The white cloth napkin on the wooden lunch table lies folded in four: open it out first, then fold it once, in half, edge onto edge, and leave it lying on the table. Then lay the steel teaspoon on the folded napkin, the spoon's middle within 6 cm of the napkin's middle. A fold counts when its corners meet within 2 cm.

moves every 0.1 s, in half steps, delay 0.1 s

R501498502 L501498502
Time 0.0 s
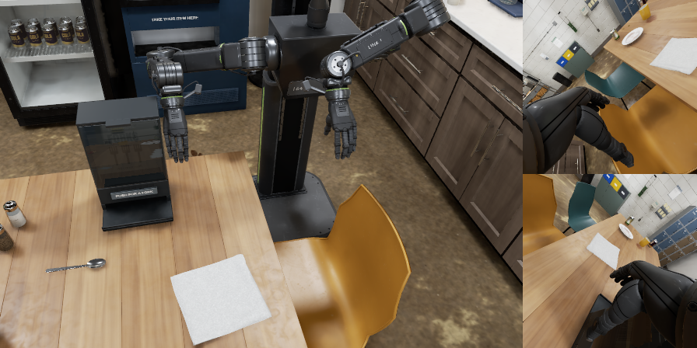C544 R456695478500600500524500403081t513490603i518589604m503590605r489590602l476588586e429680566 L559677466500600500476500597081t513510603i518411604m503410605r489410602l476412586e618610524

Rm500499500
Ri498500500m500484499r500491501l500498501
Ri496500500m500463488r500464495l502480506
Ri496500500m501452468r502446473l505455497 L503500503
Ri497500500m502463463r502456456l506448474
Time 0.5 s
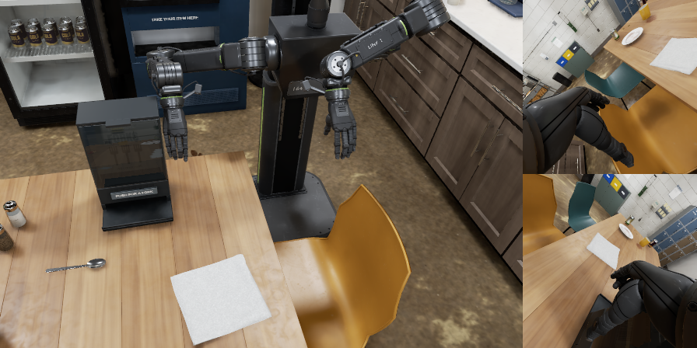C544 R456695478500600500524500403074t513490603i515589604m503563600r489567602l477576590e429680566 L559677466500600500476500597081t513510603i518411604m503410605r489410602l476412586e618610524

Rm502483472r502478462l504466460
hold
Rm500499494l500499487
Rm500500496r500501495l500501495
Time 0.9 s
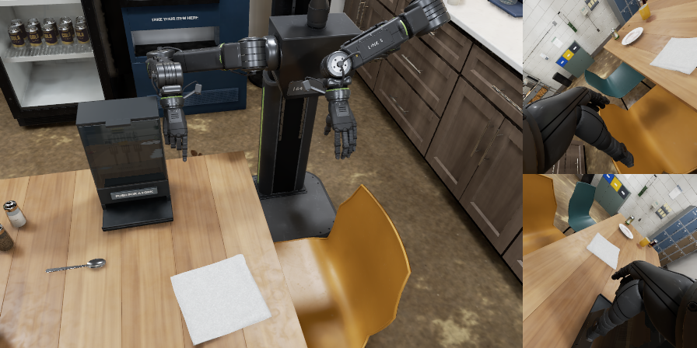C544 R456695478500600500524500403061t513489603i513589604m505537566r491533560l482533553e429680566 L559677466500600500476500597081t513510603i518411604m503410605r489410602l476412586e618610524

R515498496492498502500t500506501i500495501r500501496
R537500484483492505500t500509500i499490498
R559500472471488508500t500512495i500488494e505522486
R571500465463484510500t500513489i500487487e508532481
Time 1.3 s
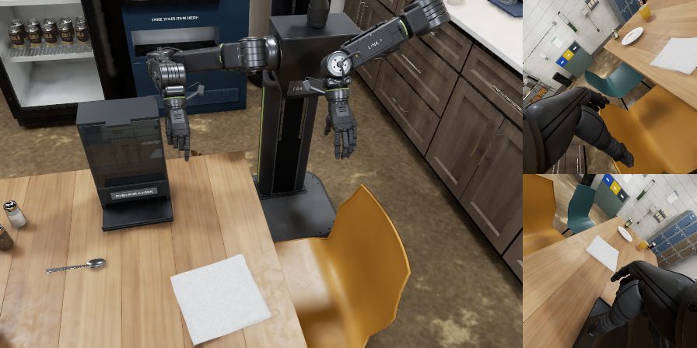C544 R460696476498600493527494404046t513499603i513578603m505537563r491534555l482533550e430681566 L559677466500600500476500597081t513510603i518411604m503410605r489410602l476412586e618610524

R579500461459484511500t500511488i500489489e510542475
R580500458459482511500t500511491i500490493e506534476
R582502458457482511500t501511495i501490498
R582502458457482511500t501510498i501490499
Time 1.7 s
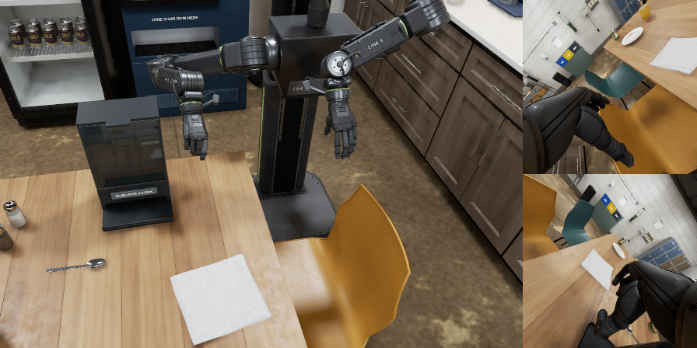C544 R472696468493596472536476410025t513513591i513565592m505537563r491534555l482533550e431686562 L559677466500600500476500597081t513510603i518411604m503410605r489410602l476412586e618610524

R579502461459484509500t501510499i501489500
R571502465463484508500t501508500i501495500
R554500476472488505500i501496500
R532500487t500502500i500499500
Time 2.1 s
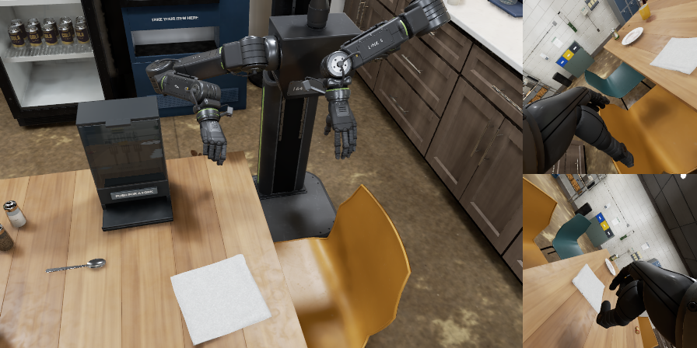C544 R482696462491588454544462419011t514523591i514556592m505537563r491534555l482533550e430686558 L559677466500600500476500597081t513510603i518411604m503410605r489410602l476412586e618610524

Rt500498499i501493498m500500499r500500499
R506498500t500497500i500499500m499500500r501500500
Rt500500499i500498499m499500500r501500500
Rt501508497i501495497m500500499r500500499l501500499
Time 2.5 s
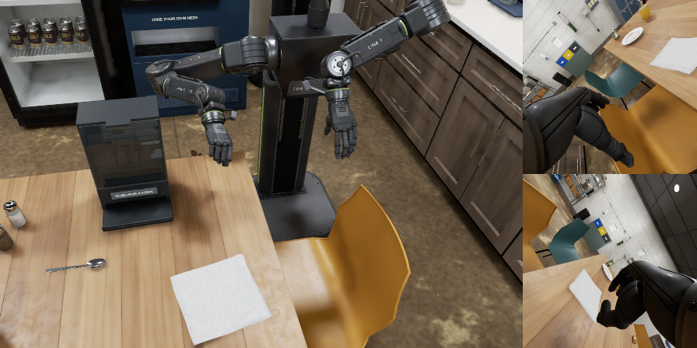C544 R484696461492586450546459421010t514522590i515552591m505536562r492534555l482533550e431686556 L559677466500600500476500597081t513510603i518411604m503410605r489410602l476412586e618610524

Rt500502500i499501500m501500500r499500500l501500500
Rt500502500i500499500
Rt500498502i499504502m500500501r500500501
R503496503t500499501
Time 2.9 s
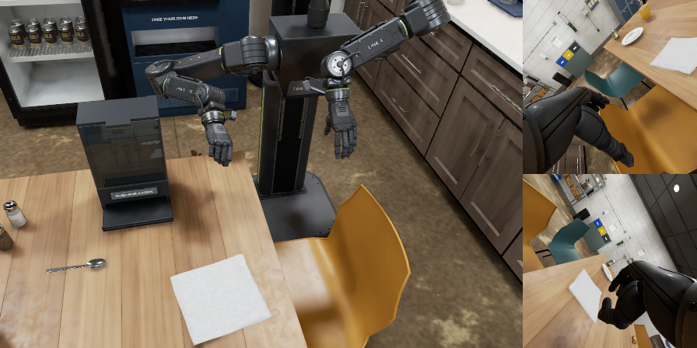C544 R484696460492586450546459421007t515525590i515553591m505536562r492534555l482533550e431686556 L559677466500600500476500597081t513510603i518411604m503410605r489410602l476412586e618610524

hold
hold
R501498504
hold
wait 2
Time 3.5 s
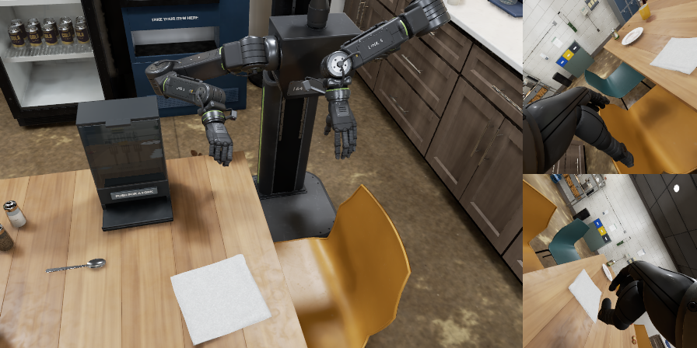C544 R484696461492586450546459421007t515525591i515553591m505536562r492534556l483533550e431686556 L559677466500600500476500597081t513510603i518411604m503410605r489410602l476412586e618610524

hold
R503500495498500501500
R503504479494500500500e504510484
R503510456489502499500e510522466
R508516436485502500500e514532451
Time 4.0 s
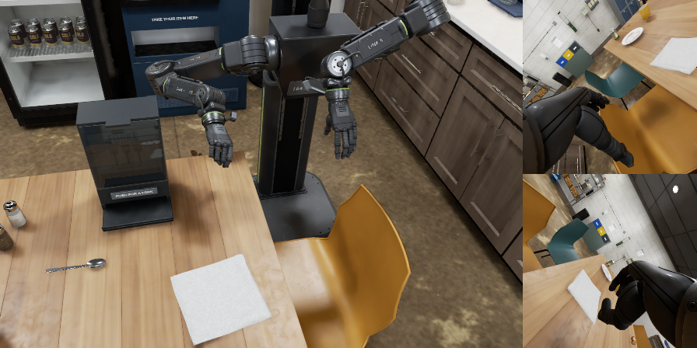C544 R485697458492585448546457422007t515525591i515553591m505536562r492534556l483533550e431688554 L559677466500600500476500597081t513510603i518411604m503410605r489410602l476412586e618610524

R512520420482502501500e519534437
R519522414481500505500e520532433
R520520420481498507500e520526435
R522514434484498508500
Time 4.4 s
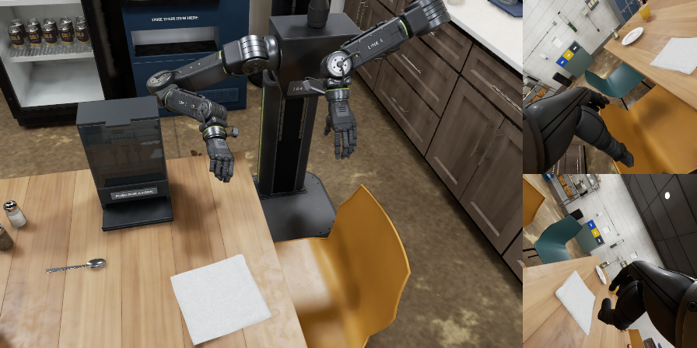C544 R487700445491580440546450426007t515525591i515554591m505536562r492534556l483533550e434692545 L559677466500600500476500597081t513510603i518411604m503410605r489410602l476412586e618610524

R517510456487498507500
R510504477
hold
hold
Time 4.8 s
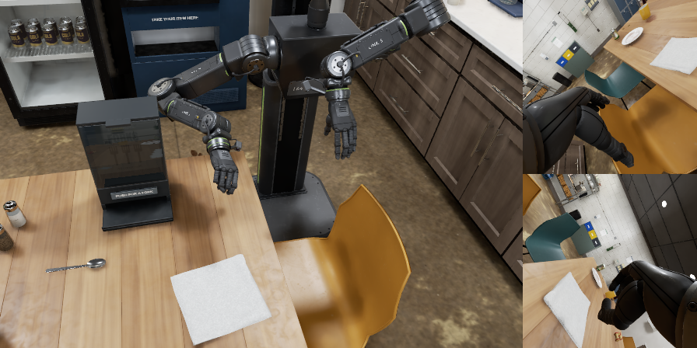C544 R488701439489576436548448429007t515525591i515554591m505536562r492534556l483533550e435694540 L559677466500600500476500597081t513510603i518411604m503410605r489410602l476412586e618610524

hold
hold
Re508518500
Re527552501
Re549584504
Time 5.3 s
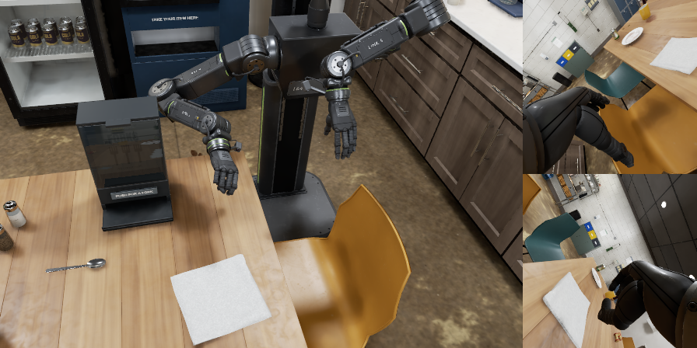C544 R488701438489576436548448429007t515525591i515554591m505536562r492534556l483533550e435695540 L559677466500600500476500597081t513510603i518411604m503410605r489410602l476412586e618610524

Re568604501
R502496501e584610497
Re599608491
Re610602488
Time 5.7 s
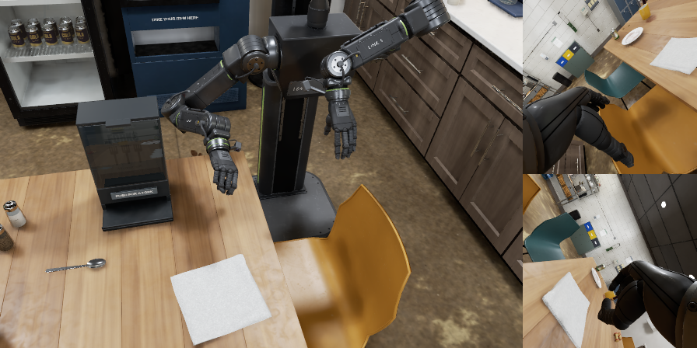C544 R488701438489576436548448429007t515525591i515554591m505536562r492534556l483533550e448713540 L559677466500600500476500597081t513510603i518411604m503410605r489410602l476412586e618610524

Re611590483
Re585562486
hold
hold
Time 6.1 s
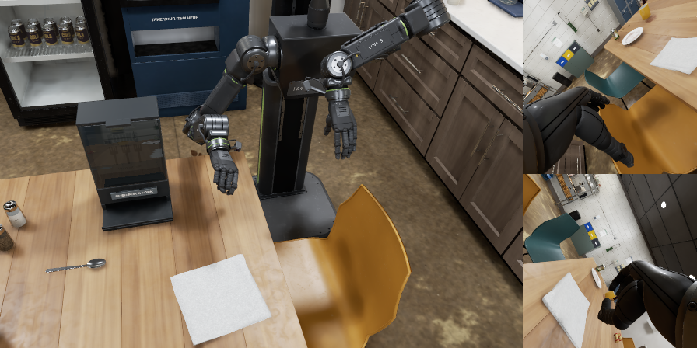C544 R489701438489576436548448429007t515525591i515554591m505536562r492534556l483533550e462724538 L559677466500600500476500597081t513510603i518411604m503410605r489410602l476412586e618610524

hold
hold
hold
R490514484504504501500
R476532463509506502500
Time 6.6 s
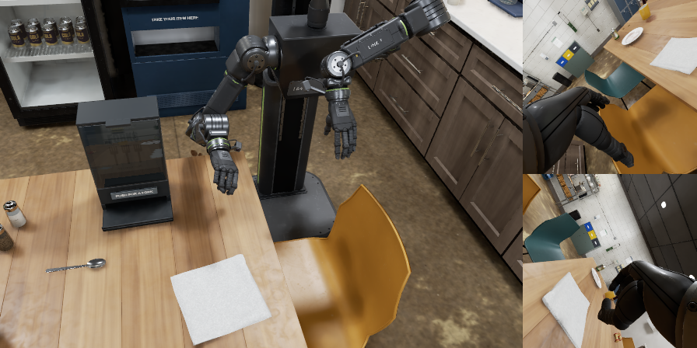C544 R488702438488576437548448429007t515525591i515554591m505536562r492534556l483533550e463725538 L559677466500600500476500597081t513510603i518411604m503410605r489410602l476412586e618610524

R457554439515512502500
R444568422521516503500
R437576411524518504500
R434580406526518504500
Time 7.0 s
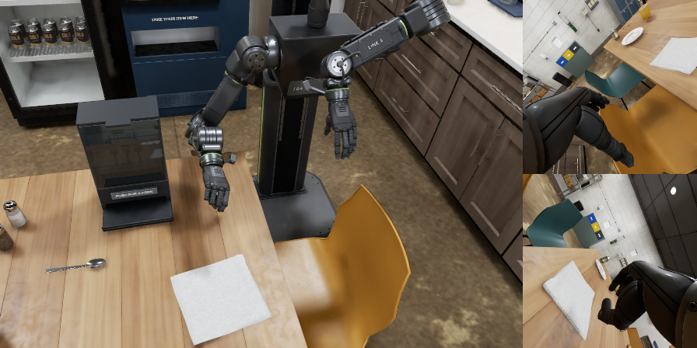C544 R482710429484581444544455422007t515525591i515554591m505536562r492534556l483533550e463723534 L559677466500600500476500597081t513510603i518411604m503410605r489410602l476412586e618610524

R431580404524520504500
R435578410524518504500
R452554436518514504500
R474530463
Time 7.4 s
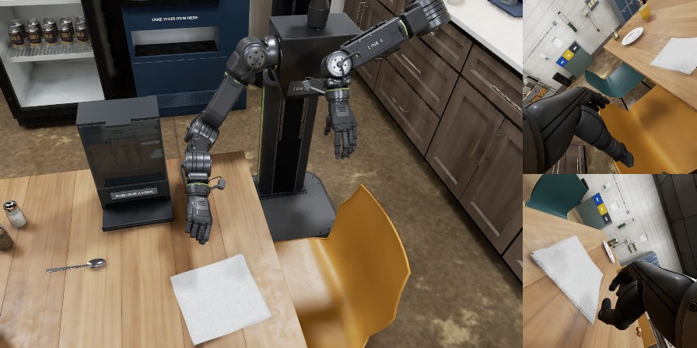C544 R471723414478588457537467413007t515525591i515554591m505536562r492534556l483533550e464719523 L559677466500600500476500597081t513510603i518411604m503410605r489410602l476412586e618610524

hold
hold
hold
R501498502
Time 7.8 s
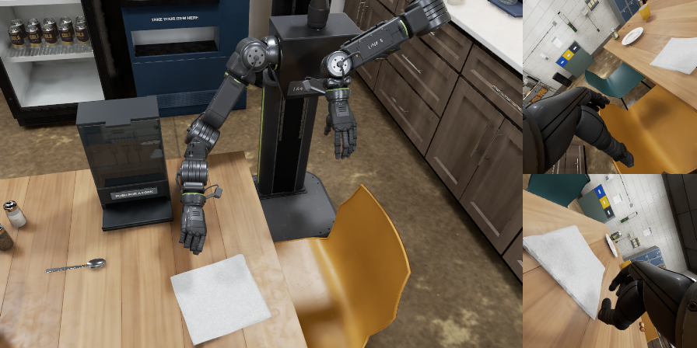C544 R469726411476589461535470411007t515525591i515554591m505536562r492534556l483533550e465717519 L559677466500600500476500597081t513510603i518411604m503410605r489410602l476412586e618610524

R498502499
R486518485502502499500
R471536468504504501500
R460550459504504501500
R453556456
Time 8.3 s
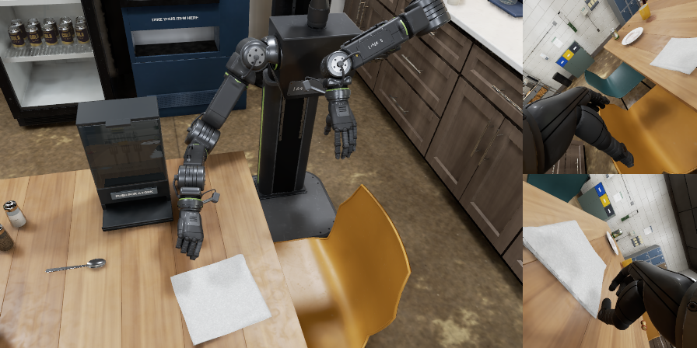C544 R465730407476590463534472410007t515525591i515554591m505536562r492534556l483533550e466716516 L559677466500600500476500597081t513510603i518411604m503410605r489410602l476412586e618610524

R455554462
R461548469
R474532480
R485516491
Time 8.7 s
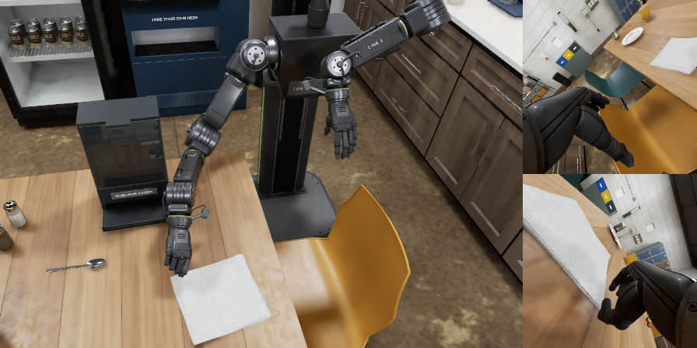C544 R459739401476590463534472410007t515525591i515554591m505536562r492534556l483533550e467713512 L559677466500600500476500597081t513510603i518411604m503410605r489410602l476412586e618610524

hold
hold
hold
R505504505498500501500
R508508508498496499500
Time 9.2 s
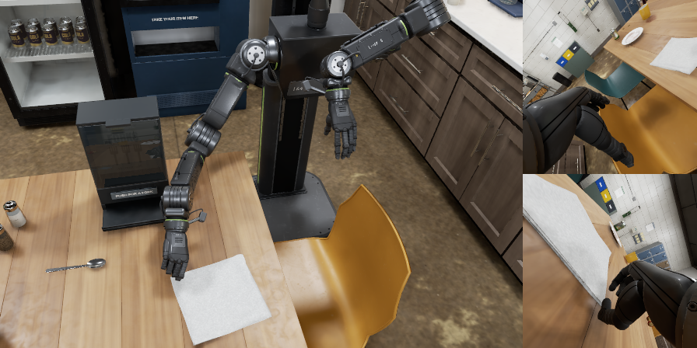C544 R458739401476590463533472410007t515525591i515554591m505536562r492534556l483533550e467713511 L559677466500600500476500597081t513510603i518411604m503410605r489410602l476412586e618610524

R510510506496494499500
R507510504496494499500
R505506503496496499500
hold
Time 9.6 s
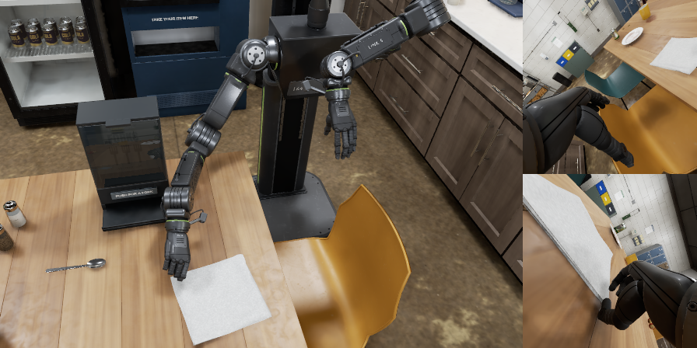C544 R459741401477589461536470411007t515525591i515554591m505536562r492534556l483533550e466714513 L559677466500600500476500597081t513510603i518411604m503410605r489410602l476412586e618610524

hold
hold
R504498499
R503498497
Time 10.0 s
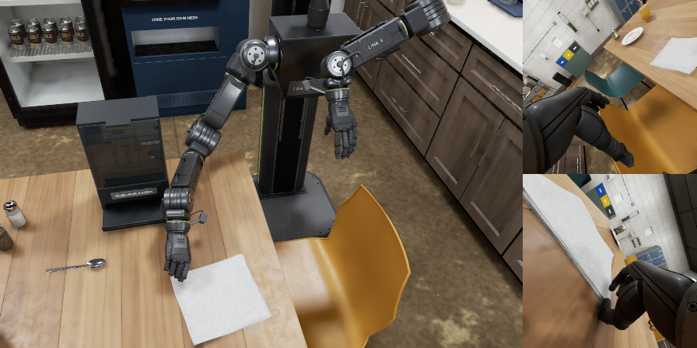C544 R459742401477589460536469412007t515525591i515554591m505536562r492534556l483533550e466714513 L559677466500600500476500597081t513510603i518411604m503410605r489410602l476412586e618610524

R505498495
R505498495
R505496495
R503494497
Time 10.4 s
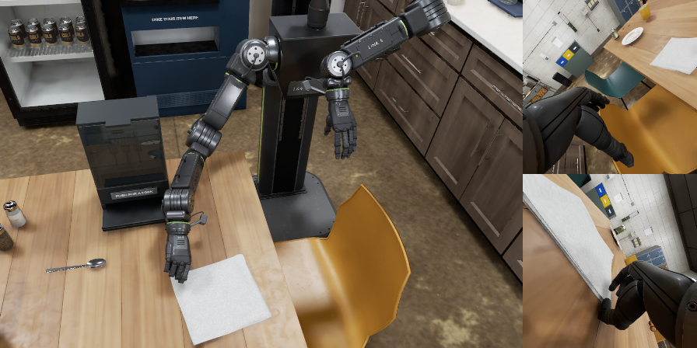C544 R460742400478589460536469412007t515525591i515554591m505536562r492534556l483533550e467714512 L559677466500600500476500597081t513510603i518411604m503410605r489410602l476412586e618610524

R504492499
R504492499
R503490497
R503490497
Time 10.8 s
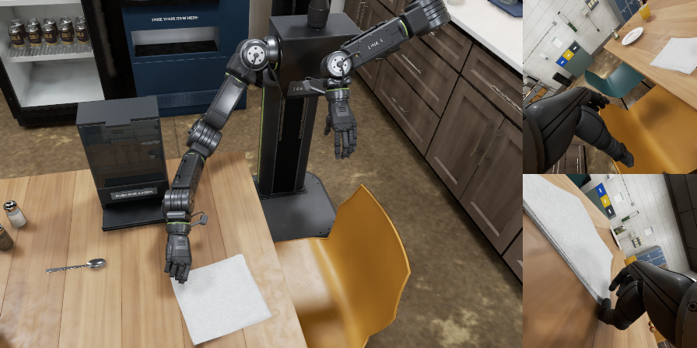C544 R460741399477589460536469412007t515525591i515554591m505536562r492534556l483533550e467713511 L559677466500600500476500597081t513510603i518411604m503410605r489410602l476412586e618610524

hold
hold
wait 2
R501494502
hold
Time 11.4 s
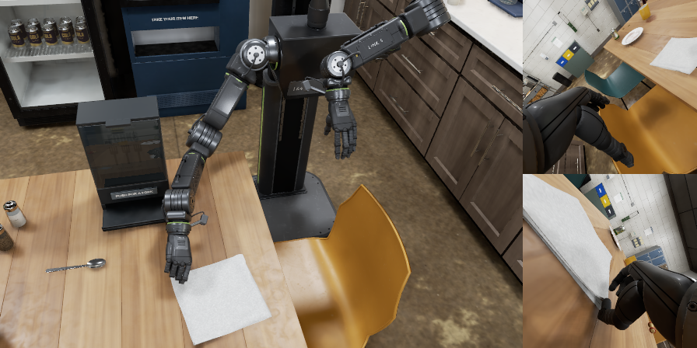C544 R460740399478589460536469412007t515525591i515554591m505536562r492534556l483533550e467713510 L559677466500600500476500597081t513510603i518411604m503410605r489410602l476412586e618610524

R501492504
hold
hold
hold
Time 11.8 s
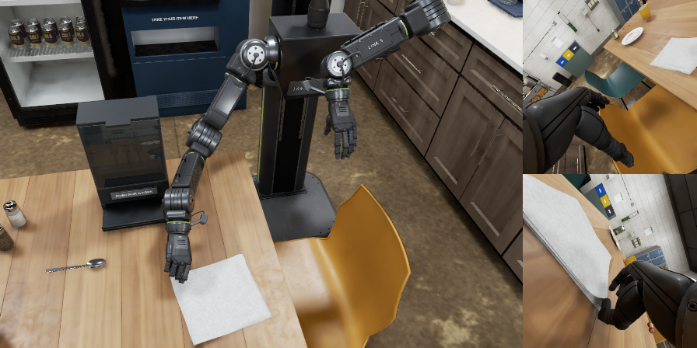C544 R460740399477589460536469412007t515525591i515554591m505536562r492534556l483533550e467713510 L559677466500600500476500597081t513510603i518411604m503410605r489410602l476412586e618610524

hold
R504496499
R505494497
R507492494
R506492492
R506494492502498501500
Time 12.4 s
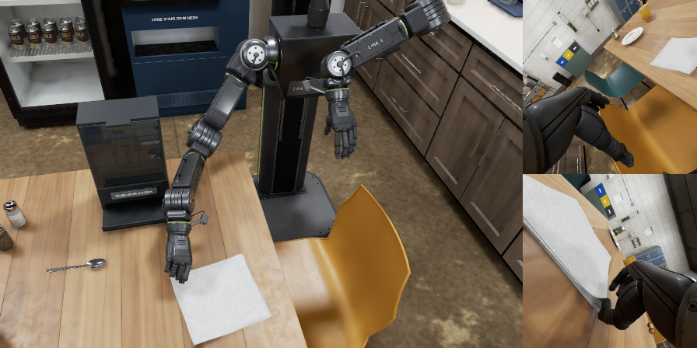C544 R461739399478589460536469412007t515525591i515554591m505536562r492534556l483533550e468713510 L559677466500600500476500597081t513510603i518411604m503410605r489410602l476412586e618610524

R504496493507494502500
R505500495511492503500
R505504495514492505500
R505506495514494505500
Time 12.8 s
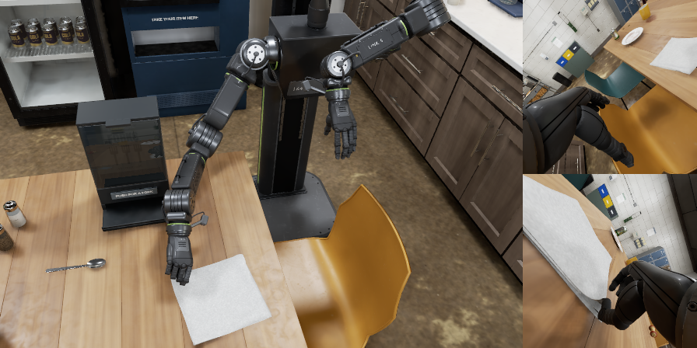C544 R461739397478590462538472412007t515525591i515554591m505536562r492534556l483533550e468711507 L559677466500600500476500597081t513510603i518411604m503410605r489410602l476412586e618610524

R505508497514494507500
R504508499514496505500
R504506499512496505500
hold
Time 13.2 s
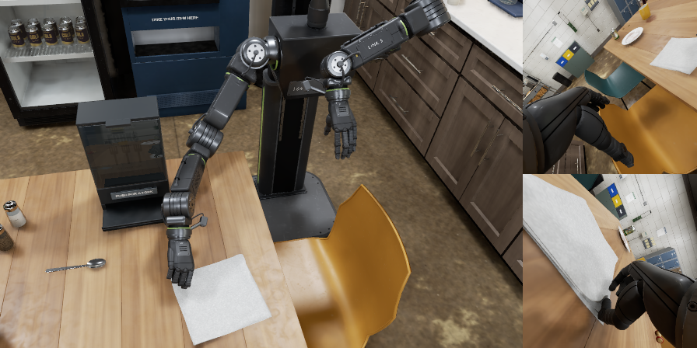C544 R462741396476592469542481411007t515525591i515554591m505536562r492534556l483533550e469707503 L559677466500600500476500597081t513510603i518411604m503410605r489410602l476412586e618610524

hold
hold
hold
R499496504502498501500
R496496509502496501500
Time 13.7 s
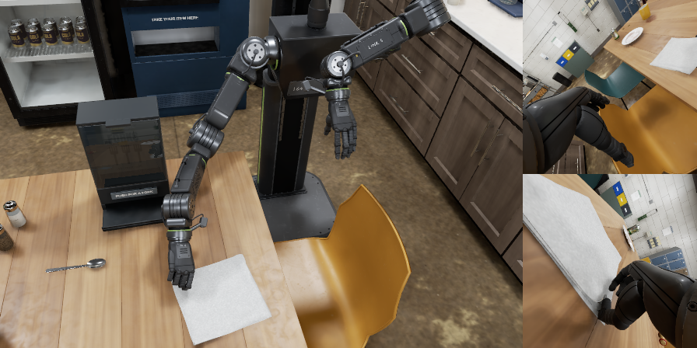C544 R462741396475592471543484411007t515525591i515554591m505536562r492534556l483533550e470706502 L559677466500600500476500597081t513510603i518411604m503410605r489410602l476412586e618610524

R495496512504494501500
R493498514504492501500
hold
hold
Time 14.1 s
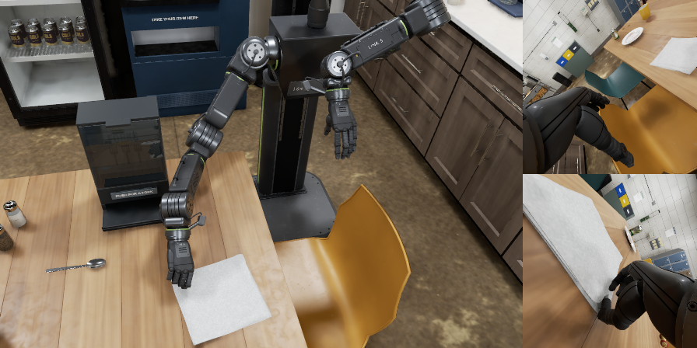C544 R461741397475593472546486412007t515525591i515554591m505536562r492534556l483533550e468706503 L559677466500600500476500597081t513510603i518411604m503410605r489410602l476412586e618610524

hold
hold
R502498501500490506500
R502498501499480513500
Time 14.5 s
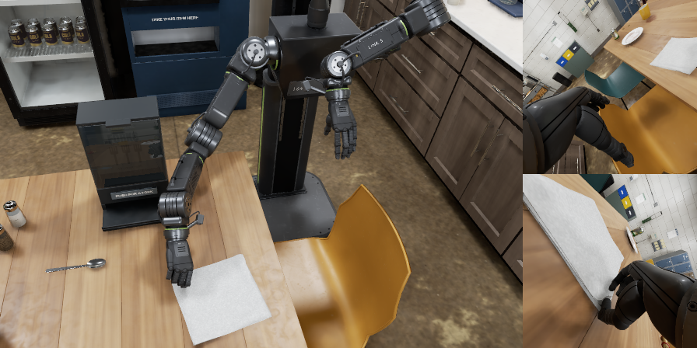C544 R461742398475593473548487413007t515525591i515554591m505536562r492534556l483533550e468706503 L559677466500600500476500597081t513510603i518411604m503410605r489410602l476412586e618610524

R502500501498470517500
R505500503499466519500
R505500503499466519500
R505500503500468516500
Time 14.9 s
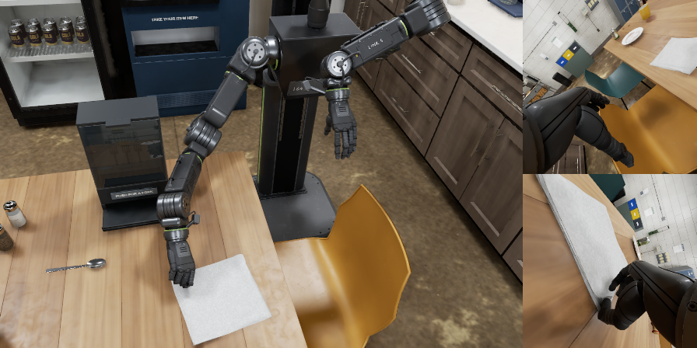C544 R461742397472591468561491421007t515525591i515554591m505536562r492534556l483533550e468705502 L559677466500600500476500597081t513510603i518411604m503410605r489410602l476412586e618610524

R503498503499476513500
hold
hold
R501498502
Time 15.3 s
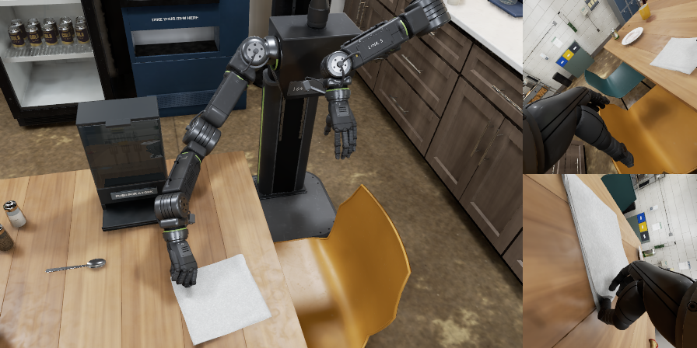C544 R461742397470589464571495430007t515525591i515554591m505536562r492534556l483533550e467703501 L559677466500600500476500597081t513510603i518411604m503410605r489410602l476412586e618610524

hold
hold
hold
R501498504t500503500i500497500
R500498506t500505500i501495500
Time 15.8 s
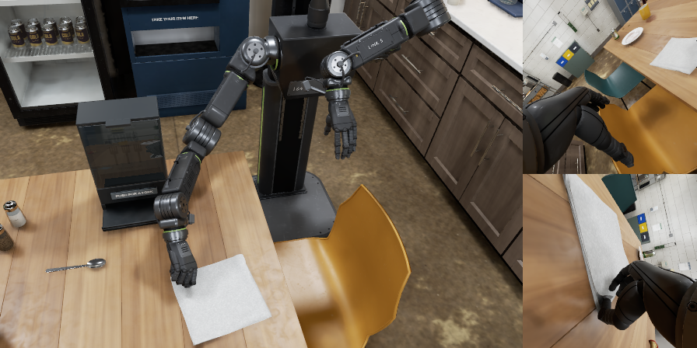C544 R461742397470589464571495430007t515525591i515553592m505536562r492534556l483533550e467703501 L559677466500600500476500597081t513510603i518411604m503410605r489410602l476412586e618610524

R498498509
R496496507i501495500
R498496507t500502500i500495500
Rt500502500i500495500
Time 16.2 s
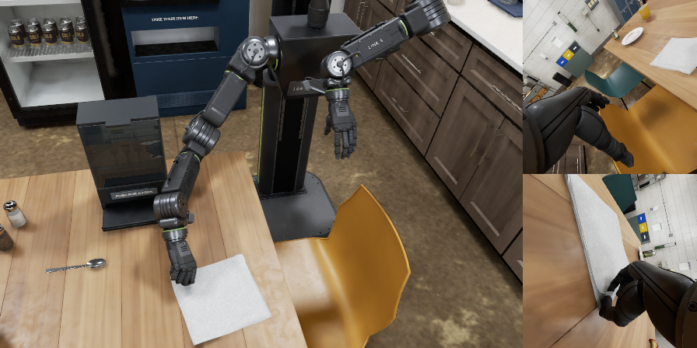C544 R461742398470589464571495430000t515530591i516548592m505536562r492534556l483533550e467703502 L559677466500600500476500597081t513510603i518411604m503410605r489410602l476412586e618610524

Rt500503500i500495500
Rt500504500i501495499
Rt500504500i501495499
Rt500505499i501495498
Rt500505499
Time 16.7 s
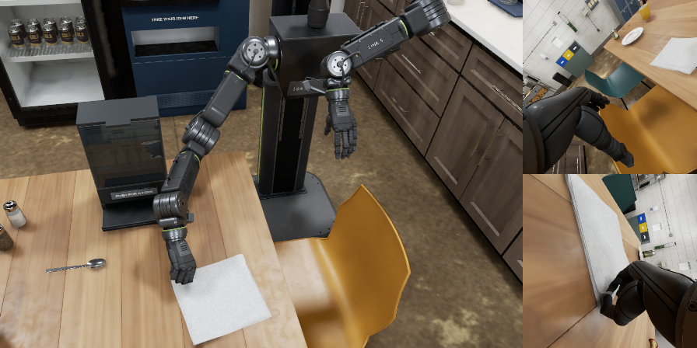C544 R461742398470589464571495430000t515532591i516543592m505536562r492534556l483533550e466703502 L559677466500600500476500597081t513510603i518411604m503410605r489410602l476412586e618610524

Rt500504497
Rt501509495i502491494m500500498r500500498l500500498
Rt502513491i503487490m500500497 Li499500500m500506500r500501500
Rt502514491i503487490r500500497 Li498500500m500528495r500517501l501507503
Rm500500497l500500498 Li496500500m501547477r501544489l503531505
Rm500500497r500500498 Li496500500m502544463r502554464l506551489
Rr500500498l501500498 Lm502525466r502538456l505547465
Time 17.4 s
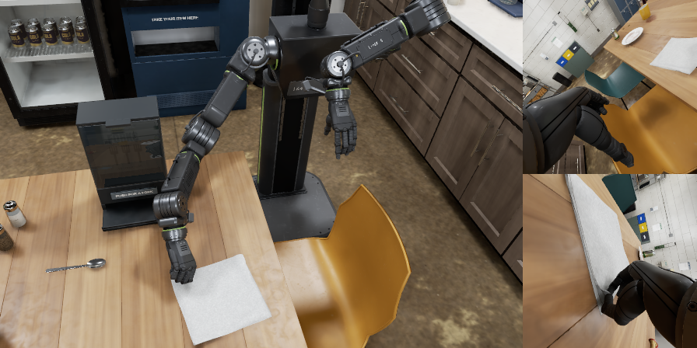C544 R461742398470589464571495430000t514534590i516542592m505536559r492534553l482533548e466703502 L559677466500600500476500597073t513510603i516411604m503438600r490429602l477422590e618610524

Rm500500497r500500498l501500498 Lr501514465l504524460
Rr500500498 Lm500502493l501504474
Rm500500497r500500498l500500498 Lm500501495l500500493
R502494501r500500498 L503500503499500502500t500498501i500503501r500500498l500500497
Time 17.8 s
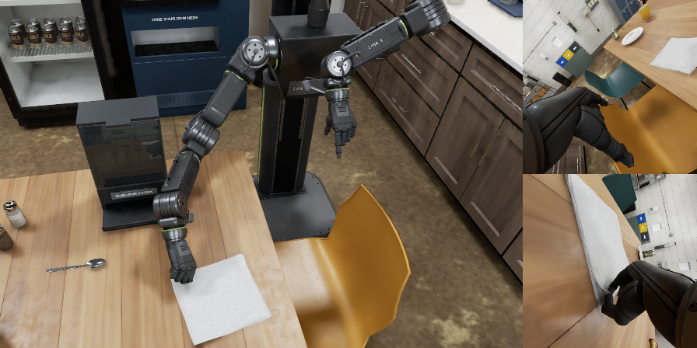C544 R461742398470589464571495430000t514534590i516542592m505537556r492533550l483533545e466703502 L559677466500600500476500597060t513511603i513412604m505463566r491467558l482467553e618610524

R514478498495500497500m500501498r500501498 L515504502493496514500t500492501i500508499
R528458495490500494500l500501499 L532510502488494526500t500490498i500512494
R540442494485500491500m500501499 L544514503485490537500t500488494i500512489
R546432492485500490500r499501499 L550518503484490541500i500510487
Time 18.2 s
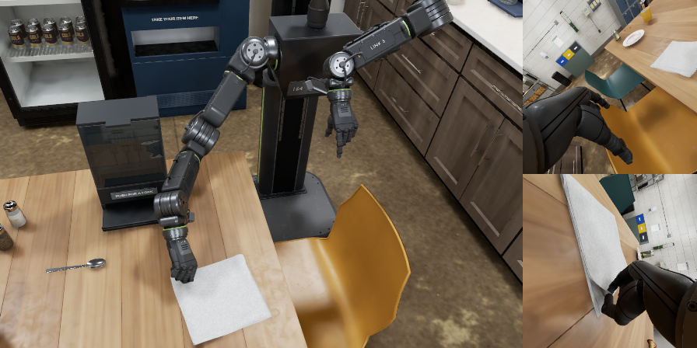C544 R462740398471588463571493430000t514534590i516542592m505537553r492534548l482533544e466704502 L560678466495600497475501597050t512505604i513422604m505464562r491467556l482467550e621610525

R548426494483498490500l500501499 L550520503483490544500i500503494
R547418496483498490500 L549520504483490544500i500503496e586530519
R550402503482496488500r500501499 L549520504483490544500t499504491i500501499
R554386509480496489500e502504501 L549520506483490544500t499500488
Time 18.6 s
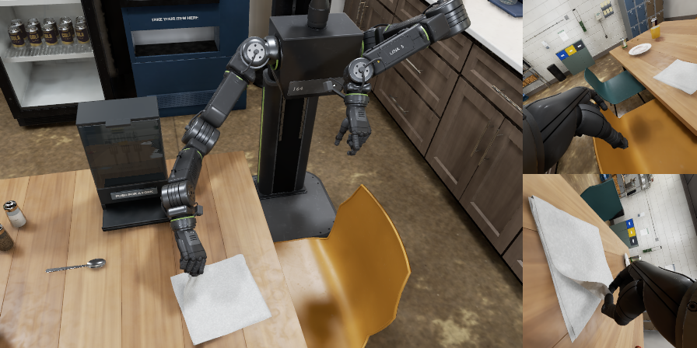C544 R469729396476586455571484431000t514534590i516542592m505538553r491535547l482535543e466705503 L567681466473595487469504595033t514492605i513430593m505464562r491467556l482467550e635614527

R559374511479494489500 L549520506483488544500
R561368511479494489500r500501500 L549522506483488544500t500497494
R561366513479494489500 L549522504483488544500t500499500i500502499
R561364513479494489500 L546522502483490544500t500495500i501506498m500500498r500499498l501500499
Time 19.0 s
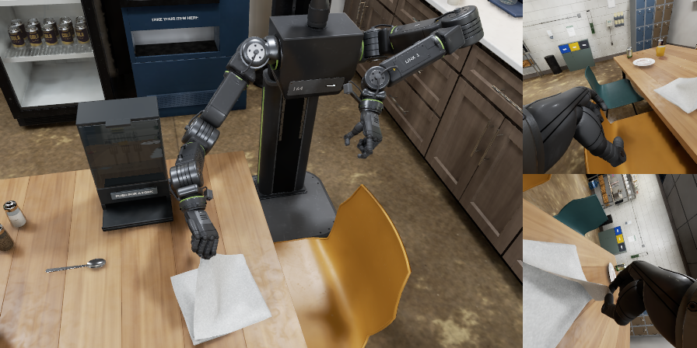C544 R479708397483581444571471436000t514534590i516542592m505538553r492536547l482535543e466705503 L575684466450583475461505592032t513492592i513431592m505464562r491467556l482467550e653625531

R562366517479494489500 L546522502481490544500t500499499i500499500m500499500r500499500l501500500
R563364519478492487500 L547522504481490544500
R564368523482492486500 L547524504481490544500t500501498i499496501m500500501r500500501l500500501e572618539
R562366525486492485500 L547524504483488544500e566626545
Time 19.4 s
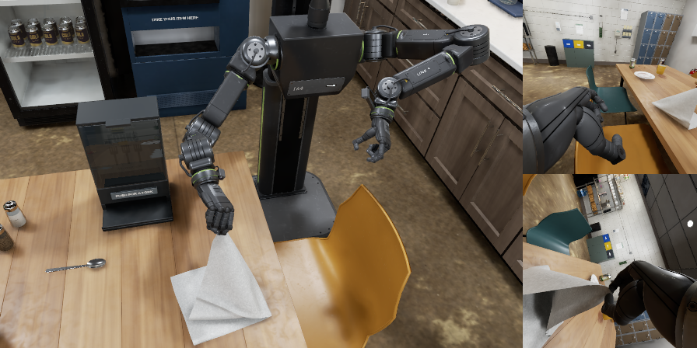C544 R488689398489576436571461441000t514534590i516542592m505538553r492536547l482535543e467703501 L581687465435568466456504590030t513490592i513432591m505463562r491466555l482467550e663637535

R564368531490492486500 L548524502483488544500e559630553
R565370535492490486500 L546522502484490541500e547622552
R566370539494490485500e517450462 L534516503487492530500
R566372540496490485500e506438467 L519508503
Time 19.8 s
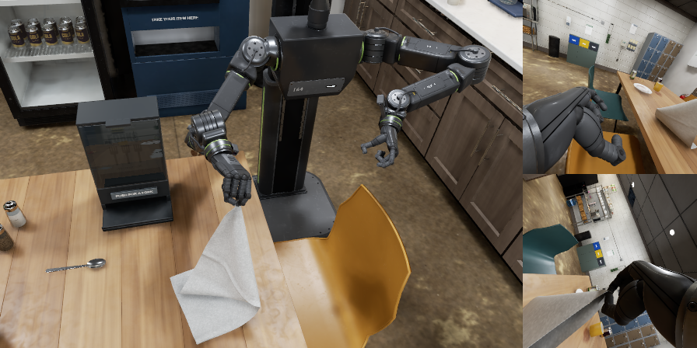C544 R498669402497572431570452447000t514534590i516542592m505538553r492536547l482535543e470698496 L587690465424548456450501587030t513490591i513431591m505463562r491466556l482467550e672656542

R567372542496490485500e492428471
R565374543496490485500e487418473
R565374543496490485500e491416473
R567378542496490485500e494416477
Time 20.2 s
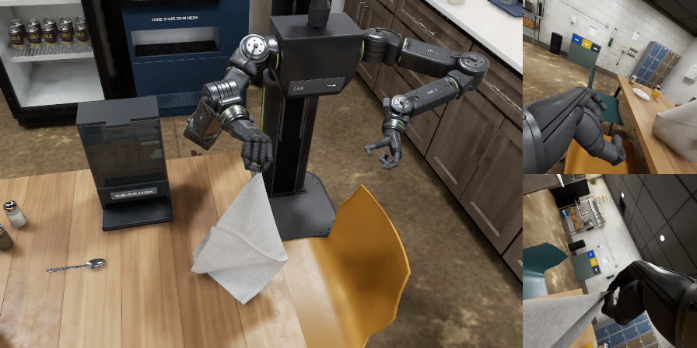C544 R509648408506570429568445452000t514534590i516542592m505538553r492536547l482535543e470687491 L590691465422541453449500586030t513490591i513431591m505463562r491466556l482467550e674662545

R569386544496490485500e497418480
R572400545496492486500e504428482
R572416545499492488500e514436482
R572432545501494489500e513444486
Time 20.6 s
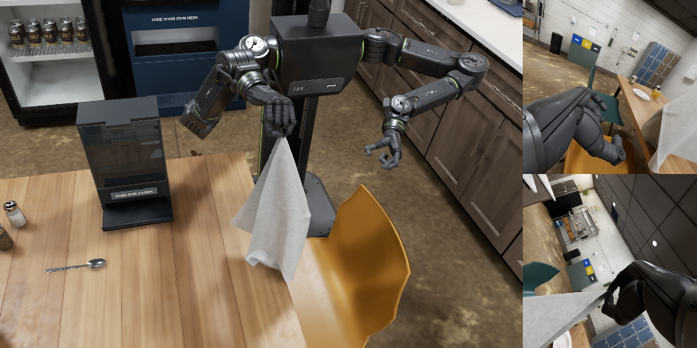C544 R520630415515568429566439456000t514534590i516542592m505538553r492536547l482535543e469674487 L590691465422541453448500586030t513490591i513431591m505463562r491466556l482467550e674662545

R574444545504494491500e515448488
R578452546506494490500e512446491
R581458549506494492500e511442493 Le499502498
R583462548506494492500e518448491
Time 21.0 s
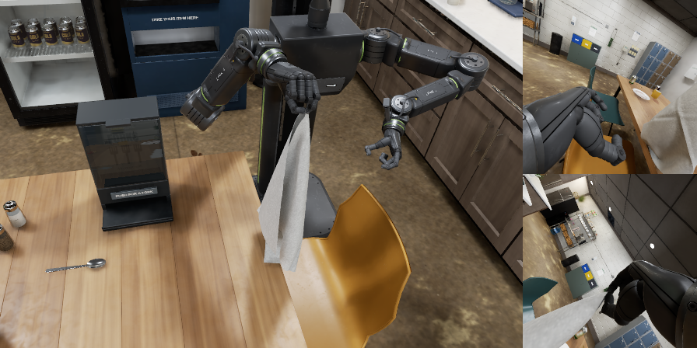C544 R534620422522569431564436457000t514534590i516542592m505538553r492536547l482535543e471663485 L590691465422541453448500586030t513490591i513431591m505463562r491466556l482467550e674662545

R574468545504494493500e519452493
R564474539504494493500e514458496
R542482526
hold
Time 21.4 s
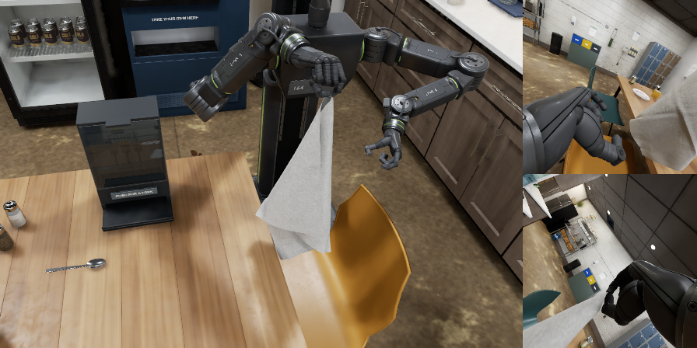C544 R544616428526570433563435457000t514534590i516542592m505538553r492536547l482535543e473657484 L590691465422541453448500586030t513490591i513431591m505463562r491466556l482467550e674662545

hold
R501498504
hold
hold
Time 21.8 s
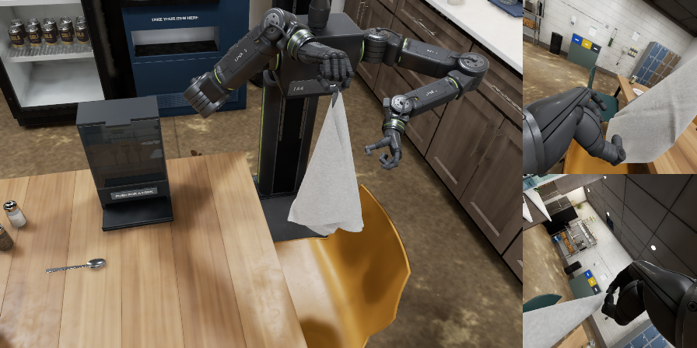C544 R547614430527570434562435457000t514534590i516542592m505538553r492536547l482535543e474655484 L590691465422541453448500586030t513490591i513431591m505463562r491466556l482467550e674662545

hold
hold
L499498504
R499500502
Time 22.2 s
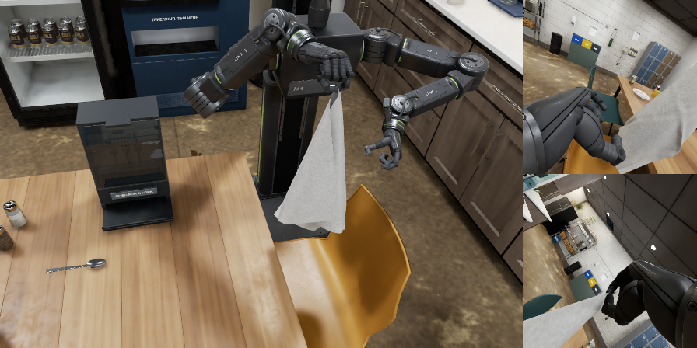C544 R547614430527570434562435457000t514534590i516542592m505538553r492536547l482535543e474655484 L590691465422541453448500586030t513490591i513431591m505463562r491466556l482467550e674662545

hold
hold
L501498502
hold
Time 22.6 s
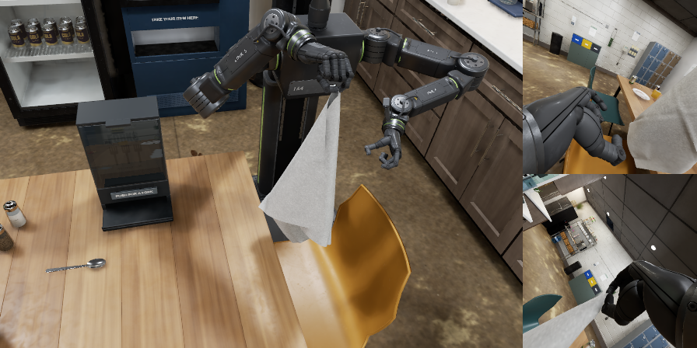C544 R547614430527570434562435457000t514534590i516542592m505538553r492536547l482535543e474655484 L590691465422541453448500586030t513490591i513431591m505463562r491466556l482467550e674662545

hold
hold
hold
hold
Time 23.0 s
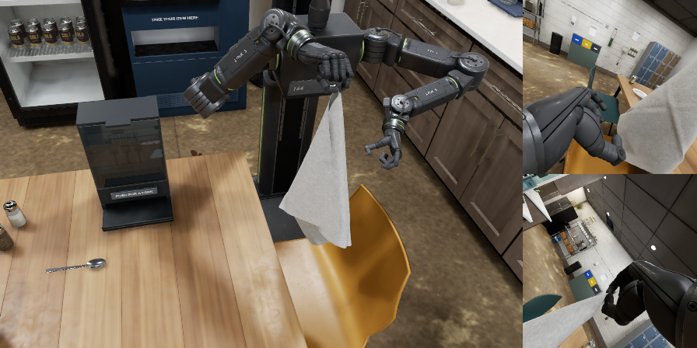C544 R547614430527570434562435457000t514534590i516542592m505538553r492536547l482535543e474655484 L590690465422541453448500586030t513490591i513431591m505463562r491466556l482467550e674662545

hold
hold
hold
hold
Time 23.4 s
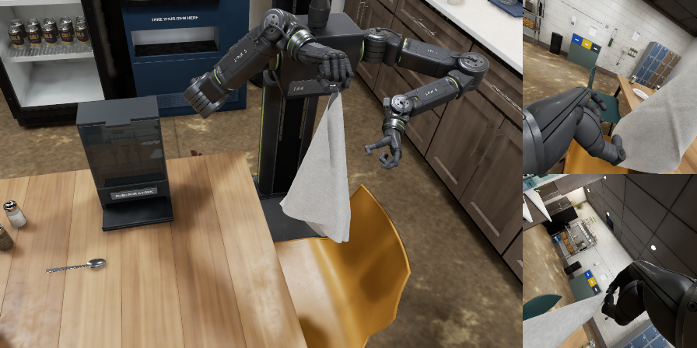C544 R547614430527570434562435457000t514534590i516542592m505538553r492536547l482535543e474655484 L590690465422541453448500586030t513490591i513431591m505463562r491466556l482467550e674662545

hold
hold
hold
hold
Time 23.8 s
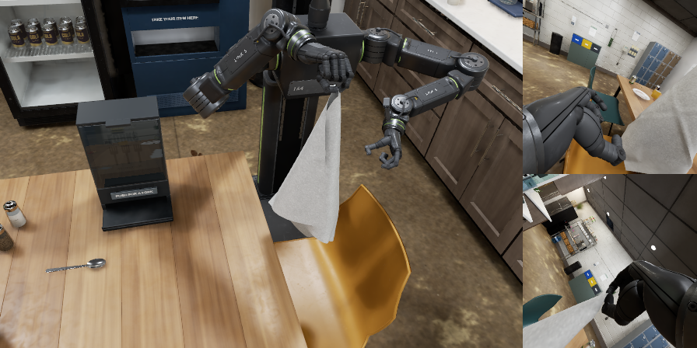C544 R547614430527570434562435457000t514534590i516542592m505538553r492536547l482535543e474655484 L590690465422541453448500586030t513490591i513431591m505463562r491466556l482467550e674662545

hold
hold
hold
hold
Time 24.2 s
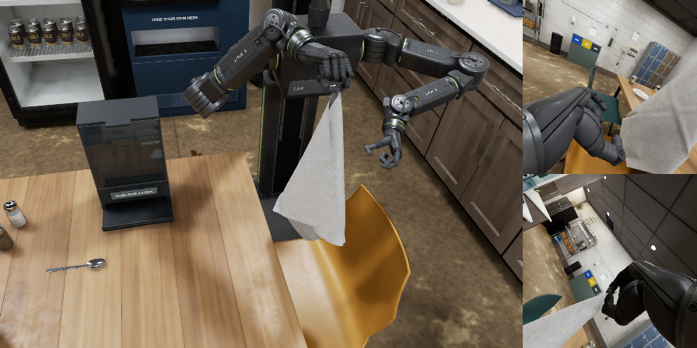C544 R547614430527570434562435457000t514534590i516542592m505538553r492536547l482535543e474655484 L590690465422541453448500586030t513490591i513431591m505463562r491466556l482467550e674662545

hold
hold
hold
hold
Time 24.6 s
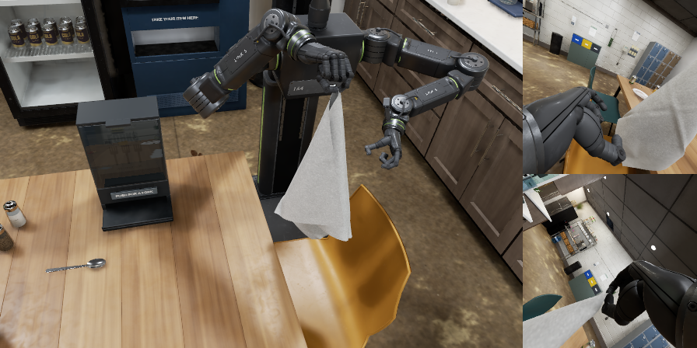C544 R547614430527570434562435457000t514534590i516542592m505538553r492536547l482535543e474655484 L590690465422541453448500586030t513490591i513431591m505463562r491466556l482467550e674662545

hold
hold
hold
hold
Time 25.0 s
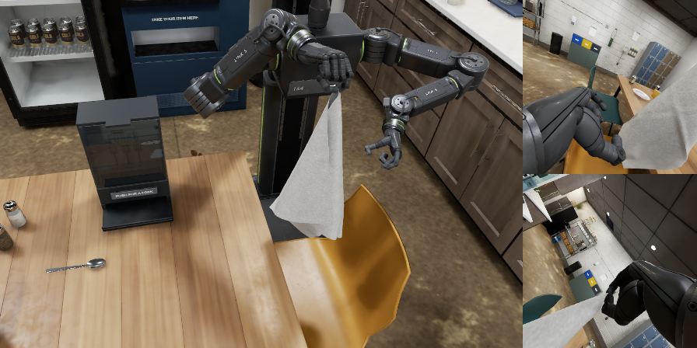C544 R547614430527570434562435457000t514534590i516542592m505538553r492536547l482535543e474655484 L590690465422541453448500586030t513490591i513431591m505463562r491466556l482467550e674662545

hold
hold
hold
hold
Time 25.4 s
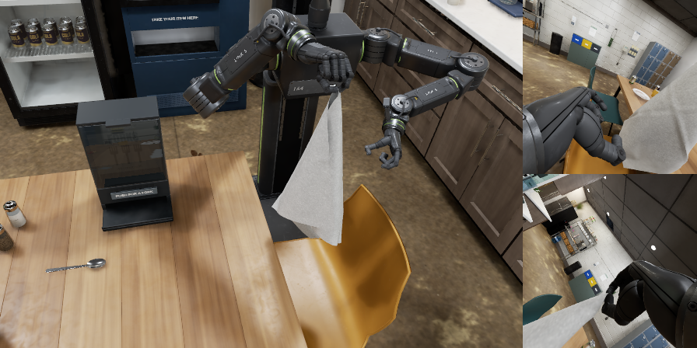C544 R547614430527570434562435457000t514534590i516542592m505538553r492536547l482535543e474655484 L590690465422541453448500586030t513490591i513431591m505463562r491466556l482467550e674662545

hold
hold
hold
hold
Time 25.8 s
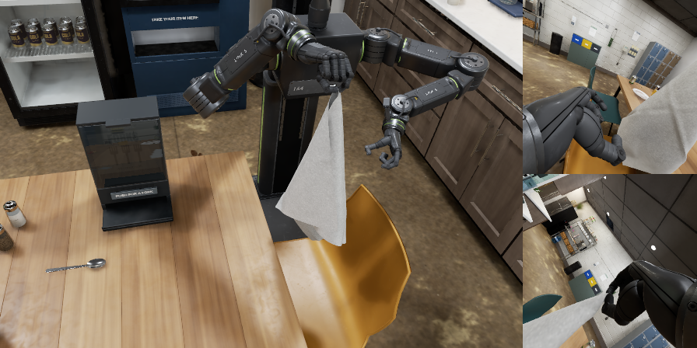C544 R547614430527570434562435457000t514534590i516542592m505538553r492536547l482535543e474655484 L590690465422541453448500586030t513490591i513431591m505463562r491466556l482467550e674662545

hold
hold
hold
hold
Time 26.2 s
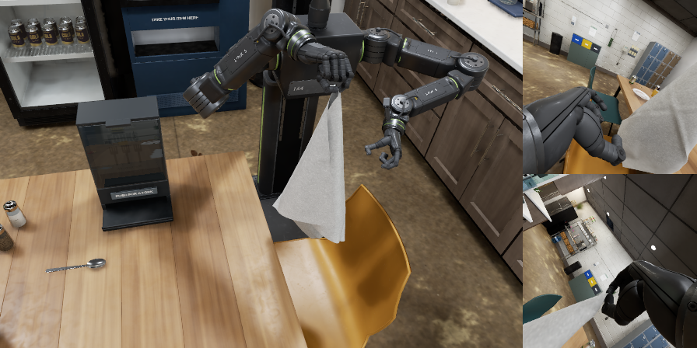C544 R547614430527570434562435457000t514534590i516542592m505538553r492536547l482535543e474655484 L590690465422541453448500586030t513490591i513431591m505463562r491466556l482467550e674662545

hold
hold
hold
hold
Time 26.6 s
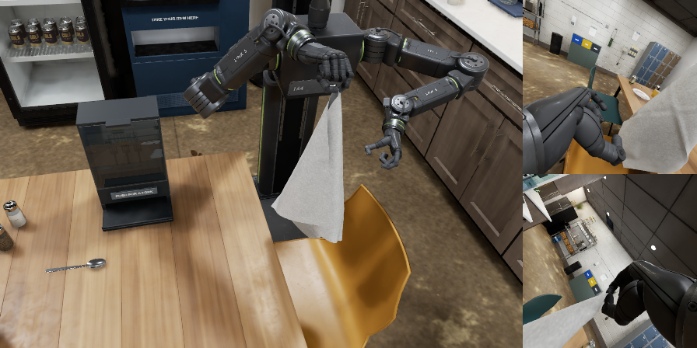C544 R547614430527570434562435457000t514534590i516542592m505538553r492536547l482535543e474655484 L590690465422541453448500586030t513490591i513431591m505463562r491466556l482467550e674662545

hold
hold
hold
hold
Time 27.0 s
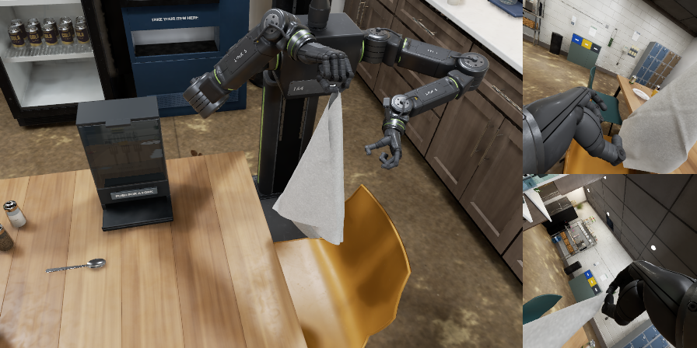C544 R547614430527570434562435457000t514534590i516542592m505538553r492536547l482535543e474655484 L590690465422541453448500586030t513490591i513431591m505463562r491466556l482467550e674662545

hold
hold
hold
hold
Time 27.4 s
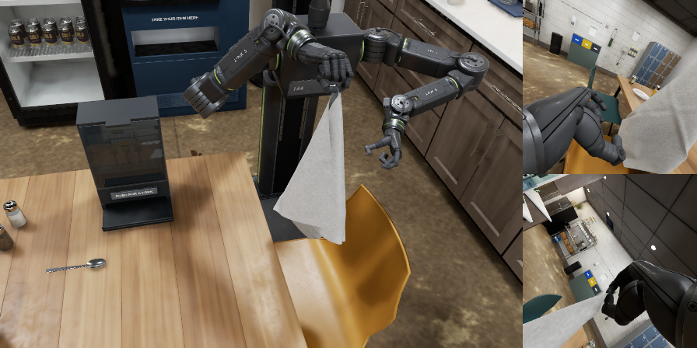C544 R547614430527570434562435457000t514534590i516542592m505538553r492536547l482535543e474655484 L590690465422541453448500586030t513490591i513431591m505463562r491466556l482467550e674662545

hold
hold
hold
hold
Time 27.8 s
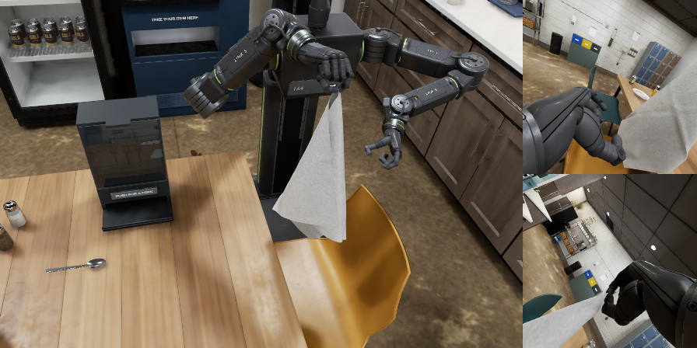C544 R547614430527570434562435457000t514534590i516542592m505538553r492536547l482535543e474655484 L590690465422541453448500586030t513490591i513431591m505463562r491466556l482467550e674662545

hold
hold
hold
hold
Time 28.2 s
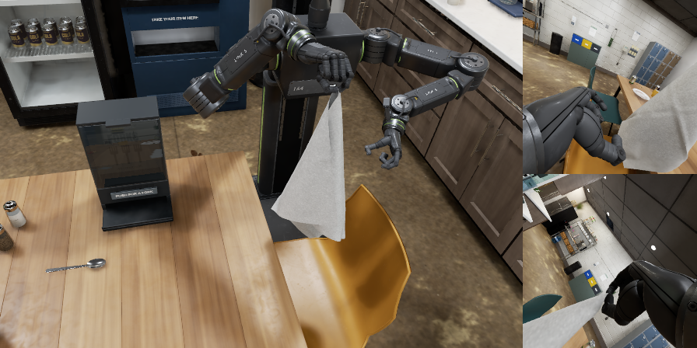C544 R547614430527570434562435457000t514534590i516542592m505538553r492536547l482535543e474655484 L590690465422541453448500586030t513490591i513431591m505463562r491466556l482467550e674662545

hold
hold
hold
hold
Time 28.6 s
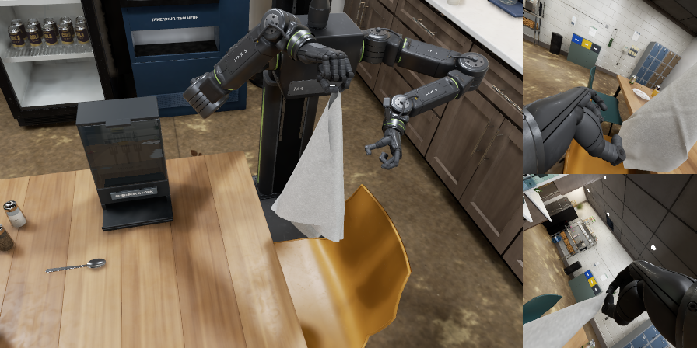C544 R547614430527570434562435457000t514534590i516542592m505538553r492536547l482535543e474655484 L590690465422541453448500586030t513490591i513431591m505463562r491466556l482467550e674662545

hold
hold
hold
hold
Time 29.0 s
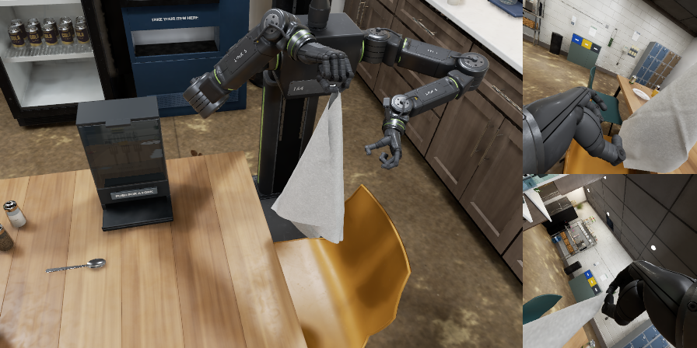C544 R547614430527570434562435457000t514534590i516542592m505538553r492536547l482535543e474655484 L590690465422541453448500586030t513490591i513431591m505463562r491466556l482467550e674662545

hold
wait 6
Li500500501
Lt500502505i499496506
Lt501508511i499489512
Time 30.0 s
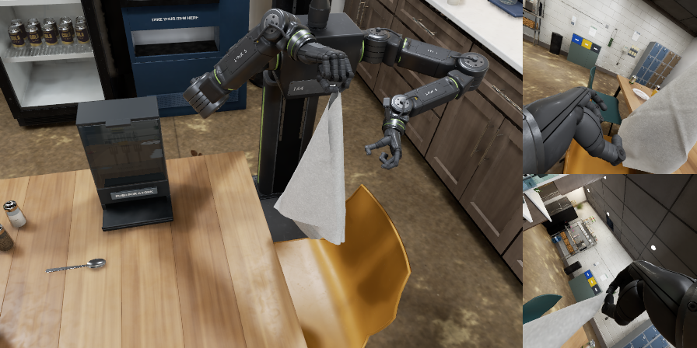C544 R547614430527570434562435457000t514534590i516542592m505538553r492536547l482535543e474655484 L590690465422541453448500586031t513491592i512430593m505463562r491466556l482467550e674662545

Lt499515512i500483511
Lt499517508i501486506
Lt499513502i501494501
Lt500506500i501498500
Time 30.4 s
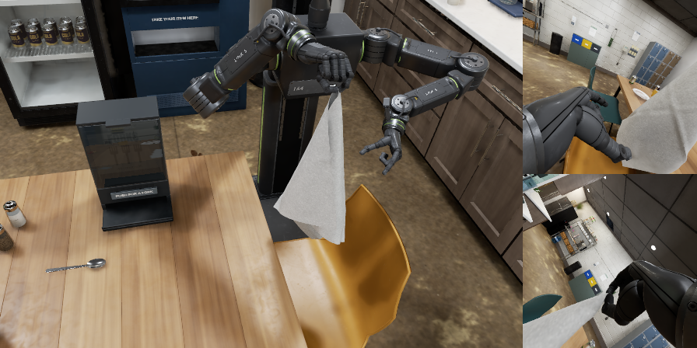C544 R547614430527570434562435457000t514534590i516542592m505538553r492536547l482535543e474655484 L590690465422541453448500586057t513507604i512412604m505463562r491466556l482467550e674662545

hold
Lt500501500
R499498504 Lt500498501i500506502
R496492507500492500500 L494498491495502505500t500492501i500511501
R490486511499482498500 L489498480491504513500t500488501i500512501e491540490
R487480512499474498500 L484498471489506520500t500488501i500511500e492562492
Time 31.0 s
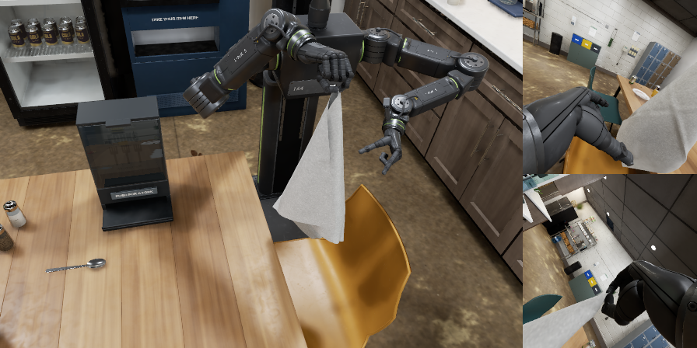C544 R547614430528570434563435458000t514534590i516542592m505538553r492536547l482535543e473655484 L589690465421539453449500586051t513505604i513420606m505463562r491466556l482467550e674664545

R483478513499470498500 L483498465488506524500t500489500i500509500e487570489
R483476515498470499500 L482498463488506524500t500491500i500505500e482574488
R484476517497470497500 L482498463486504524500t500496500i500504500e479580489
R486476516499470496500 L482498463486504524500t500497500e475584490
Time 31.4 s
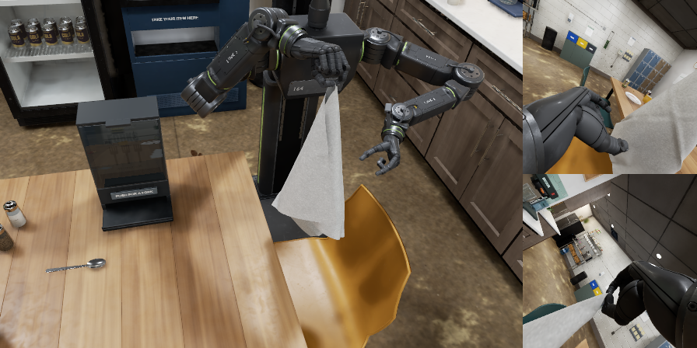C544 R545611432537569438568434467000t514534590i516542592m505538553r492536547l482535543e472655485 L587690460416528454452499588035t513493605i513429606m505463562r491466556l482467550e672672544

R485478514499468498500 L483498465486504526500i500504500e471586493
R485478514499468498500 L482496463486506526500t501488499i501513499m500500498r500500498l500500498e465586493
R485478514499468498500 L482496463486506526500t500499500i499500500m501500500r500500499l501500500e459588492
R486476516499468498500 L482496463486506524500m500500501r500500501e453590494
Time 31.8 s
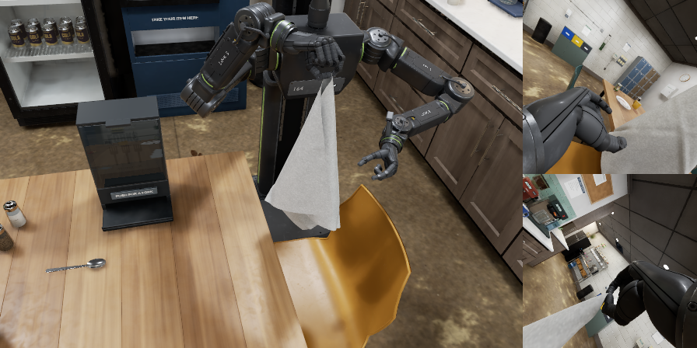C544 R543608434549568446572433481000t513534590i516543592m505538553r492536547l482535543e472655485 L583689453411511455455499589023t513486605i513438605m505463561r492466555l482467549e667688542

R486478516499470498500e506488498 L485498465488504524500i499493500m500500501r500500501l500500501e449588495
R488476516498470499500e502480501 L489498474490502517500
R487476514497470497500e497476505
R485476514499468496500e497470505 L497498497497500505500
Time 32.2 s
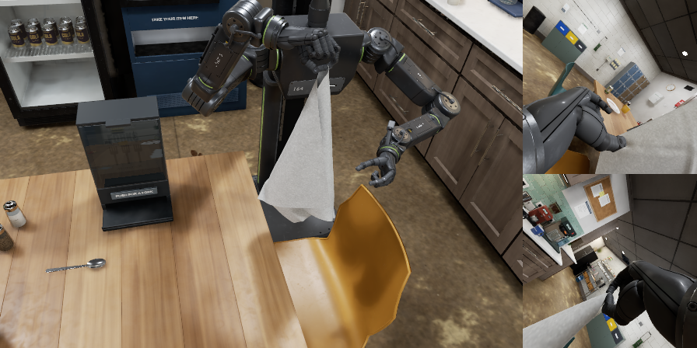C544 R541604436558568455574433494000t514534590i516542592m505538553r492536547l482535543e473652485 L581688447410498457457500590030t513490605i512432605m505463562r492466556l482467550e661699541

R485478514499468498500e500472506
R485478514499468498500e505466503
R487478514498470499500t503512493e505468505
R491482513498478499500
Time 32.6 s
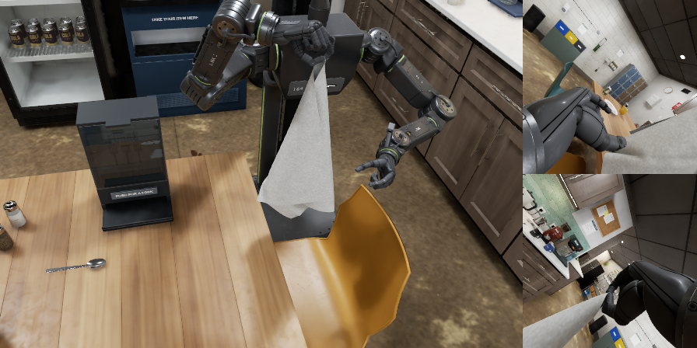C544 R539601439566567466573432507000t514534590i516542592m505538553r492536547l482535543e473647486 L580688447410497457457500590030t513490605i512431605m505463562r492466556l482467550e660699541

hold
hold
hold
hold
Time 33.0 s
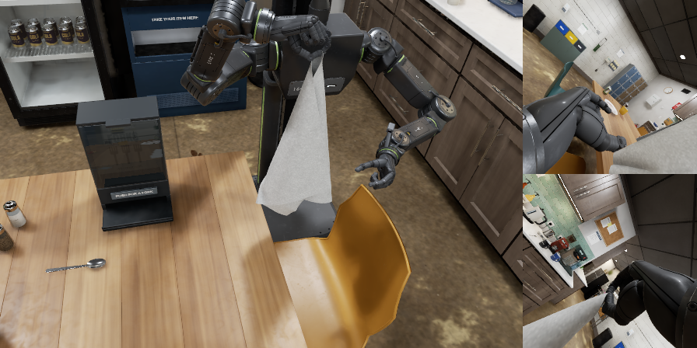C544 R538599440569566470572431513000t514534590i516542592m505538553r492536547l482535543e473645486 L580688447410497457457500590030t513490605i512431605m505463562r492466556l482467550e660699541

hold
hold
hold
hold
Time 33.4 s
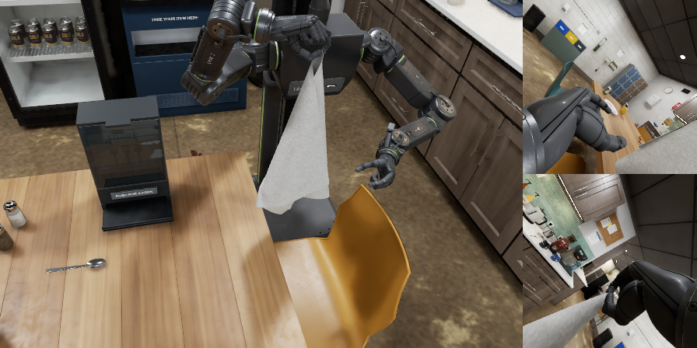C544 R538599440569566470572431513000t514534590i516542592m505538553r492536547l482535543e473645486 L580688447410497457457500590030t513490605i512431605m505463562r492466556l482467550e660699541

hold
hold
hold
hold
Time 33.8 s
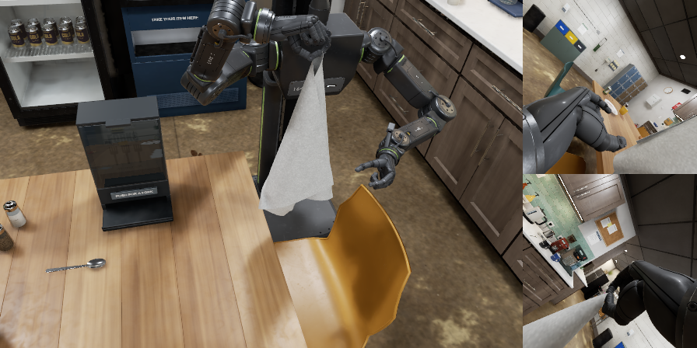C544 R538599440569566470572431513000t514534590i516542592m505538553r492536547l482535543e473645486 L580688447410497457457500590030t513490605i512431605m505463562r492466556l482467550e660699541

hold
hold
hold
hold
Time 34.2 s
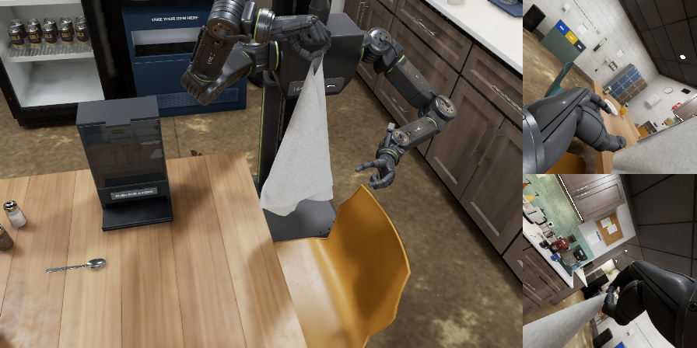C544 R538599440569566470572431513000t514534590i516542592m505538553r492536547l482535543e473645486 L580688447410497457457500590030t513490605i512431605m505463562r492466556l482467550e660699541

hold
hold
hold
hold
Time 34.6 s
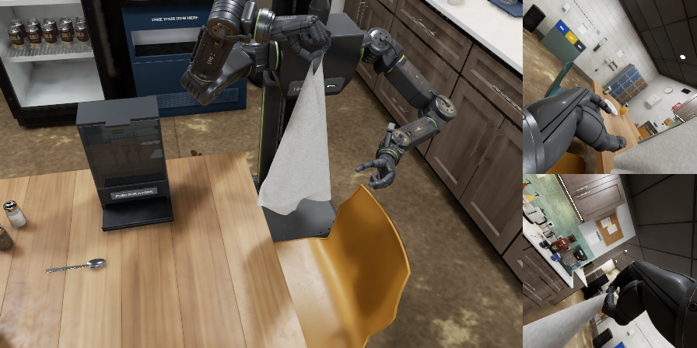C544 R538599440569566470572431513000t514534590i516542592m505538553r492536547l482535543e473645486 L580688447410497457457500590030t513490605i512431605m505463562r492466556l482467550e660699541

hold
hold
hold
hold
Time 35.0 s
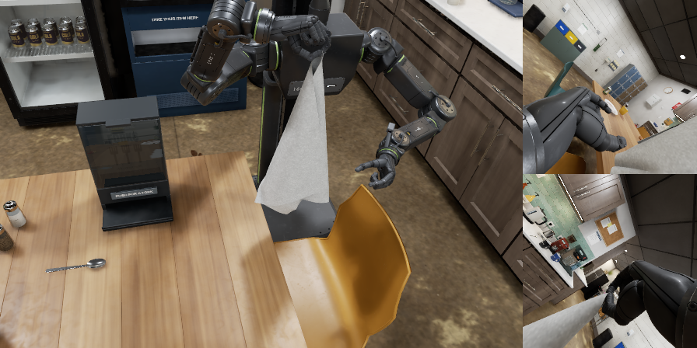C544 R538599440569566470572431513000t514534590i516542592m505538553r492536547l482535543e473645486 L580688447410497457457500590030t513490605i512431605m505463562r492466556l482467550e660699541

hold
hold
hold
hold
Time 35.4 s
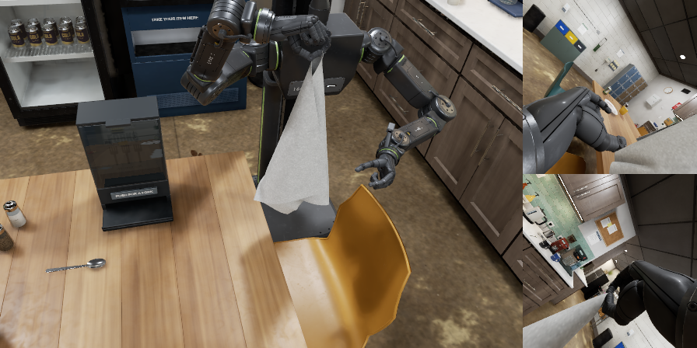C544 R538599440569566470572431513000t514534590i516542592m505538553r492536547l482535543e473645486 L580688447410497457457500590030t513490605i512431605m505463562r492466556l482467550e660699541

hold
hold
hold
hold
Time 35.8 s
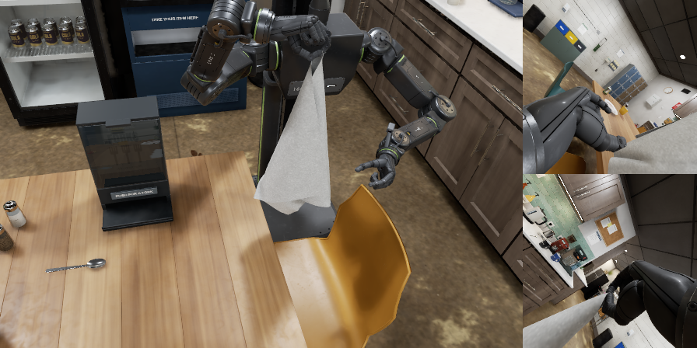C544 R538599440569566470572431513000t514534590i516542592m505538553r492536547l482535543e473645486 L580688447410497457457500590030t513490605i512431605m505463562r492466556l482467550e660699541

hold
hold
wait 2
L485496483499514498500t500494500i500505500
L468492465501530498500
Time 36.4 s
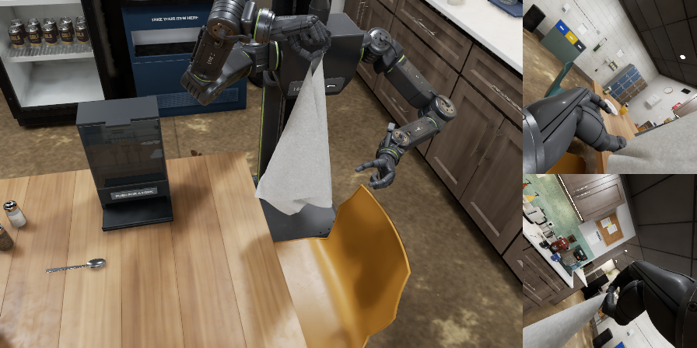C544 R538599440569566470572431513000t514534590i516542592m505538553r492536547l482535543e473645486 L580688447409497458458500591029t513489605i512432605m505463562r492466556l482467550e660699540

L453488448501544496500t500494500i500505500
L447486440501548496500t500495500i500505500
L446484438501550496500t500497499e459404407
L446482438501550496500t501486497i502514497m500500498r500500498l501500498
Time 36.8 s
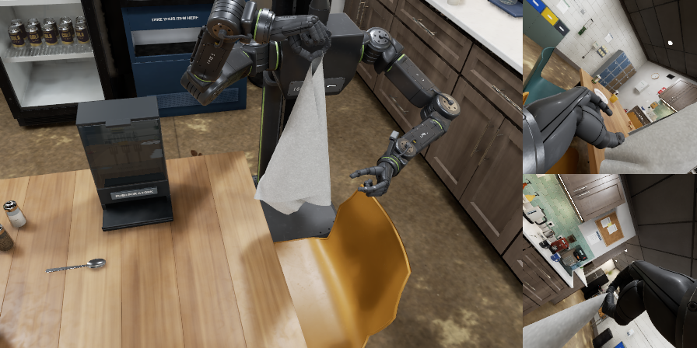C544 R538599440569566470572431513000t514534590i516542592m505538553r492536547l482535543e473645486 L572687438402499482482500598019t513482605i512438605m505464562r492466556l482467550e656689528

L450480445499544496500t500497499i501504499m500499500r500500499l501500500
L455482454499536496500t501487497i502512497m500500499r500500498l500500499
L457492472499524496500t499506501i499494501m500500501r500500501l500500501
L459498486
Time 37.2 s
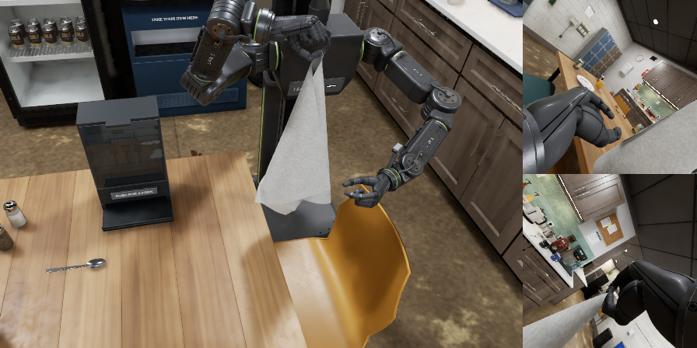C544 R538599440569566470572431513000t514534590i516542592m505538553r492536547l482535543e473645486 L564685431400501504504500600005t514473603i514448603m505463561r492466554l482467549e646676516

L460504496t499508502m500500501
L461508500i499497501
L463508499
L465508501
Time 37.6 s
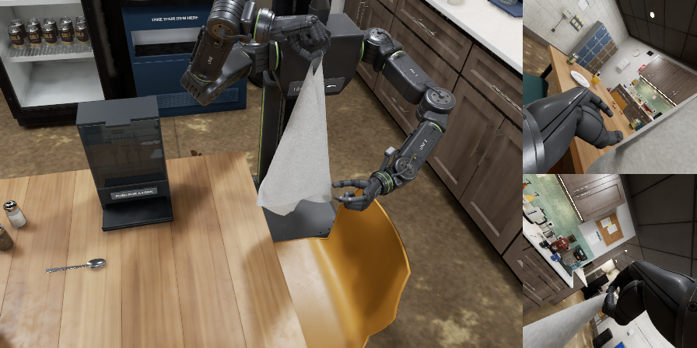C544 R538599440569566470572431513000t514534590i516542592m505538553r492536547l482535543e473645486 L558686430400502506506500600017t512481605i513440605m505463562r492466555l482467550e642676514

L467506500
L471506499
L480504501
L490502501
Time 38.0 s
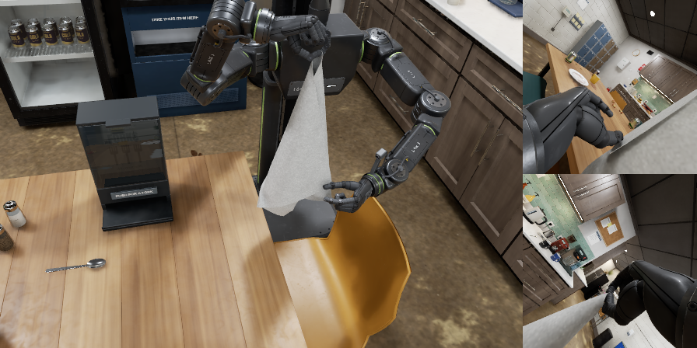C544 R538599440569566470572431513000t514534590i516542592m505538553r492536547l482535543e473645486 L552687430400502506506500600017t512481605i513440605m505463562r492466555l482467550e638678512

hold
hold
hold
L510494497500508500500t500502500i500498500
L521492492500516500500t500508500i500493500
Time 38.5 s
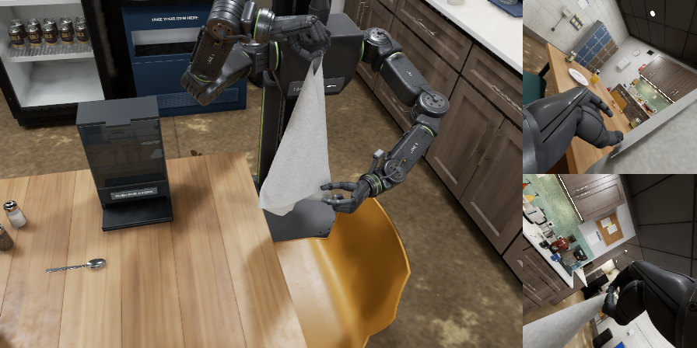C544 R538599440569566470572431513000t514534590i516542592m505538553r492536547l482535543e473645486 L552688430400502506506500600017t512481605i513440605m505463562r492466555l482467550e637678512

L530488488500522500500t500509500i500492500
L534488489500524500500
L534488495500518500500
L532488502500512500500
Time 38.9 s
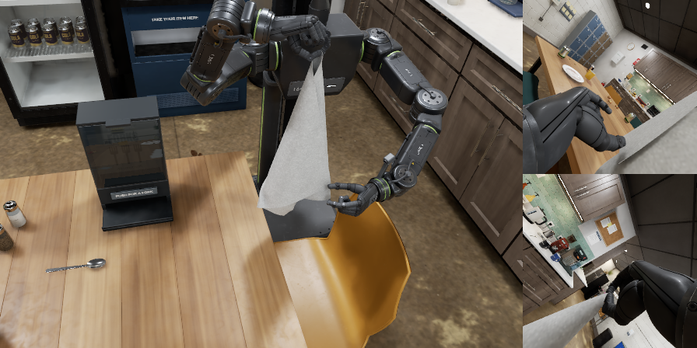C544 R538599440569566470572431513000t514534590i516542592m505538553r492536547l482535543e473645486 L556686428401502517517500599029t512489605i513432605m505463562r492466555l482467550e635674510

L529490509
L524494514
L517496516
L507498519
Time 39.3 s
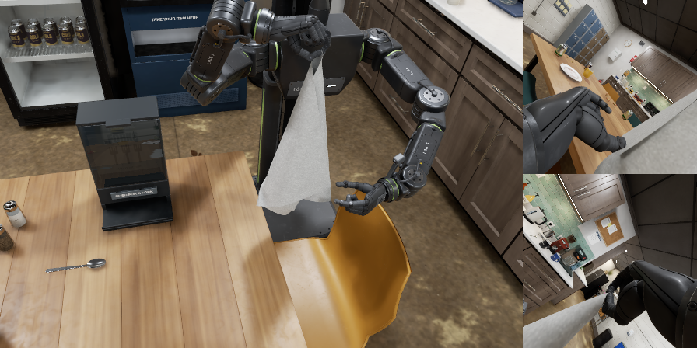C544 R538599440569566470572431513000t514534590i516542592m505538553r492536547l482535543e473645486 L560685429402502520520500598030t512490605i513432605m505463562r492466555l482467550e637672510

L499500519
L493502520
L492502517
hold
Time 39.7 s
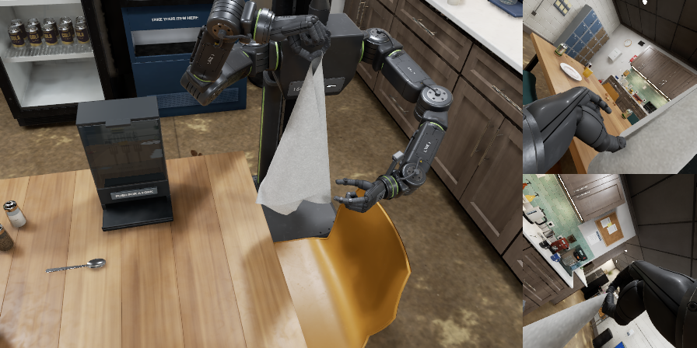C544 R538599440569566470572431513000t514534590i516542592m505538553r492536547l482535543e473645486 L560686432402502520520500598030t512490605i513432605m505463562r492466555l482467550e639673512

L500500506
hold
hold
hold
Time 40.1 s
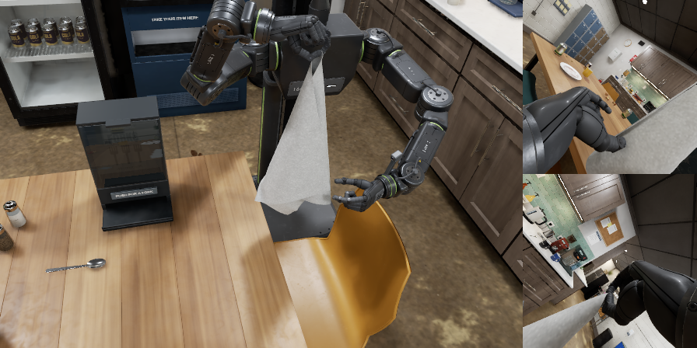C544 R538599440569566470572431513000t514534590i516542592m505538553r492536547l482535543e473645486 L560686432402502520520500598030t512490605i513432605m505463562r492466555l482467550e639673512

hold
hold
hold
hold
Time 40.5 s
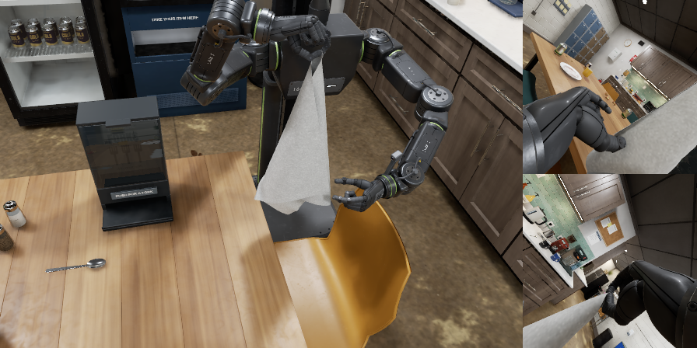C544 R538599440569566470572431513000t514534590i516542592m505538553r492536547l482535543e473645486 L560686432402502520520500598030t512490605i513432605m505463562r492466555l482467550e639673512

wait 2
L493500506
L486502508
L478506510
L476506510
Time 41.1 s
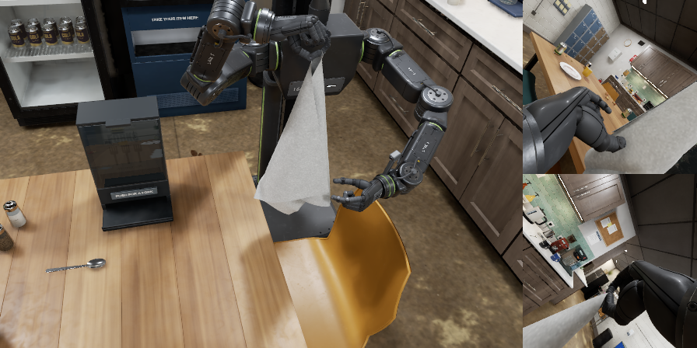C544 R538599440569566470572431513000t514534590i516542592m505538553r492536547l482535543e473645486 L558686432402502521521500598030t512490605i513432605m505463562r492466555l482467550e639673512

L477506508
L477506506
L476504502
L476504502
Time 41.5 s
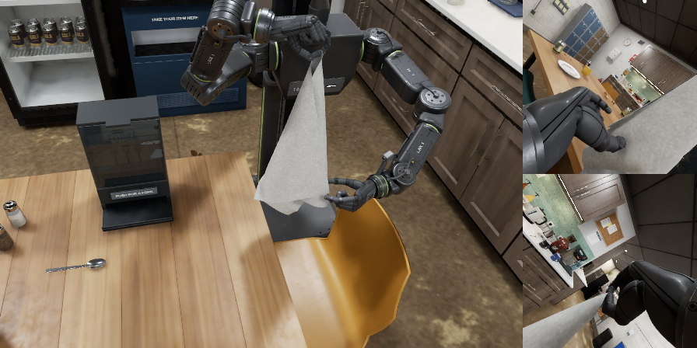C544 R538599440569566470572431513000t514534590i516542592m505538553r492536547l482535543e473645486 L554688433402502521521500598030t512490605i513432605m505463562r492466555l482467550e637674511

L477504500
L480504501
L484502502
hold
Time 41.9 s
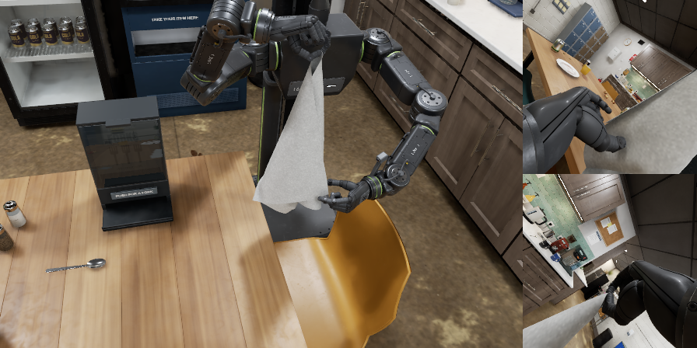C544 R538599440569566470572431513000t514534590i516542592m505538553r492536547l482535543e473645486 L551688433402502521521500598030t512490605i513432605m505463562r492466555l482467550e635675510

hold
hold
hold
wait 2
L503498503
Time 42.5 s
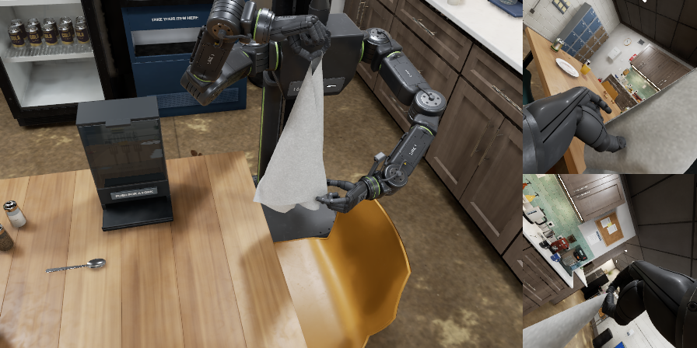C544 R538599440569566470572431513000t514534590i516542592m505538553r492536547l482535543e473645486 L550688433402502521521500598030t512490605i513432605m505463562r492466555l482467550e634675510

hold
hold
L503498503
hold
hold
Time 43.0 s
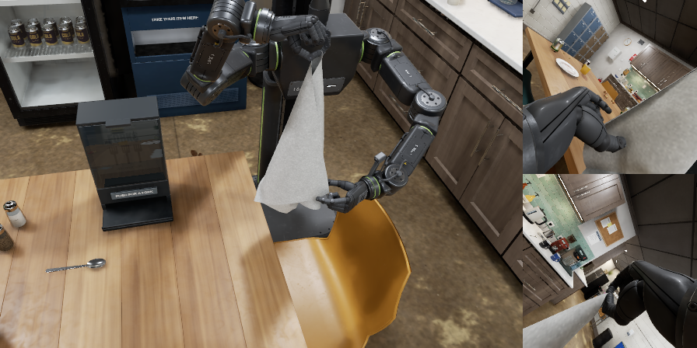C544 R538599440569566470572431513000t514534590i516542592m505538553r492536547l482535543e473645486 L550688433402502520520500598030t512490605i513432605m505463562r492466555l482467550e634675510

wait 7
L503498503t500496500i500503500
L505498503t500494500i500505500
L507496504
L507496504t500495500i500505500
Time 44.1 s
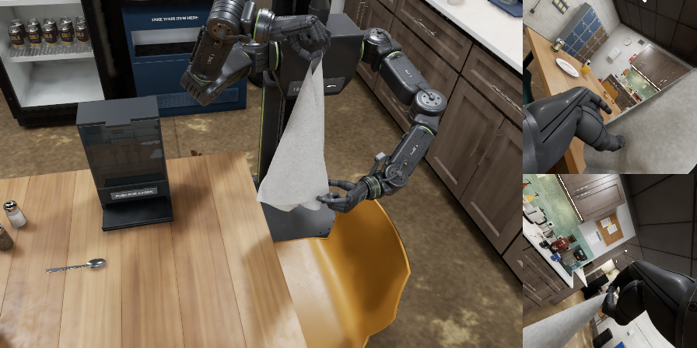C544 R538599440569566470572431513000t514534590i516542592m505538553r492536547l482535543e473645486 L550688433402502520520500598026t512487605i513434605m505463562r492466555l482467550e635675510

L507496504t500496500i500505500
L507496502t500496500i500505500
L507496502t500496500i500506500
L507496502t500495500i500506500
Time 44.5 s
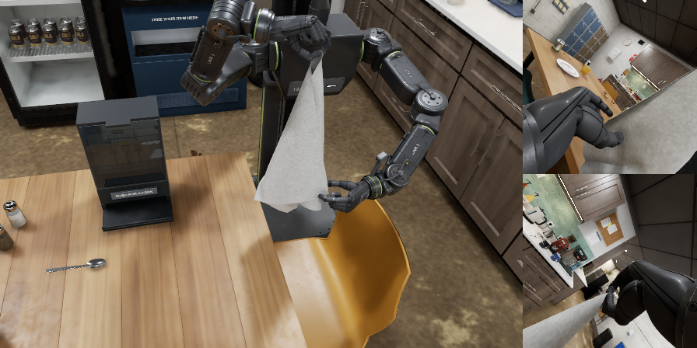C544 R538599440569566470572431513000t514534590i516542592m505538553r492536547l482535543e473645486 L551688433402502520520500598017t512481605i513440605m505463562r492466555l482467550e635675510

L507496504t500495500i500506500
Lt500495500i500506500
Lt500495500i500506500
Lt500495500i501506500
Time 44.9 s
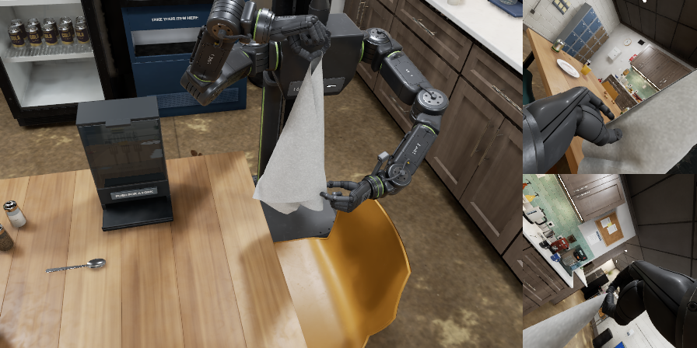C544 R538599440569566470572431513000t514534590i516542592m505538553r492536547l482535543e473645486 L552688433402502521521500598008t513476605i513447606m505463562r492466555l482467550e636675511

Lt500495500i501506500
Lt500495500i501506500
Lt500495500i501506500
Lt500494500i501507499
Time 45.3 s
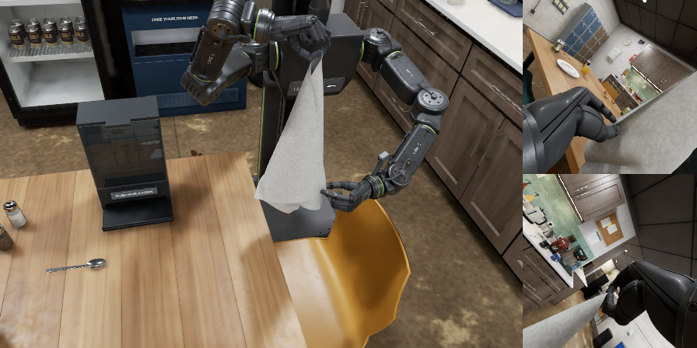C544 R538599440569566470572431513000t514534590i516542592m505538553r492536547l482535543e473645486 L552688433402502521521500598000t513471605i514453606m505463562r492466555l482467550e636675511

Lt500494500i501507498
Lt500493499
Lt500491499
Lt501489497i501507498
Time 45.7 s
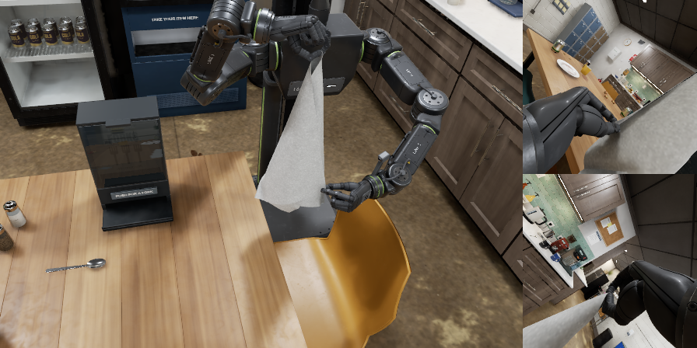C544 R538599440569566470572431513000t514534590i516542592m505538553r492536547l482535543e473645486 L552688433402502520520500598000t513468606i514457606m505463562r492466555l482467550e636675511

Lt502479492i503518492m500500498r500500498l500500498
Lt504468485i506529484m500500497l501500498
Lt504464482i507532480r500500497
Lm500500497l501500498
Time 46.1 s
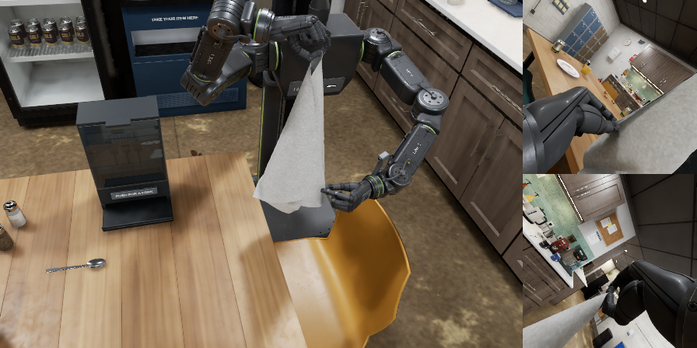C544 R538599440569566470572431513000t514534590i516542592m505538553r492536547l482535543e473645486 L552688433402502520520500598000t512467606i514456606m505463561r492466554l482467549e636675511

Lm500500497r500500498
Lr500500498l500500498
Lm500500497r500500498l500500498
R502498501 L503498503r500500498
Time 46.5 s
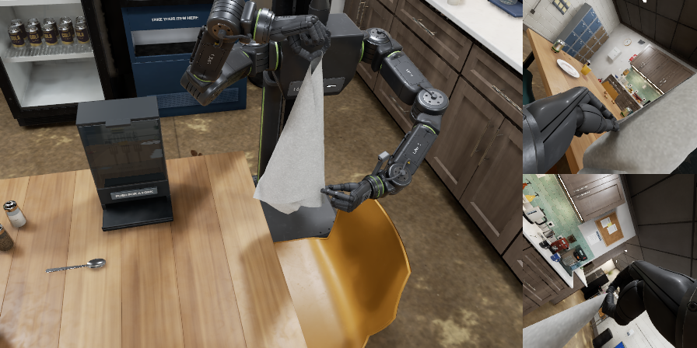C544 R538599440569566470572431513000t514534590i516542592m505538553r492536547l482535543e473645486 L552688433402502520520500598000t512466606i514456606m505463557r492466552l483467547e636675511

R505506495499500502500 L518498514499496496500m500500498r500500498l500499498
R510514485496502507500e502490501 L536496526498492492500m500500498r500500498
R514524476494504510500e504488499 L551494536499490488500r500499498
R517530471493504512500 L554492542498488486500m500499498l500499499
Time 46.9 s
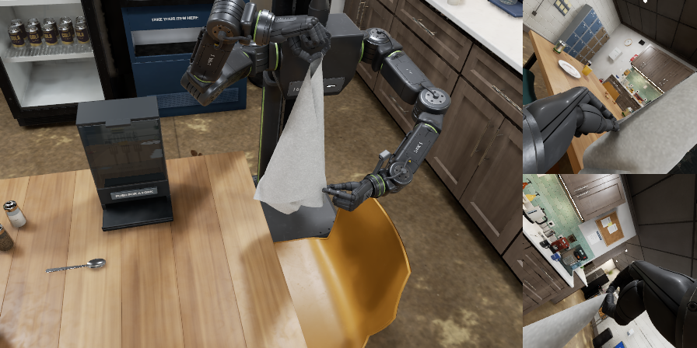C544 R538600438568567470572432513000t514534590i516542592m505538553r492536547l482535543e473645486 L554688434402503519519500598000t512466606i514456606m505463555r492466549l482467544e639674512

R516536465493504512500 L550490543498488486500
R515540461493504512500e510496497 L542490543498486486500r500499499l500499499
R514544457490504511500e509494496 L532490541498488486500
R513544455490504511500e513498495 L519490542498488486500
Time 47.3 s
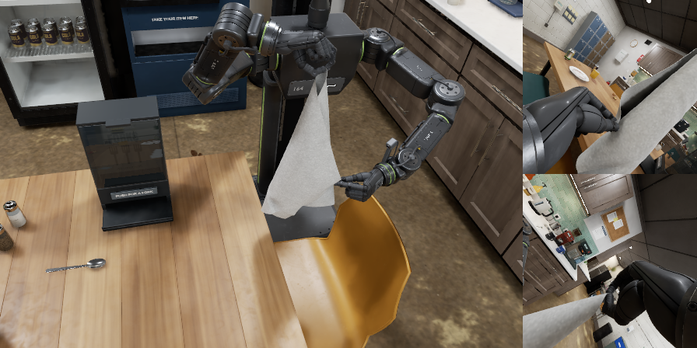C544 R541607432562570465577438514000t514534590i516542592m505538553r492536547l482535543e474644486 L563687441401512511511499599000t512466606i514456606m505462553r492465548l482465543e652669519

R513548453489508513500 L507486544498486486500r499499499
R515554446490512517500 L500484546498484484500
R515560440488516518500 L494482549498484484500
R514566434487516520500e517508493 L489480554499484482500e524468521
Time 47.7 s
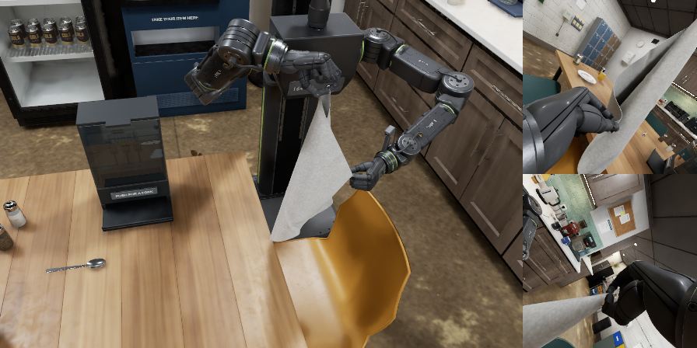C544 R543615423556572459582445514000t514534590i516542592m505538553r492536547l482535543e477645485 L564685447402520502503500600000t512466606i514456606m505462553r491464547l482465543e658665524

R515572430487518520500e526512489 L486478557499484482500e522470519
R514576428487518520500 L485476560501482481500e517472516
R514580426487518520500 L487476559499482482500e514468515
R512580427487516520500 L488474557499482482500e506464509
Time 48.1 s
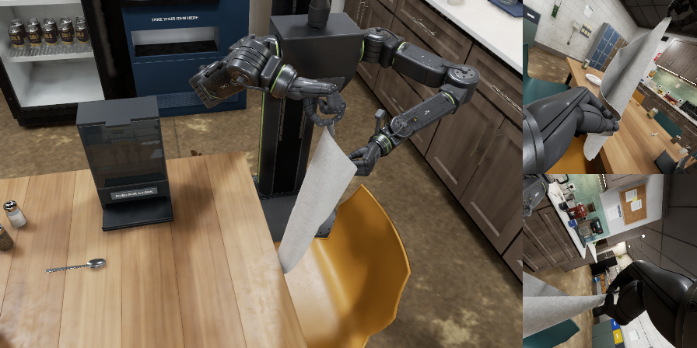C544 R544625413545574451588453510000t514534590i516542592m505538553r492536547l482535543e479646483 L562683454404528494494500600000t512466606i514456606m505462553r491464547l482465543e661662526

R511580431487516520500e538522486 L488474551499484482500
R510580435487516520500 L489476544499484482500
R509580440486518518500 L489478536500486484500
R510576444488518516500 L489478530500486485500
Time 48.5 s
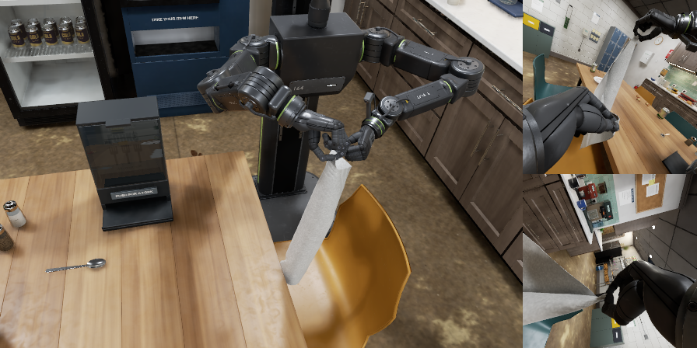C544 R546638401533575442593463505000t514534590i516542592m505538553r492536547l482535543e484649481 L561679462408537485484501599000t512466606i514456606m505462553r491464547l482465543e662656528

R509574448487516514500 L486478524501488487500
R508574450489516513500 L483478523501490487500
R506574453489516513500 L480480520501490487500
R507576455489516513500 L477480516499490488500
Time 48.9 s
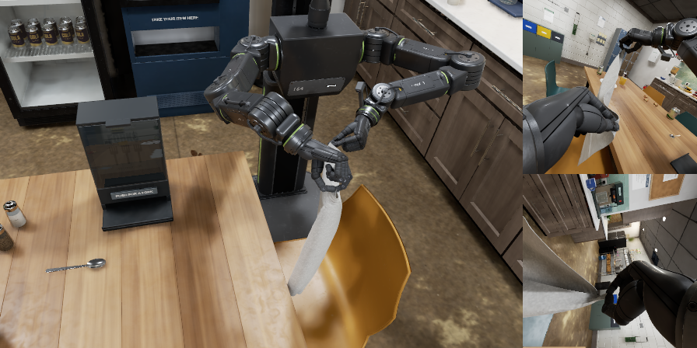C544 R547650391521573435596471499000t514534590i516542592m505538553r492536547l482535543e488653480 L559676465413544479478503597000t512466606i514456606m505462553r491464547l482465543e660651527

R505574457489516513500 L474480513499490490500
R506574459489516513500 L474480511499490490500
R504574462489516513500 L473480507499490490500
R503572466489514513500 L474480505501490489500
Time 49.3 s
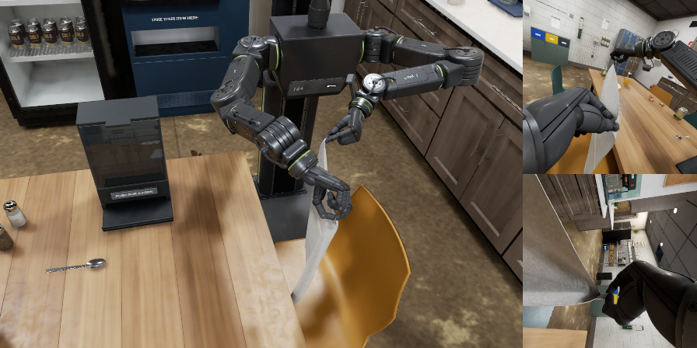C544 R548663383509570429597478491000t513534590i516543592m505538553r492536547l482535543e493659479 L555673467418550473472504596000t512466606i514456606m505462553r491464547l482465543e654644523

R502552477492512510500 L480486503500492492500
R501530487
hold
hold
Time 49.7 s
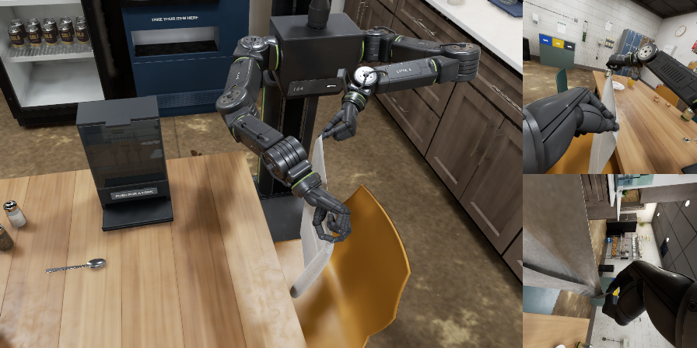C544 R548671378501568427598483486000t513534590i516542592m505538553r492536547l482535543e495661478 L552671467421553470468505595000t512466606i514456606m505462553r491464547l482465543e651641521

hold
hold
hold
hold
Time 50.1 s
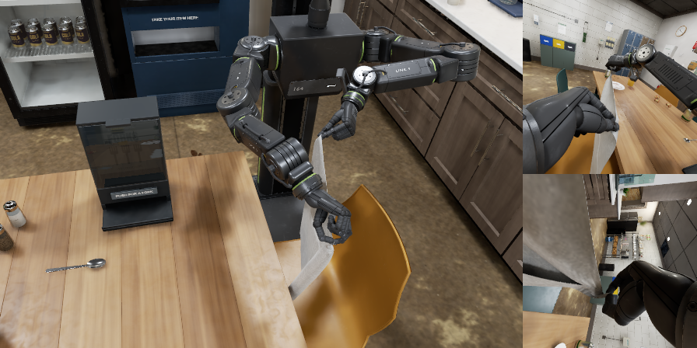C544 R548672378501568426598483486000t513534590i516542592m505538553r492536547l482535543e495661478 L552671467421553470468506595000t512466606i514456606m505462553r491464547l482465543e651641521

hold
hold
hold
hold
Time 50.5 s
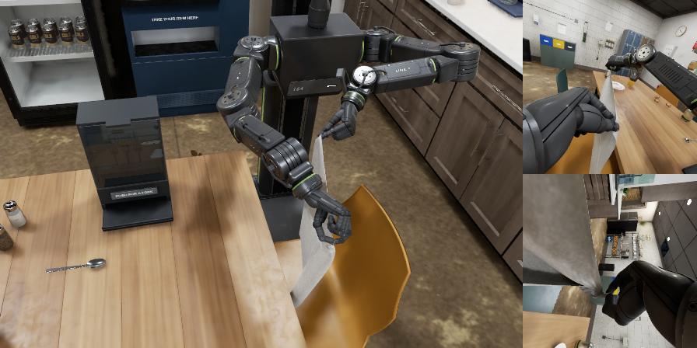C544 R548671378501568426598483486000t513534590i516542592m505538553r492536547l482535543e495661478 L552671467421553470468506595000t512466606i514456606m505462553r491464547l482465543e651641521

hold
hold
hold
hold
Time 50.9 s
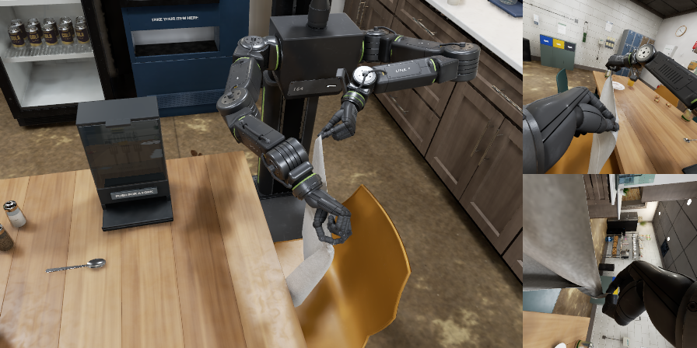C544 R548671378501568426598483486000t513534590i516542592m505538553r492536547l482535543e495661478 L552671467421553470468506595000t512466606i514456606m505462553r491464547l482465543e651641521

hold
hold
hold
hold
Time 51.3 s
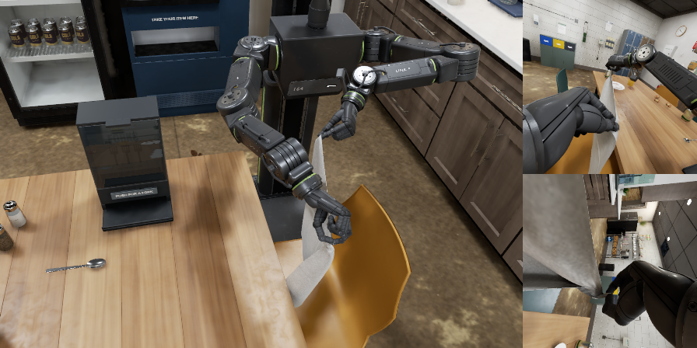C544 R548672378501568426598483486000t513534590i516542592m505538553r492536547l482535543e495661478 L552671467421553470468506595000t512466606i514456606m505462553r491464547l482465543e651641521

hold
hold
hold
hold
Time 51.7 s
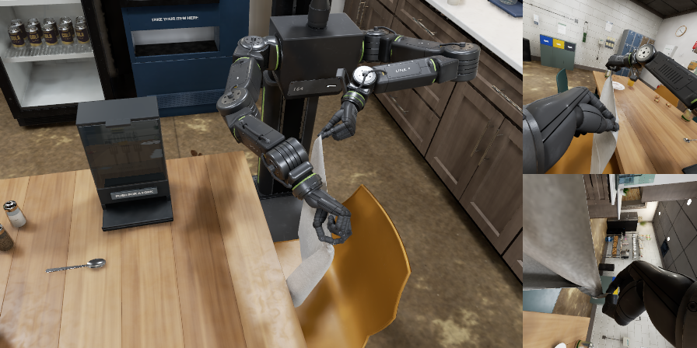C544 R548671378501568426598483486000t513534590i516542592m505538553r492536547l482535543e495661478 L552671467421553470468506595000t512466606i514456606m505462553r491464547l482465543e651641521

hold
hold
hold
hold
hold
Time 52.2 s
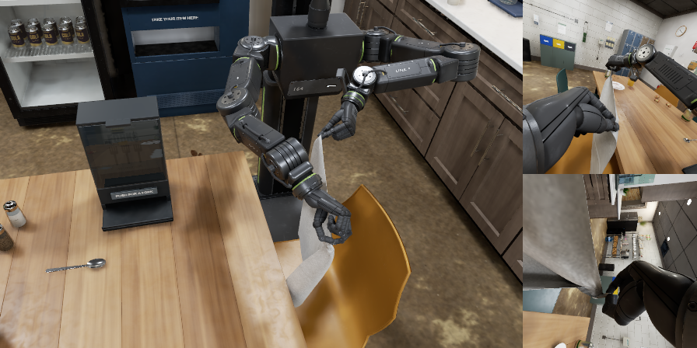C544 R548671378501568426598483486000t513534590i516542592m505538553r492536547l482535543e495661478 L552671467421553470468506595000t512466606i514456606m505462553r491464547l482465543e651641521

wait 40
Li507532480
hold
hold
hold
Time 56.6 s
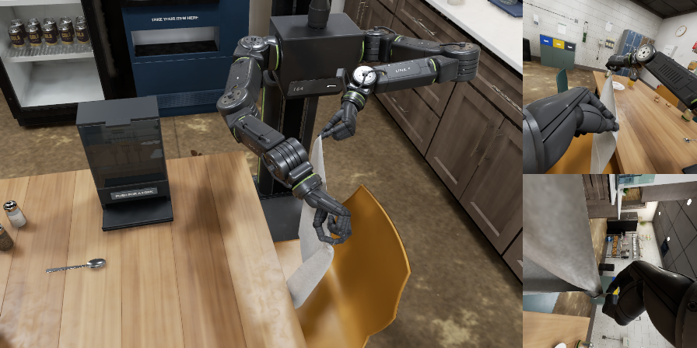C544 R548671378501568426598483486000t513534590i516542592m505538553r492536547l482535543e495661478 L552671467421553470468506595000t512466606i514456606m505462553r491464547l482465543e651641521

hold
hold
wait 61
R499544504500502500500 L487538499499502498500
R497588503500504500500e486544504 L474578496
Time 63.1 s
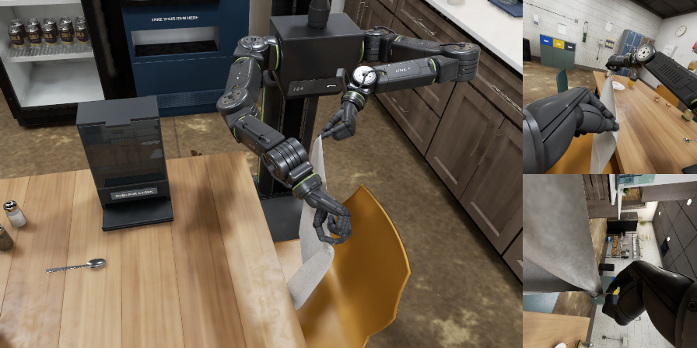C544 R548672378501568426597483485000t513534590i516542592m505538553r492536547l482535543e495662478 L551672467421554470468506595000t512466606i514456606m505462553r491464547l482465543e650642521

R492626502500506500500e481562505 L463612493501504498500e472596458
R488636501501506498500 L459622492501504498500e467618461
R482634503501506498500 L459620492501504496500
R479628506502506499500 L459614494
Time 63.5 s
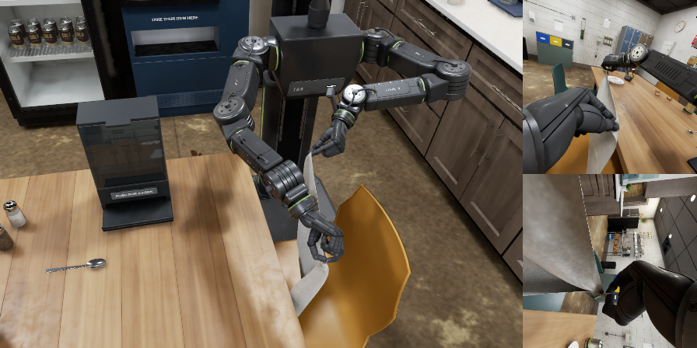C544 R546690378499568427597483483000t513534590i516543592m505538553r492536547l482535543e492669479 L546688466421555472470506595000t512466606i514456606m505462553r491464547l482465543e647653516

R474616505500508500500 L459606494501502496500
R472606503500508500500e503548512 L460600496
R469594502502508499500e507538511 L460590498501504496500e458580490
R468584502502508499500 L458582499e462586498
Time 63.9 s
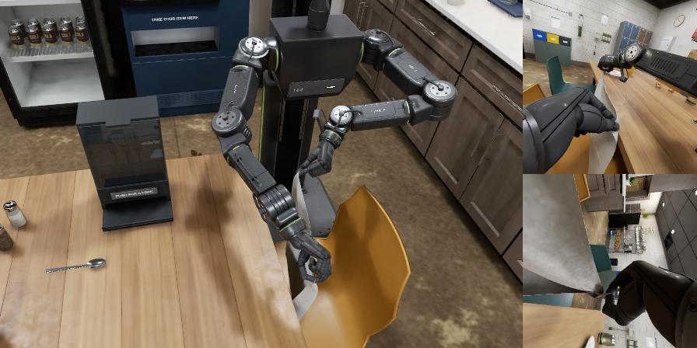C544 R542711378496568427596482478000t513534590i516543592m505538553r492536547l482535543e491680481 L539706464422557474472506596000t512466606i514456606m505462553r491464547l482465543e639671511

R461572502501514496500 L458574499499504496500e461580500
R452564500502520491500 L456566499499504496500e457574501
R438558500501524487500 L456560497501502496500e455568503
R425554497502526485500 L454556498500502494500e453558502
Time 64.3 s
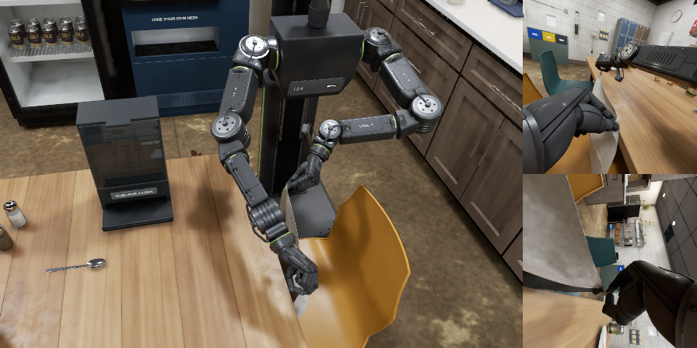C544 R534722377492569428593479470000t513534590i516542592m505538553r492536547l482535543e489685483 L532718464423559476474506596000t512466606i514456606m505462553r491464547l482465543e632683511

R412548496502528483500 L453554496500502494500e450544499
R402546497502528485500 L455550493500502494500
R394542497502528485500 L456546491500504494500
R387538496500528485500 L458542490500504494500
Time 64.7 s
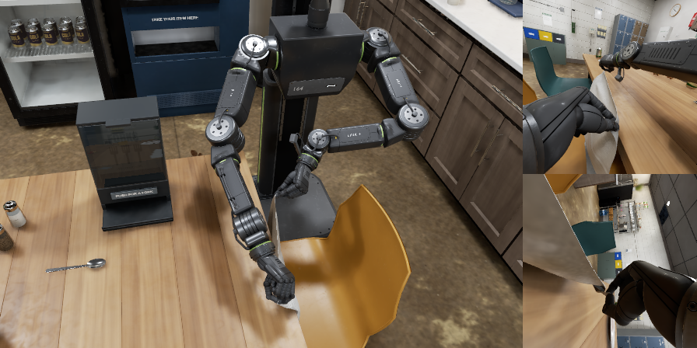C544 R520730376488571431585471456000t513534590i516542592m505538553r492536547l482535543e485690486 L525726462425562477476506597000t512466606i514456606m505462553r491464547l482465543e624690511

R384534498500528485500 L460538488
R384528498500528484500 L463534487501502496500
R386522501502528483500 L467526484500502494500
R389516502502530485500 L472520480500502494500
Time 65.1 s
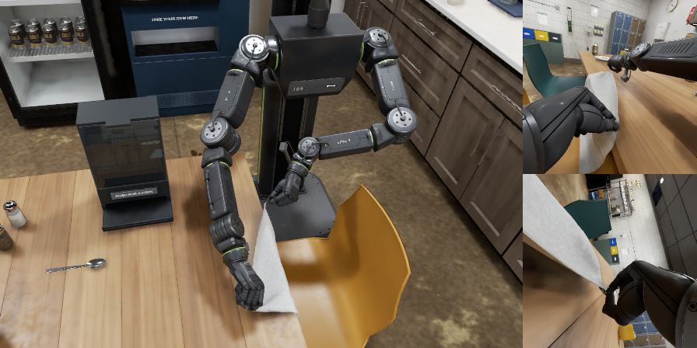C544 R501735375485573433575464444000t513534590i516542592m505538553r492536547l482535543e482693488 L518732460426564479478507597000t512466606i514456606m505462553r491464547l482465543e617692511

R394510505500532485500 L476514479501504496500
R398506506501536487500 L482510478
R399504510501538487500 L490508476500504500500e482506501
R402502511501540489500e462476504 L495506472500504500500e485510504
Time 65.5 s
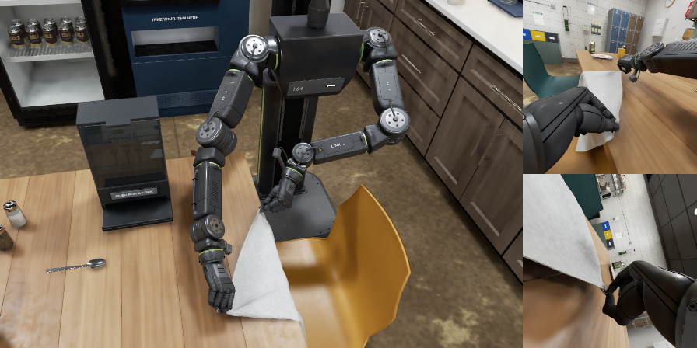C544 R484738375479575438560460431000t513534590i516542592m505538553r492536547l482535543e478693490 L515735456427565480480507598000t512466606i514456606m505462553r491464547l482465543e612692510

R408500514501538489500e464476503 L500506469500504500500e489516505
R415496514502536491500e473492507 L504504468500504500500e489516507
R418496517501534489500e483514515 L506502461500504500500e489516507
R414496518501536489500 L507502455500504500500e485514506
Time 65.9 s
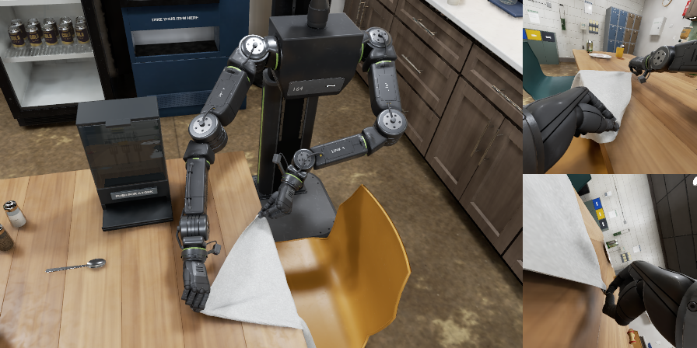C544 R471738376472577443546458421000t513534590i516542592m505538553r492536547l482535543e474691490 L515736452427565482482506598000t512466606i514456606m505462553r491464547l482465543e611694511

R420498519502534491500 L507500457e483510505
R444500515 L504500470498502501500
hold
L503498497
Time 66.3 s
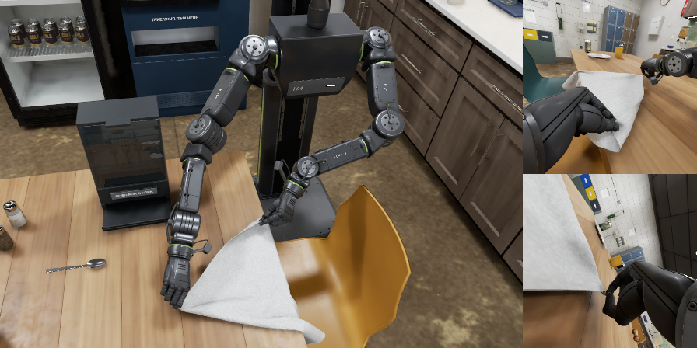C544 R459738378467579449530457415000t513534590i516542592m505538553r492536547l482535543e472694493 L515736445426566483484507598000t512466606i514456606m505462553r491464547l482465543e609696512

hold
hold
hold
hold
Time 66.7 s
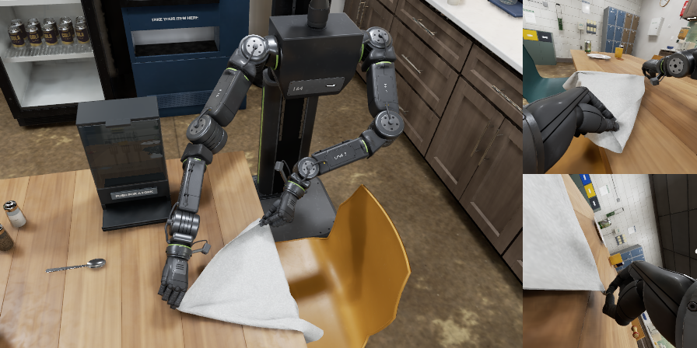C544 R459738378466579449529457414000t513534590i516542592m505538553r492536547l482535543e472694493 L515736445426565483484507598000t512466606i514456606m505462553r491464547l482465543e609696512

hold
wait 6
R503496505e509512502
Re515518502
Re521522501
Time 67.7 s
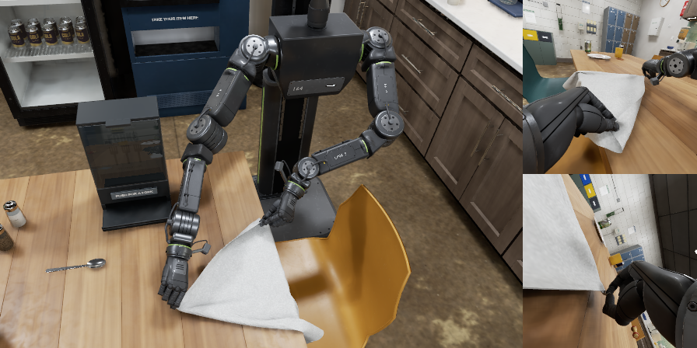C544 R459738378466579449529457415000t513534590i516542592m505538553r492536547l482535543e473696493 L515736445426565483484507598000t512466606i514456606m505462553r491464547l482465543e609696512

Re525520500
Re529518499
Re530516496
Re532512496
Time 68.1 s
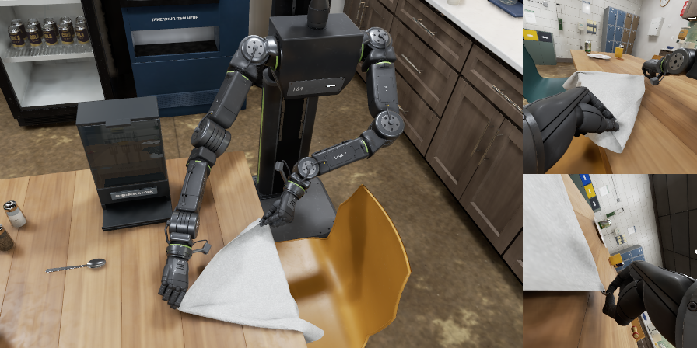C544 R459738378466579449530457415000t513534590i516542592m505538553r492536547l482535543e476698493 L516736445426565483484507598000t512466606i514456606m505462553r491464547l482465543e609696512

hold
hold
hold
hold
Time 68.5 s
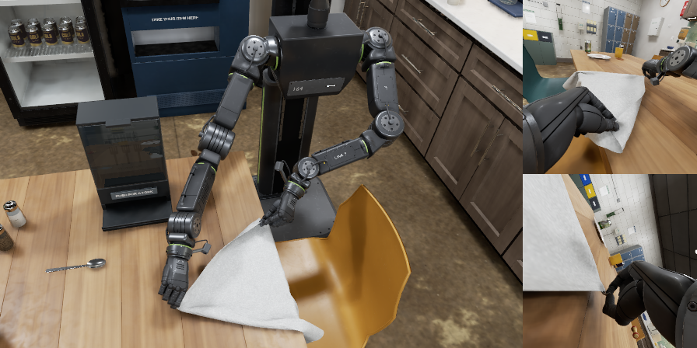C544 R459738379466579449530457415000t512534590i516542592m505538553r492536547l482535543e479700493 L516736445426565483484507598000t512466606i514456606m505462553r491464547l482465543e609696512

hold
R479496508500510500500 L494498493
R460498513500520500500 L488500487e475502500
R441498520500530500500 L481500482e465504501
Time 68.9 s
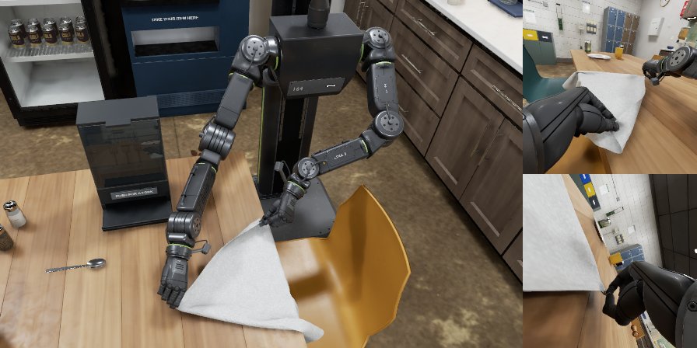C544 R458738379465579450528457414000t512534590i516542592m505538553r492536547l482535543e479700493 L515736445426565483483507598000t512466606i514456606m505462553r491464547l482465543e609696512

R437500527502534499500 L479500483e462508504
R434498532502534499500 L478500487
R434500538502536501500 L477500492
R432500547507538502500 L476502496500502500500
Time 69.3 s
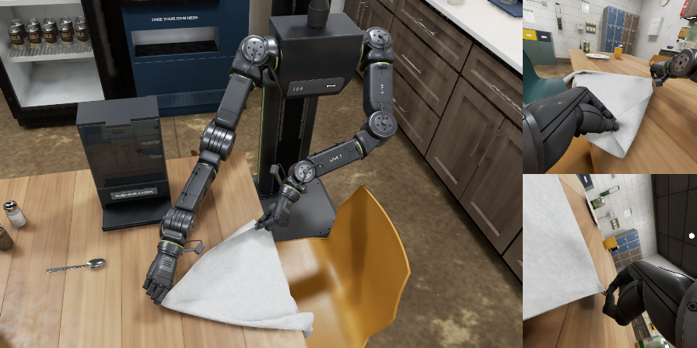C544 R447739382458580457512458410000t512534590i516542592m505538553r492536547l482535543e480702494 L512736442426565483484507598000t512466606i514456606m505462553r491464547l482465543e604697512

R431498553512540505500 L475500500500504500500
R430498564516542506500e517522510 L474500505500504500500
R430498570519544508500 L472500511500506500500
R435498575519544509500 L472500518500506500500
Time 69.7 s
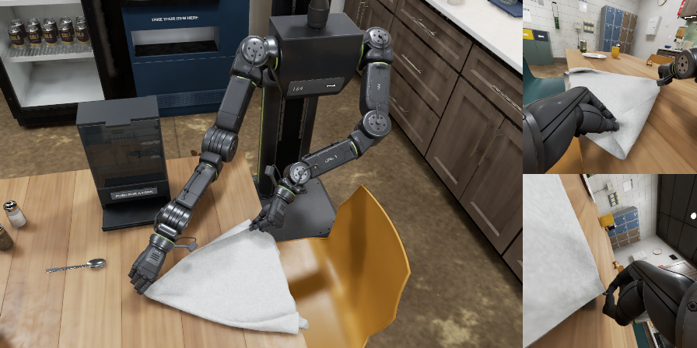C544 R436739391449581472494463407000t512534590i516542592m505538553r492536547l482535543e482706496 L507737441426565485485507599000t512466606i514456606m505462553r491464547l482465543e599697512

R443498575519542508500 L475500521500506500500
R461496556514532507500 L482500519
hold
hold
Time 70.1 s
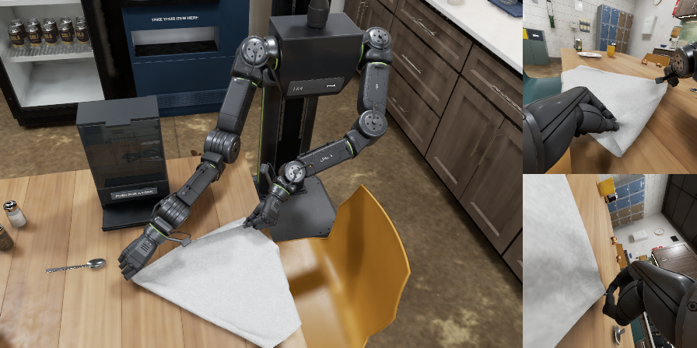C544 R427740402442581491475472407000t512534590i516542592m505538553r492536547l482535543e483709498 L503737444426566487488506599000t512466606i514456606m505462553r491464547l482465543e596697513

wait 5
R503496503
hold
hold
hold
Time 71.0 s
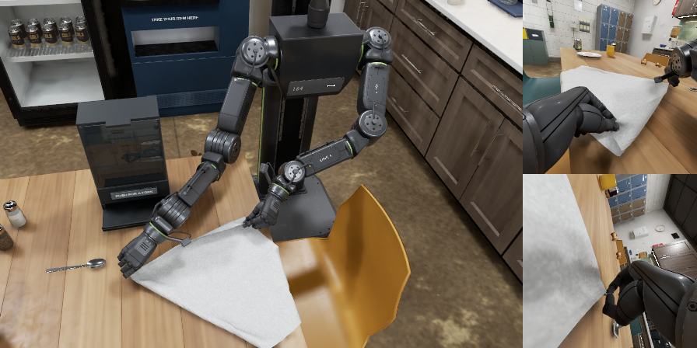C544 R427739402441580493474472408000t512534590i516542592m505538553r492536547l482535543e483709498 L503737444426566487488506599000t512466606i514456606m505462553r491464547l482465543e596697513

hold
R491496521507506502500 L497498511
R480496541512510505500 L491498519500502500500
R472498557516516506500 L485498529500504500500
R469498564519516508500 L482498534
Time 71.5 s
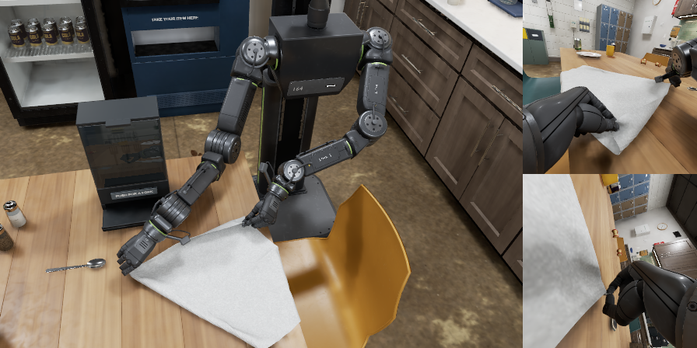C544 R424739407439580499471476407000t512534590i516542592m505538553r492536547l482535543e483711500 L502737446426566488489506599000t512466606i514456606m505462553r491464547l482465543e596698513

R471498563519518508500 L481500538500504500500
R473498561521518509500 L482500542500504500500e499508504
R474498559521518509500 L481500544e502508506
R476498558521518509500 L482500548500504500500e501508504
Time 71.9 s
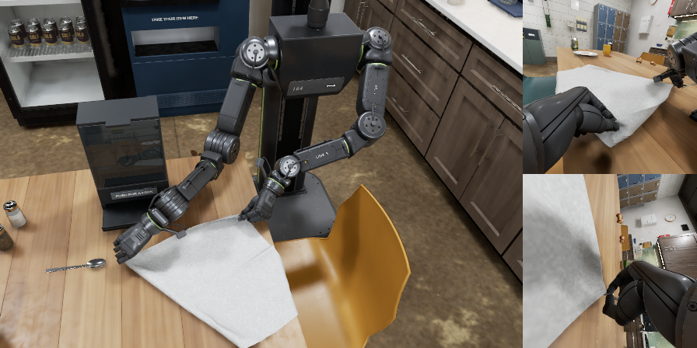C544 R419739417437576513463484409000t512534590i516542592m505538553r492536547l482535543e482714503 L499738452425566489491506599000t512466606i514456606m505462553r491464547l482465543e596700514

R480498557521518509500 L482500550500504500500
R483498554519518508500 L485498552500504500500
R490498540514514507500 L490498540
hold
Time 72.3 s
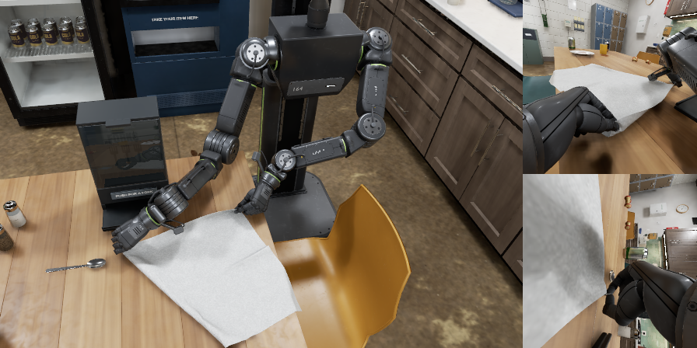C544 R416739425435572526455492411000t512534590i516542592m505538553r492536547l482535543e482715504 L496738460425566490493506600000t512466606i514456606m505462553r491464547l482465543e597702515

hold
hold
hold
hold
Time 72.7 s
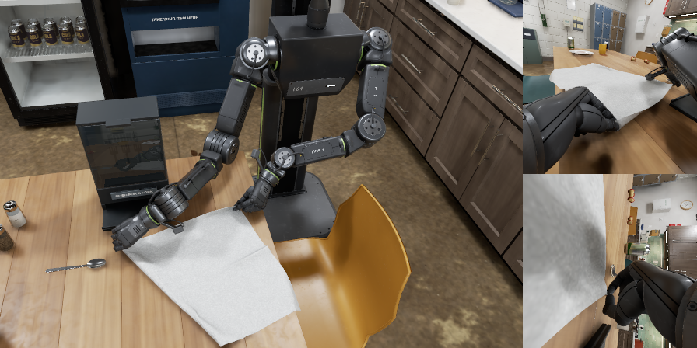C544 R416739426435571528454493412000t512534590i516542592m505538553r492536547l482535543e482716504 L496738461425566491493506600000t512466606i514456606m505462553r491464547l482465543e597702515

hold
R513478488493492498500 L514478492499500502500
R526456474486486495500 L526458481497498503500
R537438461480480495500 L538440473497498505500e536470480
R542428456476478496500 L541432468497496505500e540464479
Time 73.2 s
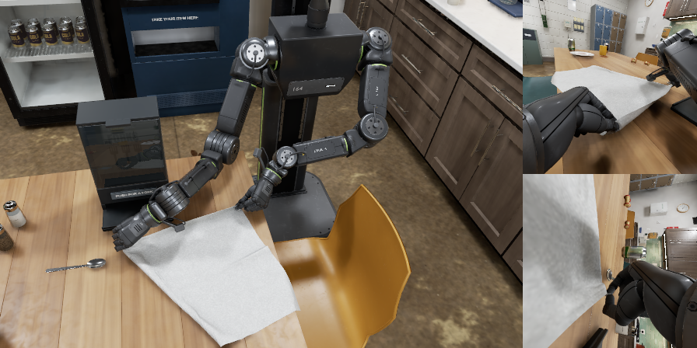C544 R419735423435573521458489410000t512534590i516542592m505538553r492536547l482535543e483716504 L499733458425565490492507599000t512466606i514456606m505462553r491464547l482465543e600700514

R544426453476476496500 L543428468497496505500e540460477
R546424453476476494500 L545426466497496505500
R546422453476476494500 L544422464497498505500
R545418451476476494500 L544420462495498505500
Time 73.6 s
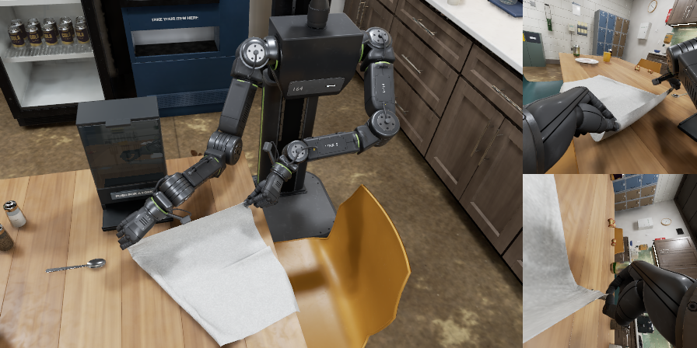C544 R425725416435576506468480407000t512534590i516542592m505538553r492536547l482535543e484715503 L505723453423563487490508599000t512466606i514456606m505462553r491464547l482465543e605696511

R546416449476476494500 L543418460495494505500
R548414448475478492500 L543414458495492505500e529454484
R550408446475478490500 L546410455495490505500e527452485
R551406443475478490500 L547406452493490506500e527446485
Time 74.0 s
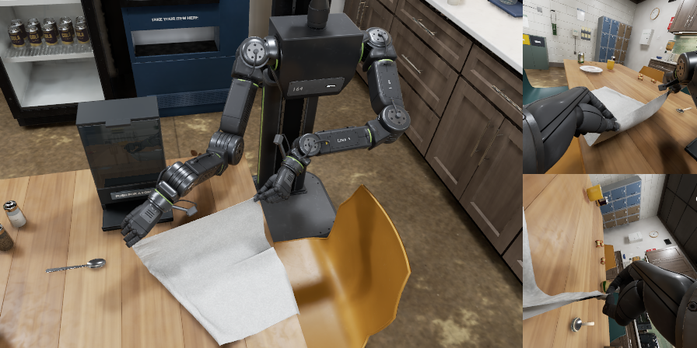C544 R432713407439578488479469407000t512534590i516542592m505538553r492536547l482535543e486712500 L511710446422561484487510599000t512466606i514456606m505462553r491464547l482465543e611689509

R551402441475478490500 L549404450494490508500
R553400441475478490500 L548402448494490508500
R553398441475478490500 L548400448494490508500
R553396441475478490500 L550398447493488506500e518446491
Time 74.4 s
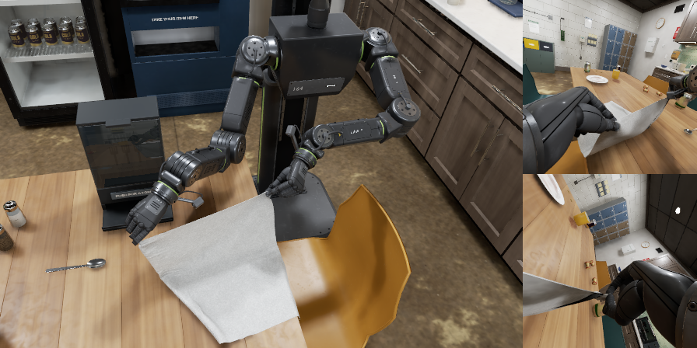C544 R441696395447578468488456411000t512534590i516542592m505538553r492536547l482535543e488704493 L519694437421557477481513597000t512466606i514456606m505462553r491464547l482465543e616679506

R551398441475478490500 L550398447493488506500e514440490
R551398441475478490500 L549400450493488506500
R549402444474478488500 L547402452493490506500
R548404448474478488500 L547404452493490506500
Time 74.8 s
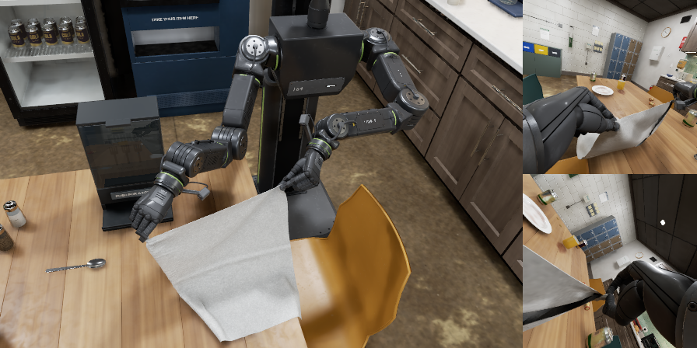C544 R450680384456576452496445417000t512534590i516542592m505538553r492536547l482535543e489695487 L527678428421553471475515596000t512466606i514456606m505462553r491464547l482465543e618671505

R547408450472482489500 L546408455496488507500
R546410453472484489500 L545412457496486507500
R544414455472486487500 L543414460496486507500e497456497
R545414457472486487500 L542416462496486507500
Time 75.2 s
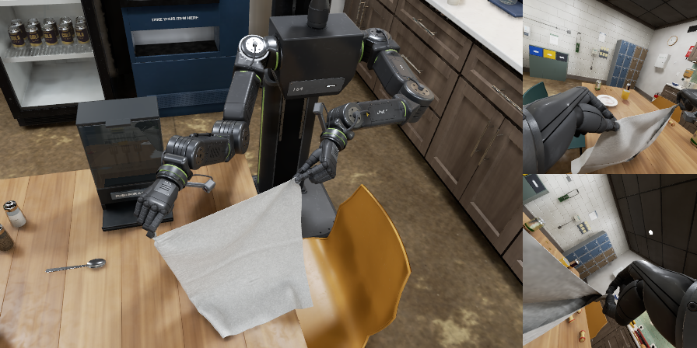C544 R457666376466571438499434425000t512534590i516542592m505538553r492536547l482535543e491686483 L534664420421550464468516593000t512466606i514456606m505462553r491464547l482465543e619664504

R543416460472486487500 L542418462494486508500
R541416460472486487500 L540418463494486508500
R540420463471486485500 L540420465494486508500
R538420463471486485500 L538422465496486507500e484460502
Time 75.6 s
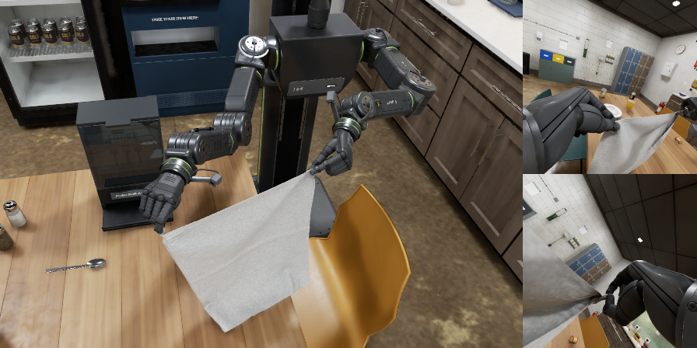C544 R464653368476563426499424436000t512534590i516542592m505538553r492536547l482535543e492676480 L540651414422546457461517590000t512466606i514456606m505462553r491464547l482465543e618658504

R538422465471486485500 L539424467496486507500e482456501
R535426468474486486500 L536428470496486507500e480450501
R525446479481490491500 L526446481
L516468490
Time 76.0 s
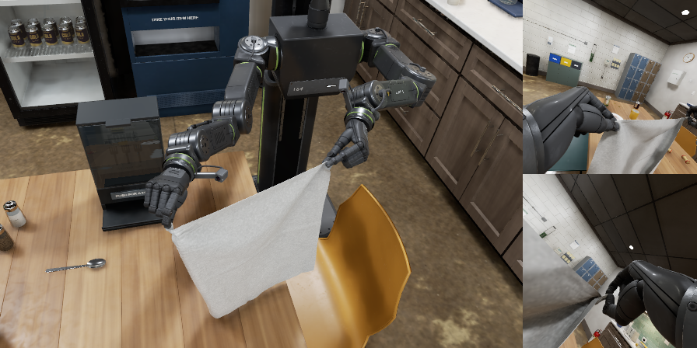C544 R469642362486553416497415447000t512534590i516542592m505538553r492536547l482535543e491664479 L545640408424542451454517587000t512465606i514456606m505462553r491464547l482465543e616650505

L508486498
hold
R503496505498500501500
hold
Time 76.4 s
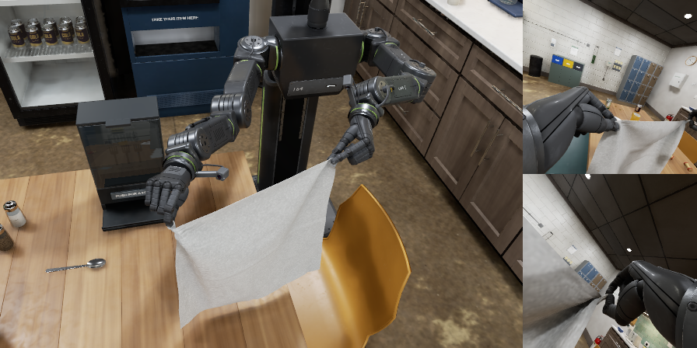C544 R470640361487552415497415448000t512534590i516542592m505538553r492536547l482535543e491662479 L546639407424541450453518587000t512465606i514456606m505462553r491464547l482465543e615649505

hold
hold
hold
hold
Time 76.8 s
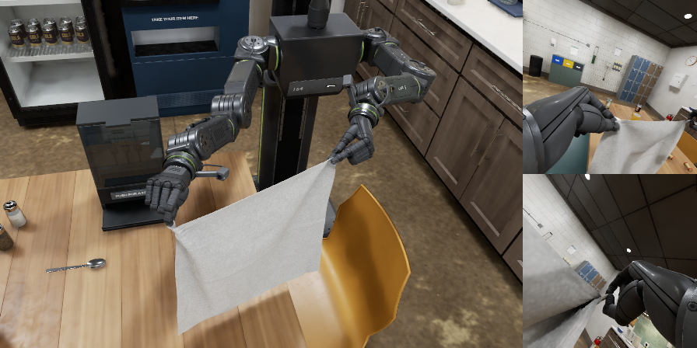C544 R470640361487551415497414449000t512534590i516542592m505538553r492536547l482535543e491663479 L546639407424541450453518586000t512465606i514456606m505462553r491464547l482465543e615649505

hold
hold
hold
hold
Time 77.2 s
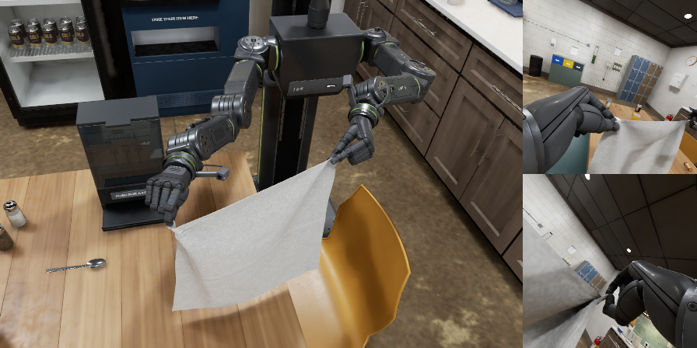C544 R470640361487551415497414449000t512534590i516542592m505538553r492536547l482535543e491663479 L546639407424541450453518586000t512465606i514456606m505462553r491464547l482465543e615649505

hold
hold
hold
hold
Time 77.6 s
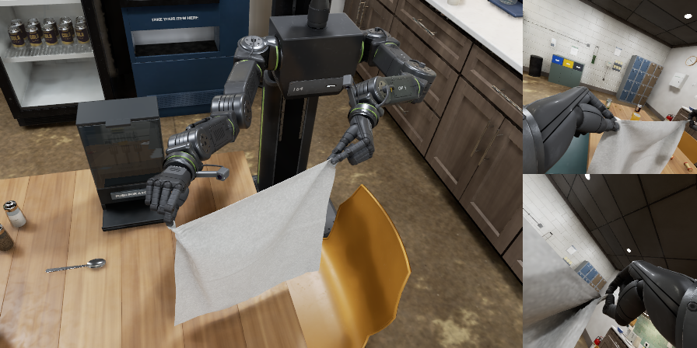C544 R470640361487551415497414449000t512534590i516542592m505538553r492536547l482535543e491663479 L546639407424541450453518586000t512465606i514456606m505462553r491464547l482465543e615649505

hold
hold
hold
hold
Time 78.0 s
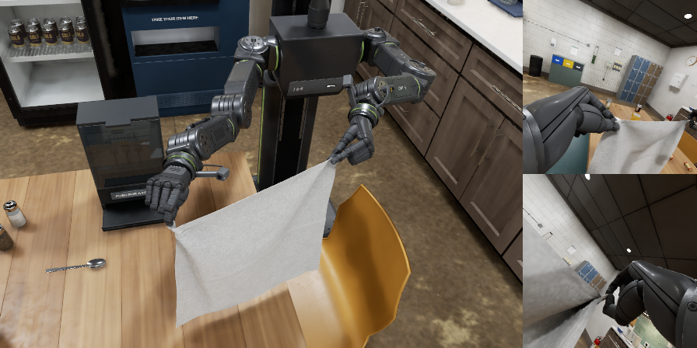C544 R470640361487551415497414449000t512534590i516542592m505538553r492536547l482535543e491663479 L546639407424541450453518586000t512465606i514456606m505462553r491464547l482465543e615649505

hold
hold
hold
hold
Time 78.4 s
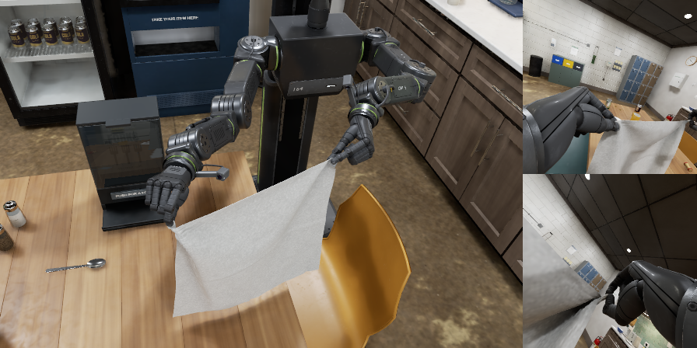C544 R470640361487551415497414449000t512534590i516542592m505538553r492536547l482535543e491663479 L546639407424541450453518586000t512465606i514456606m505462553r491464547l482465543e615649505

R502508508502502501500 L500508506
R498518509503502503500 L496520507
R495528512505504503500 L492532510
R493534512507504504500 L489540513
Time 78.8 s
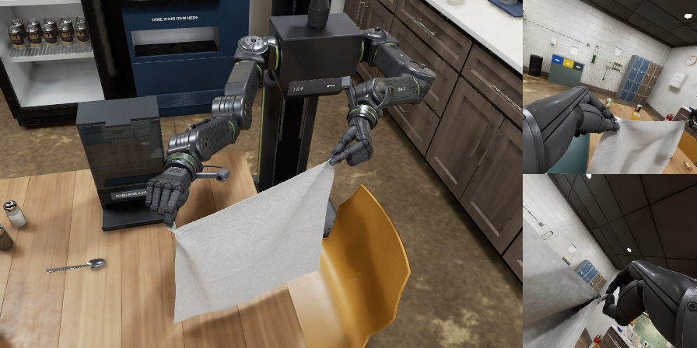C544 R470642362486552416498415447000t512534590i516542592m505538553r492536547l482535543e491665479 L546641408424541450453518586000t512465606i514456606m505462553r491464547l482465543e616651504

R488540518514510507500 L484546519501506498500
R486546524521516511500 L481552524503514495500
R478554535526522514500 L476558533502520493500
R470560545531524515500 L470566543504524493500e519530501
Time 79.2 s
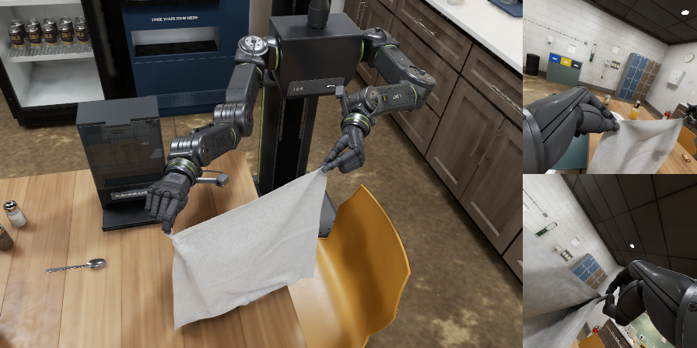C544 R467650365478559423498420440000t512534590i516542592m505538553r492536547l482535543e493672479 L542649411422543455458518589000t512465606i514456606m505462553r491464547l482465543e617656504

R463568555531524515500 L462572553504524493500e519532501
R455574564533526514500 L456578561505524495500e519536501
R448578571533526514500e508568516 L450584569505524495500e515540502
R446582576533526514500 L447588574505524495500
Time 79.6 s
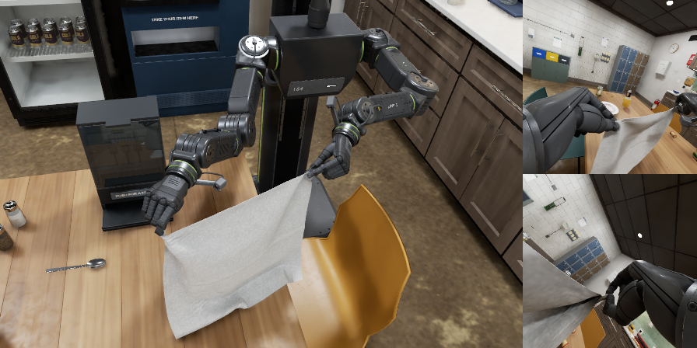C544 R460662374463569437495431428000t512534590i516542592m505538553r492536547l482535543e495683481 L536662420419547466470517594000t512466606i514456606m505462553r491464547l482465543e621661505

R445586583533526514500 L444592579504524493500
R442588586533526514500 L443594581506526492500
R438590589533526516500 L439594584506526492500
R437590589533524516500 L438594587506526492500
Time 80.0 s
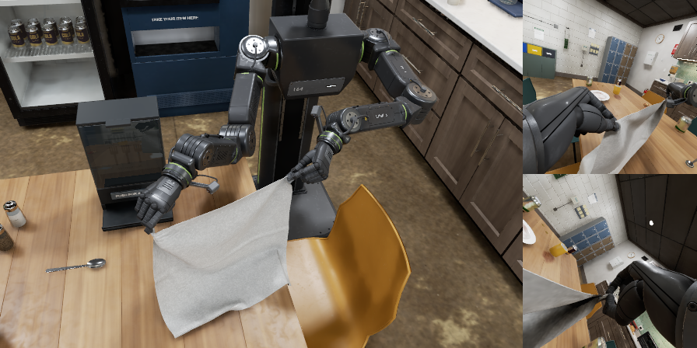C544 R450676387450575456489444418000t512534590i516542592m505538553r492536547l482535543e494695486 L526677432417551478483515597000t512466606i514456606m505462553r491464547l482465543e622669505

R438590589533524516500 L440594586504524493500e491544504
R440588588533524514500 L441592584504524493500e485544504
R442586586533526514500 L444590579504524493500e483540505
R443584581535526514500 L445588574504524493500i507532481e478536504
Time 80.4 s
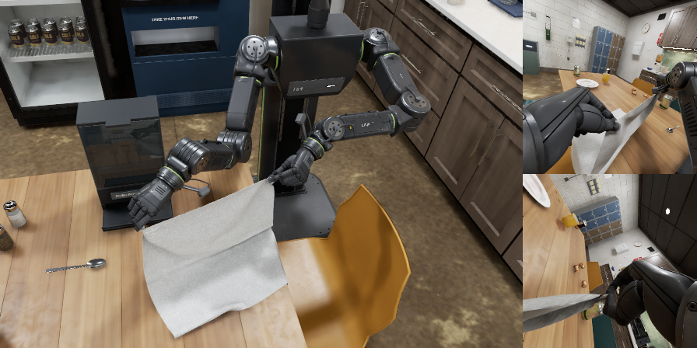C544 R441689399441576473483456412000t512534590i516542592m505538553r492536547l482535543e492703491 L518690443417555488495513599000t512466606i514456606m505462553r491464547l482465543e621675506

R446580576532528512500 L447584572504524493500e476534504
R452574568529528509500 L451576565502524493500e476530504
R466552550520522505500 L467556548e482522503
Le490510501
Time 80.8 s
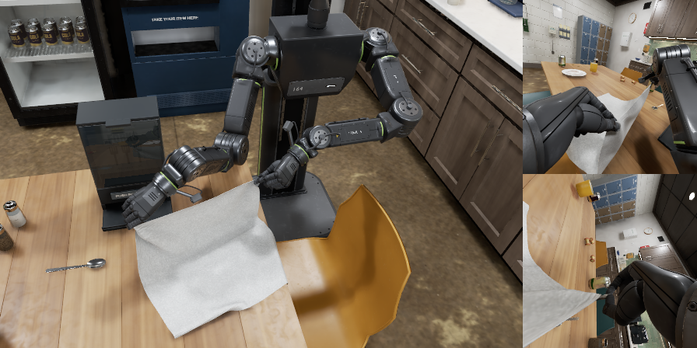C544 R432702411434575495472469409000t512534590i516542592m505538553r492536547l482535543e490710496 L509703454418558500508511599000t513466606i514457605m505462553r491464547l482465543e617681507

hold
L500500506500502500500
hold
R501498504 L501498502
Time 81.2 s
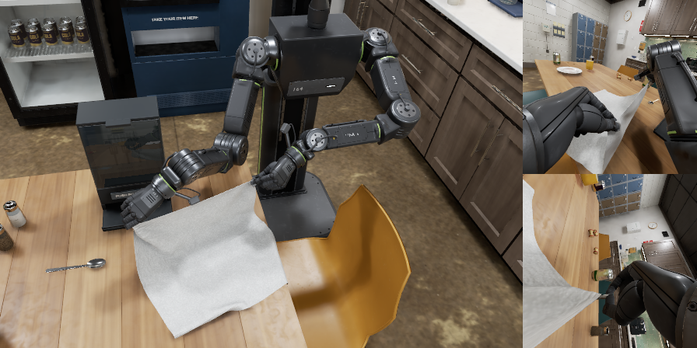C544 R431704414434575500469472409000t512534590i516542592m505538553r492536547l482535543e489711497 L508706457419558502511511599000t513466606i514457605m505462553r491464547l482465543e616683507

hold
hold
R485522522509510502500 L487522520501508498500
R470544543517520502500 L471546539501514496500
R456564561524528504500 L458568554500520494500
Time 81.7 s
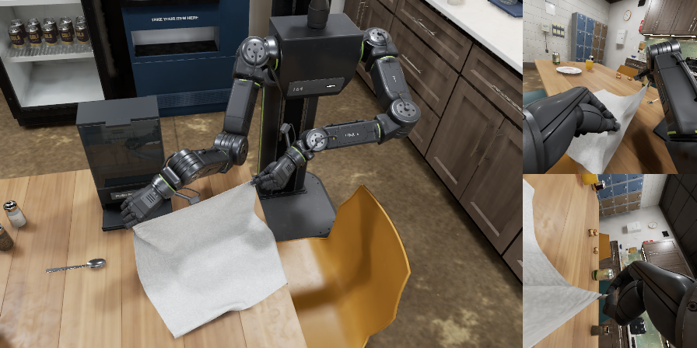C544 R430706415433575503467474409000t512534590i516542592m505538553r492536547l482535543e489712498 L507707458419559504513511599000t513466606i514457605m505462553r491464547l482465543e615683507

R451570567526532504500 L454574560500522494500
R450572569526534506500e503510512 L452576562500522494500e462546514
R450572571526534506500e508506506 L452574562502522493500e459554519
R450572571526534506500e515502500 L452574562502524493500e458552519
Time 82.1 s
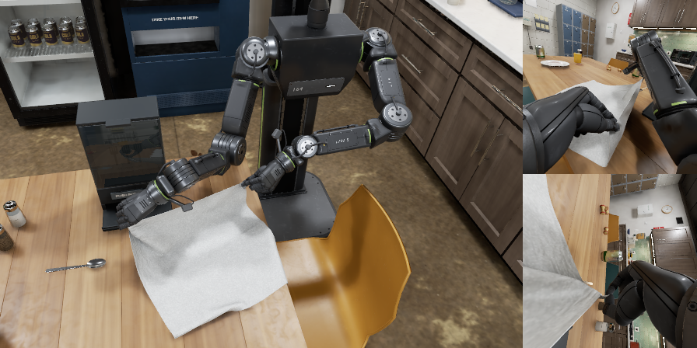C544 R423715425434572522454484413000t512534590i516542592m505538553r492536547l482535543e488714500 L501717465422561512523510597000t513466606i514457605m505462553r491464547l482465543e611688508

R450572571528532505500e504500499 L454574562502524493500e456548522
R450572569528532505500e498498499 L452574562500524494500e454544522
R453568566526530504500e493494496 L455570557500522494500e454542522
R468548550518524504500e494492493 L468550542e465530517
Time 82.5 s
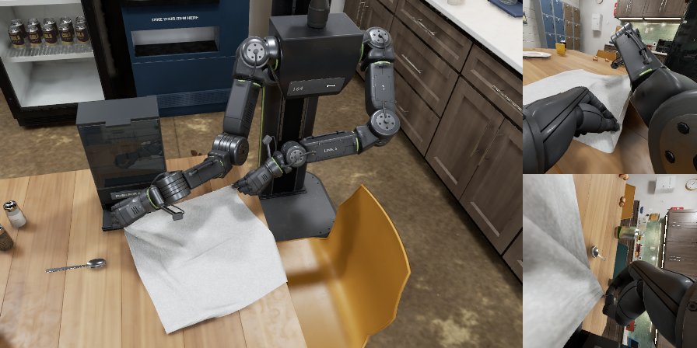C544 R414728437439564546438496422000t512534590i516542591m505538553r492536547l482535543e489714501 L492731476427564524537508593000t513466606i514457605m505462553r491464547l482465543e603698512

R483526529 Le478516510
R495508514504506501500 L495508512499504498500
hold
L501498504
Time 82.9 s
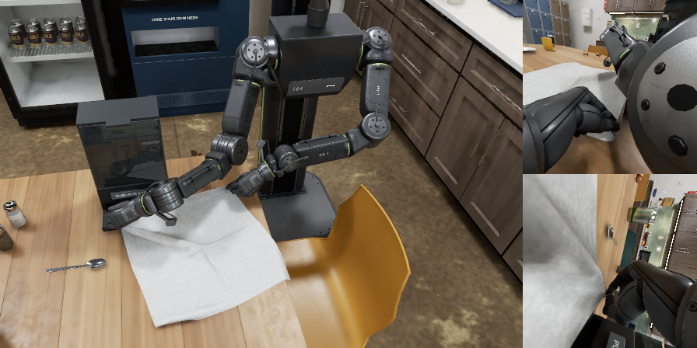C544 R411733442442561554432500427000t512534590i516542591m505538553r492536547l482535543e489714500 L489736480429565528542507591000t513466606i514457605m505462553r491464547l482465543e600700514

hold
hold
hold
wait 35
R509472494497494505500 L513472486501494504500
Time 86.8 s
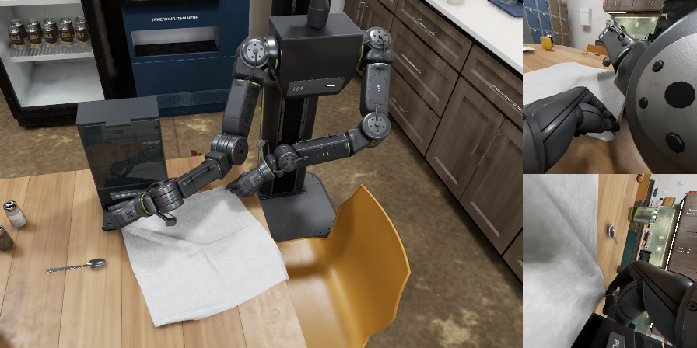C544 R411733442442561555432500427000t512534590i516542591m505538553r492536547l482535543e488714500 L489736480430566528542507590000t513466606i514457605m505462553r491464547l482465543e600699513

R514448484494488508500 L523446469502488506500
R519426478490482511500 L532424456502484508500
R521416476490480511500 L537416451504482507500
R519414476488480511500 L533412452504482509500
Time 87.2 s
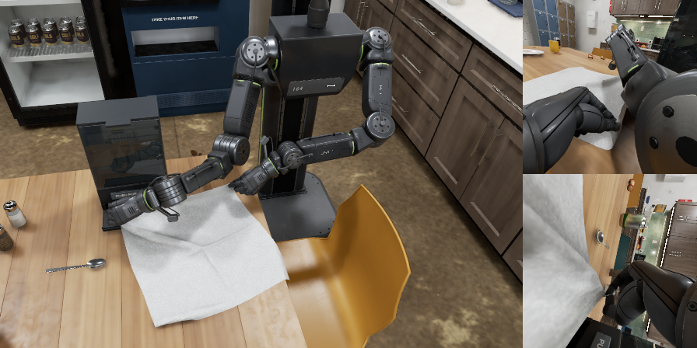C544 R412726440437560549436495423000t512534590i516542591m505538553r492536547l482535543e490714500 L492729475427563524537507593000t513466606i514457605m505462553r491464547l482465543e603699513

R518414475488480511500 L531410453504482509500e521472486
R516412475488480511500 L526410456503482510500e520458480
R514412476490480511500 L522410459503482510500e518440475
R512412474492482510500 L519412462503482510500e516434473
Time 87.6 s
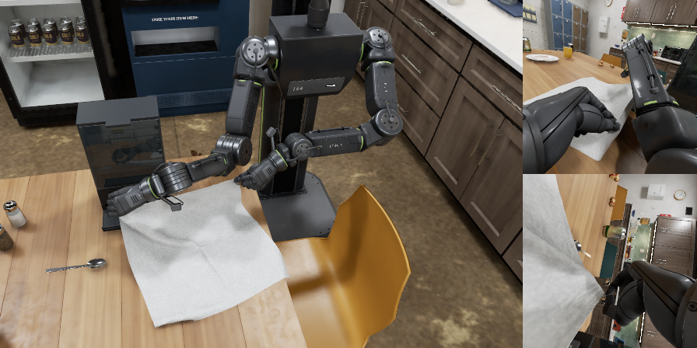C544 R415711434428559537447487416000t512534590i516542591m505538553r492536547l482535543e492713499 L497713467421559517526506596000t513466606i514457605m505462553r491464547l482465543e608692510

R510412475494486508500 L516410465503484510500e512430474
R507410473493488506500 L514410465503484510500e507432478
R507410473495490503500 L512410468503484510500e506438482
R509410473495490503500 L512410468500484508500e504434484
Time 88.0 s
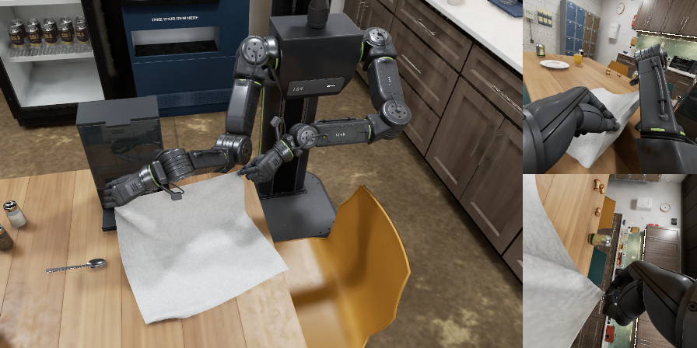C544 R416699430424557530453482413000t512534590i516542591m505538553r492536547l482535543e492711497 L499701461417555512518506598000t513466606i514457605m505462553r491464547l482465543e609684507

R510410475495490503500 L511410470500484508500e503434487
R510410475495490503500 L511410472501484510500e501428487
R508408475495490503500 L510410475501484510500e499428490
R508408475497490503500 L510410477501484510500e498432492
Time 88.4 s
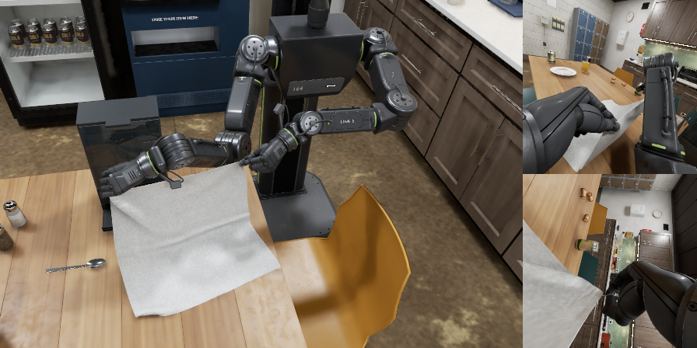C544 R417685425421557524458480412000t512534590i516542591m505538553r492536547l482535543e491704492 L500687456414551505509506599000t513466606i514457605m505462553r491464547l482465543e610673504

R507408473495490503500 L508408477503486510500e497430495
R507408473495490503500 L507408480503486510500e496430499
R508412475495490503500 L506412484502486508500e494422502
R506436484 L504436491500488506500e497442503
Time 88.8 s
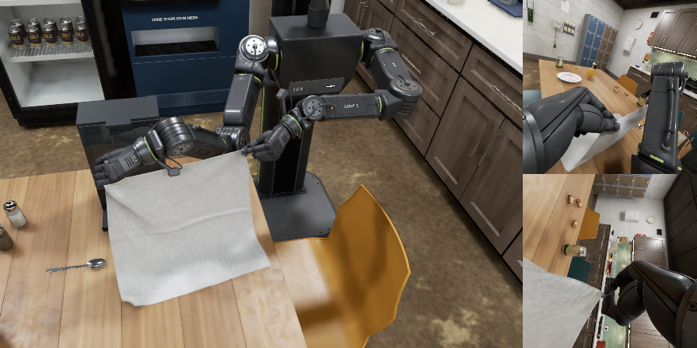C544 R418670420419556518464477410000t512534590i516542592m505538553r492536547l482535543e490693486 L501671451411546498500505600000t513466606i514457605m505462553r491464547l482465543e610659503

R504460493 L503462497e494462502
Le494488500
R502494501
hold
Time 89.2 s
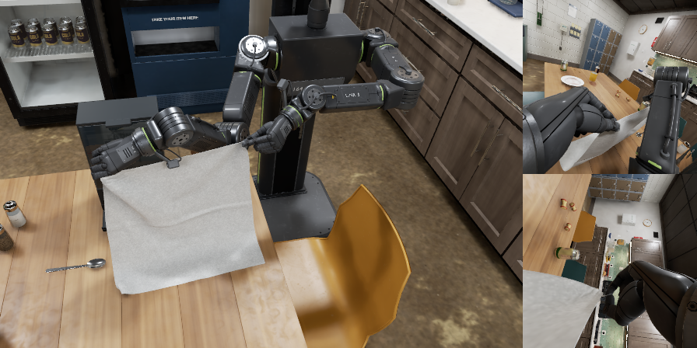C544 R418665419418556516465476409000t512534590i516542592m505538553r492536547l482535543e490690485 L501666450411545495497505600000t513466606i514457605m505462553r491464547l482465543e610655504

hold
hold
Li507531481
hold
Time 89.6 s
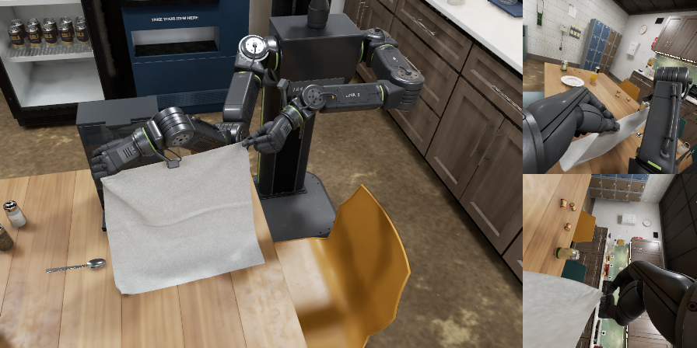C544 R419665419418555516465476409000t512534590i516542592m505538553r492536547l482535543e490690485 L501666450411545495497505600000t513466606i514457605m505462553r491464547l482465543e610655504

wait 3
R515488494498496501500 L513488501
R529478486498494501500 L524476498500498500500
R543470476496492499500 L534466497500496500500
R549468475496492499500 L540464496
R549466475496492499500 L540464496500496500500
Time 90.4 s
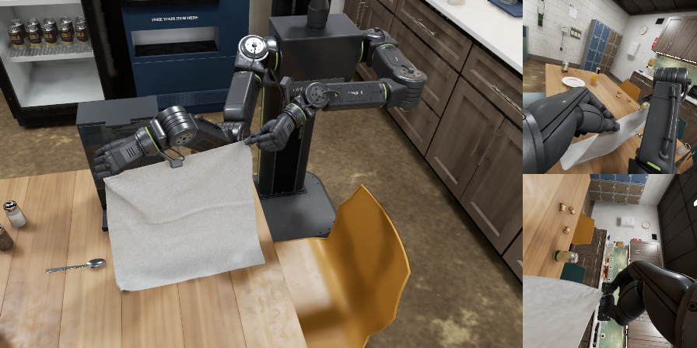C544 R422663416418556514467475409000t512534590i516542592m505538553r492536547l482535543e491689484 L504664450411545494496505600000t513466606i514457605m505462553r491464547l482465543e612653504

R547468475496492499500 L538462494500496500500
R547468473496492499500 L538462494500496500500
R545470476494492500500 L536464495500496500500
R535476483 L528474497
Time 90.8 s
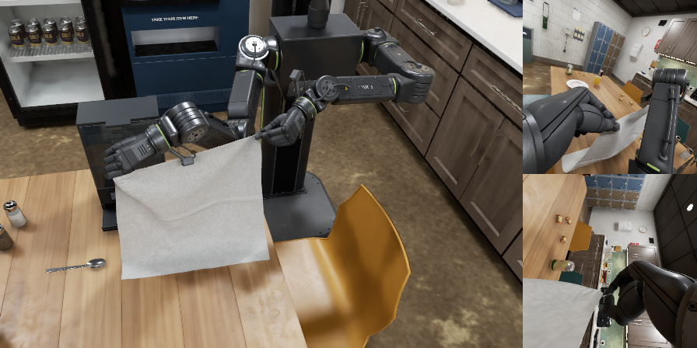C544 R430658411418557509472473408000t512534590i516542592m505538553r492536547l482535543e496684482 L510658448411545492493505600000t513466606i514457605m505462553r491464547l482465543e617649505

L516484500500498500500
R508492498
hold
hold
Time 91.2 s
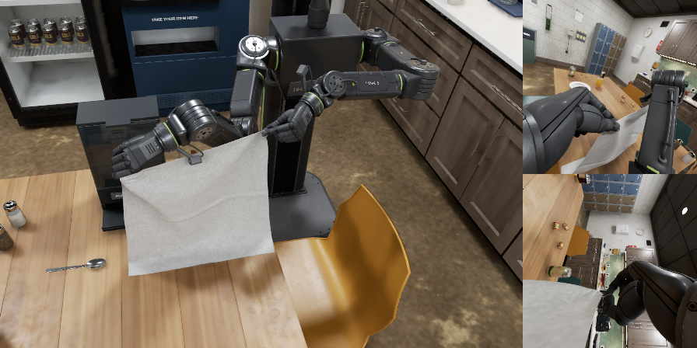C544 R433656409418557506473471408000t512534590i516542592m505538553r492536547l482535543e496683481 L513655448411545491492505600000t513466606i514457605m505462553r491464547l482465543e618648505

hold
hold
hold
hold
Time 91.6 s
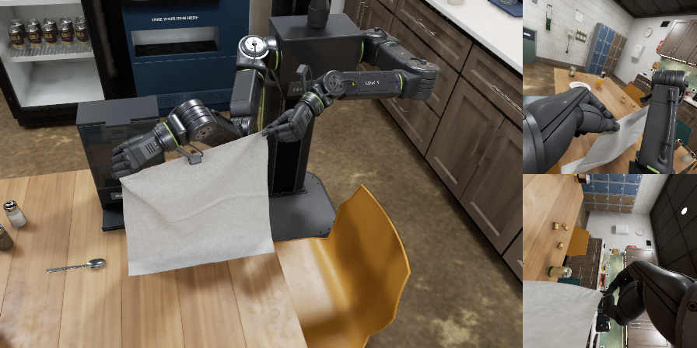C544 R433655409418557506473471408000t512534590i516542592m505538553r492536547l482535543e496683481 L513655447411545491492504600000t513466606i514457605m505462553r491464547l482465543e618648505

hold
hold
hold
hold
hold
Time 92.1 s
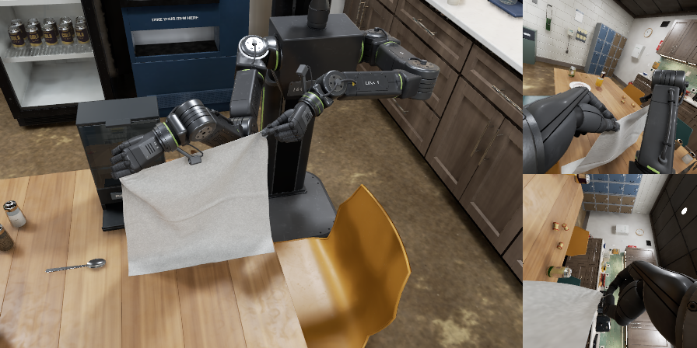C544 R433656409418557506473471408000t512534590i516542592m505538553r492536547l482535543e496683481 L513655447411545491492504600000t513466606i514457605m505462553r491464547l482465543e618648505

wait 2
R502492501500498500500 L504494499
R503468497495494497500 L510470483499496502500e497482503
R505442488491488496500 L519444462497492503500e489466505
R508430481486484495500 L525432446497488503500
R509434473484480494500 L527434437495486503500
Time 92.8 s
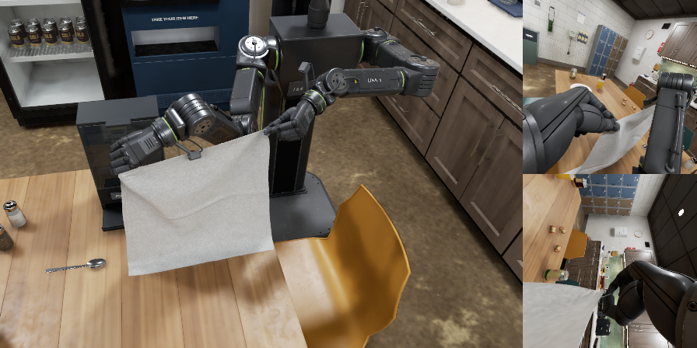C544 R433651407418558502476469408000t512534590i516542592m505538553r492536547l482535543e496680481 L514650444411544489490505599000t513466606i514457605m505462553r491464547l482465543e618646506

R513450462479476491500 L525448431495484503500
R517464446475474490500 L526464427495482503500
R521476430472472489500 L527476421493482504500
R526482417472470487500 L528482416493480504500e458500497
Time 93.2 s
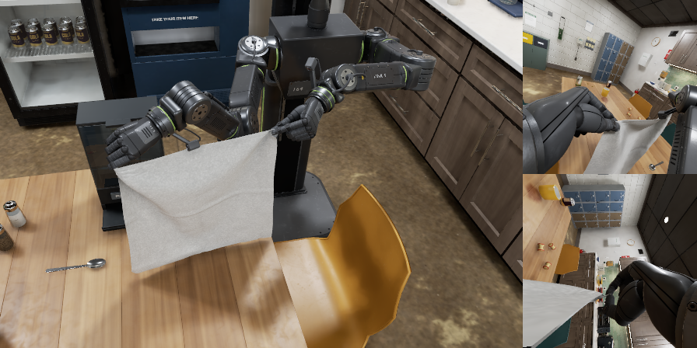C544 R436643398423561483487458410000t512534590i516542592m505538553r492536547l482535543e496672479 L519642430412542479481508598000t513466606i514457605m505462553r491464547l482465543e613642506

R531486405472470487500 L528486416492480502500
R534488400471470485500 L526488419492480502500
R532490403471470485500 L526490425492480502500
R530492411469468485500 L522492434492480502500
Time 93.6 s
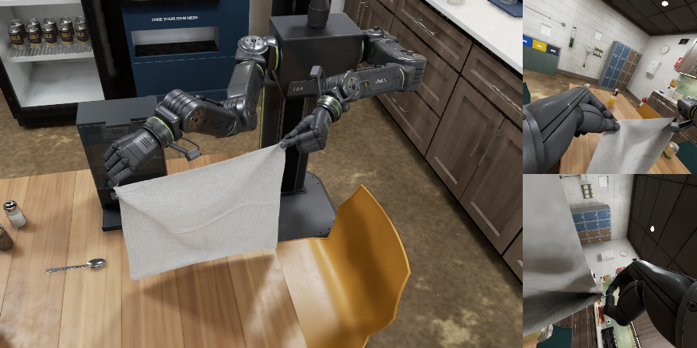C544 R441641382432563462497446416000t512534590i516542592m505538553r492536547l482535543e493663479 L523640417414540469471511595000t513466606i514457605m505462553r491464547l482465543e606642505

R525496429469468485500 L517494448492480502500
R518498452472470487500 L510496466494482502500
R508504483486486493500 L503504489496492501500
R497512513502502501500 L497512511500502500500
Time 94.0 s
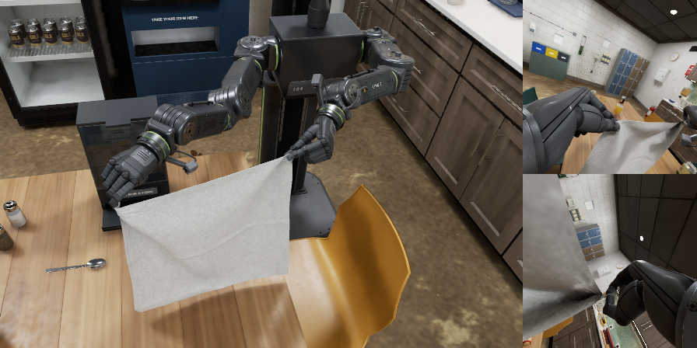C544 R444641372442561445505436424000t512534590i516542592m505538553r492536547l482535543e490657479 L525640409417539461463513592000t513466606i514457605m505462553r491464547l482465543e600643505

R486524541516516506500 L488524534503510497500
R477532564521524511500 L481534553505514497500e534508497
R471538578523526510500e527574499 L476540564505516497500e541508498
R467542585526528512500 L471542572505518497500e539508498
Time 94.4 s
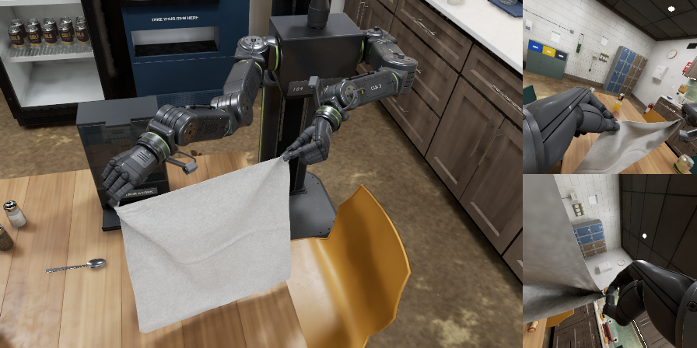C544 R440645379435562456500442418000t512534590i516542592m505538553r492536547l482535543e492666479 L522645415415541466468512594000t513466606i514457605m505462553r491464547l482465543e604644505

R466538583526528512500 L473540571506518498500
R467536581526530512500 L475536569506518498500
R471532578526530512500 L475532569506518498500
R473530577526530512500 L475530569506520498500
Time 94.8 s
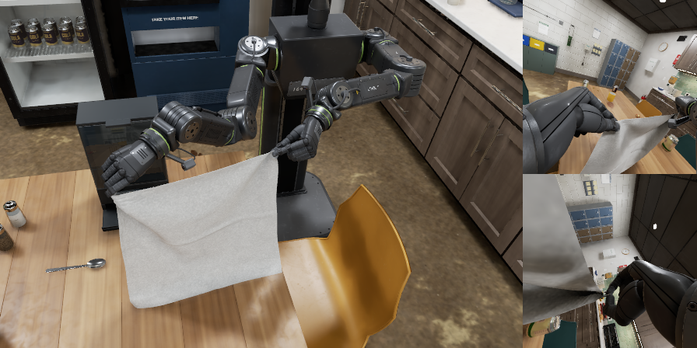C544 R435651390427563472492452413000t512534590i516542592m505538553r492536547l482535543e494673479 L518650424413542474476510597000t513466606i514457605m505462553r491464547l482465543e608646505

R473528577528532511500 L473528569506520498500
R471526580528532511500 L473526571505520497500e516506500
R471524580528532511500 L474524573505518497500e515504500
R473522577526530512500 L475524571506518498500e513500501
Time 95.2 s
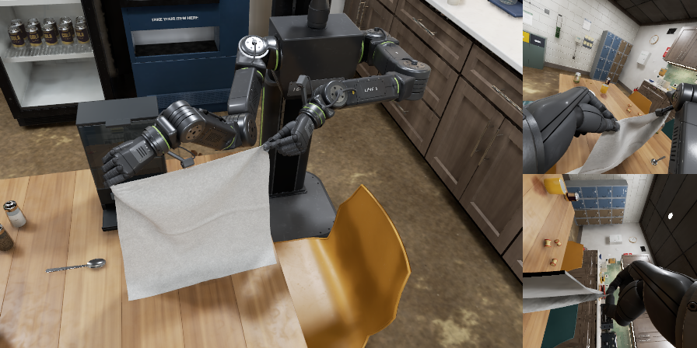C544 R431656402421561493480464409000t512534590i516542592m505538553r492536547l482535543e495680481 L513655435411544484486507599000t513466606i514457605m505462553r491464547l482465543e612648505

R480514559519522508500 L483518552504514499500e508504500
L492510531
L498502515
hold
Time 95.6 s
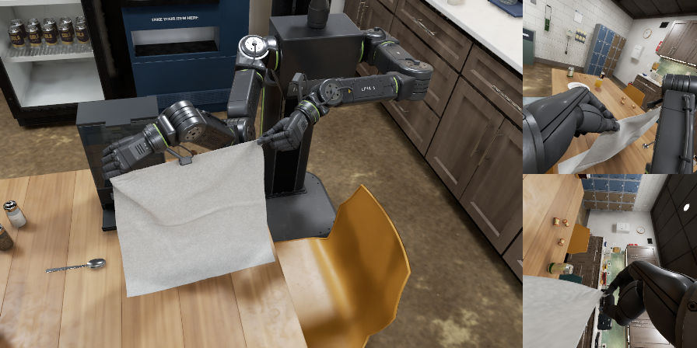C544 R427658411419558507472471408000t512534590i516542592m505538553r492536547l482535543e494684482 L510658443411545491493506600000t513466606i514457605m505462553r491464547l482465543e614648505

hold
L501498504
hold
hold
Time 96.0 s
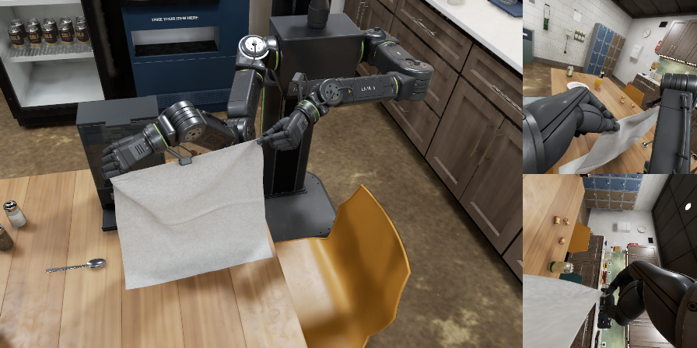C544 R427658411419557508471472409000t512534590i516542592m505538553r492536547l482535543e494684482 L510658443411545492493505600000t513466606i514457605m505462553r491464547l482465543e614648505

hold
hold
hold
hold
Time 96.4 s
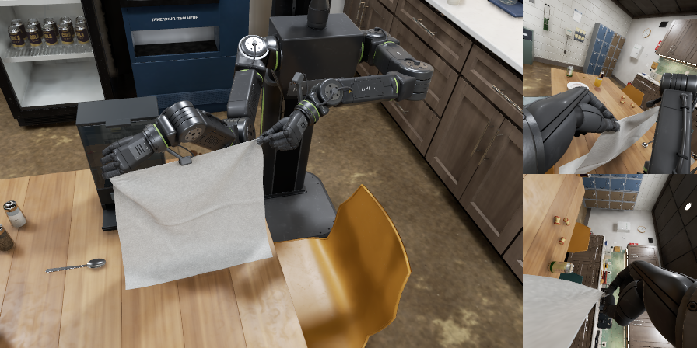C544 R427658411419557508471472409000t512534590i516542592m505538553r492536547l482535543e494684482 L510658443411545492493505600000t513466606i514457605m505462553r491464547l482465543e614648505

hold
hold
hold
hold
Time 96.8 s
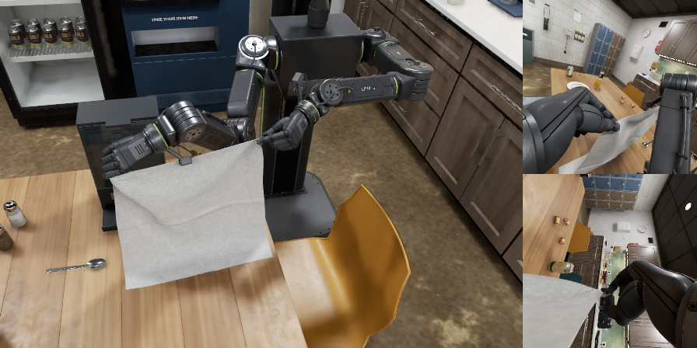C544 R427658411419557508471472409000t512534590i516542592m505538553r492536547l482535543e494684482 L510658443411545492493505600000t513466606i514457605m505462553r491464547l482465543e614648505

hold
hold
hold
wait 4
R494526531504508501500 L495528528499506498500
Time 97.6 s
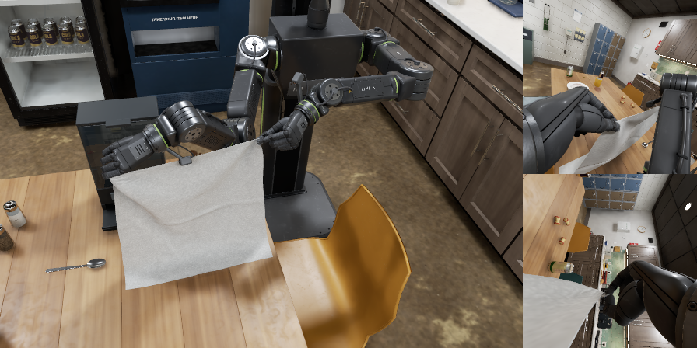C544 R427658411419557508471472409000t512534590i516542592m505538553r492536547l482535543e494684482 L510658443411545492493505600000t513466606i514457605m505462553r491464547l482465543e614648505

R486554555506514500500 L487558551499512496500
R479576576508520500500e515572527 L481584569500516494500
R476584583508522500500e526572528 L478590574500518494500
R476584583510522499500e525568531 L480592573500520494500
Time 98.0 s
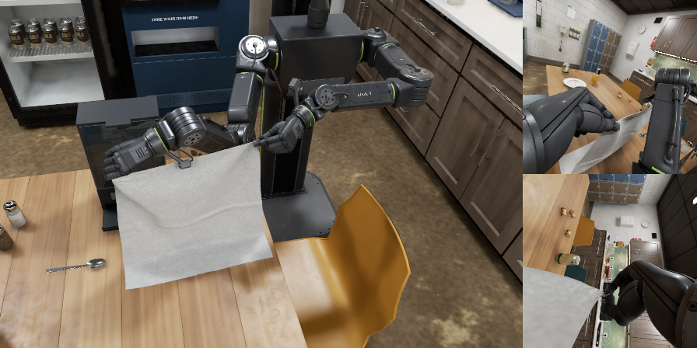C544 R425666419419557515465475410000t512534590i516542592m505538553r492536547l482535543e494691484 L508666450412547496499506600000t513466606i514457605m505462553r491464547l482465543e616653504

R480586580511522501500e517566535 L483590569500520494500
R479584578510522499500e508564537 L484588566500520494500
R481584575508520500500 L484586564500518494500
R481582575506518498500 L483586562498518494500
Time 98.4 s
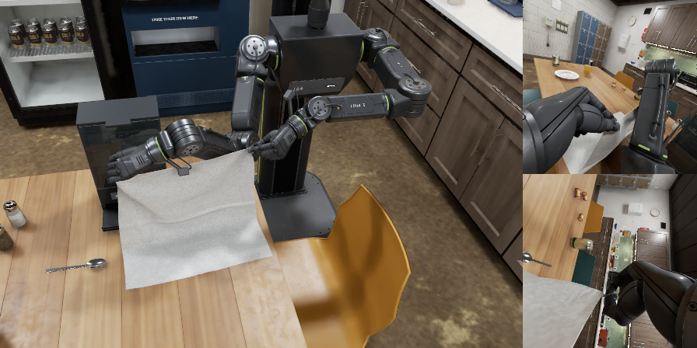C544 R421680431422556527455479413000t512534590i516542592m505538553r492536547l482535543e498702489 L505681460413549505509505599000t513466606i514457605m505462553r491464547l482465543e617661504

R483580571506516498500 L484582558498516494500e497550503
R485574560506516498500 L488576549498516494500e497538503
R489570544503516497500 L493572535498514494500e497528503
R495564520496510493500e496526524 L498564515498504494500
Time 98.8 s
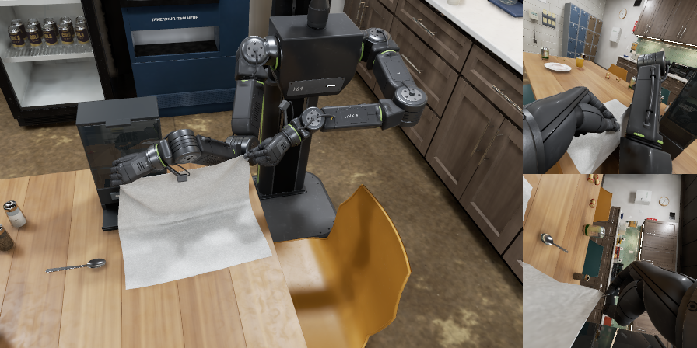C544 R419693442425556535447482417000t512534590i516542592m505538553r492536547l482535543e498711496 L503694469416552513518506598000t513466606i514457605m505462553r491464547l482465543e617670504

R503560495488504487500e498516515 L505558495498492492500
R511554472480498480500 L511550472497482490500
R515548455477496477500 L515546455499478490500
R520546441475494477500 L518544444497476490500e483540507
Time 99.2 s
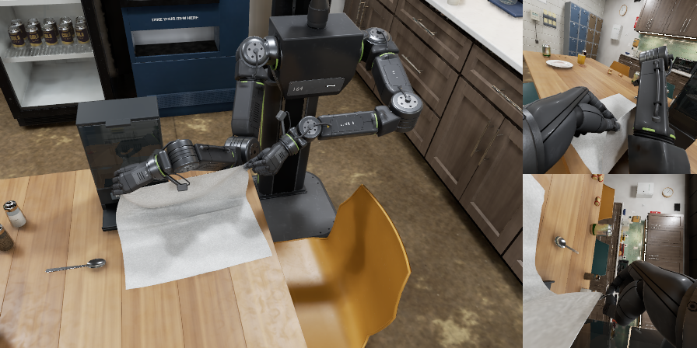C544 R419704440431565532444481419000t512534590i516542592m505538553r492536547l482535543e499714499 L503704466418556508513506599000t513466606i514457605m505462553r491464547l482465543e615676505

R520546435475492477500 L521546437499476490500e482544509
R522550432476486479500 L521548437497474490500e478546510
R520552435478480479500e490498501 L521550437500472492500e473540509
R520558435478474479500e470510512 L521554439500470492500e471538510
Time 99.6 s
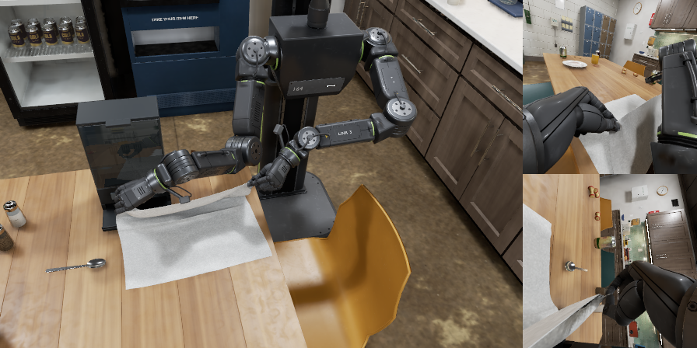C544 R422711430437574522446477419000t512534590i516542592m505538553r492536547l482535543e499712497 L506711457420560498502506600000t513466606i514457605m505462553r491464547l482465543e613681506

R520560435478472479500e465512515 L523556436500470494500e467534509
R522562432478470481500 L522558434498470494500e463532510
R523564430478470481500 L523560432498470494500
R524566427478470481500 L525562429498470494500
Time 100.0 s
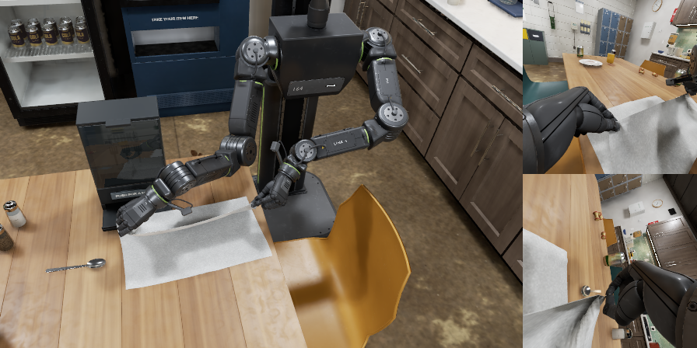C544 R425721419443582504455473415000t512534590i516542592m505538553r492536547l482535543e495713499 L509720446424563486487506599000t513466606i514457605m505462553r491464547l482465543e609687507

R523562430480470480500 L525560429500472494500
R518546450484478486500 L518544450500478494500
hold
hold
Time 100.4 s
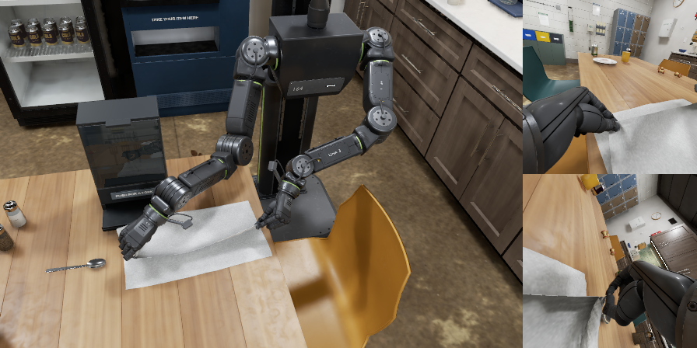C544 R429731407452587488465469412000t512534590i516542592m505538553r492536547l482535543e492712498 L513730435429566476473506596000t513466606i514457605m505462553r491464547l482465543e600691509

L504500499
hold
hold
hold
hold
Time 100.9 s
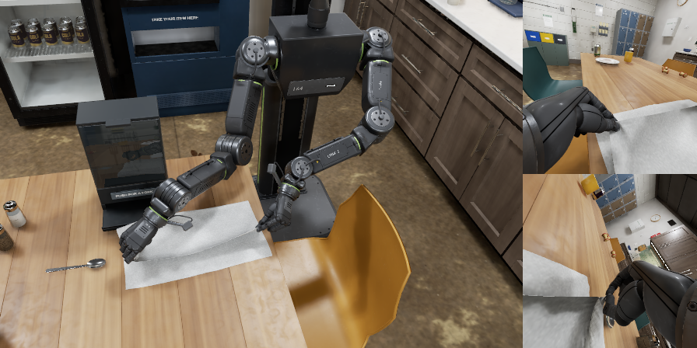C544 R429732407453587487466468412000t512534590i516542592m505538553r492536547l482535543e492713499 L513730435429566475472507596000t513466606i514457605m505462553r491464547l482465543e600692509

R504508484500496500500 L507510488499500502500
R506520467501494502500 L513520472499498502500
R509528454499490502500 L517530462
R509530454499490502500 L517530462
R508528459499490502500 L516528467499498502500
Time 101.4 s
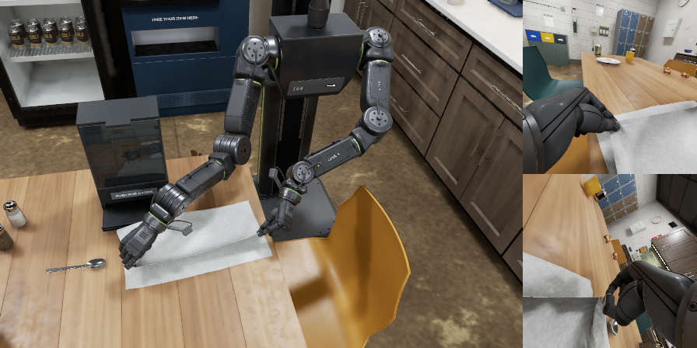C544 R430734403453587486468468411000t512534590i516542592m505538553r492536547l482535543e490710497 L514732431429565474471507596000t513466606i514457605m505462553r491464547l482465543e598692510

R507524465499490502500 L515526471499496502500
R506520469497490503500 L512522476
R506516476497490503500 L511518480501496502500
R504512484 L508512490
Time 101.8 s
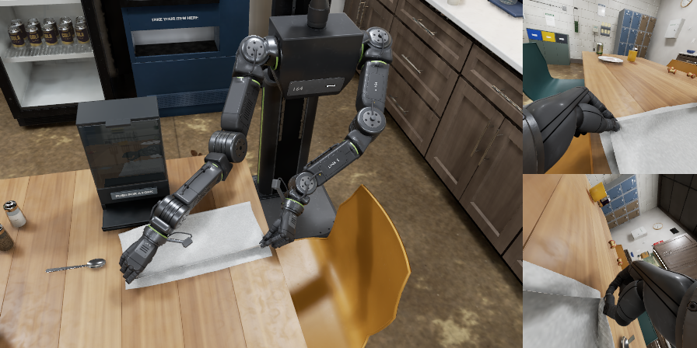C544 R431739395452586482474467409000t512534590i516542592m505538553r492536547l482535543e487704493 L517737425428564473470507595000t513466606i514457605m505462553r491464547l482465543e592693511

R502504493498494501500
hold
hold
hold
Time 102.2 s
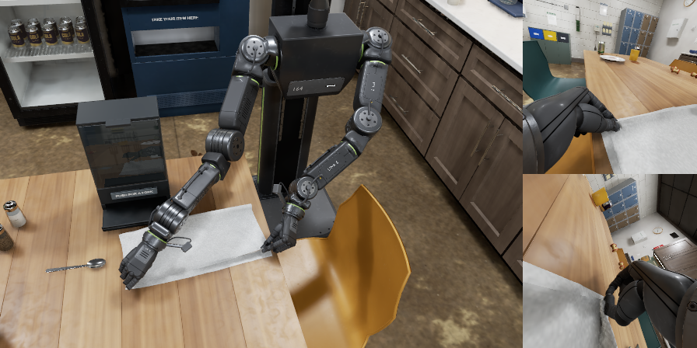C544 R431740393452586480477466409000t512534590i516542592m505538553r492536547l482535543e486703492 L517739424428564473469506595000t513466606i514457605m505462553r491464547l482465543e591694512

hold
R499498502498498501500 L502498501
R496498501497496503500 L504498499
R494500500495494503500 L503498497
R493500498495492503500 L503500497
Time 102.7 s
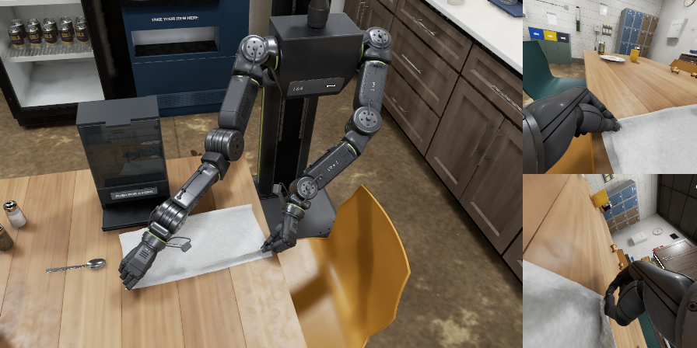C544 R430741393452585479478465409000t512534590i516542592m505538553r492536547l482535543e485702493 L517739424428564473469506595000t513466606i514457605m505462553r491464547l482465543e591693512

R494498500494494502500
hold
hold
hold
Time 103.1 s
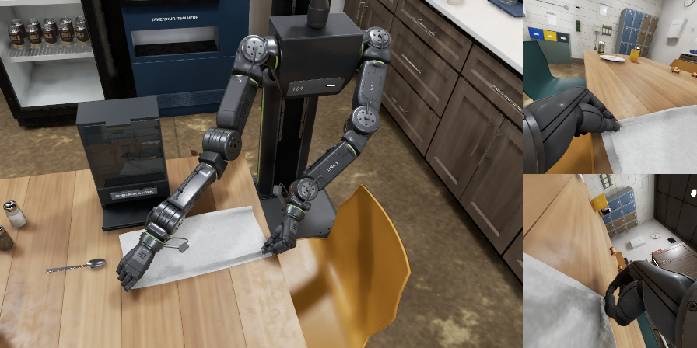C544 R429741392452584475481463409000t512534590i516542592m505538553r492536547l482535543e483702493 L517739423428564473469506595000t513466606i514457605m505462553r491464547l482465543e590693512

hold
R499496502499500502500 L503498503
R497496503
R494496502497502503500 L505496505
R494496502497502505500
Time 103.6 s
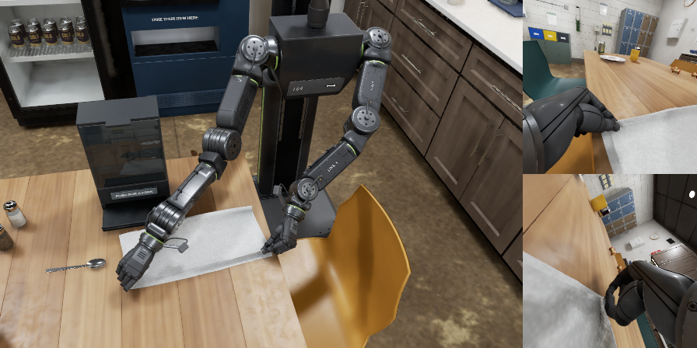C544 R429741392451584474482462409000t512534590i516542592m505538553r492536547l482535543e483702493 L517739423428564473469506595000t513466606i514457605m505462553r491464547l482465543e590693512

R492496502495502505500
R494496502495502505500
R495494503 L503498503
hold
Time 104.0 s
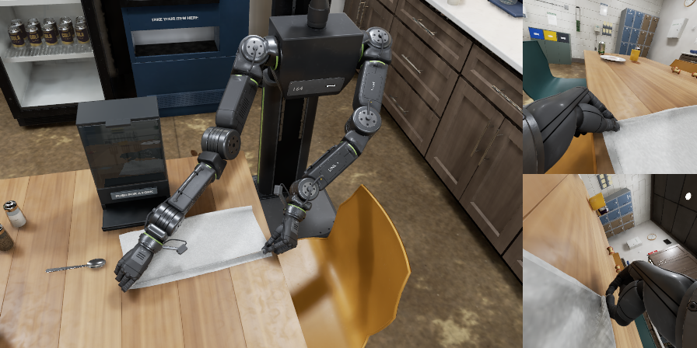C544 R428741391449582473482459411000t512534590i516542592m505538553r492536547l482535543e482701492 L518739423428564472469506595000t513466606i514457605m505462553r491464547l482465543e591693512

hold
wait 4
R500496508
hold
hold
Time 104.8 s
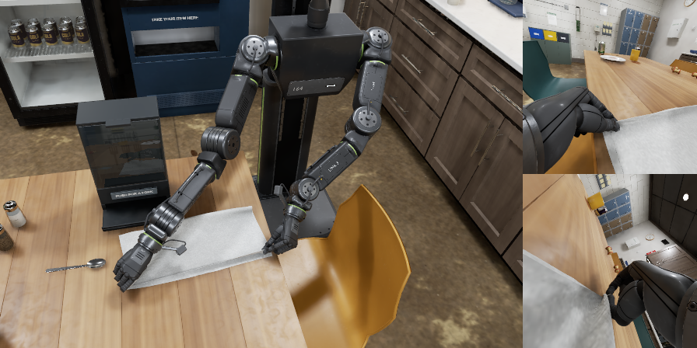C544 R427741392448581473482459411000t512534590i516542592m505538553r492536547l482535543e482701493 L518739423428564473469506595000t513466606i514457605m505462553r491464547l482465543e591693512

hold
hold
R501496502
Rt504507495i502493494m500500502r500500501l500500501
R499494498t503498499i500504498m500500504r500500503l501498505
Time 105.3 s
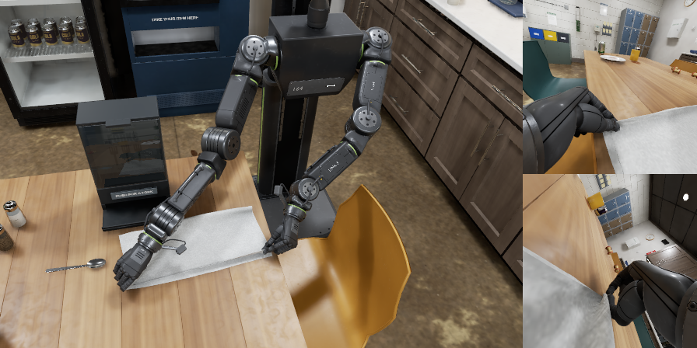C544 R427741392448581473482459411000t512534590i516542592m505538553r492536547l482535543e482701493 L518739423428564473469506595000t513466606i514457605m505462553r491464547l482465543e591693512

R499494498t503491501i499512500m500498507r500498506l501498504
R497494497t502490502i498513501m500499507l501498506
R499496498t501491501i498511501r500499503
Rt500496500i499504500m500501503r500500502l500500502
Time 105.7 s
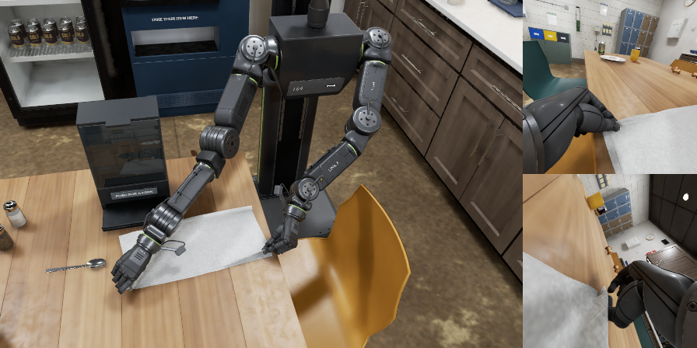C544 R427741391448581473482459411004t514527590i515551591m505536559r492535552l483533547e481699491 L518739423428564472469506595000t513466606i514457605m505462553r491464547l482465543e591693512

Rt500499500r500500502l500500501
Rm500500501
hold
Rr500499501
hold
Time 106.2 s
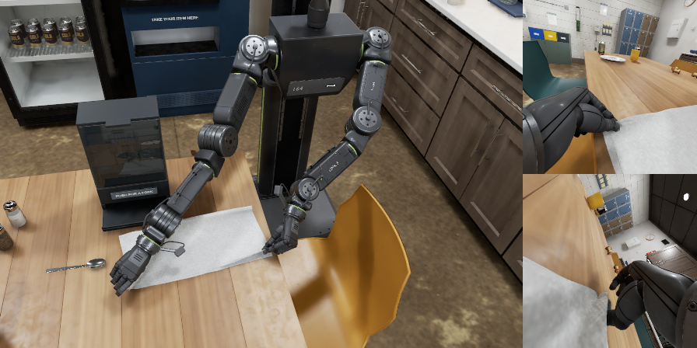C544 R426740390448581473482459411010t514524591i514556591m505537562r492534555l482532550e481697491 L518739423428564472469506595000t513466606i514457605m505462553r491464547l482465543e591693512

hold
R499482504
R496468507500502500500
R491450515502510501500
R490438523506518500500
R489432528508526500500
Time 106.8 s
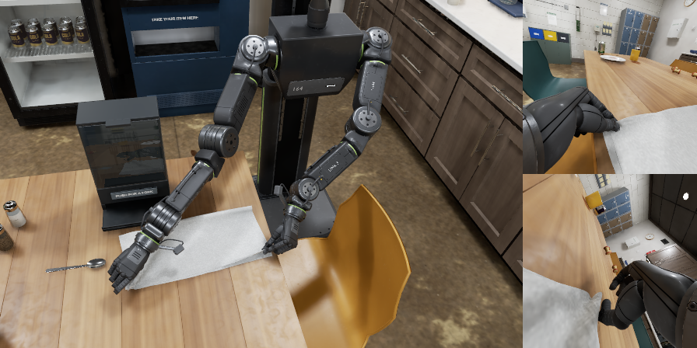C544 R425736391448581475479459411010t514524591i514556591m505537562r492533556l482532550e482699491 L518739423428564473469506595000t513466606i514457605m505462553r491464547l482465543e591693512

R487434530509528502500
R492452523
R496472516504512501500
R498486509
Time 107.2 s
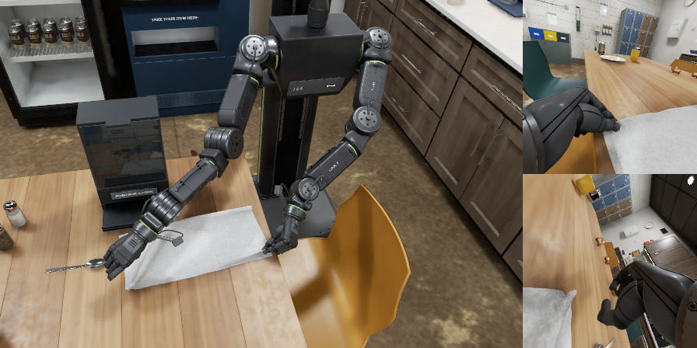C544 R423728394445582484469463413010t514524591i514556591m505537562r492533556l482532550e485699490 L518739423428564472469506595000t513466606i514457605m505462553r491464547l482465543e591693512

hold
hold
hold
hold
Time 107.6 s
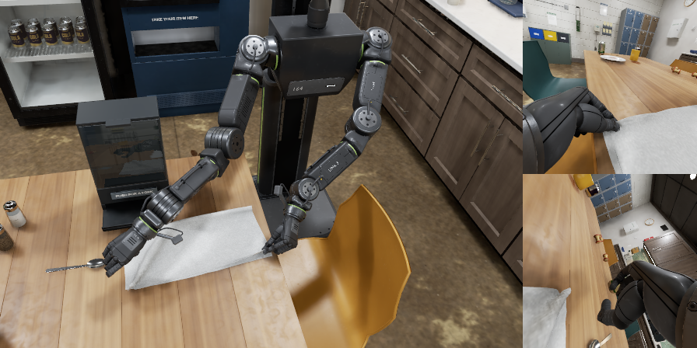C544 R423727395445582487467464413010t514524591i514556591m505537562r492533556l482532550e485699490 L518739423428564473469506595000t513466606i514457605m505462553r491464547l482465543e591693512

hold
R503498503
R502498501
hold
R502496501
hold
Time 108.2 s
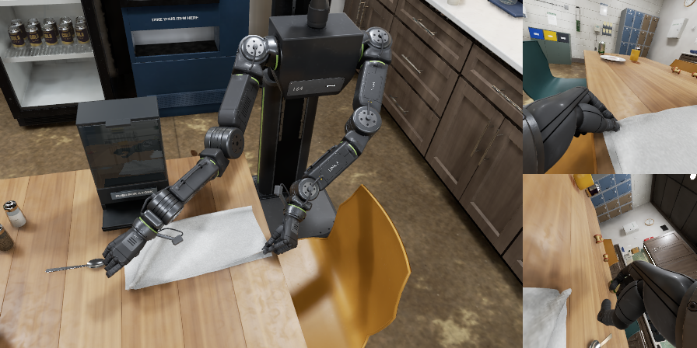C544 R423727395445582487467464413010t514524591i514556591m505537562r492533556l482532550e485698490 L518739423428564473469506595000t513466606i514457605m505462553r491464547l482465543e591693512

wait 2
R512512499497492497500t500505500i500496501
R523528494495484495500
R532542489494478493500i500495500
R534546489494476491500i501494500
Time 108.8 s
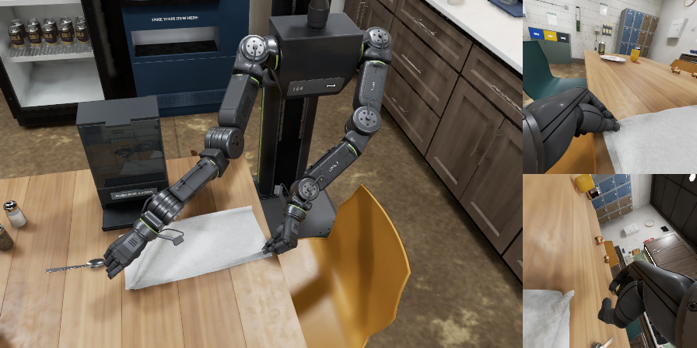C544 R424728394446583484469463412005t514527591i515553592m505537562r492533556l482532550e485699490 L518739423428564473469506595000t513466606i514457605m505462553r491464547l482465543e591693512

R527542493494480493500i501494500
R519538495495486495500t500501500i501495500
R510534499497492497500t500502500i501494499
R506530500t500504500
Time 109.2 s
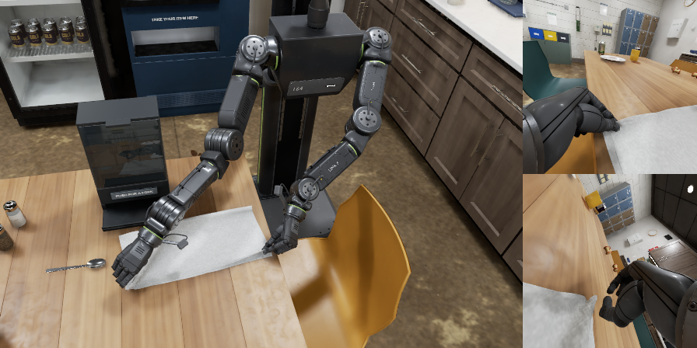C544 R429736391452584475479461410000t514529591i516546592m505536562r492533556l482532550e484701492 L518739423428564473469506595000t513466606i514457605m505462553r491464547l482465543e591693512

R503528503t500504500
R502524506t500504500i500496499
R498516507t500505500i500496499
R494506510
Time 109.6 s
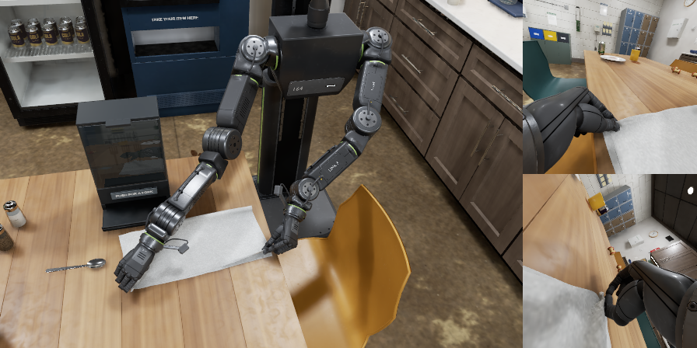C544 R429741391453584474479461410000t514533591i516542592m505536562r492533556l482532550e483700492 L518739423428564473469506595000t513466606i514457605m505462553r491464547l482465543e591693512

R490496511t501506499
R491486513t501506498
R492474510t501507498
R492462510501502502500t501504498i501497498
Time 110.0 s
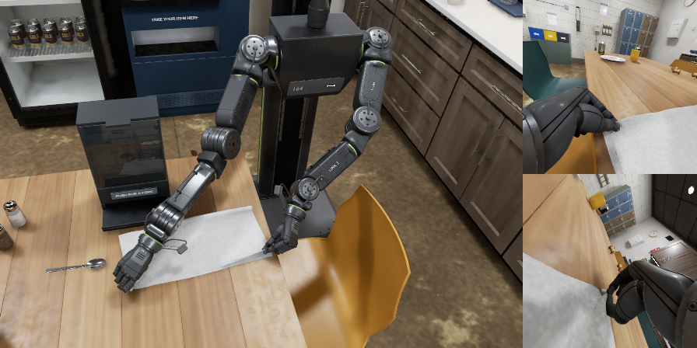C544 R428742392453584475479461410000t514534592i516542592m505536562r492533556l482532550e482701492 L518739423428564472469506595000t513466606i514457605m505462553r491464547l482465543e591693512

R489446513503510503500t502507495i502493495m500500499r500501498l500501499
R484436519504518507500t502512492i502489492m500500497r500500497l500500498
R483430521506526509500t503515490i503486490
R483434521506526509500t502510494i502492494m500500497r500500498l501500498
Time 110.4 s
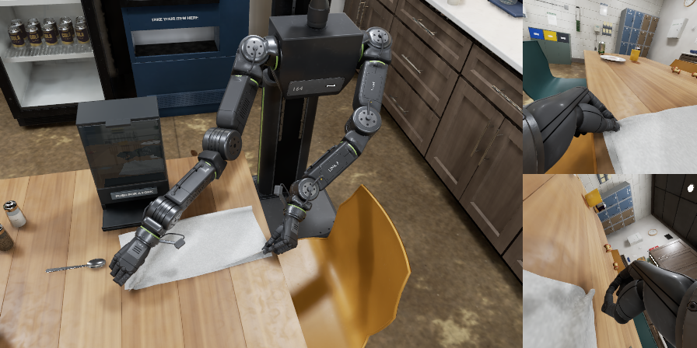C544 R426735393451584477476462411000t514535591i516543592m506537561r492534554l482533549e484702493 L518739423428564473469506595000t513466606i514457605m505462553r491464547l482465543e591693512

R486450518504520507500t501504497i501497497m500500497r500500498l501501498
Rt500502498i500499498r500500498
Ri501499498m500500498r500501498l500500498
Rt501502498l500500499
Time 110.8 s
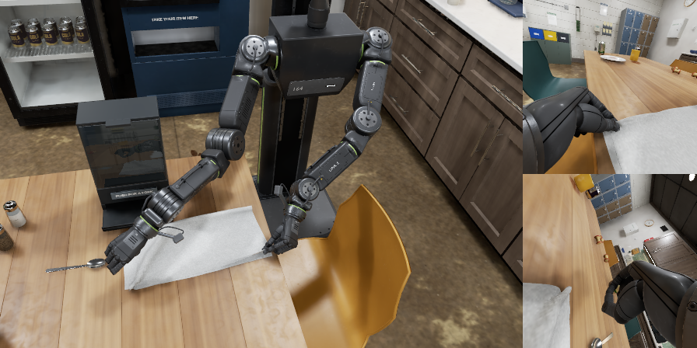C544 R423727396445582486468463413000t514535591i516543592m506537557r492534552l483533547e486701491 L518739423428564472469506595000t513466606i514457605m505462553r491464547l482465543e591693512

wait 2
Ri500498499m500500501 Lt504466483i507530482
Rt500502499 Lt503475488i505522488m500501502r500500501l500500501
Lt501493496i501504497m500500505r500501505l500501503
Lt500506499i499490501m500502507l501502506
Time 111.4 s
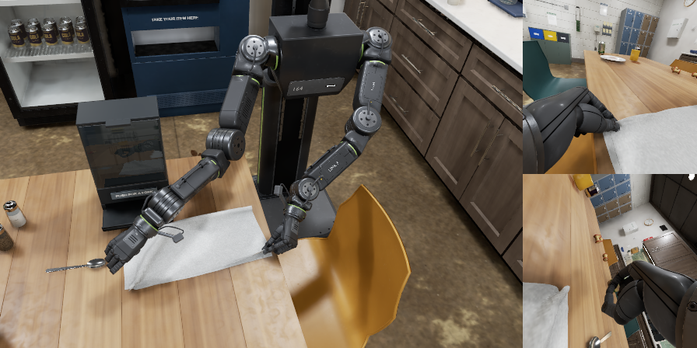C544 R423727396445582486467463413000t514535590i517544591m506537557r492535550l482533546e486701491 L518739423428564473469506595000t513467606i514458605m505463554r491464548l482465543e591693512

Lt500507498i499489500m500501507r500501507
Lt499509499i498489500m500500505
Lt499505500i499495500m500500502r500501503
Lt500502500i500499500m500500501l500500501
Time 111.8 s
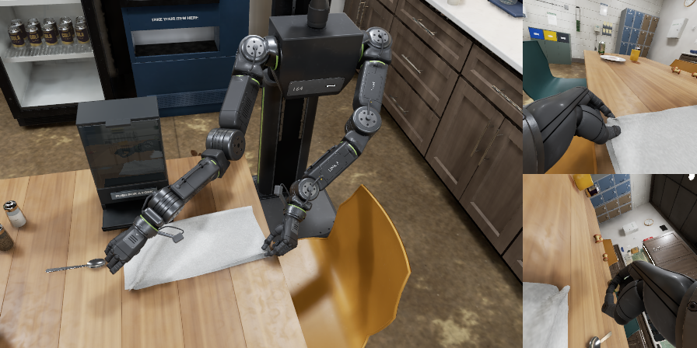C544 R423727396445582486467463413000t514535590i517544591m506537557r492535550l482533546e486701491 L518739423428564472469506595007t512474604i513446605m505463562r491466555l482467549e591693512

Lm500500501
L504498501498500501500t500495499i500503499
L505500497497500503500t501491498i501507498m500500498r500500498l500500499
L509500494t501488497i501511497l501500498
Ri500499499 L510500491497500503500t501490497m500500497r500500497
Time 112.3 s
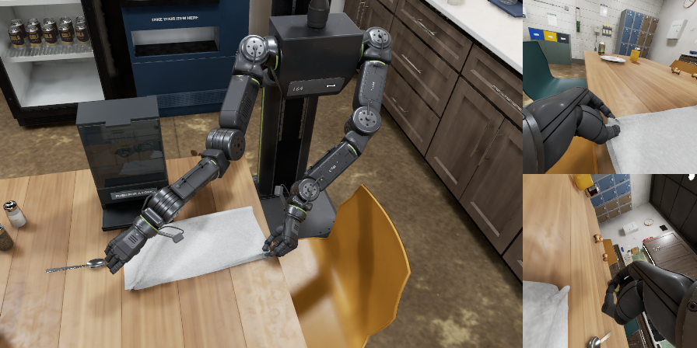C544 R423727396445582486467463413000t514535590i517544591m506537557r492535550l482533546e486701491 L518739422428563472469507595000t513469603i514451604m505464561r491466555l482467549e591694512

L512498491497502503500t500495499i500504499m500500497l501499498
L514498490497502503500t500498500i500501500r500500498l501500498
L514498492497502503500t500500501i500500501m500500497r500500498l500500498
L514498492497502503500t500501500i500499500r500500498l500500498
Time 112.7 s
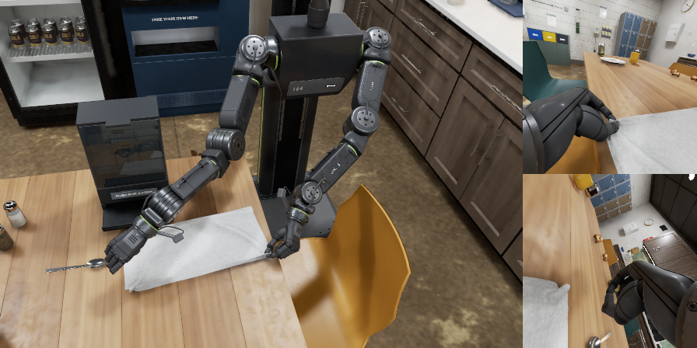C544 R423727396445582486467463413000t514535590i517544591m506537557r492535550l482533546e486701491 L520739420427562472470508595000t513466603i514453604m505464558r491466552l483467547e590694512

L514490498t500501500i500499500r500499499l500499499
L517480502i500499500m500500501l500499501
L520464511t500501501m500500502r500499501l500500502e554488484
L525448523499500498500i500499501m500500503r500500502e575480480
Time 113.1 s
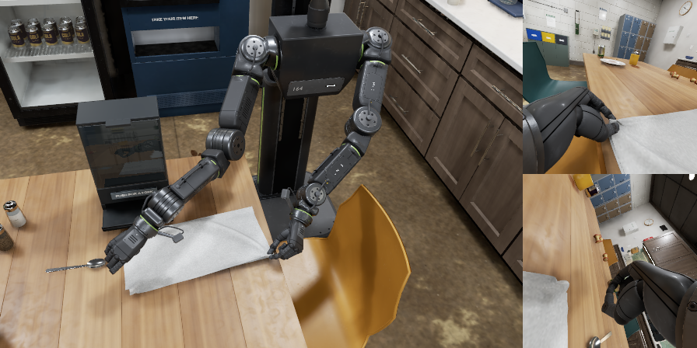C544 R423727396445582486467463413000t514535590i517544591m506537557r492535550l482533546e486701491 L522737419426561471470509595000t513467603i514452604m506464557r492466551l482466546e593693511

L530432536501502498500l500501502
L535422547503504495500t500501500m500500502r500500502
L536422551505506495500t500506500i499496500m500500503r500501502l501501502
L532432550507506494500m500500502r500500502l500500501
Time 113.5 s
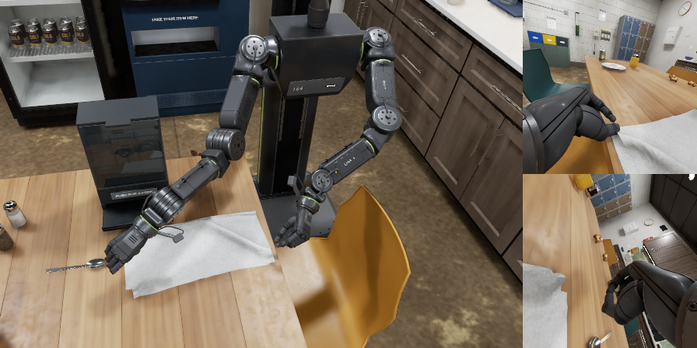C544 R423727396445582486467463413000t514535590i517544591m506537557r492535550l482533546e486701491 L526728424427562472471509595000t513468604i514451605m506464560r492466553l482467548e605690509

L524454535m500500502r500500502l500500502
L512474522l500500501
hold
hold
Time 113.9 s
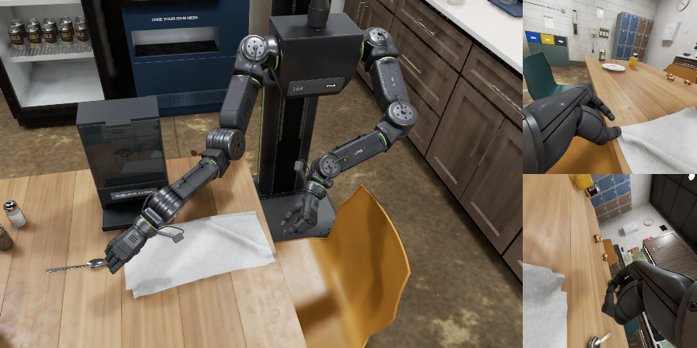C544 R423727396445582486467463413000t514535590i517544591m506537557r492535550l482533546e486701491 L530721429428564475473507596006t513474604i513448605m506464562r492466555l482467550e615685507

hold
hold
R515506525506504500500e523516502
R529514546514510498500e540534512
R542522572522514496500e556550523
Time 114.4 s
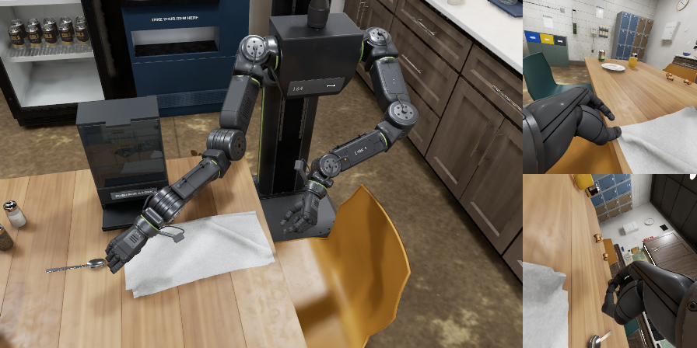C544 R425728399445583489466465413000t514535590i517544591m506537557r492535550l482533546e489703492 L530721429428565476473507596006t513474604i513448605m506464562r492466555l482467550e615685507

R549526584526518495500
R551530592528520497500
R551532590526520497500
R540530574522516498500
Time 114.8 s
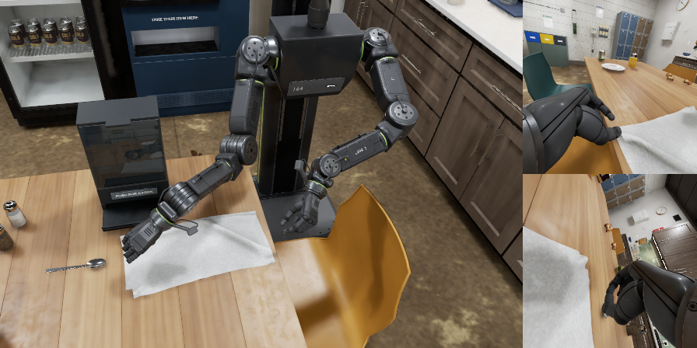C544 R431732411446584503458477412000t514535590i517544591m506537557r492535550l482533546e496710496 L530721429428564476473507596006t513474604i513448605m506464562r492466555l482467550e615685507

R528528553516512498500
R515528533
R508530521
R504530514
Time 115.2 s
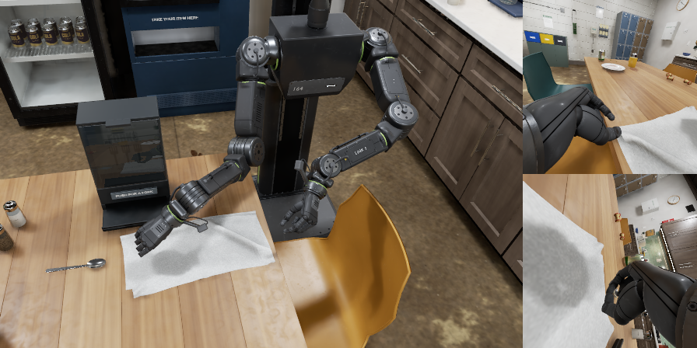C544 R436737419447584513453484413000t514535590i517544591m506537557r492535550l482533546e501715500 L530721429428564476473507596006t513474604i513448605m506464562r492466555l482467550e615685507

R501530512
R501522510
R496510509
R493502512
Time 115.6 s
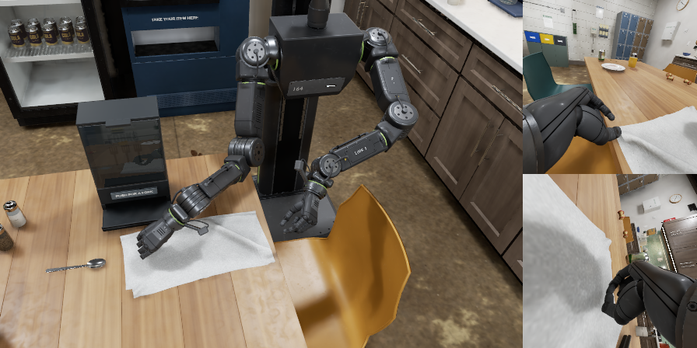C544 R436741420447584514452485413000t514535590i517544591m506537557r492535550l482533546e501717502 L530721429428565476473507596006t513474604i513448605m506464562r492466555l482467550e615685507

R490498515
R487498520
R483498521
R483498521
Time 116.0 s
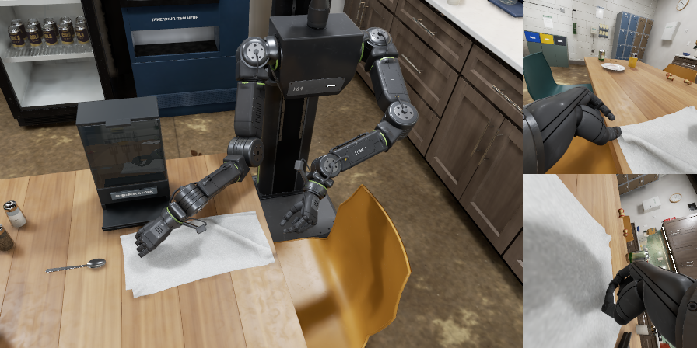C544 R434742423448584514452485413000t514535590i517544591m506537557r492535550l482533546e501718503 L530721429428564476473507596006t513474604i513448605m506464562r492466555l482467550e615685507

R485496521
R488496518
R491496515
hold
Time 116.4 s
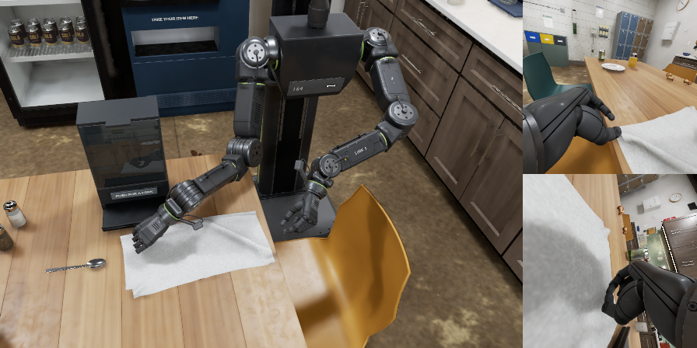C544 R431742425447584514452485413000t514535590i517544591m506537557r492535550l482533546e500719504 L530721429428564476473507596006t513474604i513448605m506464562r492466555l482467550e615685507

hold
hold
R501498502
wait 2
R501500502
R501504502
R499504504
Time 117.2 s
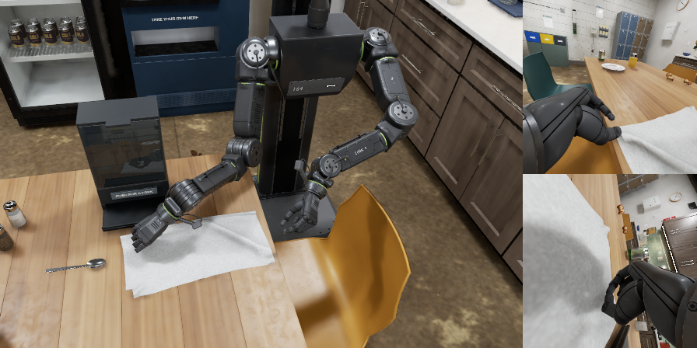C544 R431742426447584514452485413000t514535590i517544591m506537557r492535550l482533546e500720505 L530721429428564476473507596006t513474604i513448605m506464562r492466555l482467550e615685507

R498502507
R494498510
R491496515
R488496518
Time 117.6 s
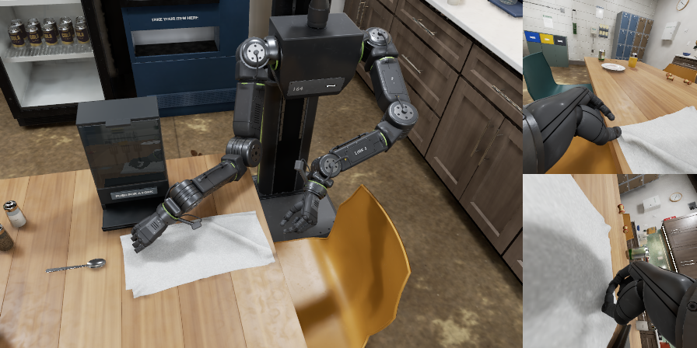C544 R430743426448584514452485413000t514535590i517544591m506537557r492535550l482533546e500720505 L530721429428564476473507596006t513474604i513448605m506464562r492466555l482467550e615685507

R487498520
R487498520
R486498518
R490496515i501496499
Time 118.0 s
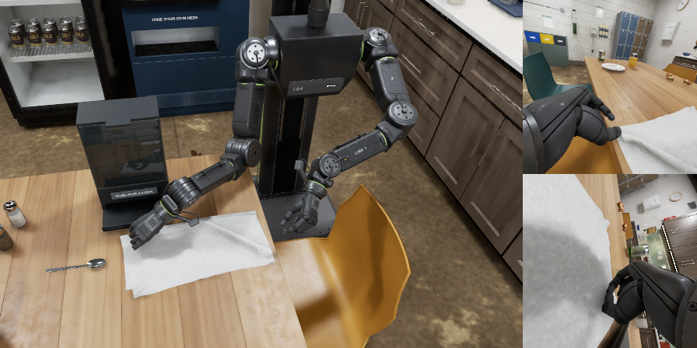C544 R428743429448584514452485413000t514535590i517544591m506537557r492535550l482533546e499721507 L530721429428564476473507596006t513474604i513448605m506464562r492466555l482467550e615685507

R493496512t501507496i501492496r500500501
Rt502512493i502488493m500500499r499500500
Rt503513492i502487492m500500498r499501498l500501499
Rm500500497r500500498
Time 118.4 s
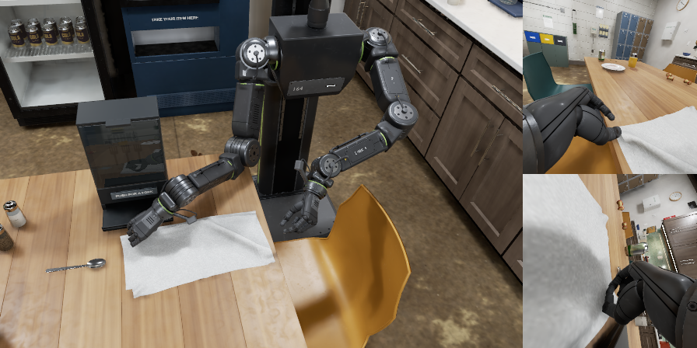C544 R427742431448584514452485413000t513535590i516543591m506537557r492534551l482533546e498722508 L530721429428564476473507596006t513474604i513448605m506464562r492466555l482467550e615685507

R501498502t503514492r500501498l500500498
Ri503487491m500500498r500501498l500500498
R501498502m500501498
Rl500501499
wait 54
R506482498e495496495
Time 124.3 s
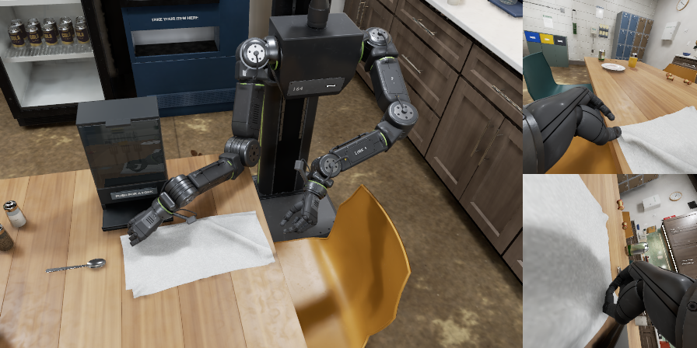C544 R426742431448584514452485413000t513535591i516542592m506538553r492536547l482535543e498722508 L530721429428564476473507596006t513474604i513448605m506464562r492466555l482467550e615685507

R510468491t502507496i501495495m500500502r500500501l500500501e484494494
R515462479t500489502i498512501m500499504r500500503l500499503e475490492
R518466466499498502500t499476502i497524501m500499508r500499505l501498506e472486487
R523476453497498503500t499475502m500499504l500499504e478480479
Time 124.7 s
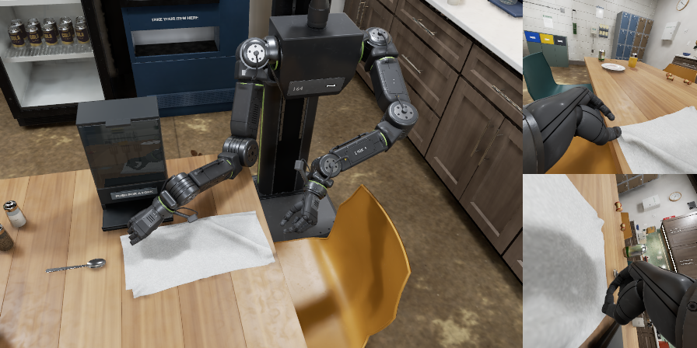C544 R428738429447584514452485414000t514532591i515547591m506537556r492536549l482534545e497721507 L530721429428564476473507596006t513474604i513448605m506464562r492466555l482467550e615685507

R525484440495496503500i498519500m499500505
R529488430495496503500t500491499r500500502l500500501
R531490428495496503500t500496499m500500503l500500501
R530490432495496503500i500501500r500500502
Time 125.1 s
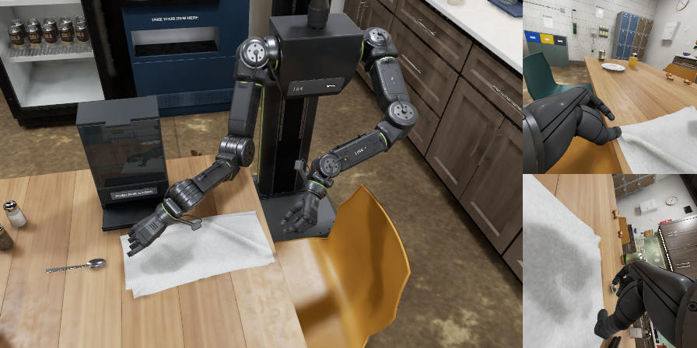C544 R432736417445583512454482413032t513509592i513570592m505537562r492535553l482533548e494716501 L530721429428565476473507596006t513474604i513448605m506464562r492466555l482467550e615685507

R524490442495496503500l501500501
R518492460
R511496479496498501500r500499501
Rl500500501
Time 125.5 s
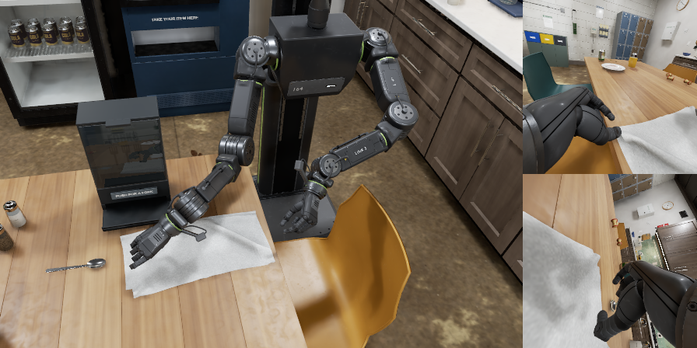C544 R435735409444582509455480413033t513508592i513570592m505536562r492535555l482533549e494711497 L530721429428565476473507596006t513474604i513448605m506464562r492466555l482467550e615685507

hold
hold
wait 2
Rt504502501i500503501m500500501
Rt523514504i500515503m499499512r500499506l500500501
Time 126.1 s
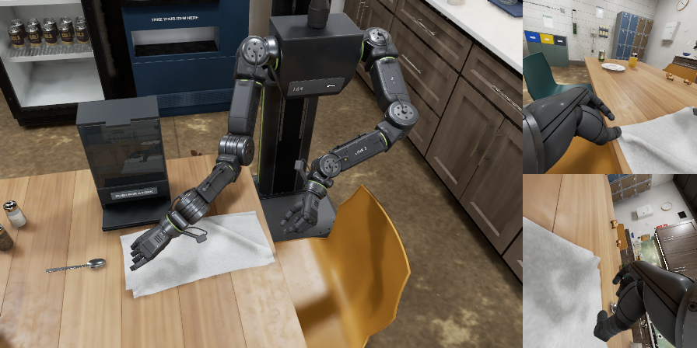C544 R435735409444582508456479413033t513508592i513571593m505536563r492534555l482533550e494711497 L530721429428564476473507596006t513474604i513448605m506464562r492466555l482467550e615685507

Rt541532498i503533500m498524538r499506527l500500514
Rt543550485i507541492m498568537r495540545l493518534
Rt523559472i507531490m499586513r494577529l485554531
Rt497552470i507516491m500568490r495578503l484565511
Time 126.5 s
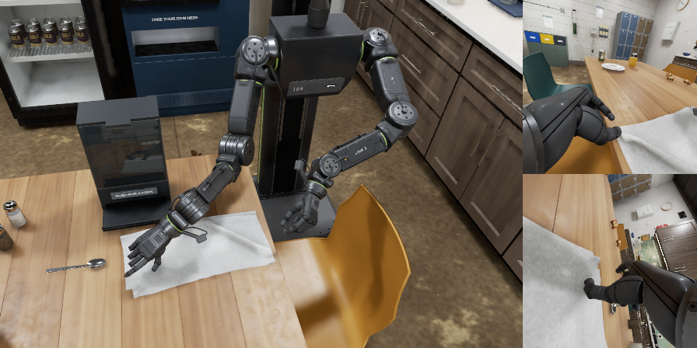C544 R435735409444582508456479413036t558544588i517608591m503575606r490551594l481539575e494711497 L530721429428565476473507596006t513474604i513448605m506464562r492466555l482467550e615685507

Ri504507494l489550492
Rt490514492i501500500m500508494l497516492
Rt495497503i495482514m500484509r500497502l499504497
Rt494483510i492455524m500444513r502459514l502483508
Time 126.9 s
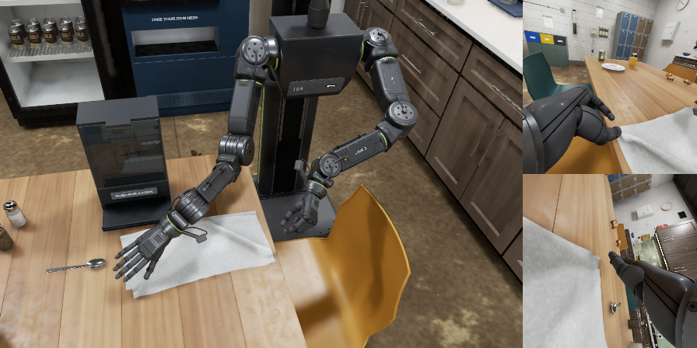C544 R435735409444582508456479413021t551584564i520614588m503621593r486616588l466596579e494711497 L530721429428564476473507596006t513474604i513448605m506464562r492466555l482467550e615685507

Rt484470510i493432518m501419486r505425496l509454505
Rt475462502i497443508m502433465r505429469l514439481
Rt476468496m502466463r504458456l512454468
Rt483479495i501490498r501488469l508481468
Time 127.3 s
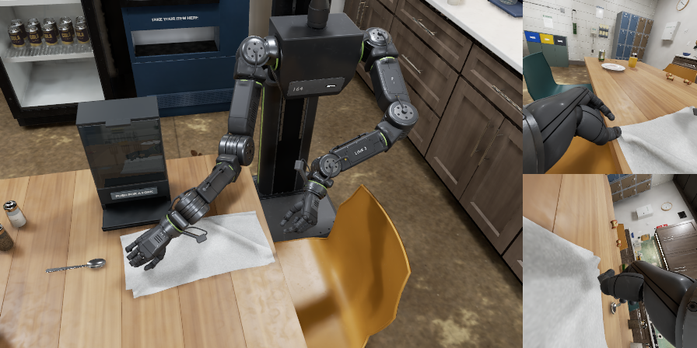C544 R435735409444582508456479413000t532553573i513549607m505540577r491539576l475540575e494711497 L530721429428564476473507596006t513474604i513448605m506464562r492466555l482467550e615685507

Rt492491497m500498494l503497484
Rt496496499i500498500m500500495
R503498503494498500500t498498498i501496499m500500496l500500497
R505504503479496499500
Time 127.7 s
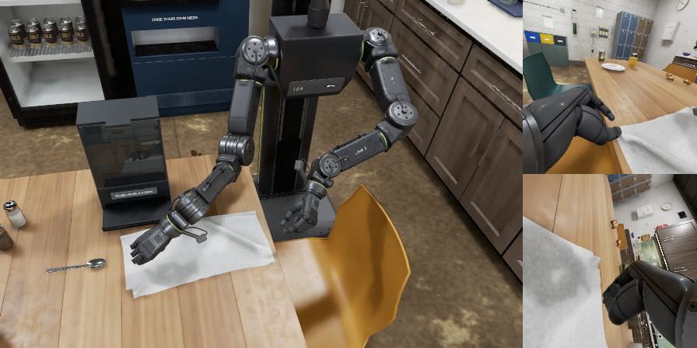C544 R435735409444582508456479413000t519538569i514544606m505537564r491534556l481532551e494711497 L530721429428564476473507596006t513474604i513448605m506464562r492466555l482467550e615685507

R508508506467494500500
R510512508461494500500
R508512508463494499500
R506514509469496500500
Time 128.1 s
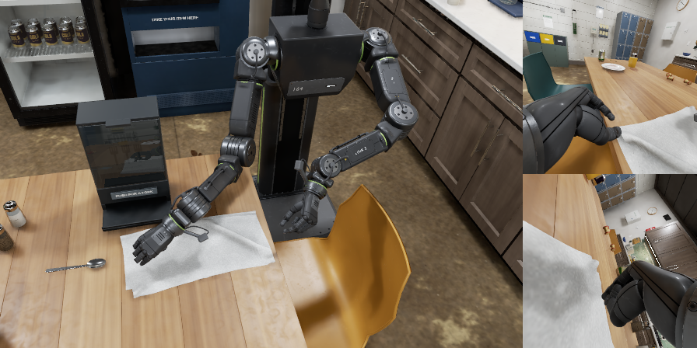C544 R436737409444583493458465416000t518537567i515541605m505537562r491534556l481532550e495716501 L530721429428564476473507596006t513474604i513448605m506464562r492466555l482467550e615685507

R504516507479498499500e493522527
R503516505e485514521
R500514506
R496508509
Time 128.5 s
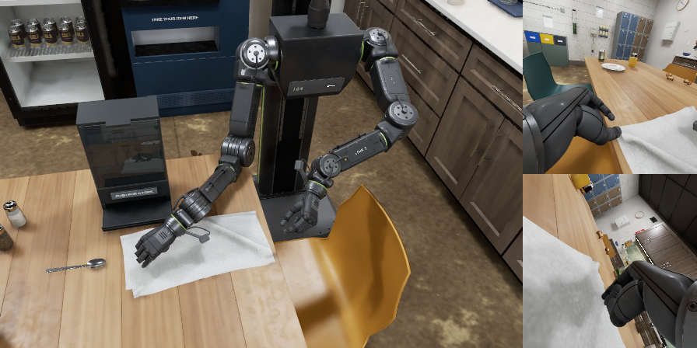C544 R437740409445582483459456420000t518537567i515541605m505537562r491534556l481532550e494721507 L530721429428565476473507596006t513474604i513448605m506464562r492466555l482467550e615685507

R494502510
R493498512
R491498513
R491498513
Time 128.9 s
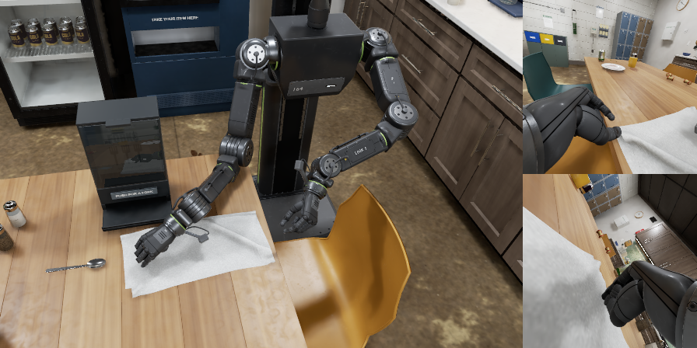C544 R436740410445582483459456420000t518537567i515541605m505537562r491534556l481532550e493722508 L530721429428564476473507596006t513474604i513448605m506464562r492466555l482467550e615685507

R493498512
Ri499499500
hold
hold
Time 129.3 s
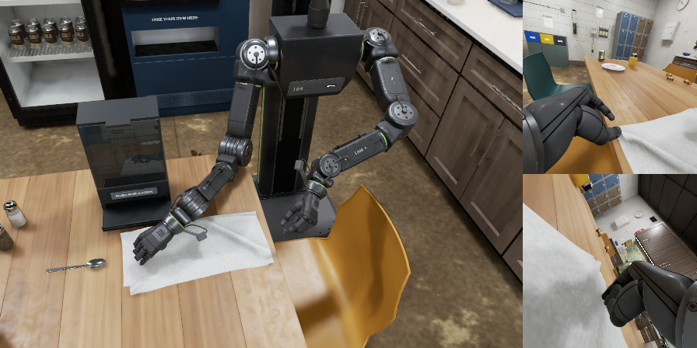C544 R435741412445582483459456420000t518537567i514540605m505537562r491534556l481532550e493722509 L530721429428564476473507596006t513474604i513448605m506464562r492466555l482467550e615685507

hold
R502480499
R500464494501496502500
R499460473499486504500
R498468453502474508500
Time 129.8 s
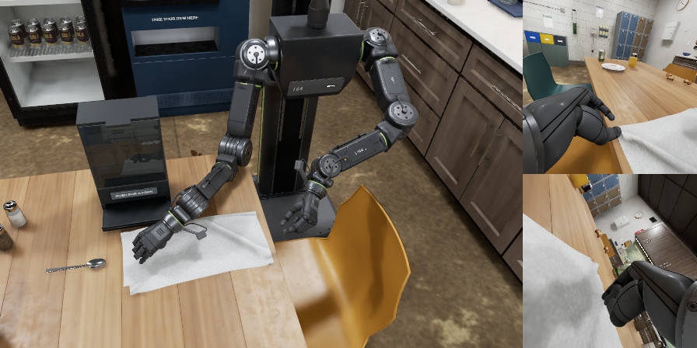C544 R435738411445581483460456420000t518537567i514540604m505537562r491534556l481532550e493722509 L530721429428564476473507596006t513474604i513448605m506464562r492466555l482467550e615685507

R495480435503464510500
R495486427503458512500
R495490427503460510500
R494494431503464510500
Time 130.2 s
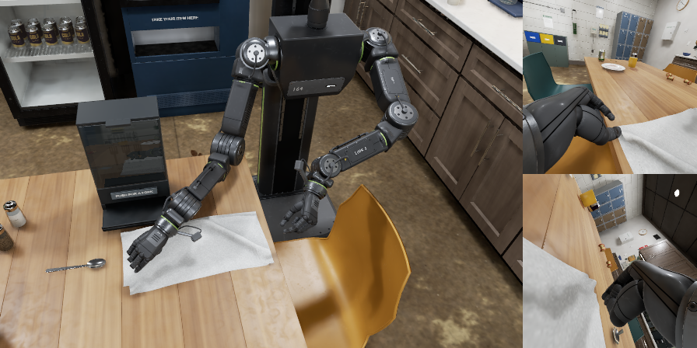C544 R434735401444579474478456413000t518537567i514540604m505537562r491534556l481532550e487717505 L530721429428565476473507596006t513474604i513448605m506464562r492466555l482467550e615685507

R495502441502476506500
R496508453
R499508471
R502504485498496501500
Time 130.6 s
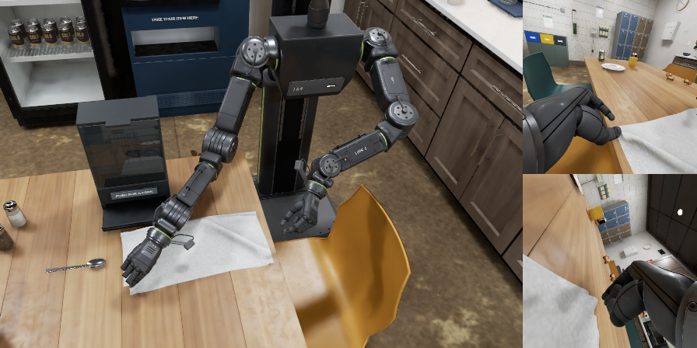C544 R433735391445577468490456411000t518537567i514540604m505537562r491534556l481532550e481709498 L530721429428565476473507596006t513474604i513448605m506464562r492466555l482467550e615685507

hold
R502498501
hold
hold
R499504504
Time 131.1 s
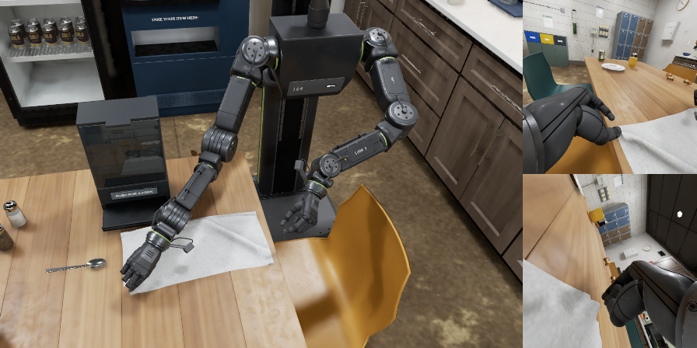C544 R433736389446577467492455411000t518537567i514540604m505537562r491534556l481532550e481706496 L530721429428564476473507596006t513474604i513448605m506464562r492466555l482467550e615685507

R500512506
R498518507
R498518507
R496516509
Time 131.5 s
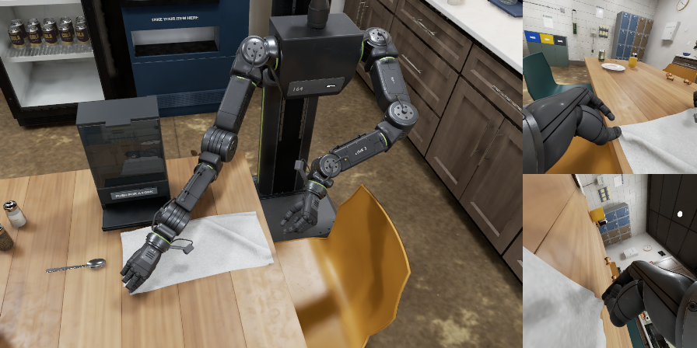C544 R433738390446577467492455411000t518537567i514540604m505537562r491534556l481532550e481706496 L530721429428564476473507596006t513474604i513448605m506464562r492466555l482467550e615685507

R495510512
R492504517
R492500519
R492496519
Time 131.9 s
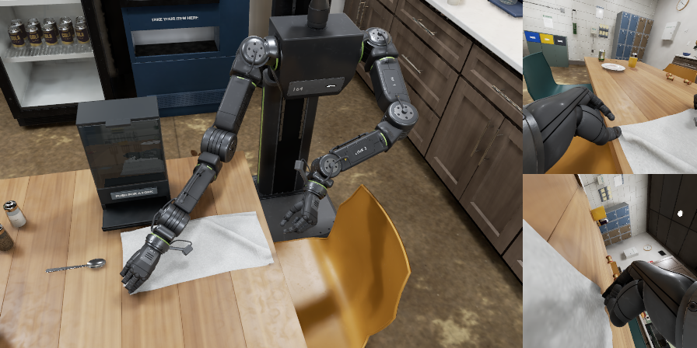C544 R432741391446577467492456411000t518537567i514540604m505537562r491534556l481532550e481707497 L530721429428564476473507596006t513474604i513448605m506464562r492466555l482467550e615685507

R492496519
R492496519
R492496519
R496498516
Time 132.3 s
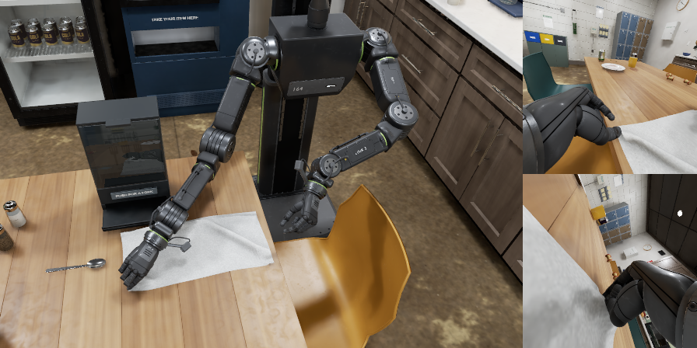C544 R431740393446577467492456411000t518537567i514540604m505537562r491534556l481532550e479709499 L530721429428564476473507596006t513474604i513448605m506464562r492466555l482467550e615685507

hold
R500498506
hold
hold
hold
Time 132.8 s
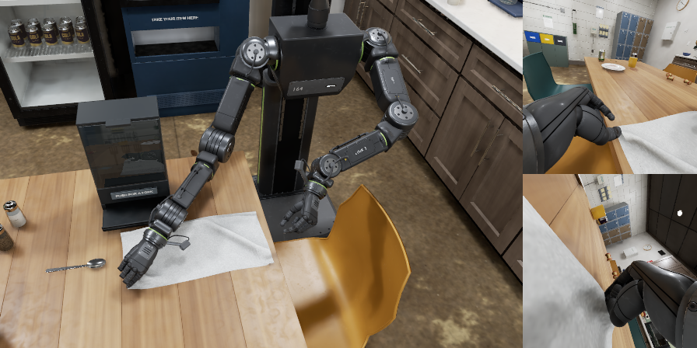C544 R430740394446577467492456411000t518537567i514540604m505537562r491534556l481532550e479711501 L530721429428564476473507596006t513474604i513448605m506464562r492466555l482467550e615685507

R497496503
R493496504
R491494506
R492494508
R494492510
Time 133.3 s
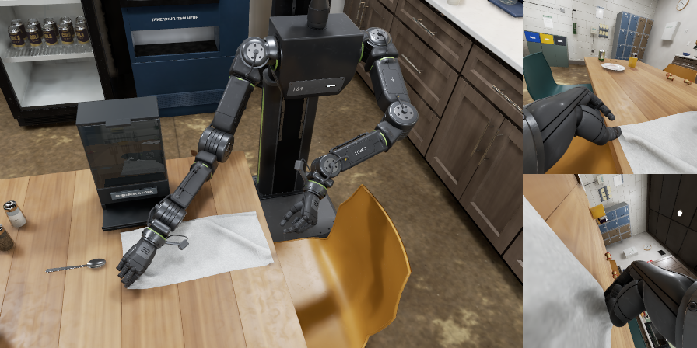C544 R429740395446577467492456411000t518537567i514540604m505537562r491534556l481532550e478710501 L530721429428564476473507596006t513474604i513448605m506464562r492466555l482467550e615685507

R495490512
R497490513
R498492515
R498494517
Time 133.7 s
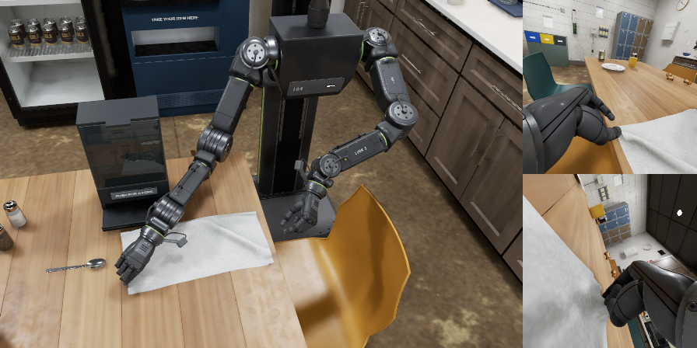C544 R428739396446577467492455411000t518537567i514540604m505537562r491534556l481532550e477712503 L530721429428564476473507596006t513474604i513448605m506464562r492466555l482467550e615685507

R498496517
hold
hold
hold
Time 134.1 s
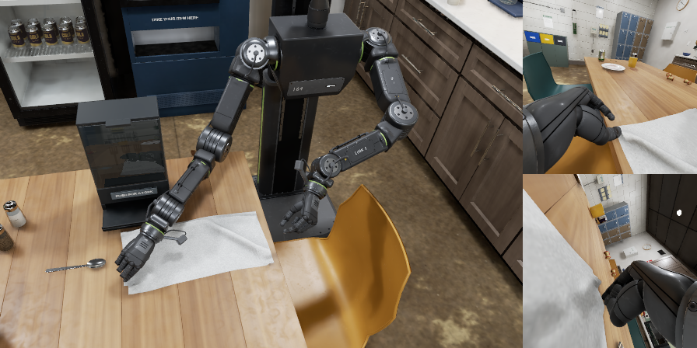C544 R427739398446577467492456411000t518537567i514540604m505537562r491534556l481532550e476713505 L530721429428564476473507596006t513474604i513448605m506464562r492466555l482467550e615685507

hold
R503482505502500501500
R506470507507502502500
R505468511519502508500
R505474511528504511500
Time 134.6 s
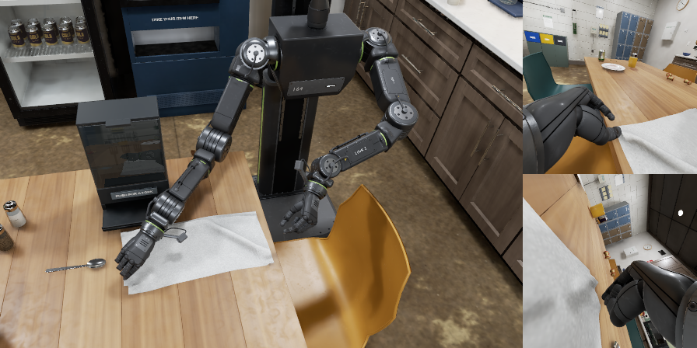C544 R428737399445577469491457410000t518537567i514540604m505537562r491534556l481532550e476713505 L530721429428565476473507596006t513474604i513448605m506464562r492466555l482467550e615685507

R504482514537504515500
R502488514539504517500
R502492514542504518500
R502492514541506516500
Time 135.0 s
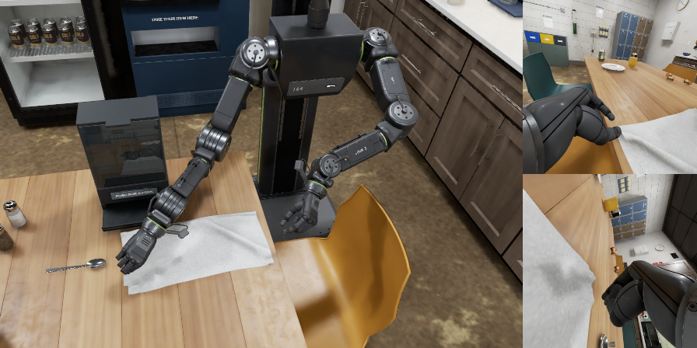C544 R428735401437577487492477403000t518537567i514540604m505537562r491534556l481532550e476710502 L530721429428565476473507596006t513474604i513448605m506464562r492466555l482467550e615685507

R500492515541506516500
R500492516539506517500
R501494512530504513500
hold
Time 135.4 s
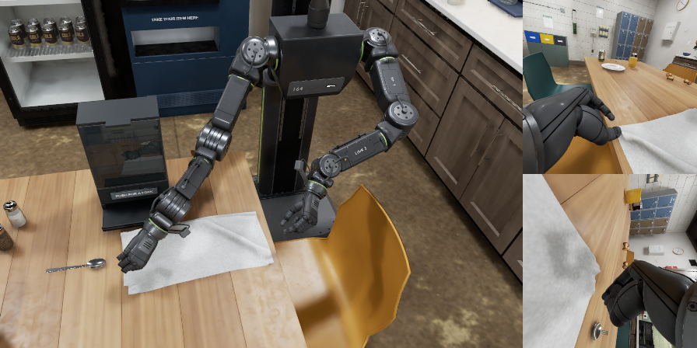C544 R427734403431573503491495401000t518537567i514540604m505537562r491534556l481532550e476706498 L530721429428564476473507596006t513474604i513448605m506464562r492466555l482467550e615685507

R502496506507500502500
R501496504
hold
hold
Ri500501500
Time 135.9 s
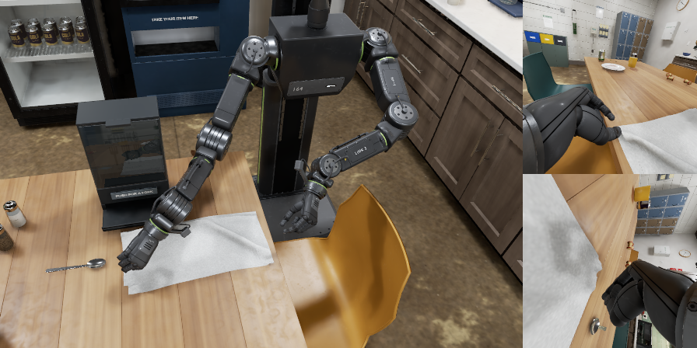C544 R427733404430571507491500400000t518537567i514540604m505537562r491534556l481532550e477704497 L530721429428564476473507596006t513474604i513448605m506464562r492466555l482467550e615685507

Rt499500507i499508502
Rt498493525i498524504
Rt496472536i498539502l501500500
Rt496457529i500539498
Rt497460514i500527496
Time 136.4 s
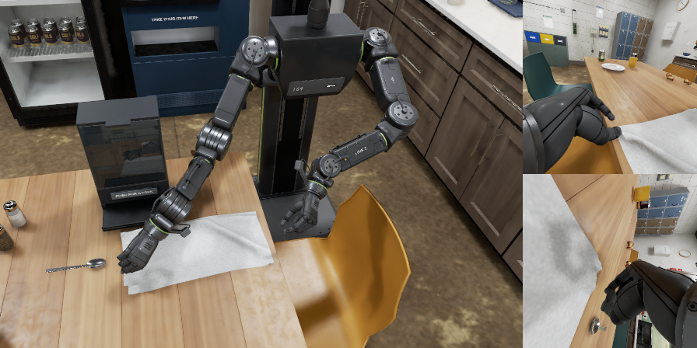C544 R427733404430571507491500400016t515524598i512569608m505537562r491534556l481532550e477704497 L530721429428564476473507596006t513474604i513448605m506464562r492466555l482467550e615685507

Rt498474501
Ri500506498
hold
hold
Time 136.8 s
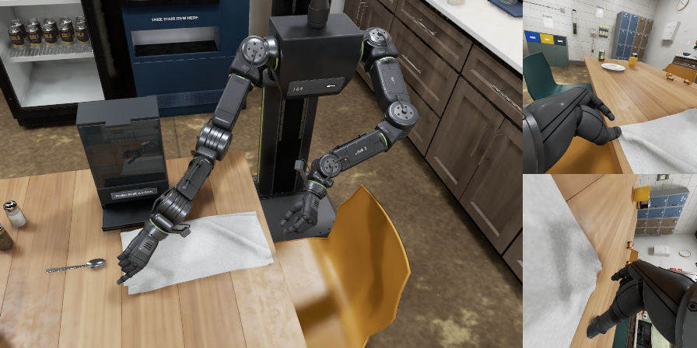C544 R427733404430571507491500400059t513491604i513587604m505537562r491534556l482532550e477704497 L530721429428564476473507596006t513474604i513448605m506464562r492466555l482467550e615685507

R501500504t500502501i500497501
R501504504t500508501i500491501
R501508504t500511501i500488501
R503508503t500511501i500490500
R503508503
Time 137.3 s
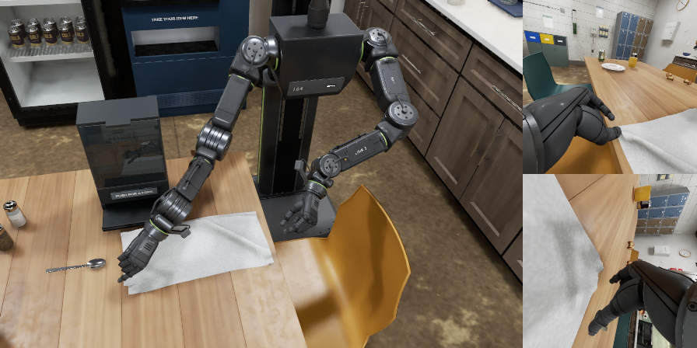C544 R427735404430571507491500400044t512499605i513575606m505537562r491534556l482532550e477704497 L530721429428565476473507596006t513474604i513448605m506464562r492466555l482467550e615685507

R503508503t500504499i500494499
R501508502t500503498i500491499
R501508502t500507499i500496500
R501508502t500510500i500495500
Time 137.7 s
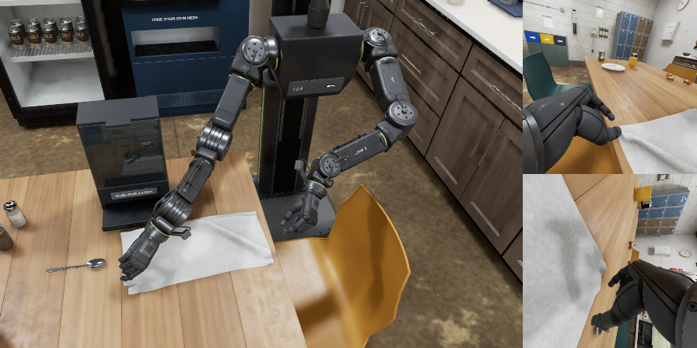C544 R427737404430571507491500400033t513506605i513567605m505537562r491534556l482532550e477704497 L530721429428564476473507596006t513474604i513448605m506464562r492466555l482467550e615685507

R501508504t500504500i500494500r500500499
R503508503t500499500i500498500
R501508504t500502500i500499500
Rt500508499i500493499m500500499
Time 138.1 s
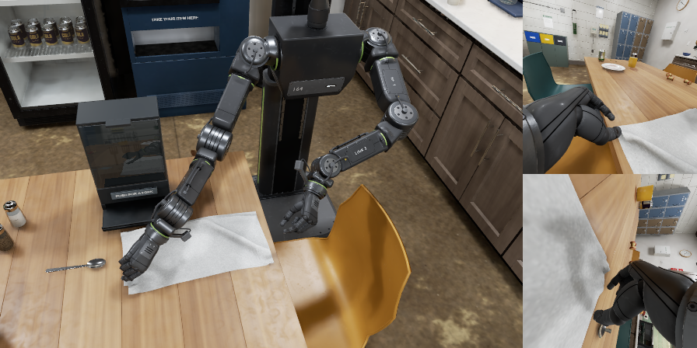C544 R427738404430571507491500400028t513510605i513564605m505536562r491534555l482532550e477705497 L530721429428564476473507596006t513474604i513448605m506464562r492466555l482467550e615685507

Rt500502500i500501500m500501500
Rt500503500i500497500m500501500
Rt500499500i500504500m500500501
Ri500502500
hold
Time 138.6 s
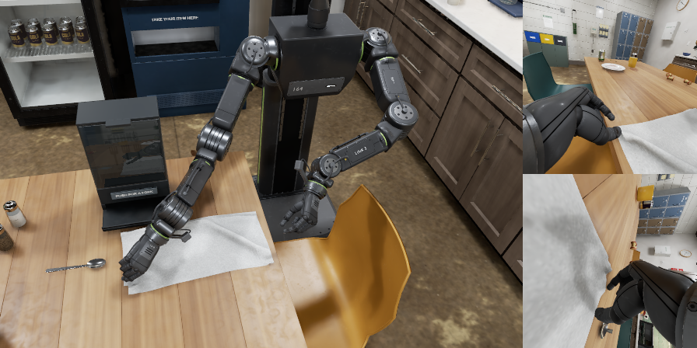C544 R427739404430571507491500400023t513515604i513563605m505537562r491534555l482532550e477705497 L530721429428564476473507596006t513474604i513448605m506464562r492466555l482467550e615685507

hold
hold
R503502503
R501506504
R501510504
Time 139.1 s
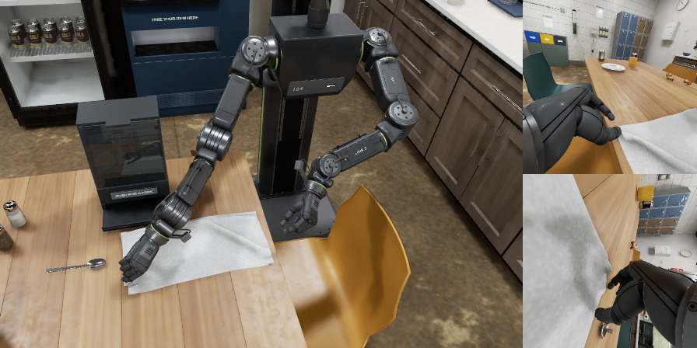C544 R427739404430571507491500400024t513514604i513564605m505537563r491534555l482532550e477705497 L530721429428564476473507596006t513474604i513448605m506464562r492466555l482467550e615685507

R501510504
hold
R501502504
hold
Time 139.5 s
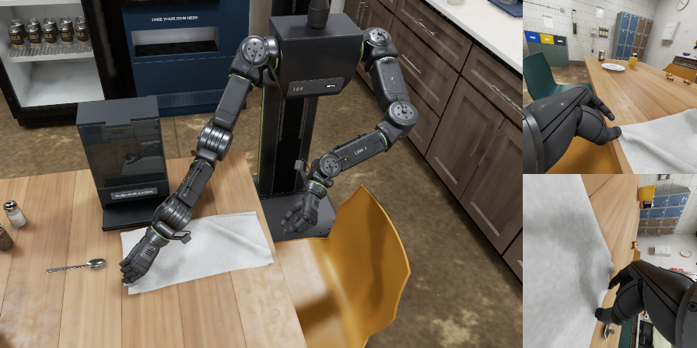C544 R427741404430571507491500400024t512514604i513564605m505537563r491534555l482532550e477705497 L530721429428564476473507596006t513474604i513448605m506464562r492466555l482467550e615685507

hold
R500500508500498500500t501493500i500506500
R501500512502496499500t501486500i500514500
R500500516502494499500t501479499i500521499
R501500518502494499500t502481499i502520499
R499500519500494500500t502486498i502513498
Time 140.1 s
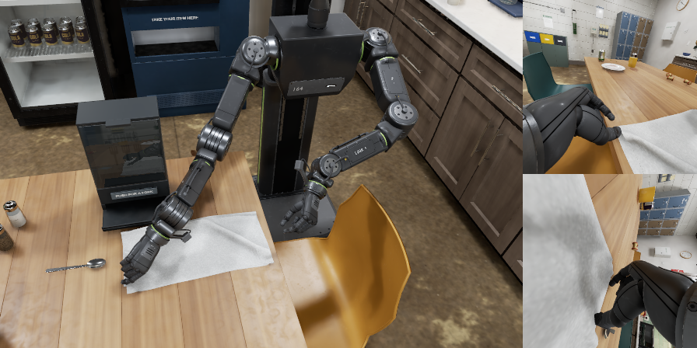C544 R427741405430571506493501400046t512500604i512580605m505537563r491534555l482532550e477707499 L530721429428564476473507596006t513474604i513448605m506464562r492466555l482467550e615685507

R500498516500494500500t502492499
R500498516500494500500t501508502i501493502m500500499
R500500515500494500500t500521503i500483503m500500497r500500498l501501498
R499500513t501530501i501475502
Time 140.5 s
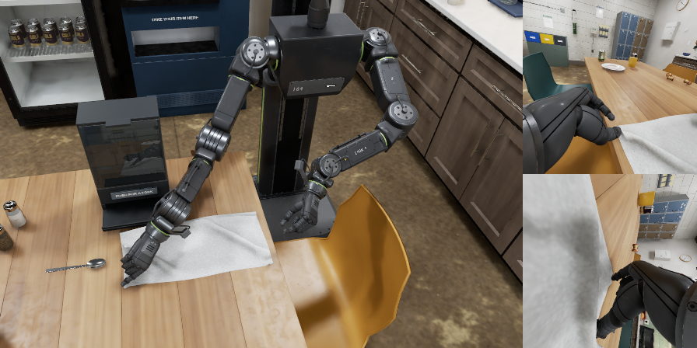C544 R427741407430571503496501400054t513494604i513583606m505537562r491534555l482532550e475710502 L530721429428564476473507596006t513474604i513448605m506464562r492466555l482467550e615685507

R500500508500496500500t501526499i501477500m500500497r500500497
R500502506m500500497l501500498
Rt502526494i503475492r500500498
Rt501522495i503477493m500500497r500500498l500500498
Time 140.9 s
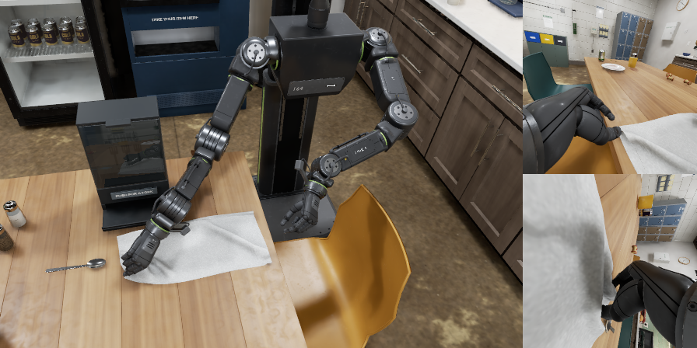C544 R427740408430571501498500400014t513522604i512560607m505537558r491534552l482533547e475711503 L530721429428564476473507596006t513474604i513448605m506464562r492466555l482467550e615685507

Rt500514498i502485496r500500498l500500498
Rt500502500i500497499m500500497r500500498
Rt500499501i500499500r500501498l500501498
Rt501498501i500499500m500500499l500501499
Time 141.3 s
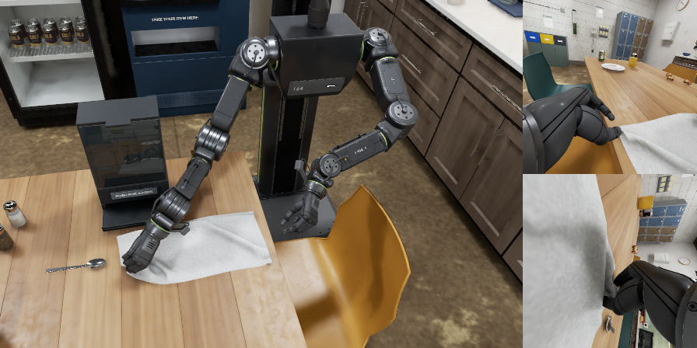C544 R427741408430571502498500400000t512535603i514548604m505537555r492534550l482533545e474711503 L530721429428564476473507596006t513474604i513448605m506464562r492466555l482467550e615685507

Ri500501501m500500501r500501500l500501501
Rm500500503r500500502l500500502
Rt500499500m500500504r500500503l500499503
hold
R501500502m500500503r500500502l501499502
Rr500500502
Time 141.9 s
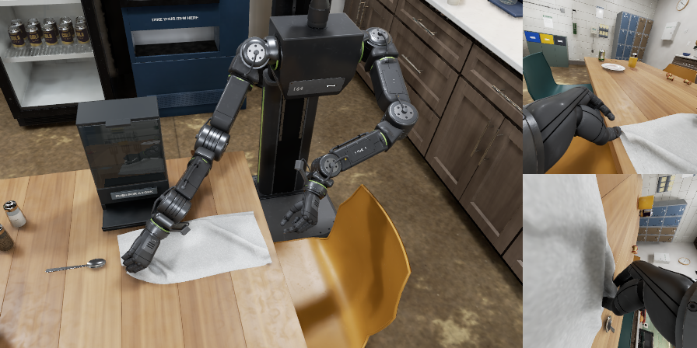C544 R427740408430571502498500400000t513532604i513548605m505537559r492534552l482533547e474711503 L530721429428564476473507596006t513474604i513448605m506464562r492466555l482467550e615685507

Rt500499501m500500502l501500501
Rl500500501
Ri500502500r500500501
Rm500500501
hold
Ri500501501
hold
R501500502
hold
Rt500501500
hold
Rl500500501
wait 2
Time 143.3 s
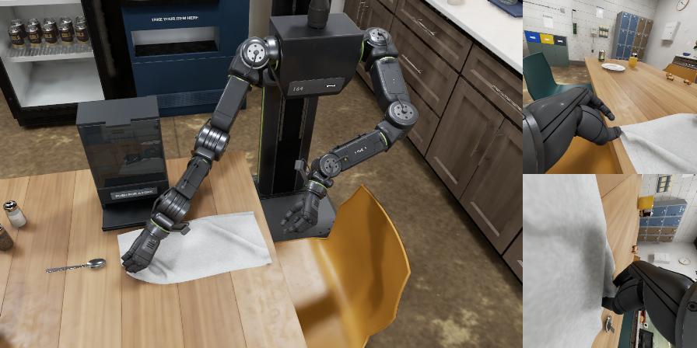C544 R427740408430571502498501400000t513532605i514548605m505537561r492534554l482533550e474711503 L530721429428564476473507596006t513474604i513448605m506464562r492466555l482467550e615685507

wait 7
Rt500498500i499503501
Rt500486501i499514502r500500501
Rt500474501i499526501m500500501
Rt500472500i499528500
Rt501476498i501524498
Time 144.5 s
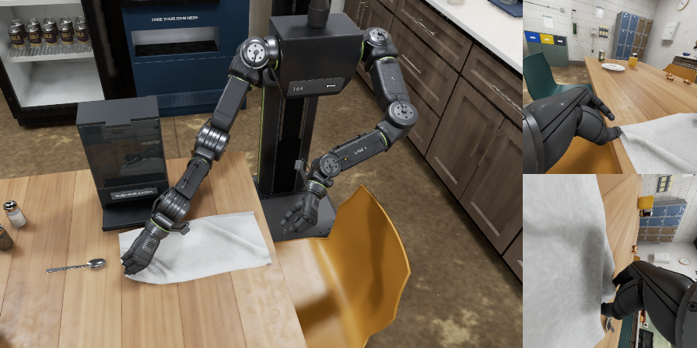C544 R427740408430571502498501400021t512516606i512563607m506537562r492534555l482533550e474711503 L530721429428564476473507596006t513474604i513448605m506464562r492466555l482467550e615685507

Rt501483497i501517497
Rt502488497i502511498
hold
Ri501502500
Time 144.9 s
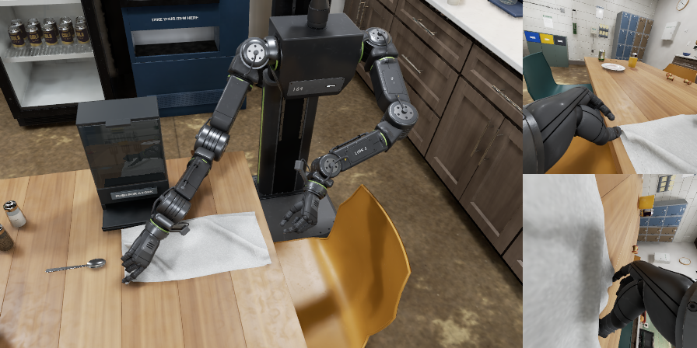C544 R427741408430571502498501400053t512495603i513584604m506537562r492534555l482533550e474711503 L530721429428565476473507596006t513474604i513448605m506464562r492466555l482467550e615685507

Rt500502501i500496501
Rt500512502i500487502m500500499r500500499
Rt500519503i500480502m500500497r500500497l501500498
Rt501522501i501477500
Rt501514500i501485500m500500497
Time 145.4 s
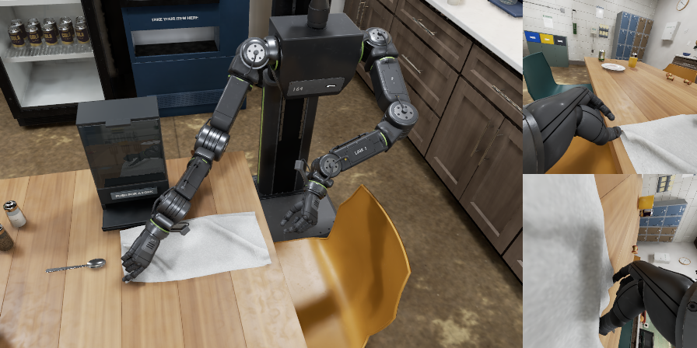C544 R427741408430571502498500400036t512506605i512571606m506537560r492534554l482533549e474711503 L530721429428564476473507596006t513474604i513448605m506464562r492466555l482467550e615685507

Rt501508499i501492499m500500497r500500498l501500498
Rt501506499i501495499r500500498
Rt501503499m500500497r500500498l500500498
Ri500497500r500501498
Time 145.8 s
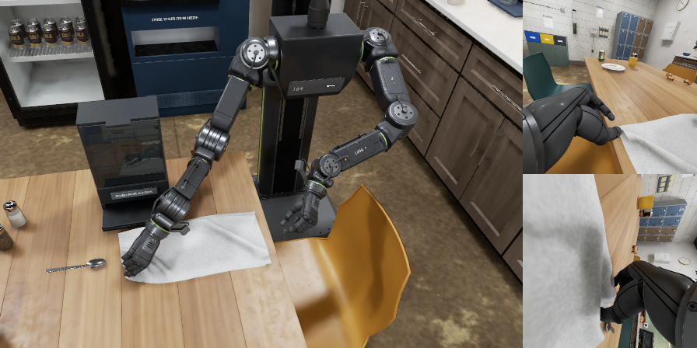C544 R427741408430571502498500400020t512517604i513561605m506537557r492534552l483533547e475711503 L530721429428564476473507596006t513474604i513448605m506464562r492466555l482467550e615685507

Rm500500499r500501499l500501499
Ri500499500m500500502r500500501l500501500
Rt500500501m500500503l500500501
Rm500500503r500500502l500500502
Rt500499501m500500502r500500502
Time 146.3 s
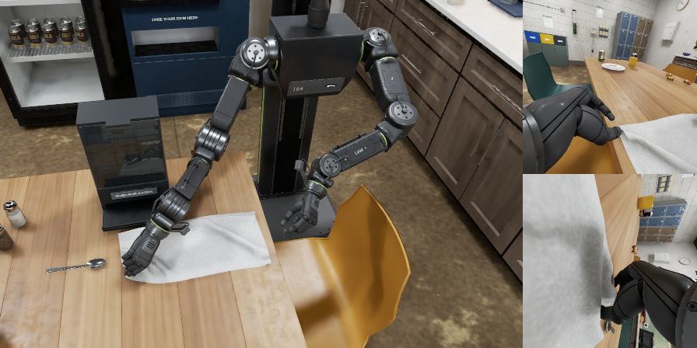C544 R427741408430571502498501400017t512518604i512560605m506537559r492534552l482534547e475711503 L530721429428564476473507596006t513474604i513448605m506464562r492466555l482467550e615685507

Rm500500502r500500502l500500502
hold
Rm500500502r500500501
Rr500500501
hold
Rl500500501
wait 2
Rt501498500i500502501
R501498504t501490501i500509502m500500501r500500501
Rt501482500i500518501
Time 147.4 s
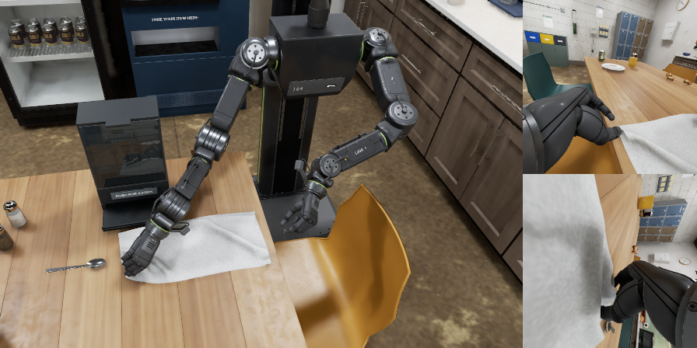C544 R427741408430571502498501400018t512517604i512560605m506536561r492534554l482533549e474711503 L530721429428564476473507596006t513474604i513448605m506464562r492466555l482467550e615685507

Rt500482500i500519500l501499501
R501498502t501485499i501517498
Rt501489499i501511498
Rt501492499
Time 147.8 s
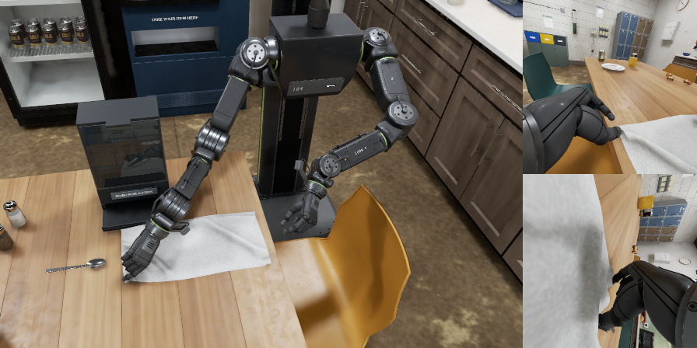C544 R427741408430571502498501400045t512500605i512579606m506536562r492534555l482533550e474711503 L530721429428565476473507596006t513474604i513448605m506464562r492466555l482467550e615685507

Rt501495499i501504499
Rt501500500i500498500
Rt500510502i500489502m500500499l500501499
Rt500518502i500481502m500500497r500500497l500500498
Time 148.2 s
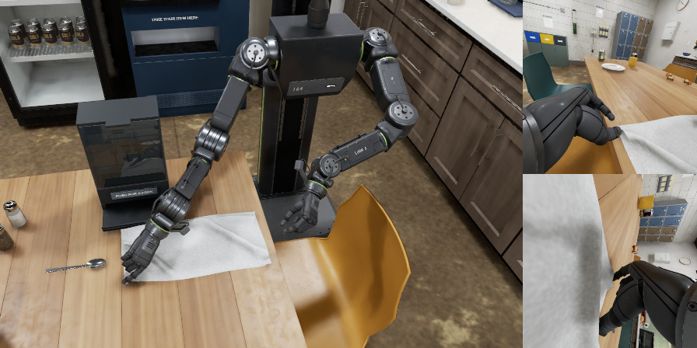C544 R427741408430571502498501400055t513493604i513584604m506536562r492534555l483532550e474711503 L530721429428564476473507596006t513474604i513448605m506464562r492466555l482467550e615685507

Rt501519502i501482502
Rt501511500i501491500m500500497l500500498
Rt501503499i501498499m500500497r500500498l501500498
Rt500498499i500501499r500500498
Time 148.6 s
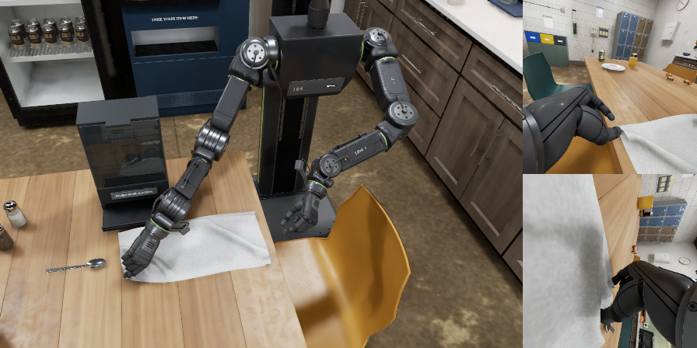C544 R427740408430571502498501400029t513511606i513568606m506537559r492534552l482533548e474711503 L530721429428564476473507596006t513474604i513448605m506464562r492466555l482467550e615685507

Rt500501499i500498499m500500497r500500498l500500498
Rm500500499r499501498
Rm500500501r499501500l500501500
Rt500502500i500498500m500500502r500500501l500501501
Rm500500503r500500502
Rr500499502l500500501
Ri500498500m500500502r500500502l500500501
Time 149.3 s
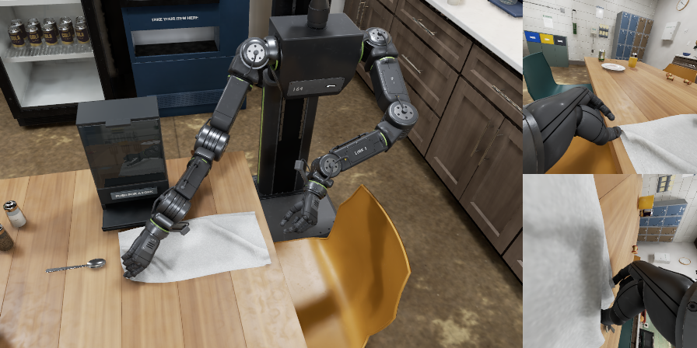C544 R427741408430571502498501400026t512512605i512566605m506536559r492534552l482534547e474711503 L530721429428564476473507596006t513474604i513448605m506464562r492466555l482467550e615685507

Rm500500502l500499502
Rr500500502
Rt499494500i499507500
Rt498485500i498513500
Ri498513499
Ri502511499
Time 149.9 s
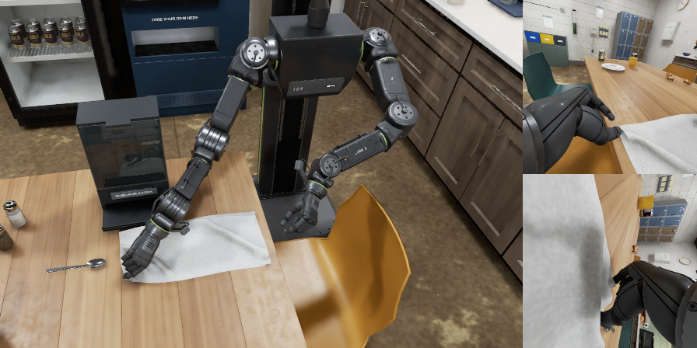C544 R427741408430571502498501400039t511504605i511574605m506536561r492534554l482533549e474711503 L530721429428565476473507596006t513474604i513448605m506464562r492466555l482467550e615685507

Ri505505500
Ri506502501
Ri504499501
Ri504498501
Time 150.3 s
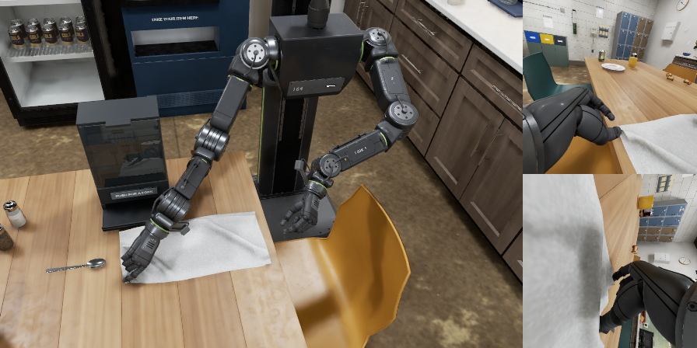C544 R427740408430571502498500400049t510497605i515581605m506536561r492534554l482533549e474711503 L530721429428564476473507596006t513474604i513448605m506464562r492466555l482467550e615685507

Ri505497501
Ri506496500
Ri506496500
Ri506497500
Ri505496501
Ri504496501
Ri502496501
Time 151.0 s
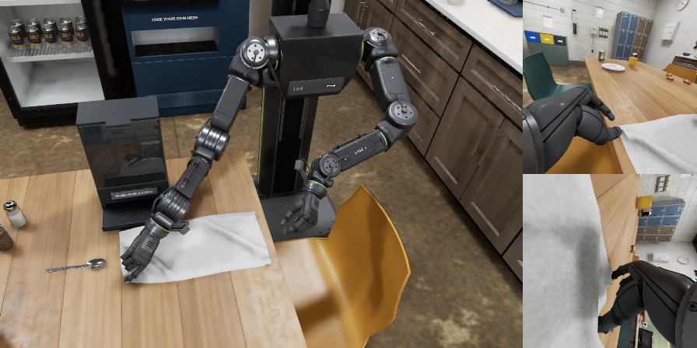C544 R427740408430571501498499400048t510497605i518579605m506536561r492534554l482533549e474711503 L530721429428564476473507596006t513474604i513448605m506464562r492466555l482467550e615685507

Ri501496501
R501494504i499497501
R501482504i499497501
R501470502500500500500i498498501
R504456501496500501500i499501500
R507438496490502501500i500502499
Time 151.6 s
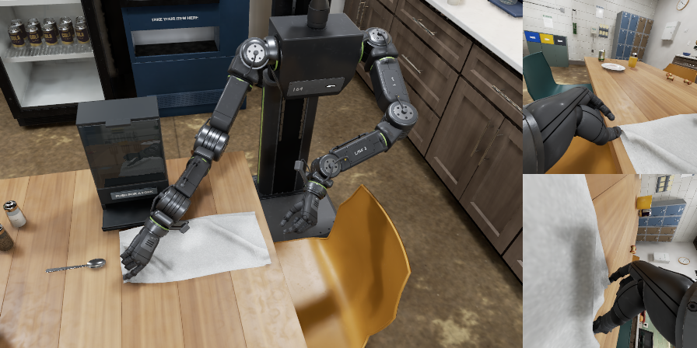C544 R427738408430571501498500400047t510497605i517577606m506536561r492534554l482533549e474711503 L530721429428565476473507596006t513474604i513448605m506464562r492466555l482467550e615685507

R510424491486504502500i501502499
R510420489484504502500
R510426489486504502500
R507448496490502501500
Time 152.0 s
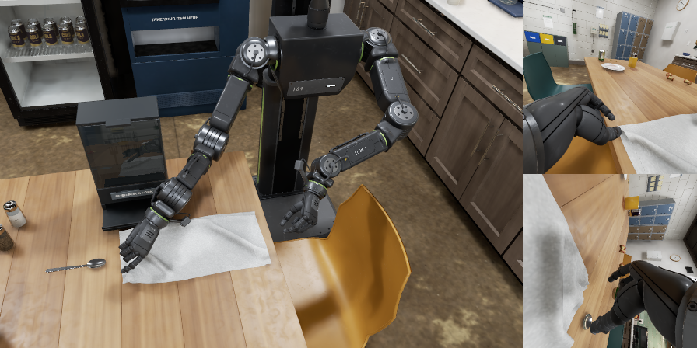C544 R428725406429571497496492400048t510497605i517579606m506536561r492534554l482533549e474710502 L530721429428564476473507596006t513474604i513448605m506464562r492466555l482467550e615685507

R504470499
hold
hold
hold
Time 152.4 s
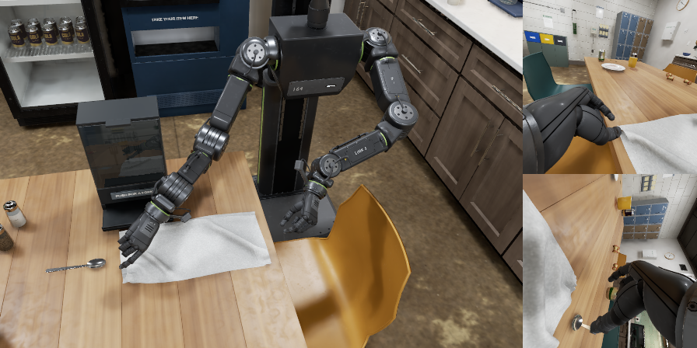C544 R429722406429571496496490401048t510497605i517579606m506536561r492534554l482533549e474709502 L530721429428565476473507596006t513474604i513448605m506464562r492466555l482467550e615685507

R501494502t502501500i495496500m500500502r500500501l500500501 L510476514e518480497
R501490502t502507500i495494500 L519452526
R499486504t502510500 L531428539
R499484504t501509500i499495500 L542416549
R497484505t501502500 L554414556501504498500e579444508
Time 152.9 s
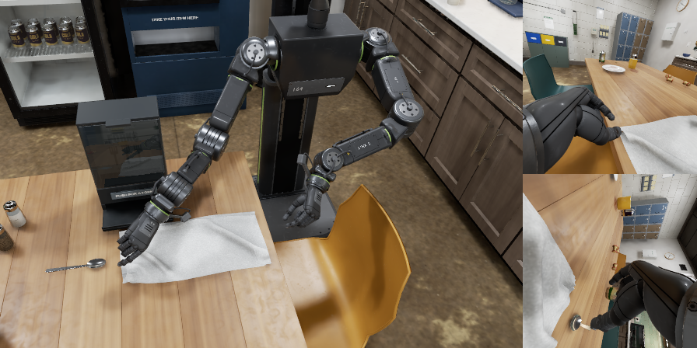C544 R428721406429571496496490401040t512503605i513574606m506536562r492534555l482533550e474709502 L532715432428564475473507596006t513474604i513448605m506464562r492466555l482467550e620682507

R497486503t500502500 L568416561500508494500
R497486503t500505500i500493500m500500499 L583420565500512492500
R499486502t500499500i500499500m499500500 L594426568501514489500
R499484504t500503500i500496500 L604428572501516489500e608430548
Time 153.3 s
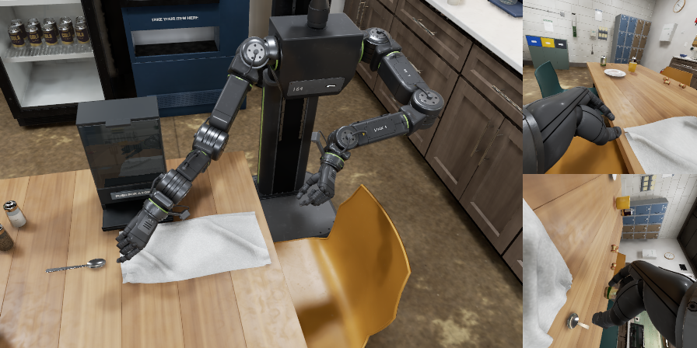C544 R428719406429571496496490401031t512509605i513568606m506536562r492534555l482533550e473708501 L543701442429567478477507597006t513474604i513448605m506464562r492466555l482467550e638671511

R499484504t500499500i500503500 L606428571501516489500e608424556
R497484505e499496498 L606428573501516489500e603422568
R497486503e502496493 L606430573501516489500e596426576
R497486503m501500500 L603432570503516489500
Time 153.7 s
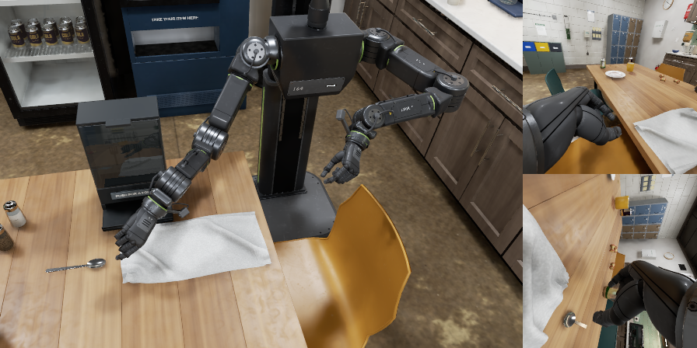C544 R427717406429571496496490401032t513509605i513570606m505536562r492534555l482533550e473708501 L557692451431570483484508598006t513474604i513448605m506464562r492466555l482467550e651662518

R499486502 L598436567501514489500
R499486502 L581444557502512491500
R499486502 L564456547502510491500
L541472531
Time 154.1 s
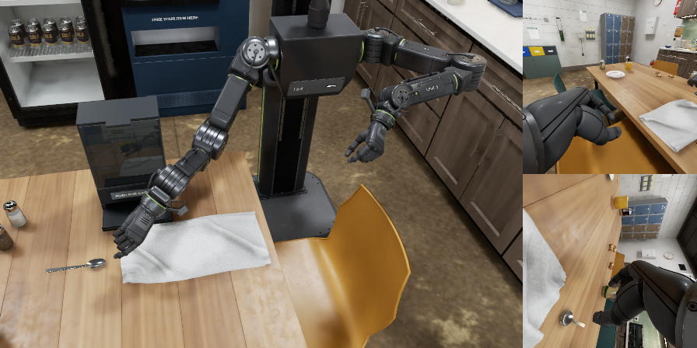C544 R427715406429571496496490401033t512508605i513571606m506536562r492534555l482533550e473707501 L573682462434574488491508599006t513474604i513448605m506464562r492466555l482467550e664653531

hold
R501496502
hold
hold
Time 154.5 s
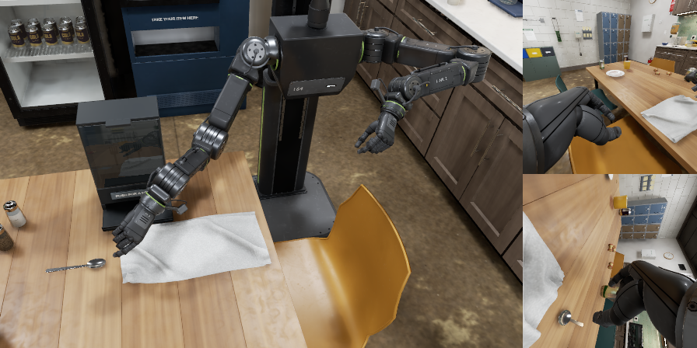C544 R426714406429571496496490401033t512508605i513571606m506536562r492534555l482533550e473707500 L578679465436576491494507600006t513474604i513448605m506464562r492466555l482467550e667650536

hold
R492488502498504501500
R474468503493510504500e516488483 L501498502
R450444505489518505500e533476467
R431430512487526505500e553464449
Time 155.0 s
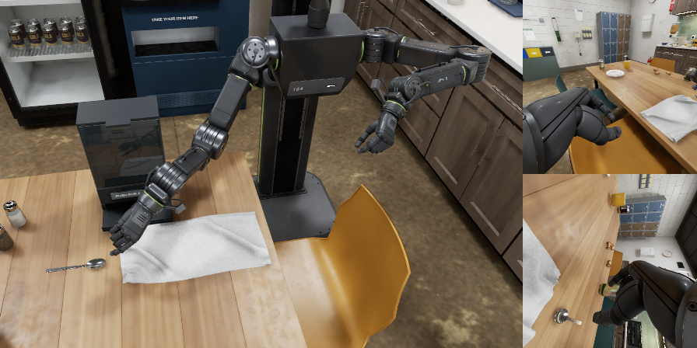C544 R423711406428570497492487401033t512508605i513571606m506536562r492534555l482533550e475705499 L578679465436576491494507600006t513474604i513448605m506464562r492466555l482467550e667650536

R424432518493532504500e566446437
R436452523500532500500e579432430
R463480518510526497500e585418430
R502504506517514493500e585414436
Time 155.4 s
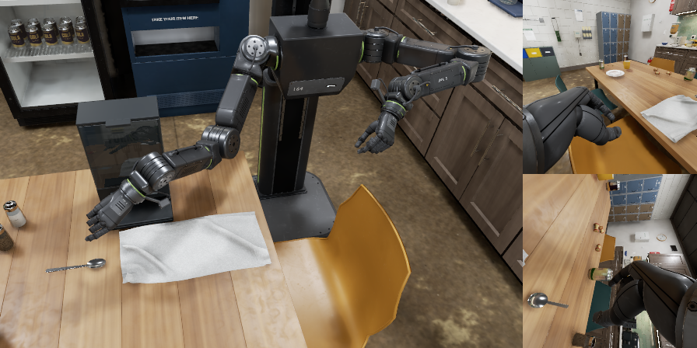C544 R412702409428569505477484404033t512508605i513571606m506536562r492534555l482533550e482699491 L578679465436576491494507600006t513474604i513448605m506464562r492466555l482467550e667650536

R533516491523504492500e578414451
R551516482521496494500e564426460
R551510480517492495500e545444476
R536504486e526466487
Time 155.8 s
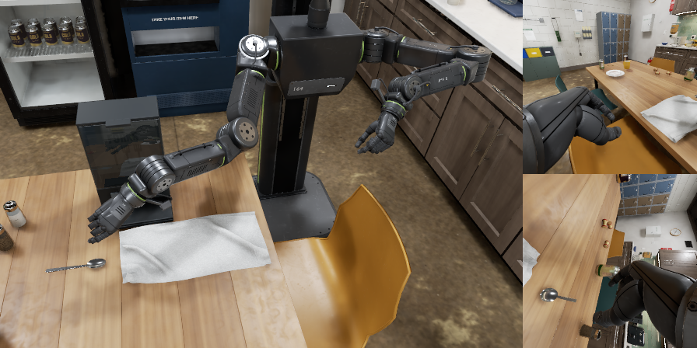C544 R416705408431571514474494404033t512508605i513571606m506536562r492534555l482533550e495687483 L578679465436576491494507600006t513474604i513448605m506464562r492466555l482467550e667650536

hold
hold
hold
hold
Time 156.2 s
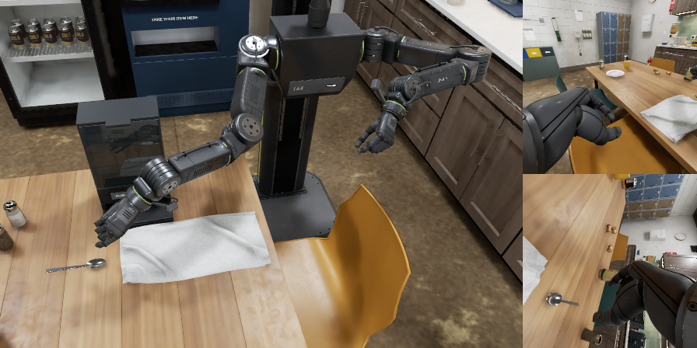C544 R419705406431571515476498403033t512508605i513571606m506536562r492534555l482533550e498683481 L578679465436576491494507600006t513474604i513448605m506464562r492466555l482467550e667650536

R501500502 L501502502
R501510504e498512501 L501510504e500510500
R501526504e498528501 L501526504e500526500
R501546504e498544501 L501546502e500544500
R501560502e498554501 L501560502e499556498
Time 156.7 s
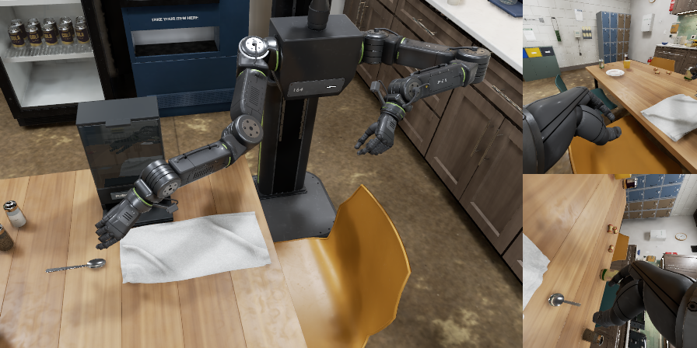C544 R419708407431571515476498403033t512508605i513571606m506536562r492534555l482533550e498684481 L578681466436576491494507600006t513474604i513448605m506464562r492466555l482467550e667651536

R501562502e498560501 L501564502e499562498
R501562502e498562501 L501562502e499562498
R501558504e498562501 L501560502e500562500
R501558504e498560501 L501560502e499562498
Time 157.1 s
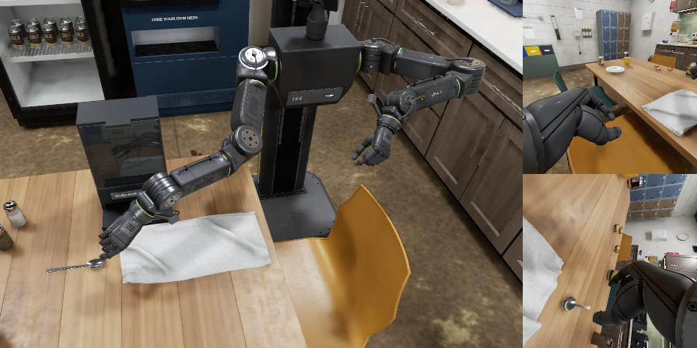C544 R419718406431571515476498403033t512508605i513571606m506536562r492534555l482533550e498693481 L578691465436576491494507600006t513474604i513448605m506464562r492466555l482467550e667660536

R501554504e498558501 L501556502e499560498
R501554502e498556501 L501554502e499558498
R501546502e498552499 L501546504e500554500
R501532502e499540498 L501534504e498542501
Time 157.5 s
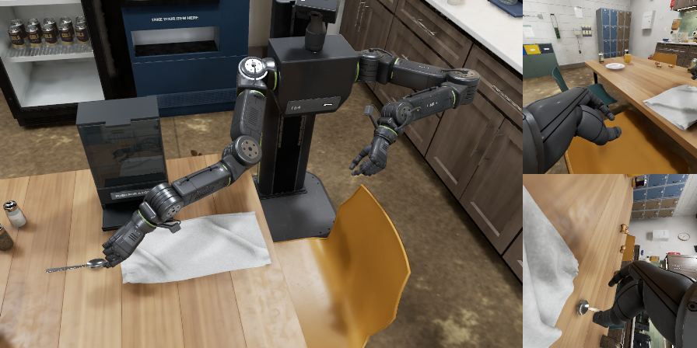C544 R419727407431571515476498403033t512508605i513571606m506536562r492534555l482533550e498703481 L578700465436576491494507600006t513474604i513448605m506464562r492466555l482467550e667670536

Le498526499
L501506502
hold
hold
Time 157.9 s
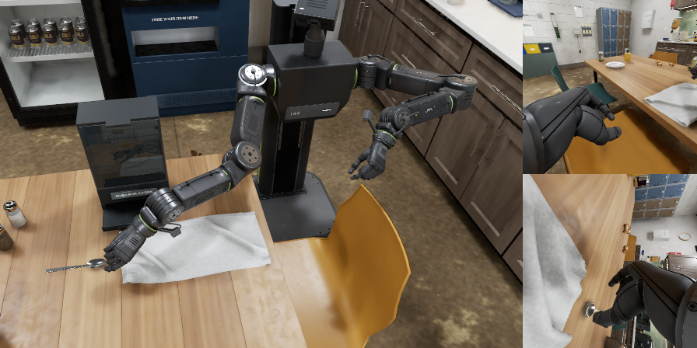C544 R419730407431571515476498403033t512508605i513571606m506536562r492534555l482533550e498707481 L578703466436576491494507600006t513474604i513448605m506464562r492466555l482467550e667675536

R477506508i500499500
R452514515499498498500t501508499i501491499m500500499r500500499l501500499
R429520521501498498500t500501500i500498500m499500500r500500501l501500500
R423522522501496498500t500508499i500492499r500499500
R439522518t500498500i500503500m500500501r500500501
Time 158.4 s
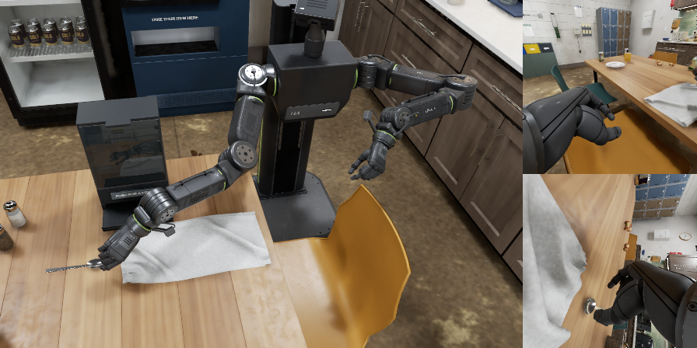C544 R412733408432572515477499403027t513512605i513566605m505536562r492534555l482533550e491707482 L578704465436576491494507600006t513474604i513448605m506464562r492466555l482467550e667675536

R460522513t500498500i500503500
R479522508
R491522504
R497524505
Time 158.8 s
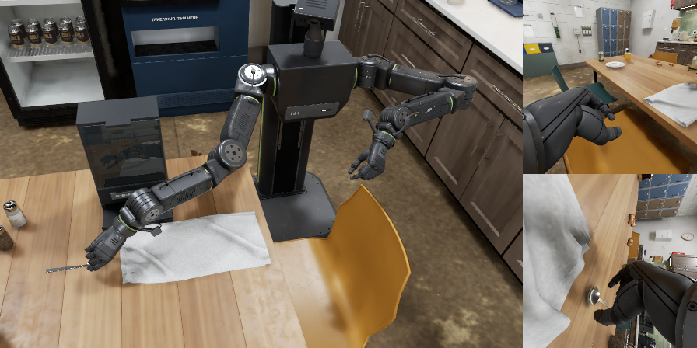C544 R405736410432572515478499402029t513511605i513568605m505536563r492534556l482533550e486708483 L578704465436576491494507600006t513474604i513448605m506464562r492466555l482467550e667675536

R499524504
hold
R501508502
hold
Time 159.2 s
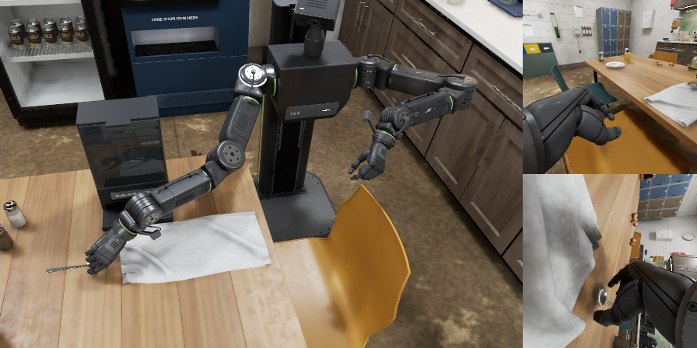C544 R405740410432572514478499402030t513510605i513569605m505536563r492534556l482533550e486709484 L578704465436576491494507600006t513474604i513448605m506464562r492466555l482467550e667675536

hold
hold
R501500504t500503500i500497500
Rt500505500i500495500
Rt500505500i500495500
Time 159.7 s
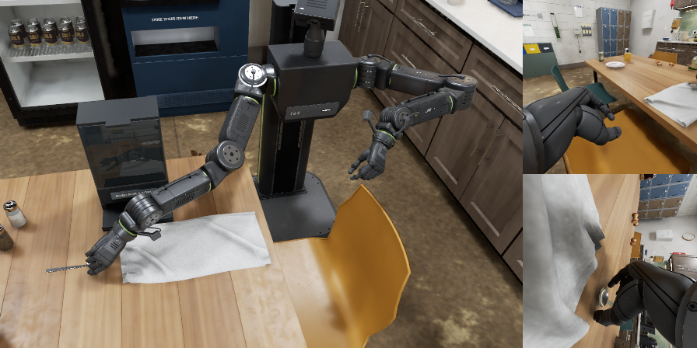C544 R405740410432572514478499402028t513511605i513567605m505536563r492534556l482533550e486709484 L578704465436576491494507600006t513474604i513448605m506464562r492466555l482467550e667675536

R502500501t500505500i500495500
Rt500504500i500495500
Rt501504500i500495500
Rt501505500i500495500
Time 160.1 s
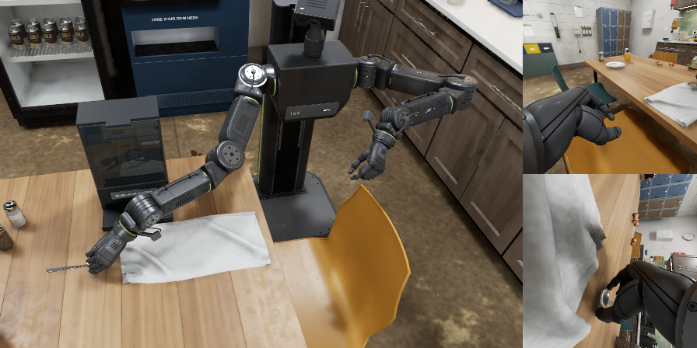C544 R405741410432572514478499402020t512516605i513560605m505536563r492534556l482533550e485710484 L578704465436576491494507600006t513474604i513448605m506464562r492466555l482467550e667675536

R501498504t501505500i500495500
Rt501505500i500495500
Rt501506500i500495500
Rt501504499i500496499
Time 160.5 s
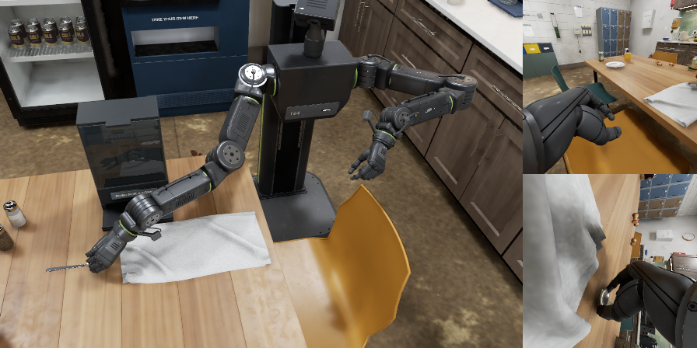C544 R405741410432572514478499402014t512520605i513557606m505536563r492534556l482533550e486710484 L578704465436576491494507600006t513474604i513448605m506464562r492466555l482467550e667675536

Rt501510497i501490497m500500498r500500498l500500499
Rt502513496i502487496m500500497l500500498
Rt501508498i501493498r500500497
Rt501508499i501492498m500500497l501500498
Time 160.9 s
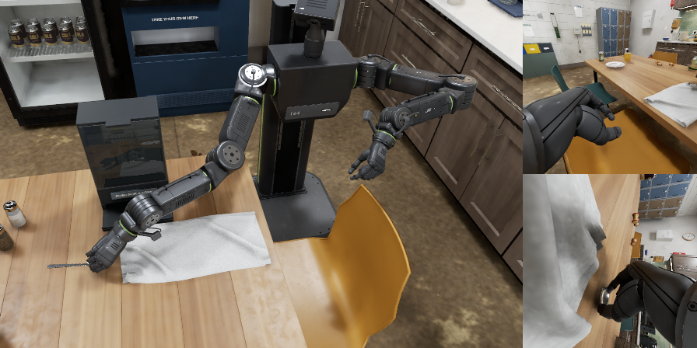C544 R405741410432572514478499402012t512522604i513555605m506537560r492534554l482533548e486710484 L578704465436576491494507600006t513474604i513448605m506464562r492466555l482467550e667675536

Rm500500497r500500498l501500498
Rt501506499i501494499m500500498
Rt500502500i500498500m500500501r500501500l500500501
Rt500499500i500501500r500500501
Ri500501500m500500502
Rt500498500i500502500
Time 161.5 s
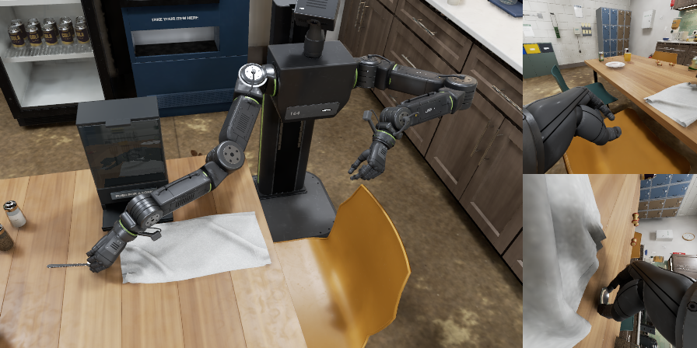C544 R405741410432572514478499402014t512521605i512557606m506537559r492534553l483533548e486710484 L578704465436576491494507600006t513474604i513448605m506464562r492466555l482467550e667675536

Rt500497500i500502500
Rt500494500i500507500
Rt501491500i501511500m500500501r500500501l500500501
Ri500511499m500500502r500500502
Ri500509499l500500501
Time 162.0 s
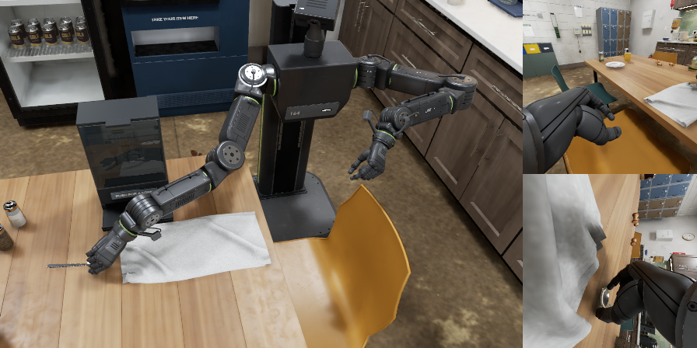C544 R405741410432572514478499402025t512514605i513565606m506537560r492534554l482533549e486710484 L578704465436576491494507600006t513474604i513448605m506464562r492466555l482467550e667675536

Rt501497500i500503499l500500501
Ri500498500
hold
Rt502498500i500497501
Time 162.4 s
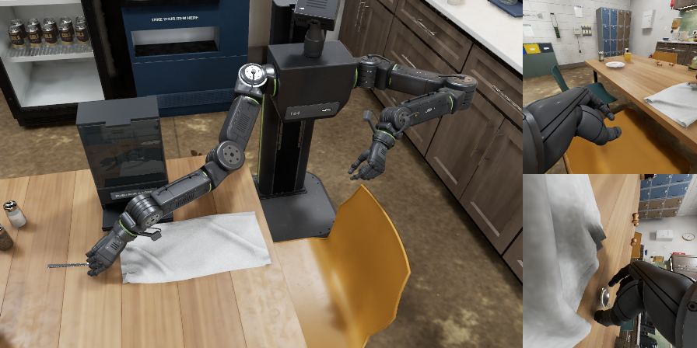C544 R405741410432572514478499402030t512511604i513569605m506537562r492534555l482533550e486710484 L578704465436576491494507600006t513474604i513448605m506464562r492466555l482467550e667675536

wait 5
Rt502500500
hold
hold
hold
hold
R501500502
hold
hold
Rt503500501
hold
hold
Rt501505500i500495500
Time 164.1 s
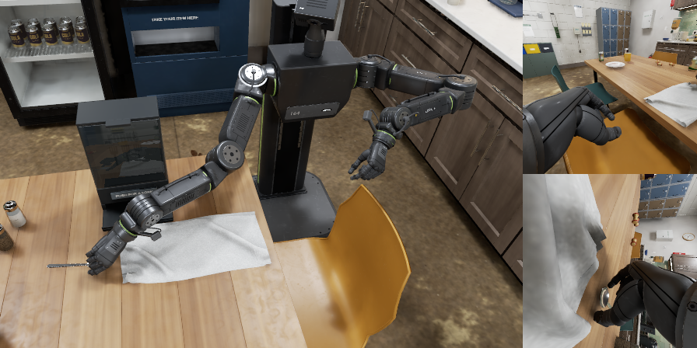C544 R405741410432572515478499402029t512510605i513567606m506537562r492534555l482533550e485710484 L578704466436576491494507600006t513474604i513448605m506464562r492466555l482467550e667675536

hold
Ri500495500
Rt501505500i500494500
Rt501505500i500494500
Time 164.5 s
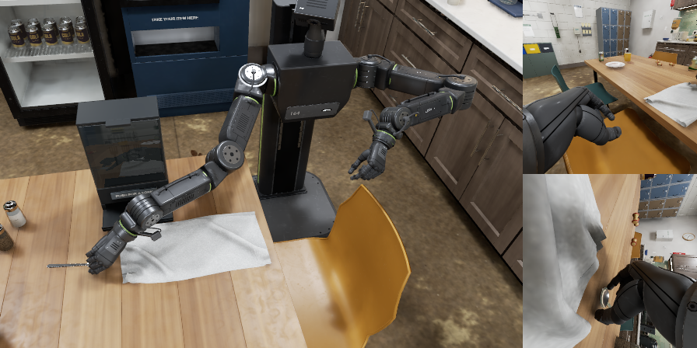C544 R405741410432572514478499402024t511513605i512562606m506537562r492534555l482533550e485710484 L578704466436576491494507600006t513474604i513448605m506464562r492466555l482467550e667675536

Rt501505500i500493500
Rt501506500i500493500
Rt502506500i501493500
Rt501506500i501492500
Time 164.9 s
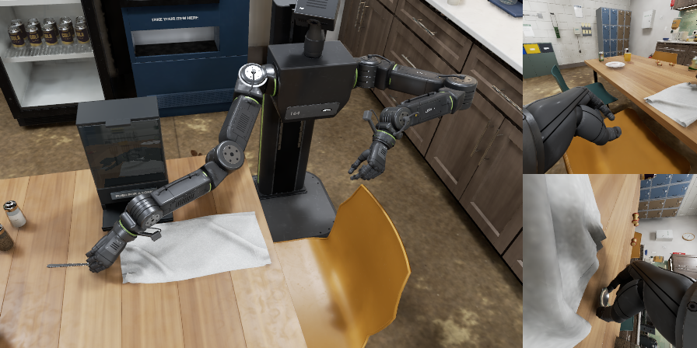C544 R405741410432572514478499402016t511518605i512556606m506537562r492534555l482533550e485710484 L578704465436576491494507600006t513474604i513448605m506464562r492466555l482467550e667675536

Rt501507499i501491499
Rt501505499i501493498
Rt502509498i502489496m500500498r500500499l500500499
Rt502512497i503486495m500500497r500500497l501500498
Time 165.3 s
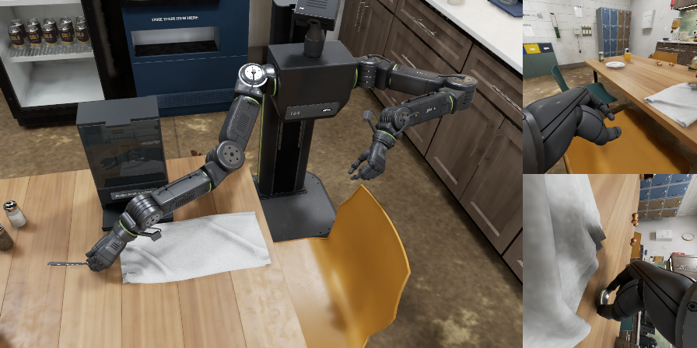C544 R405741410432572514478499402013t512520605i513554606m506537562r492534555l482533550e485710484 L578704465436576491494507600006t513474604i513448605m506464562r492466555l482467550e667675536

Ri502487496
Rt502513497i502487496m500500497l501500498
Rt501512497m500500497r500500498l500500498
Rr500500498
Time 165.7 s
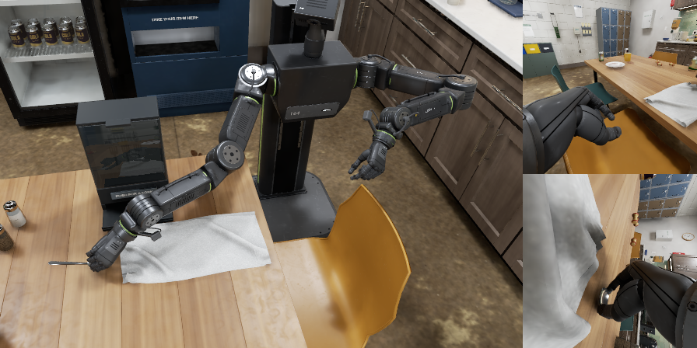C544 R405741410432572514478499402012t512521605i513553606m506537558r492534552l483533547e485710484 L578704465436576491494507600006t513474604i513448605m506464562r492466555l482467550e667675536

hold
Rm500500497r500500498l500501498
hold
hold
Rm500501498r499501498l500501498
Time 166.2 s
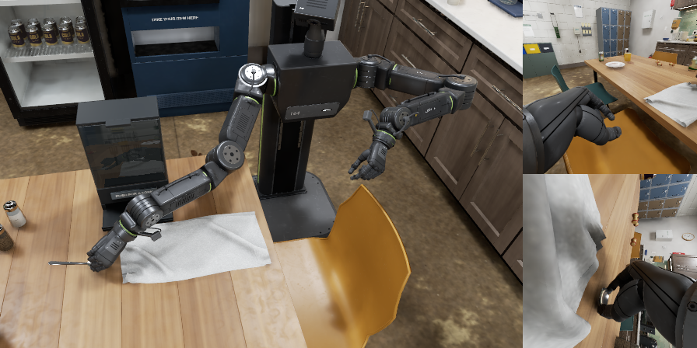C544 R405741410432572514478499402012t512521604i513553606m506537554r492534549l482534545e485710484 L578704466436576491494507600006t513474604i513448605m506464562r492466555l482467550e667675536

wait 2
R501498502t502516496i503483494r500501499l500501499
R501494502
R501490504r500501499
R501486504t502514496i502485495
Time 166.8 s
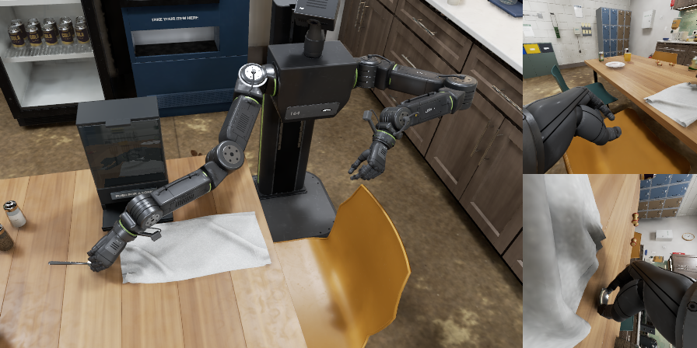C544 R405741410432572514478499402012t511521604i513553606m506538553r492535547l482535543e485709484 L578704465436576491494507600006t513474604i513448605m506464562r492466555l482467550e667675536

R501480504t503509498i501490497
R501478502t502505499i501496499
R501480502m500500501r500500501l500500501
Ri500499500
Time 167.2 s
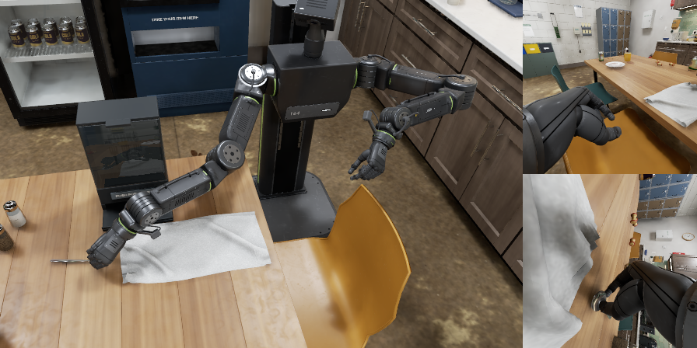C544 R405738410432572514478499402000t513528603i514544603m506538553r492536547l482535542e486709483 L578704465436576491494507600006t513474604i513448605m506464562r492466555l482467550e667675536

Rt500503499i500497499
Rt500497502i499504502m499499509r500498508l501498507
Rt500500502i500501502
Rt500500502
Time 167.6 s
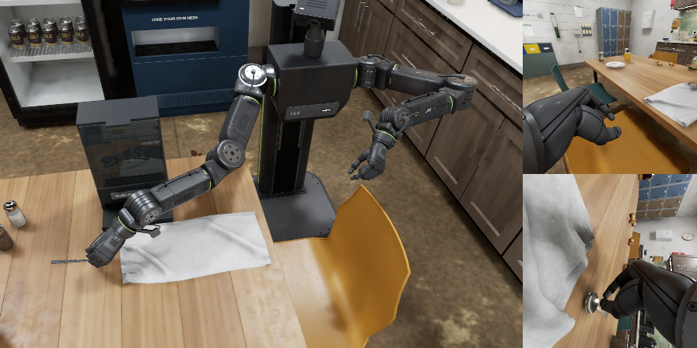C544 R405737410432572514478499402000t513530603i514543604m506537555r492535549l482535545e486708483 L578704465436576491494507600006t513474604i513448605m506464562r492466555l482467550e667675536

Rt500505500i500496500
Rt500506500
Rt500504500i500499500
Rt500494502i499511502
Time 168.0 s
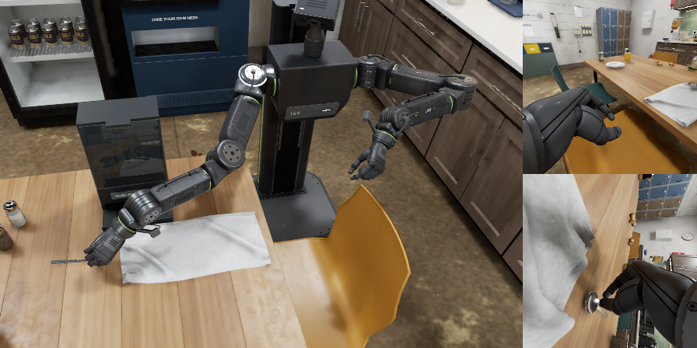C544 R405737410432572514478499402000t513532605i514543605m505537562r492534555l482533550e486708483 L578704465436576491494507600006t513474604i513448605m506464562r492466555l482467550e667675536

Rt500479502i498524502
Rt500467501i499535501
Rt500467498i499532498
Rt500474496i500521497
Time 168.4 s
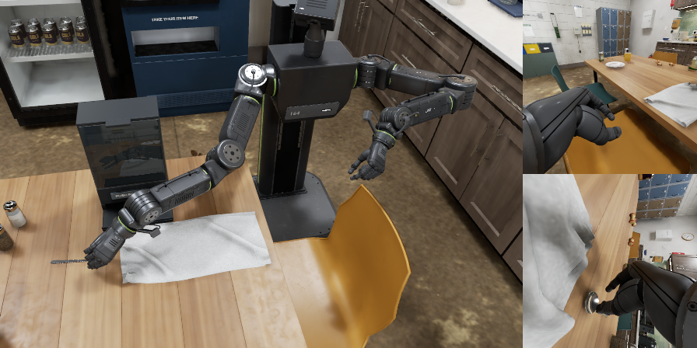C544 R405737410432572514478499402033t513509607i512572608m505537562r492534555l482533550e486708483 L578704465436576491494507600006t513474604i513448605m506464562r492466555l482467550e667675536

Ri500512497
hold
hold
R501498504t501500500i500499500
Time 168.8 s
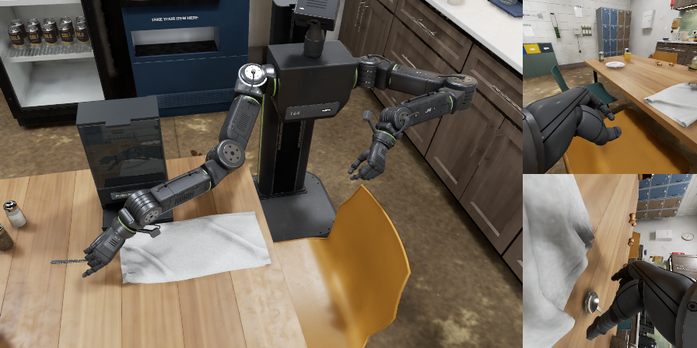C544 R405737410432572514478499402059t513490603i512587604m505537562r492534555l482533550e486708483 L578704465436576491494507600006t513474604i513448605m506464562r492466555l482467550e667675536

R500498506499502498500t500506501i500493501
R500498508499502496500t500509499i500488494
R499498511498504494500t500512495i500490491
R499498511498504492500t500513488i501493488
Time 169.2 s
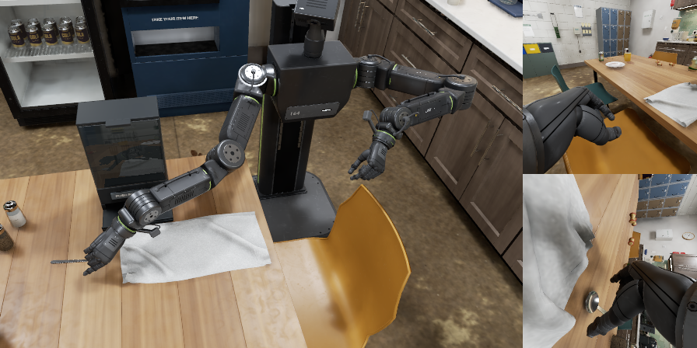C544 R405737410433573515478499403047t513497604i512576605m505537562r492534555l482533550e486708483 L578704465436576491494507600006t513474604i513448605m506464562r492466555l482467550e667675536

R497498513498504492500t500511488i501493490
R497498513497504490500t500506492i500497494
R498498515497504490500t500504496i500496497
R498498515497506490500t499500500i500501500
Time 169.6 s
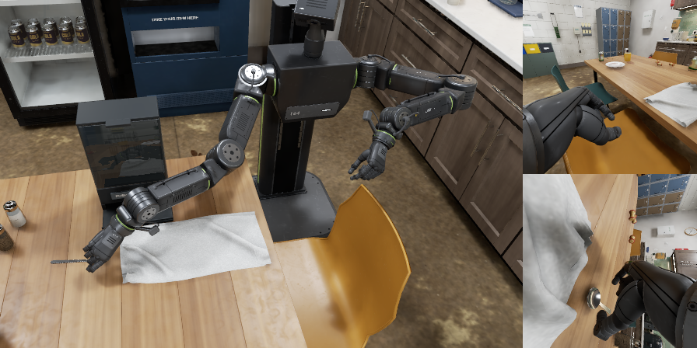C544 R404737412437576515475499403031t513509592i513569592m505537562r492534555l482533550e486707483 L578704465436576491494507600006t513474604i513448605m506464562r492466555l482467550e667675536

R497498513499504490500t500503500i500497499m500500499r500500499l500500499
R497498511500504492500t500502499i500498499m501500500r500501500l500499500
R498500509i500498499r500501500
R500502506499502498500m500500501r500500501
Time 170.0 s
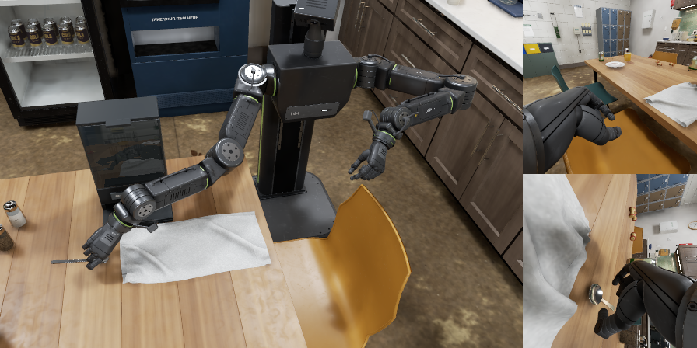C544 R404738413441579516473500404028t513511591i513567591m505537562r492534555l482533550e485707483 L578704465436576491494507600006t513474604i513448605m506464562r492466555l482467550e667675536

R501506504
R501508504
R501512504
R501512504
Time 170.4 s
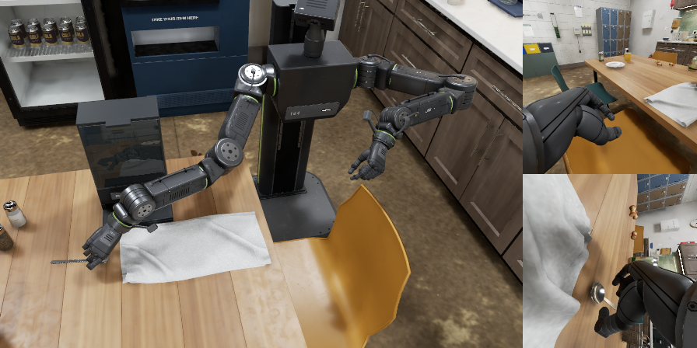C544 R404739414442579517473500404027t513512590i513567591m505537563r492534556l482532550e485707483 L578704465436576491494507600006t513474604i513448605m506464562r492466555l482467550e667675536

R502512501
R502508501
hold
R501502504
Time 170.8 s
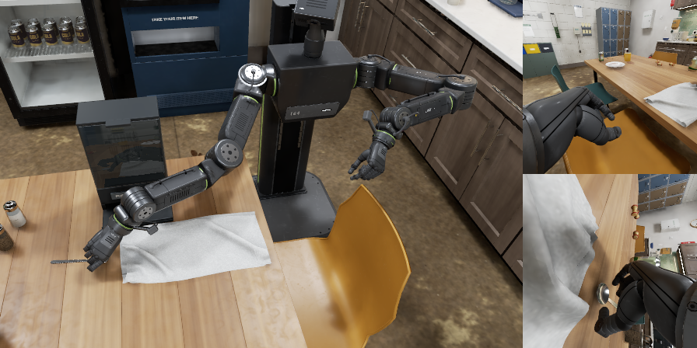C544 R404741414441579517473500404027t513512590i513567591m505537563r492534556l482532550e485708484 L578704465436576491494507600006t513474604i513448605m506464562r492466555l482467550e667675536

hold
hold
hold
R501502502498498501500
R501506502496498501500
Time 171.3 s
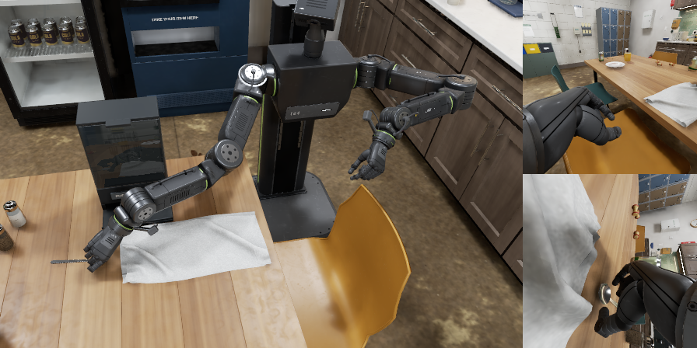C544 R404742414442579517473500404027t513512590i513567591m505537563r492534556l482532550e485709484 L578704465436576491494507600006t513474604i513448605m506464562r492466555l482467550e667675536

R503508503
R503510503
hold
hold
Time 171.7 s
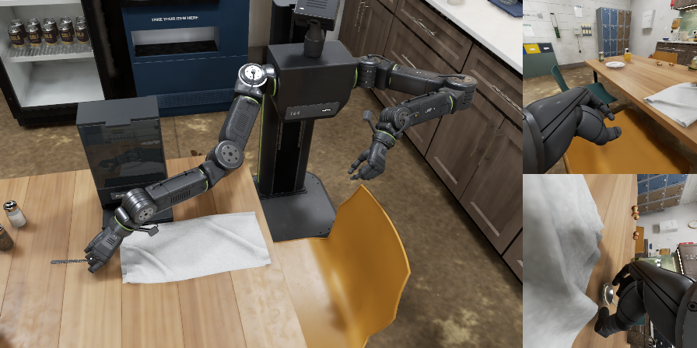C544 R404743414441579515473498404027t513512590i513567591m505537563r492534556l482532550e485710484 L578704465436576491494507600006t513474604i513448605m506464562r492466555l482467550e667675536

Rt501499500
hold
Rt502499501
hold
Rt502501500i500498500
R501502502502502499500t502504500i501495500
R499502502504504499500t502505500
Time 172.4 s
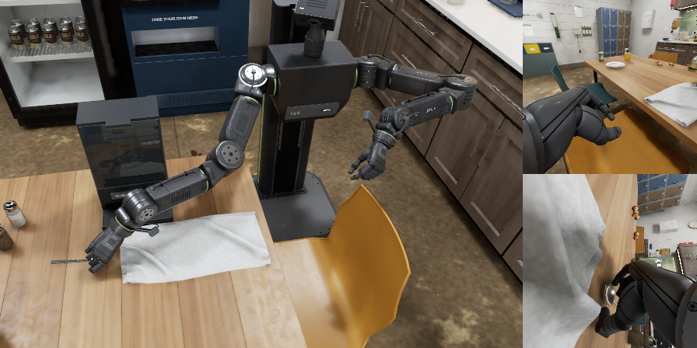C544 R404743414441579515473499404025t512513590i513565591m505537563r492534556l482532550e485710484 L578704466436576491494507600006t513474604i513448605m506464562r492466555l482467550e667675536

Ri501495500
Ri500496500
R501502502502500499500i500496500
Ri501496501
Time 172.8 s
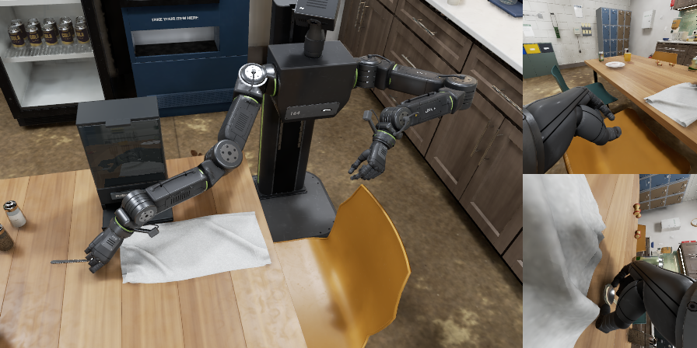C544 R404743414442579517472500404019t513517590i514561591m505537563r492534556l482532550e484709484 L578704466436576491494507600006t513474604i513448605m506464562r492466555l482467550e667675536

Rt501502501i501496501
Rt501504500i501496500
Rt501504500i501495500
Rt501504500i501495500
Rt501502500i500500501
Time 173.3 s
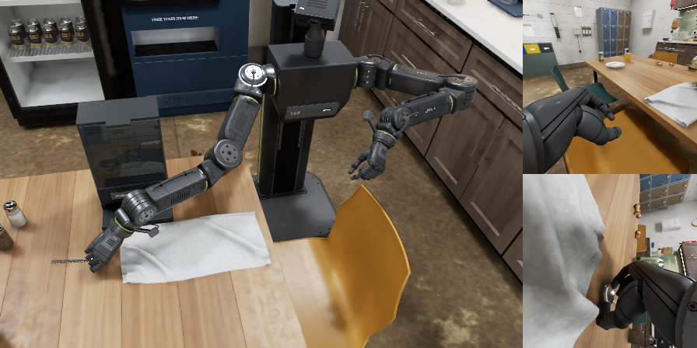C544 R404743414442579517472501404014t514520590i514558591m505537563r492534556l482532550e484709484 L578704466436576491494507600006t513474604i513448605m506464562r492466555l482467550e667675536

Rt500500499i500498499m500500499r500500499l500501499
Rt500502499i500496499m500500497r500500497l501500498
hold
Rt501503499m500500497l501500498
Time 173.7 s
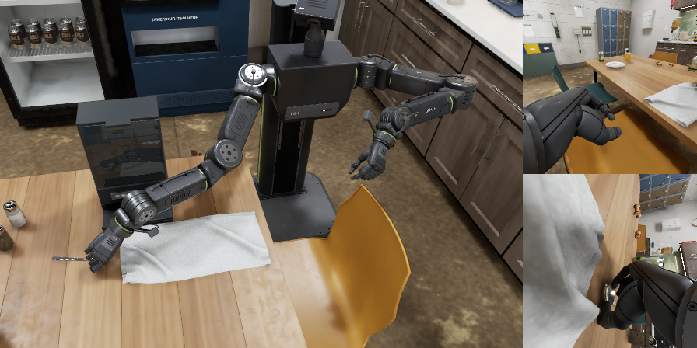C544 R404743414442579517472501404013t514521590i514557591m505537561r492534554l482533549e484709484 L578704466436576491494507600006t513474604i513448605m506464562r492466555l482467550e667675536

Ri501495499m500500497r500500498l500500498
Rr500500498l500500498
Rt500502500m500500497r500500498l500500498
Rr500500498
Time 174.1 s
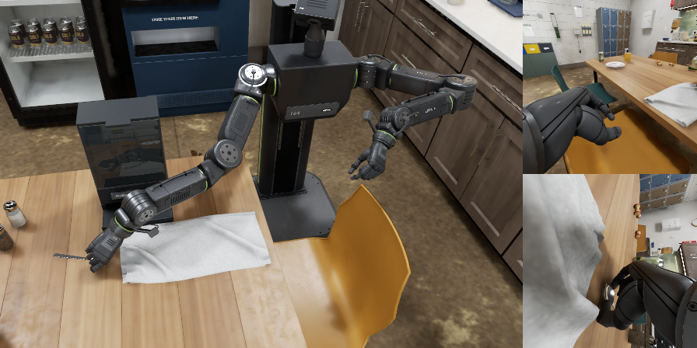C544 R404743414442579517472501404012t515522590i514557591m505537557r492534551l482533546e484709484 L578704466436576491494507600006t513474604i513448605m506464562r492466555l482467550e667675536

R499498504m500500498r500500498l500501498
R499494504t500502500i501495499m500500498r500501498
R499488502
R501482502
R501476504i500497499r500501499l500501500
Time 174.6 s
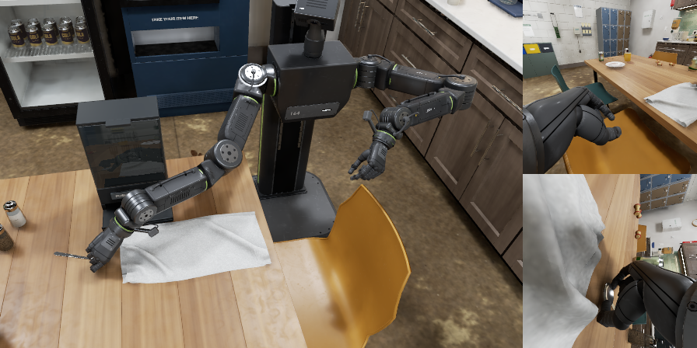C544 R404743414442579518472501404011t514522590i515555591m505537554r492534549l482534544e484708484 L578704465436576491494507600006t513474604i513448605m506464562r492466555l482467550e667675536

R501474504m500500501r500501500
Rm500500502r500500501l500500501
R501486502
hold
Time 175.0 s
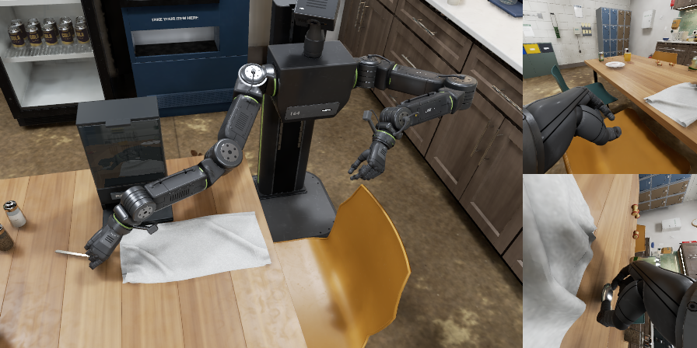C544 R404739414442579518472501404011t515523591i515555591m505537556r492535549l482534545e484707483 L578704465436576491494507600006t513474604i513448605m506464562r492466555l482467550e667675536

hold
hold
hold
Rt500505498i501495498
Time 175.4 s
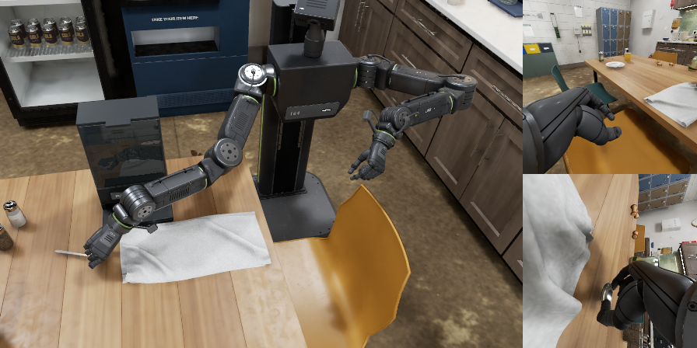C544 R404739414442579518472501404011t515523590i515555591m505537556r492535550l482534545e484707483 L578704465436576491494507600006t513474604i513448605m506464562r492466555l482467550e667675536

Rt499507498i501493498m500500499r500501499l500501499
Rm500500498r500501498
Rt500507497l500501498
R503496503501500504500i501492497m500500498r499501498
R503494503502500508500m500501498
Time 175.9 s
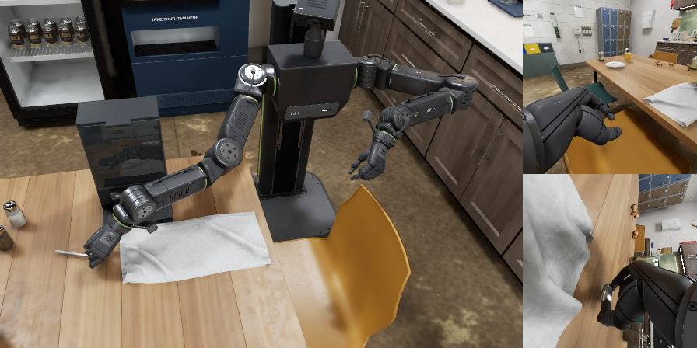C544 R404739414442579518472501404010t514523591i515554592m505537554r492535548l482535544e484707483 L578704465436576491494507600006t513474604i513448605m506464562r492466555l482467550e667675536

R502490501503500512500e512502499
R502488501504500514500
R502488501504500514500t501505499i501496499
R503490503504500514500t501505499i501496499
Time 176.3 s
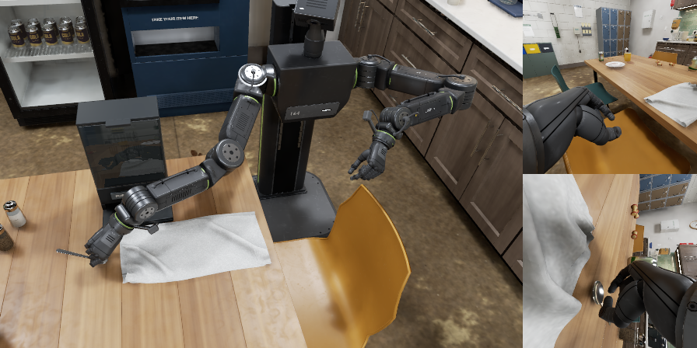C544 R404738414437576519472501404001t515529588i516547589m505538553r491536547l482535543e486708483 L578704465436576491494507600006t513474604i513448605m506464562r492466555l482467550e667675536

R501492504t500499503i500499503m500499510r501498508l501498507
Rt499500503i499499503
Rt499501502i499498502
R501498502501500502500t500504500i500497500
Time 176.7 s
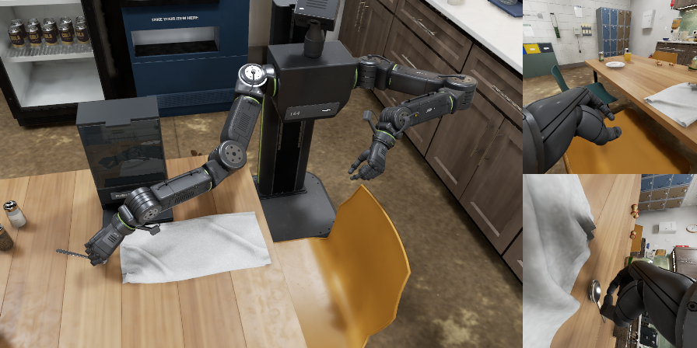C544 R404737414434572520472501404000t515531590i516545592m505537561r492534554l482533549e487709483 L578704465436576491494507600006t513474604i513448605m506464562r492466555l482467550e667675536

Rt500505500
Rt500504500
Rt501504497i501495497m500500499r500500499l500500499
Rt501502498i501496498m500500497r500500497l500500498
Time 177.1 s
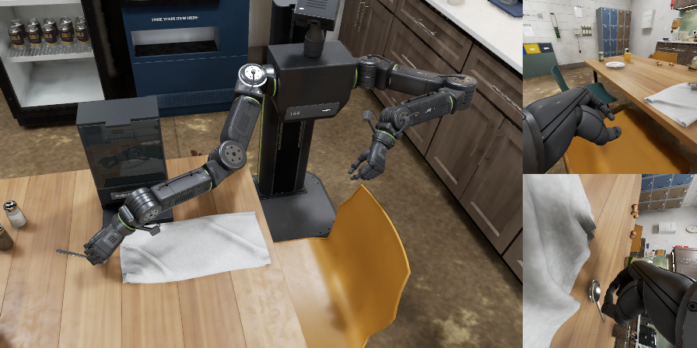C544 R404737414433572520472501404000t514534591i516544592m505537562r492534555l482533550e487709483 L578704465436576491494507600006t513474604i513448605m506464562r492466555l482467550e667675536

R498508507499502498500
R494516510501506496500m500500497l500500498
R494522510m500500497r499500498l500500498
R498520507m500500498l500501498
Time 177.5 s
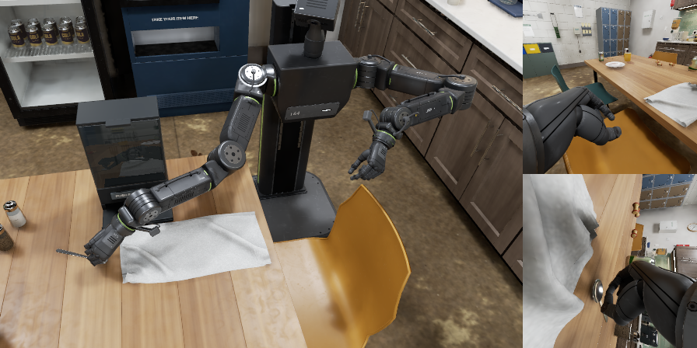C544 R403739415435572522470502405000t515534590i516543591m505537558r492534552l482533547e486709483 L578704465436576491494507600006t513474604i513448605m506464562r492466555l482467550e667675536

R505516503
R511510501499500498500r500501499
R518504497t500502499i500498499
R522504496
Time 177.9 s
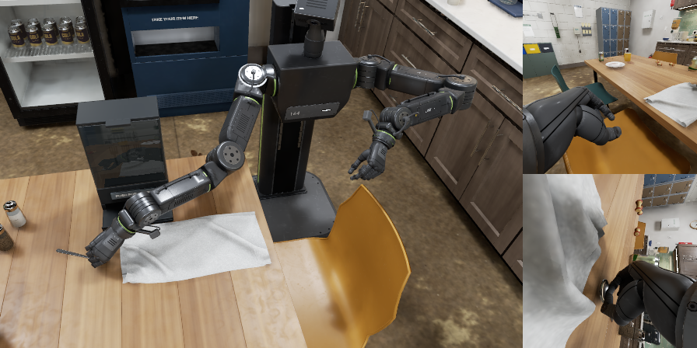C544 R404741415435573522469502405000t515534590i516542591m505537558r491535551l482534546e486710484 L578704466436576491494507600006t513474604i513448605m506464562r492466555l482467550e667675536

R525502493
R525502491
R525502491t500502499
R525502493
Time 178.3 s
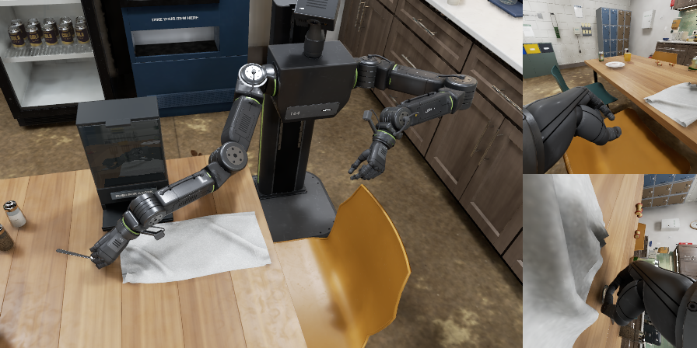C544 R407741414436573522469502405000t514533590i516542591m505537557r492535551l482534546e488710483 L578704466436576491494507600006t513474604i513448605m506464562r492466555l482467550e667675536

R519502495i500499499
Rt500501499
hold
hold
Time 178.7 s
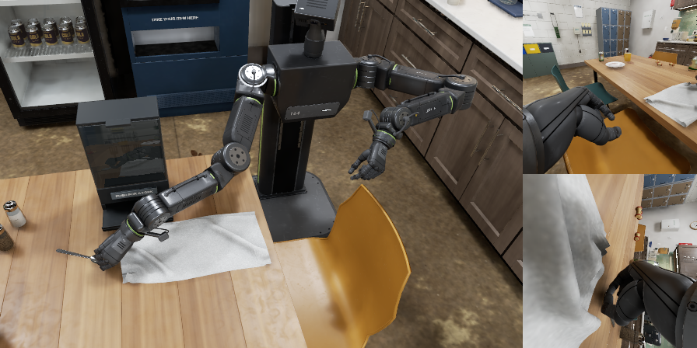C544 R410741413436573522469502405000t514533590i516543591m505537557r492535551l482534546e490711483 L578704466436576491494507600006t513474604i513448605m506464562r492466555l482467550e667675536

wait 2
R497492503t501500500i500501501r500500501
R491484504t500492501i499510502m500500502r500500502l500500501
R483482507t499484501i498520502m500500504r500498503l501499503
R476486510499498502500t499482501i498518500m500500504r500499503
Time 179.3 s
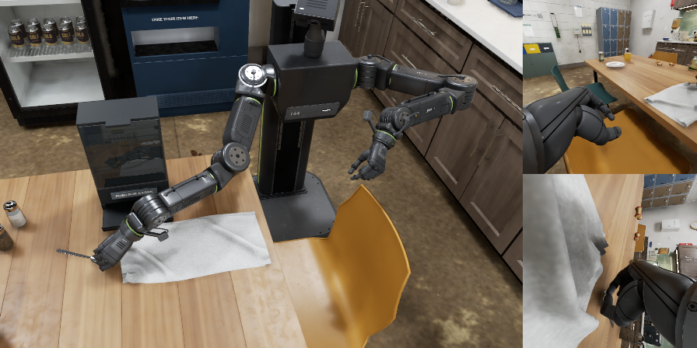C544 R409740413436573522470502405005t514527591i515551592m505537559r492534552l482534547e489710483 L578704465436576491494507600006t513474604i513448605m506464562r492466555l482467550e667675536

R472492511t499488500i498514499m500500503r500499503
R470498512t500493500l500500502
R470500510498498501500
R470502510498498501500t500499500
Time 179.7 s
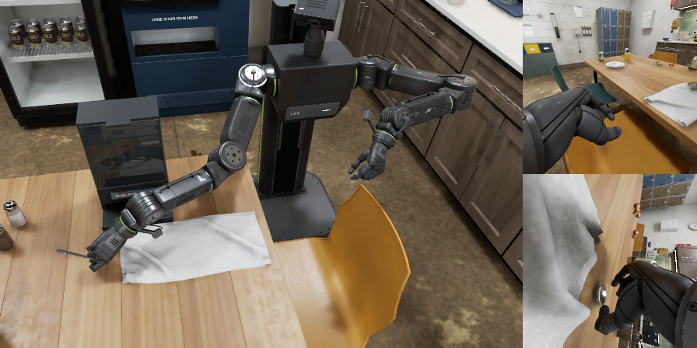C544 R404740414435573521470501404025t514514591i513565591m505537562r492533555l482533550e486710484 L578704465436576491494507600006t513474604i513448605m506464562r492466555l482467550e667675536

R477504508
R487506505
hold
Ri500499500
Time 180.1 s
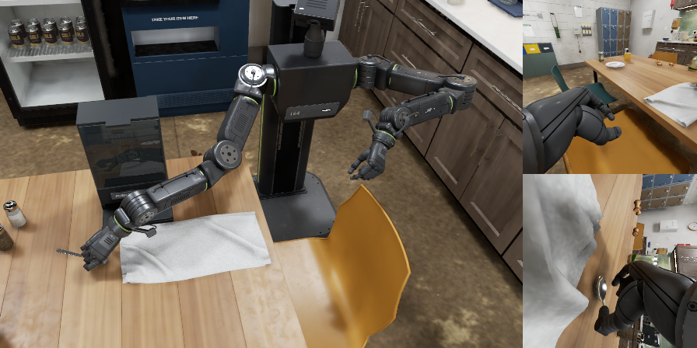C544 R401741415435573521471501404025t513514591i513565591m505537562r492533555l482533550e483710484 L578704465436576491494507600006t513474604i513448605m506464562r492466555l482467550e667675536

R501504504
R501508504
R503512503
R502512501
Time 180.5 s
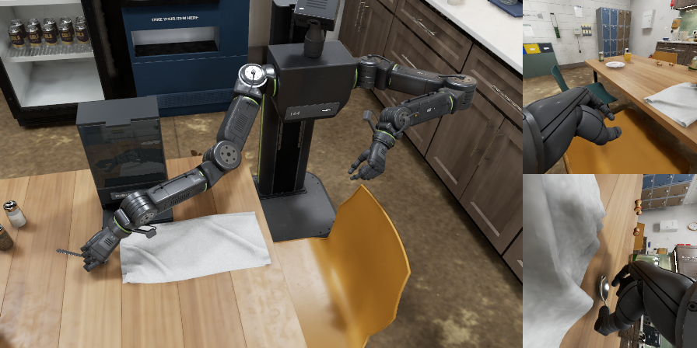C544 R401742415435573520471501404024t513514591i513564591m505537562r492533555l482533550e483710484 L578704465436576491494507600006t513474604i513448605m506464562r492466555l482467550e667675536

hold
R501506502
hold
hold
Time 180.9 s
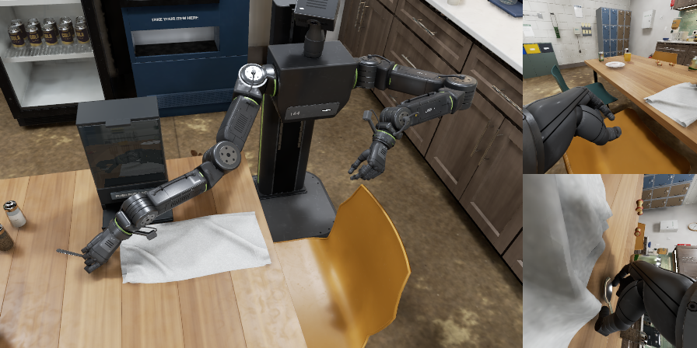C544 R401743414434573520471501404024t513514591i513564591m505537562r492533555l482533550e483711485 L578704466436576491494507600006t513474604i513448605m506464562r492466555l482467550e667675536

hold
R501502504500498500500t501502500i500497500
Rt501505500i501495500
hold
Ri501495500
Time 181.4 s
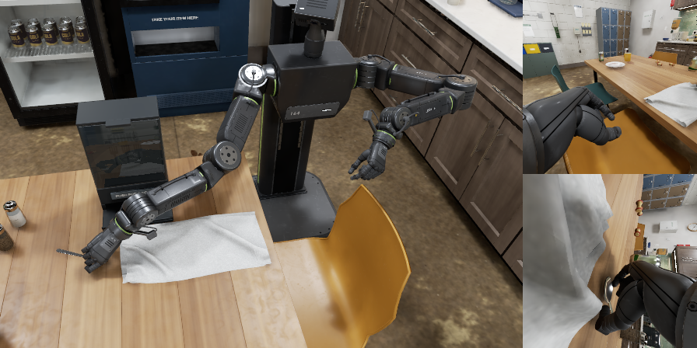C544 R401743415434573520472500404021t513516590i514562591m505537562r492533555l482533550e483711485 L578704466436576491494507600006t513474604i513448605m506464562r492466555l482467550e667675536

R501502502i501495500
hold
Rt501502500i501495500
Rt501503500
Rt501503500i500496500
Rt501503500i500496500
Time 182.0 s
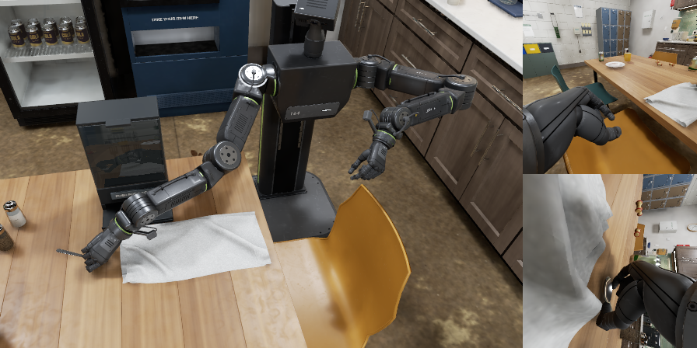C544 R401743414434573520472500404015t513520590i514557591m505537562r492533555l482533550e483711485 L578704466436576491494507600006t513474604i513448605m506464562r492466555l482467550e667675536

Rt501503500i500496500
Rt501500500i500500501
Rt501501499i501498499m500500499r500501499l500500499
Rt501503499i501496499m500500497r500500498l500500498
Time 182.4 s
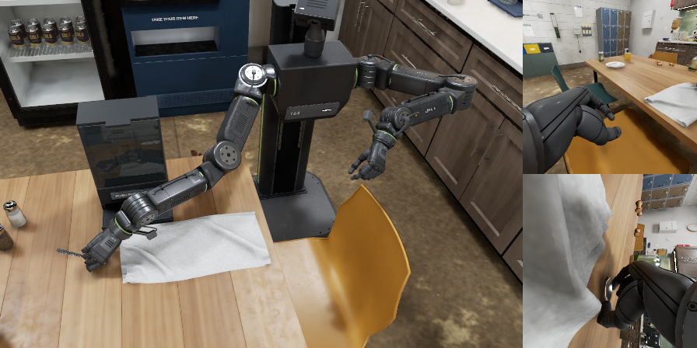C544 R401743414434573520472500404012t514521590i514556591m505537562r492533555l482533550e483711485 L578704466436576491494507600006t513474604i513448605m506464562r492466555l482467550e667675536

Rr500500497
Rm500500497l501500498
Ri501495499m500500497r500500498l501500498
Rt501503499r500500498
Rm500500497r500500498l500500498
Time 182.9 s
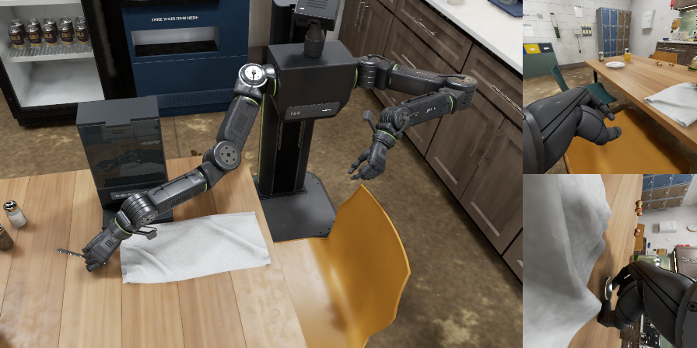C544 R401743414434573520472500404011t514523590i515556591m505537558r492533552l483533547e483711485 L578704466436576491494507600006t513474604i513448605m506464562r492466555l482467550e667675536

hold
Rt500503499m500500498r500501498l500500498
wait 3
Rm500501499r500501499l500501499
hold
hold
R501500504
R501496504
R501494504
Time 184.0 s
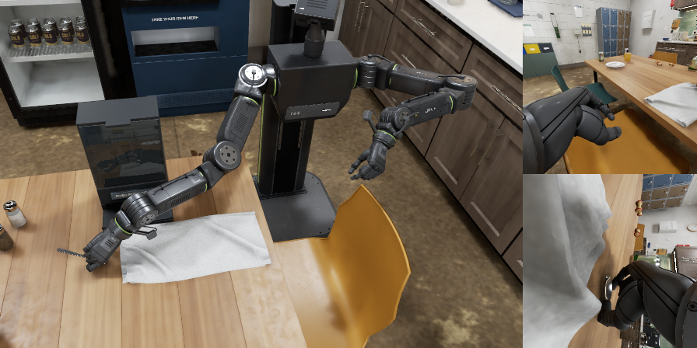C544 R401743414434573520472500404011t514523590i515556591m505538554r492535548l482534544e483711485 L578704466436576491494507600006t513474604i513448605m506464562r492466555l482467550e667675536

R501490504
R504488501t500502499
R512488499t500501500i500496499m500499501l500500501
R520490497m500499502r500500501
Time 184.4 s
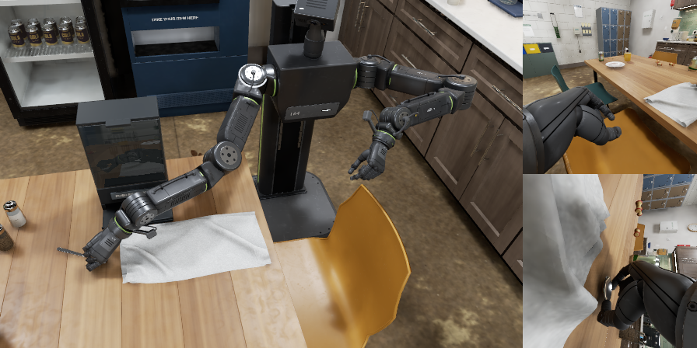C544 R401742414434573520472501404011t514523590i515555592m505538554r492535548l482534544e483711485 L578704465436576491494507600006t513474604i513448605m506464562r492466555l482467550e667675536

R523494494r500500502
R525494493t500503499m500500502l500500501
R527496493
R526496495
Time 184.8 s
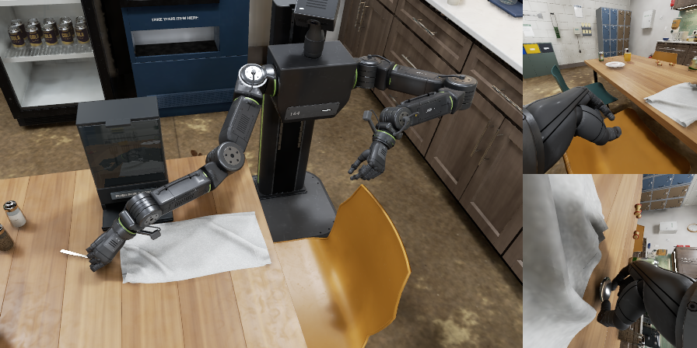C544 R404741413434573520472501404010t514523591i515554592m505537556r492535550l482534545e486711484 L578704465436576491494507600006t513474604i513448605m506464562r492466555l482467550e667675536

R522498496
R514498498
hold
hold
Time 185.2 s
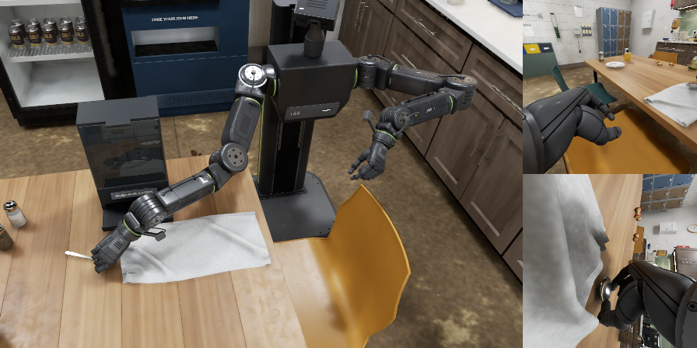C544 R408741412434573520472501404010t514523591i515554592m505537557r492535550l482534545e488711484 L578704465436576491494507600006t513474604i513448605m506464562r492466555l482467550e667675536

hold
R501500502t500502499
Rt500501500i500499500
Rt500499500i500501500
R501500504t500498500i500502500
Rt500497500i500502500
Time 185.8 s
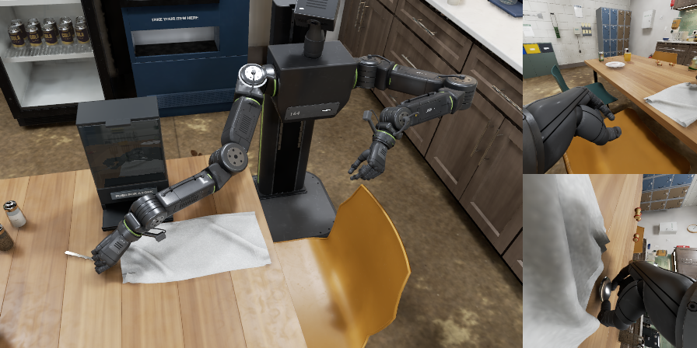C544 R408741412434573520472501404011t514522591i514555592m505537557r492535550l482534545e488711484 L578704465436576491494507600006t513474604i513448605m506464562r492466555l482467550e667675536

Rt500497500i500504500m500500501r500500501l500500501
R495498505500498500500m500500503r500500502l500499502
R486496508500496500500m500500504r500500502l501499503
R478498510m500500504
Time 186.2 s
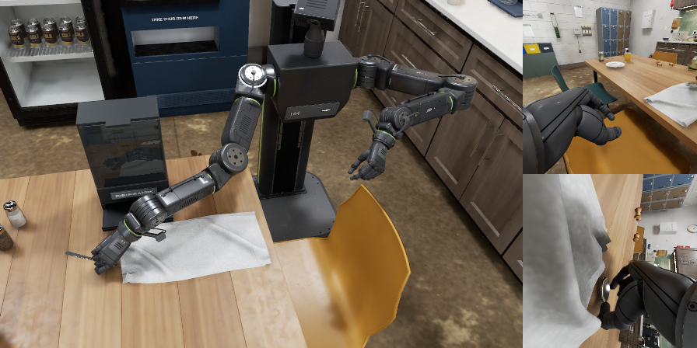C544 R407742412434573520472501404016t514519591i514559592m505537558r492535552l482533547e488711484 L578704465436576491494507600006t513474604i513448605m506464562r492466555l482467550e667675536

R472498511t500501500r500500502l501499502
R474500511m500500502l500500502
R476500510
R484504508r500499501
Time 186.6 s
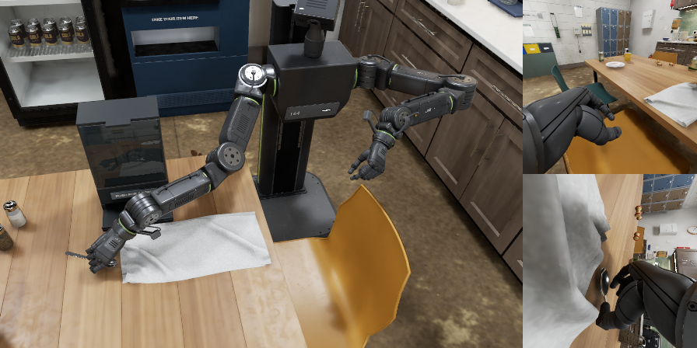C544 R403742413434573519473501404016t514519591i514559592m505537562r492535554l482533549e485711484 L578704465436576491494507600006t513474604i513448605m506464562r492466555l482467550e667675536

R489506507
R495506505
R499504502r500499501
R501504502i499500500
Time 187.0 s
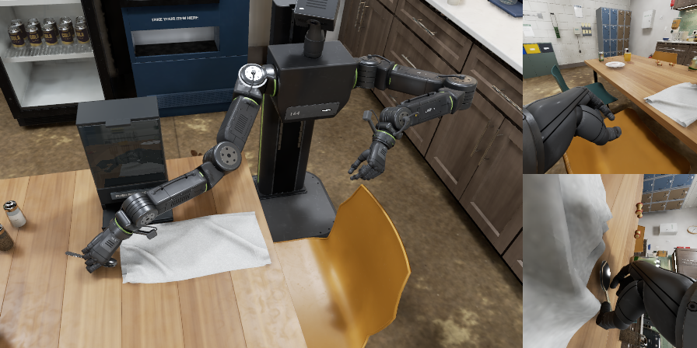C544 R401743414434573519474501404015t514520591i514559592m505537562r492534555l482533550e483711485 L578704465436576491494507600006t513474604i513448605m506464562r492466555l482467550e667675536

Rt500499500e501494498
hold
Rt501499500
hold
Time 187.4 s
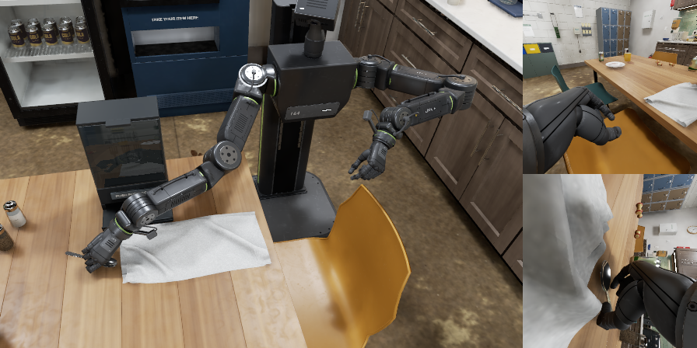C544 R401743414434573519474501404016t513520590i514559591m505537562r492533555l482533550e483710485 L578704466436576491494507600006t513474604i513448605m506464562r492466555l482467550e667675536

Ri499501501
Rt501502500i500498501
Rt501505500i500496500
hold
Ri501495500
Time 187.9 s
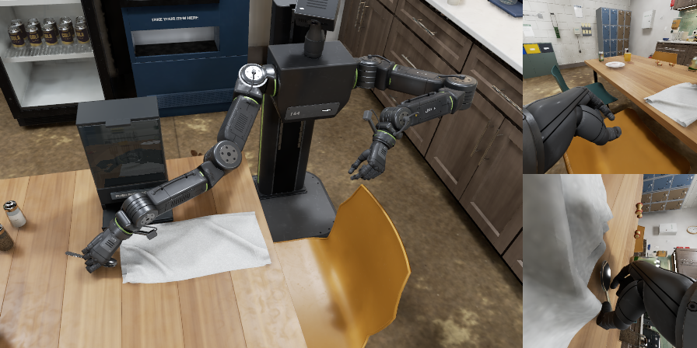C544 R401743414434573519474501404013t514522590i514558591m505537562r492533555l482533550e484710484 L578704466436576491494507600006t513474604i513448605m506464562r492466555l482467550e667675536

Ri501495500
Rt501502500
Ri501495500
Rt501502500
Rt500502500i500495500
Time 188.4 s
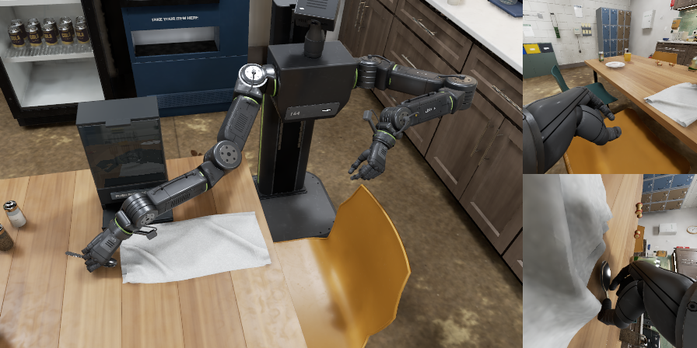C544 R401743414434573519474501404008t514525590i515554591m505537562r492533555l482533550e483710484 L578704466436576491494507600006t513474604i513448605m506464562r492466555l482467550e667675536

Rt500503500
Ri500496500
Rt500503500i500495500
hold
Rt500503500i500495500
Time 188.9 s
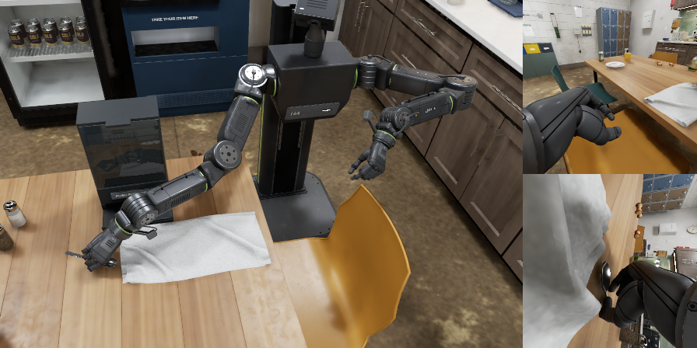C544 R401743414434573519474501404001t514530590i515549591m505537562r492533555l482533550e483710484 L578704466436576491494507600006t513474604i513448605m506464562r492466555l482467550e667675536

hold
Rt500503500i500495500
Rt500499500i500499500
Rt501501499i501497499m500500499r500501499l500500499
Rt501503498i501496498m500500497r500500498l500500498
Rr500500497
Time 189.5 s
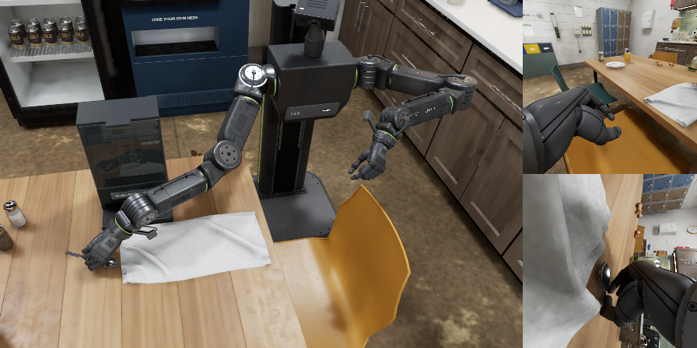C544 R401743414434573519473501404000t514530590i516548591m505537561r492534555l482533549e483710484 L578704466436576491494507600006t513474604i513448605m506464562r492466555l482467550e667675536

Rm500500497l501500498
Rm500500497r500500498l501500498
Rr500500498
Rm500500497r500500498l500500498
hold
Rm500500498r499501498l500500498
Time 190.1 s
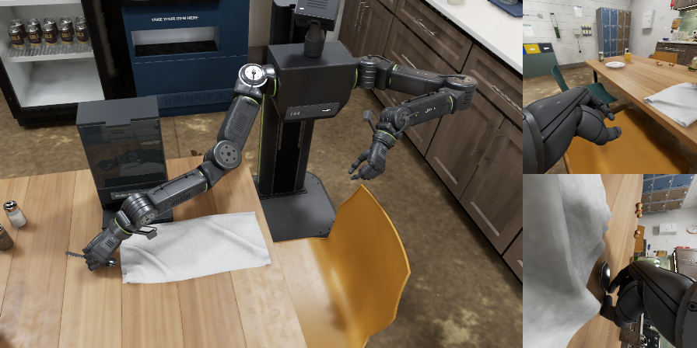C544 R401743414434573519473501404000t514530590i516548591m505537556r492534550l482533545e483710484 L578704466436576491494507600006t513474604i513448605m506464562r492466555l482467550e667675536

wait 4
R501500504m500501499r500501499l500501499
R501498504
R501494504
R501490502
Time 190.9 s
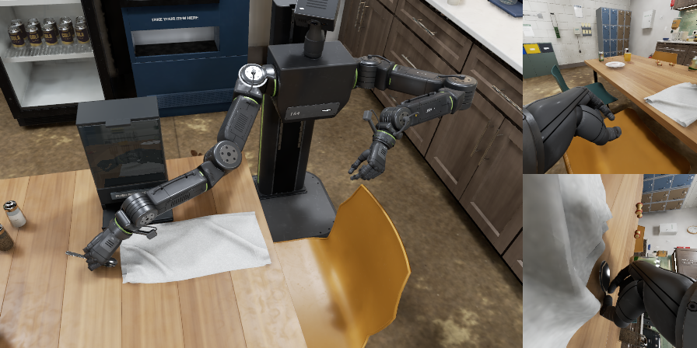C544 R401743414434573519474501404000t514530590i516548591m505538554r491535548l482534544e484710484 L578704465436576491494507600006t513474604i513448605m506464562r492466555l482467550e667675536

R501484502
R501480502t500503499i500497499
R501476504t500502499m500499502r500500501l500500501
R503476503i500498499l500500502
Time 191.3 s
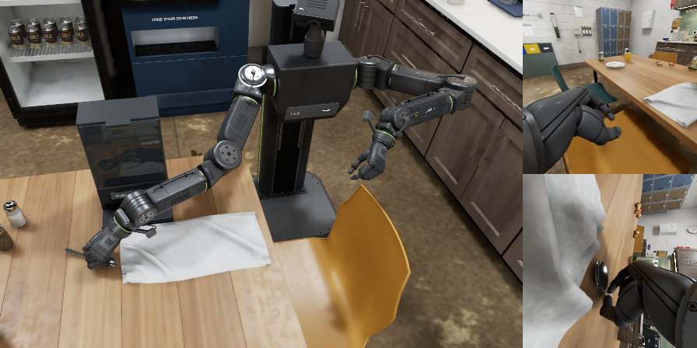C544 R401741414434573519474501404000t514530590i515547592m505538554r492535548l482534544e484709484 L578704465436576491494507600006t513474604i513448605m506464562r492466555l482467550e667675536

Rt500503499i500497499m500499502r500500502
R501488504
hold
Rm500500501
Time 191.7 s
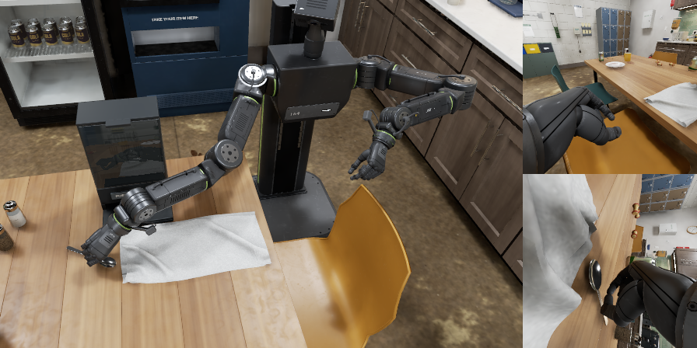C544 R401738414434573519474501404000t515533590i516545591m506537556r492535550l482534546e484708484 L578704465436576491494507600006t513474604i513448605m506464562r492466555l482467550e667675536

Rt500500501i500499501m500500506r500499505l501499504
Rt500503501i500497501
Rt500496501i499505501m500500502r500500502l500500502
Rt500491501i499511500m500500502r500500502l500500501
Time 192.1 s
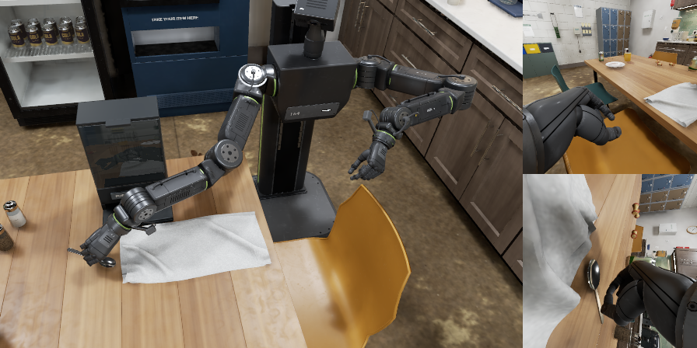C544 R401738414434573519474501404000t514533591i516545592m506536561r492534555l482533549e484708484 L578704465436576491494507600006t513474604i513448605m506464562r492466555l482467550e667675536

Rt500489501i499511499l500500501
hold
Rt500497499
hold
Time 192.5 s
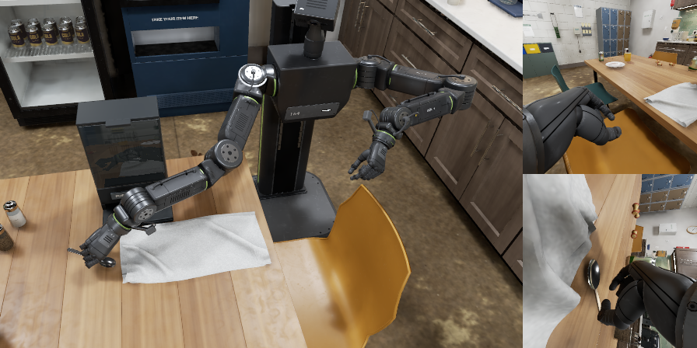C544 R401738414434573519474501404010t514523592i515555591m506536562r492534556l482533550e484708484 L578704465436576491494507600006t513474604i513448605m506464562r492466555l482467550e667675536

Rt500500499
R501500504498502501500
R502502506498506501500
R502504506496508501500
R502506506496510501500
R501508504496508501500
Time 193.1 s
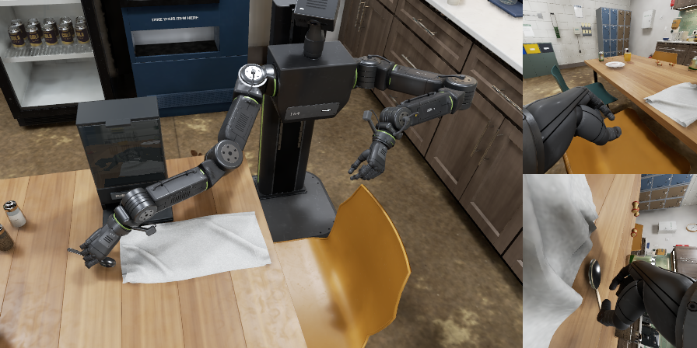C544 R401739415434573520471500404010t514523590i515555591m506536562r492534556l482533550e485709484 L578704465436576491494507600006t513474604i513448605m506464562r492466555l482467550e667675536

R501510504
R499512504
R501512504
R501512502
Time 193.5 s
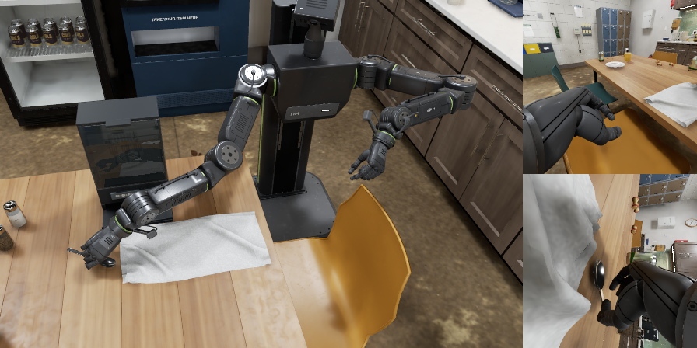C544 R401741415435573521468499405010t514523590i515555591m506536562r492534556l482533550e484710484 L578704465436576491494507600006t513474604i513448605m506464562r492466555l482467550e667675536

R501512502
hold
hold
hold
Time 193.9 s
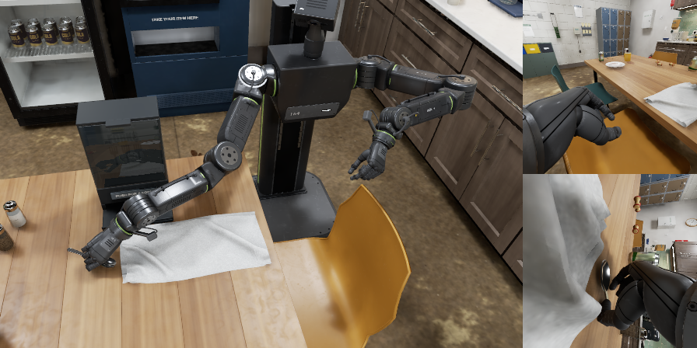C544 R401743415435573521468498405010t514523590i515555591m506536562r492534556l482533550e484711485 L578704465436576491494507600006t513474604i513448605m506464562r492466555l482467550e667675536

Rt501502500i500498500
Rt500504500i500495500
hold
Ri501495500
Rt501502500i501495500
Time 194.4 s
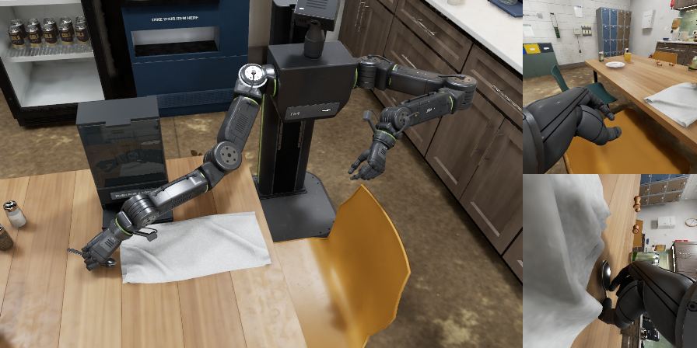C544 R401743415435573521468498405005t514527590i515552591m506536562r492534556l482533550e484711485 L578704465436576491494507600006t513474604i513448605m506464562r492466555l482467550e667675536

hold
Rt500502500i500495500
Ri500495500
Rt500503500
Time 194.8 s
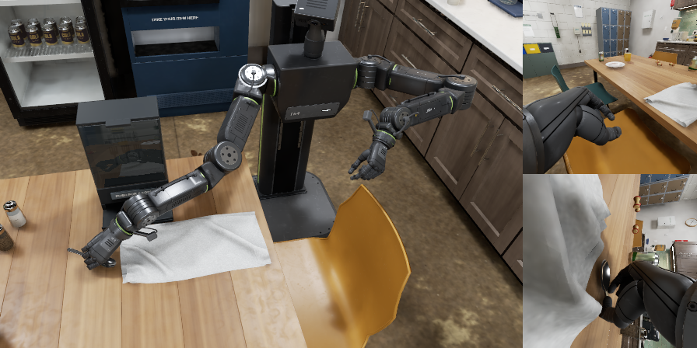C544 R401743415435573521468498405001t514529590i515547591m506536562r492534556l482533550e484711485 L578704466436576491494507600006t513474604i513448605m506464562r492466555l482467550e667675536

Rt500503500i500495500
R501502504t500501499i500498499r500500499
Rt501503498i501496498m500500498r500500497l500500498
Rm500500497
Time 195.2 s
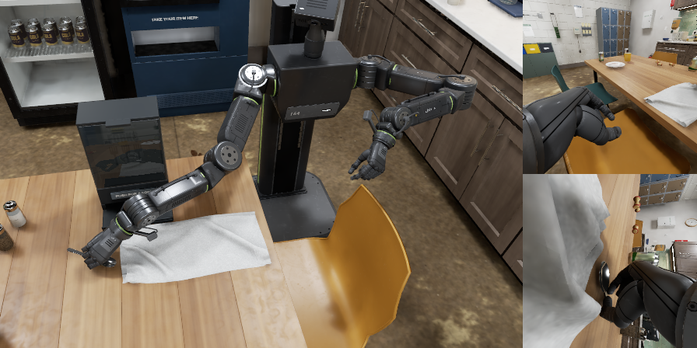C544 R401743415435573521468498405000t514529590i515547592m506536562r492534555l482533550e484711485 L578704466436576491494507600006t513474604i513448605m506464562r492466555l482467550e667675536

Rt501505498i501495498l501500498
Rm500500497r500500498l501500498
Rm500500497r500500498
Rr500500498l500500498
Rm500500497r500500498l500500498
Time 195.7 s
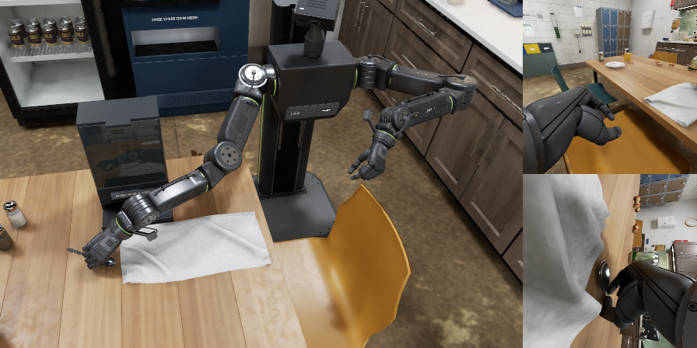C544 R401743415435573521468498405000t514529590i516547592m506536557r492534551l482533547e484711485 L578704466436576491494507600006t513474604i513448605m506464562r492466555l482467550e667675536

hold
hold
R505502503499508498500m500501499r500501498l500501499
R508502506498516494500
R510502508497524490500
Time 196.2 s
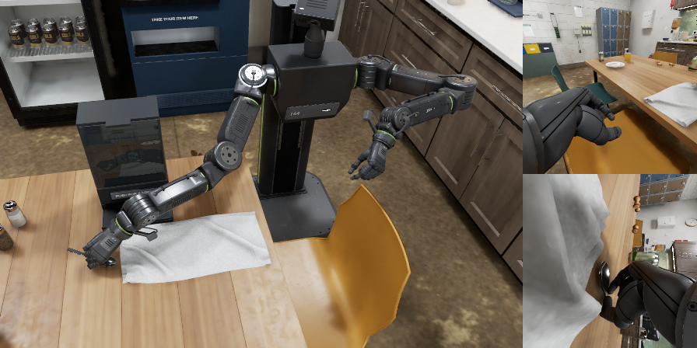C544 R401743415435573521467498406000t514529590i516547592m506537555r492534550l482533545e484711485 L578704466436576491494507600006t513474604i513448605m506464562r492466555l482467550e667675536

R512502507497526488500
R512502507495528489500
R512502505495526489500
R510502508495526489500
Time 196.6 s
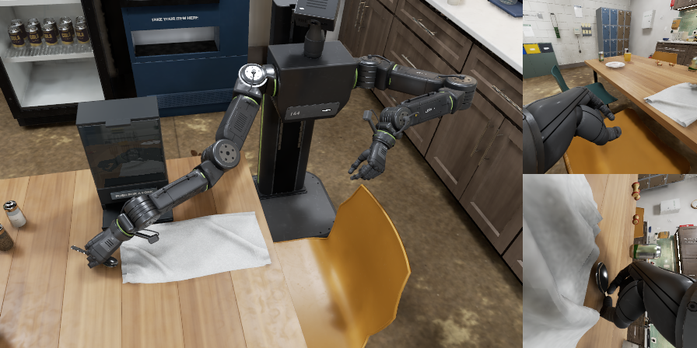C544 R403743416442577528455499411000t514529591i516547592m506537555r492535549l482534544e482708484 L578704466436576491494507600006t513474604i513448605m506464562r492466555l482467550e667675536

R510502508495524487500
R510502508493524487500
R508502508490524486500
R508502508490524486500
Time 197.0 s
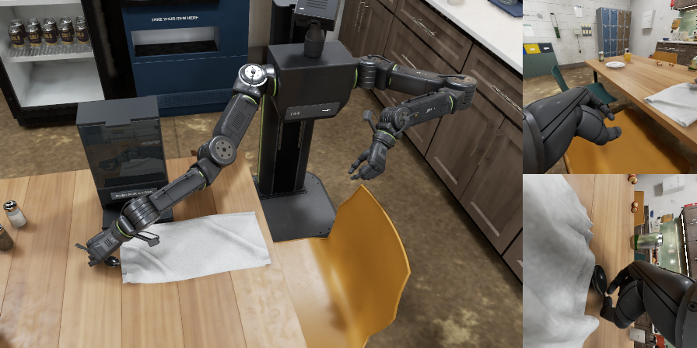C544 R404743417452581533442499418001t514529591i516547592m506537555r492535549l482534544e478704484 L578704466436576491494507600006t513474604i513448605m506464562r492466555l482467550e667675536

R508502508490524486500
R508504508488524487500
R508504508488522485500
R508504508486520485500
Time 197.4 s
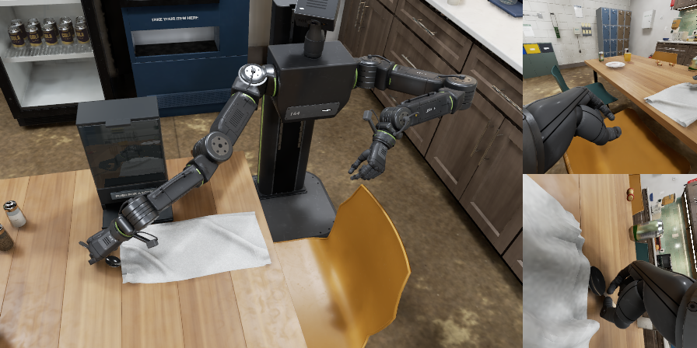C544 R406743417461586534433499425001t513529591i516546592m506537555r492535549l482534544e476702485 L578704466436576491494507600006t513474604i513448605m506464562r492466555l482467550e667675536

R508504506486520485500
R506502507486518485500
R504502507486518485500
R504504507484516486500
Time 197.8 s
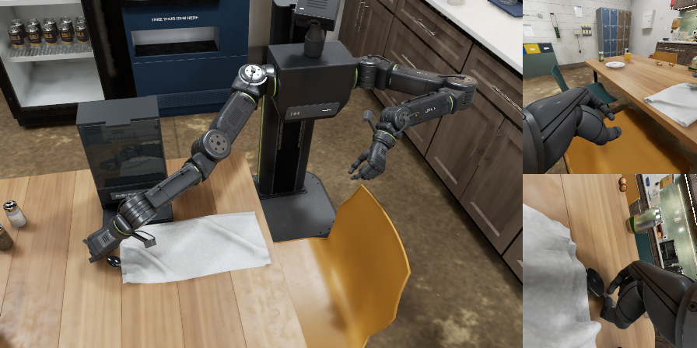C544 R407743418472591530426499433001t513528591i516546591m506537555r492535549l482534544e475700485 L578704466436576491494507600006t513474604i513448605m506464562r492466555l482467550e667675536

R506504507484516486500
R506504507482514486500
R506504507482514486500t503506497i500496499m500500499r500501499
R503504505481512484500
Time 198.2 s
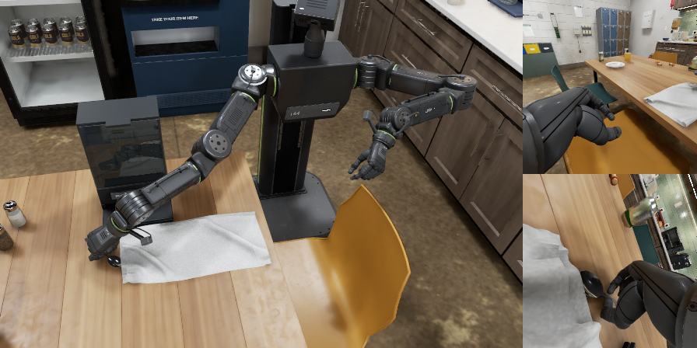C544 R408743418482596523420499440001t513528591i516546591m506537555r492535549l482534544e477701484 L578704466436576491494507600006t513474604i513448605m506464562r492466555l482467550e667675536

R505504505482510486500
R503504505487508489500
R503504503
hold
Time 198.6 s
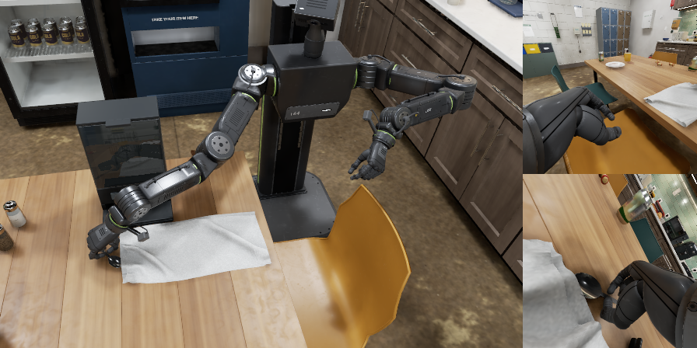C544 R408743418489598516417500444002t513528591i516546591m506537554r492536548l482534544e478702484 L578704466436576491494507600006t513474604i513448605m506464562r492466555l482467550e667675536

hold
hold
R501504502501500502500
R501502502501500504500
R499502502502502506500
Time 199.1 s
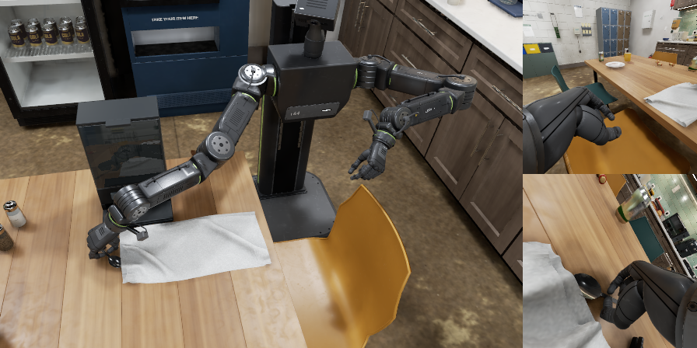C544 R408743418490598515416500445002t513528591i516546591m506537554r492536548l482534544e478702484 L578704466436576491494507600006t513474604i513448605m506464562r492466555l482467550e667675536

R495502505500504506500
R493502506500504508500t503507496i500498500
R493502506500504508500
R491502504500504508500
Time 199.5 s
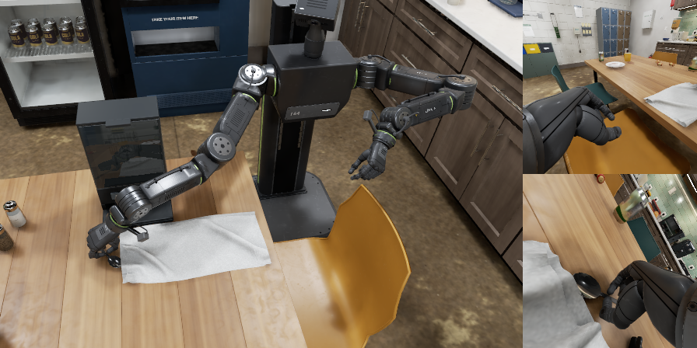C544 R407743419487598515416497447001t514527591i516545590m506537554r492536548l482534544e479704484 L578704466436576491494507600006t513474604i513448605m506464562r492466555l482467550e667675536

R491502504500506508500
hold
R495502505
hold
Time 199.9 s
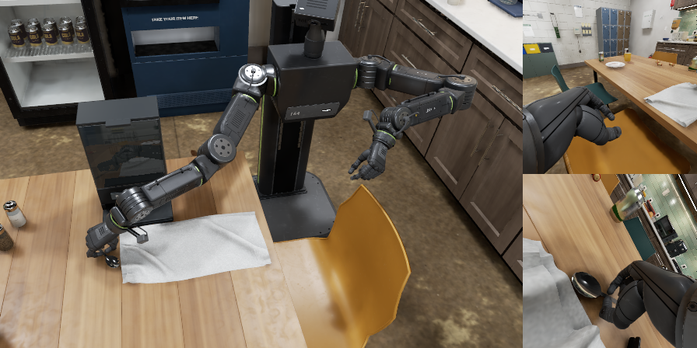C544 R406743419483597515414493449001t514528591i516545590m506537554r492536548l482534544e479704484 L578704466436576491494507600006t513474604i513448605m506464562r492466555l482467550e667675536

hold
hold
R501500502
R501496502
R501492502
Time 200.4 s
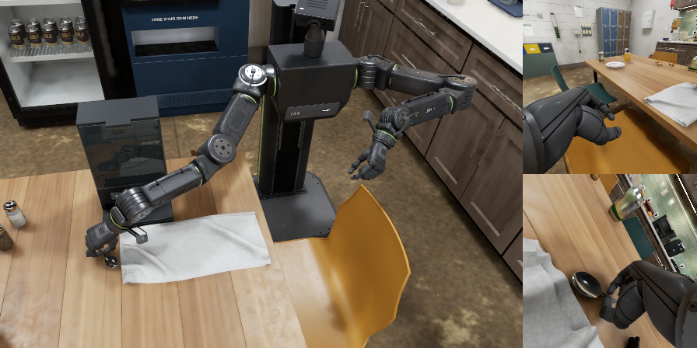C544 R406743419483597516414493449001t514528591i516545590m506537554r492536548l482534544e479704484 L578704466436576491494507600006t513474604i513448605m506464562r492466555l482467550e667675536

R501488504
R501480504499500502500t500501500i501498499m500500501
R503476503t499501501i500497499
R503480503t499498503i500499501m499499509r500498508l500499506
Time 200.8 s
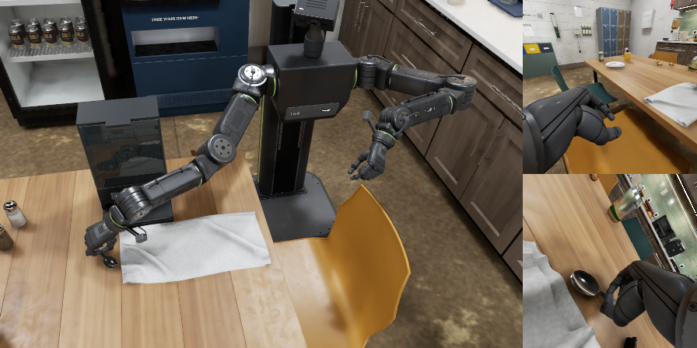C544 R405742419483597515414493449000t516533588i516544591m506537554r492536548l482534544e479704484 L578704465436576491494507600006t513474604i513448605m506464562r492466555l482467550e667675536

Rt499502502i500499501
Rt499503501
Rt500504500m500501502
Rt500501499i500497498
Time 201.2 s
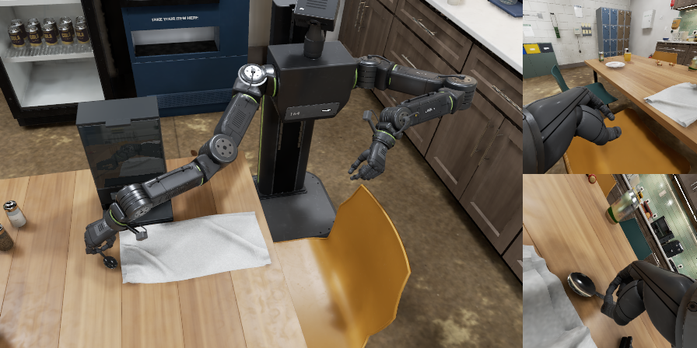C544 R406740419482597515414492449000t514534591i516544592m505536562r492534556l482533550e481704483 L578704465436576491494507600006t513474604i513448605m506464562r492466555l482467550e667675536

Rt501502499i501496498m500500498r500500498l500500498
Ri501496498m500500497
Rt500501499i500498498m500500498
Rt500496500i499504499m501500500l501500500
Rt500491501i499511500m500500502r500500501l500500501
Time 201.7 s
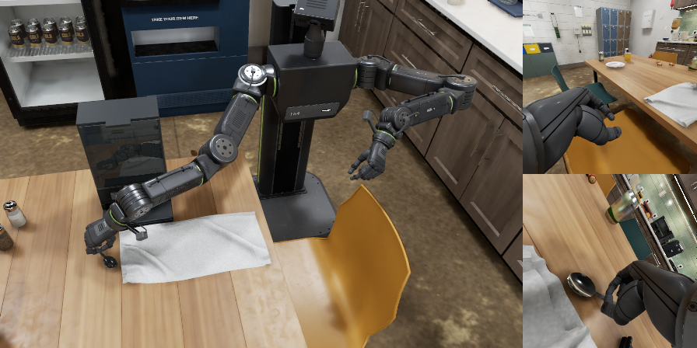C544 R406740419482597515414492449000t515533590i516543591m505536560r492534554l482533548e481704483 L578704465436576491494507600006t513474604i513448605m506464562r492466555l482467550e667675536

Rt500490502i499512501
Rt500492501i499509501l500500501
Rt500496499m500500501r500500501
hold
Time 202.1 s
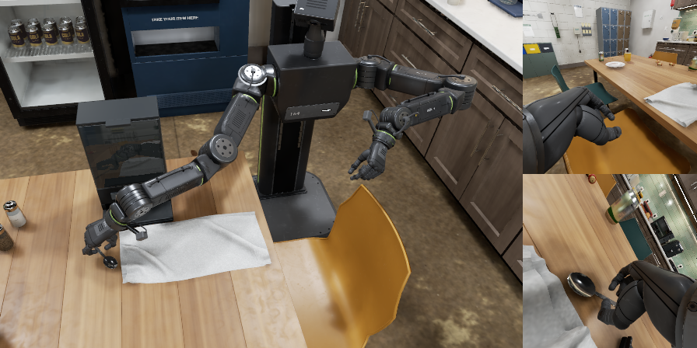C544 R406740419482597515414492449010t515523591i515555592m505536562r492534555l482533550e481704483 L578704465436576491494507600006t513474604i513448605m506464562r492466555l482467550e667675536

hold
R502498501502496501500
R502498499507488504500
R503500495514482507500
R505502495519478509500
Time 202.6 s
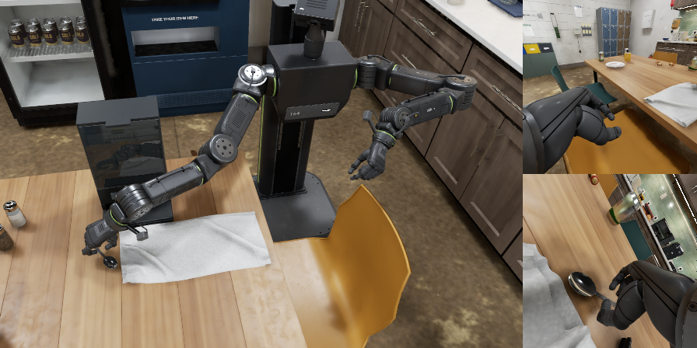C544 R406740419481597517416492446010t515523590i515555592m505536562r492533555l482533550e480704483 L578704465436576491494507600006t513474604i513448605m506464562r492466555l482467550e667675536

R507506494519478509500
R505510497515482509500
R505514497510488506500
R504514499
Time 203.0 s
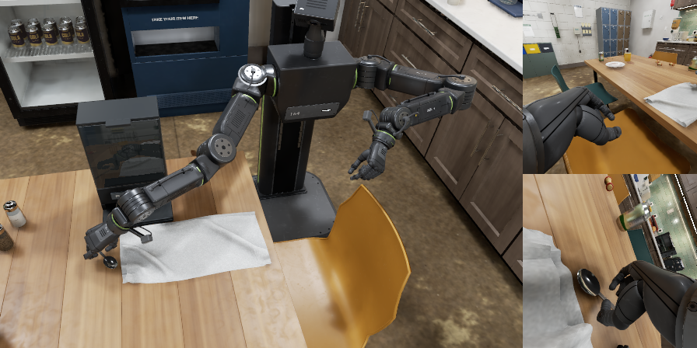C544 R406741418474594523423494437010t515523590i515555592m505536562r492533555l482533550e479703484 L578704465436576491494507600006t513474604i513448605m506464562r492466555l482467550e667675536

R502512501502496501500
R501508504
R501504504
hold
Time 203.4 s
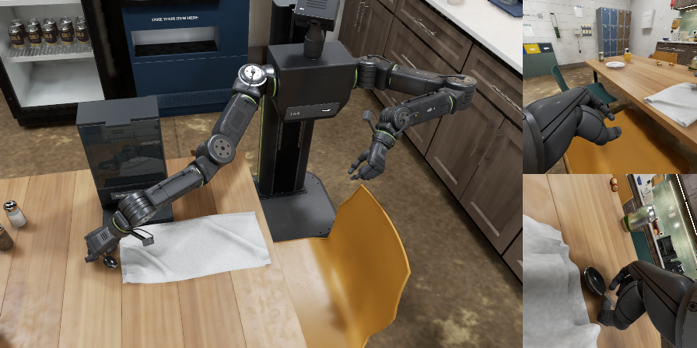C544 R406743418472593524424495435010t515523590i515555592m505536562r492533555l482533550e479704484 L578704465436576491494507600006t513474604i513448605m506464562r492466555l482467550e667675536

hold
Rt500504501i500495500
hold
Ri500495500
Rt500503500i501495500
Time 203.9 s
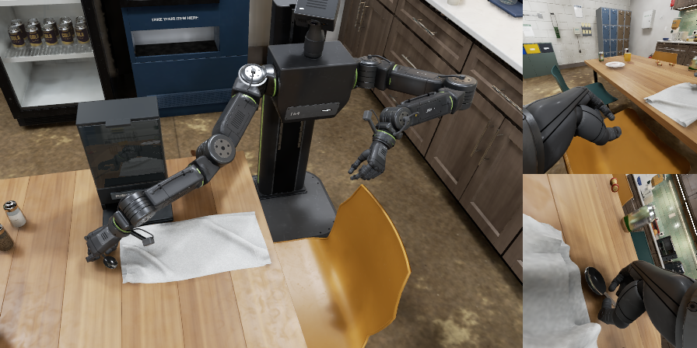C544 R406743418472593524424494435005t514526590i515552592m505536562r492533555l482533550e479704484 L578704466436576491494507600006t513474604i513448605m506464562r492466555l482467550e667675536

Ri501495500
Ri501495500
Rt500502500i500495500
Rt500501500i500499500
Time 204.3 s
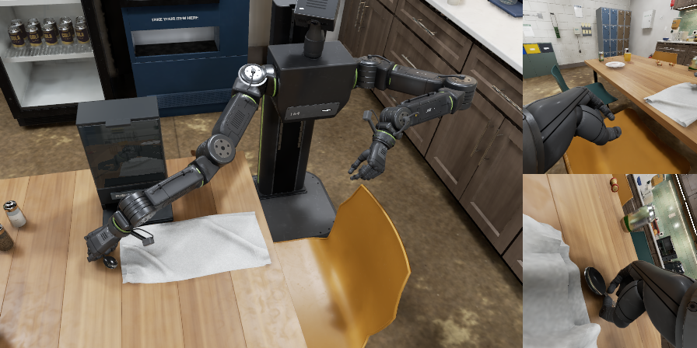C544 R406743418472593524424494435001t514528590i516547592m505536562r492533555l482533550e479704484 L578704465436576491494507600006t513474604i513448605m506464562r492466555l482467550e667675536

Rt500501499i500498499m500500499
Rt501503498i501496497m500500497r500500498l500500498
hold
Rt501504498i501495498m500500497r500500497l501500498
Rm500500497l501500498
Rr500500498
Rm500500497r500500498l500500498
hold
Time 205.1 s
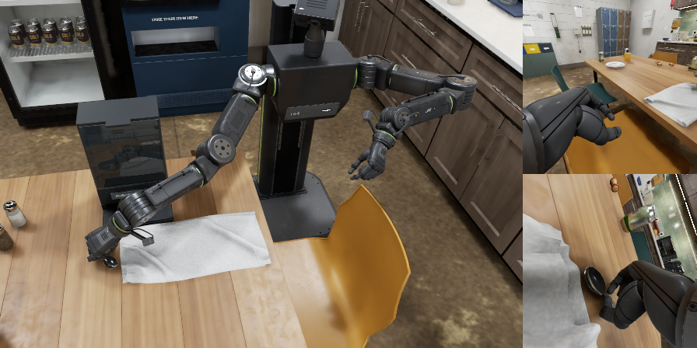C544 R406743418472593524424494435001t514528590i516547592m505537557r492533552l483533546e479704484 L578704466436576491494507600006t513474604i513448605m506464562r492466555l482467550e667675536

R501502502502496501500m500500498r500500498l500500498
R500502500508488506500
R498502499513480511500
R495502497516476512500m500501499r499501499l500501499
R493502498518474514500
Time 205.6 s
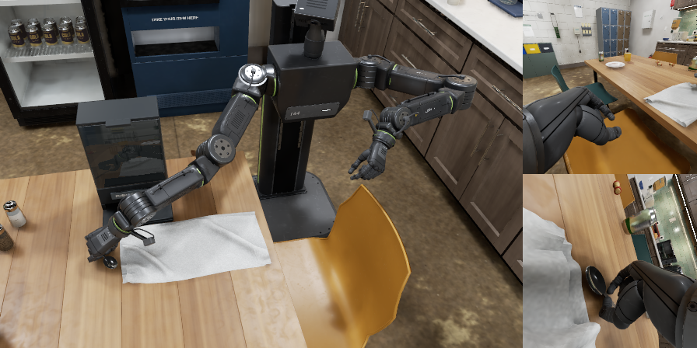C544 R406743417468591526429495430001t515528590i516546591m505537555r492533550l482533544e479705484 L578704466436576491494507600006t513474604i513448605m506464562r492466555l482467550e667675536

R493502498516474514500
R493502498517474516500
R493502498515474517500r500501499
R493502498513472517500
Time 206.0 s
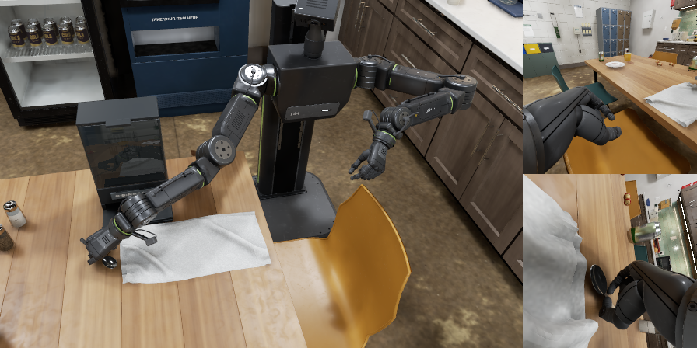C544 R404743417457585529440496420001t515528590i516546591m505538554r491534549l482534544e479706485 L578704466436576491494507600006t513474604i513448605m506464562r492466555l482467550e667675536

R493502498512472515500
R493502498510474516500
R491502498510474516500
R491502498510474516500
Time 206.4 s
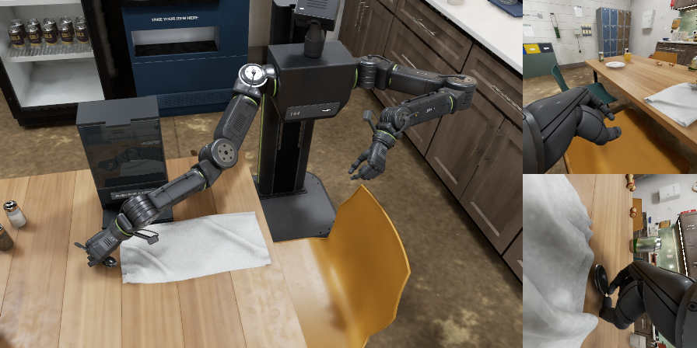C544 R403743416447580527451497413001t515527590i516545591m505538554r491535548l482534544e481709485 L578704466436576491494507600006t513474604i513448605m506464562r492466555l482467550e667675536

R491502498508474516500
R493502498508474516500
R491502498506474515500
R491502498505478513500
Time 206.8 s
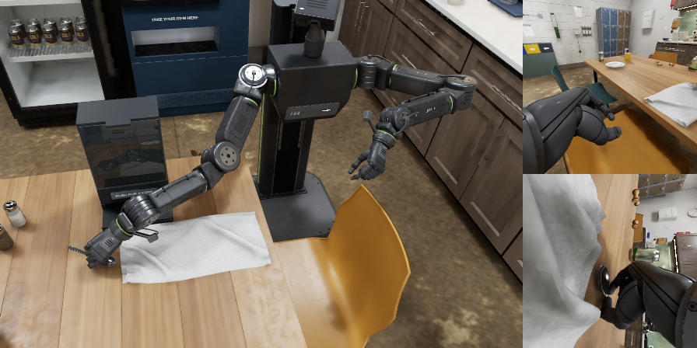C544 R401743415436573522465498406001t514527590i516545591m505537554r491535548l482534544e483712485 L578704466436576491494507600006t513474604i513448605m506464562r492466555l482467550e667675536

hold
hold
hold
hold
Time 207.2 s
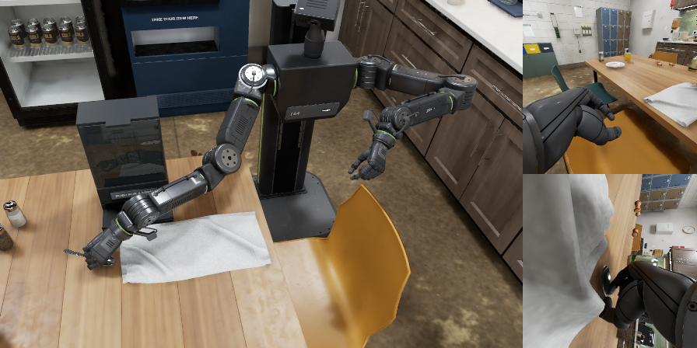C544 R400743414431570518473498404001t514527590i516545591m505537554r491535548l482534544e483714486 L578704466436576491494507600006t513474604i513448605m506464562r492466555l482467550e667675536

hold
R501498502t500503499i500499499
R501496502t500501500i500499500
R501494502t500499500i500501500
R501492502t500498500i500502500e505492497
R501490504t500497500i500503500
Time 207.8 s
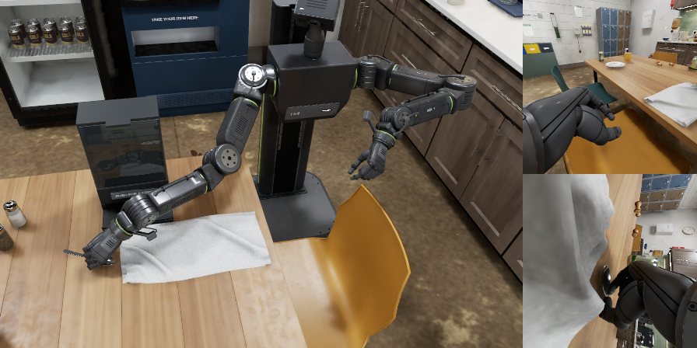C544 R400743414431570518473499404002t514527590i516546591m505537554r491535548l482534544e483713486 L578704465436576491494507600006t513474604i513448605m506464562r492466555l482467550e667675536

Rt500493501i499509500m500499503r500500502l500500501
Rt499490501i498513500m500500505r500498503l500498502
Rt499488500i498516500m500500505r500499505l500499504
R504498501499500496500t499491500i498512500m500500505
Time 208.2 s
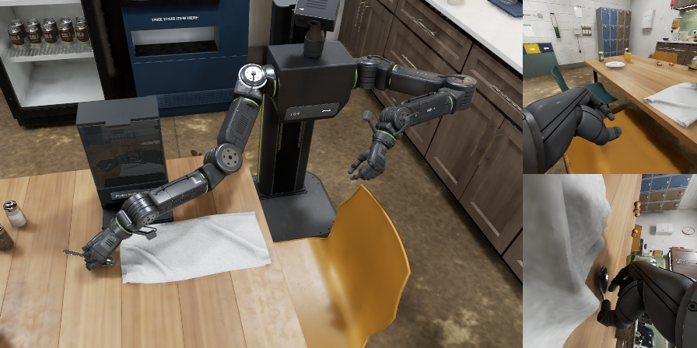C544 R400742414431570518473499404012t514521591i515554591m505537557r492534550l482534545e484713485 L578704465436576491494507600006t513474604i513448605m506464562r492466555l482467550e667675536

R509496502498500492500t500496499
R515496500496502485500t500499500r500500502l500500501
R520496499494502479500m500500501l500500501
R526496497495504474500r500500502l500500501
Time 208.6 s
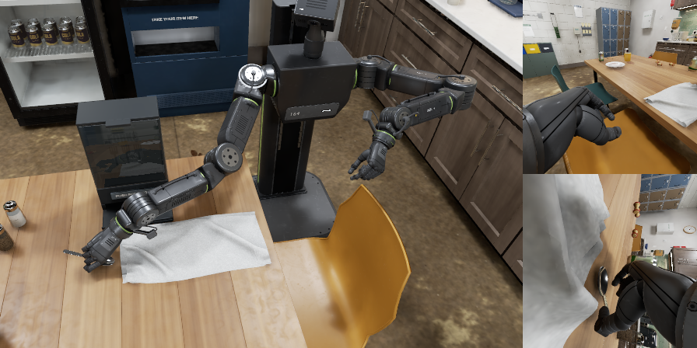C544 R401742414433572518473499404025t513513590i513566591m505537561r492534554l482533548e484712485 L578704465436576491494507600006t513474604i513448605m506464562r492466555l482467550e667675536

R528498497494504470500l501500501
R529498499495504472500l501500501
R525498500493502475500
R518502499495502481500l500500501
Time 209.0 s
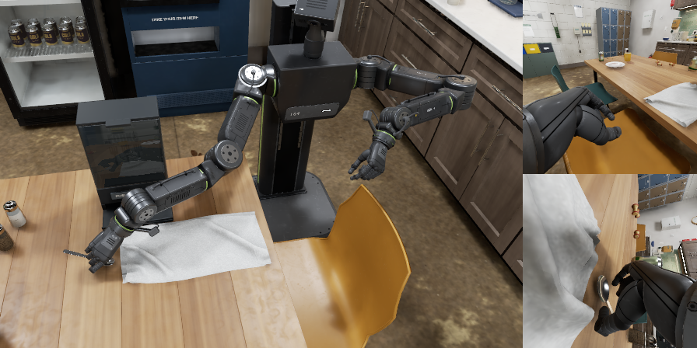C544 R406742413446583517470500404025t513513591i513566591m505537562r492534555l482533549e485708483 L578704465436576491494507600006t513474604i513448605m506464562r492466555l482467550e667675536

R513504501
R506506500498500492500
R505506503
R503504503
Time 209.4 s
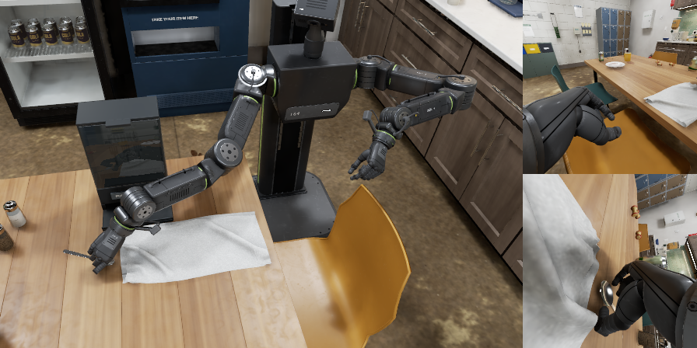C544 R408743413452587515470501405025t513513591i513566591m505537562r492534556l482533550e484707483 L578704465436576491494507600006t513474604i513448605m506464562r492466555l482467550e667675536

hold
R501502502
hold
R501502502
hold
Rt500502500i500497501
R501502502502500499500t501504500i501495500
R501502502504502499500
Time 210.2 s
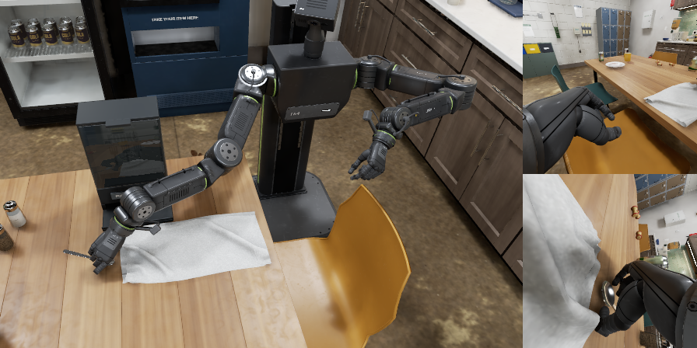C544 R408743413453587515470500405025t513514590i513566591m505537562r492534556l482533550e484707483 L578704466436576491494507600006t513474604i513448605m506464562r492466555l482467550e667675536

Ri501495500
Ri500495501
Rt500501500
Rt500502500i500496501
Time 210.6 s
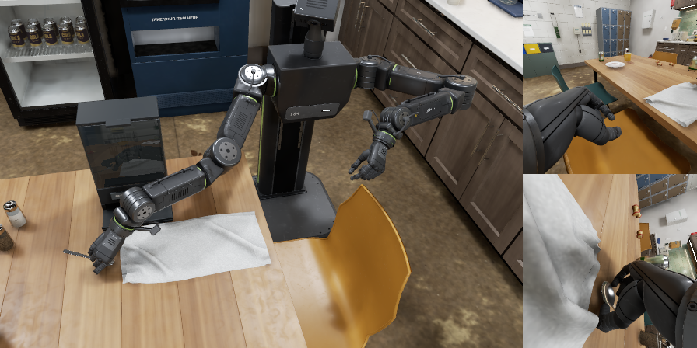C544 R408743413453587517469502405019t514517590i514561591m505537562r492534556l482533550e483707483 L578704466436576491494507600006t513474604i513448605m506464562r492466555l482467550e667675536

R501504504t500503500i500495500
Rt501504500i501495500
Ri501495500
Rt501503500i501495500
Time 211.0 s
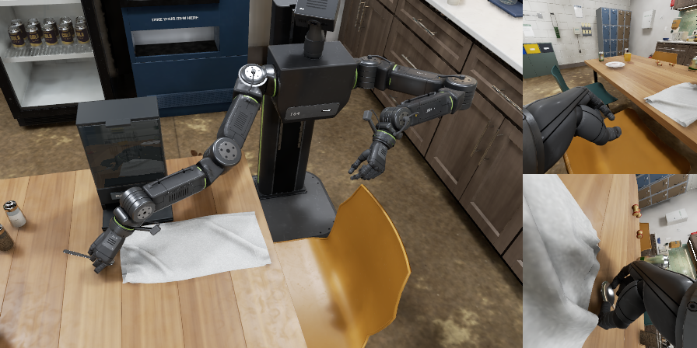C544 R408743413453587517469502405014t514521590i514558591m505537562r492534556l482533550e483707483 L578704466436576491494507600006t513474604i513448605m506464562r492466555l482467550e667675536

hold
Rt500499500i500499500
Rt500501499i500498499m500500499r500500498l500500499
Rt500502499i500497499m500500497l501500498
Rt500504499i500496499r500500497
Rm500500497l501500498
Rm500500497r500500498l500500498
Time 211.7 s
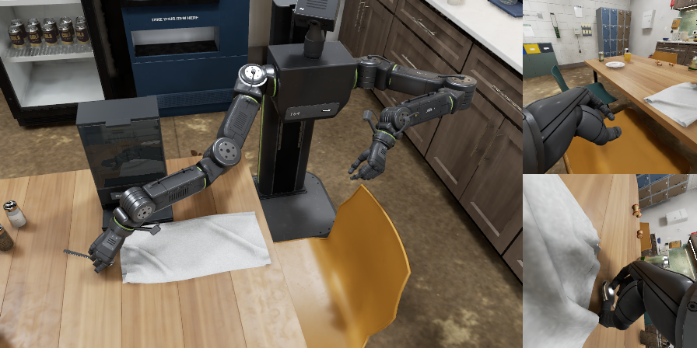C544 R408743413454587517469502405011t514522590i515556590m505537559r492534553l482533548e483707483 L578704466436576491494507600006t513474604i513448605m506464562r492466555l482467550e667675536

R501500502r500500498l500500498
R501496502m500500497r500500498l500500498
R501490502
R501484502i501496499m500500498r500501498l500501498
R502478501t500501500i500497500
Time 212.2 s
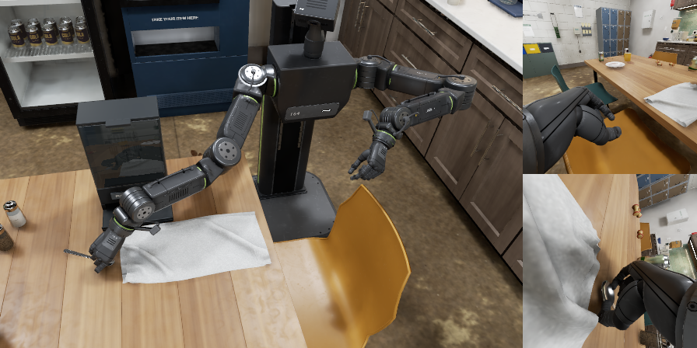C544 R408743413454587517469502405011t514523590i514556591m506537555r492534551l482533546e483706483 L578704465436576491494507600006t513474604i513448605m506464562r492466555l482467550e667675536

R503474503m500500501l500501500
R503472503r500501500
R501472502t500503499i500497499m500500502r500500501
R501480502i500498499
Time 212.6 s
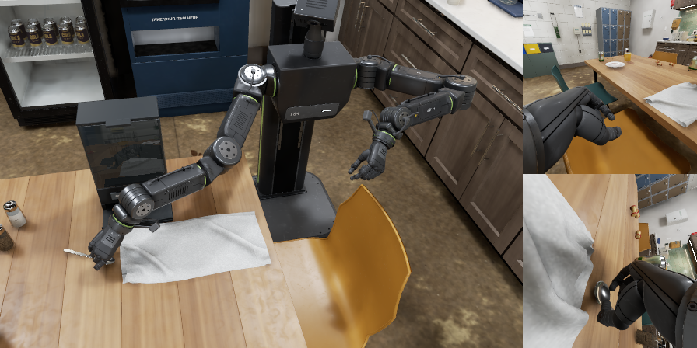C544 R408740413453587517469502405009t514523590i515553591m506537556r492535549l482534545e484705483 L578704465436576491494507600006t513474604i513448605m506464562r492466555l482467550e667675536

Ri500498500l500499501
Rt500503501i500496501m500500506r500499505l500498505
Rt500503501
Rt500504501i500496501
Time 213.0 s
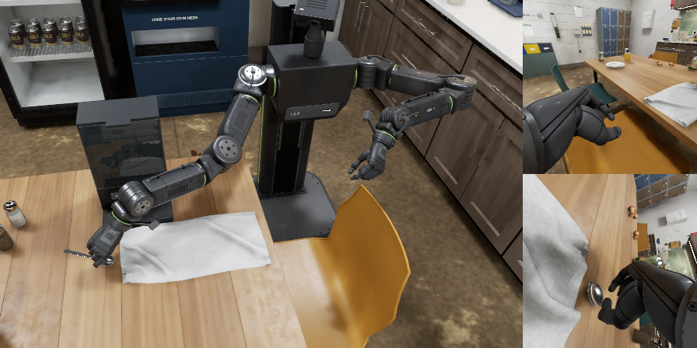C544 R408738413453587517469502405004t514526590i515550591m506536559r492534553l482533548e484704483 L578704465436576491494507600006t513474604i513448605m506464562r492466555l482467550e667675536

Rt500503500i500495500
Rt500503500i500495500
Rt500504499i501495499
Rt500504500
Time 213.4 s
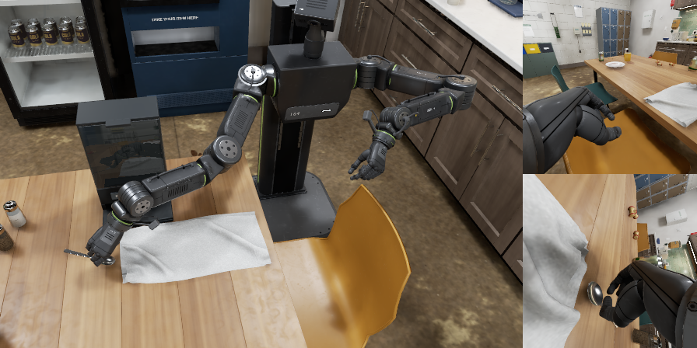C544 R408738413453587517469502405000t514530591i516545592m506537562r492534555l482532550e484704483 L578704465436576491494507600006t513474604i513448605m506464562r492466555l482467550e667675536

R502498506501500502500t500504500
R505500513502500506500t500504500i500499500
R508502521t500502500
R508506523502500506500t501502498i501497498m500500499l501501499
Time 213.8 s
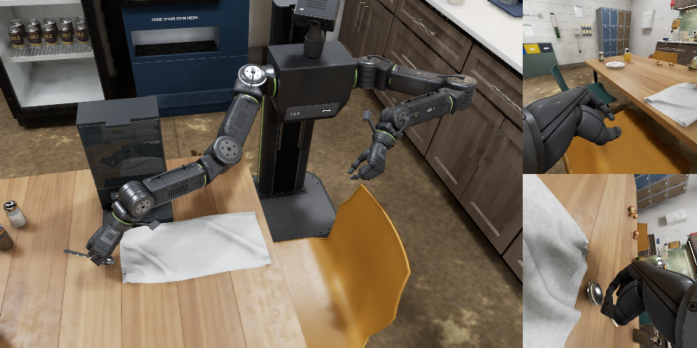C544 R408738413453586517469502405000t514533591i516543592m506537562r492534555l482532550e484705483 L578704465436576491494507600006t513474604i513448605m506464562r492466555l482467550e667675536

R508510521t501502498i501496498m500500497r500500498l501501498
R504514515
R504516509m500500497r500500497l500500498
R502514506m500500498l500500498
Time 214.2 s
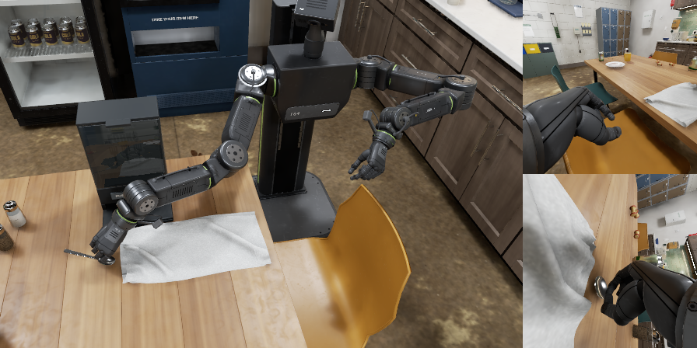C544 R409739416451585518469502405000t515533590i517542591m506537560r492534554l482533548e489709483 L578704465436576491494507600006t513474604i513448605m506464562r492466555l482467550e667675536

R501512504m500500498r500501498
R501508504
R501506504
Ri500498499
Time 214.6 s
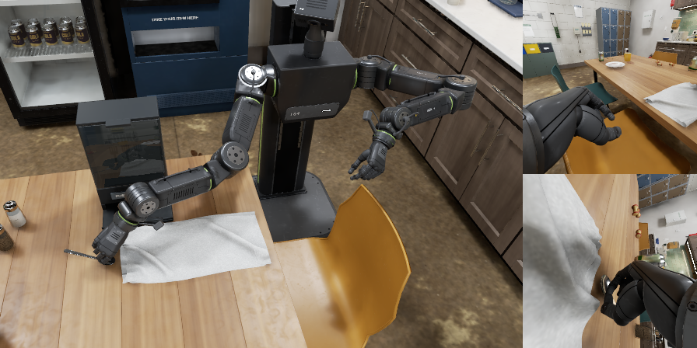C544 R409741417451585518469502405000t515533590i517542591m506537558r492534551l482533547e489710483 L578704466436576491494507600006t513474604i513448605m506464562r492466555l482467550e667675536

R501506502
Rt500502499i500499499
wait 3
R501498502t500500499i500501500
R501494502t500493501i499509502m500500502r500500501l500500501
R500490500502500501500t499485501i497518502m500500504r500500502l500500503
R498486499502500506500t499483501i497521501m500500505
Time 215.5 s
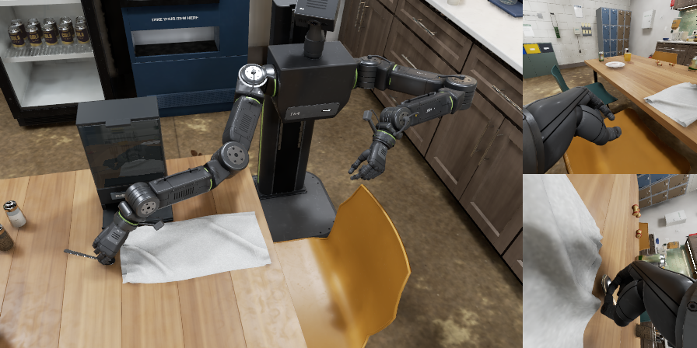C544 R409742417451585518469502405000t514532590i516544590m506537558r492534551l482533547e489710483 L578704465436576491494507600006t513474604i513448605m506464562r492466555l482467550e667675536

R497486497502498508500t499487501i497518500r500500502l500499502
R497490495501498510500t500492500i499508499l500500501
R496494493503498512500r500500502
R496496493504498514500t500499499i500499500
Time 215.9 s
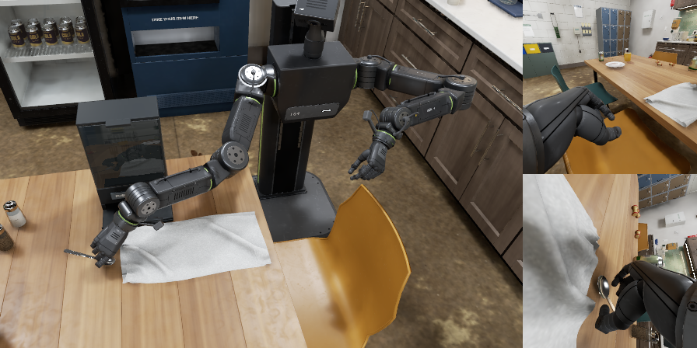C544 R409740416447583518470502405024t513514591i513566591m506537563r492534554l482533550e489710483 L578704465436576491494507600006t513474604i513448605m506464562r492466555l482467550e667675536

R496498493504498514500
R498498494501496512500r500499501
R497498495501498510500
R498498494501498510500
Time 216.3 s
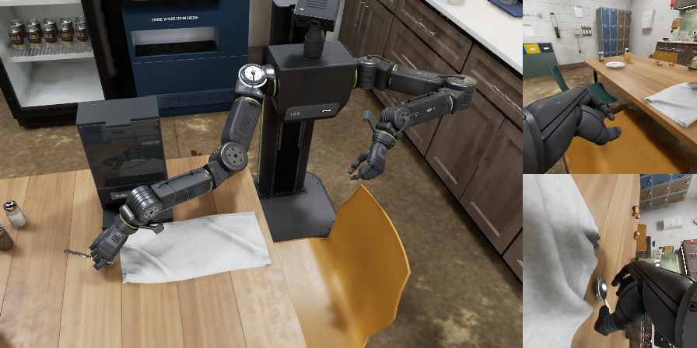C544 R408740414441579519471502404024t513514590i513565592m506537563r492534556l482533550e488711483 L578704465436576491494507600006t513474604i513448605m506464562r492466555l482467550e667675536

R499500498
R500502500
R501506502
R501510502
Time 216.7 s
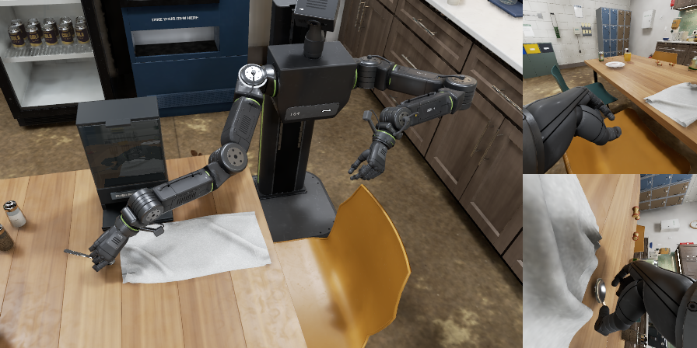C544 R407740414438576519471501404024t513514590i513565592m506537563r492533556l482533550e488711484 L578704465436576491494507600006t513474604i513448605m506464562r492466555l482467550e667675536

R501512502
R501514502
R501512504
R501512504
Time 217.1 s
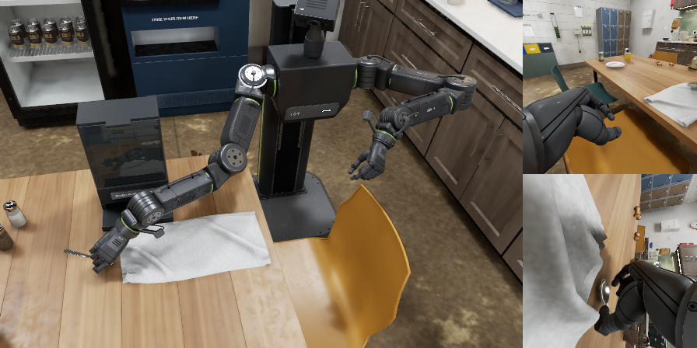C544 R407742413438576519471501404024t513514590i513565592m506537563r492533556l482533550e487712484 L578704465436576491494507600006t513474604i513448605m506464562r492466555l482467550e667675536

hold
hold
hold
Rt500502500i500497500
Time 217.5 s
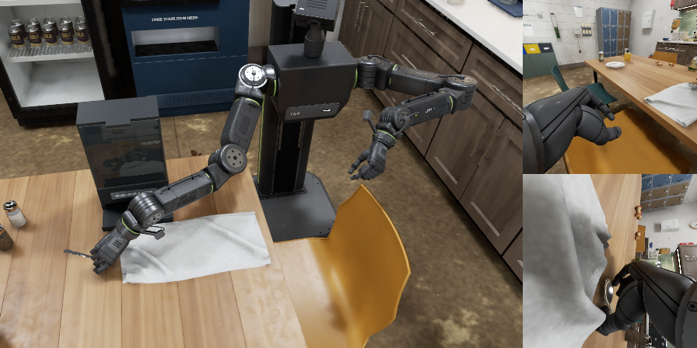C544 R407743414438576519471501404024t513514590i513565591m506537563r492533556l482533550e487713484 L578704466436576491494507600006t513474604i513448605m506464562r492466555l482467550e667675536

Rt501504500i501495500
hold
Ri501495500
Ri501495500
R501504502t500502500
Ri500495500
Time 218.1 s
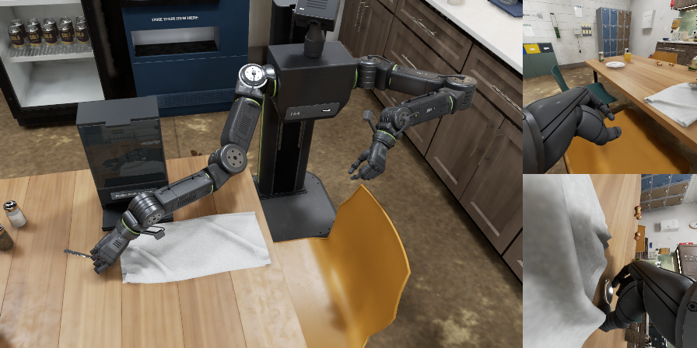C544 R407743414438576519471500404017t513519590i514560591m506537563r492533556l482533550e487713484 L578704466436576491494507600006t513474604i513448605m506464562r492466555l482467550e667675536

Rt501503500i501495500
Rt501503500
Rt501503500i501495500
Rt501503500i501495500
hold
Rt500499500i500499500
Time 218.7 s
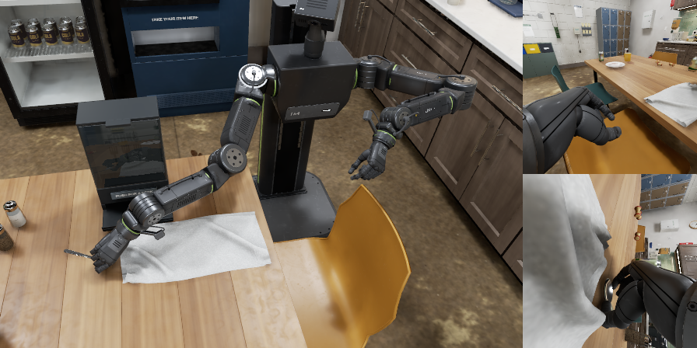C544 R407743413438576519471500404012t514522590i514556591m506537563r492533556l482533550e487713484 L578704466436576491494507600006t513474604i513448605m506464562r492466555l482467550e667675536

Rt500501499i500498499m500500499r500500498l500500499
Rt501502499i501496499m500500497l501500498
Rt501503499r500500497
Rm500500497l501500498
Rt500503500m500500497r500500498l500500498
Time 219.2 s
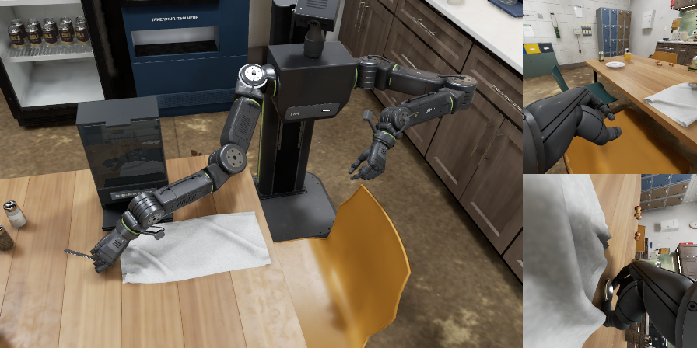C544 R407743413438576519471500404011t514523590i514556591m506537560r492533553l483533548e487713484 L578704466436576491494507600006t513474604i513448605m506464562r492466555l482467550e667675536

Ri501495499r500500498l500500498
Rm500500497r500500498l500500498
Rr500500498
hold
Rm500500498r500501498l500501499
hold
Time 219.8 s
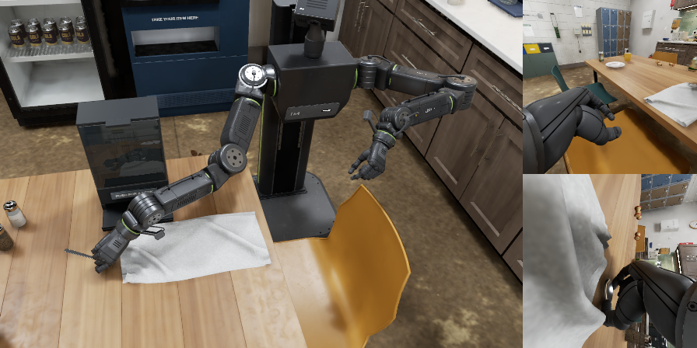C544 R407743413438576519471500404011t514523590i514556591m506537555r492534550l482534545e487713484 L578704466436576491494507600006t513474604i513448605m506464562r492466555l482467550e667675536

hold
R501502504
Rr499501499l500501499
R501500504
hold
R501498502
hold
R501496502
hold
Rt501503499r500501500
R501494502t501502499i500497499m500500501r500500501l500499501
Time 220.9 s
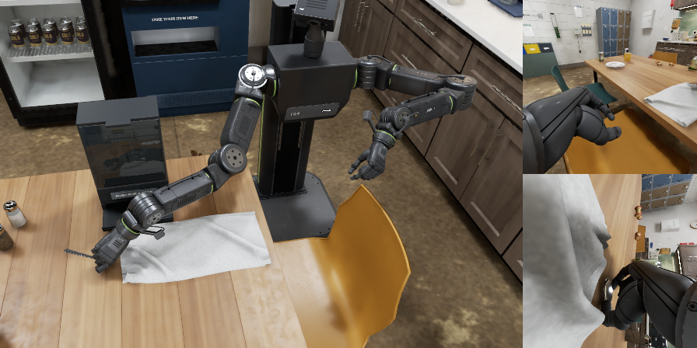C544 R407743413438576519471501404011t514523590i515555591m506537554r491535548l482535544e487713484 L578704465436576491494507600006t513474604i513448605m506464562r492466555l482467550e667675536

hold
Rm500500502r500500502l500499502
hold
R501498504
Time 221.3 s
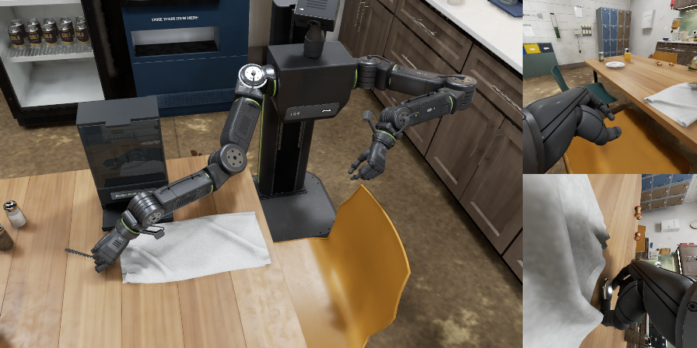C544 R407743413438576519471501404011t515523590i514555591m506537555r491535549l482534545e487712484 L578704465436576491494507600006t513474604i513448605m506464562r492466555l482467550e667675536

hold
hold
hold
R501496502
hold
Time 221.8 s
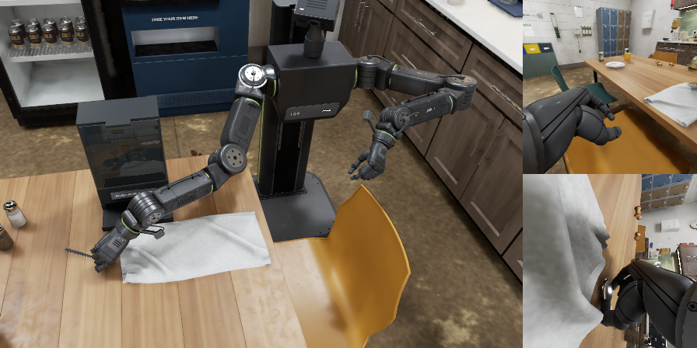C544 R407742414438576519471501404011t515523590i514555591m506537556r491535550l482534546e487712484 L578704465436576491494507600006t513474604i513448605m506464562r492466555l482467550e667675536

R501494502
hold
R501494504
R501494504
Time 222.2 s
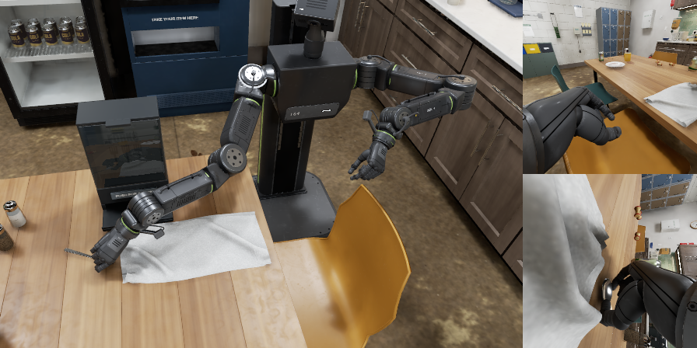C544 R407742413438576519471501404011t515523590i515555591m506537556r491535550l482534546e487712484 L578704465436576491494507600006t513474604i513448605m506464562r492466555l482467550e667675536

R503494503
hold
hold
R501496502
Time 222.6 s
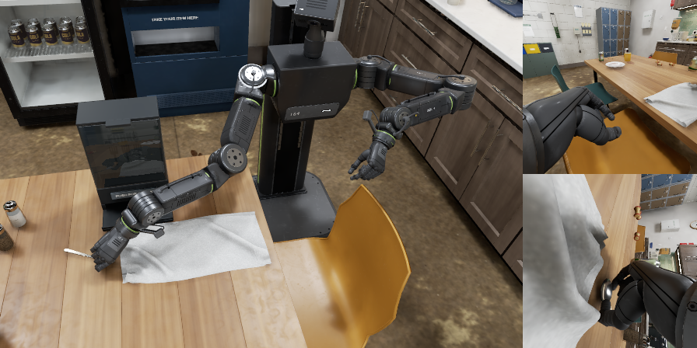C544 R407742414438576519471501404010t515523590i515555591m506537556r491535550l482534546e488712484 L578704465436576491494507600006t513474604i513448605m506464562r492466555l482467550e667675536

hold
hold
Rt499502499m500500501r500499500
hold
R501496502499500498500
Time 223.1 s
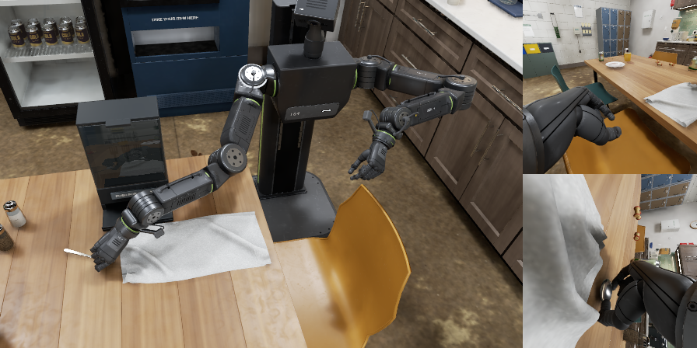C544 R407742414438576519471501404010t515523590i515555591m506537557r491535550l482534546e487712484 L578704465436576491494507600006t513474604i513448605m506464562r492466555l482467550e667675536

hold
R501494504499500496500
hold
R501494504499500496500
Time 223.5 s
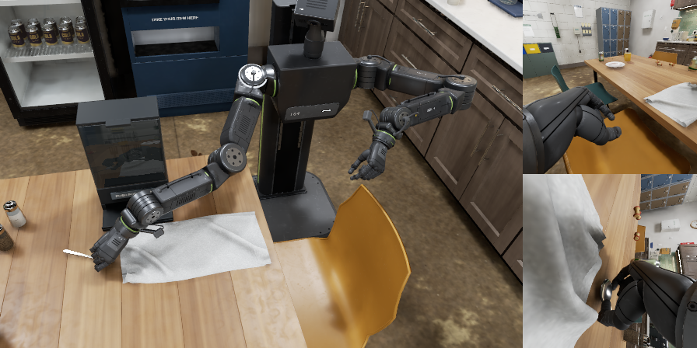C544 R407741414439577519471501404010t514523590i515555591m506537557r491534550l482534546e487711484 L578704465436576491494507600006t513474604i513448605m506464562r492466555l482467550e667675536

hold
R501494502499500496500
R501494502
hold
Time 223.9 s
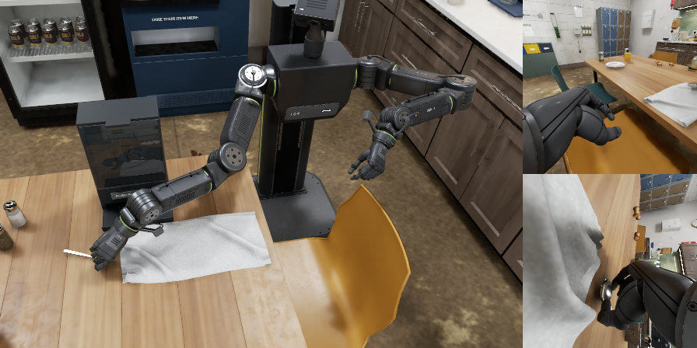C544 R407741414441578519471501404010t514523590i515555591m506537557r491534550l482534546e487711484 L578704465436576491494507600006t513474604i513448605m506464562r492466555l482467550e667675536

hold
hold
R502492501497500495500
R504486501494502491500
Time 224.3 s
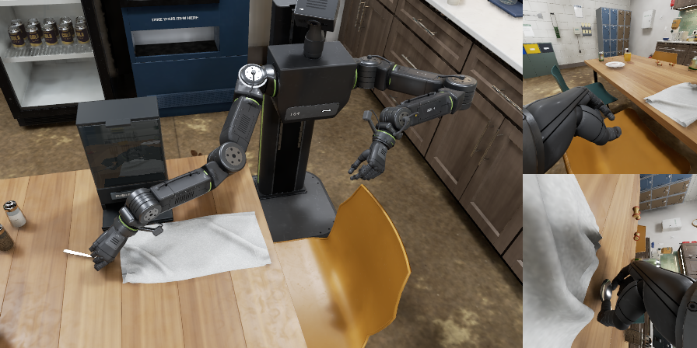C544 R407741413442579518471501404010t514523590i515555591m506537557r491534550l482534546e487710484 L578704465436576491494507600006t513474604i513448605m506464562r492466555l482467550e667675536

R506480500490502486500
R508478498490504484500
R508478498490506484500
R508478498490506484500
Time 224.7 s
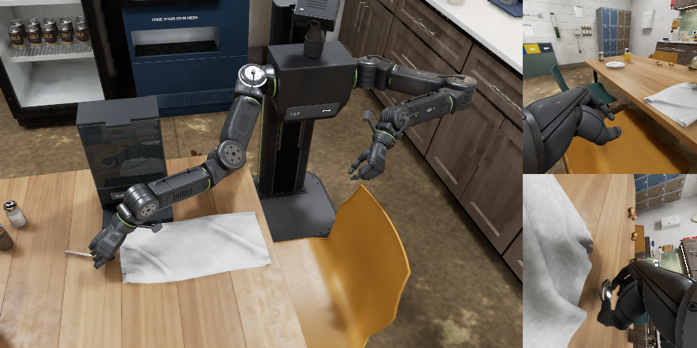C544 R408738413448584515470499405010t514523590i515555591m506537557r491534550l482534546e486708483 L578704465436576491494507600006t513474604i513448605m506464562r492466555l482467550e667675536

R508478498489508482500
R508476500487508483500
R510474497485510481500
R510474499485512483500
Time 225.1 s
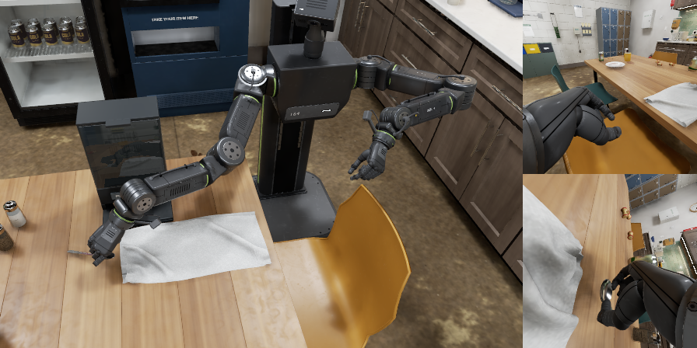C544 R409735412456589512466496406010t514523590i515555591m506537557r491534550l482534546e486705482 L578704465436576491494507600006t513474604i513448605m506464562r492466555l482467550e667675536

R512474497483514482500
R514472498483516482500
R514472498481518482500
R514470498479520483500e516478492
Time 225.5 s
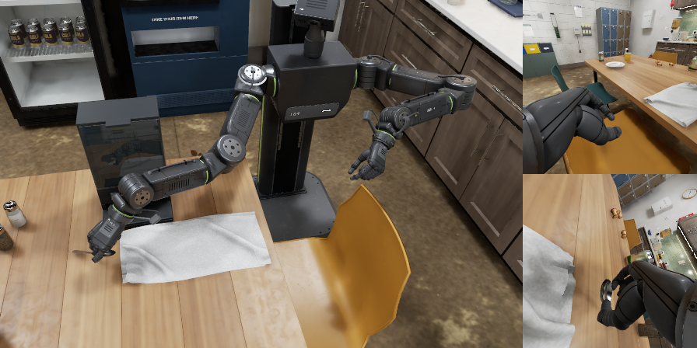C544 R412732411466594507458492410010t514523590i515555591m506537557r491534550l482534546e487703481 L578704465436576491494507600006t513474604i513448605m506464562r492466555l482467550e667675536

R514470498479520483500
R515472500479520485500
R513480501485514490500
R507488502492508494500
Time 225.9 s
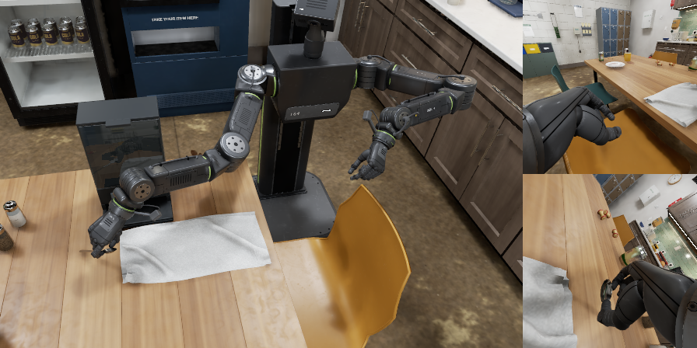C544 R414728410475597500448486416010t514523590i515555591m506537557r491534550l482534546e490700480 L578704465436576491494507600006t513474604i513448605m506464562r492466555l482467550e667675536

hold
hold
hold
R505490503492508494500
R509482502487514489500
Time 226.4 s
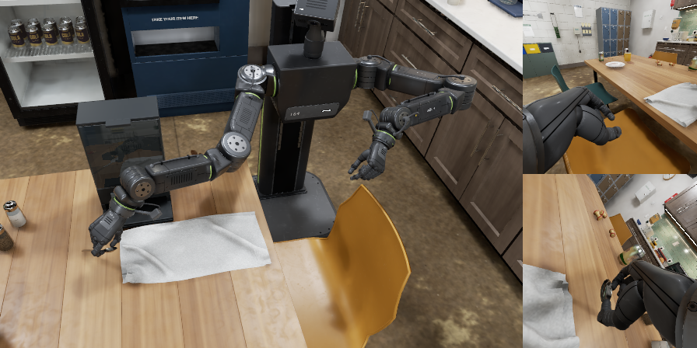C544 R414727410477597498446485417010t514523590i515555591m506537557r491534550l482534546e491699480 L578704465436576491494507600006t513474604i513448605m506464562r492466555l482467550e667675536

R513476503479520485500
R515474502477520483500
R516474504475522482500
R516476504475520482500
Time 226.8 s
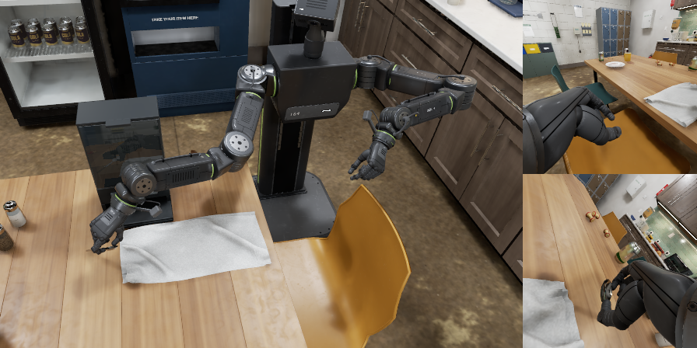C544 R416724410483598491438482424010t514523590i515555591m506537557r491534550l482534546e493698479 L578704465436576491494507600006t513474604i513448605m506464562r492466555l482467550e667675536

R516478504475520482500
R514478507473520482500
R516478506471518483500
R517480508470518481500
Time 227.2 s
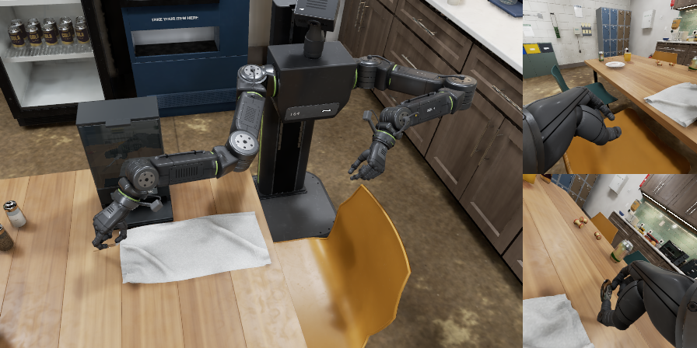C544 R419721410492597477427479435010t514523590i515555591m506537557r491534550l482534546e498697479 L578704465436576491494507600006t513474604i513448605m506464562r492466555l482467550e667675536

R517482508470516481500
R515484509473516482500
R512486507476512486500
R508488506480510487500
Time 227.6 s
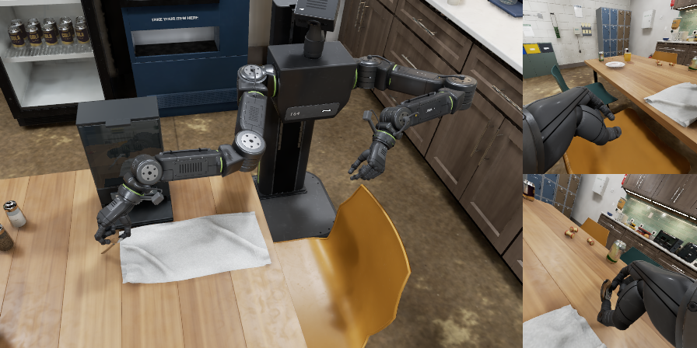C544 R421718410498593464420477445010t514523590i515555591m506537557r491534550l482534546e502696479 L578704465436576491494507600006t513474604i513448605m506464562r492466555l482467550e667675536

R508488506485506490500
R505488505487506489500
R504488507487504491500
R505488505490504492500
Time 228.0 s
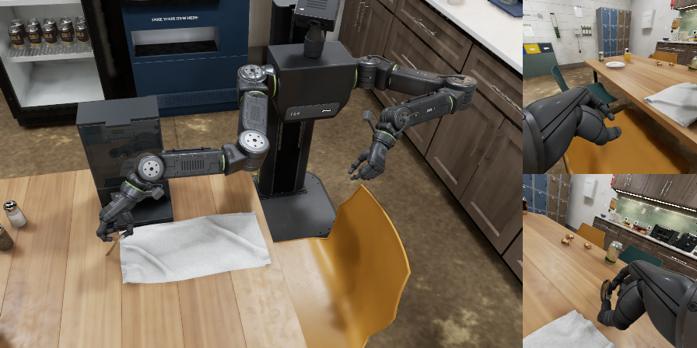C544 R423716411503589454416478451010t514523590i515555591m506537557r491534550l482534546e505695478 L578704465436576491494507600006t513474604i513448605m506464562r492466555l482467550e667675536

R507486504490504494500
R507482504492504494500
R510478506493504496500
R512474505493504496500
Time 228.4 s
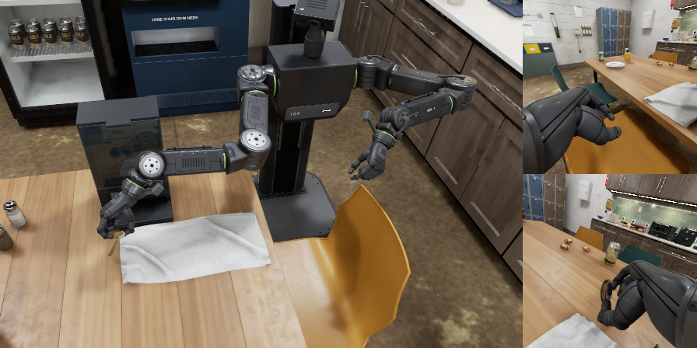C544 R424714411505586450414478454010t514523590i515555591m506537557r491534550l482534546e506694478 L578704465436576491494507600006t513474604i513448605m506464562r492466555l482467550e667675536

R512470505493506496500
R514464505493506496500e518474499
R515462502e516476500
R516462504495504497500e516476500
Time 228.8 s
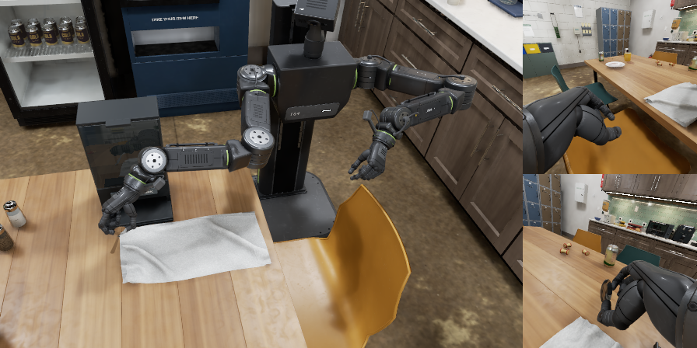C544 R426710411506584446412479458010t514523590i515555591m506537557r491534550l482534546e509691478 L578704465436576491494507600006t513474604i513448605m506464562r492466555l482467550e667675536

R511470503
hold
hold
hold
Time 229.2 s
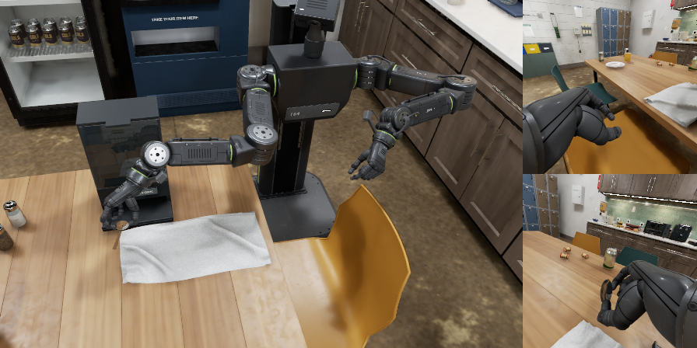C544 R427706411506583445411479459010t514523590i515555591m506537557r491534550l482534546e510689478 L578704465436576491494507600006t513474604i513448605m506464562r492466555l482467550e667675536

hold
R512496505
R525496508501502502500
R545494515502502501500
R561494521505502503500e559532511
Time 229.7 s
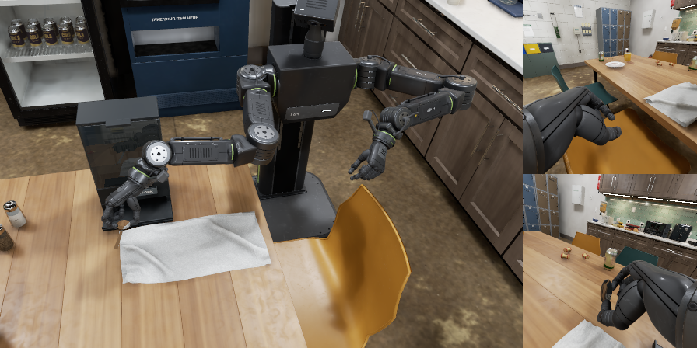C544 R429705412505583445411479459010t514523590i515555591m506537557r491534550l482534546e512689478 L578704465436576491494507600006t513474604i513448605m506464562r492466555l482467550e667675536

R575496534e564554516
R584498544504500501500e566572522
R586500558504498501500e565580528
R585504571506498500500e561584534
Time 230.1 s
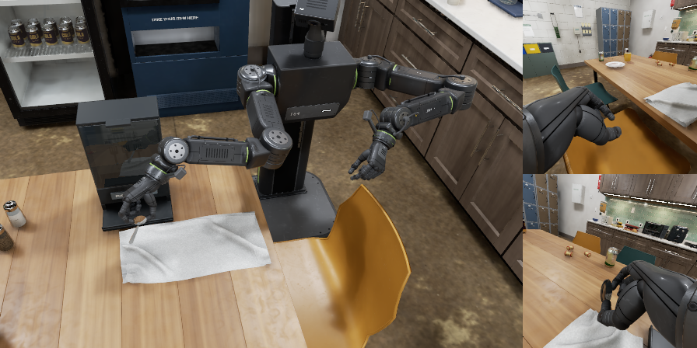C544 R439705416504584446411478460010t514523590i515555591m506537557r491534550l482534546e521695481 L578704465436576491494507600006t513474604i513448605m506464562r492466555l482467550e667675536

R573510580506496500500t499503498m500500499e549588537
R561516581506496500500t500504498i501496499r500501499l501500499e528588536
R544522571506496498500i501495499m500500498e513584534
R531528556506494498500r500501498e500578531
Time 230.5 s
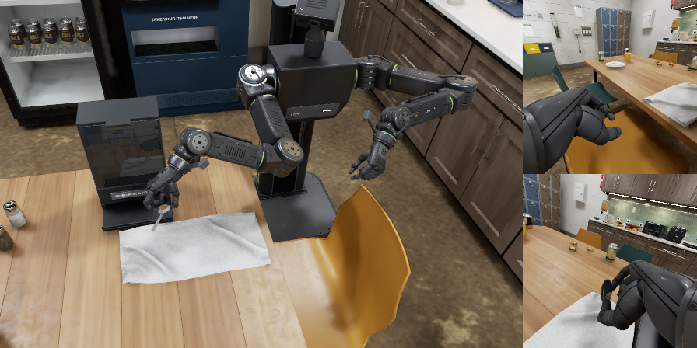C544 R452707429504586449412479458010t514523590i515555592m506537556r492535550l482534545e530712487 L578704466436576491494507600006t513474604i513448605m506464562r492466555l482467550e667675536

R520534536m500500498l500501499e491570527
R514534521504494499500e490560523
R507526511i501496498
R503514505t499502499i500497499m500500501
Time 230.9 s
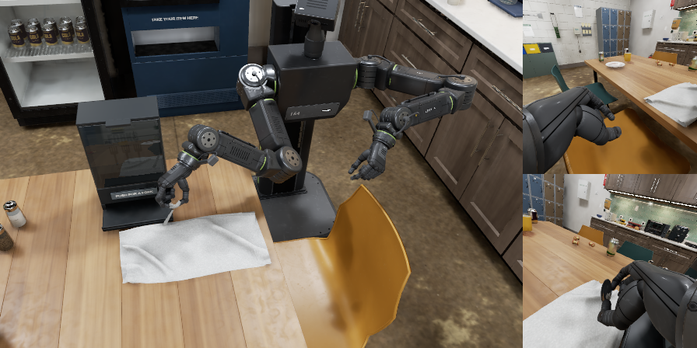C544 R455712435505587451413480455010t514523590i515555592m506537554r492535549l482535544e529721491 L578704466436576491494507600006t513474604i513448605m506464562r492466555l482467550e667675536

Rr500500501l500499501
Rt500502499m500500502r500499502
hold
hold
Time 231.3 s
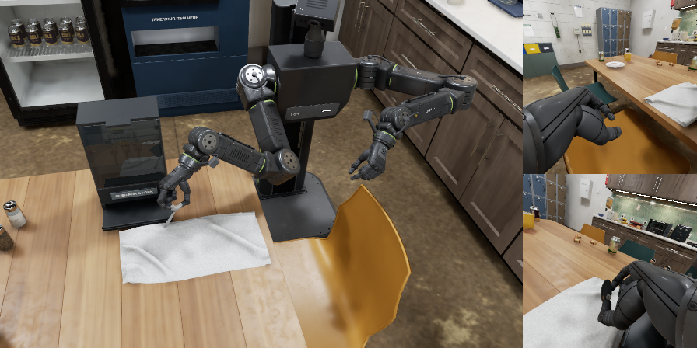C544 R456713435506587452413481455010t514523590i514555592m506537556r492535550l482534545e529722491 L578704465436576491494507600006t513474604i513448605m506464562r492466555l482467550e667675536

hold
hold
R498498501
hold
hold
R499500502
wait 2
R507506496501498504500e496516509
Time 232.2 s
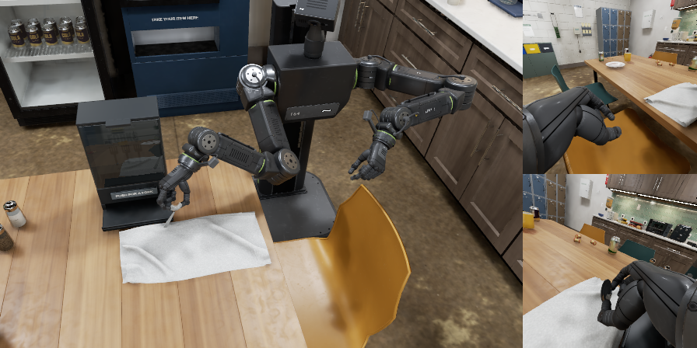C544 R455713435506587452413481455010t514523590i514555592m506537556r492534550l482534545e528722491 L578704465436576491494507600006t513474604i513448605m506464562r492466555l482467550e667675536

R514514490502494506500e493528514
R521518486504490507500e496528516
R525516483505488505500
R526512481510484506500
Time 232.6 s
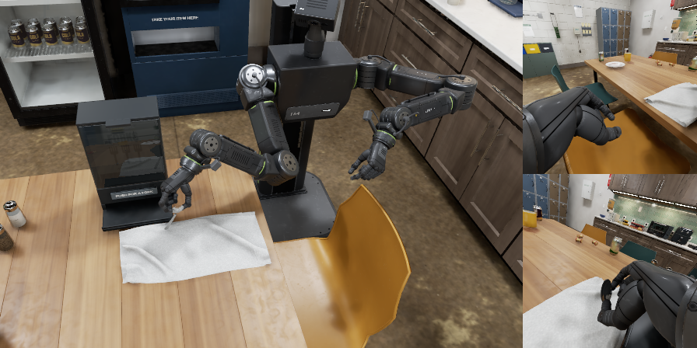C544 R457715434505588453415479453010t514523590i514555592m506537556r492534550l482534545e528725493 L578704466436576491494507600006t513474604i513448605m506464562r492466555l482467550e667675536

R526510481513482509500e506496500
R525510479518482514500e508492498
R527512478523482517500e510490497
R529514478525480518500e510488497
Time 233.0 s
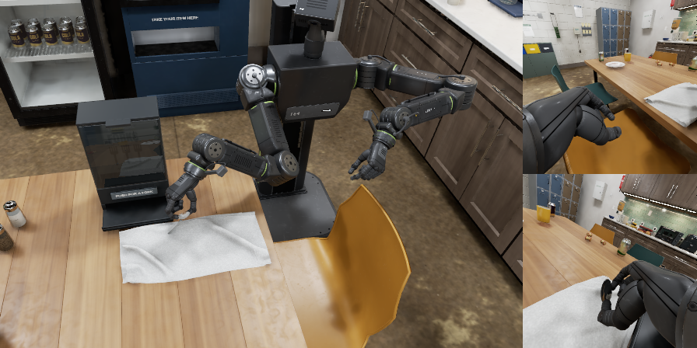C544 R461717430505591459420479444010t514523590i514555592m506537556r492534550l482534545e529726493 L578704465436576491494507600006t513474604i513448605m506464562r492466555l482467550e667675536

R529516478528478520500e507488496
R529520478530478521500e506494498
R529522478533480522500e502500499
R528526480533480524500e501502502
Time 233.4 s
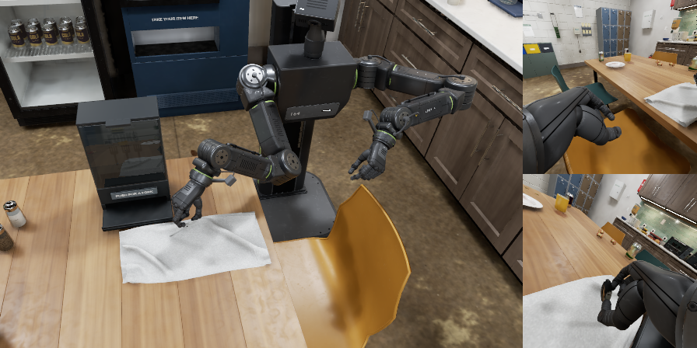C544 R466720427497597475430480431010t514523590i514555592m506537556r492534550l482534545e530724493 L578704466436576491494507600006t513474604i513448605m506464562r492466555l482467550e667675536

R528528482533480524500e501504504
R527532485531482525500
R525534485531482525500
R524536488532484527500
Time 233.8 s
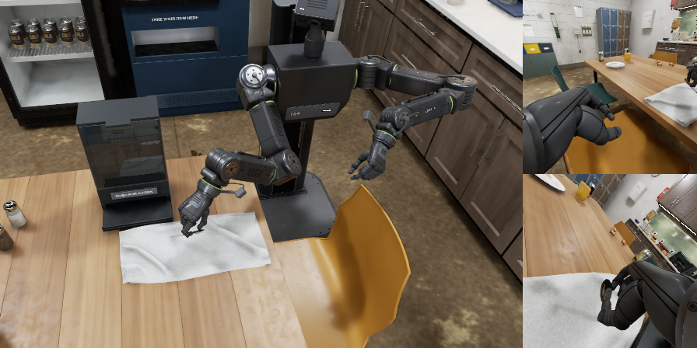C544 R470724424487599490439485422010t514523590i514555592m506537556r492534550l482534545e530725494 L578704465436576491494507600006t513474604i513448605m506464562r492466555l482467550e667675536

R524538490532486527500
R520540491532488527500
R519540493529490525500e487520507
R515538494527492524500e486520508
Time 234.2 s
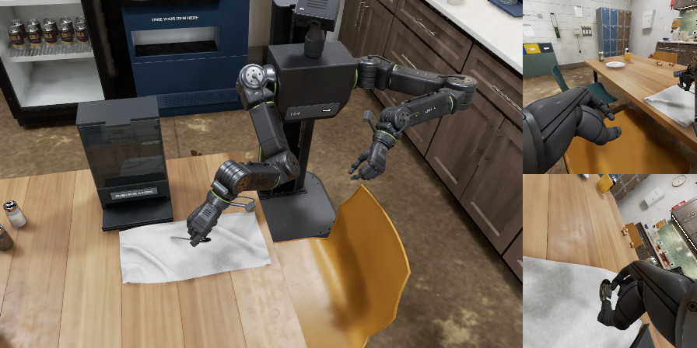C544 R473730423473596506448491415010t514523590i514555592m506537556r492534550l482534545e530727495 L578704465436576491494507600006t513474604i513448605m506464562r492466555l482467550e667675536

R511536495525494523500e483520507
R507532496522498519500t501502500i501498499m500500501l501500501
R505528495517498518500
R503526495515500517500t500503501i500496501m500500506r500499505l501499505
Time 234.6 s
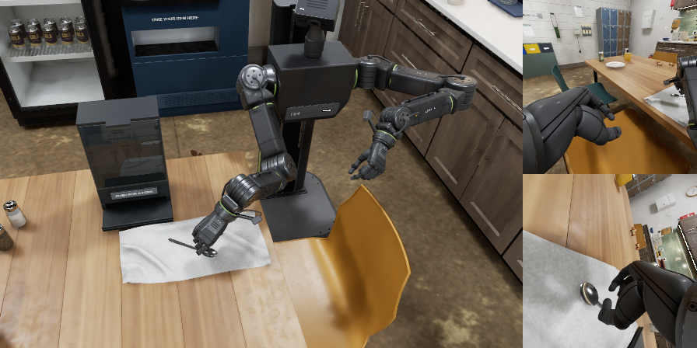C544 R475737422460589520452497413006t514525590i515552591m506537557r492534550l482534546e527730496 L578704466436576491494507600006t513474604i513448605m506464562r492466555l482467550e667675536

R501522498514500515500t500503501
R500516500509502510500t500503501i500496501
R500508500t500503500i501495500l500500501
Rt500503500i501495500
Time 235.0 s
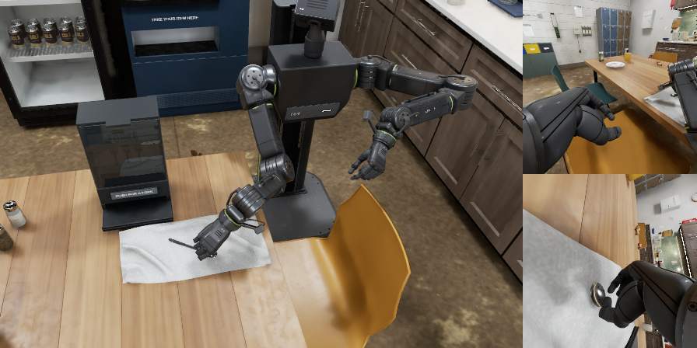C544 R475740421453585525451500413002t514528591i515548592m506537562r492533555l482533550e526731496 L578704465436576491494507600006t513474604i513448605m506464562r492466555l482467550e667675536

Rt500504500i501495500
R501498502500500500500t500504500
Rt500504500
R499496502t500505499i500499499 L499496502
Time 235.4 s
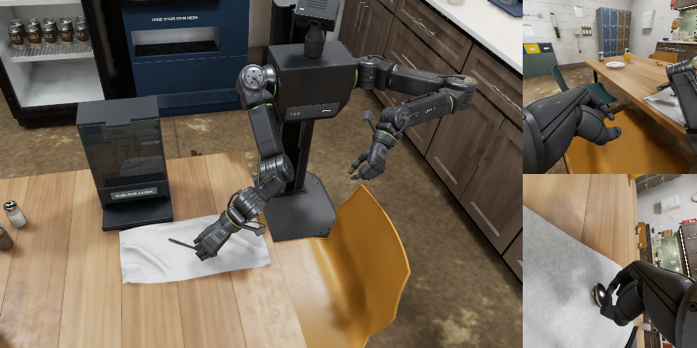C544 R475740421453584526451500413000t514533591i516543592m506537562r492533555l482533550e526731496 L578704466436576491494507600006t513474604i513448605m506464562r492466555l482467550e667675536

R499484502t500501498i500498498e498484499 L499484502e499486498
R499468502t500502498i500497498m500500498r500501498l500500498e498468499 L499468502e499470498
R501450502m500500497r500500498e499450498 L499450502e499452498
R501436502r500500497e499440496 L499434502e499442498
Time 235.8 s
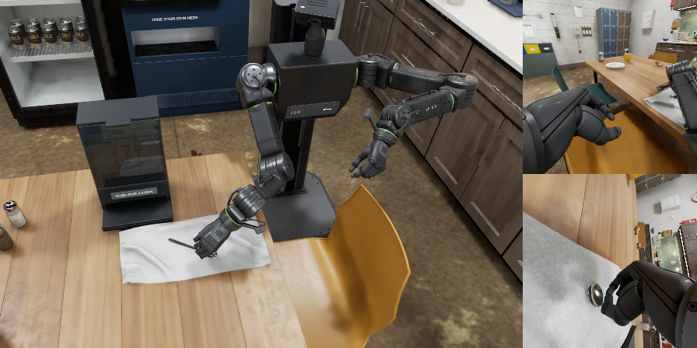C544 R475736421453584526451500413000t514533590i516542592m506537561r492534554l482533549e526728496 L578700466436576491494507600006t513474604i513448605m506464562r492466555l482467550e667671536

R501428502m500500497r500500498l500500498e501436496 L501428502e498436501
R498432501e499438496 L501432502e498440499
R498438501r500501499l500501498e499440498 L501440502e499442498
R499442502r500501499e498442499 L499442502e499444498
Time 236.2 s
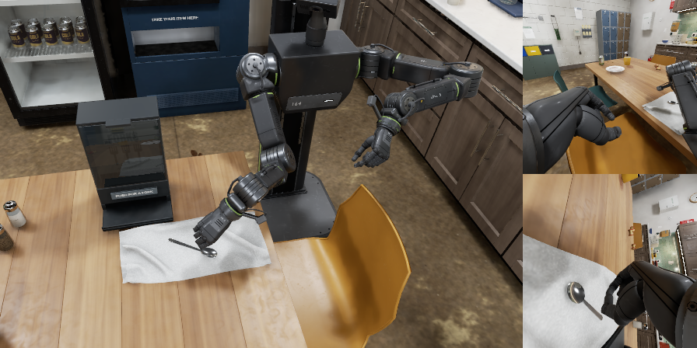C544 R475727421453584526451500413000t514533590i516542592m506537558r492534552l482533547e526720496 L578690466436576491494507600006t513474604i513448605m506464562r492466555l482467550e667664536

R499444502m500500499e498442501 L499444502e499444498
R499442502e498442501 L499442502e499442498
R499444502e500442500 L499442502e499444498
R501450502e499446502 L501450502e499448498
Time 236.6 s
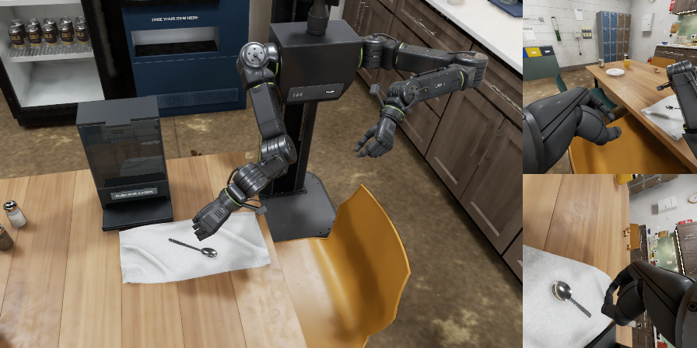C544 R475717421453584526451500413000t514533590i516542592m506537557r492535551l482534546e526709496 L578680466436576491494507600006t513474604i513448605m506464562r492466555l482467550e667653536

R501466502e499458502 L500466500e499462498
hold
Rt501502499
hold
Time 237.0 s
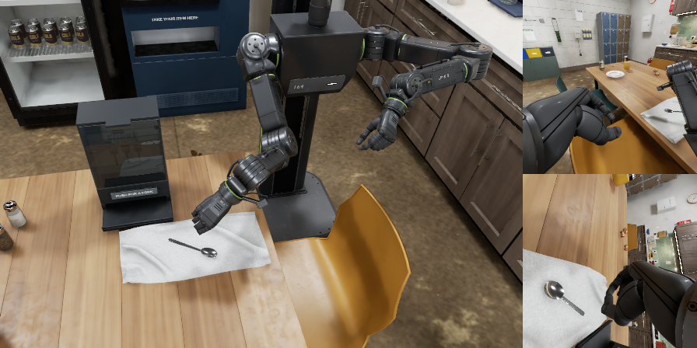C544 R475713421453584526451500413000t514533590i516542592m506537557r492535551l482534546e526704496 L578676465436576491494507600006t513474604i513448605m506464562r492466555l482467550e667648536

L499498502
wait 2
R499496504499500502500
R504486515497498513500t500499501i500502501m500500501e500520515
R508474531494494526500t499488505i498515505m499500502r500500502l500500501e498540532
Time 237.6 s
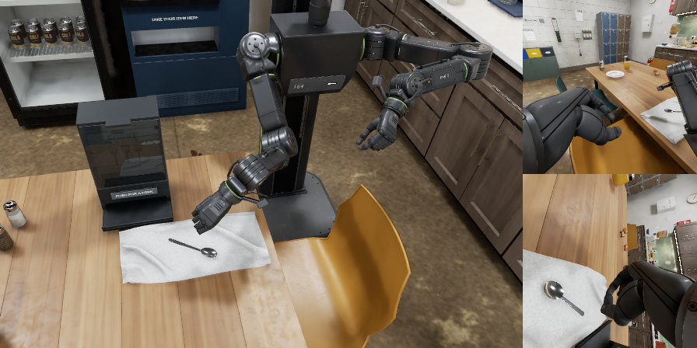C544 R475713421452584526451499413000t515533590i516542592m506537557r492535551l482534546e526704496 L578676465436576491494507600006t513474604i513448605m506464562r492466555l482467550e667648536

R513466542493492537500t498476507i497528507e496556547
R515462548490492542500t498474505i497530505m500500502e489560553
R515462548491492544500i498521502m500500504r500500502l500500501e479560555
R515462548491492544500t499489501l500500501e471558553 L499498502
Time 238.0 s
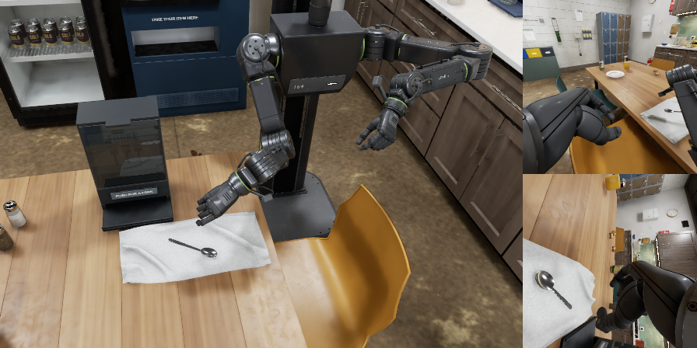C544 R476707428434572519457484411035t513508597i513573599m505537560r492535553l482534547e525714505 L578676465436576491494507600006t513474604i513448605m506464562r492466555l482467550e667648536

R515462548491492544500i500503500l500500501e464554553
R515462548491492546500r500499501l500500501e457552550
R515462548491492546500r500499501l501499502e451548550
R513464548493492545500t501500500e447542549
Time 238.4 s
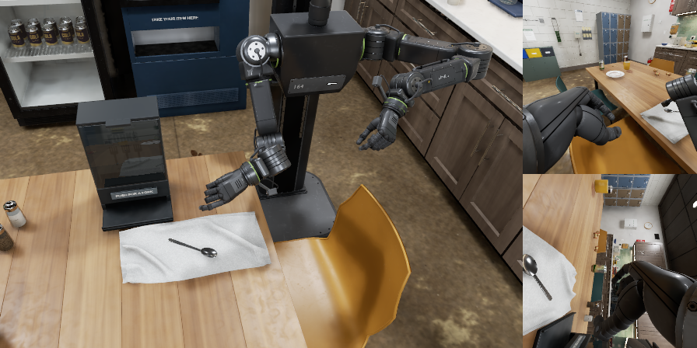C544 R478700435417555513467470411041t512503598i513576599m505537563r492534555l482533549e519722513 L578676466436576491494507600006t513474604i513448605m506464562r492466555l482467550e667648536

R512466546492492541500e454536547
R511468543494492539500e473530546
R508476531495494528500e488520534
R505486519
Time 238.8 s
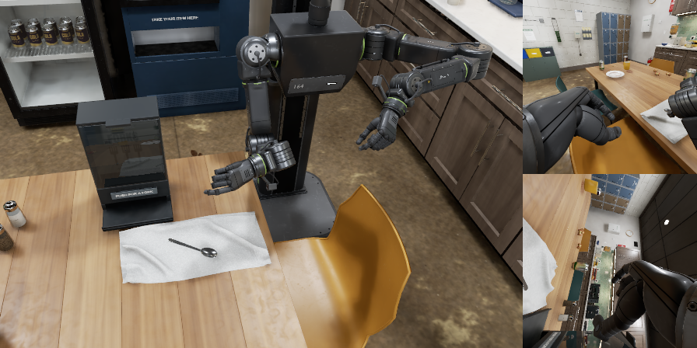C544 R480694442407537507478461411041t513503598i513576599m505537563r492534555l482533550e513728521 L578676466436576491494507600006t513474604i513448605m506464562r492466555l482467550e667648536

hold
hold
hold
hold
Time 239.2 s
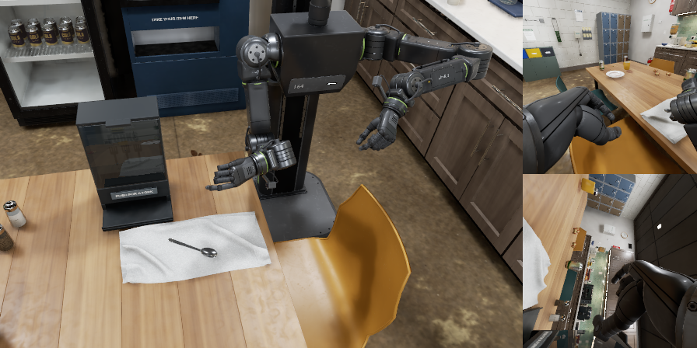C544 R480694442406534506480460411041t513503598i513576599m505537563r492534555l482533550e513728522 L578676465436576491494507600006t513474604i513448605m506464562r492466555l482467550e667648536

hold
hold
hold
hold
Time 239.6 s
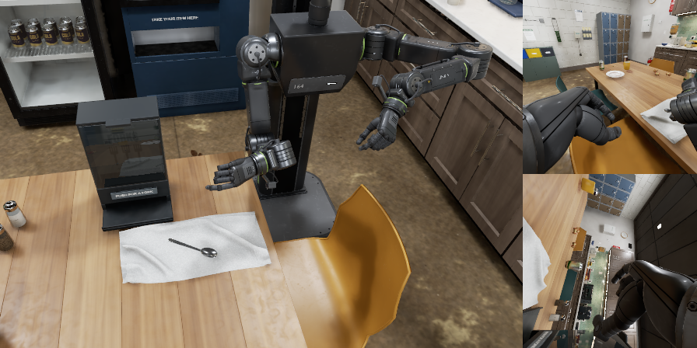C544 R480694442406534506480460411041t513503598i513576599m505537563r492534555l482533550e513728522 L578676466436576491494507600006t513474604i513448605m506464562r492466555l482467550e667648536

hold
hold
hold
hold
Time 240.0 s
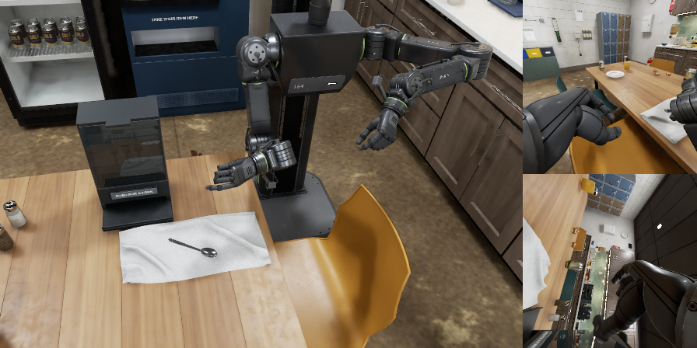C544 R480694442406534506479460411041t513503598i513576599m505537563r492534555l482533550e513728522 L578676465436576491494507600006t513474604i513448605m506464562r492466555l482467550e667648536

done
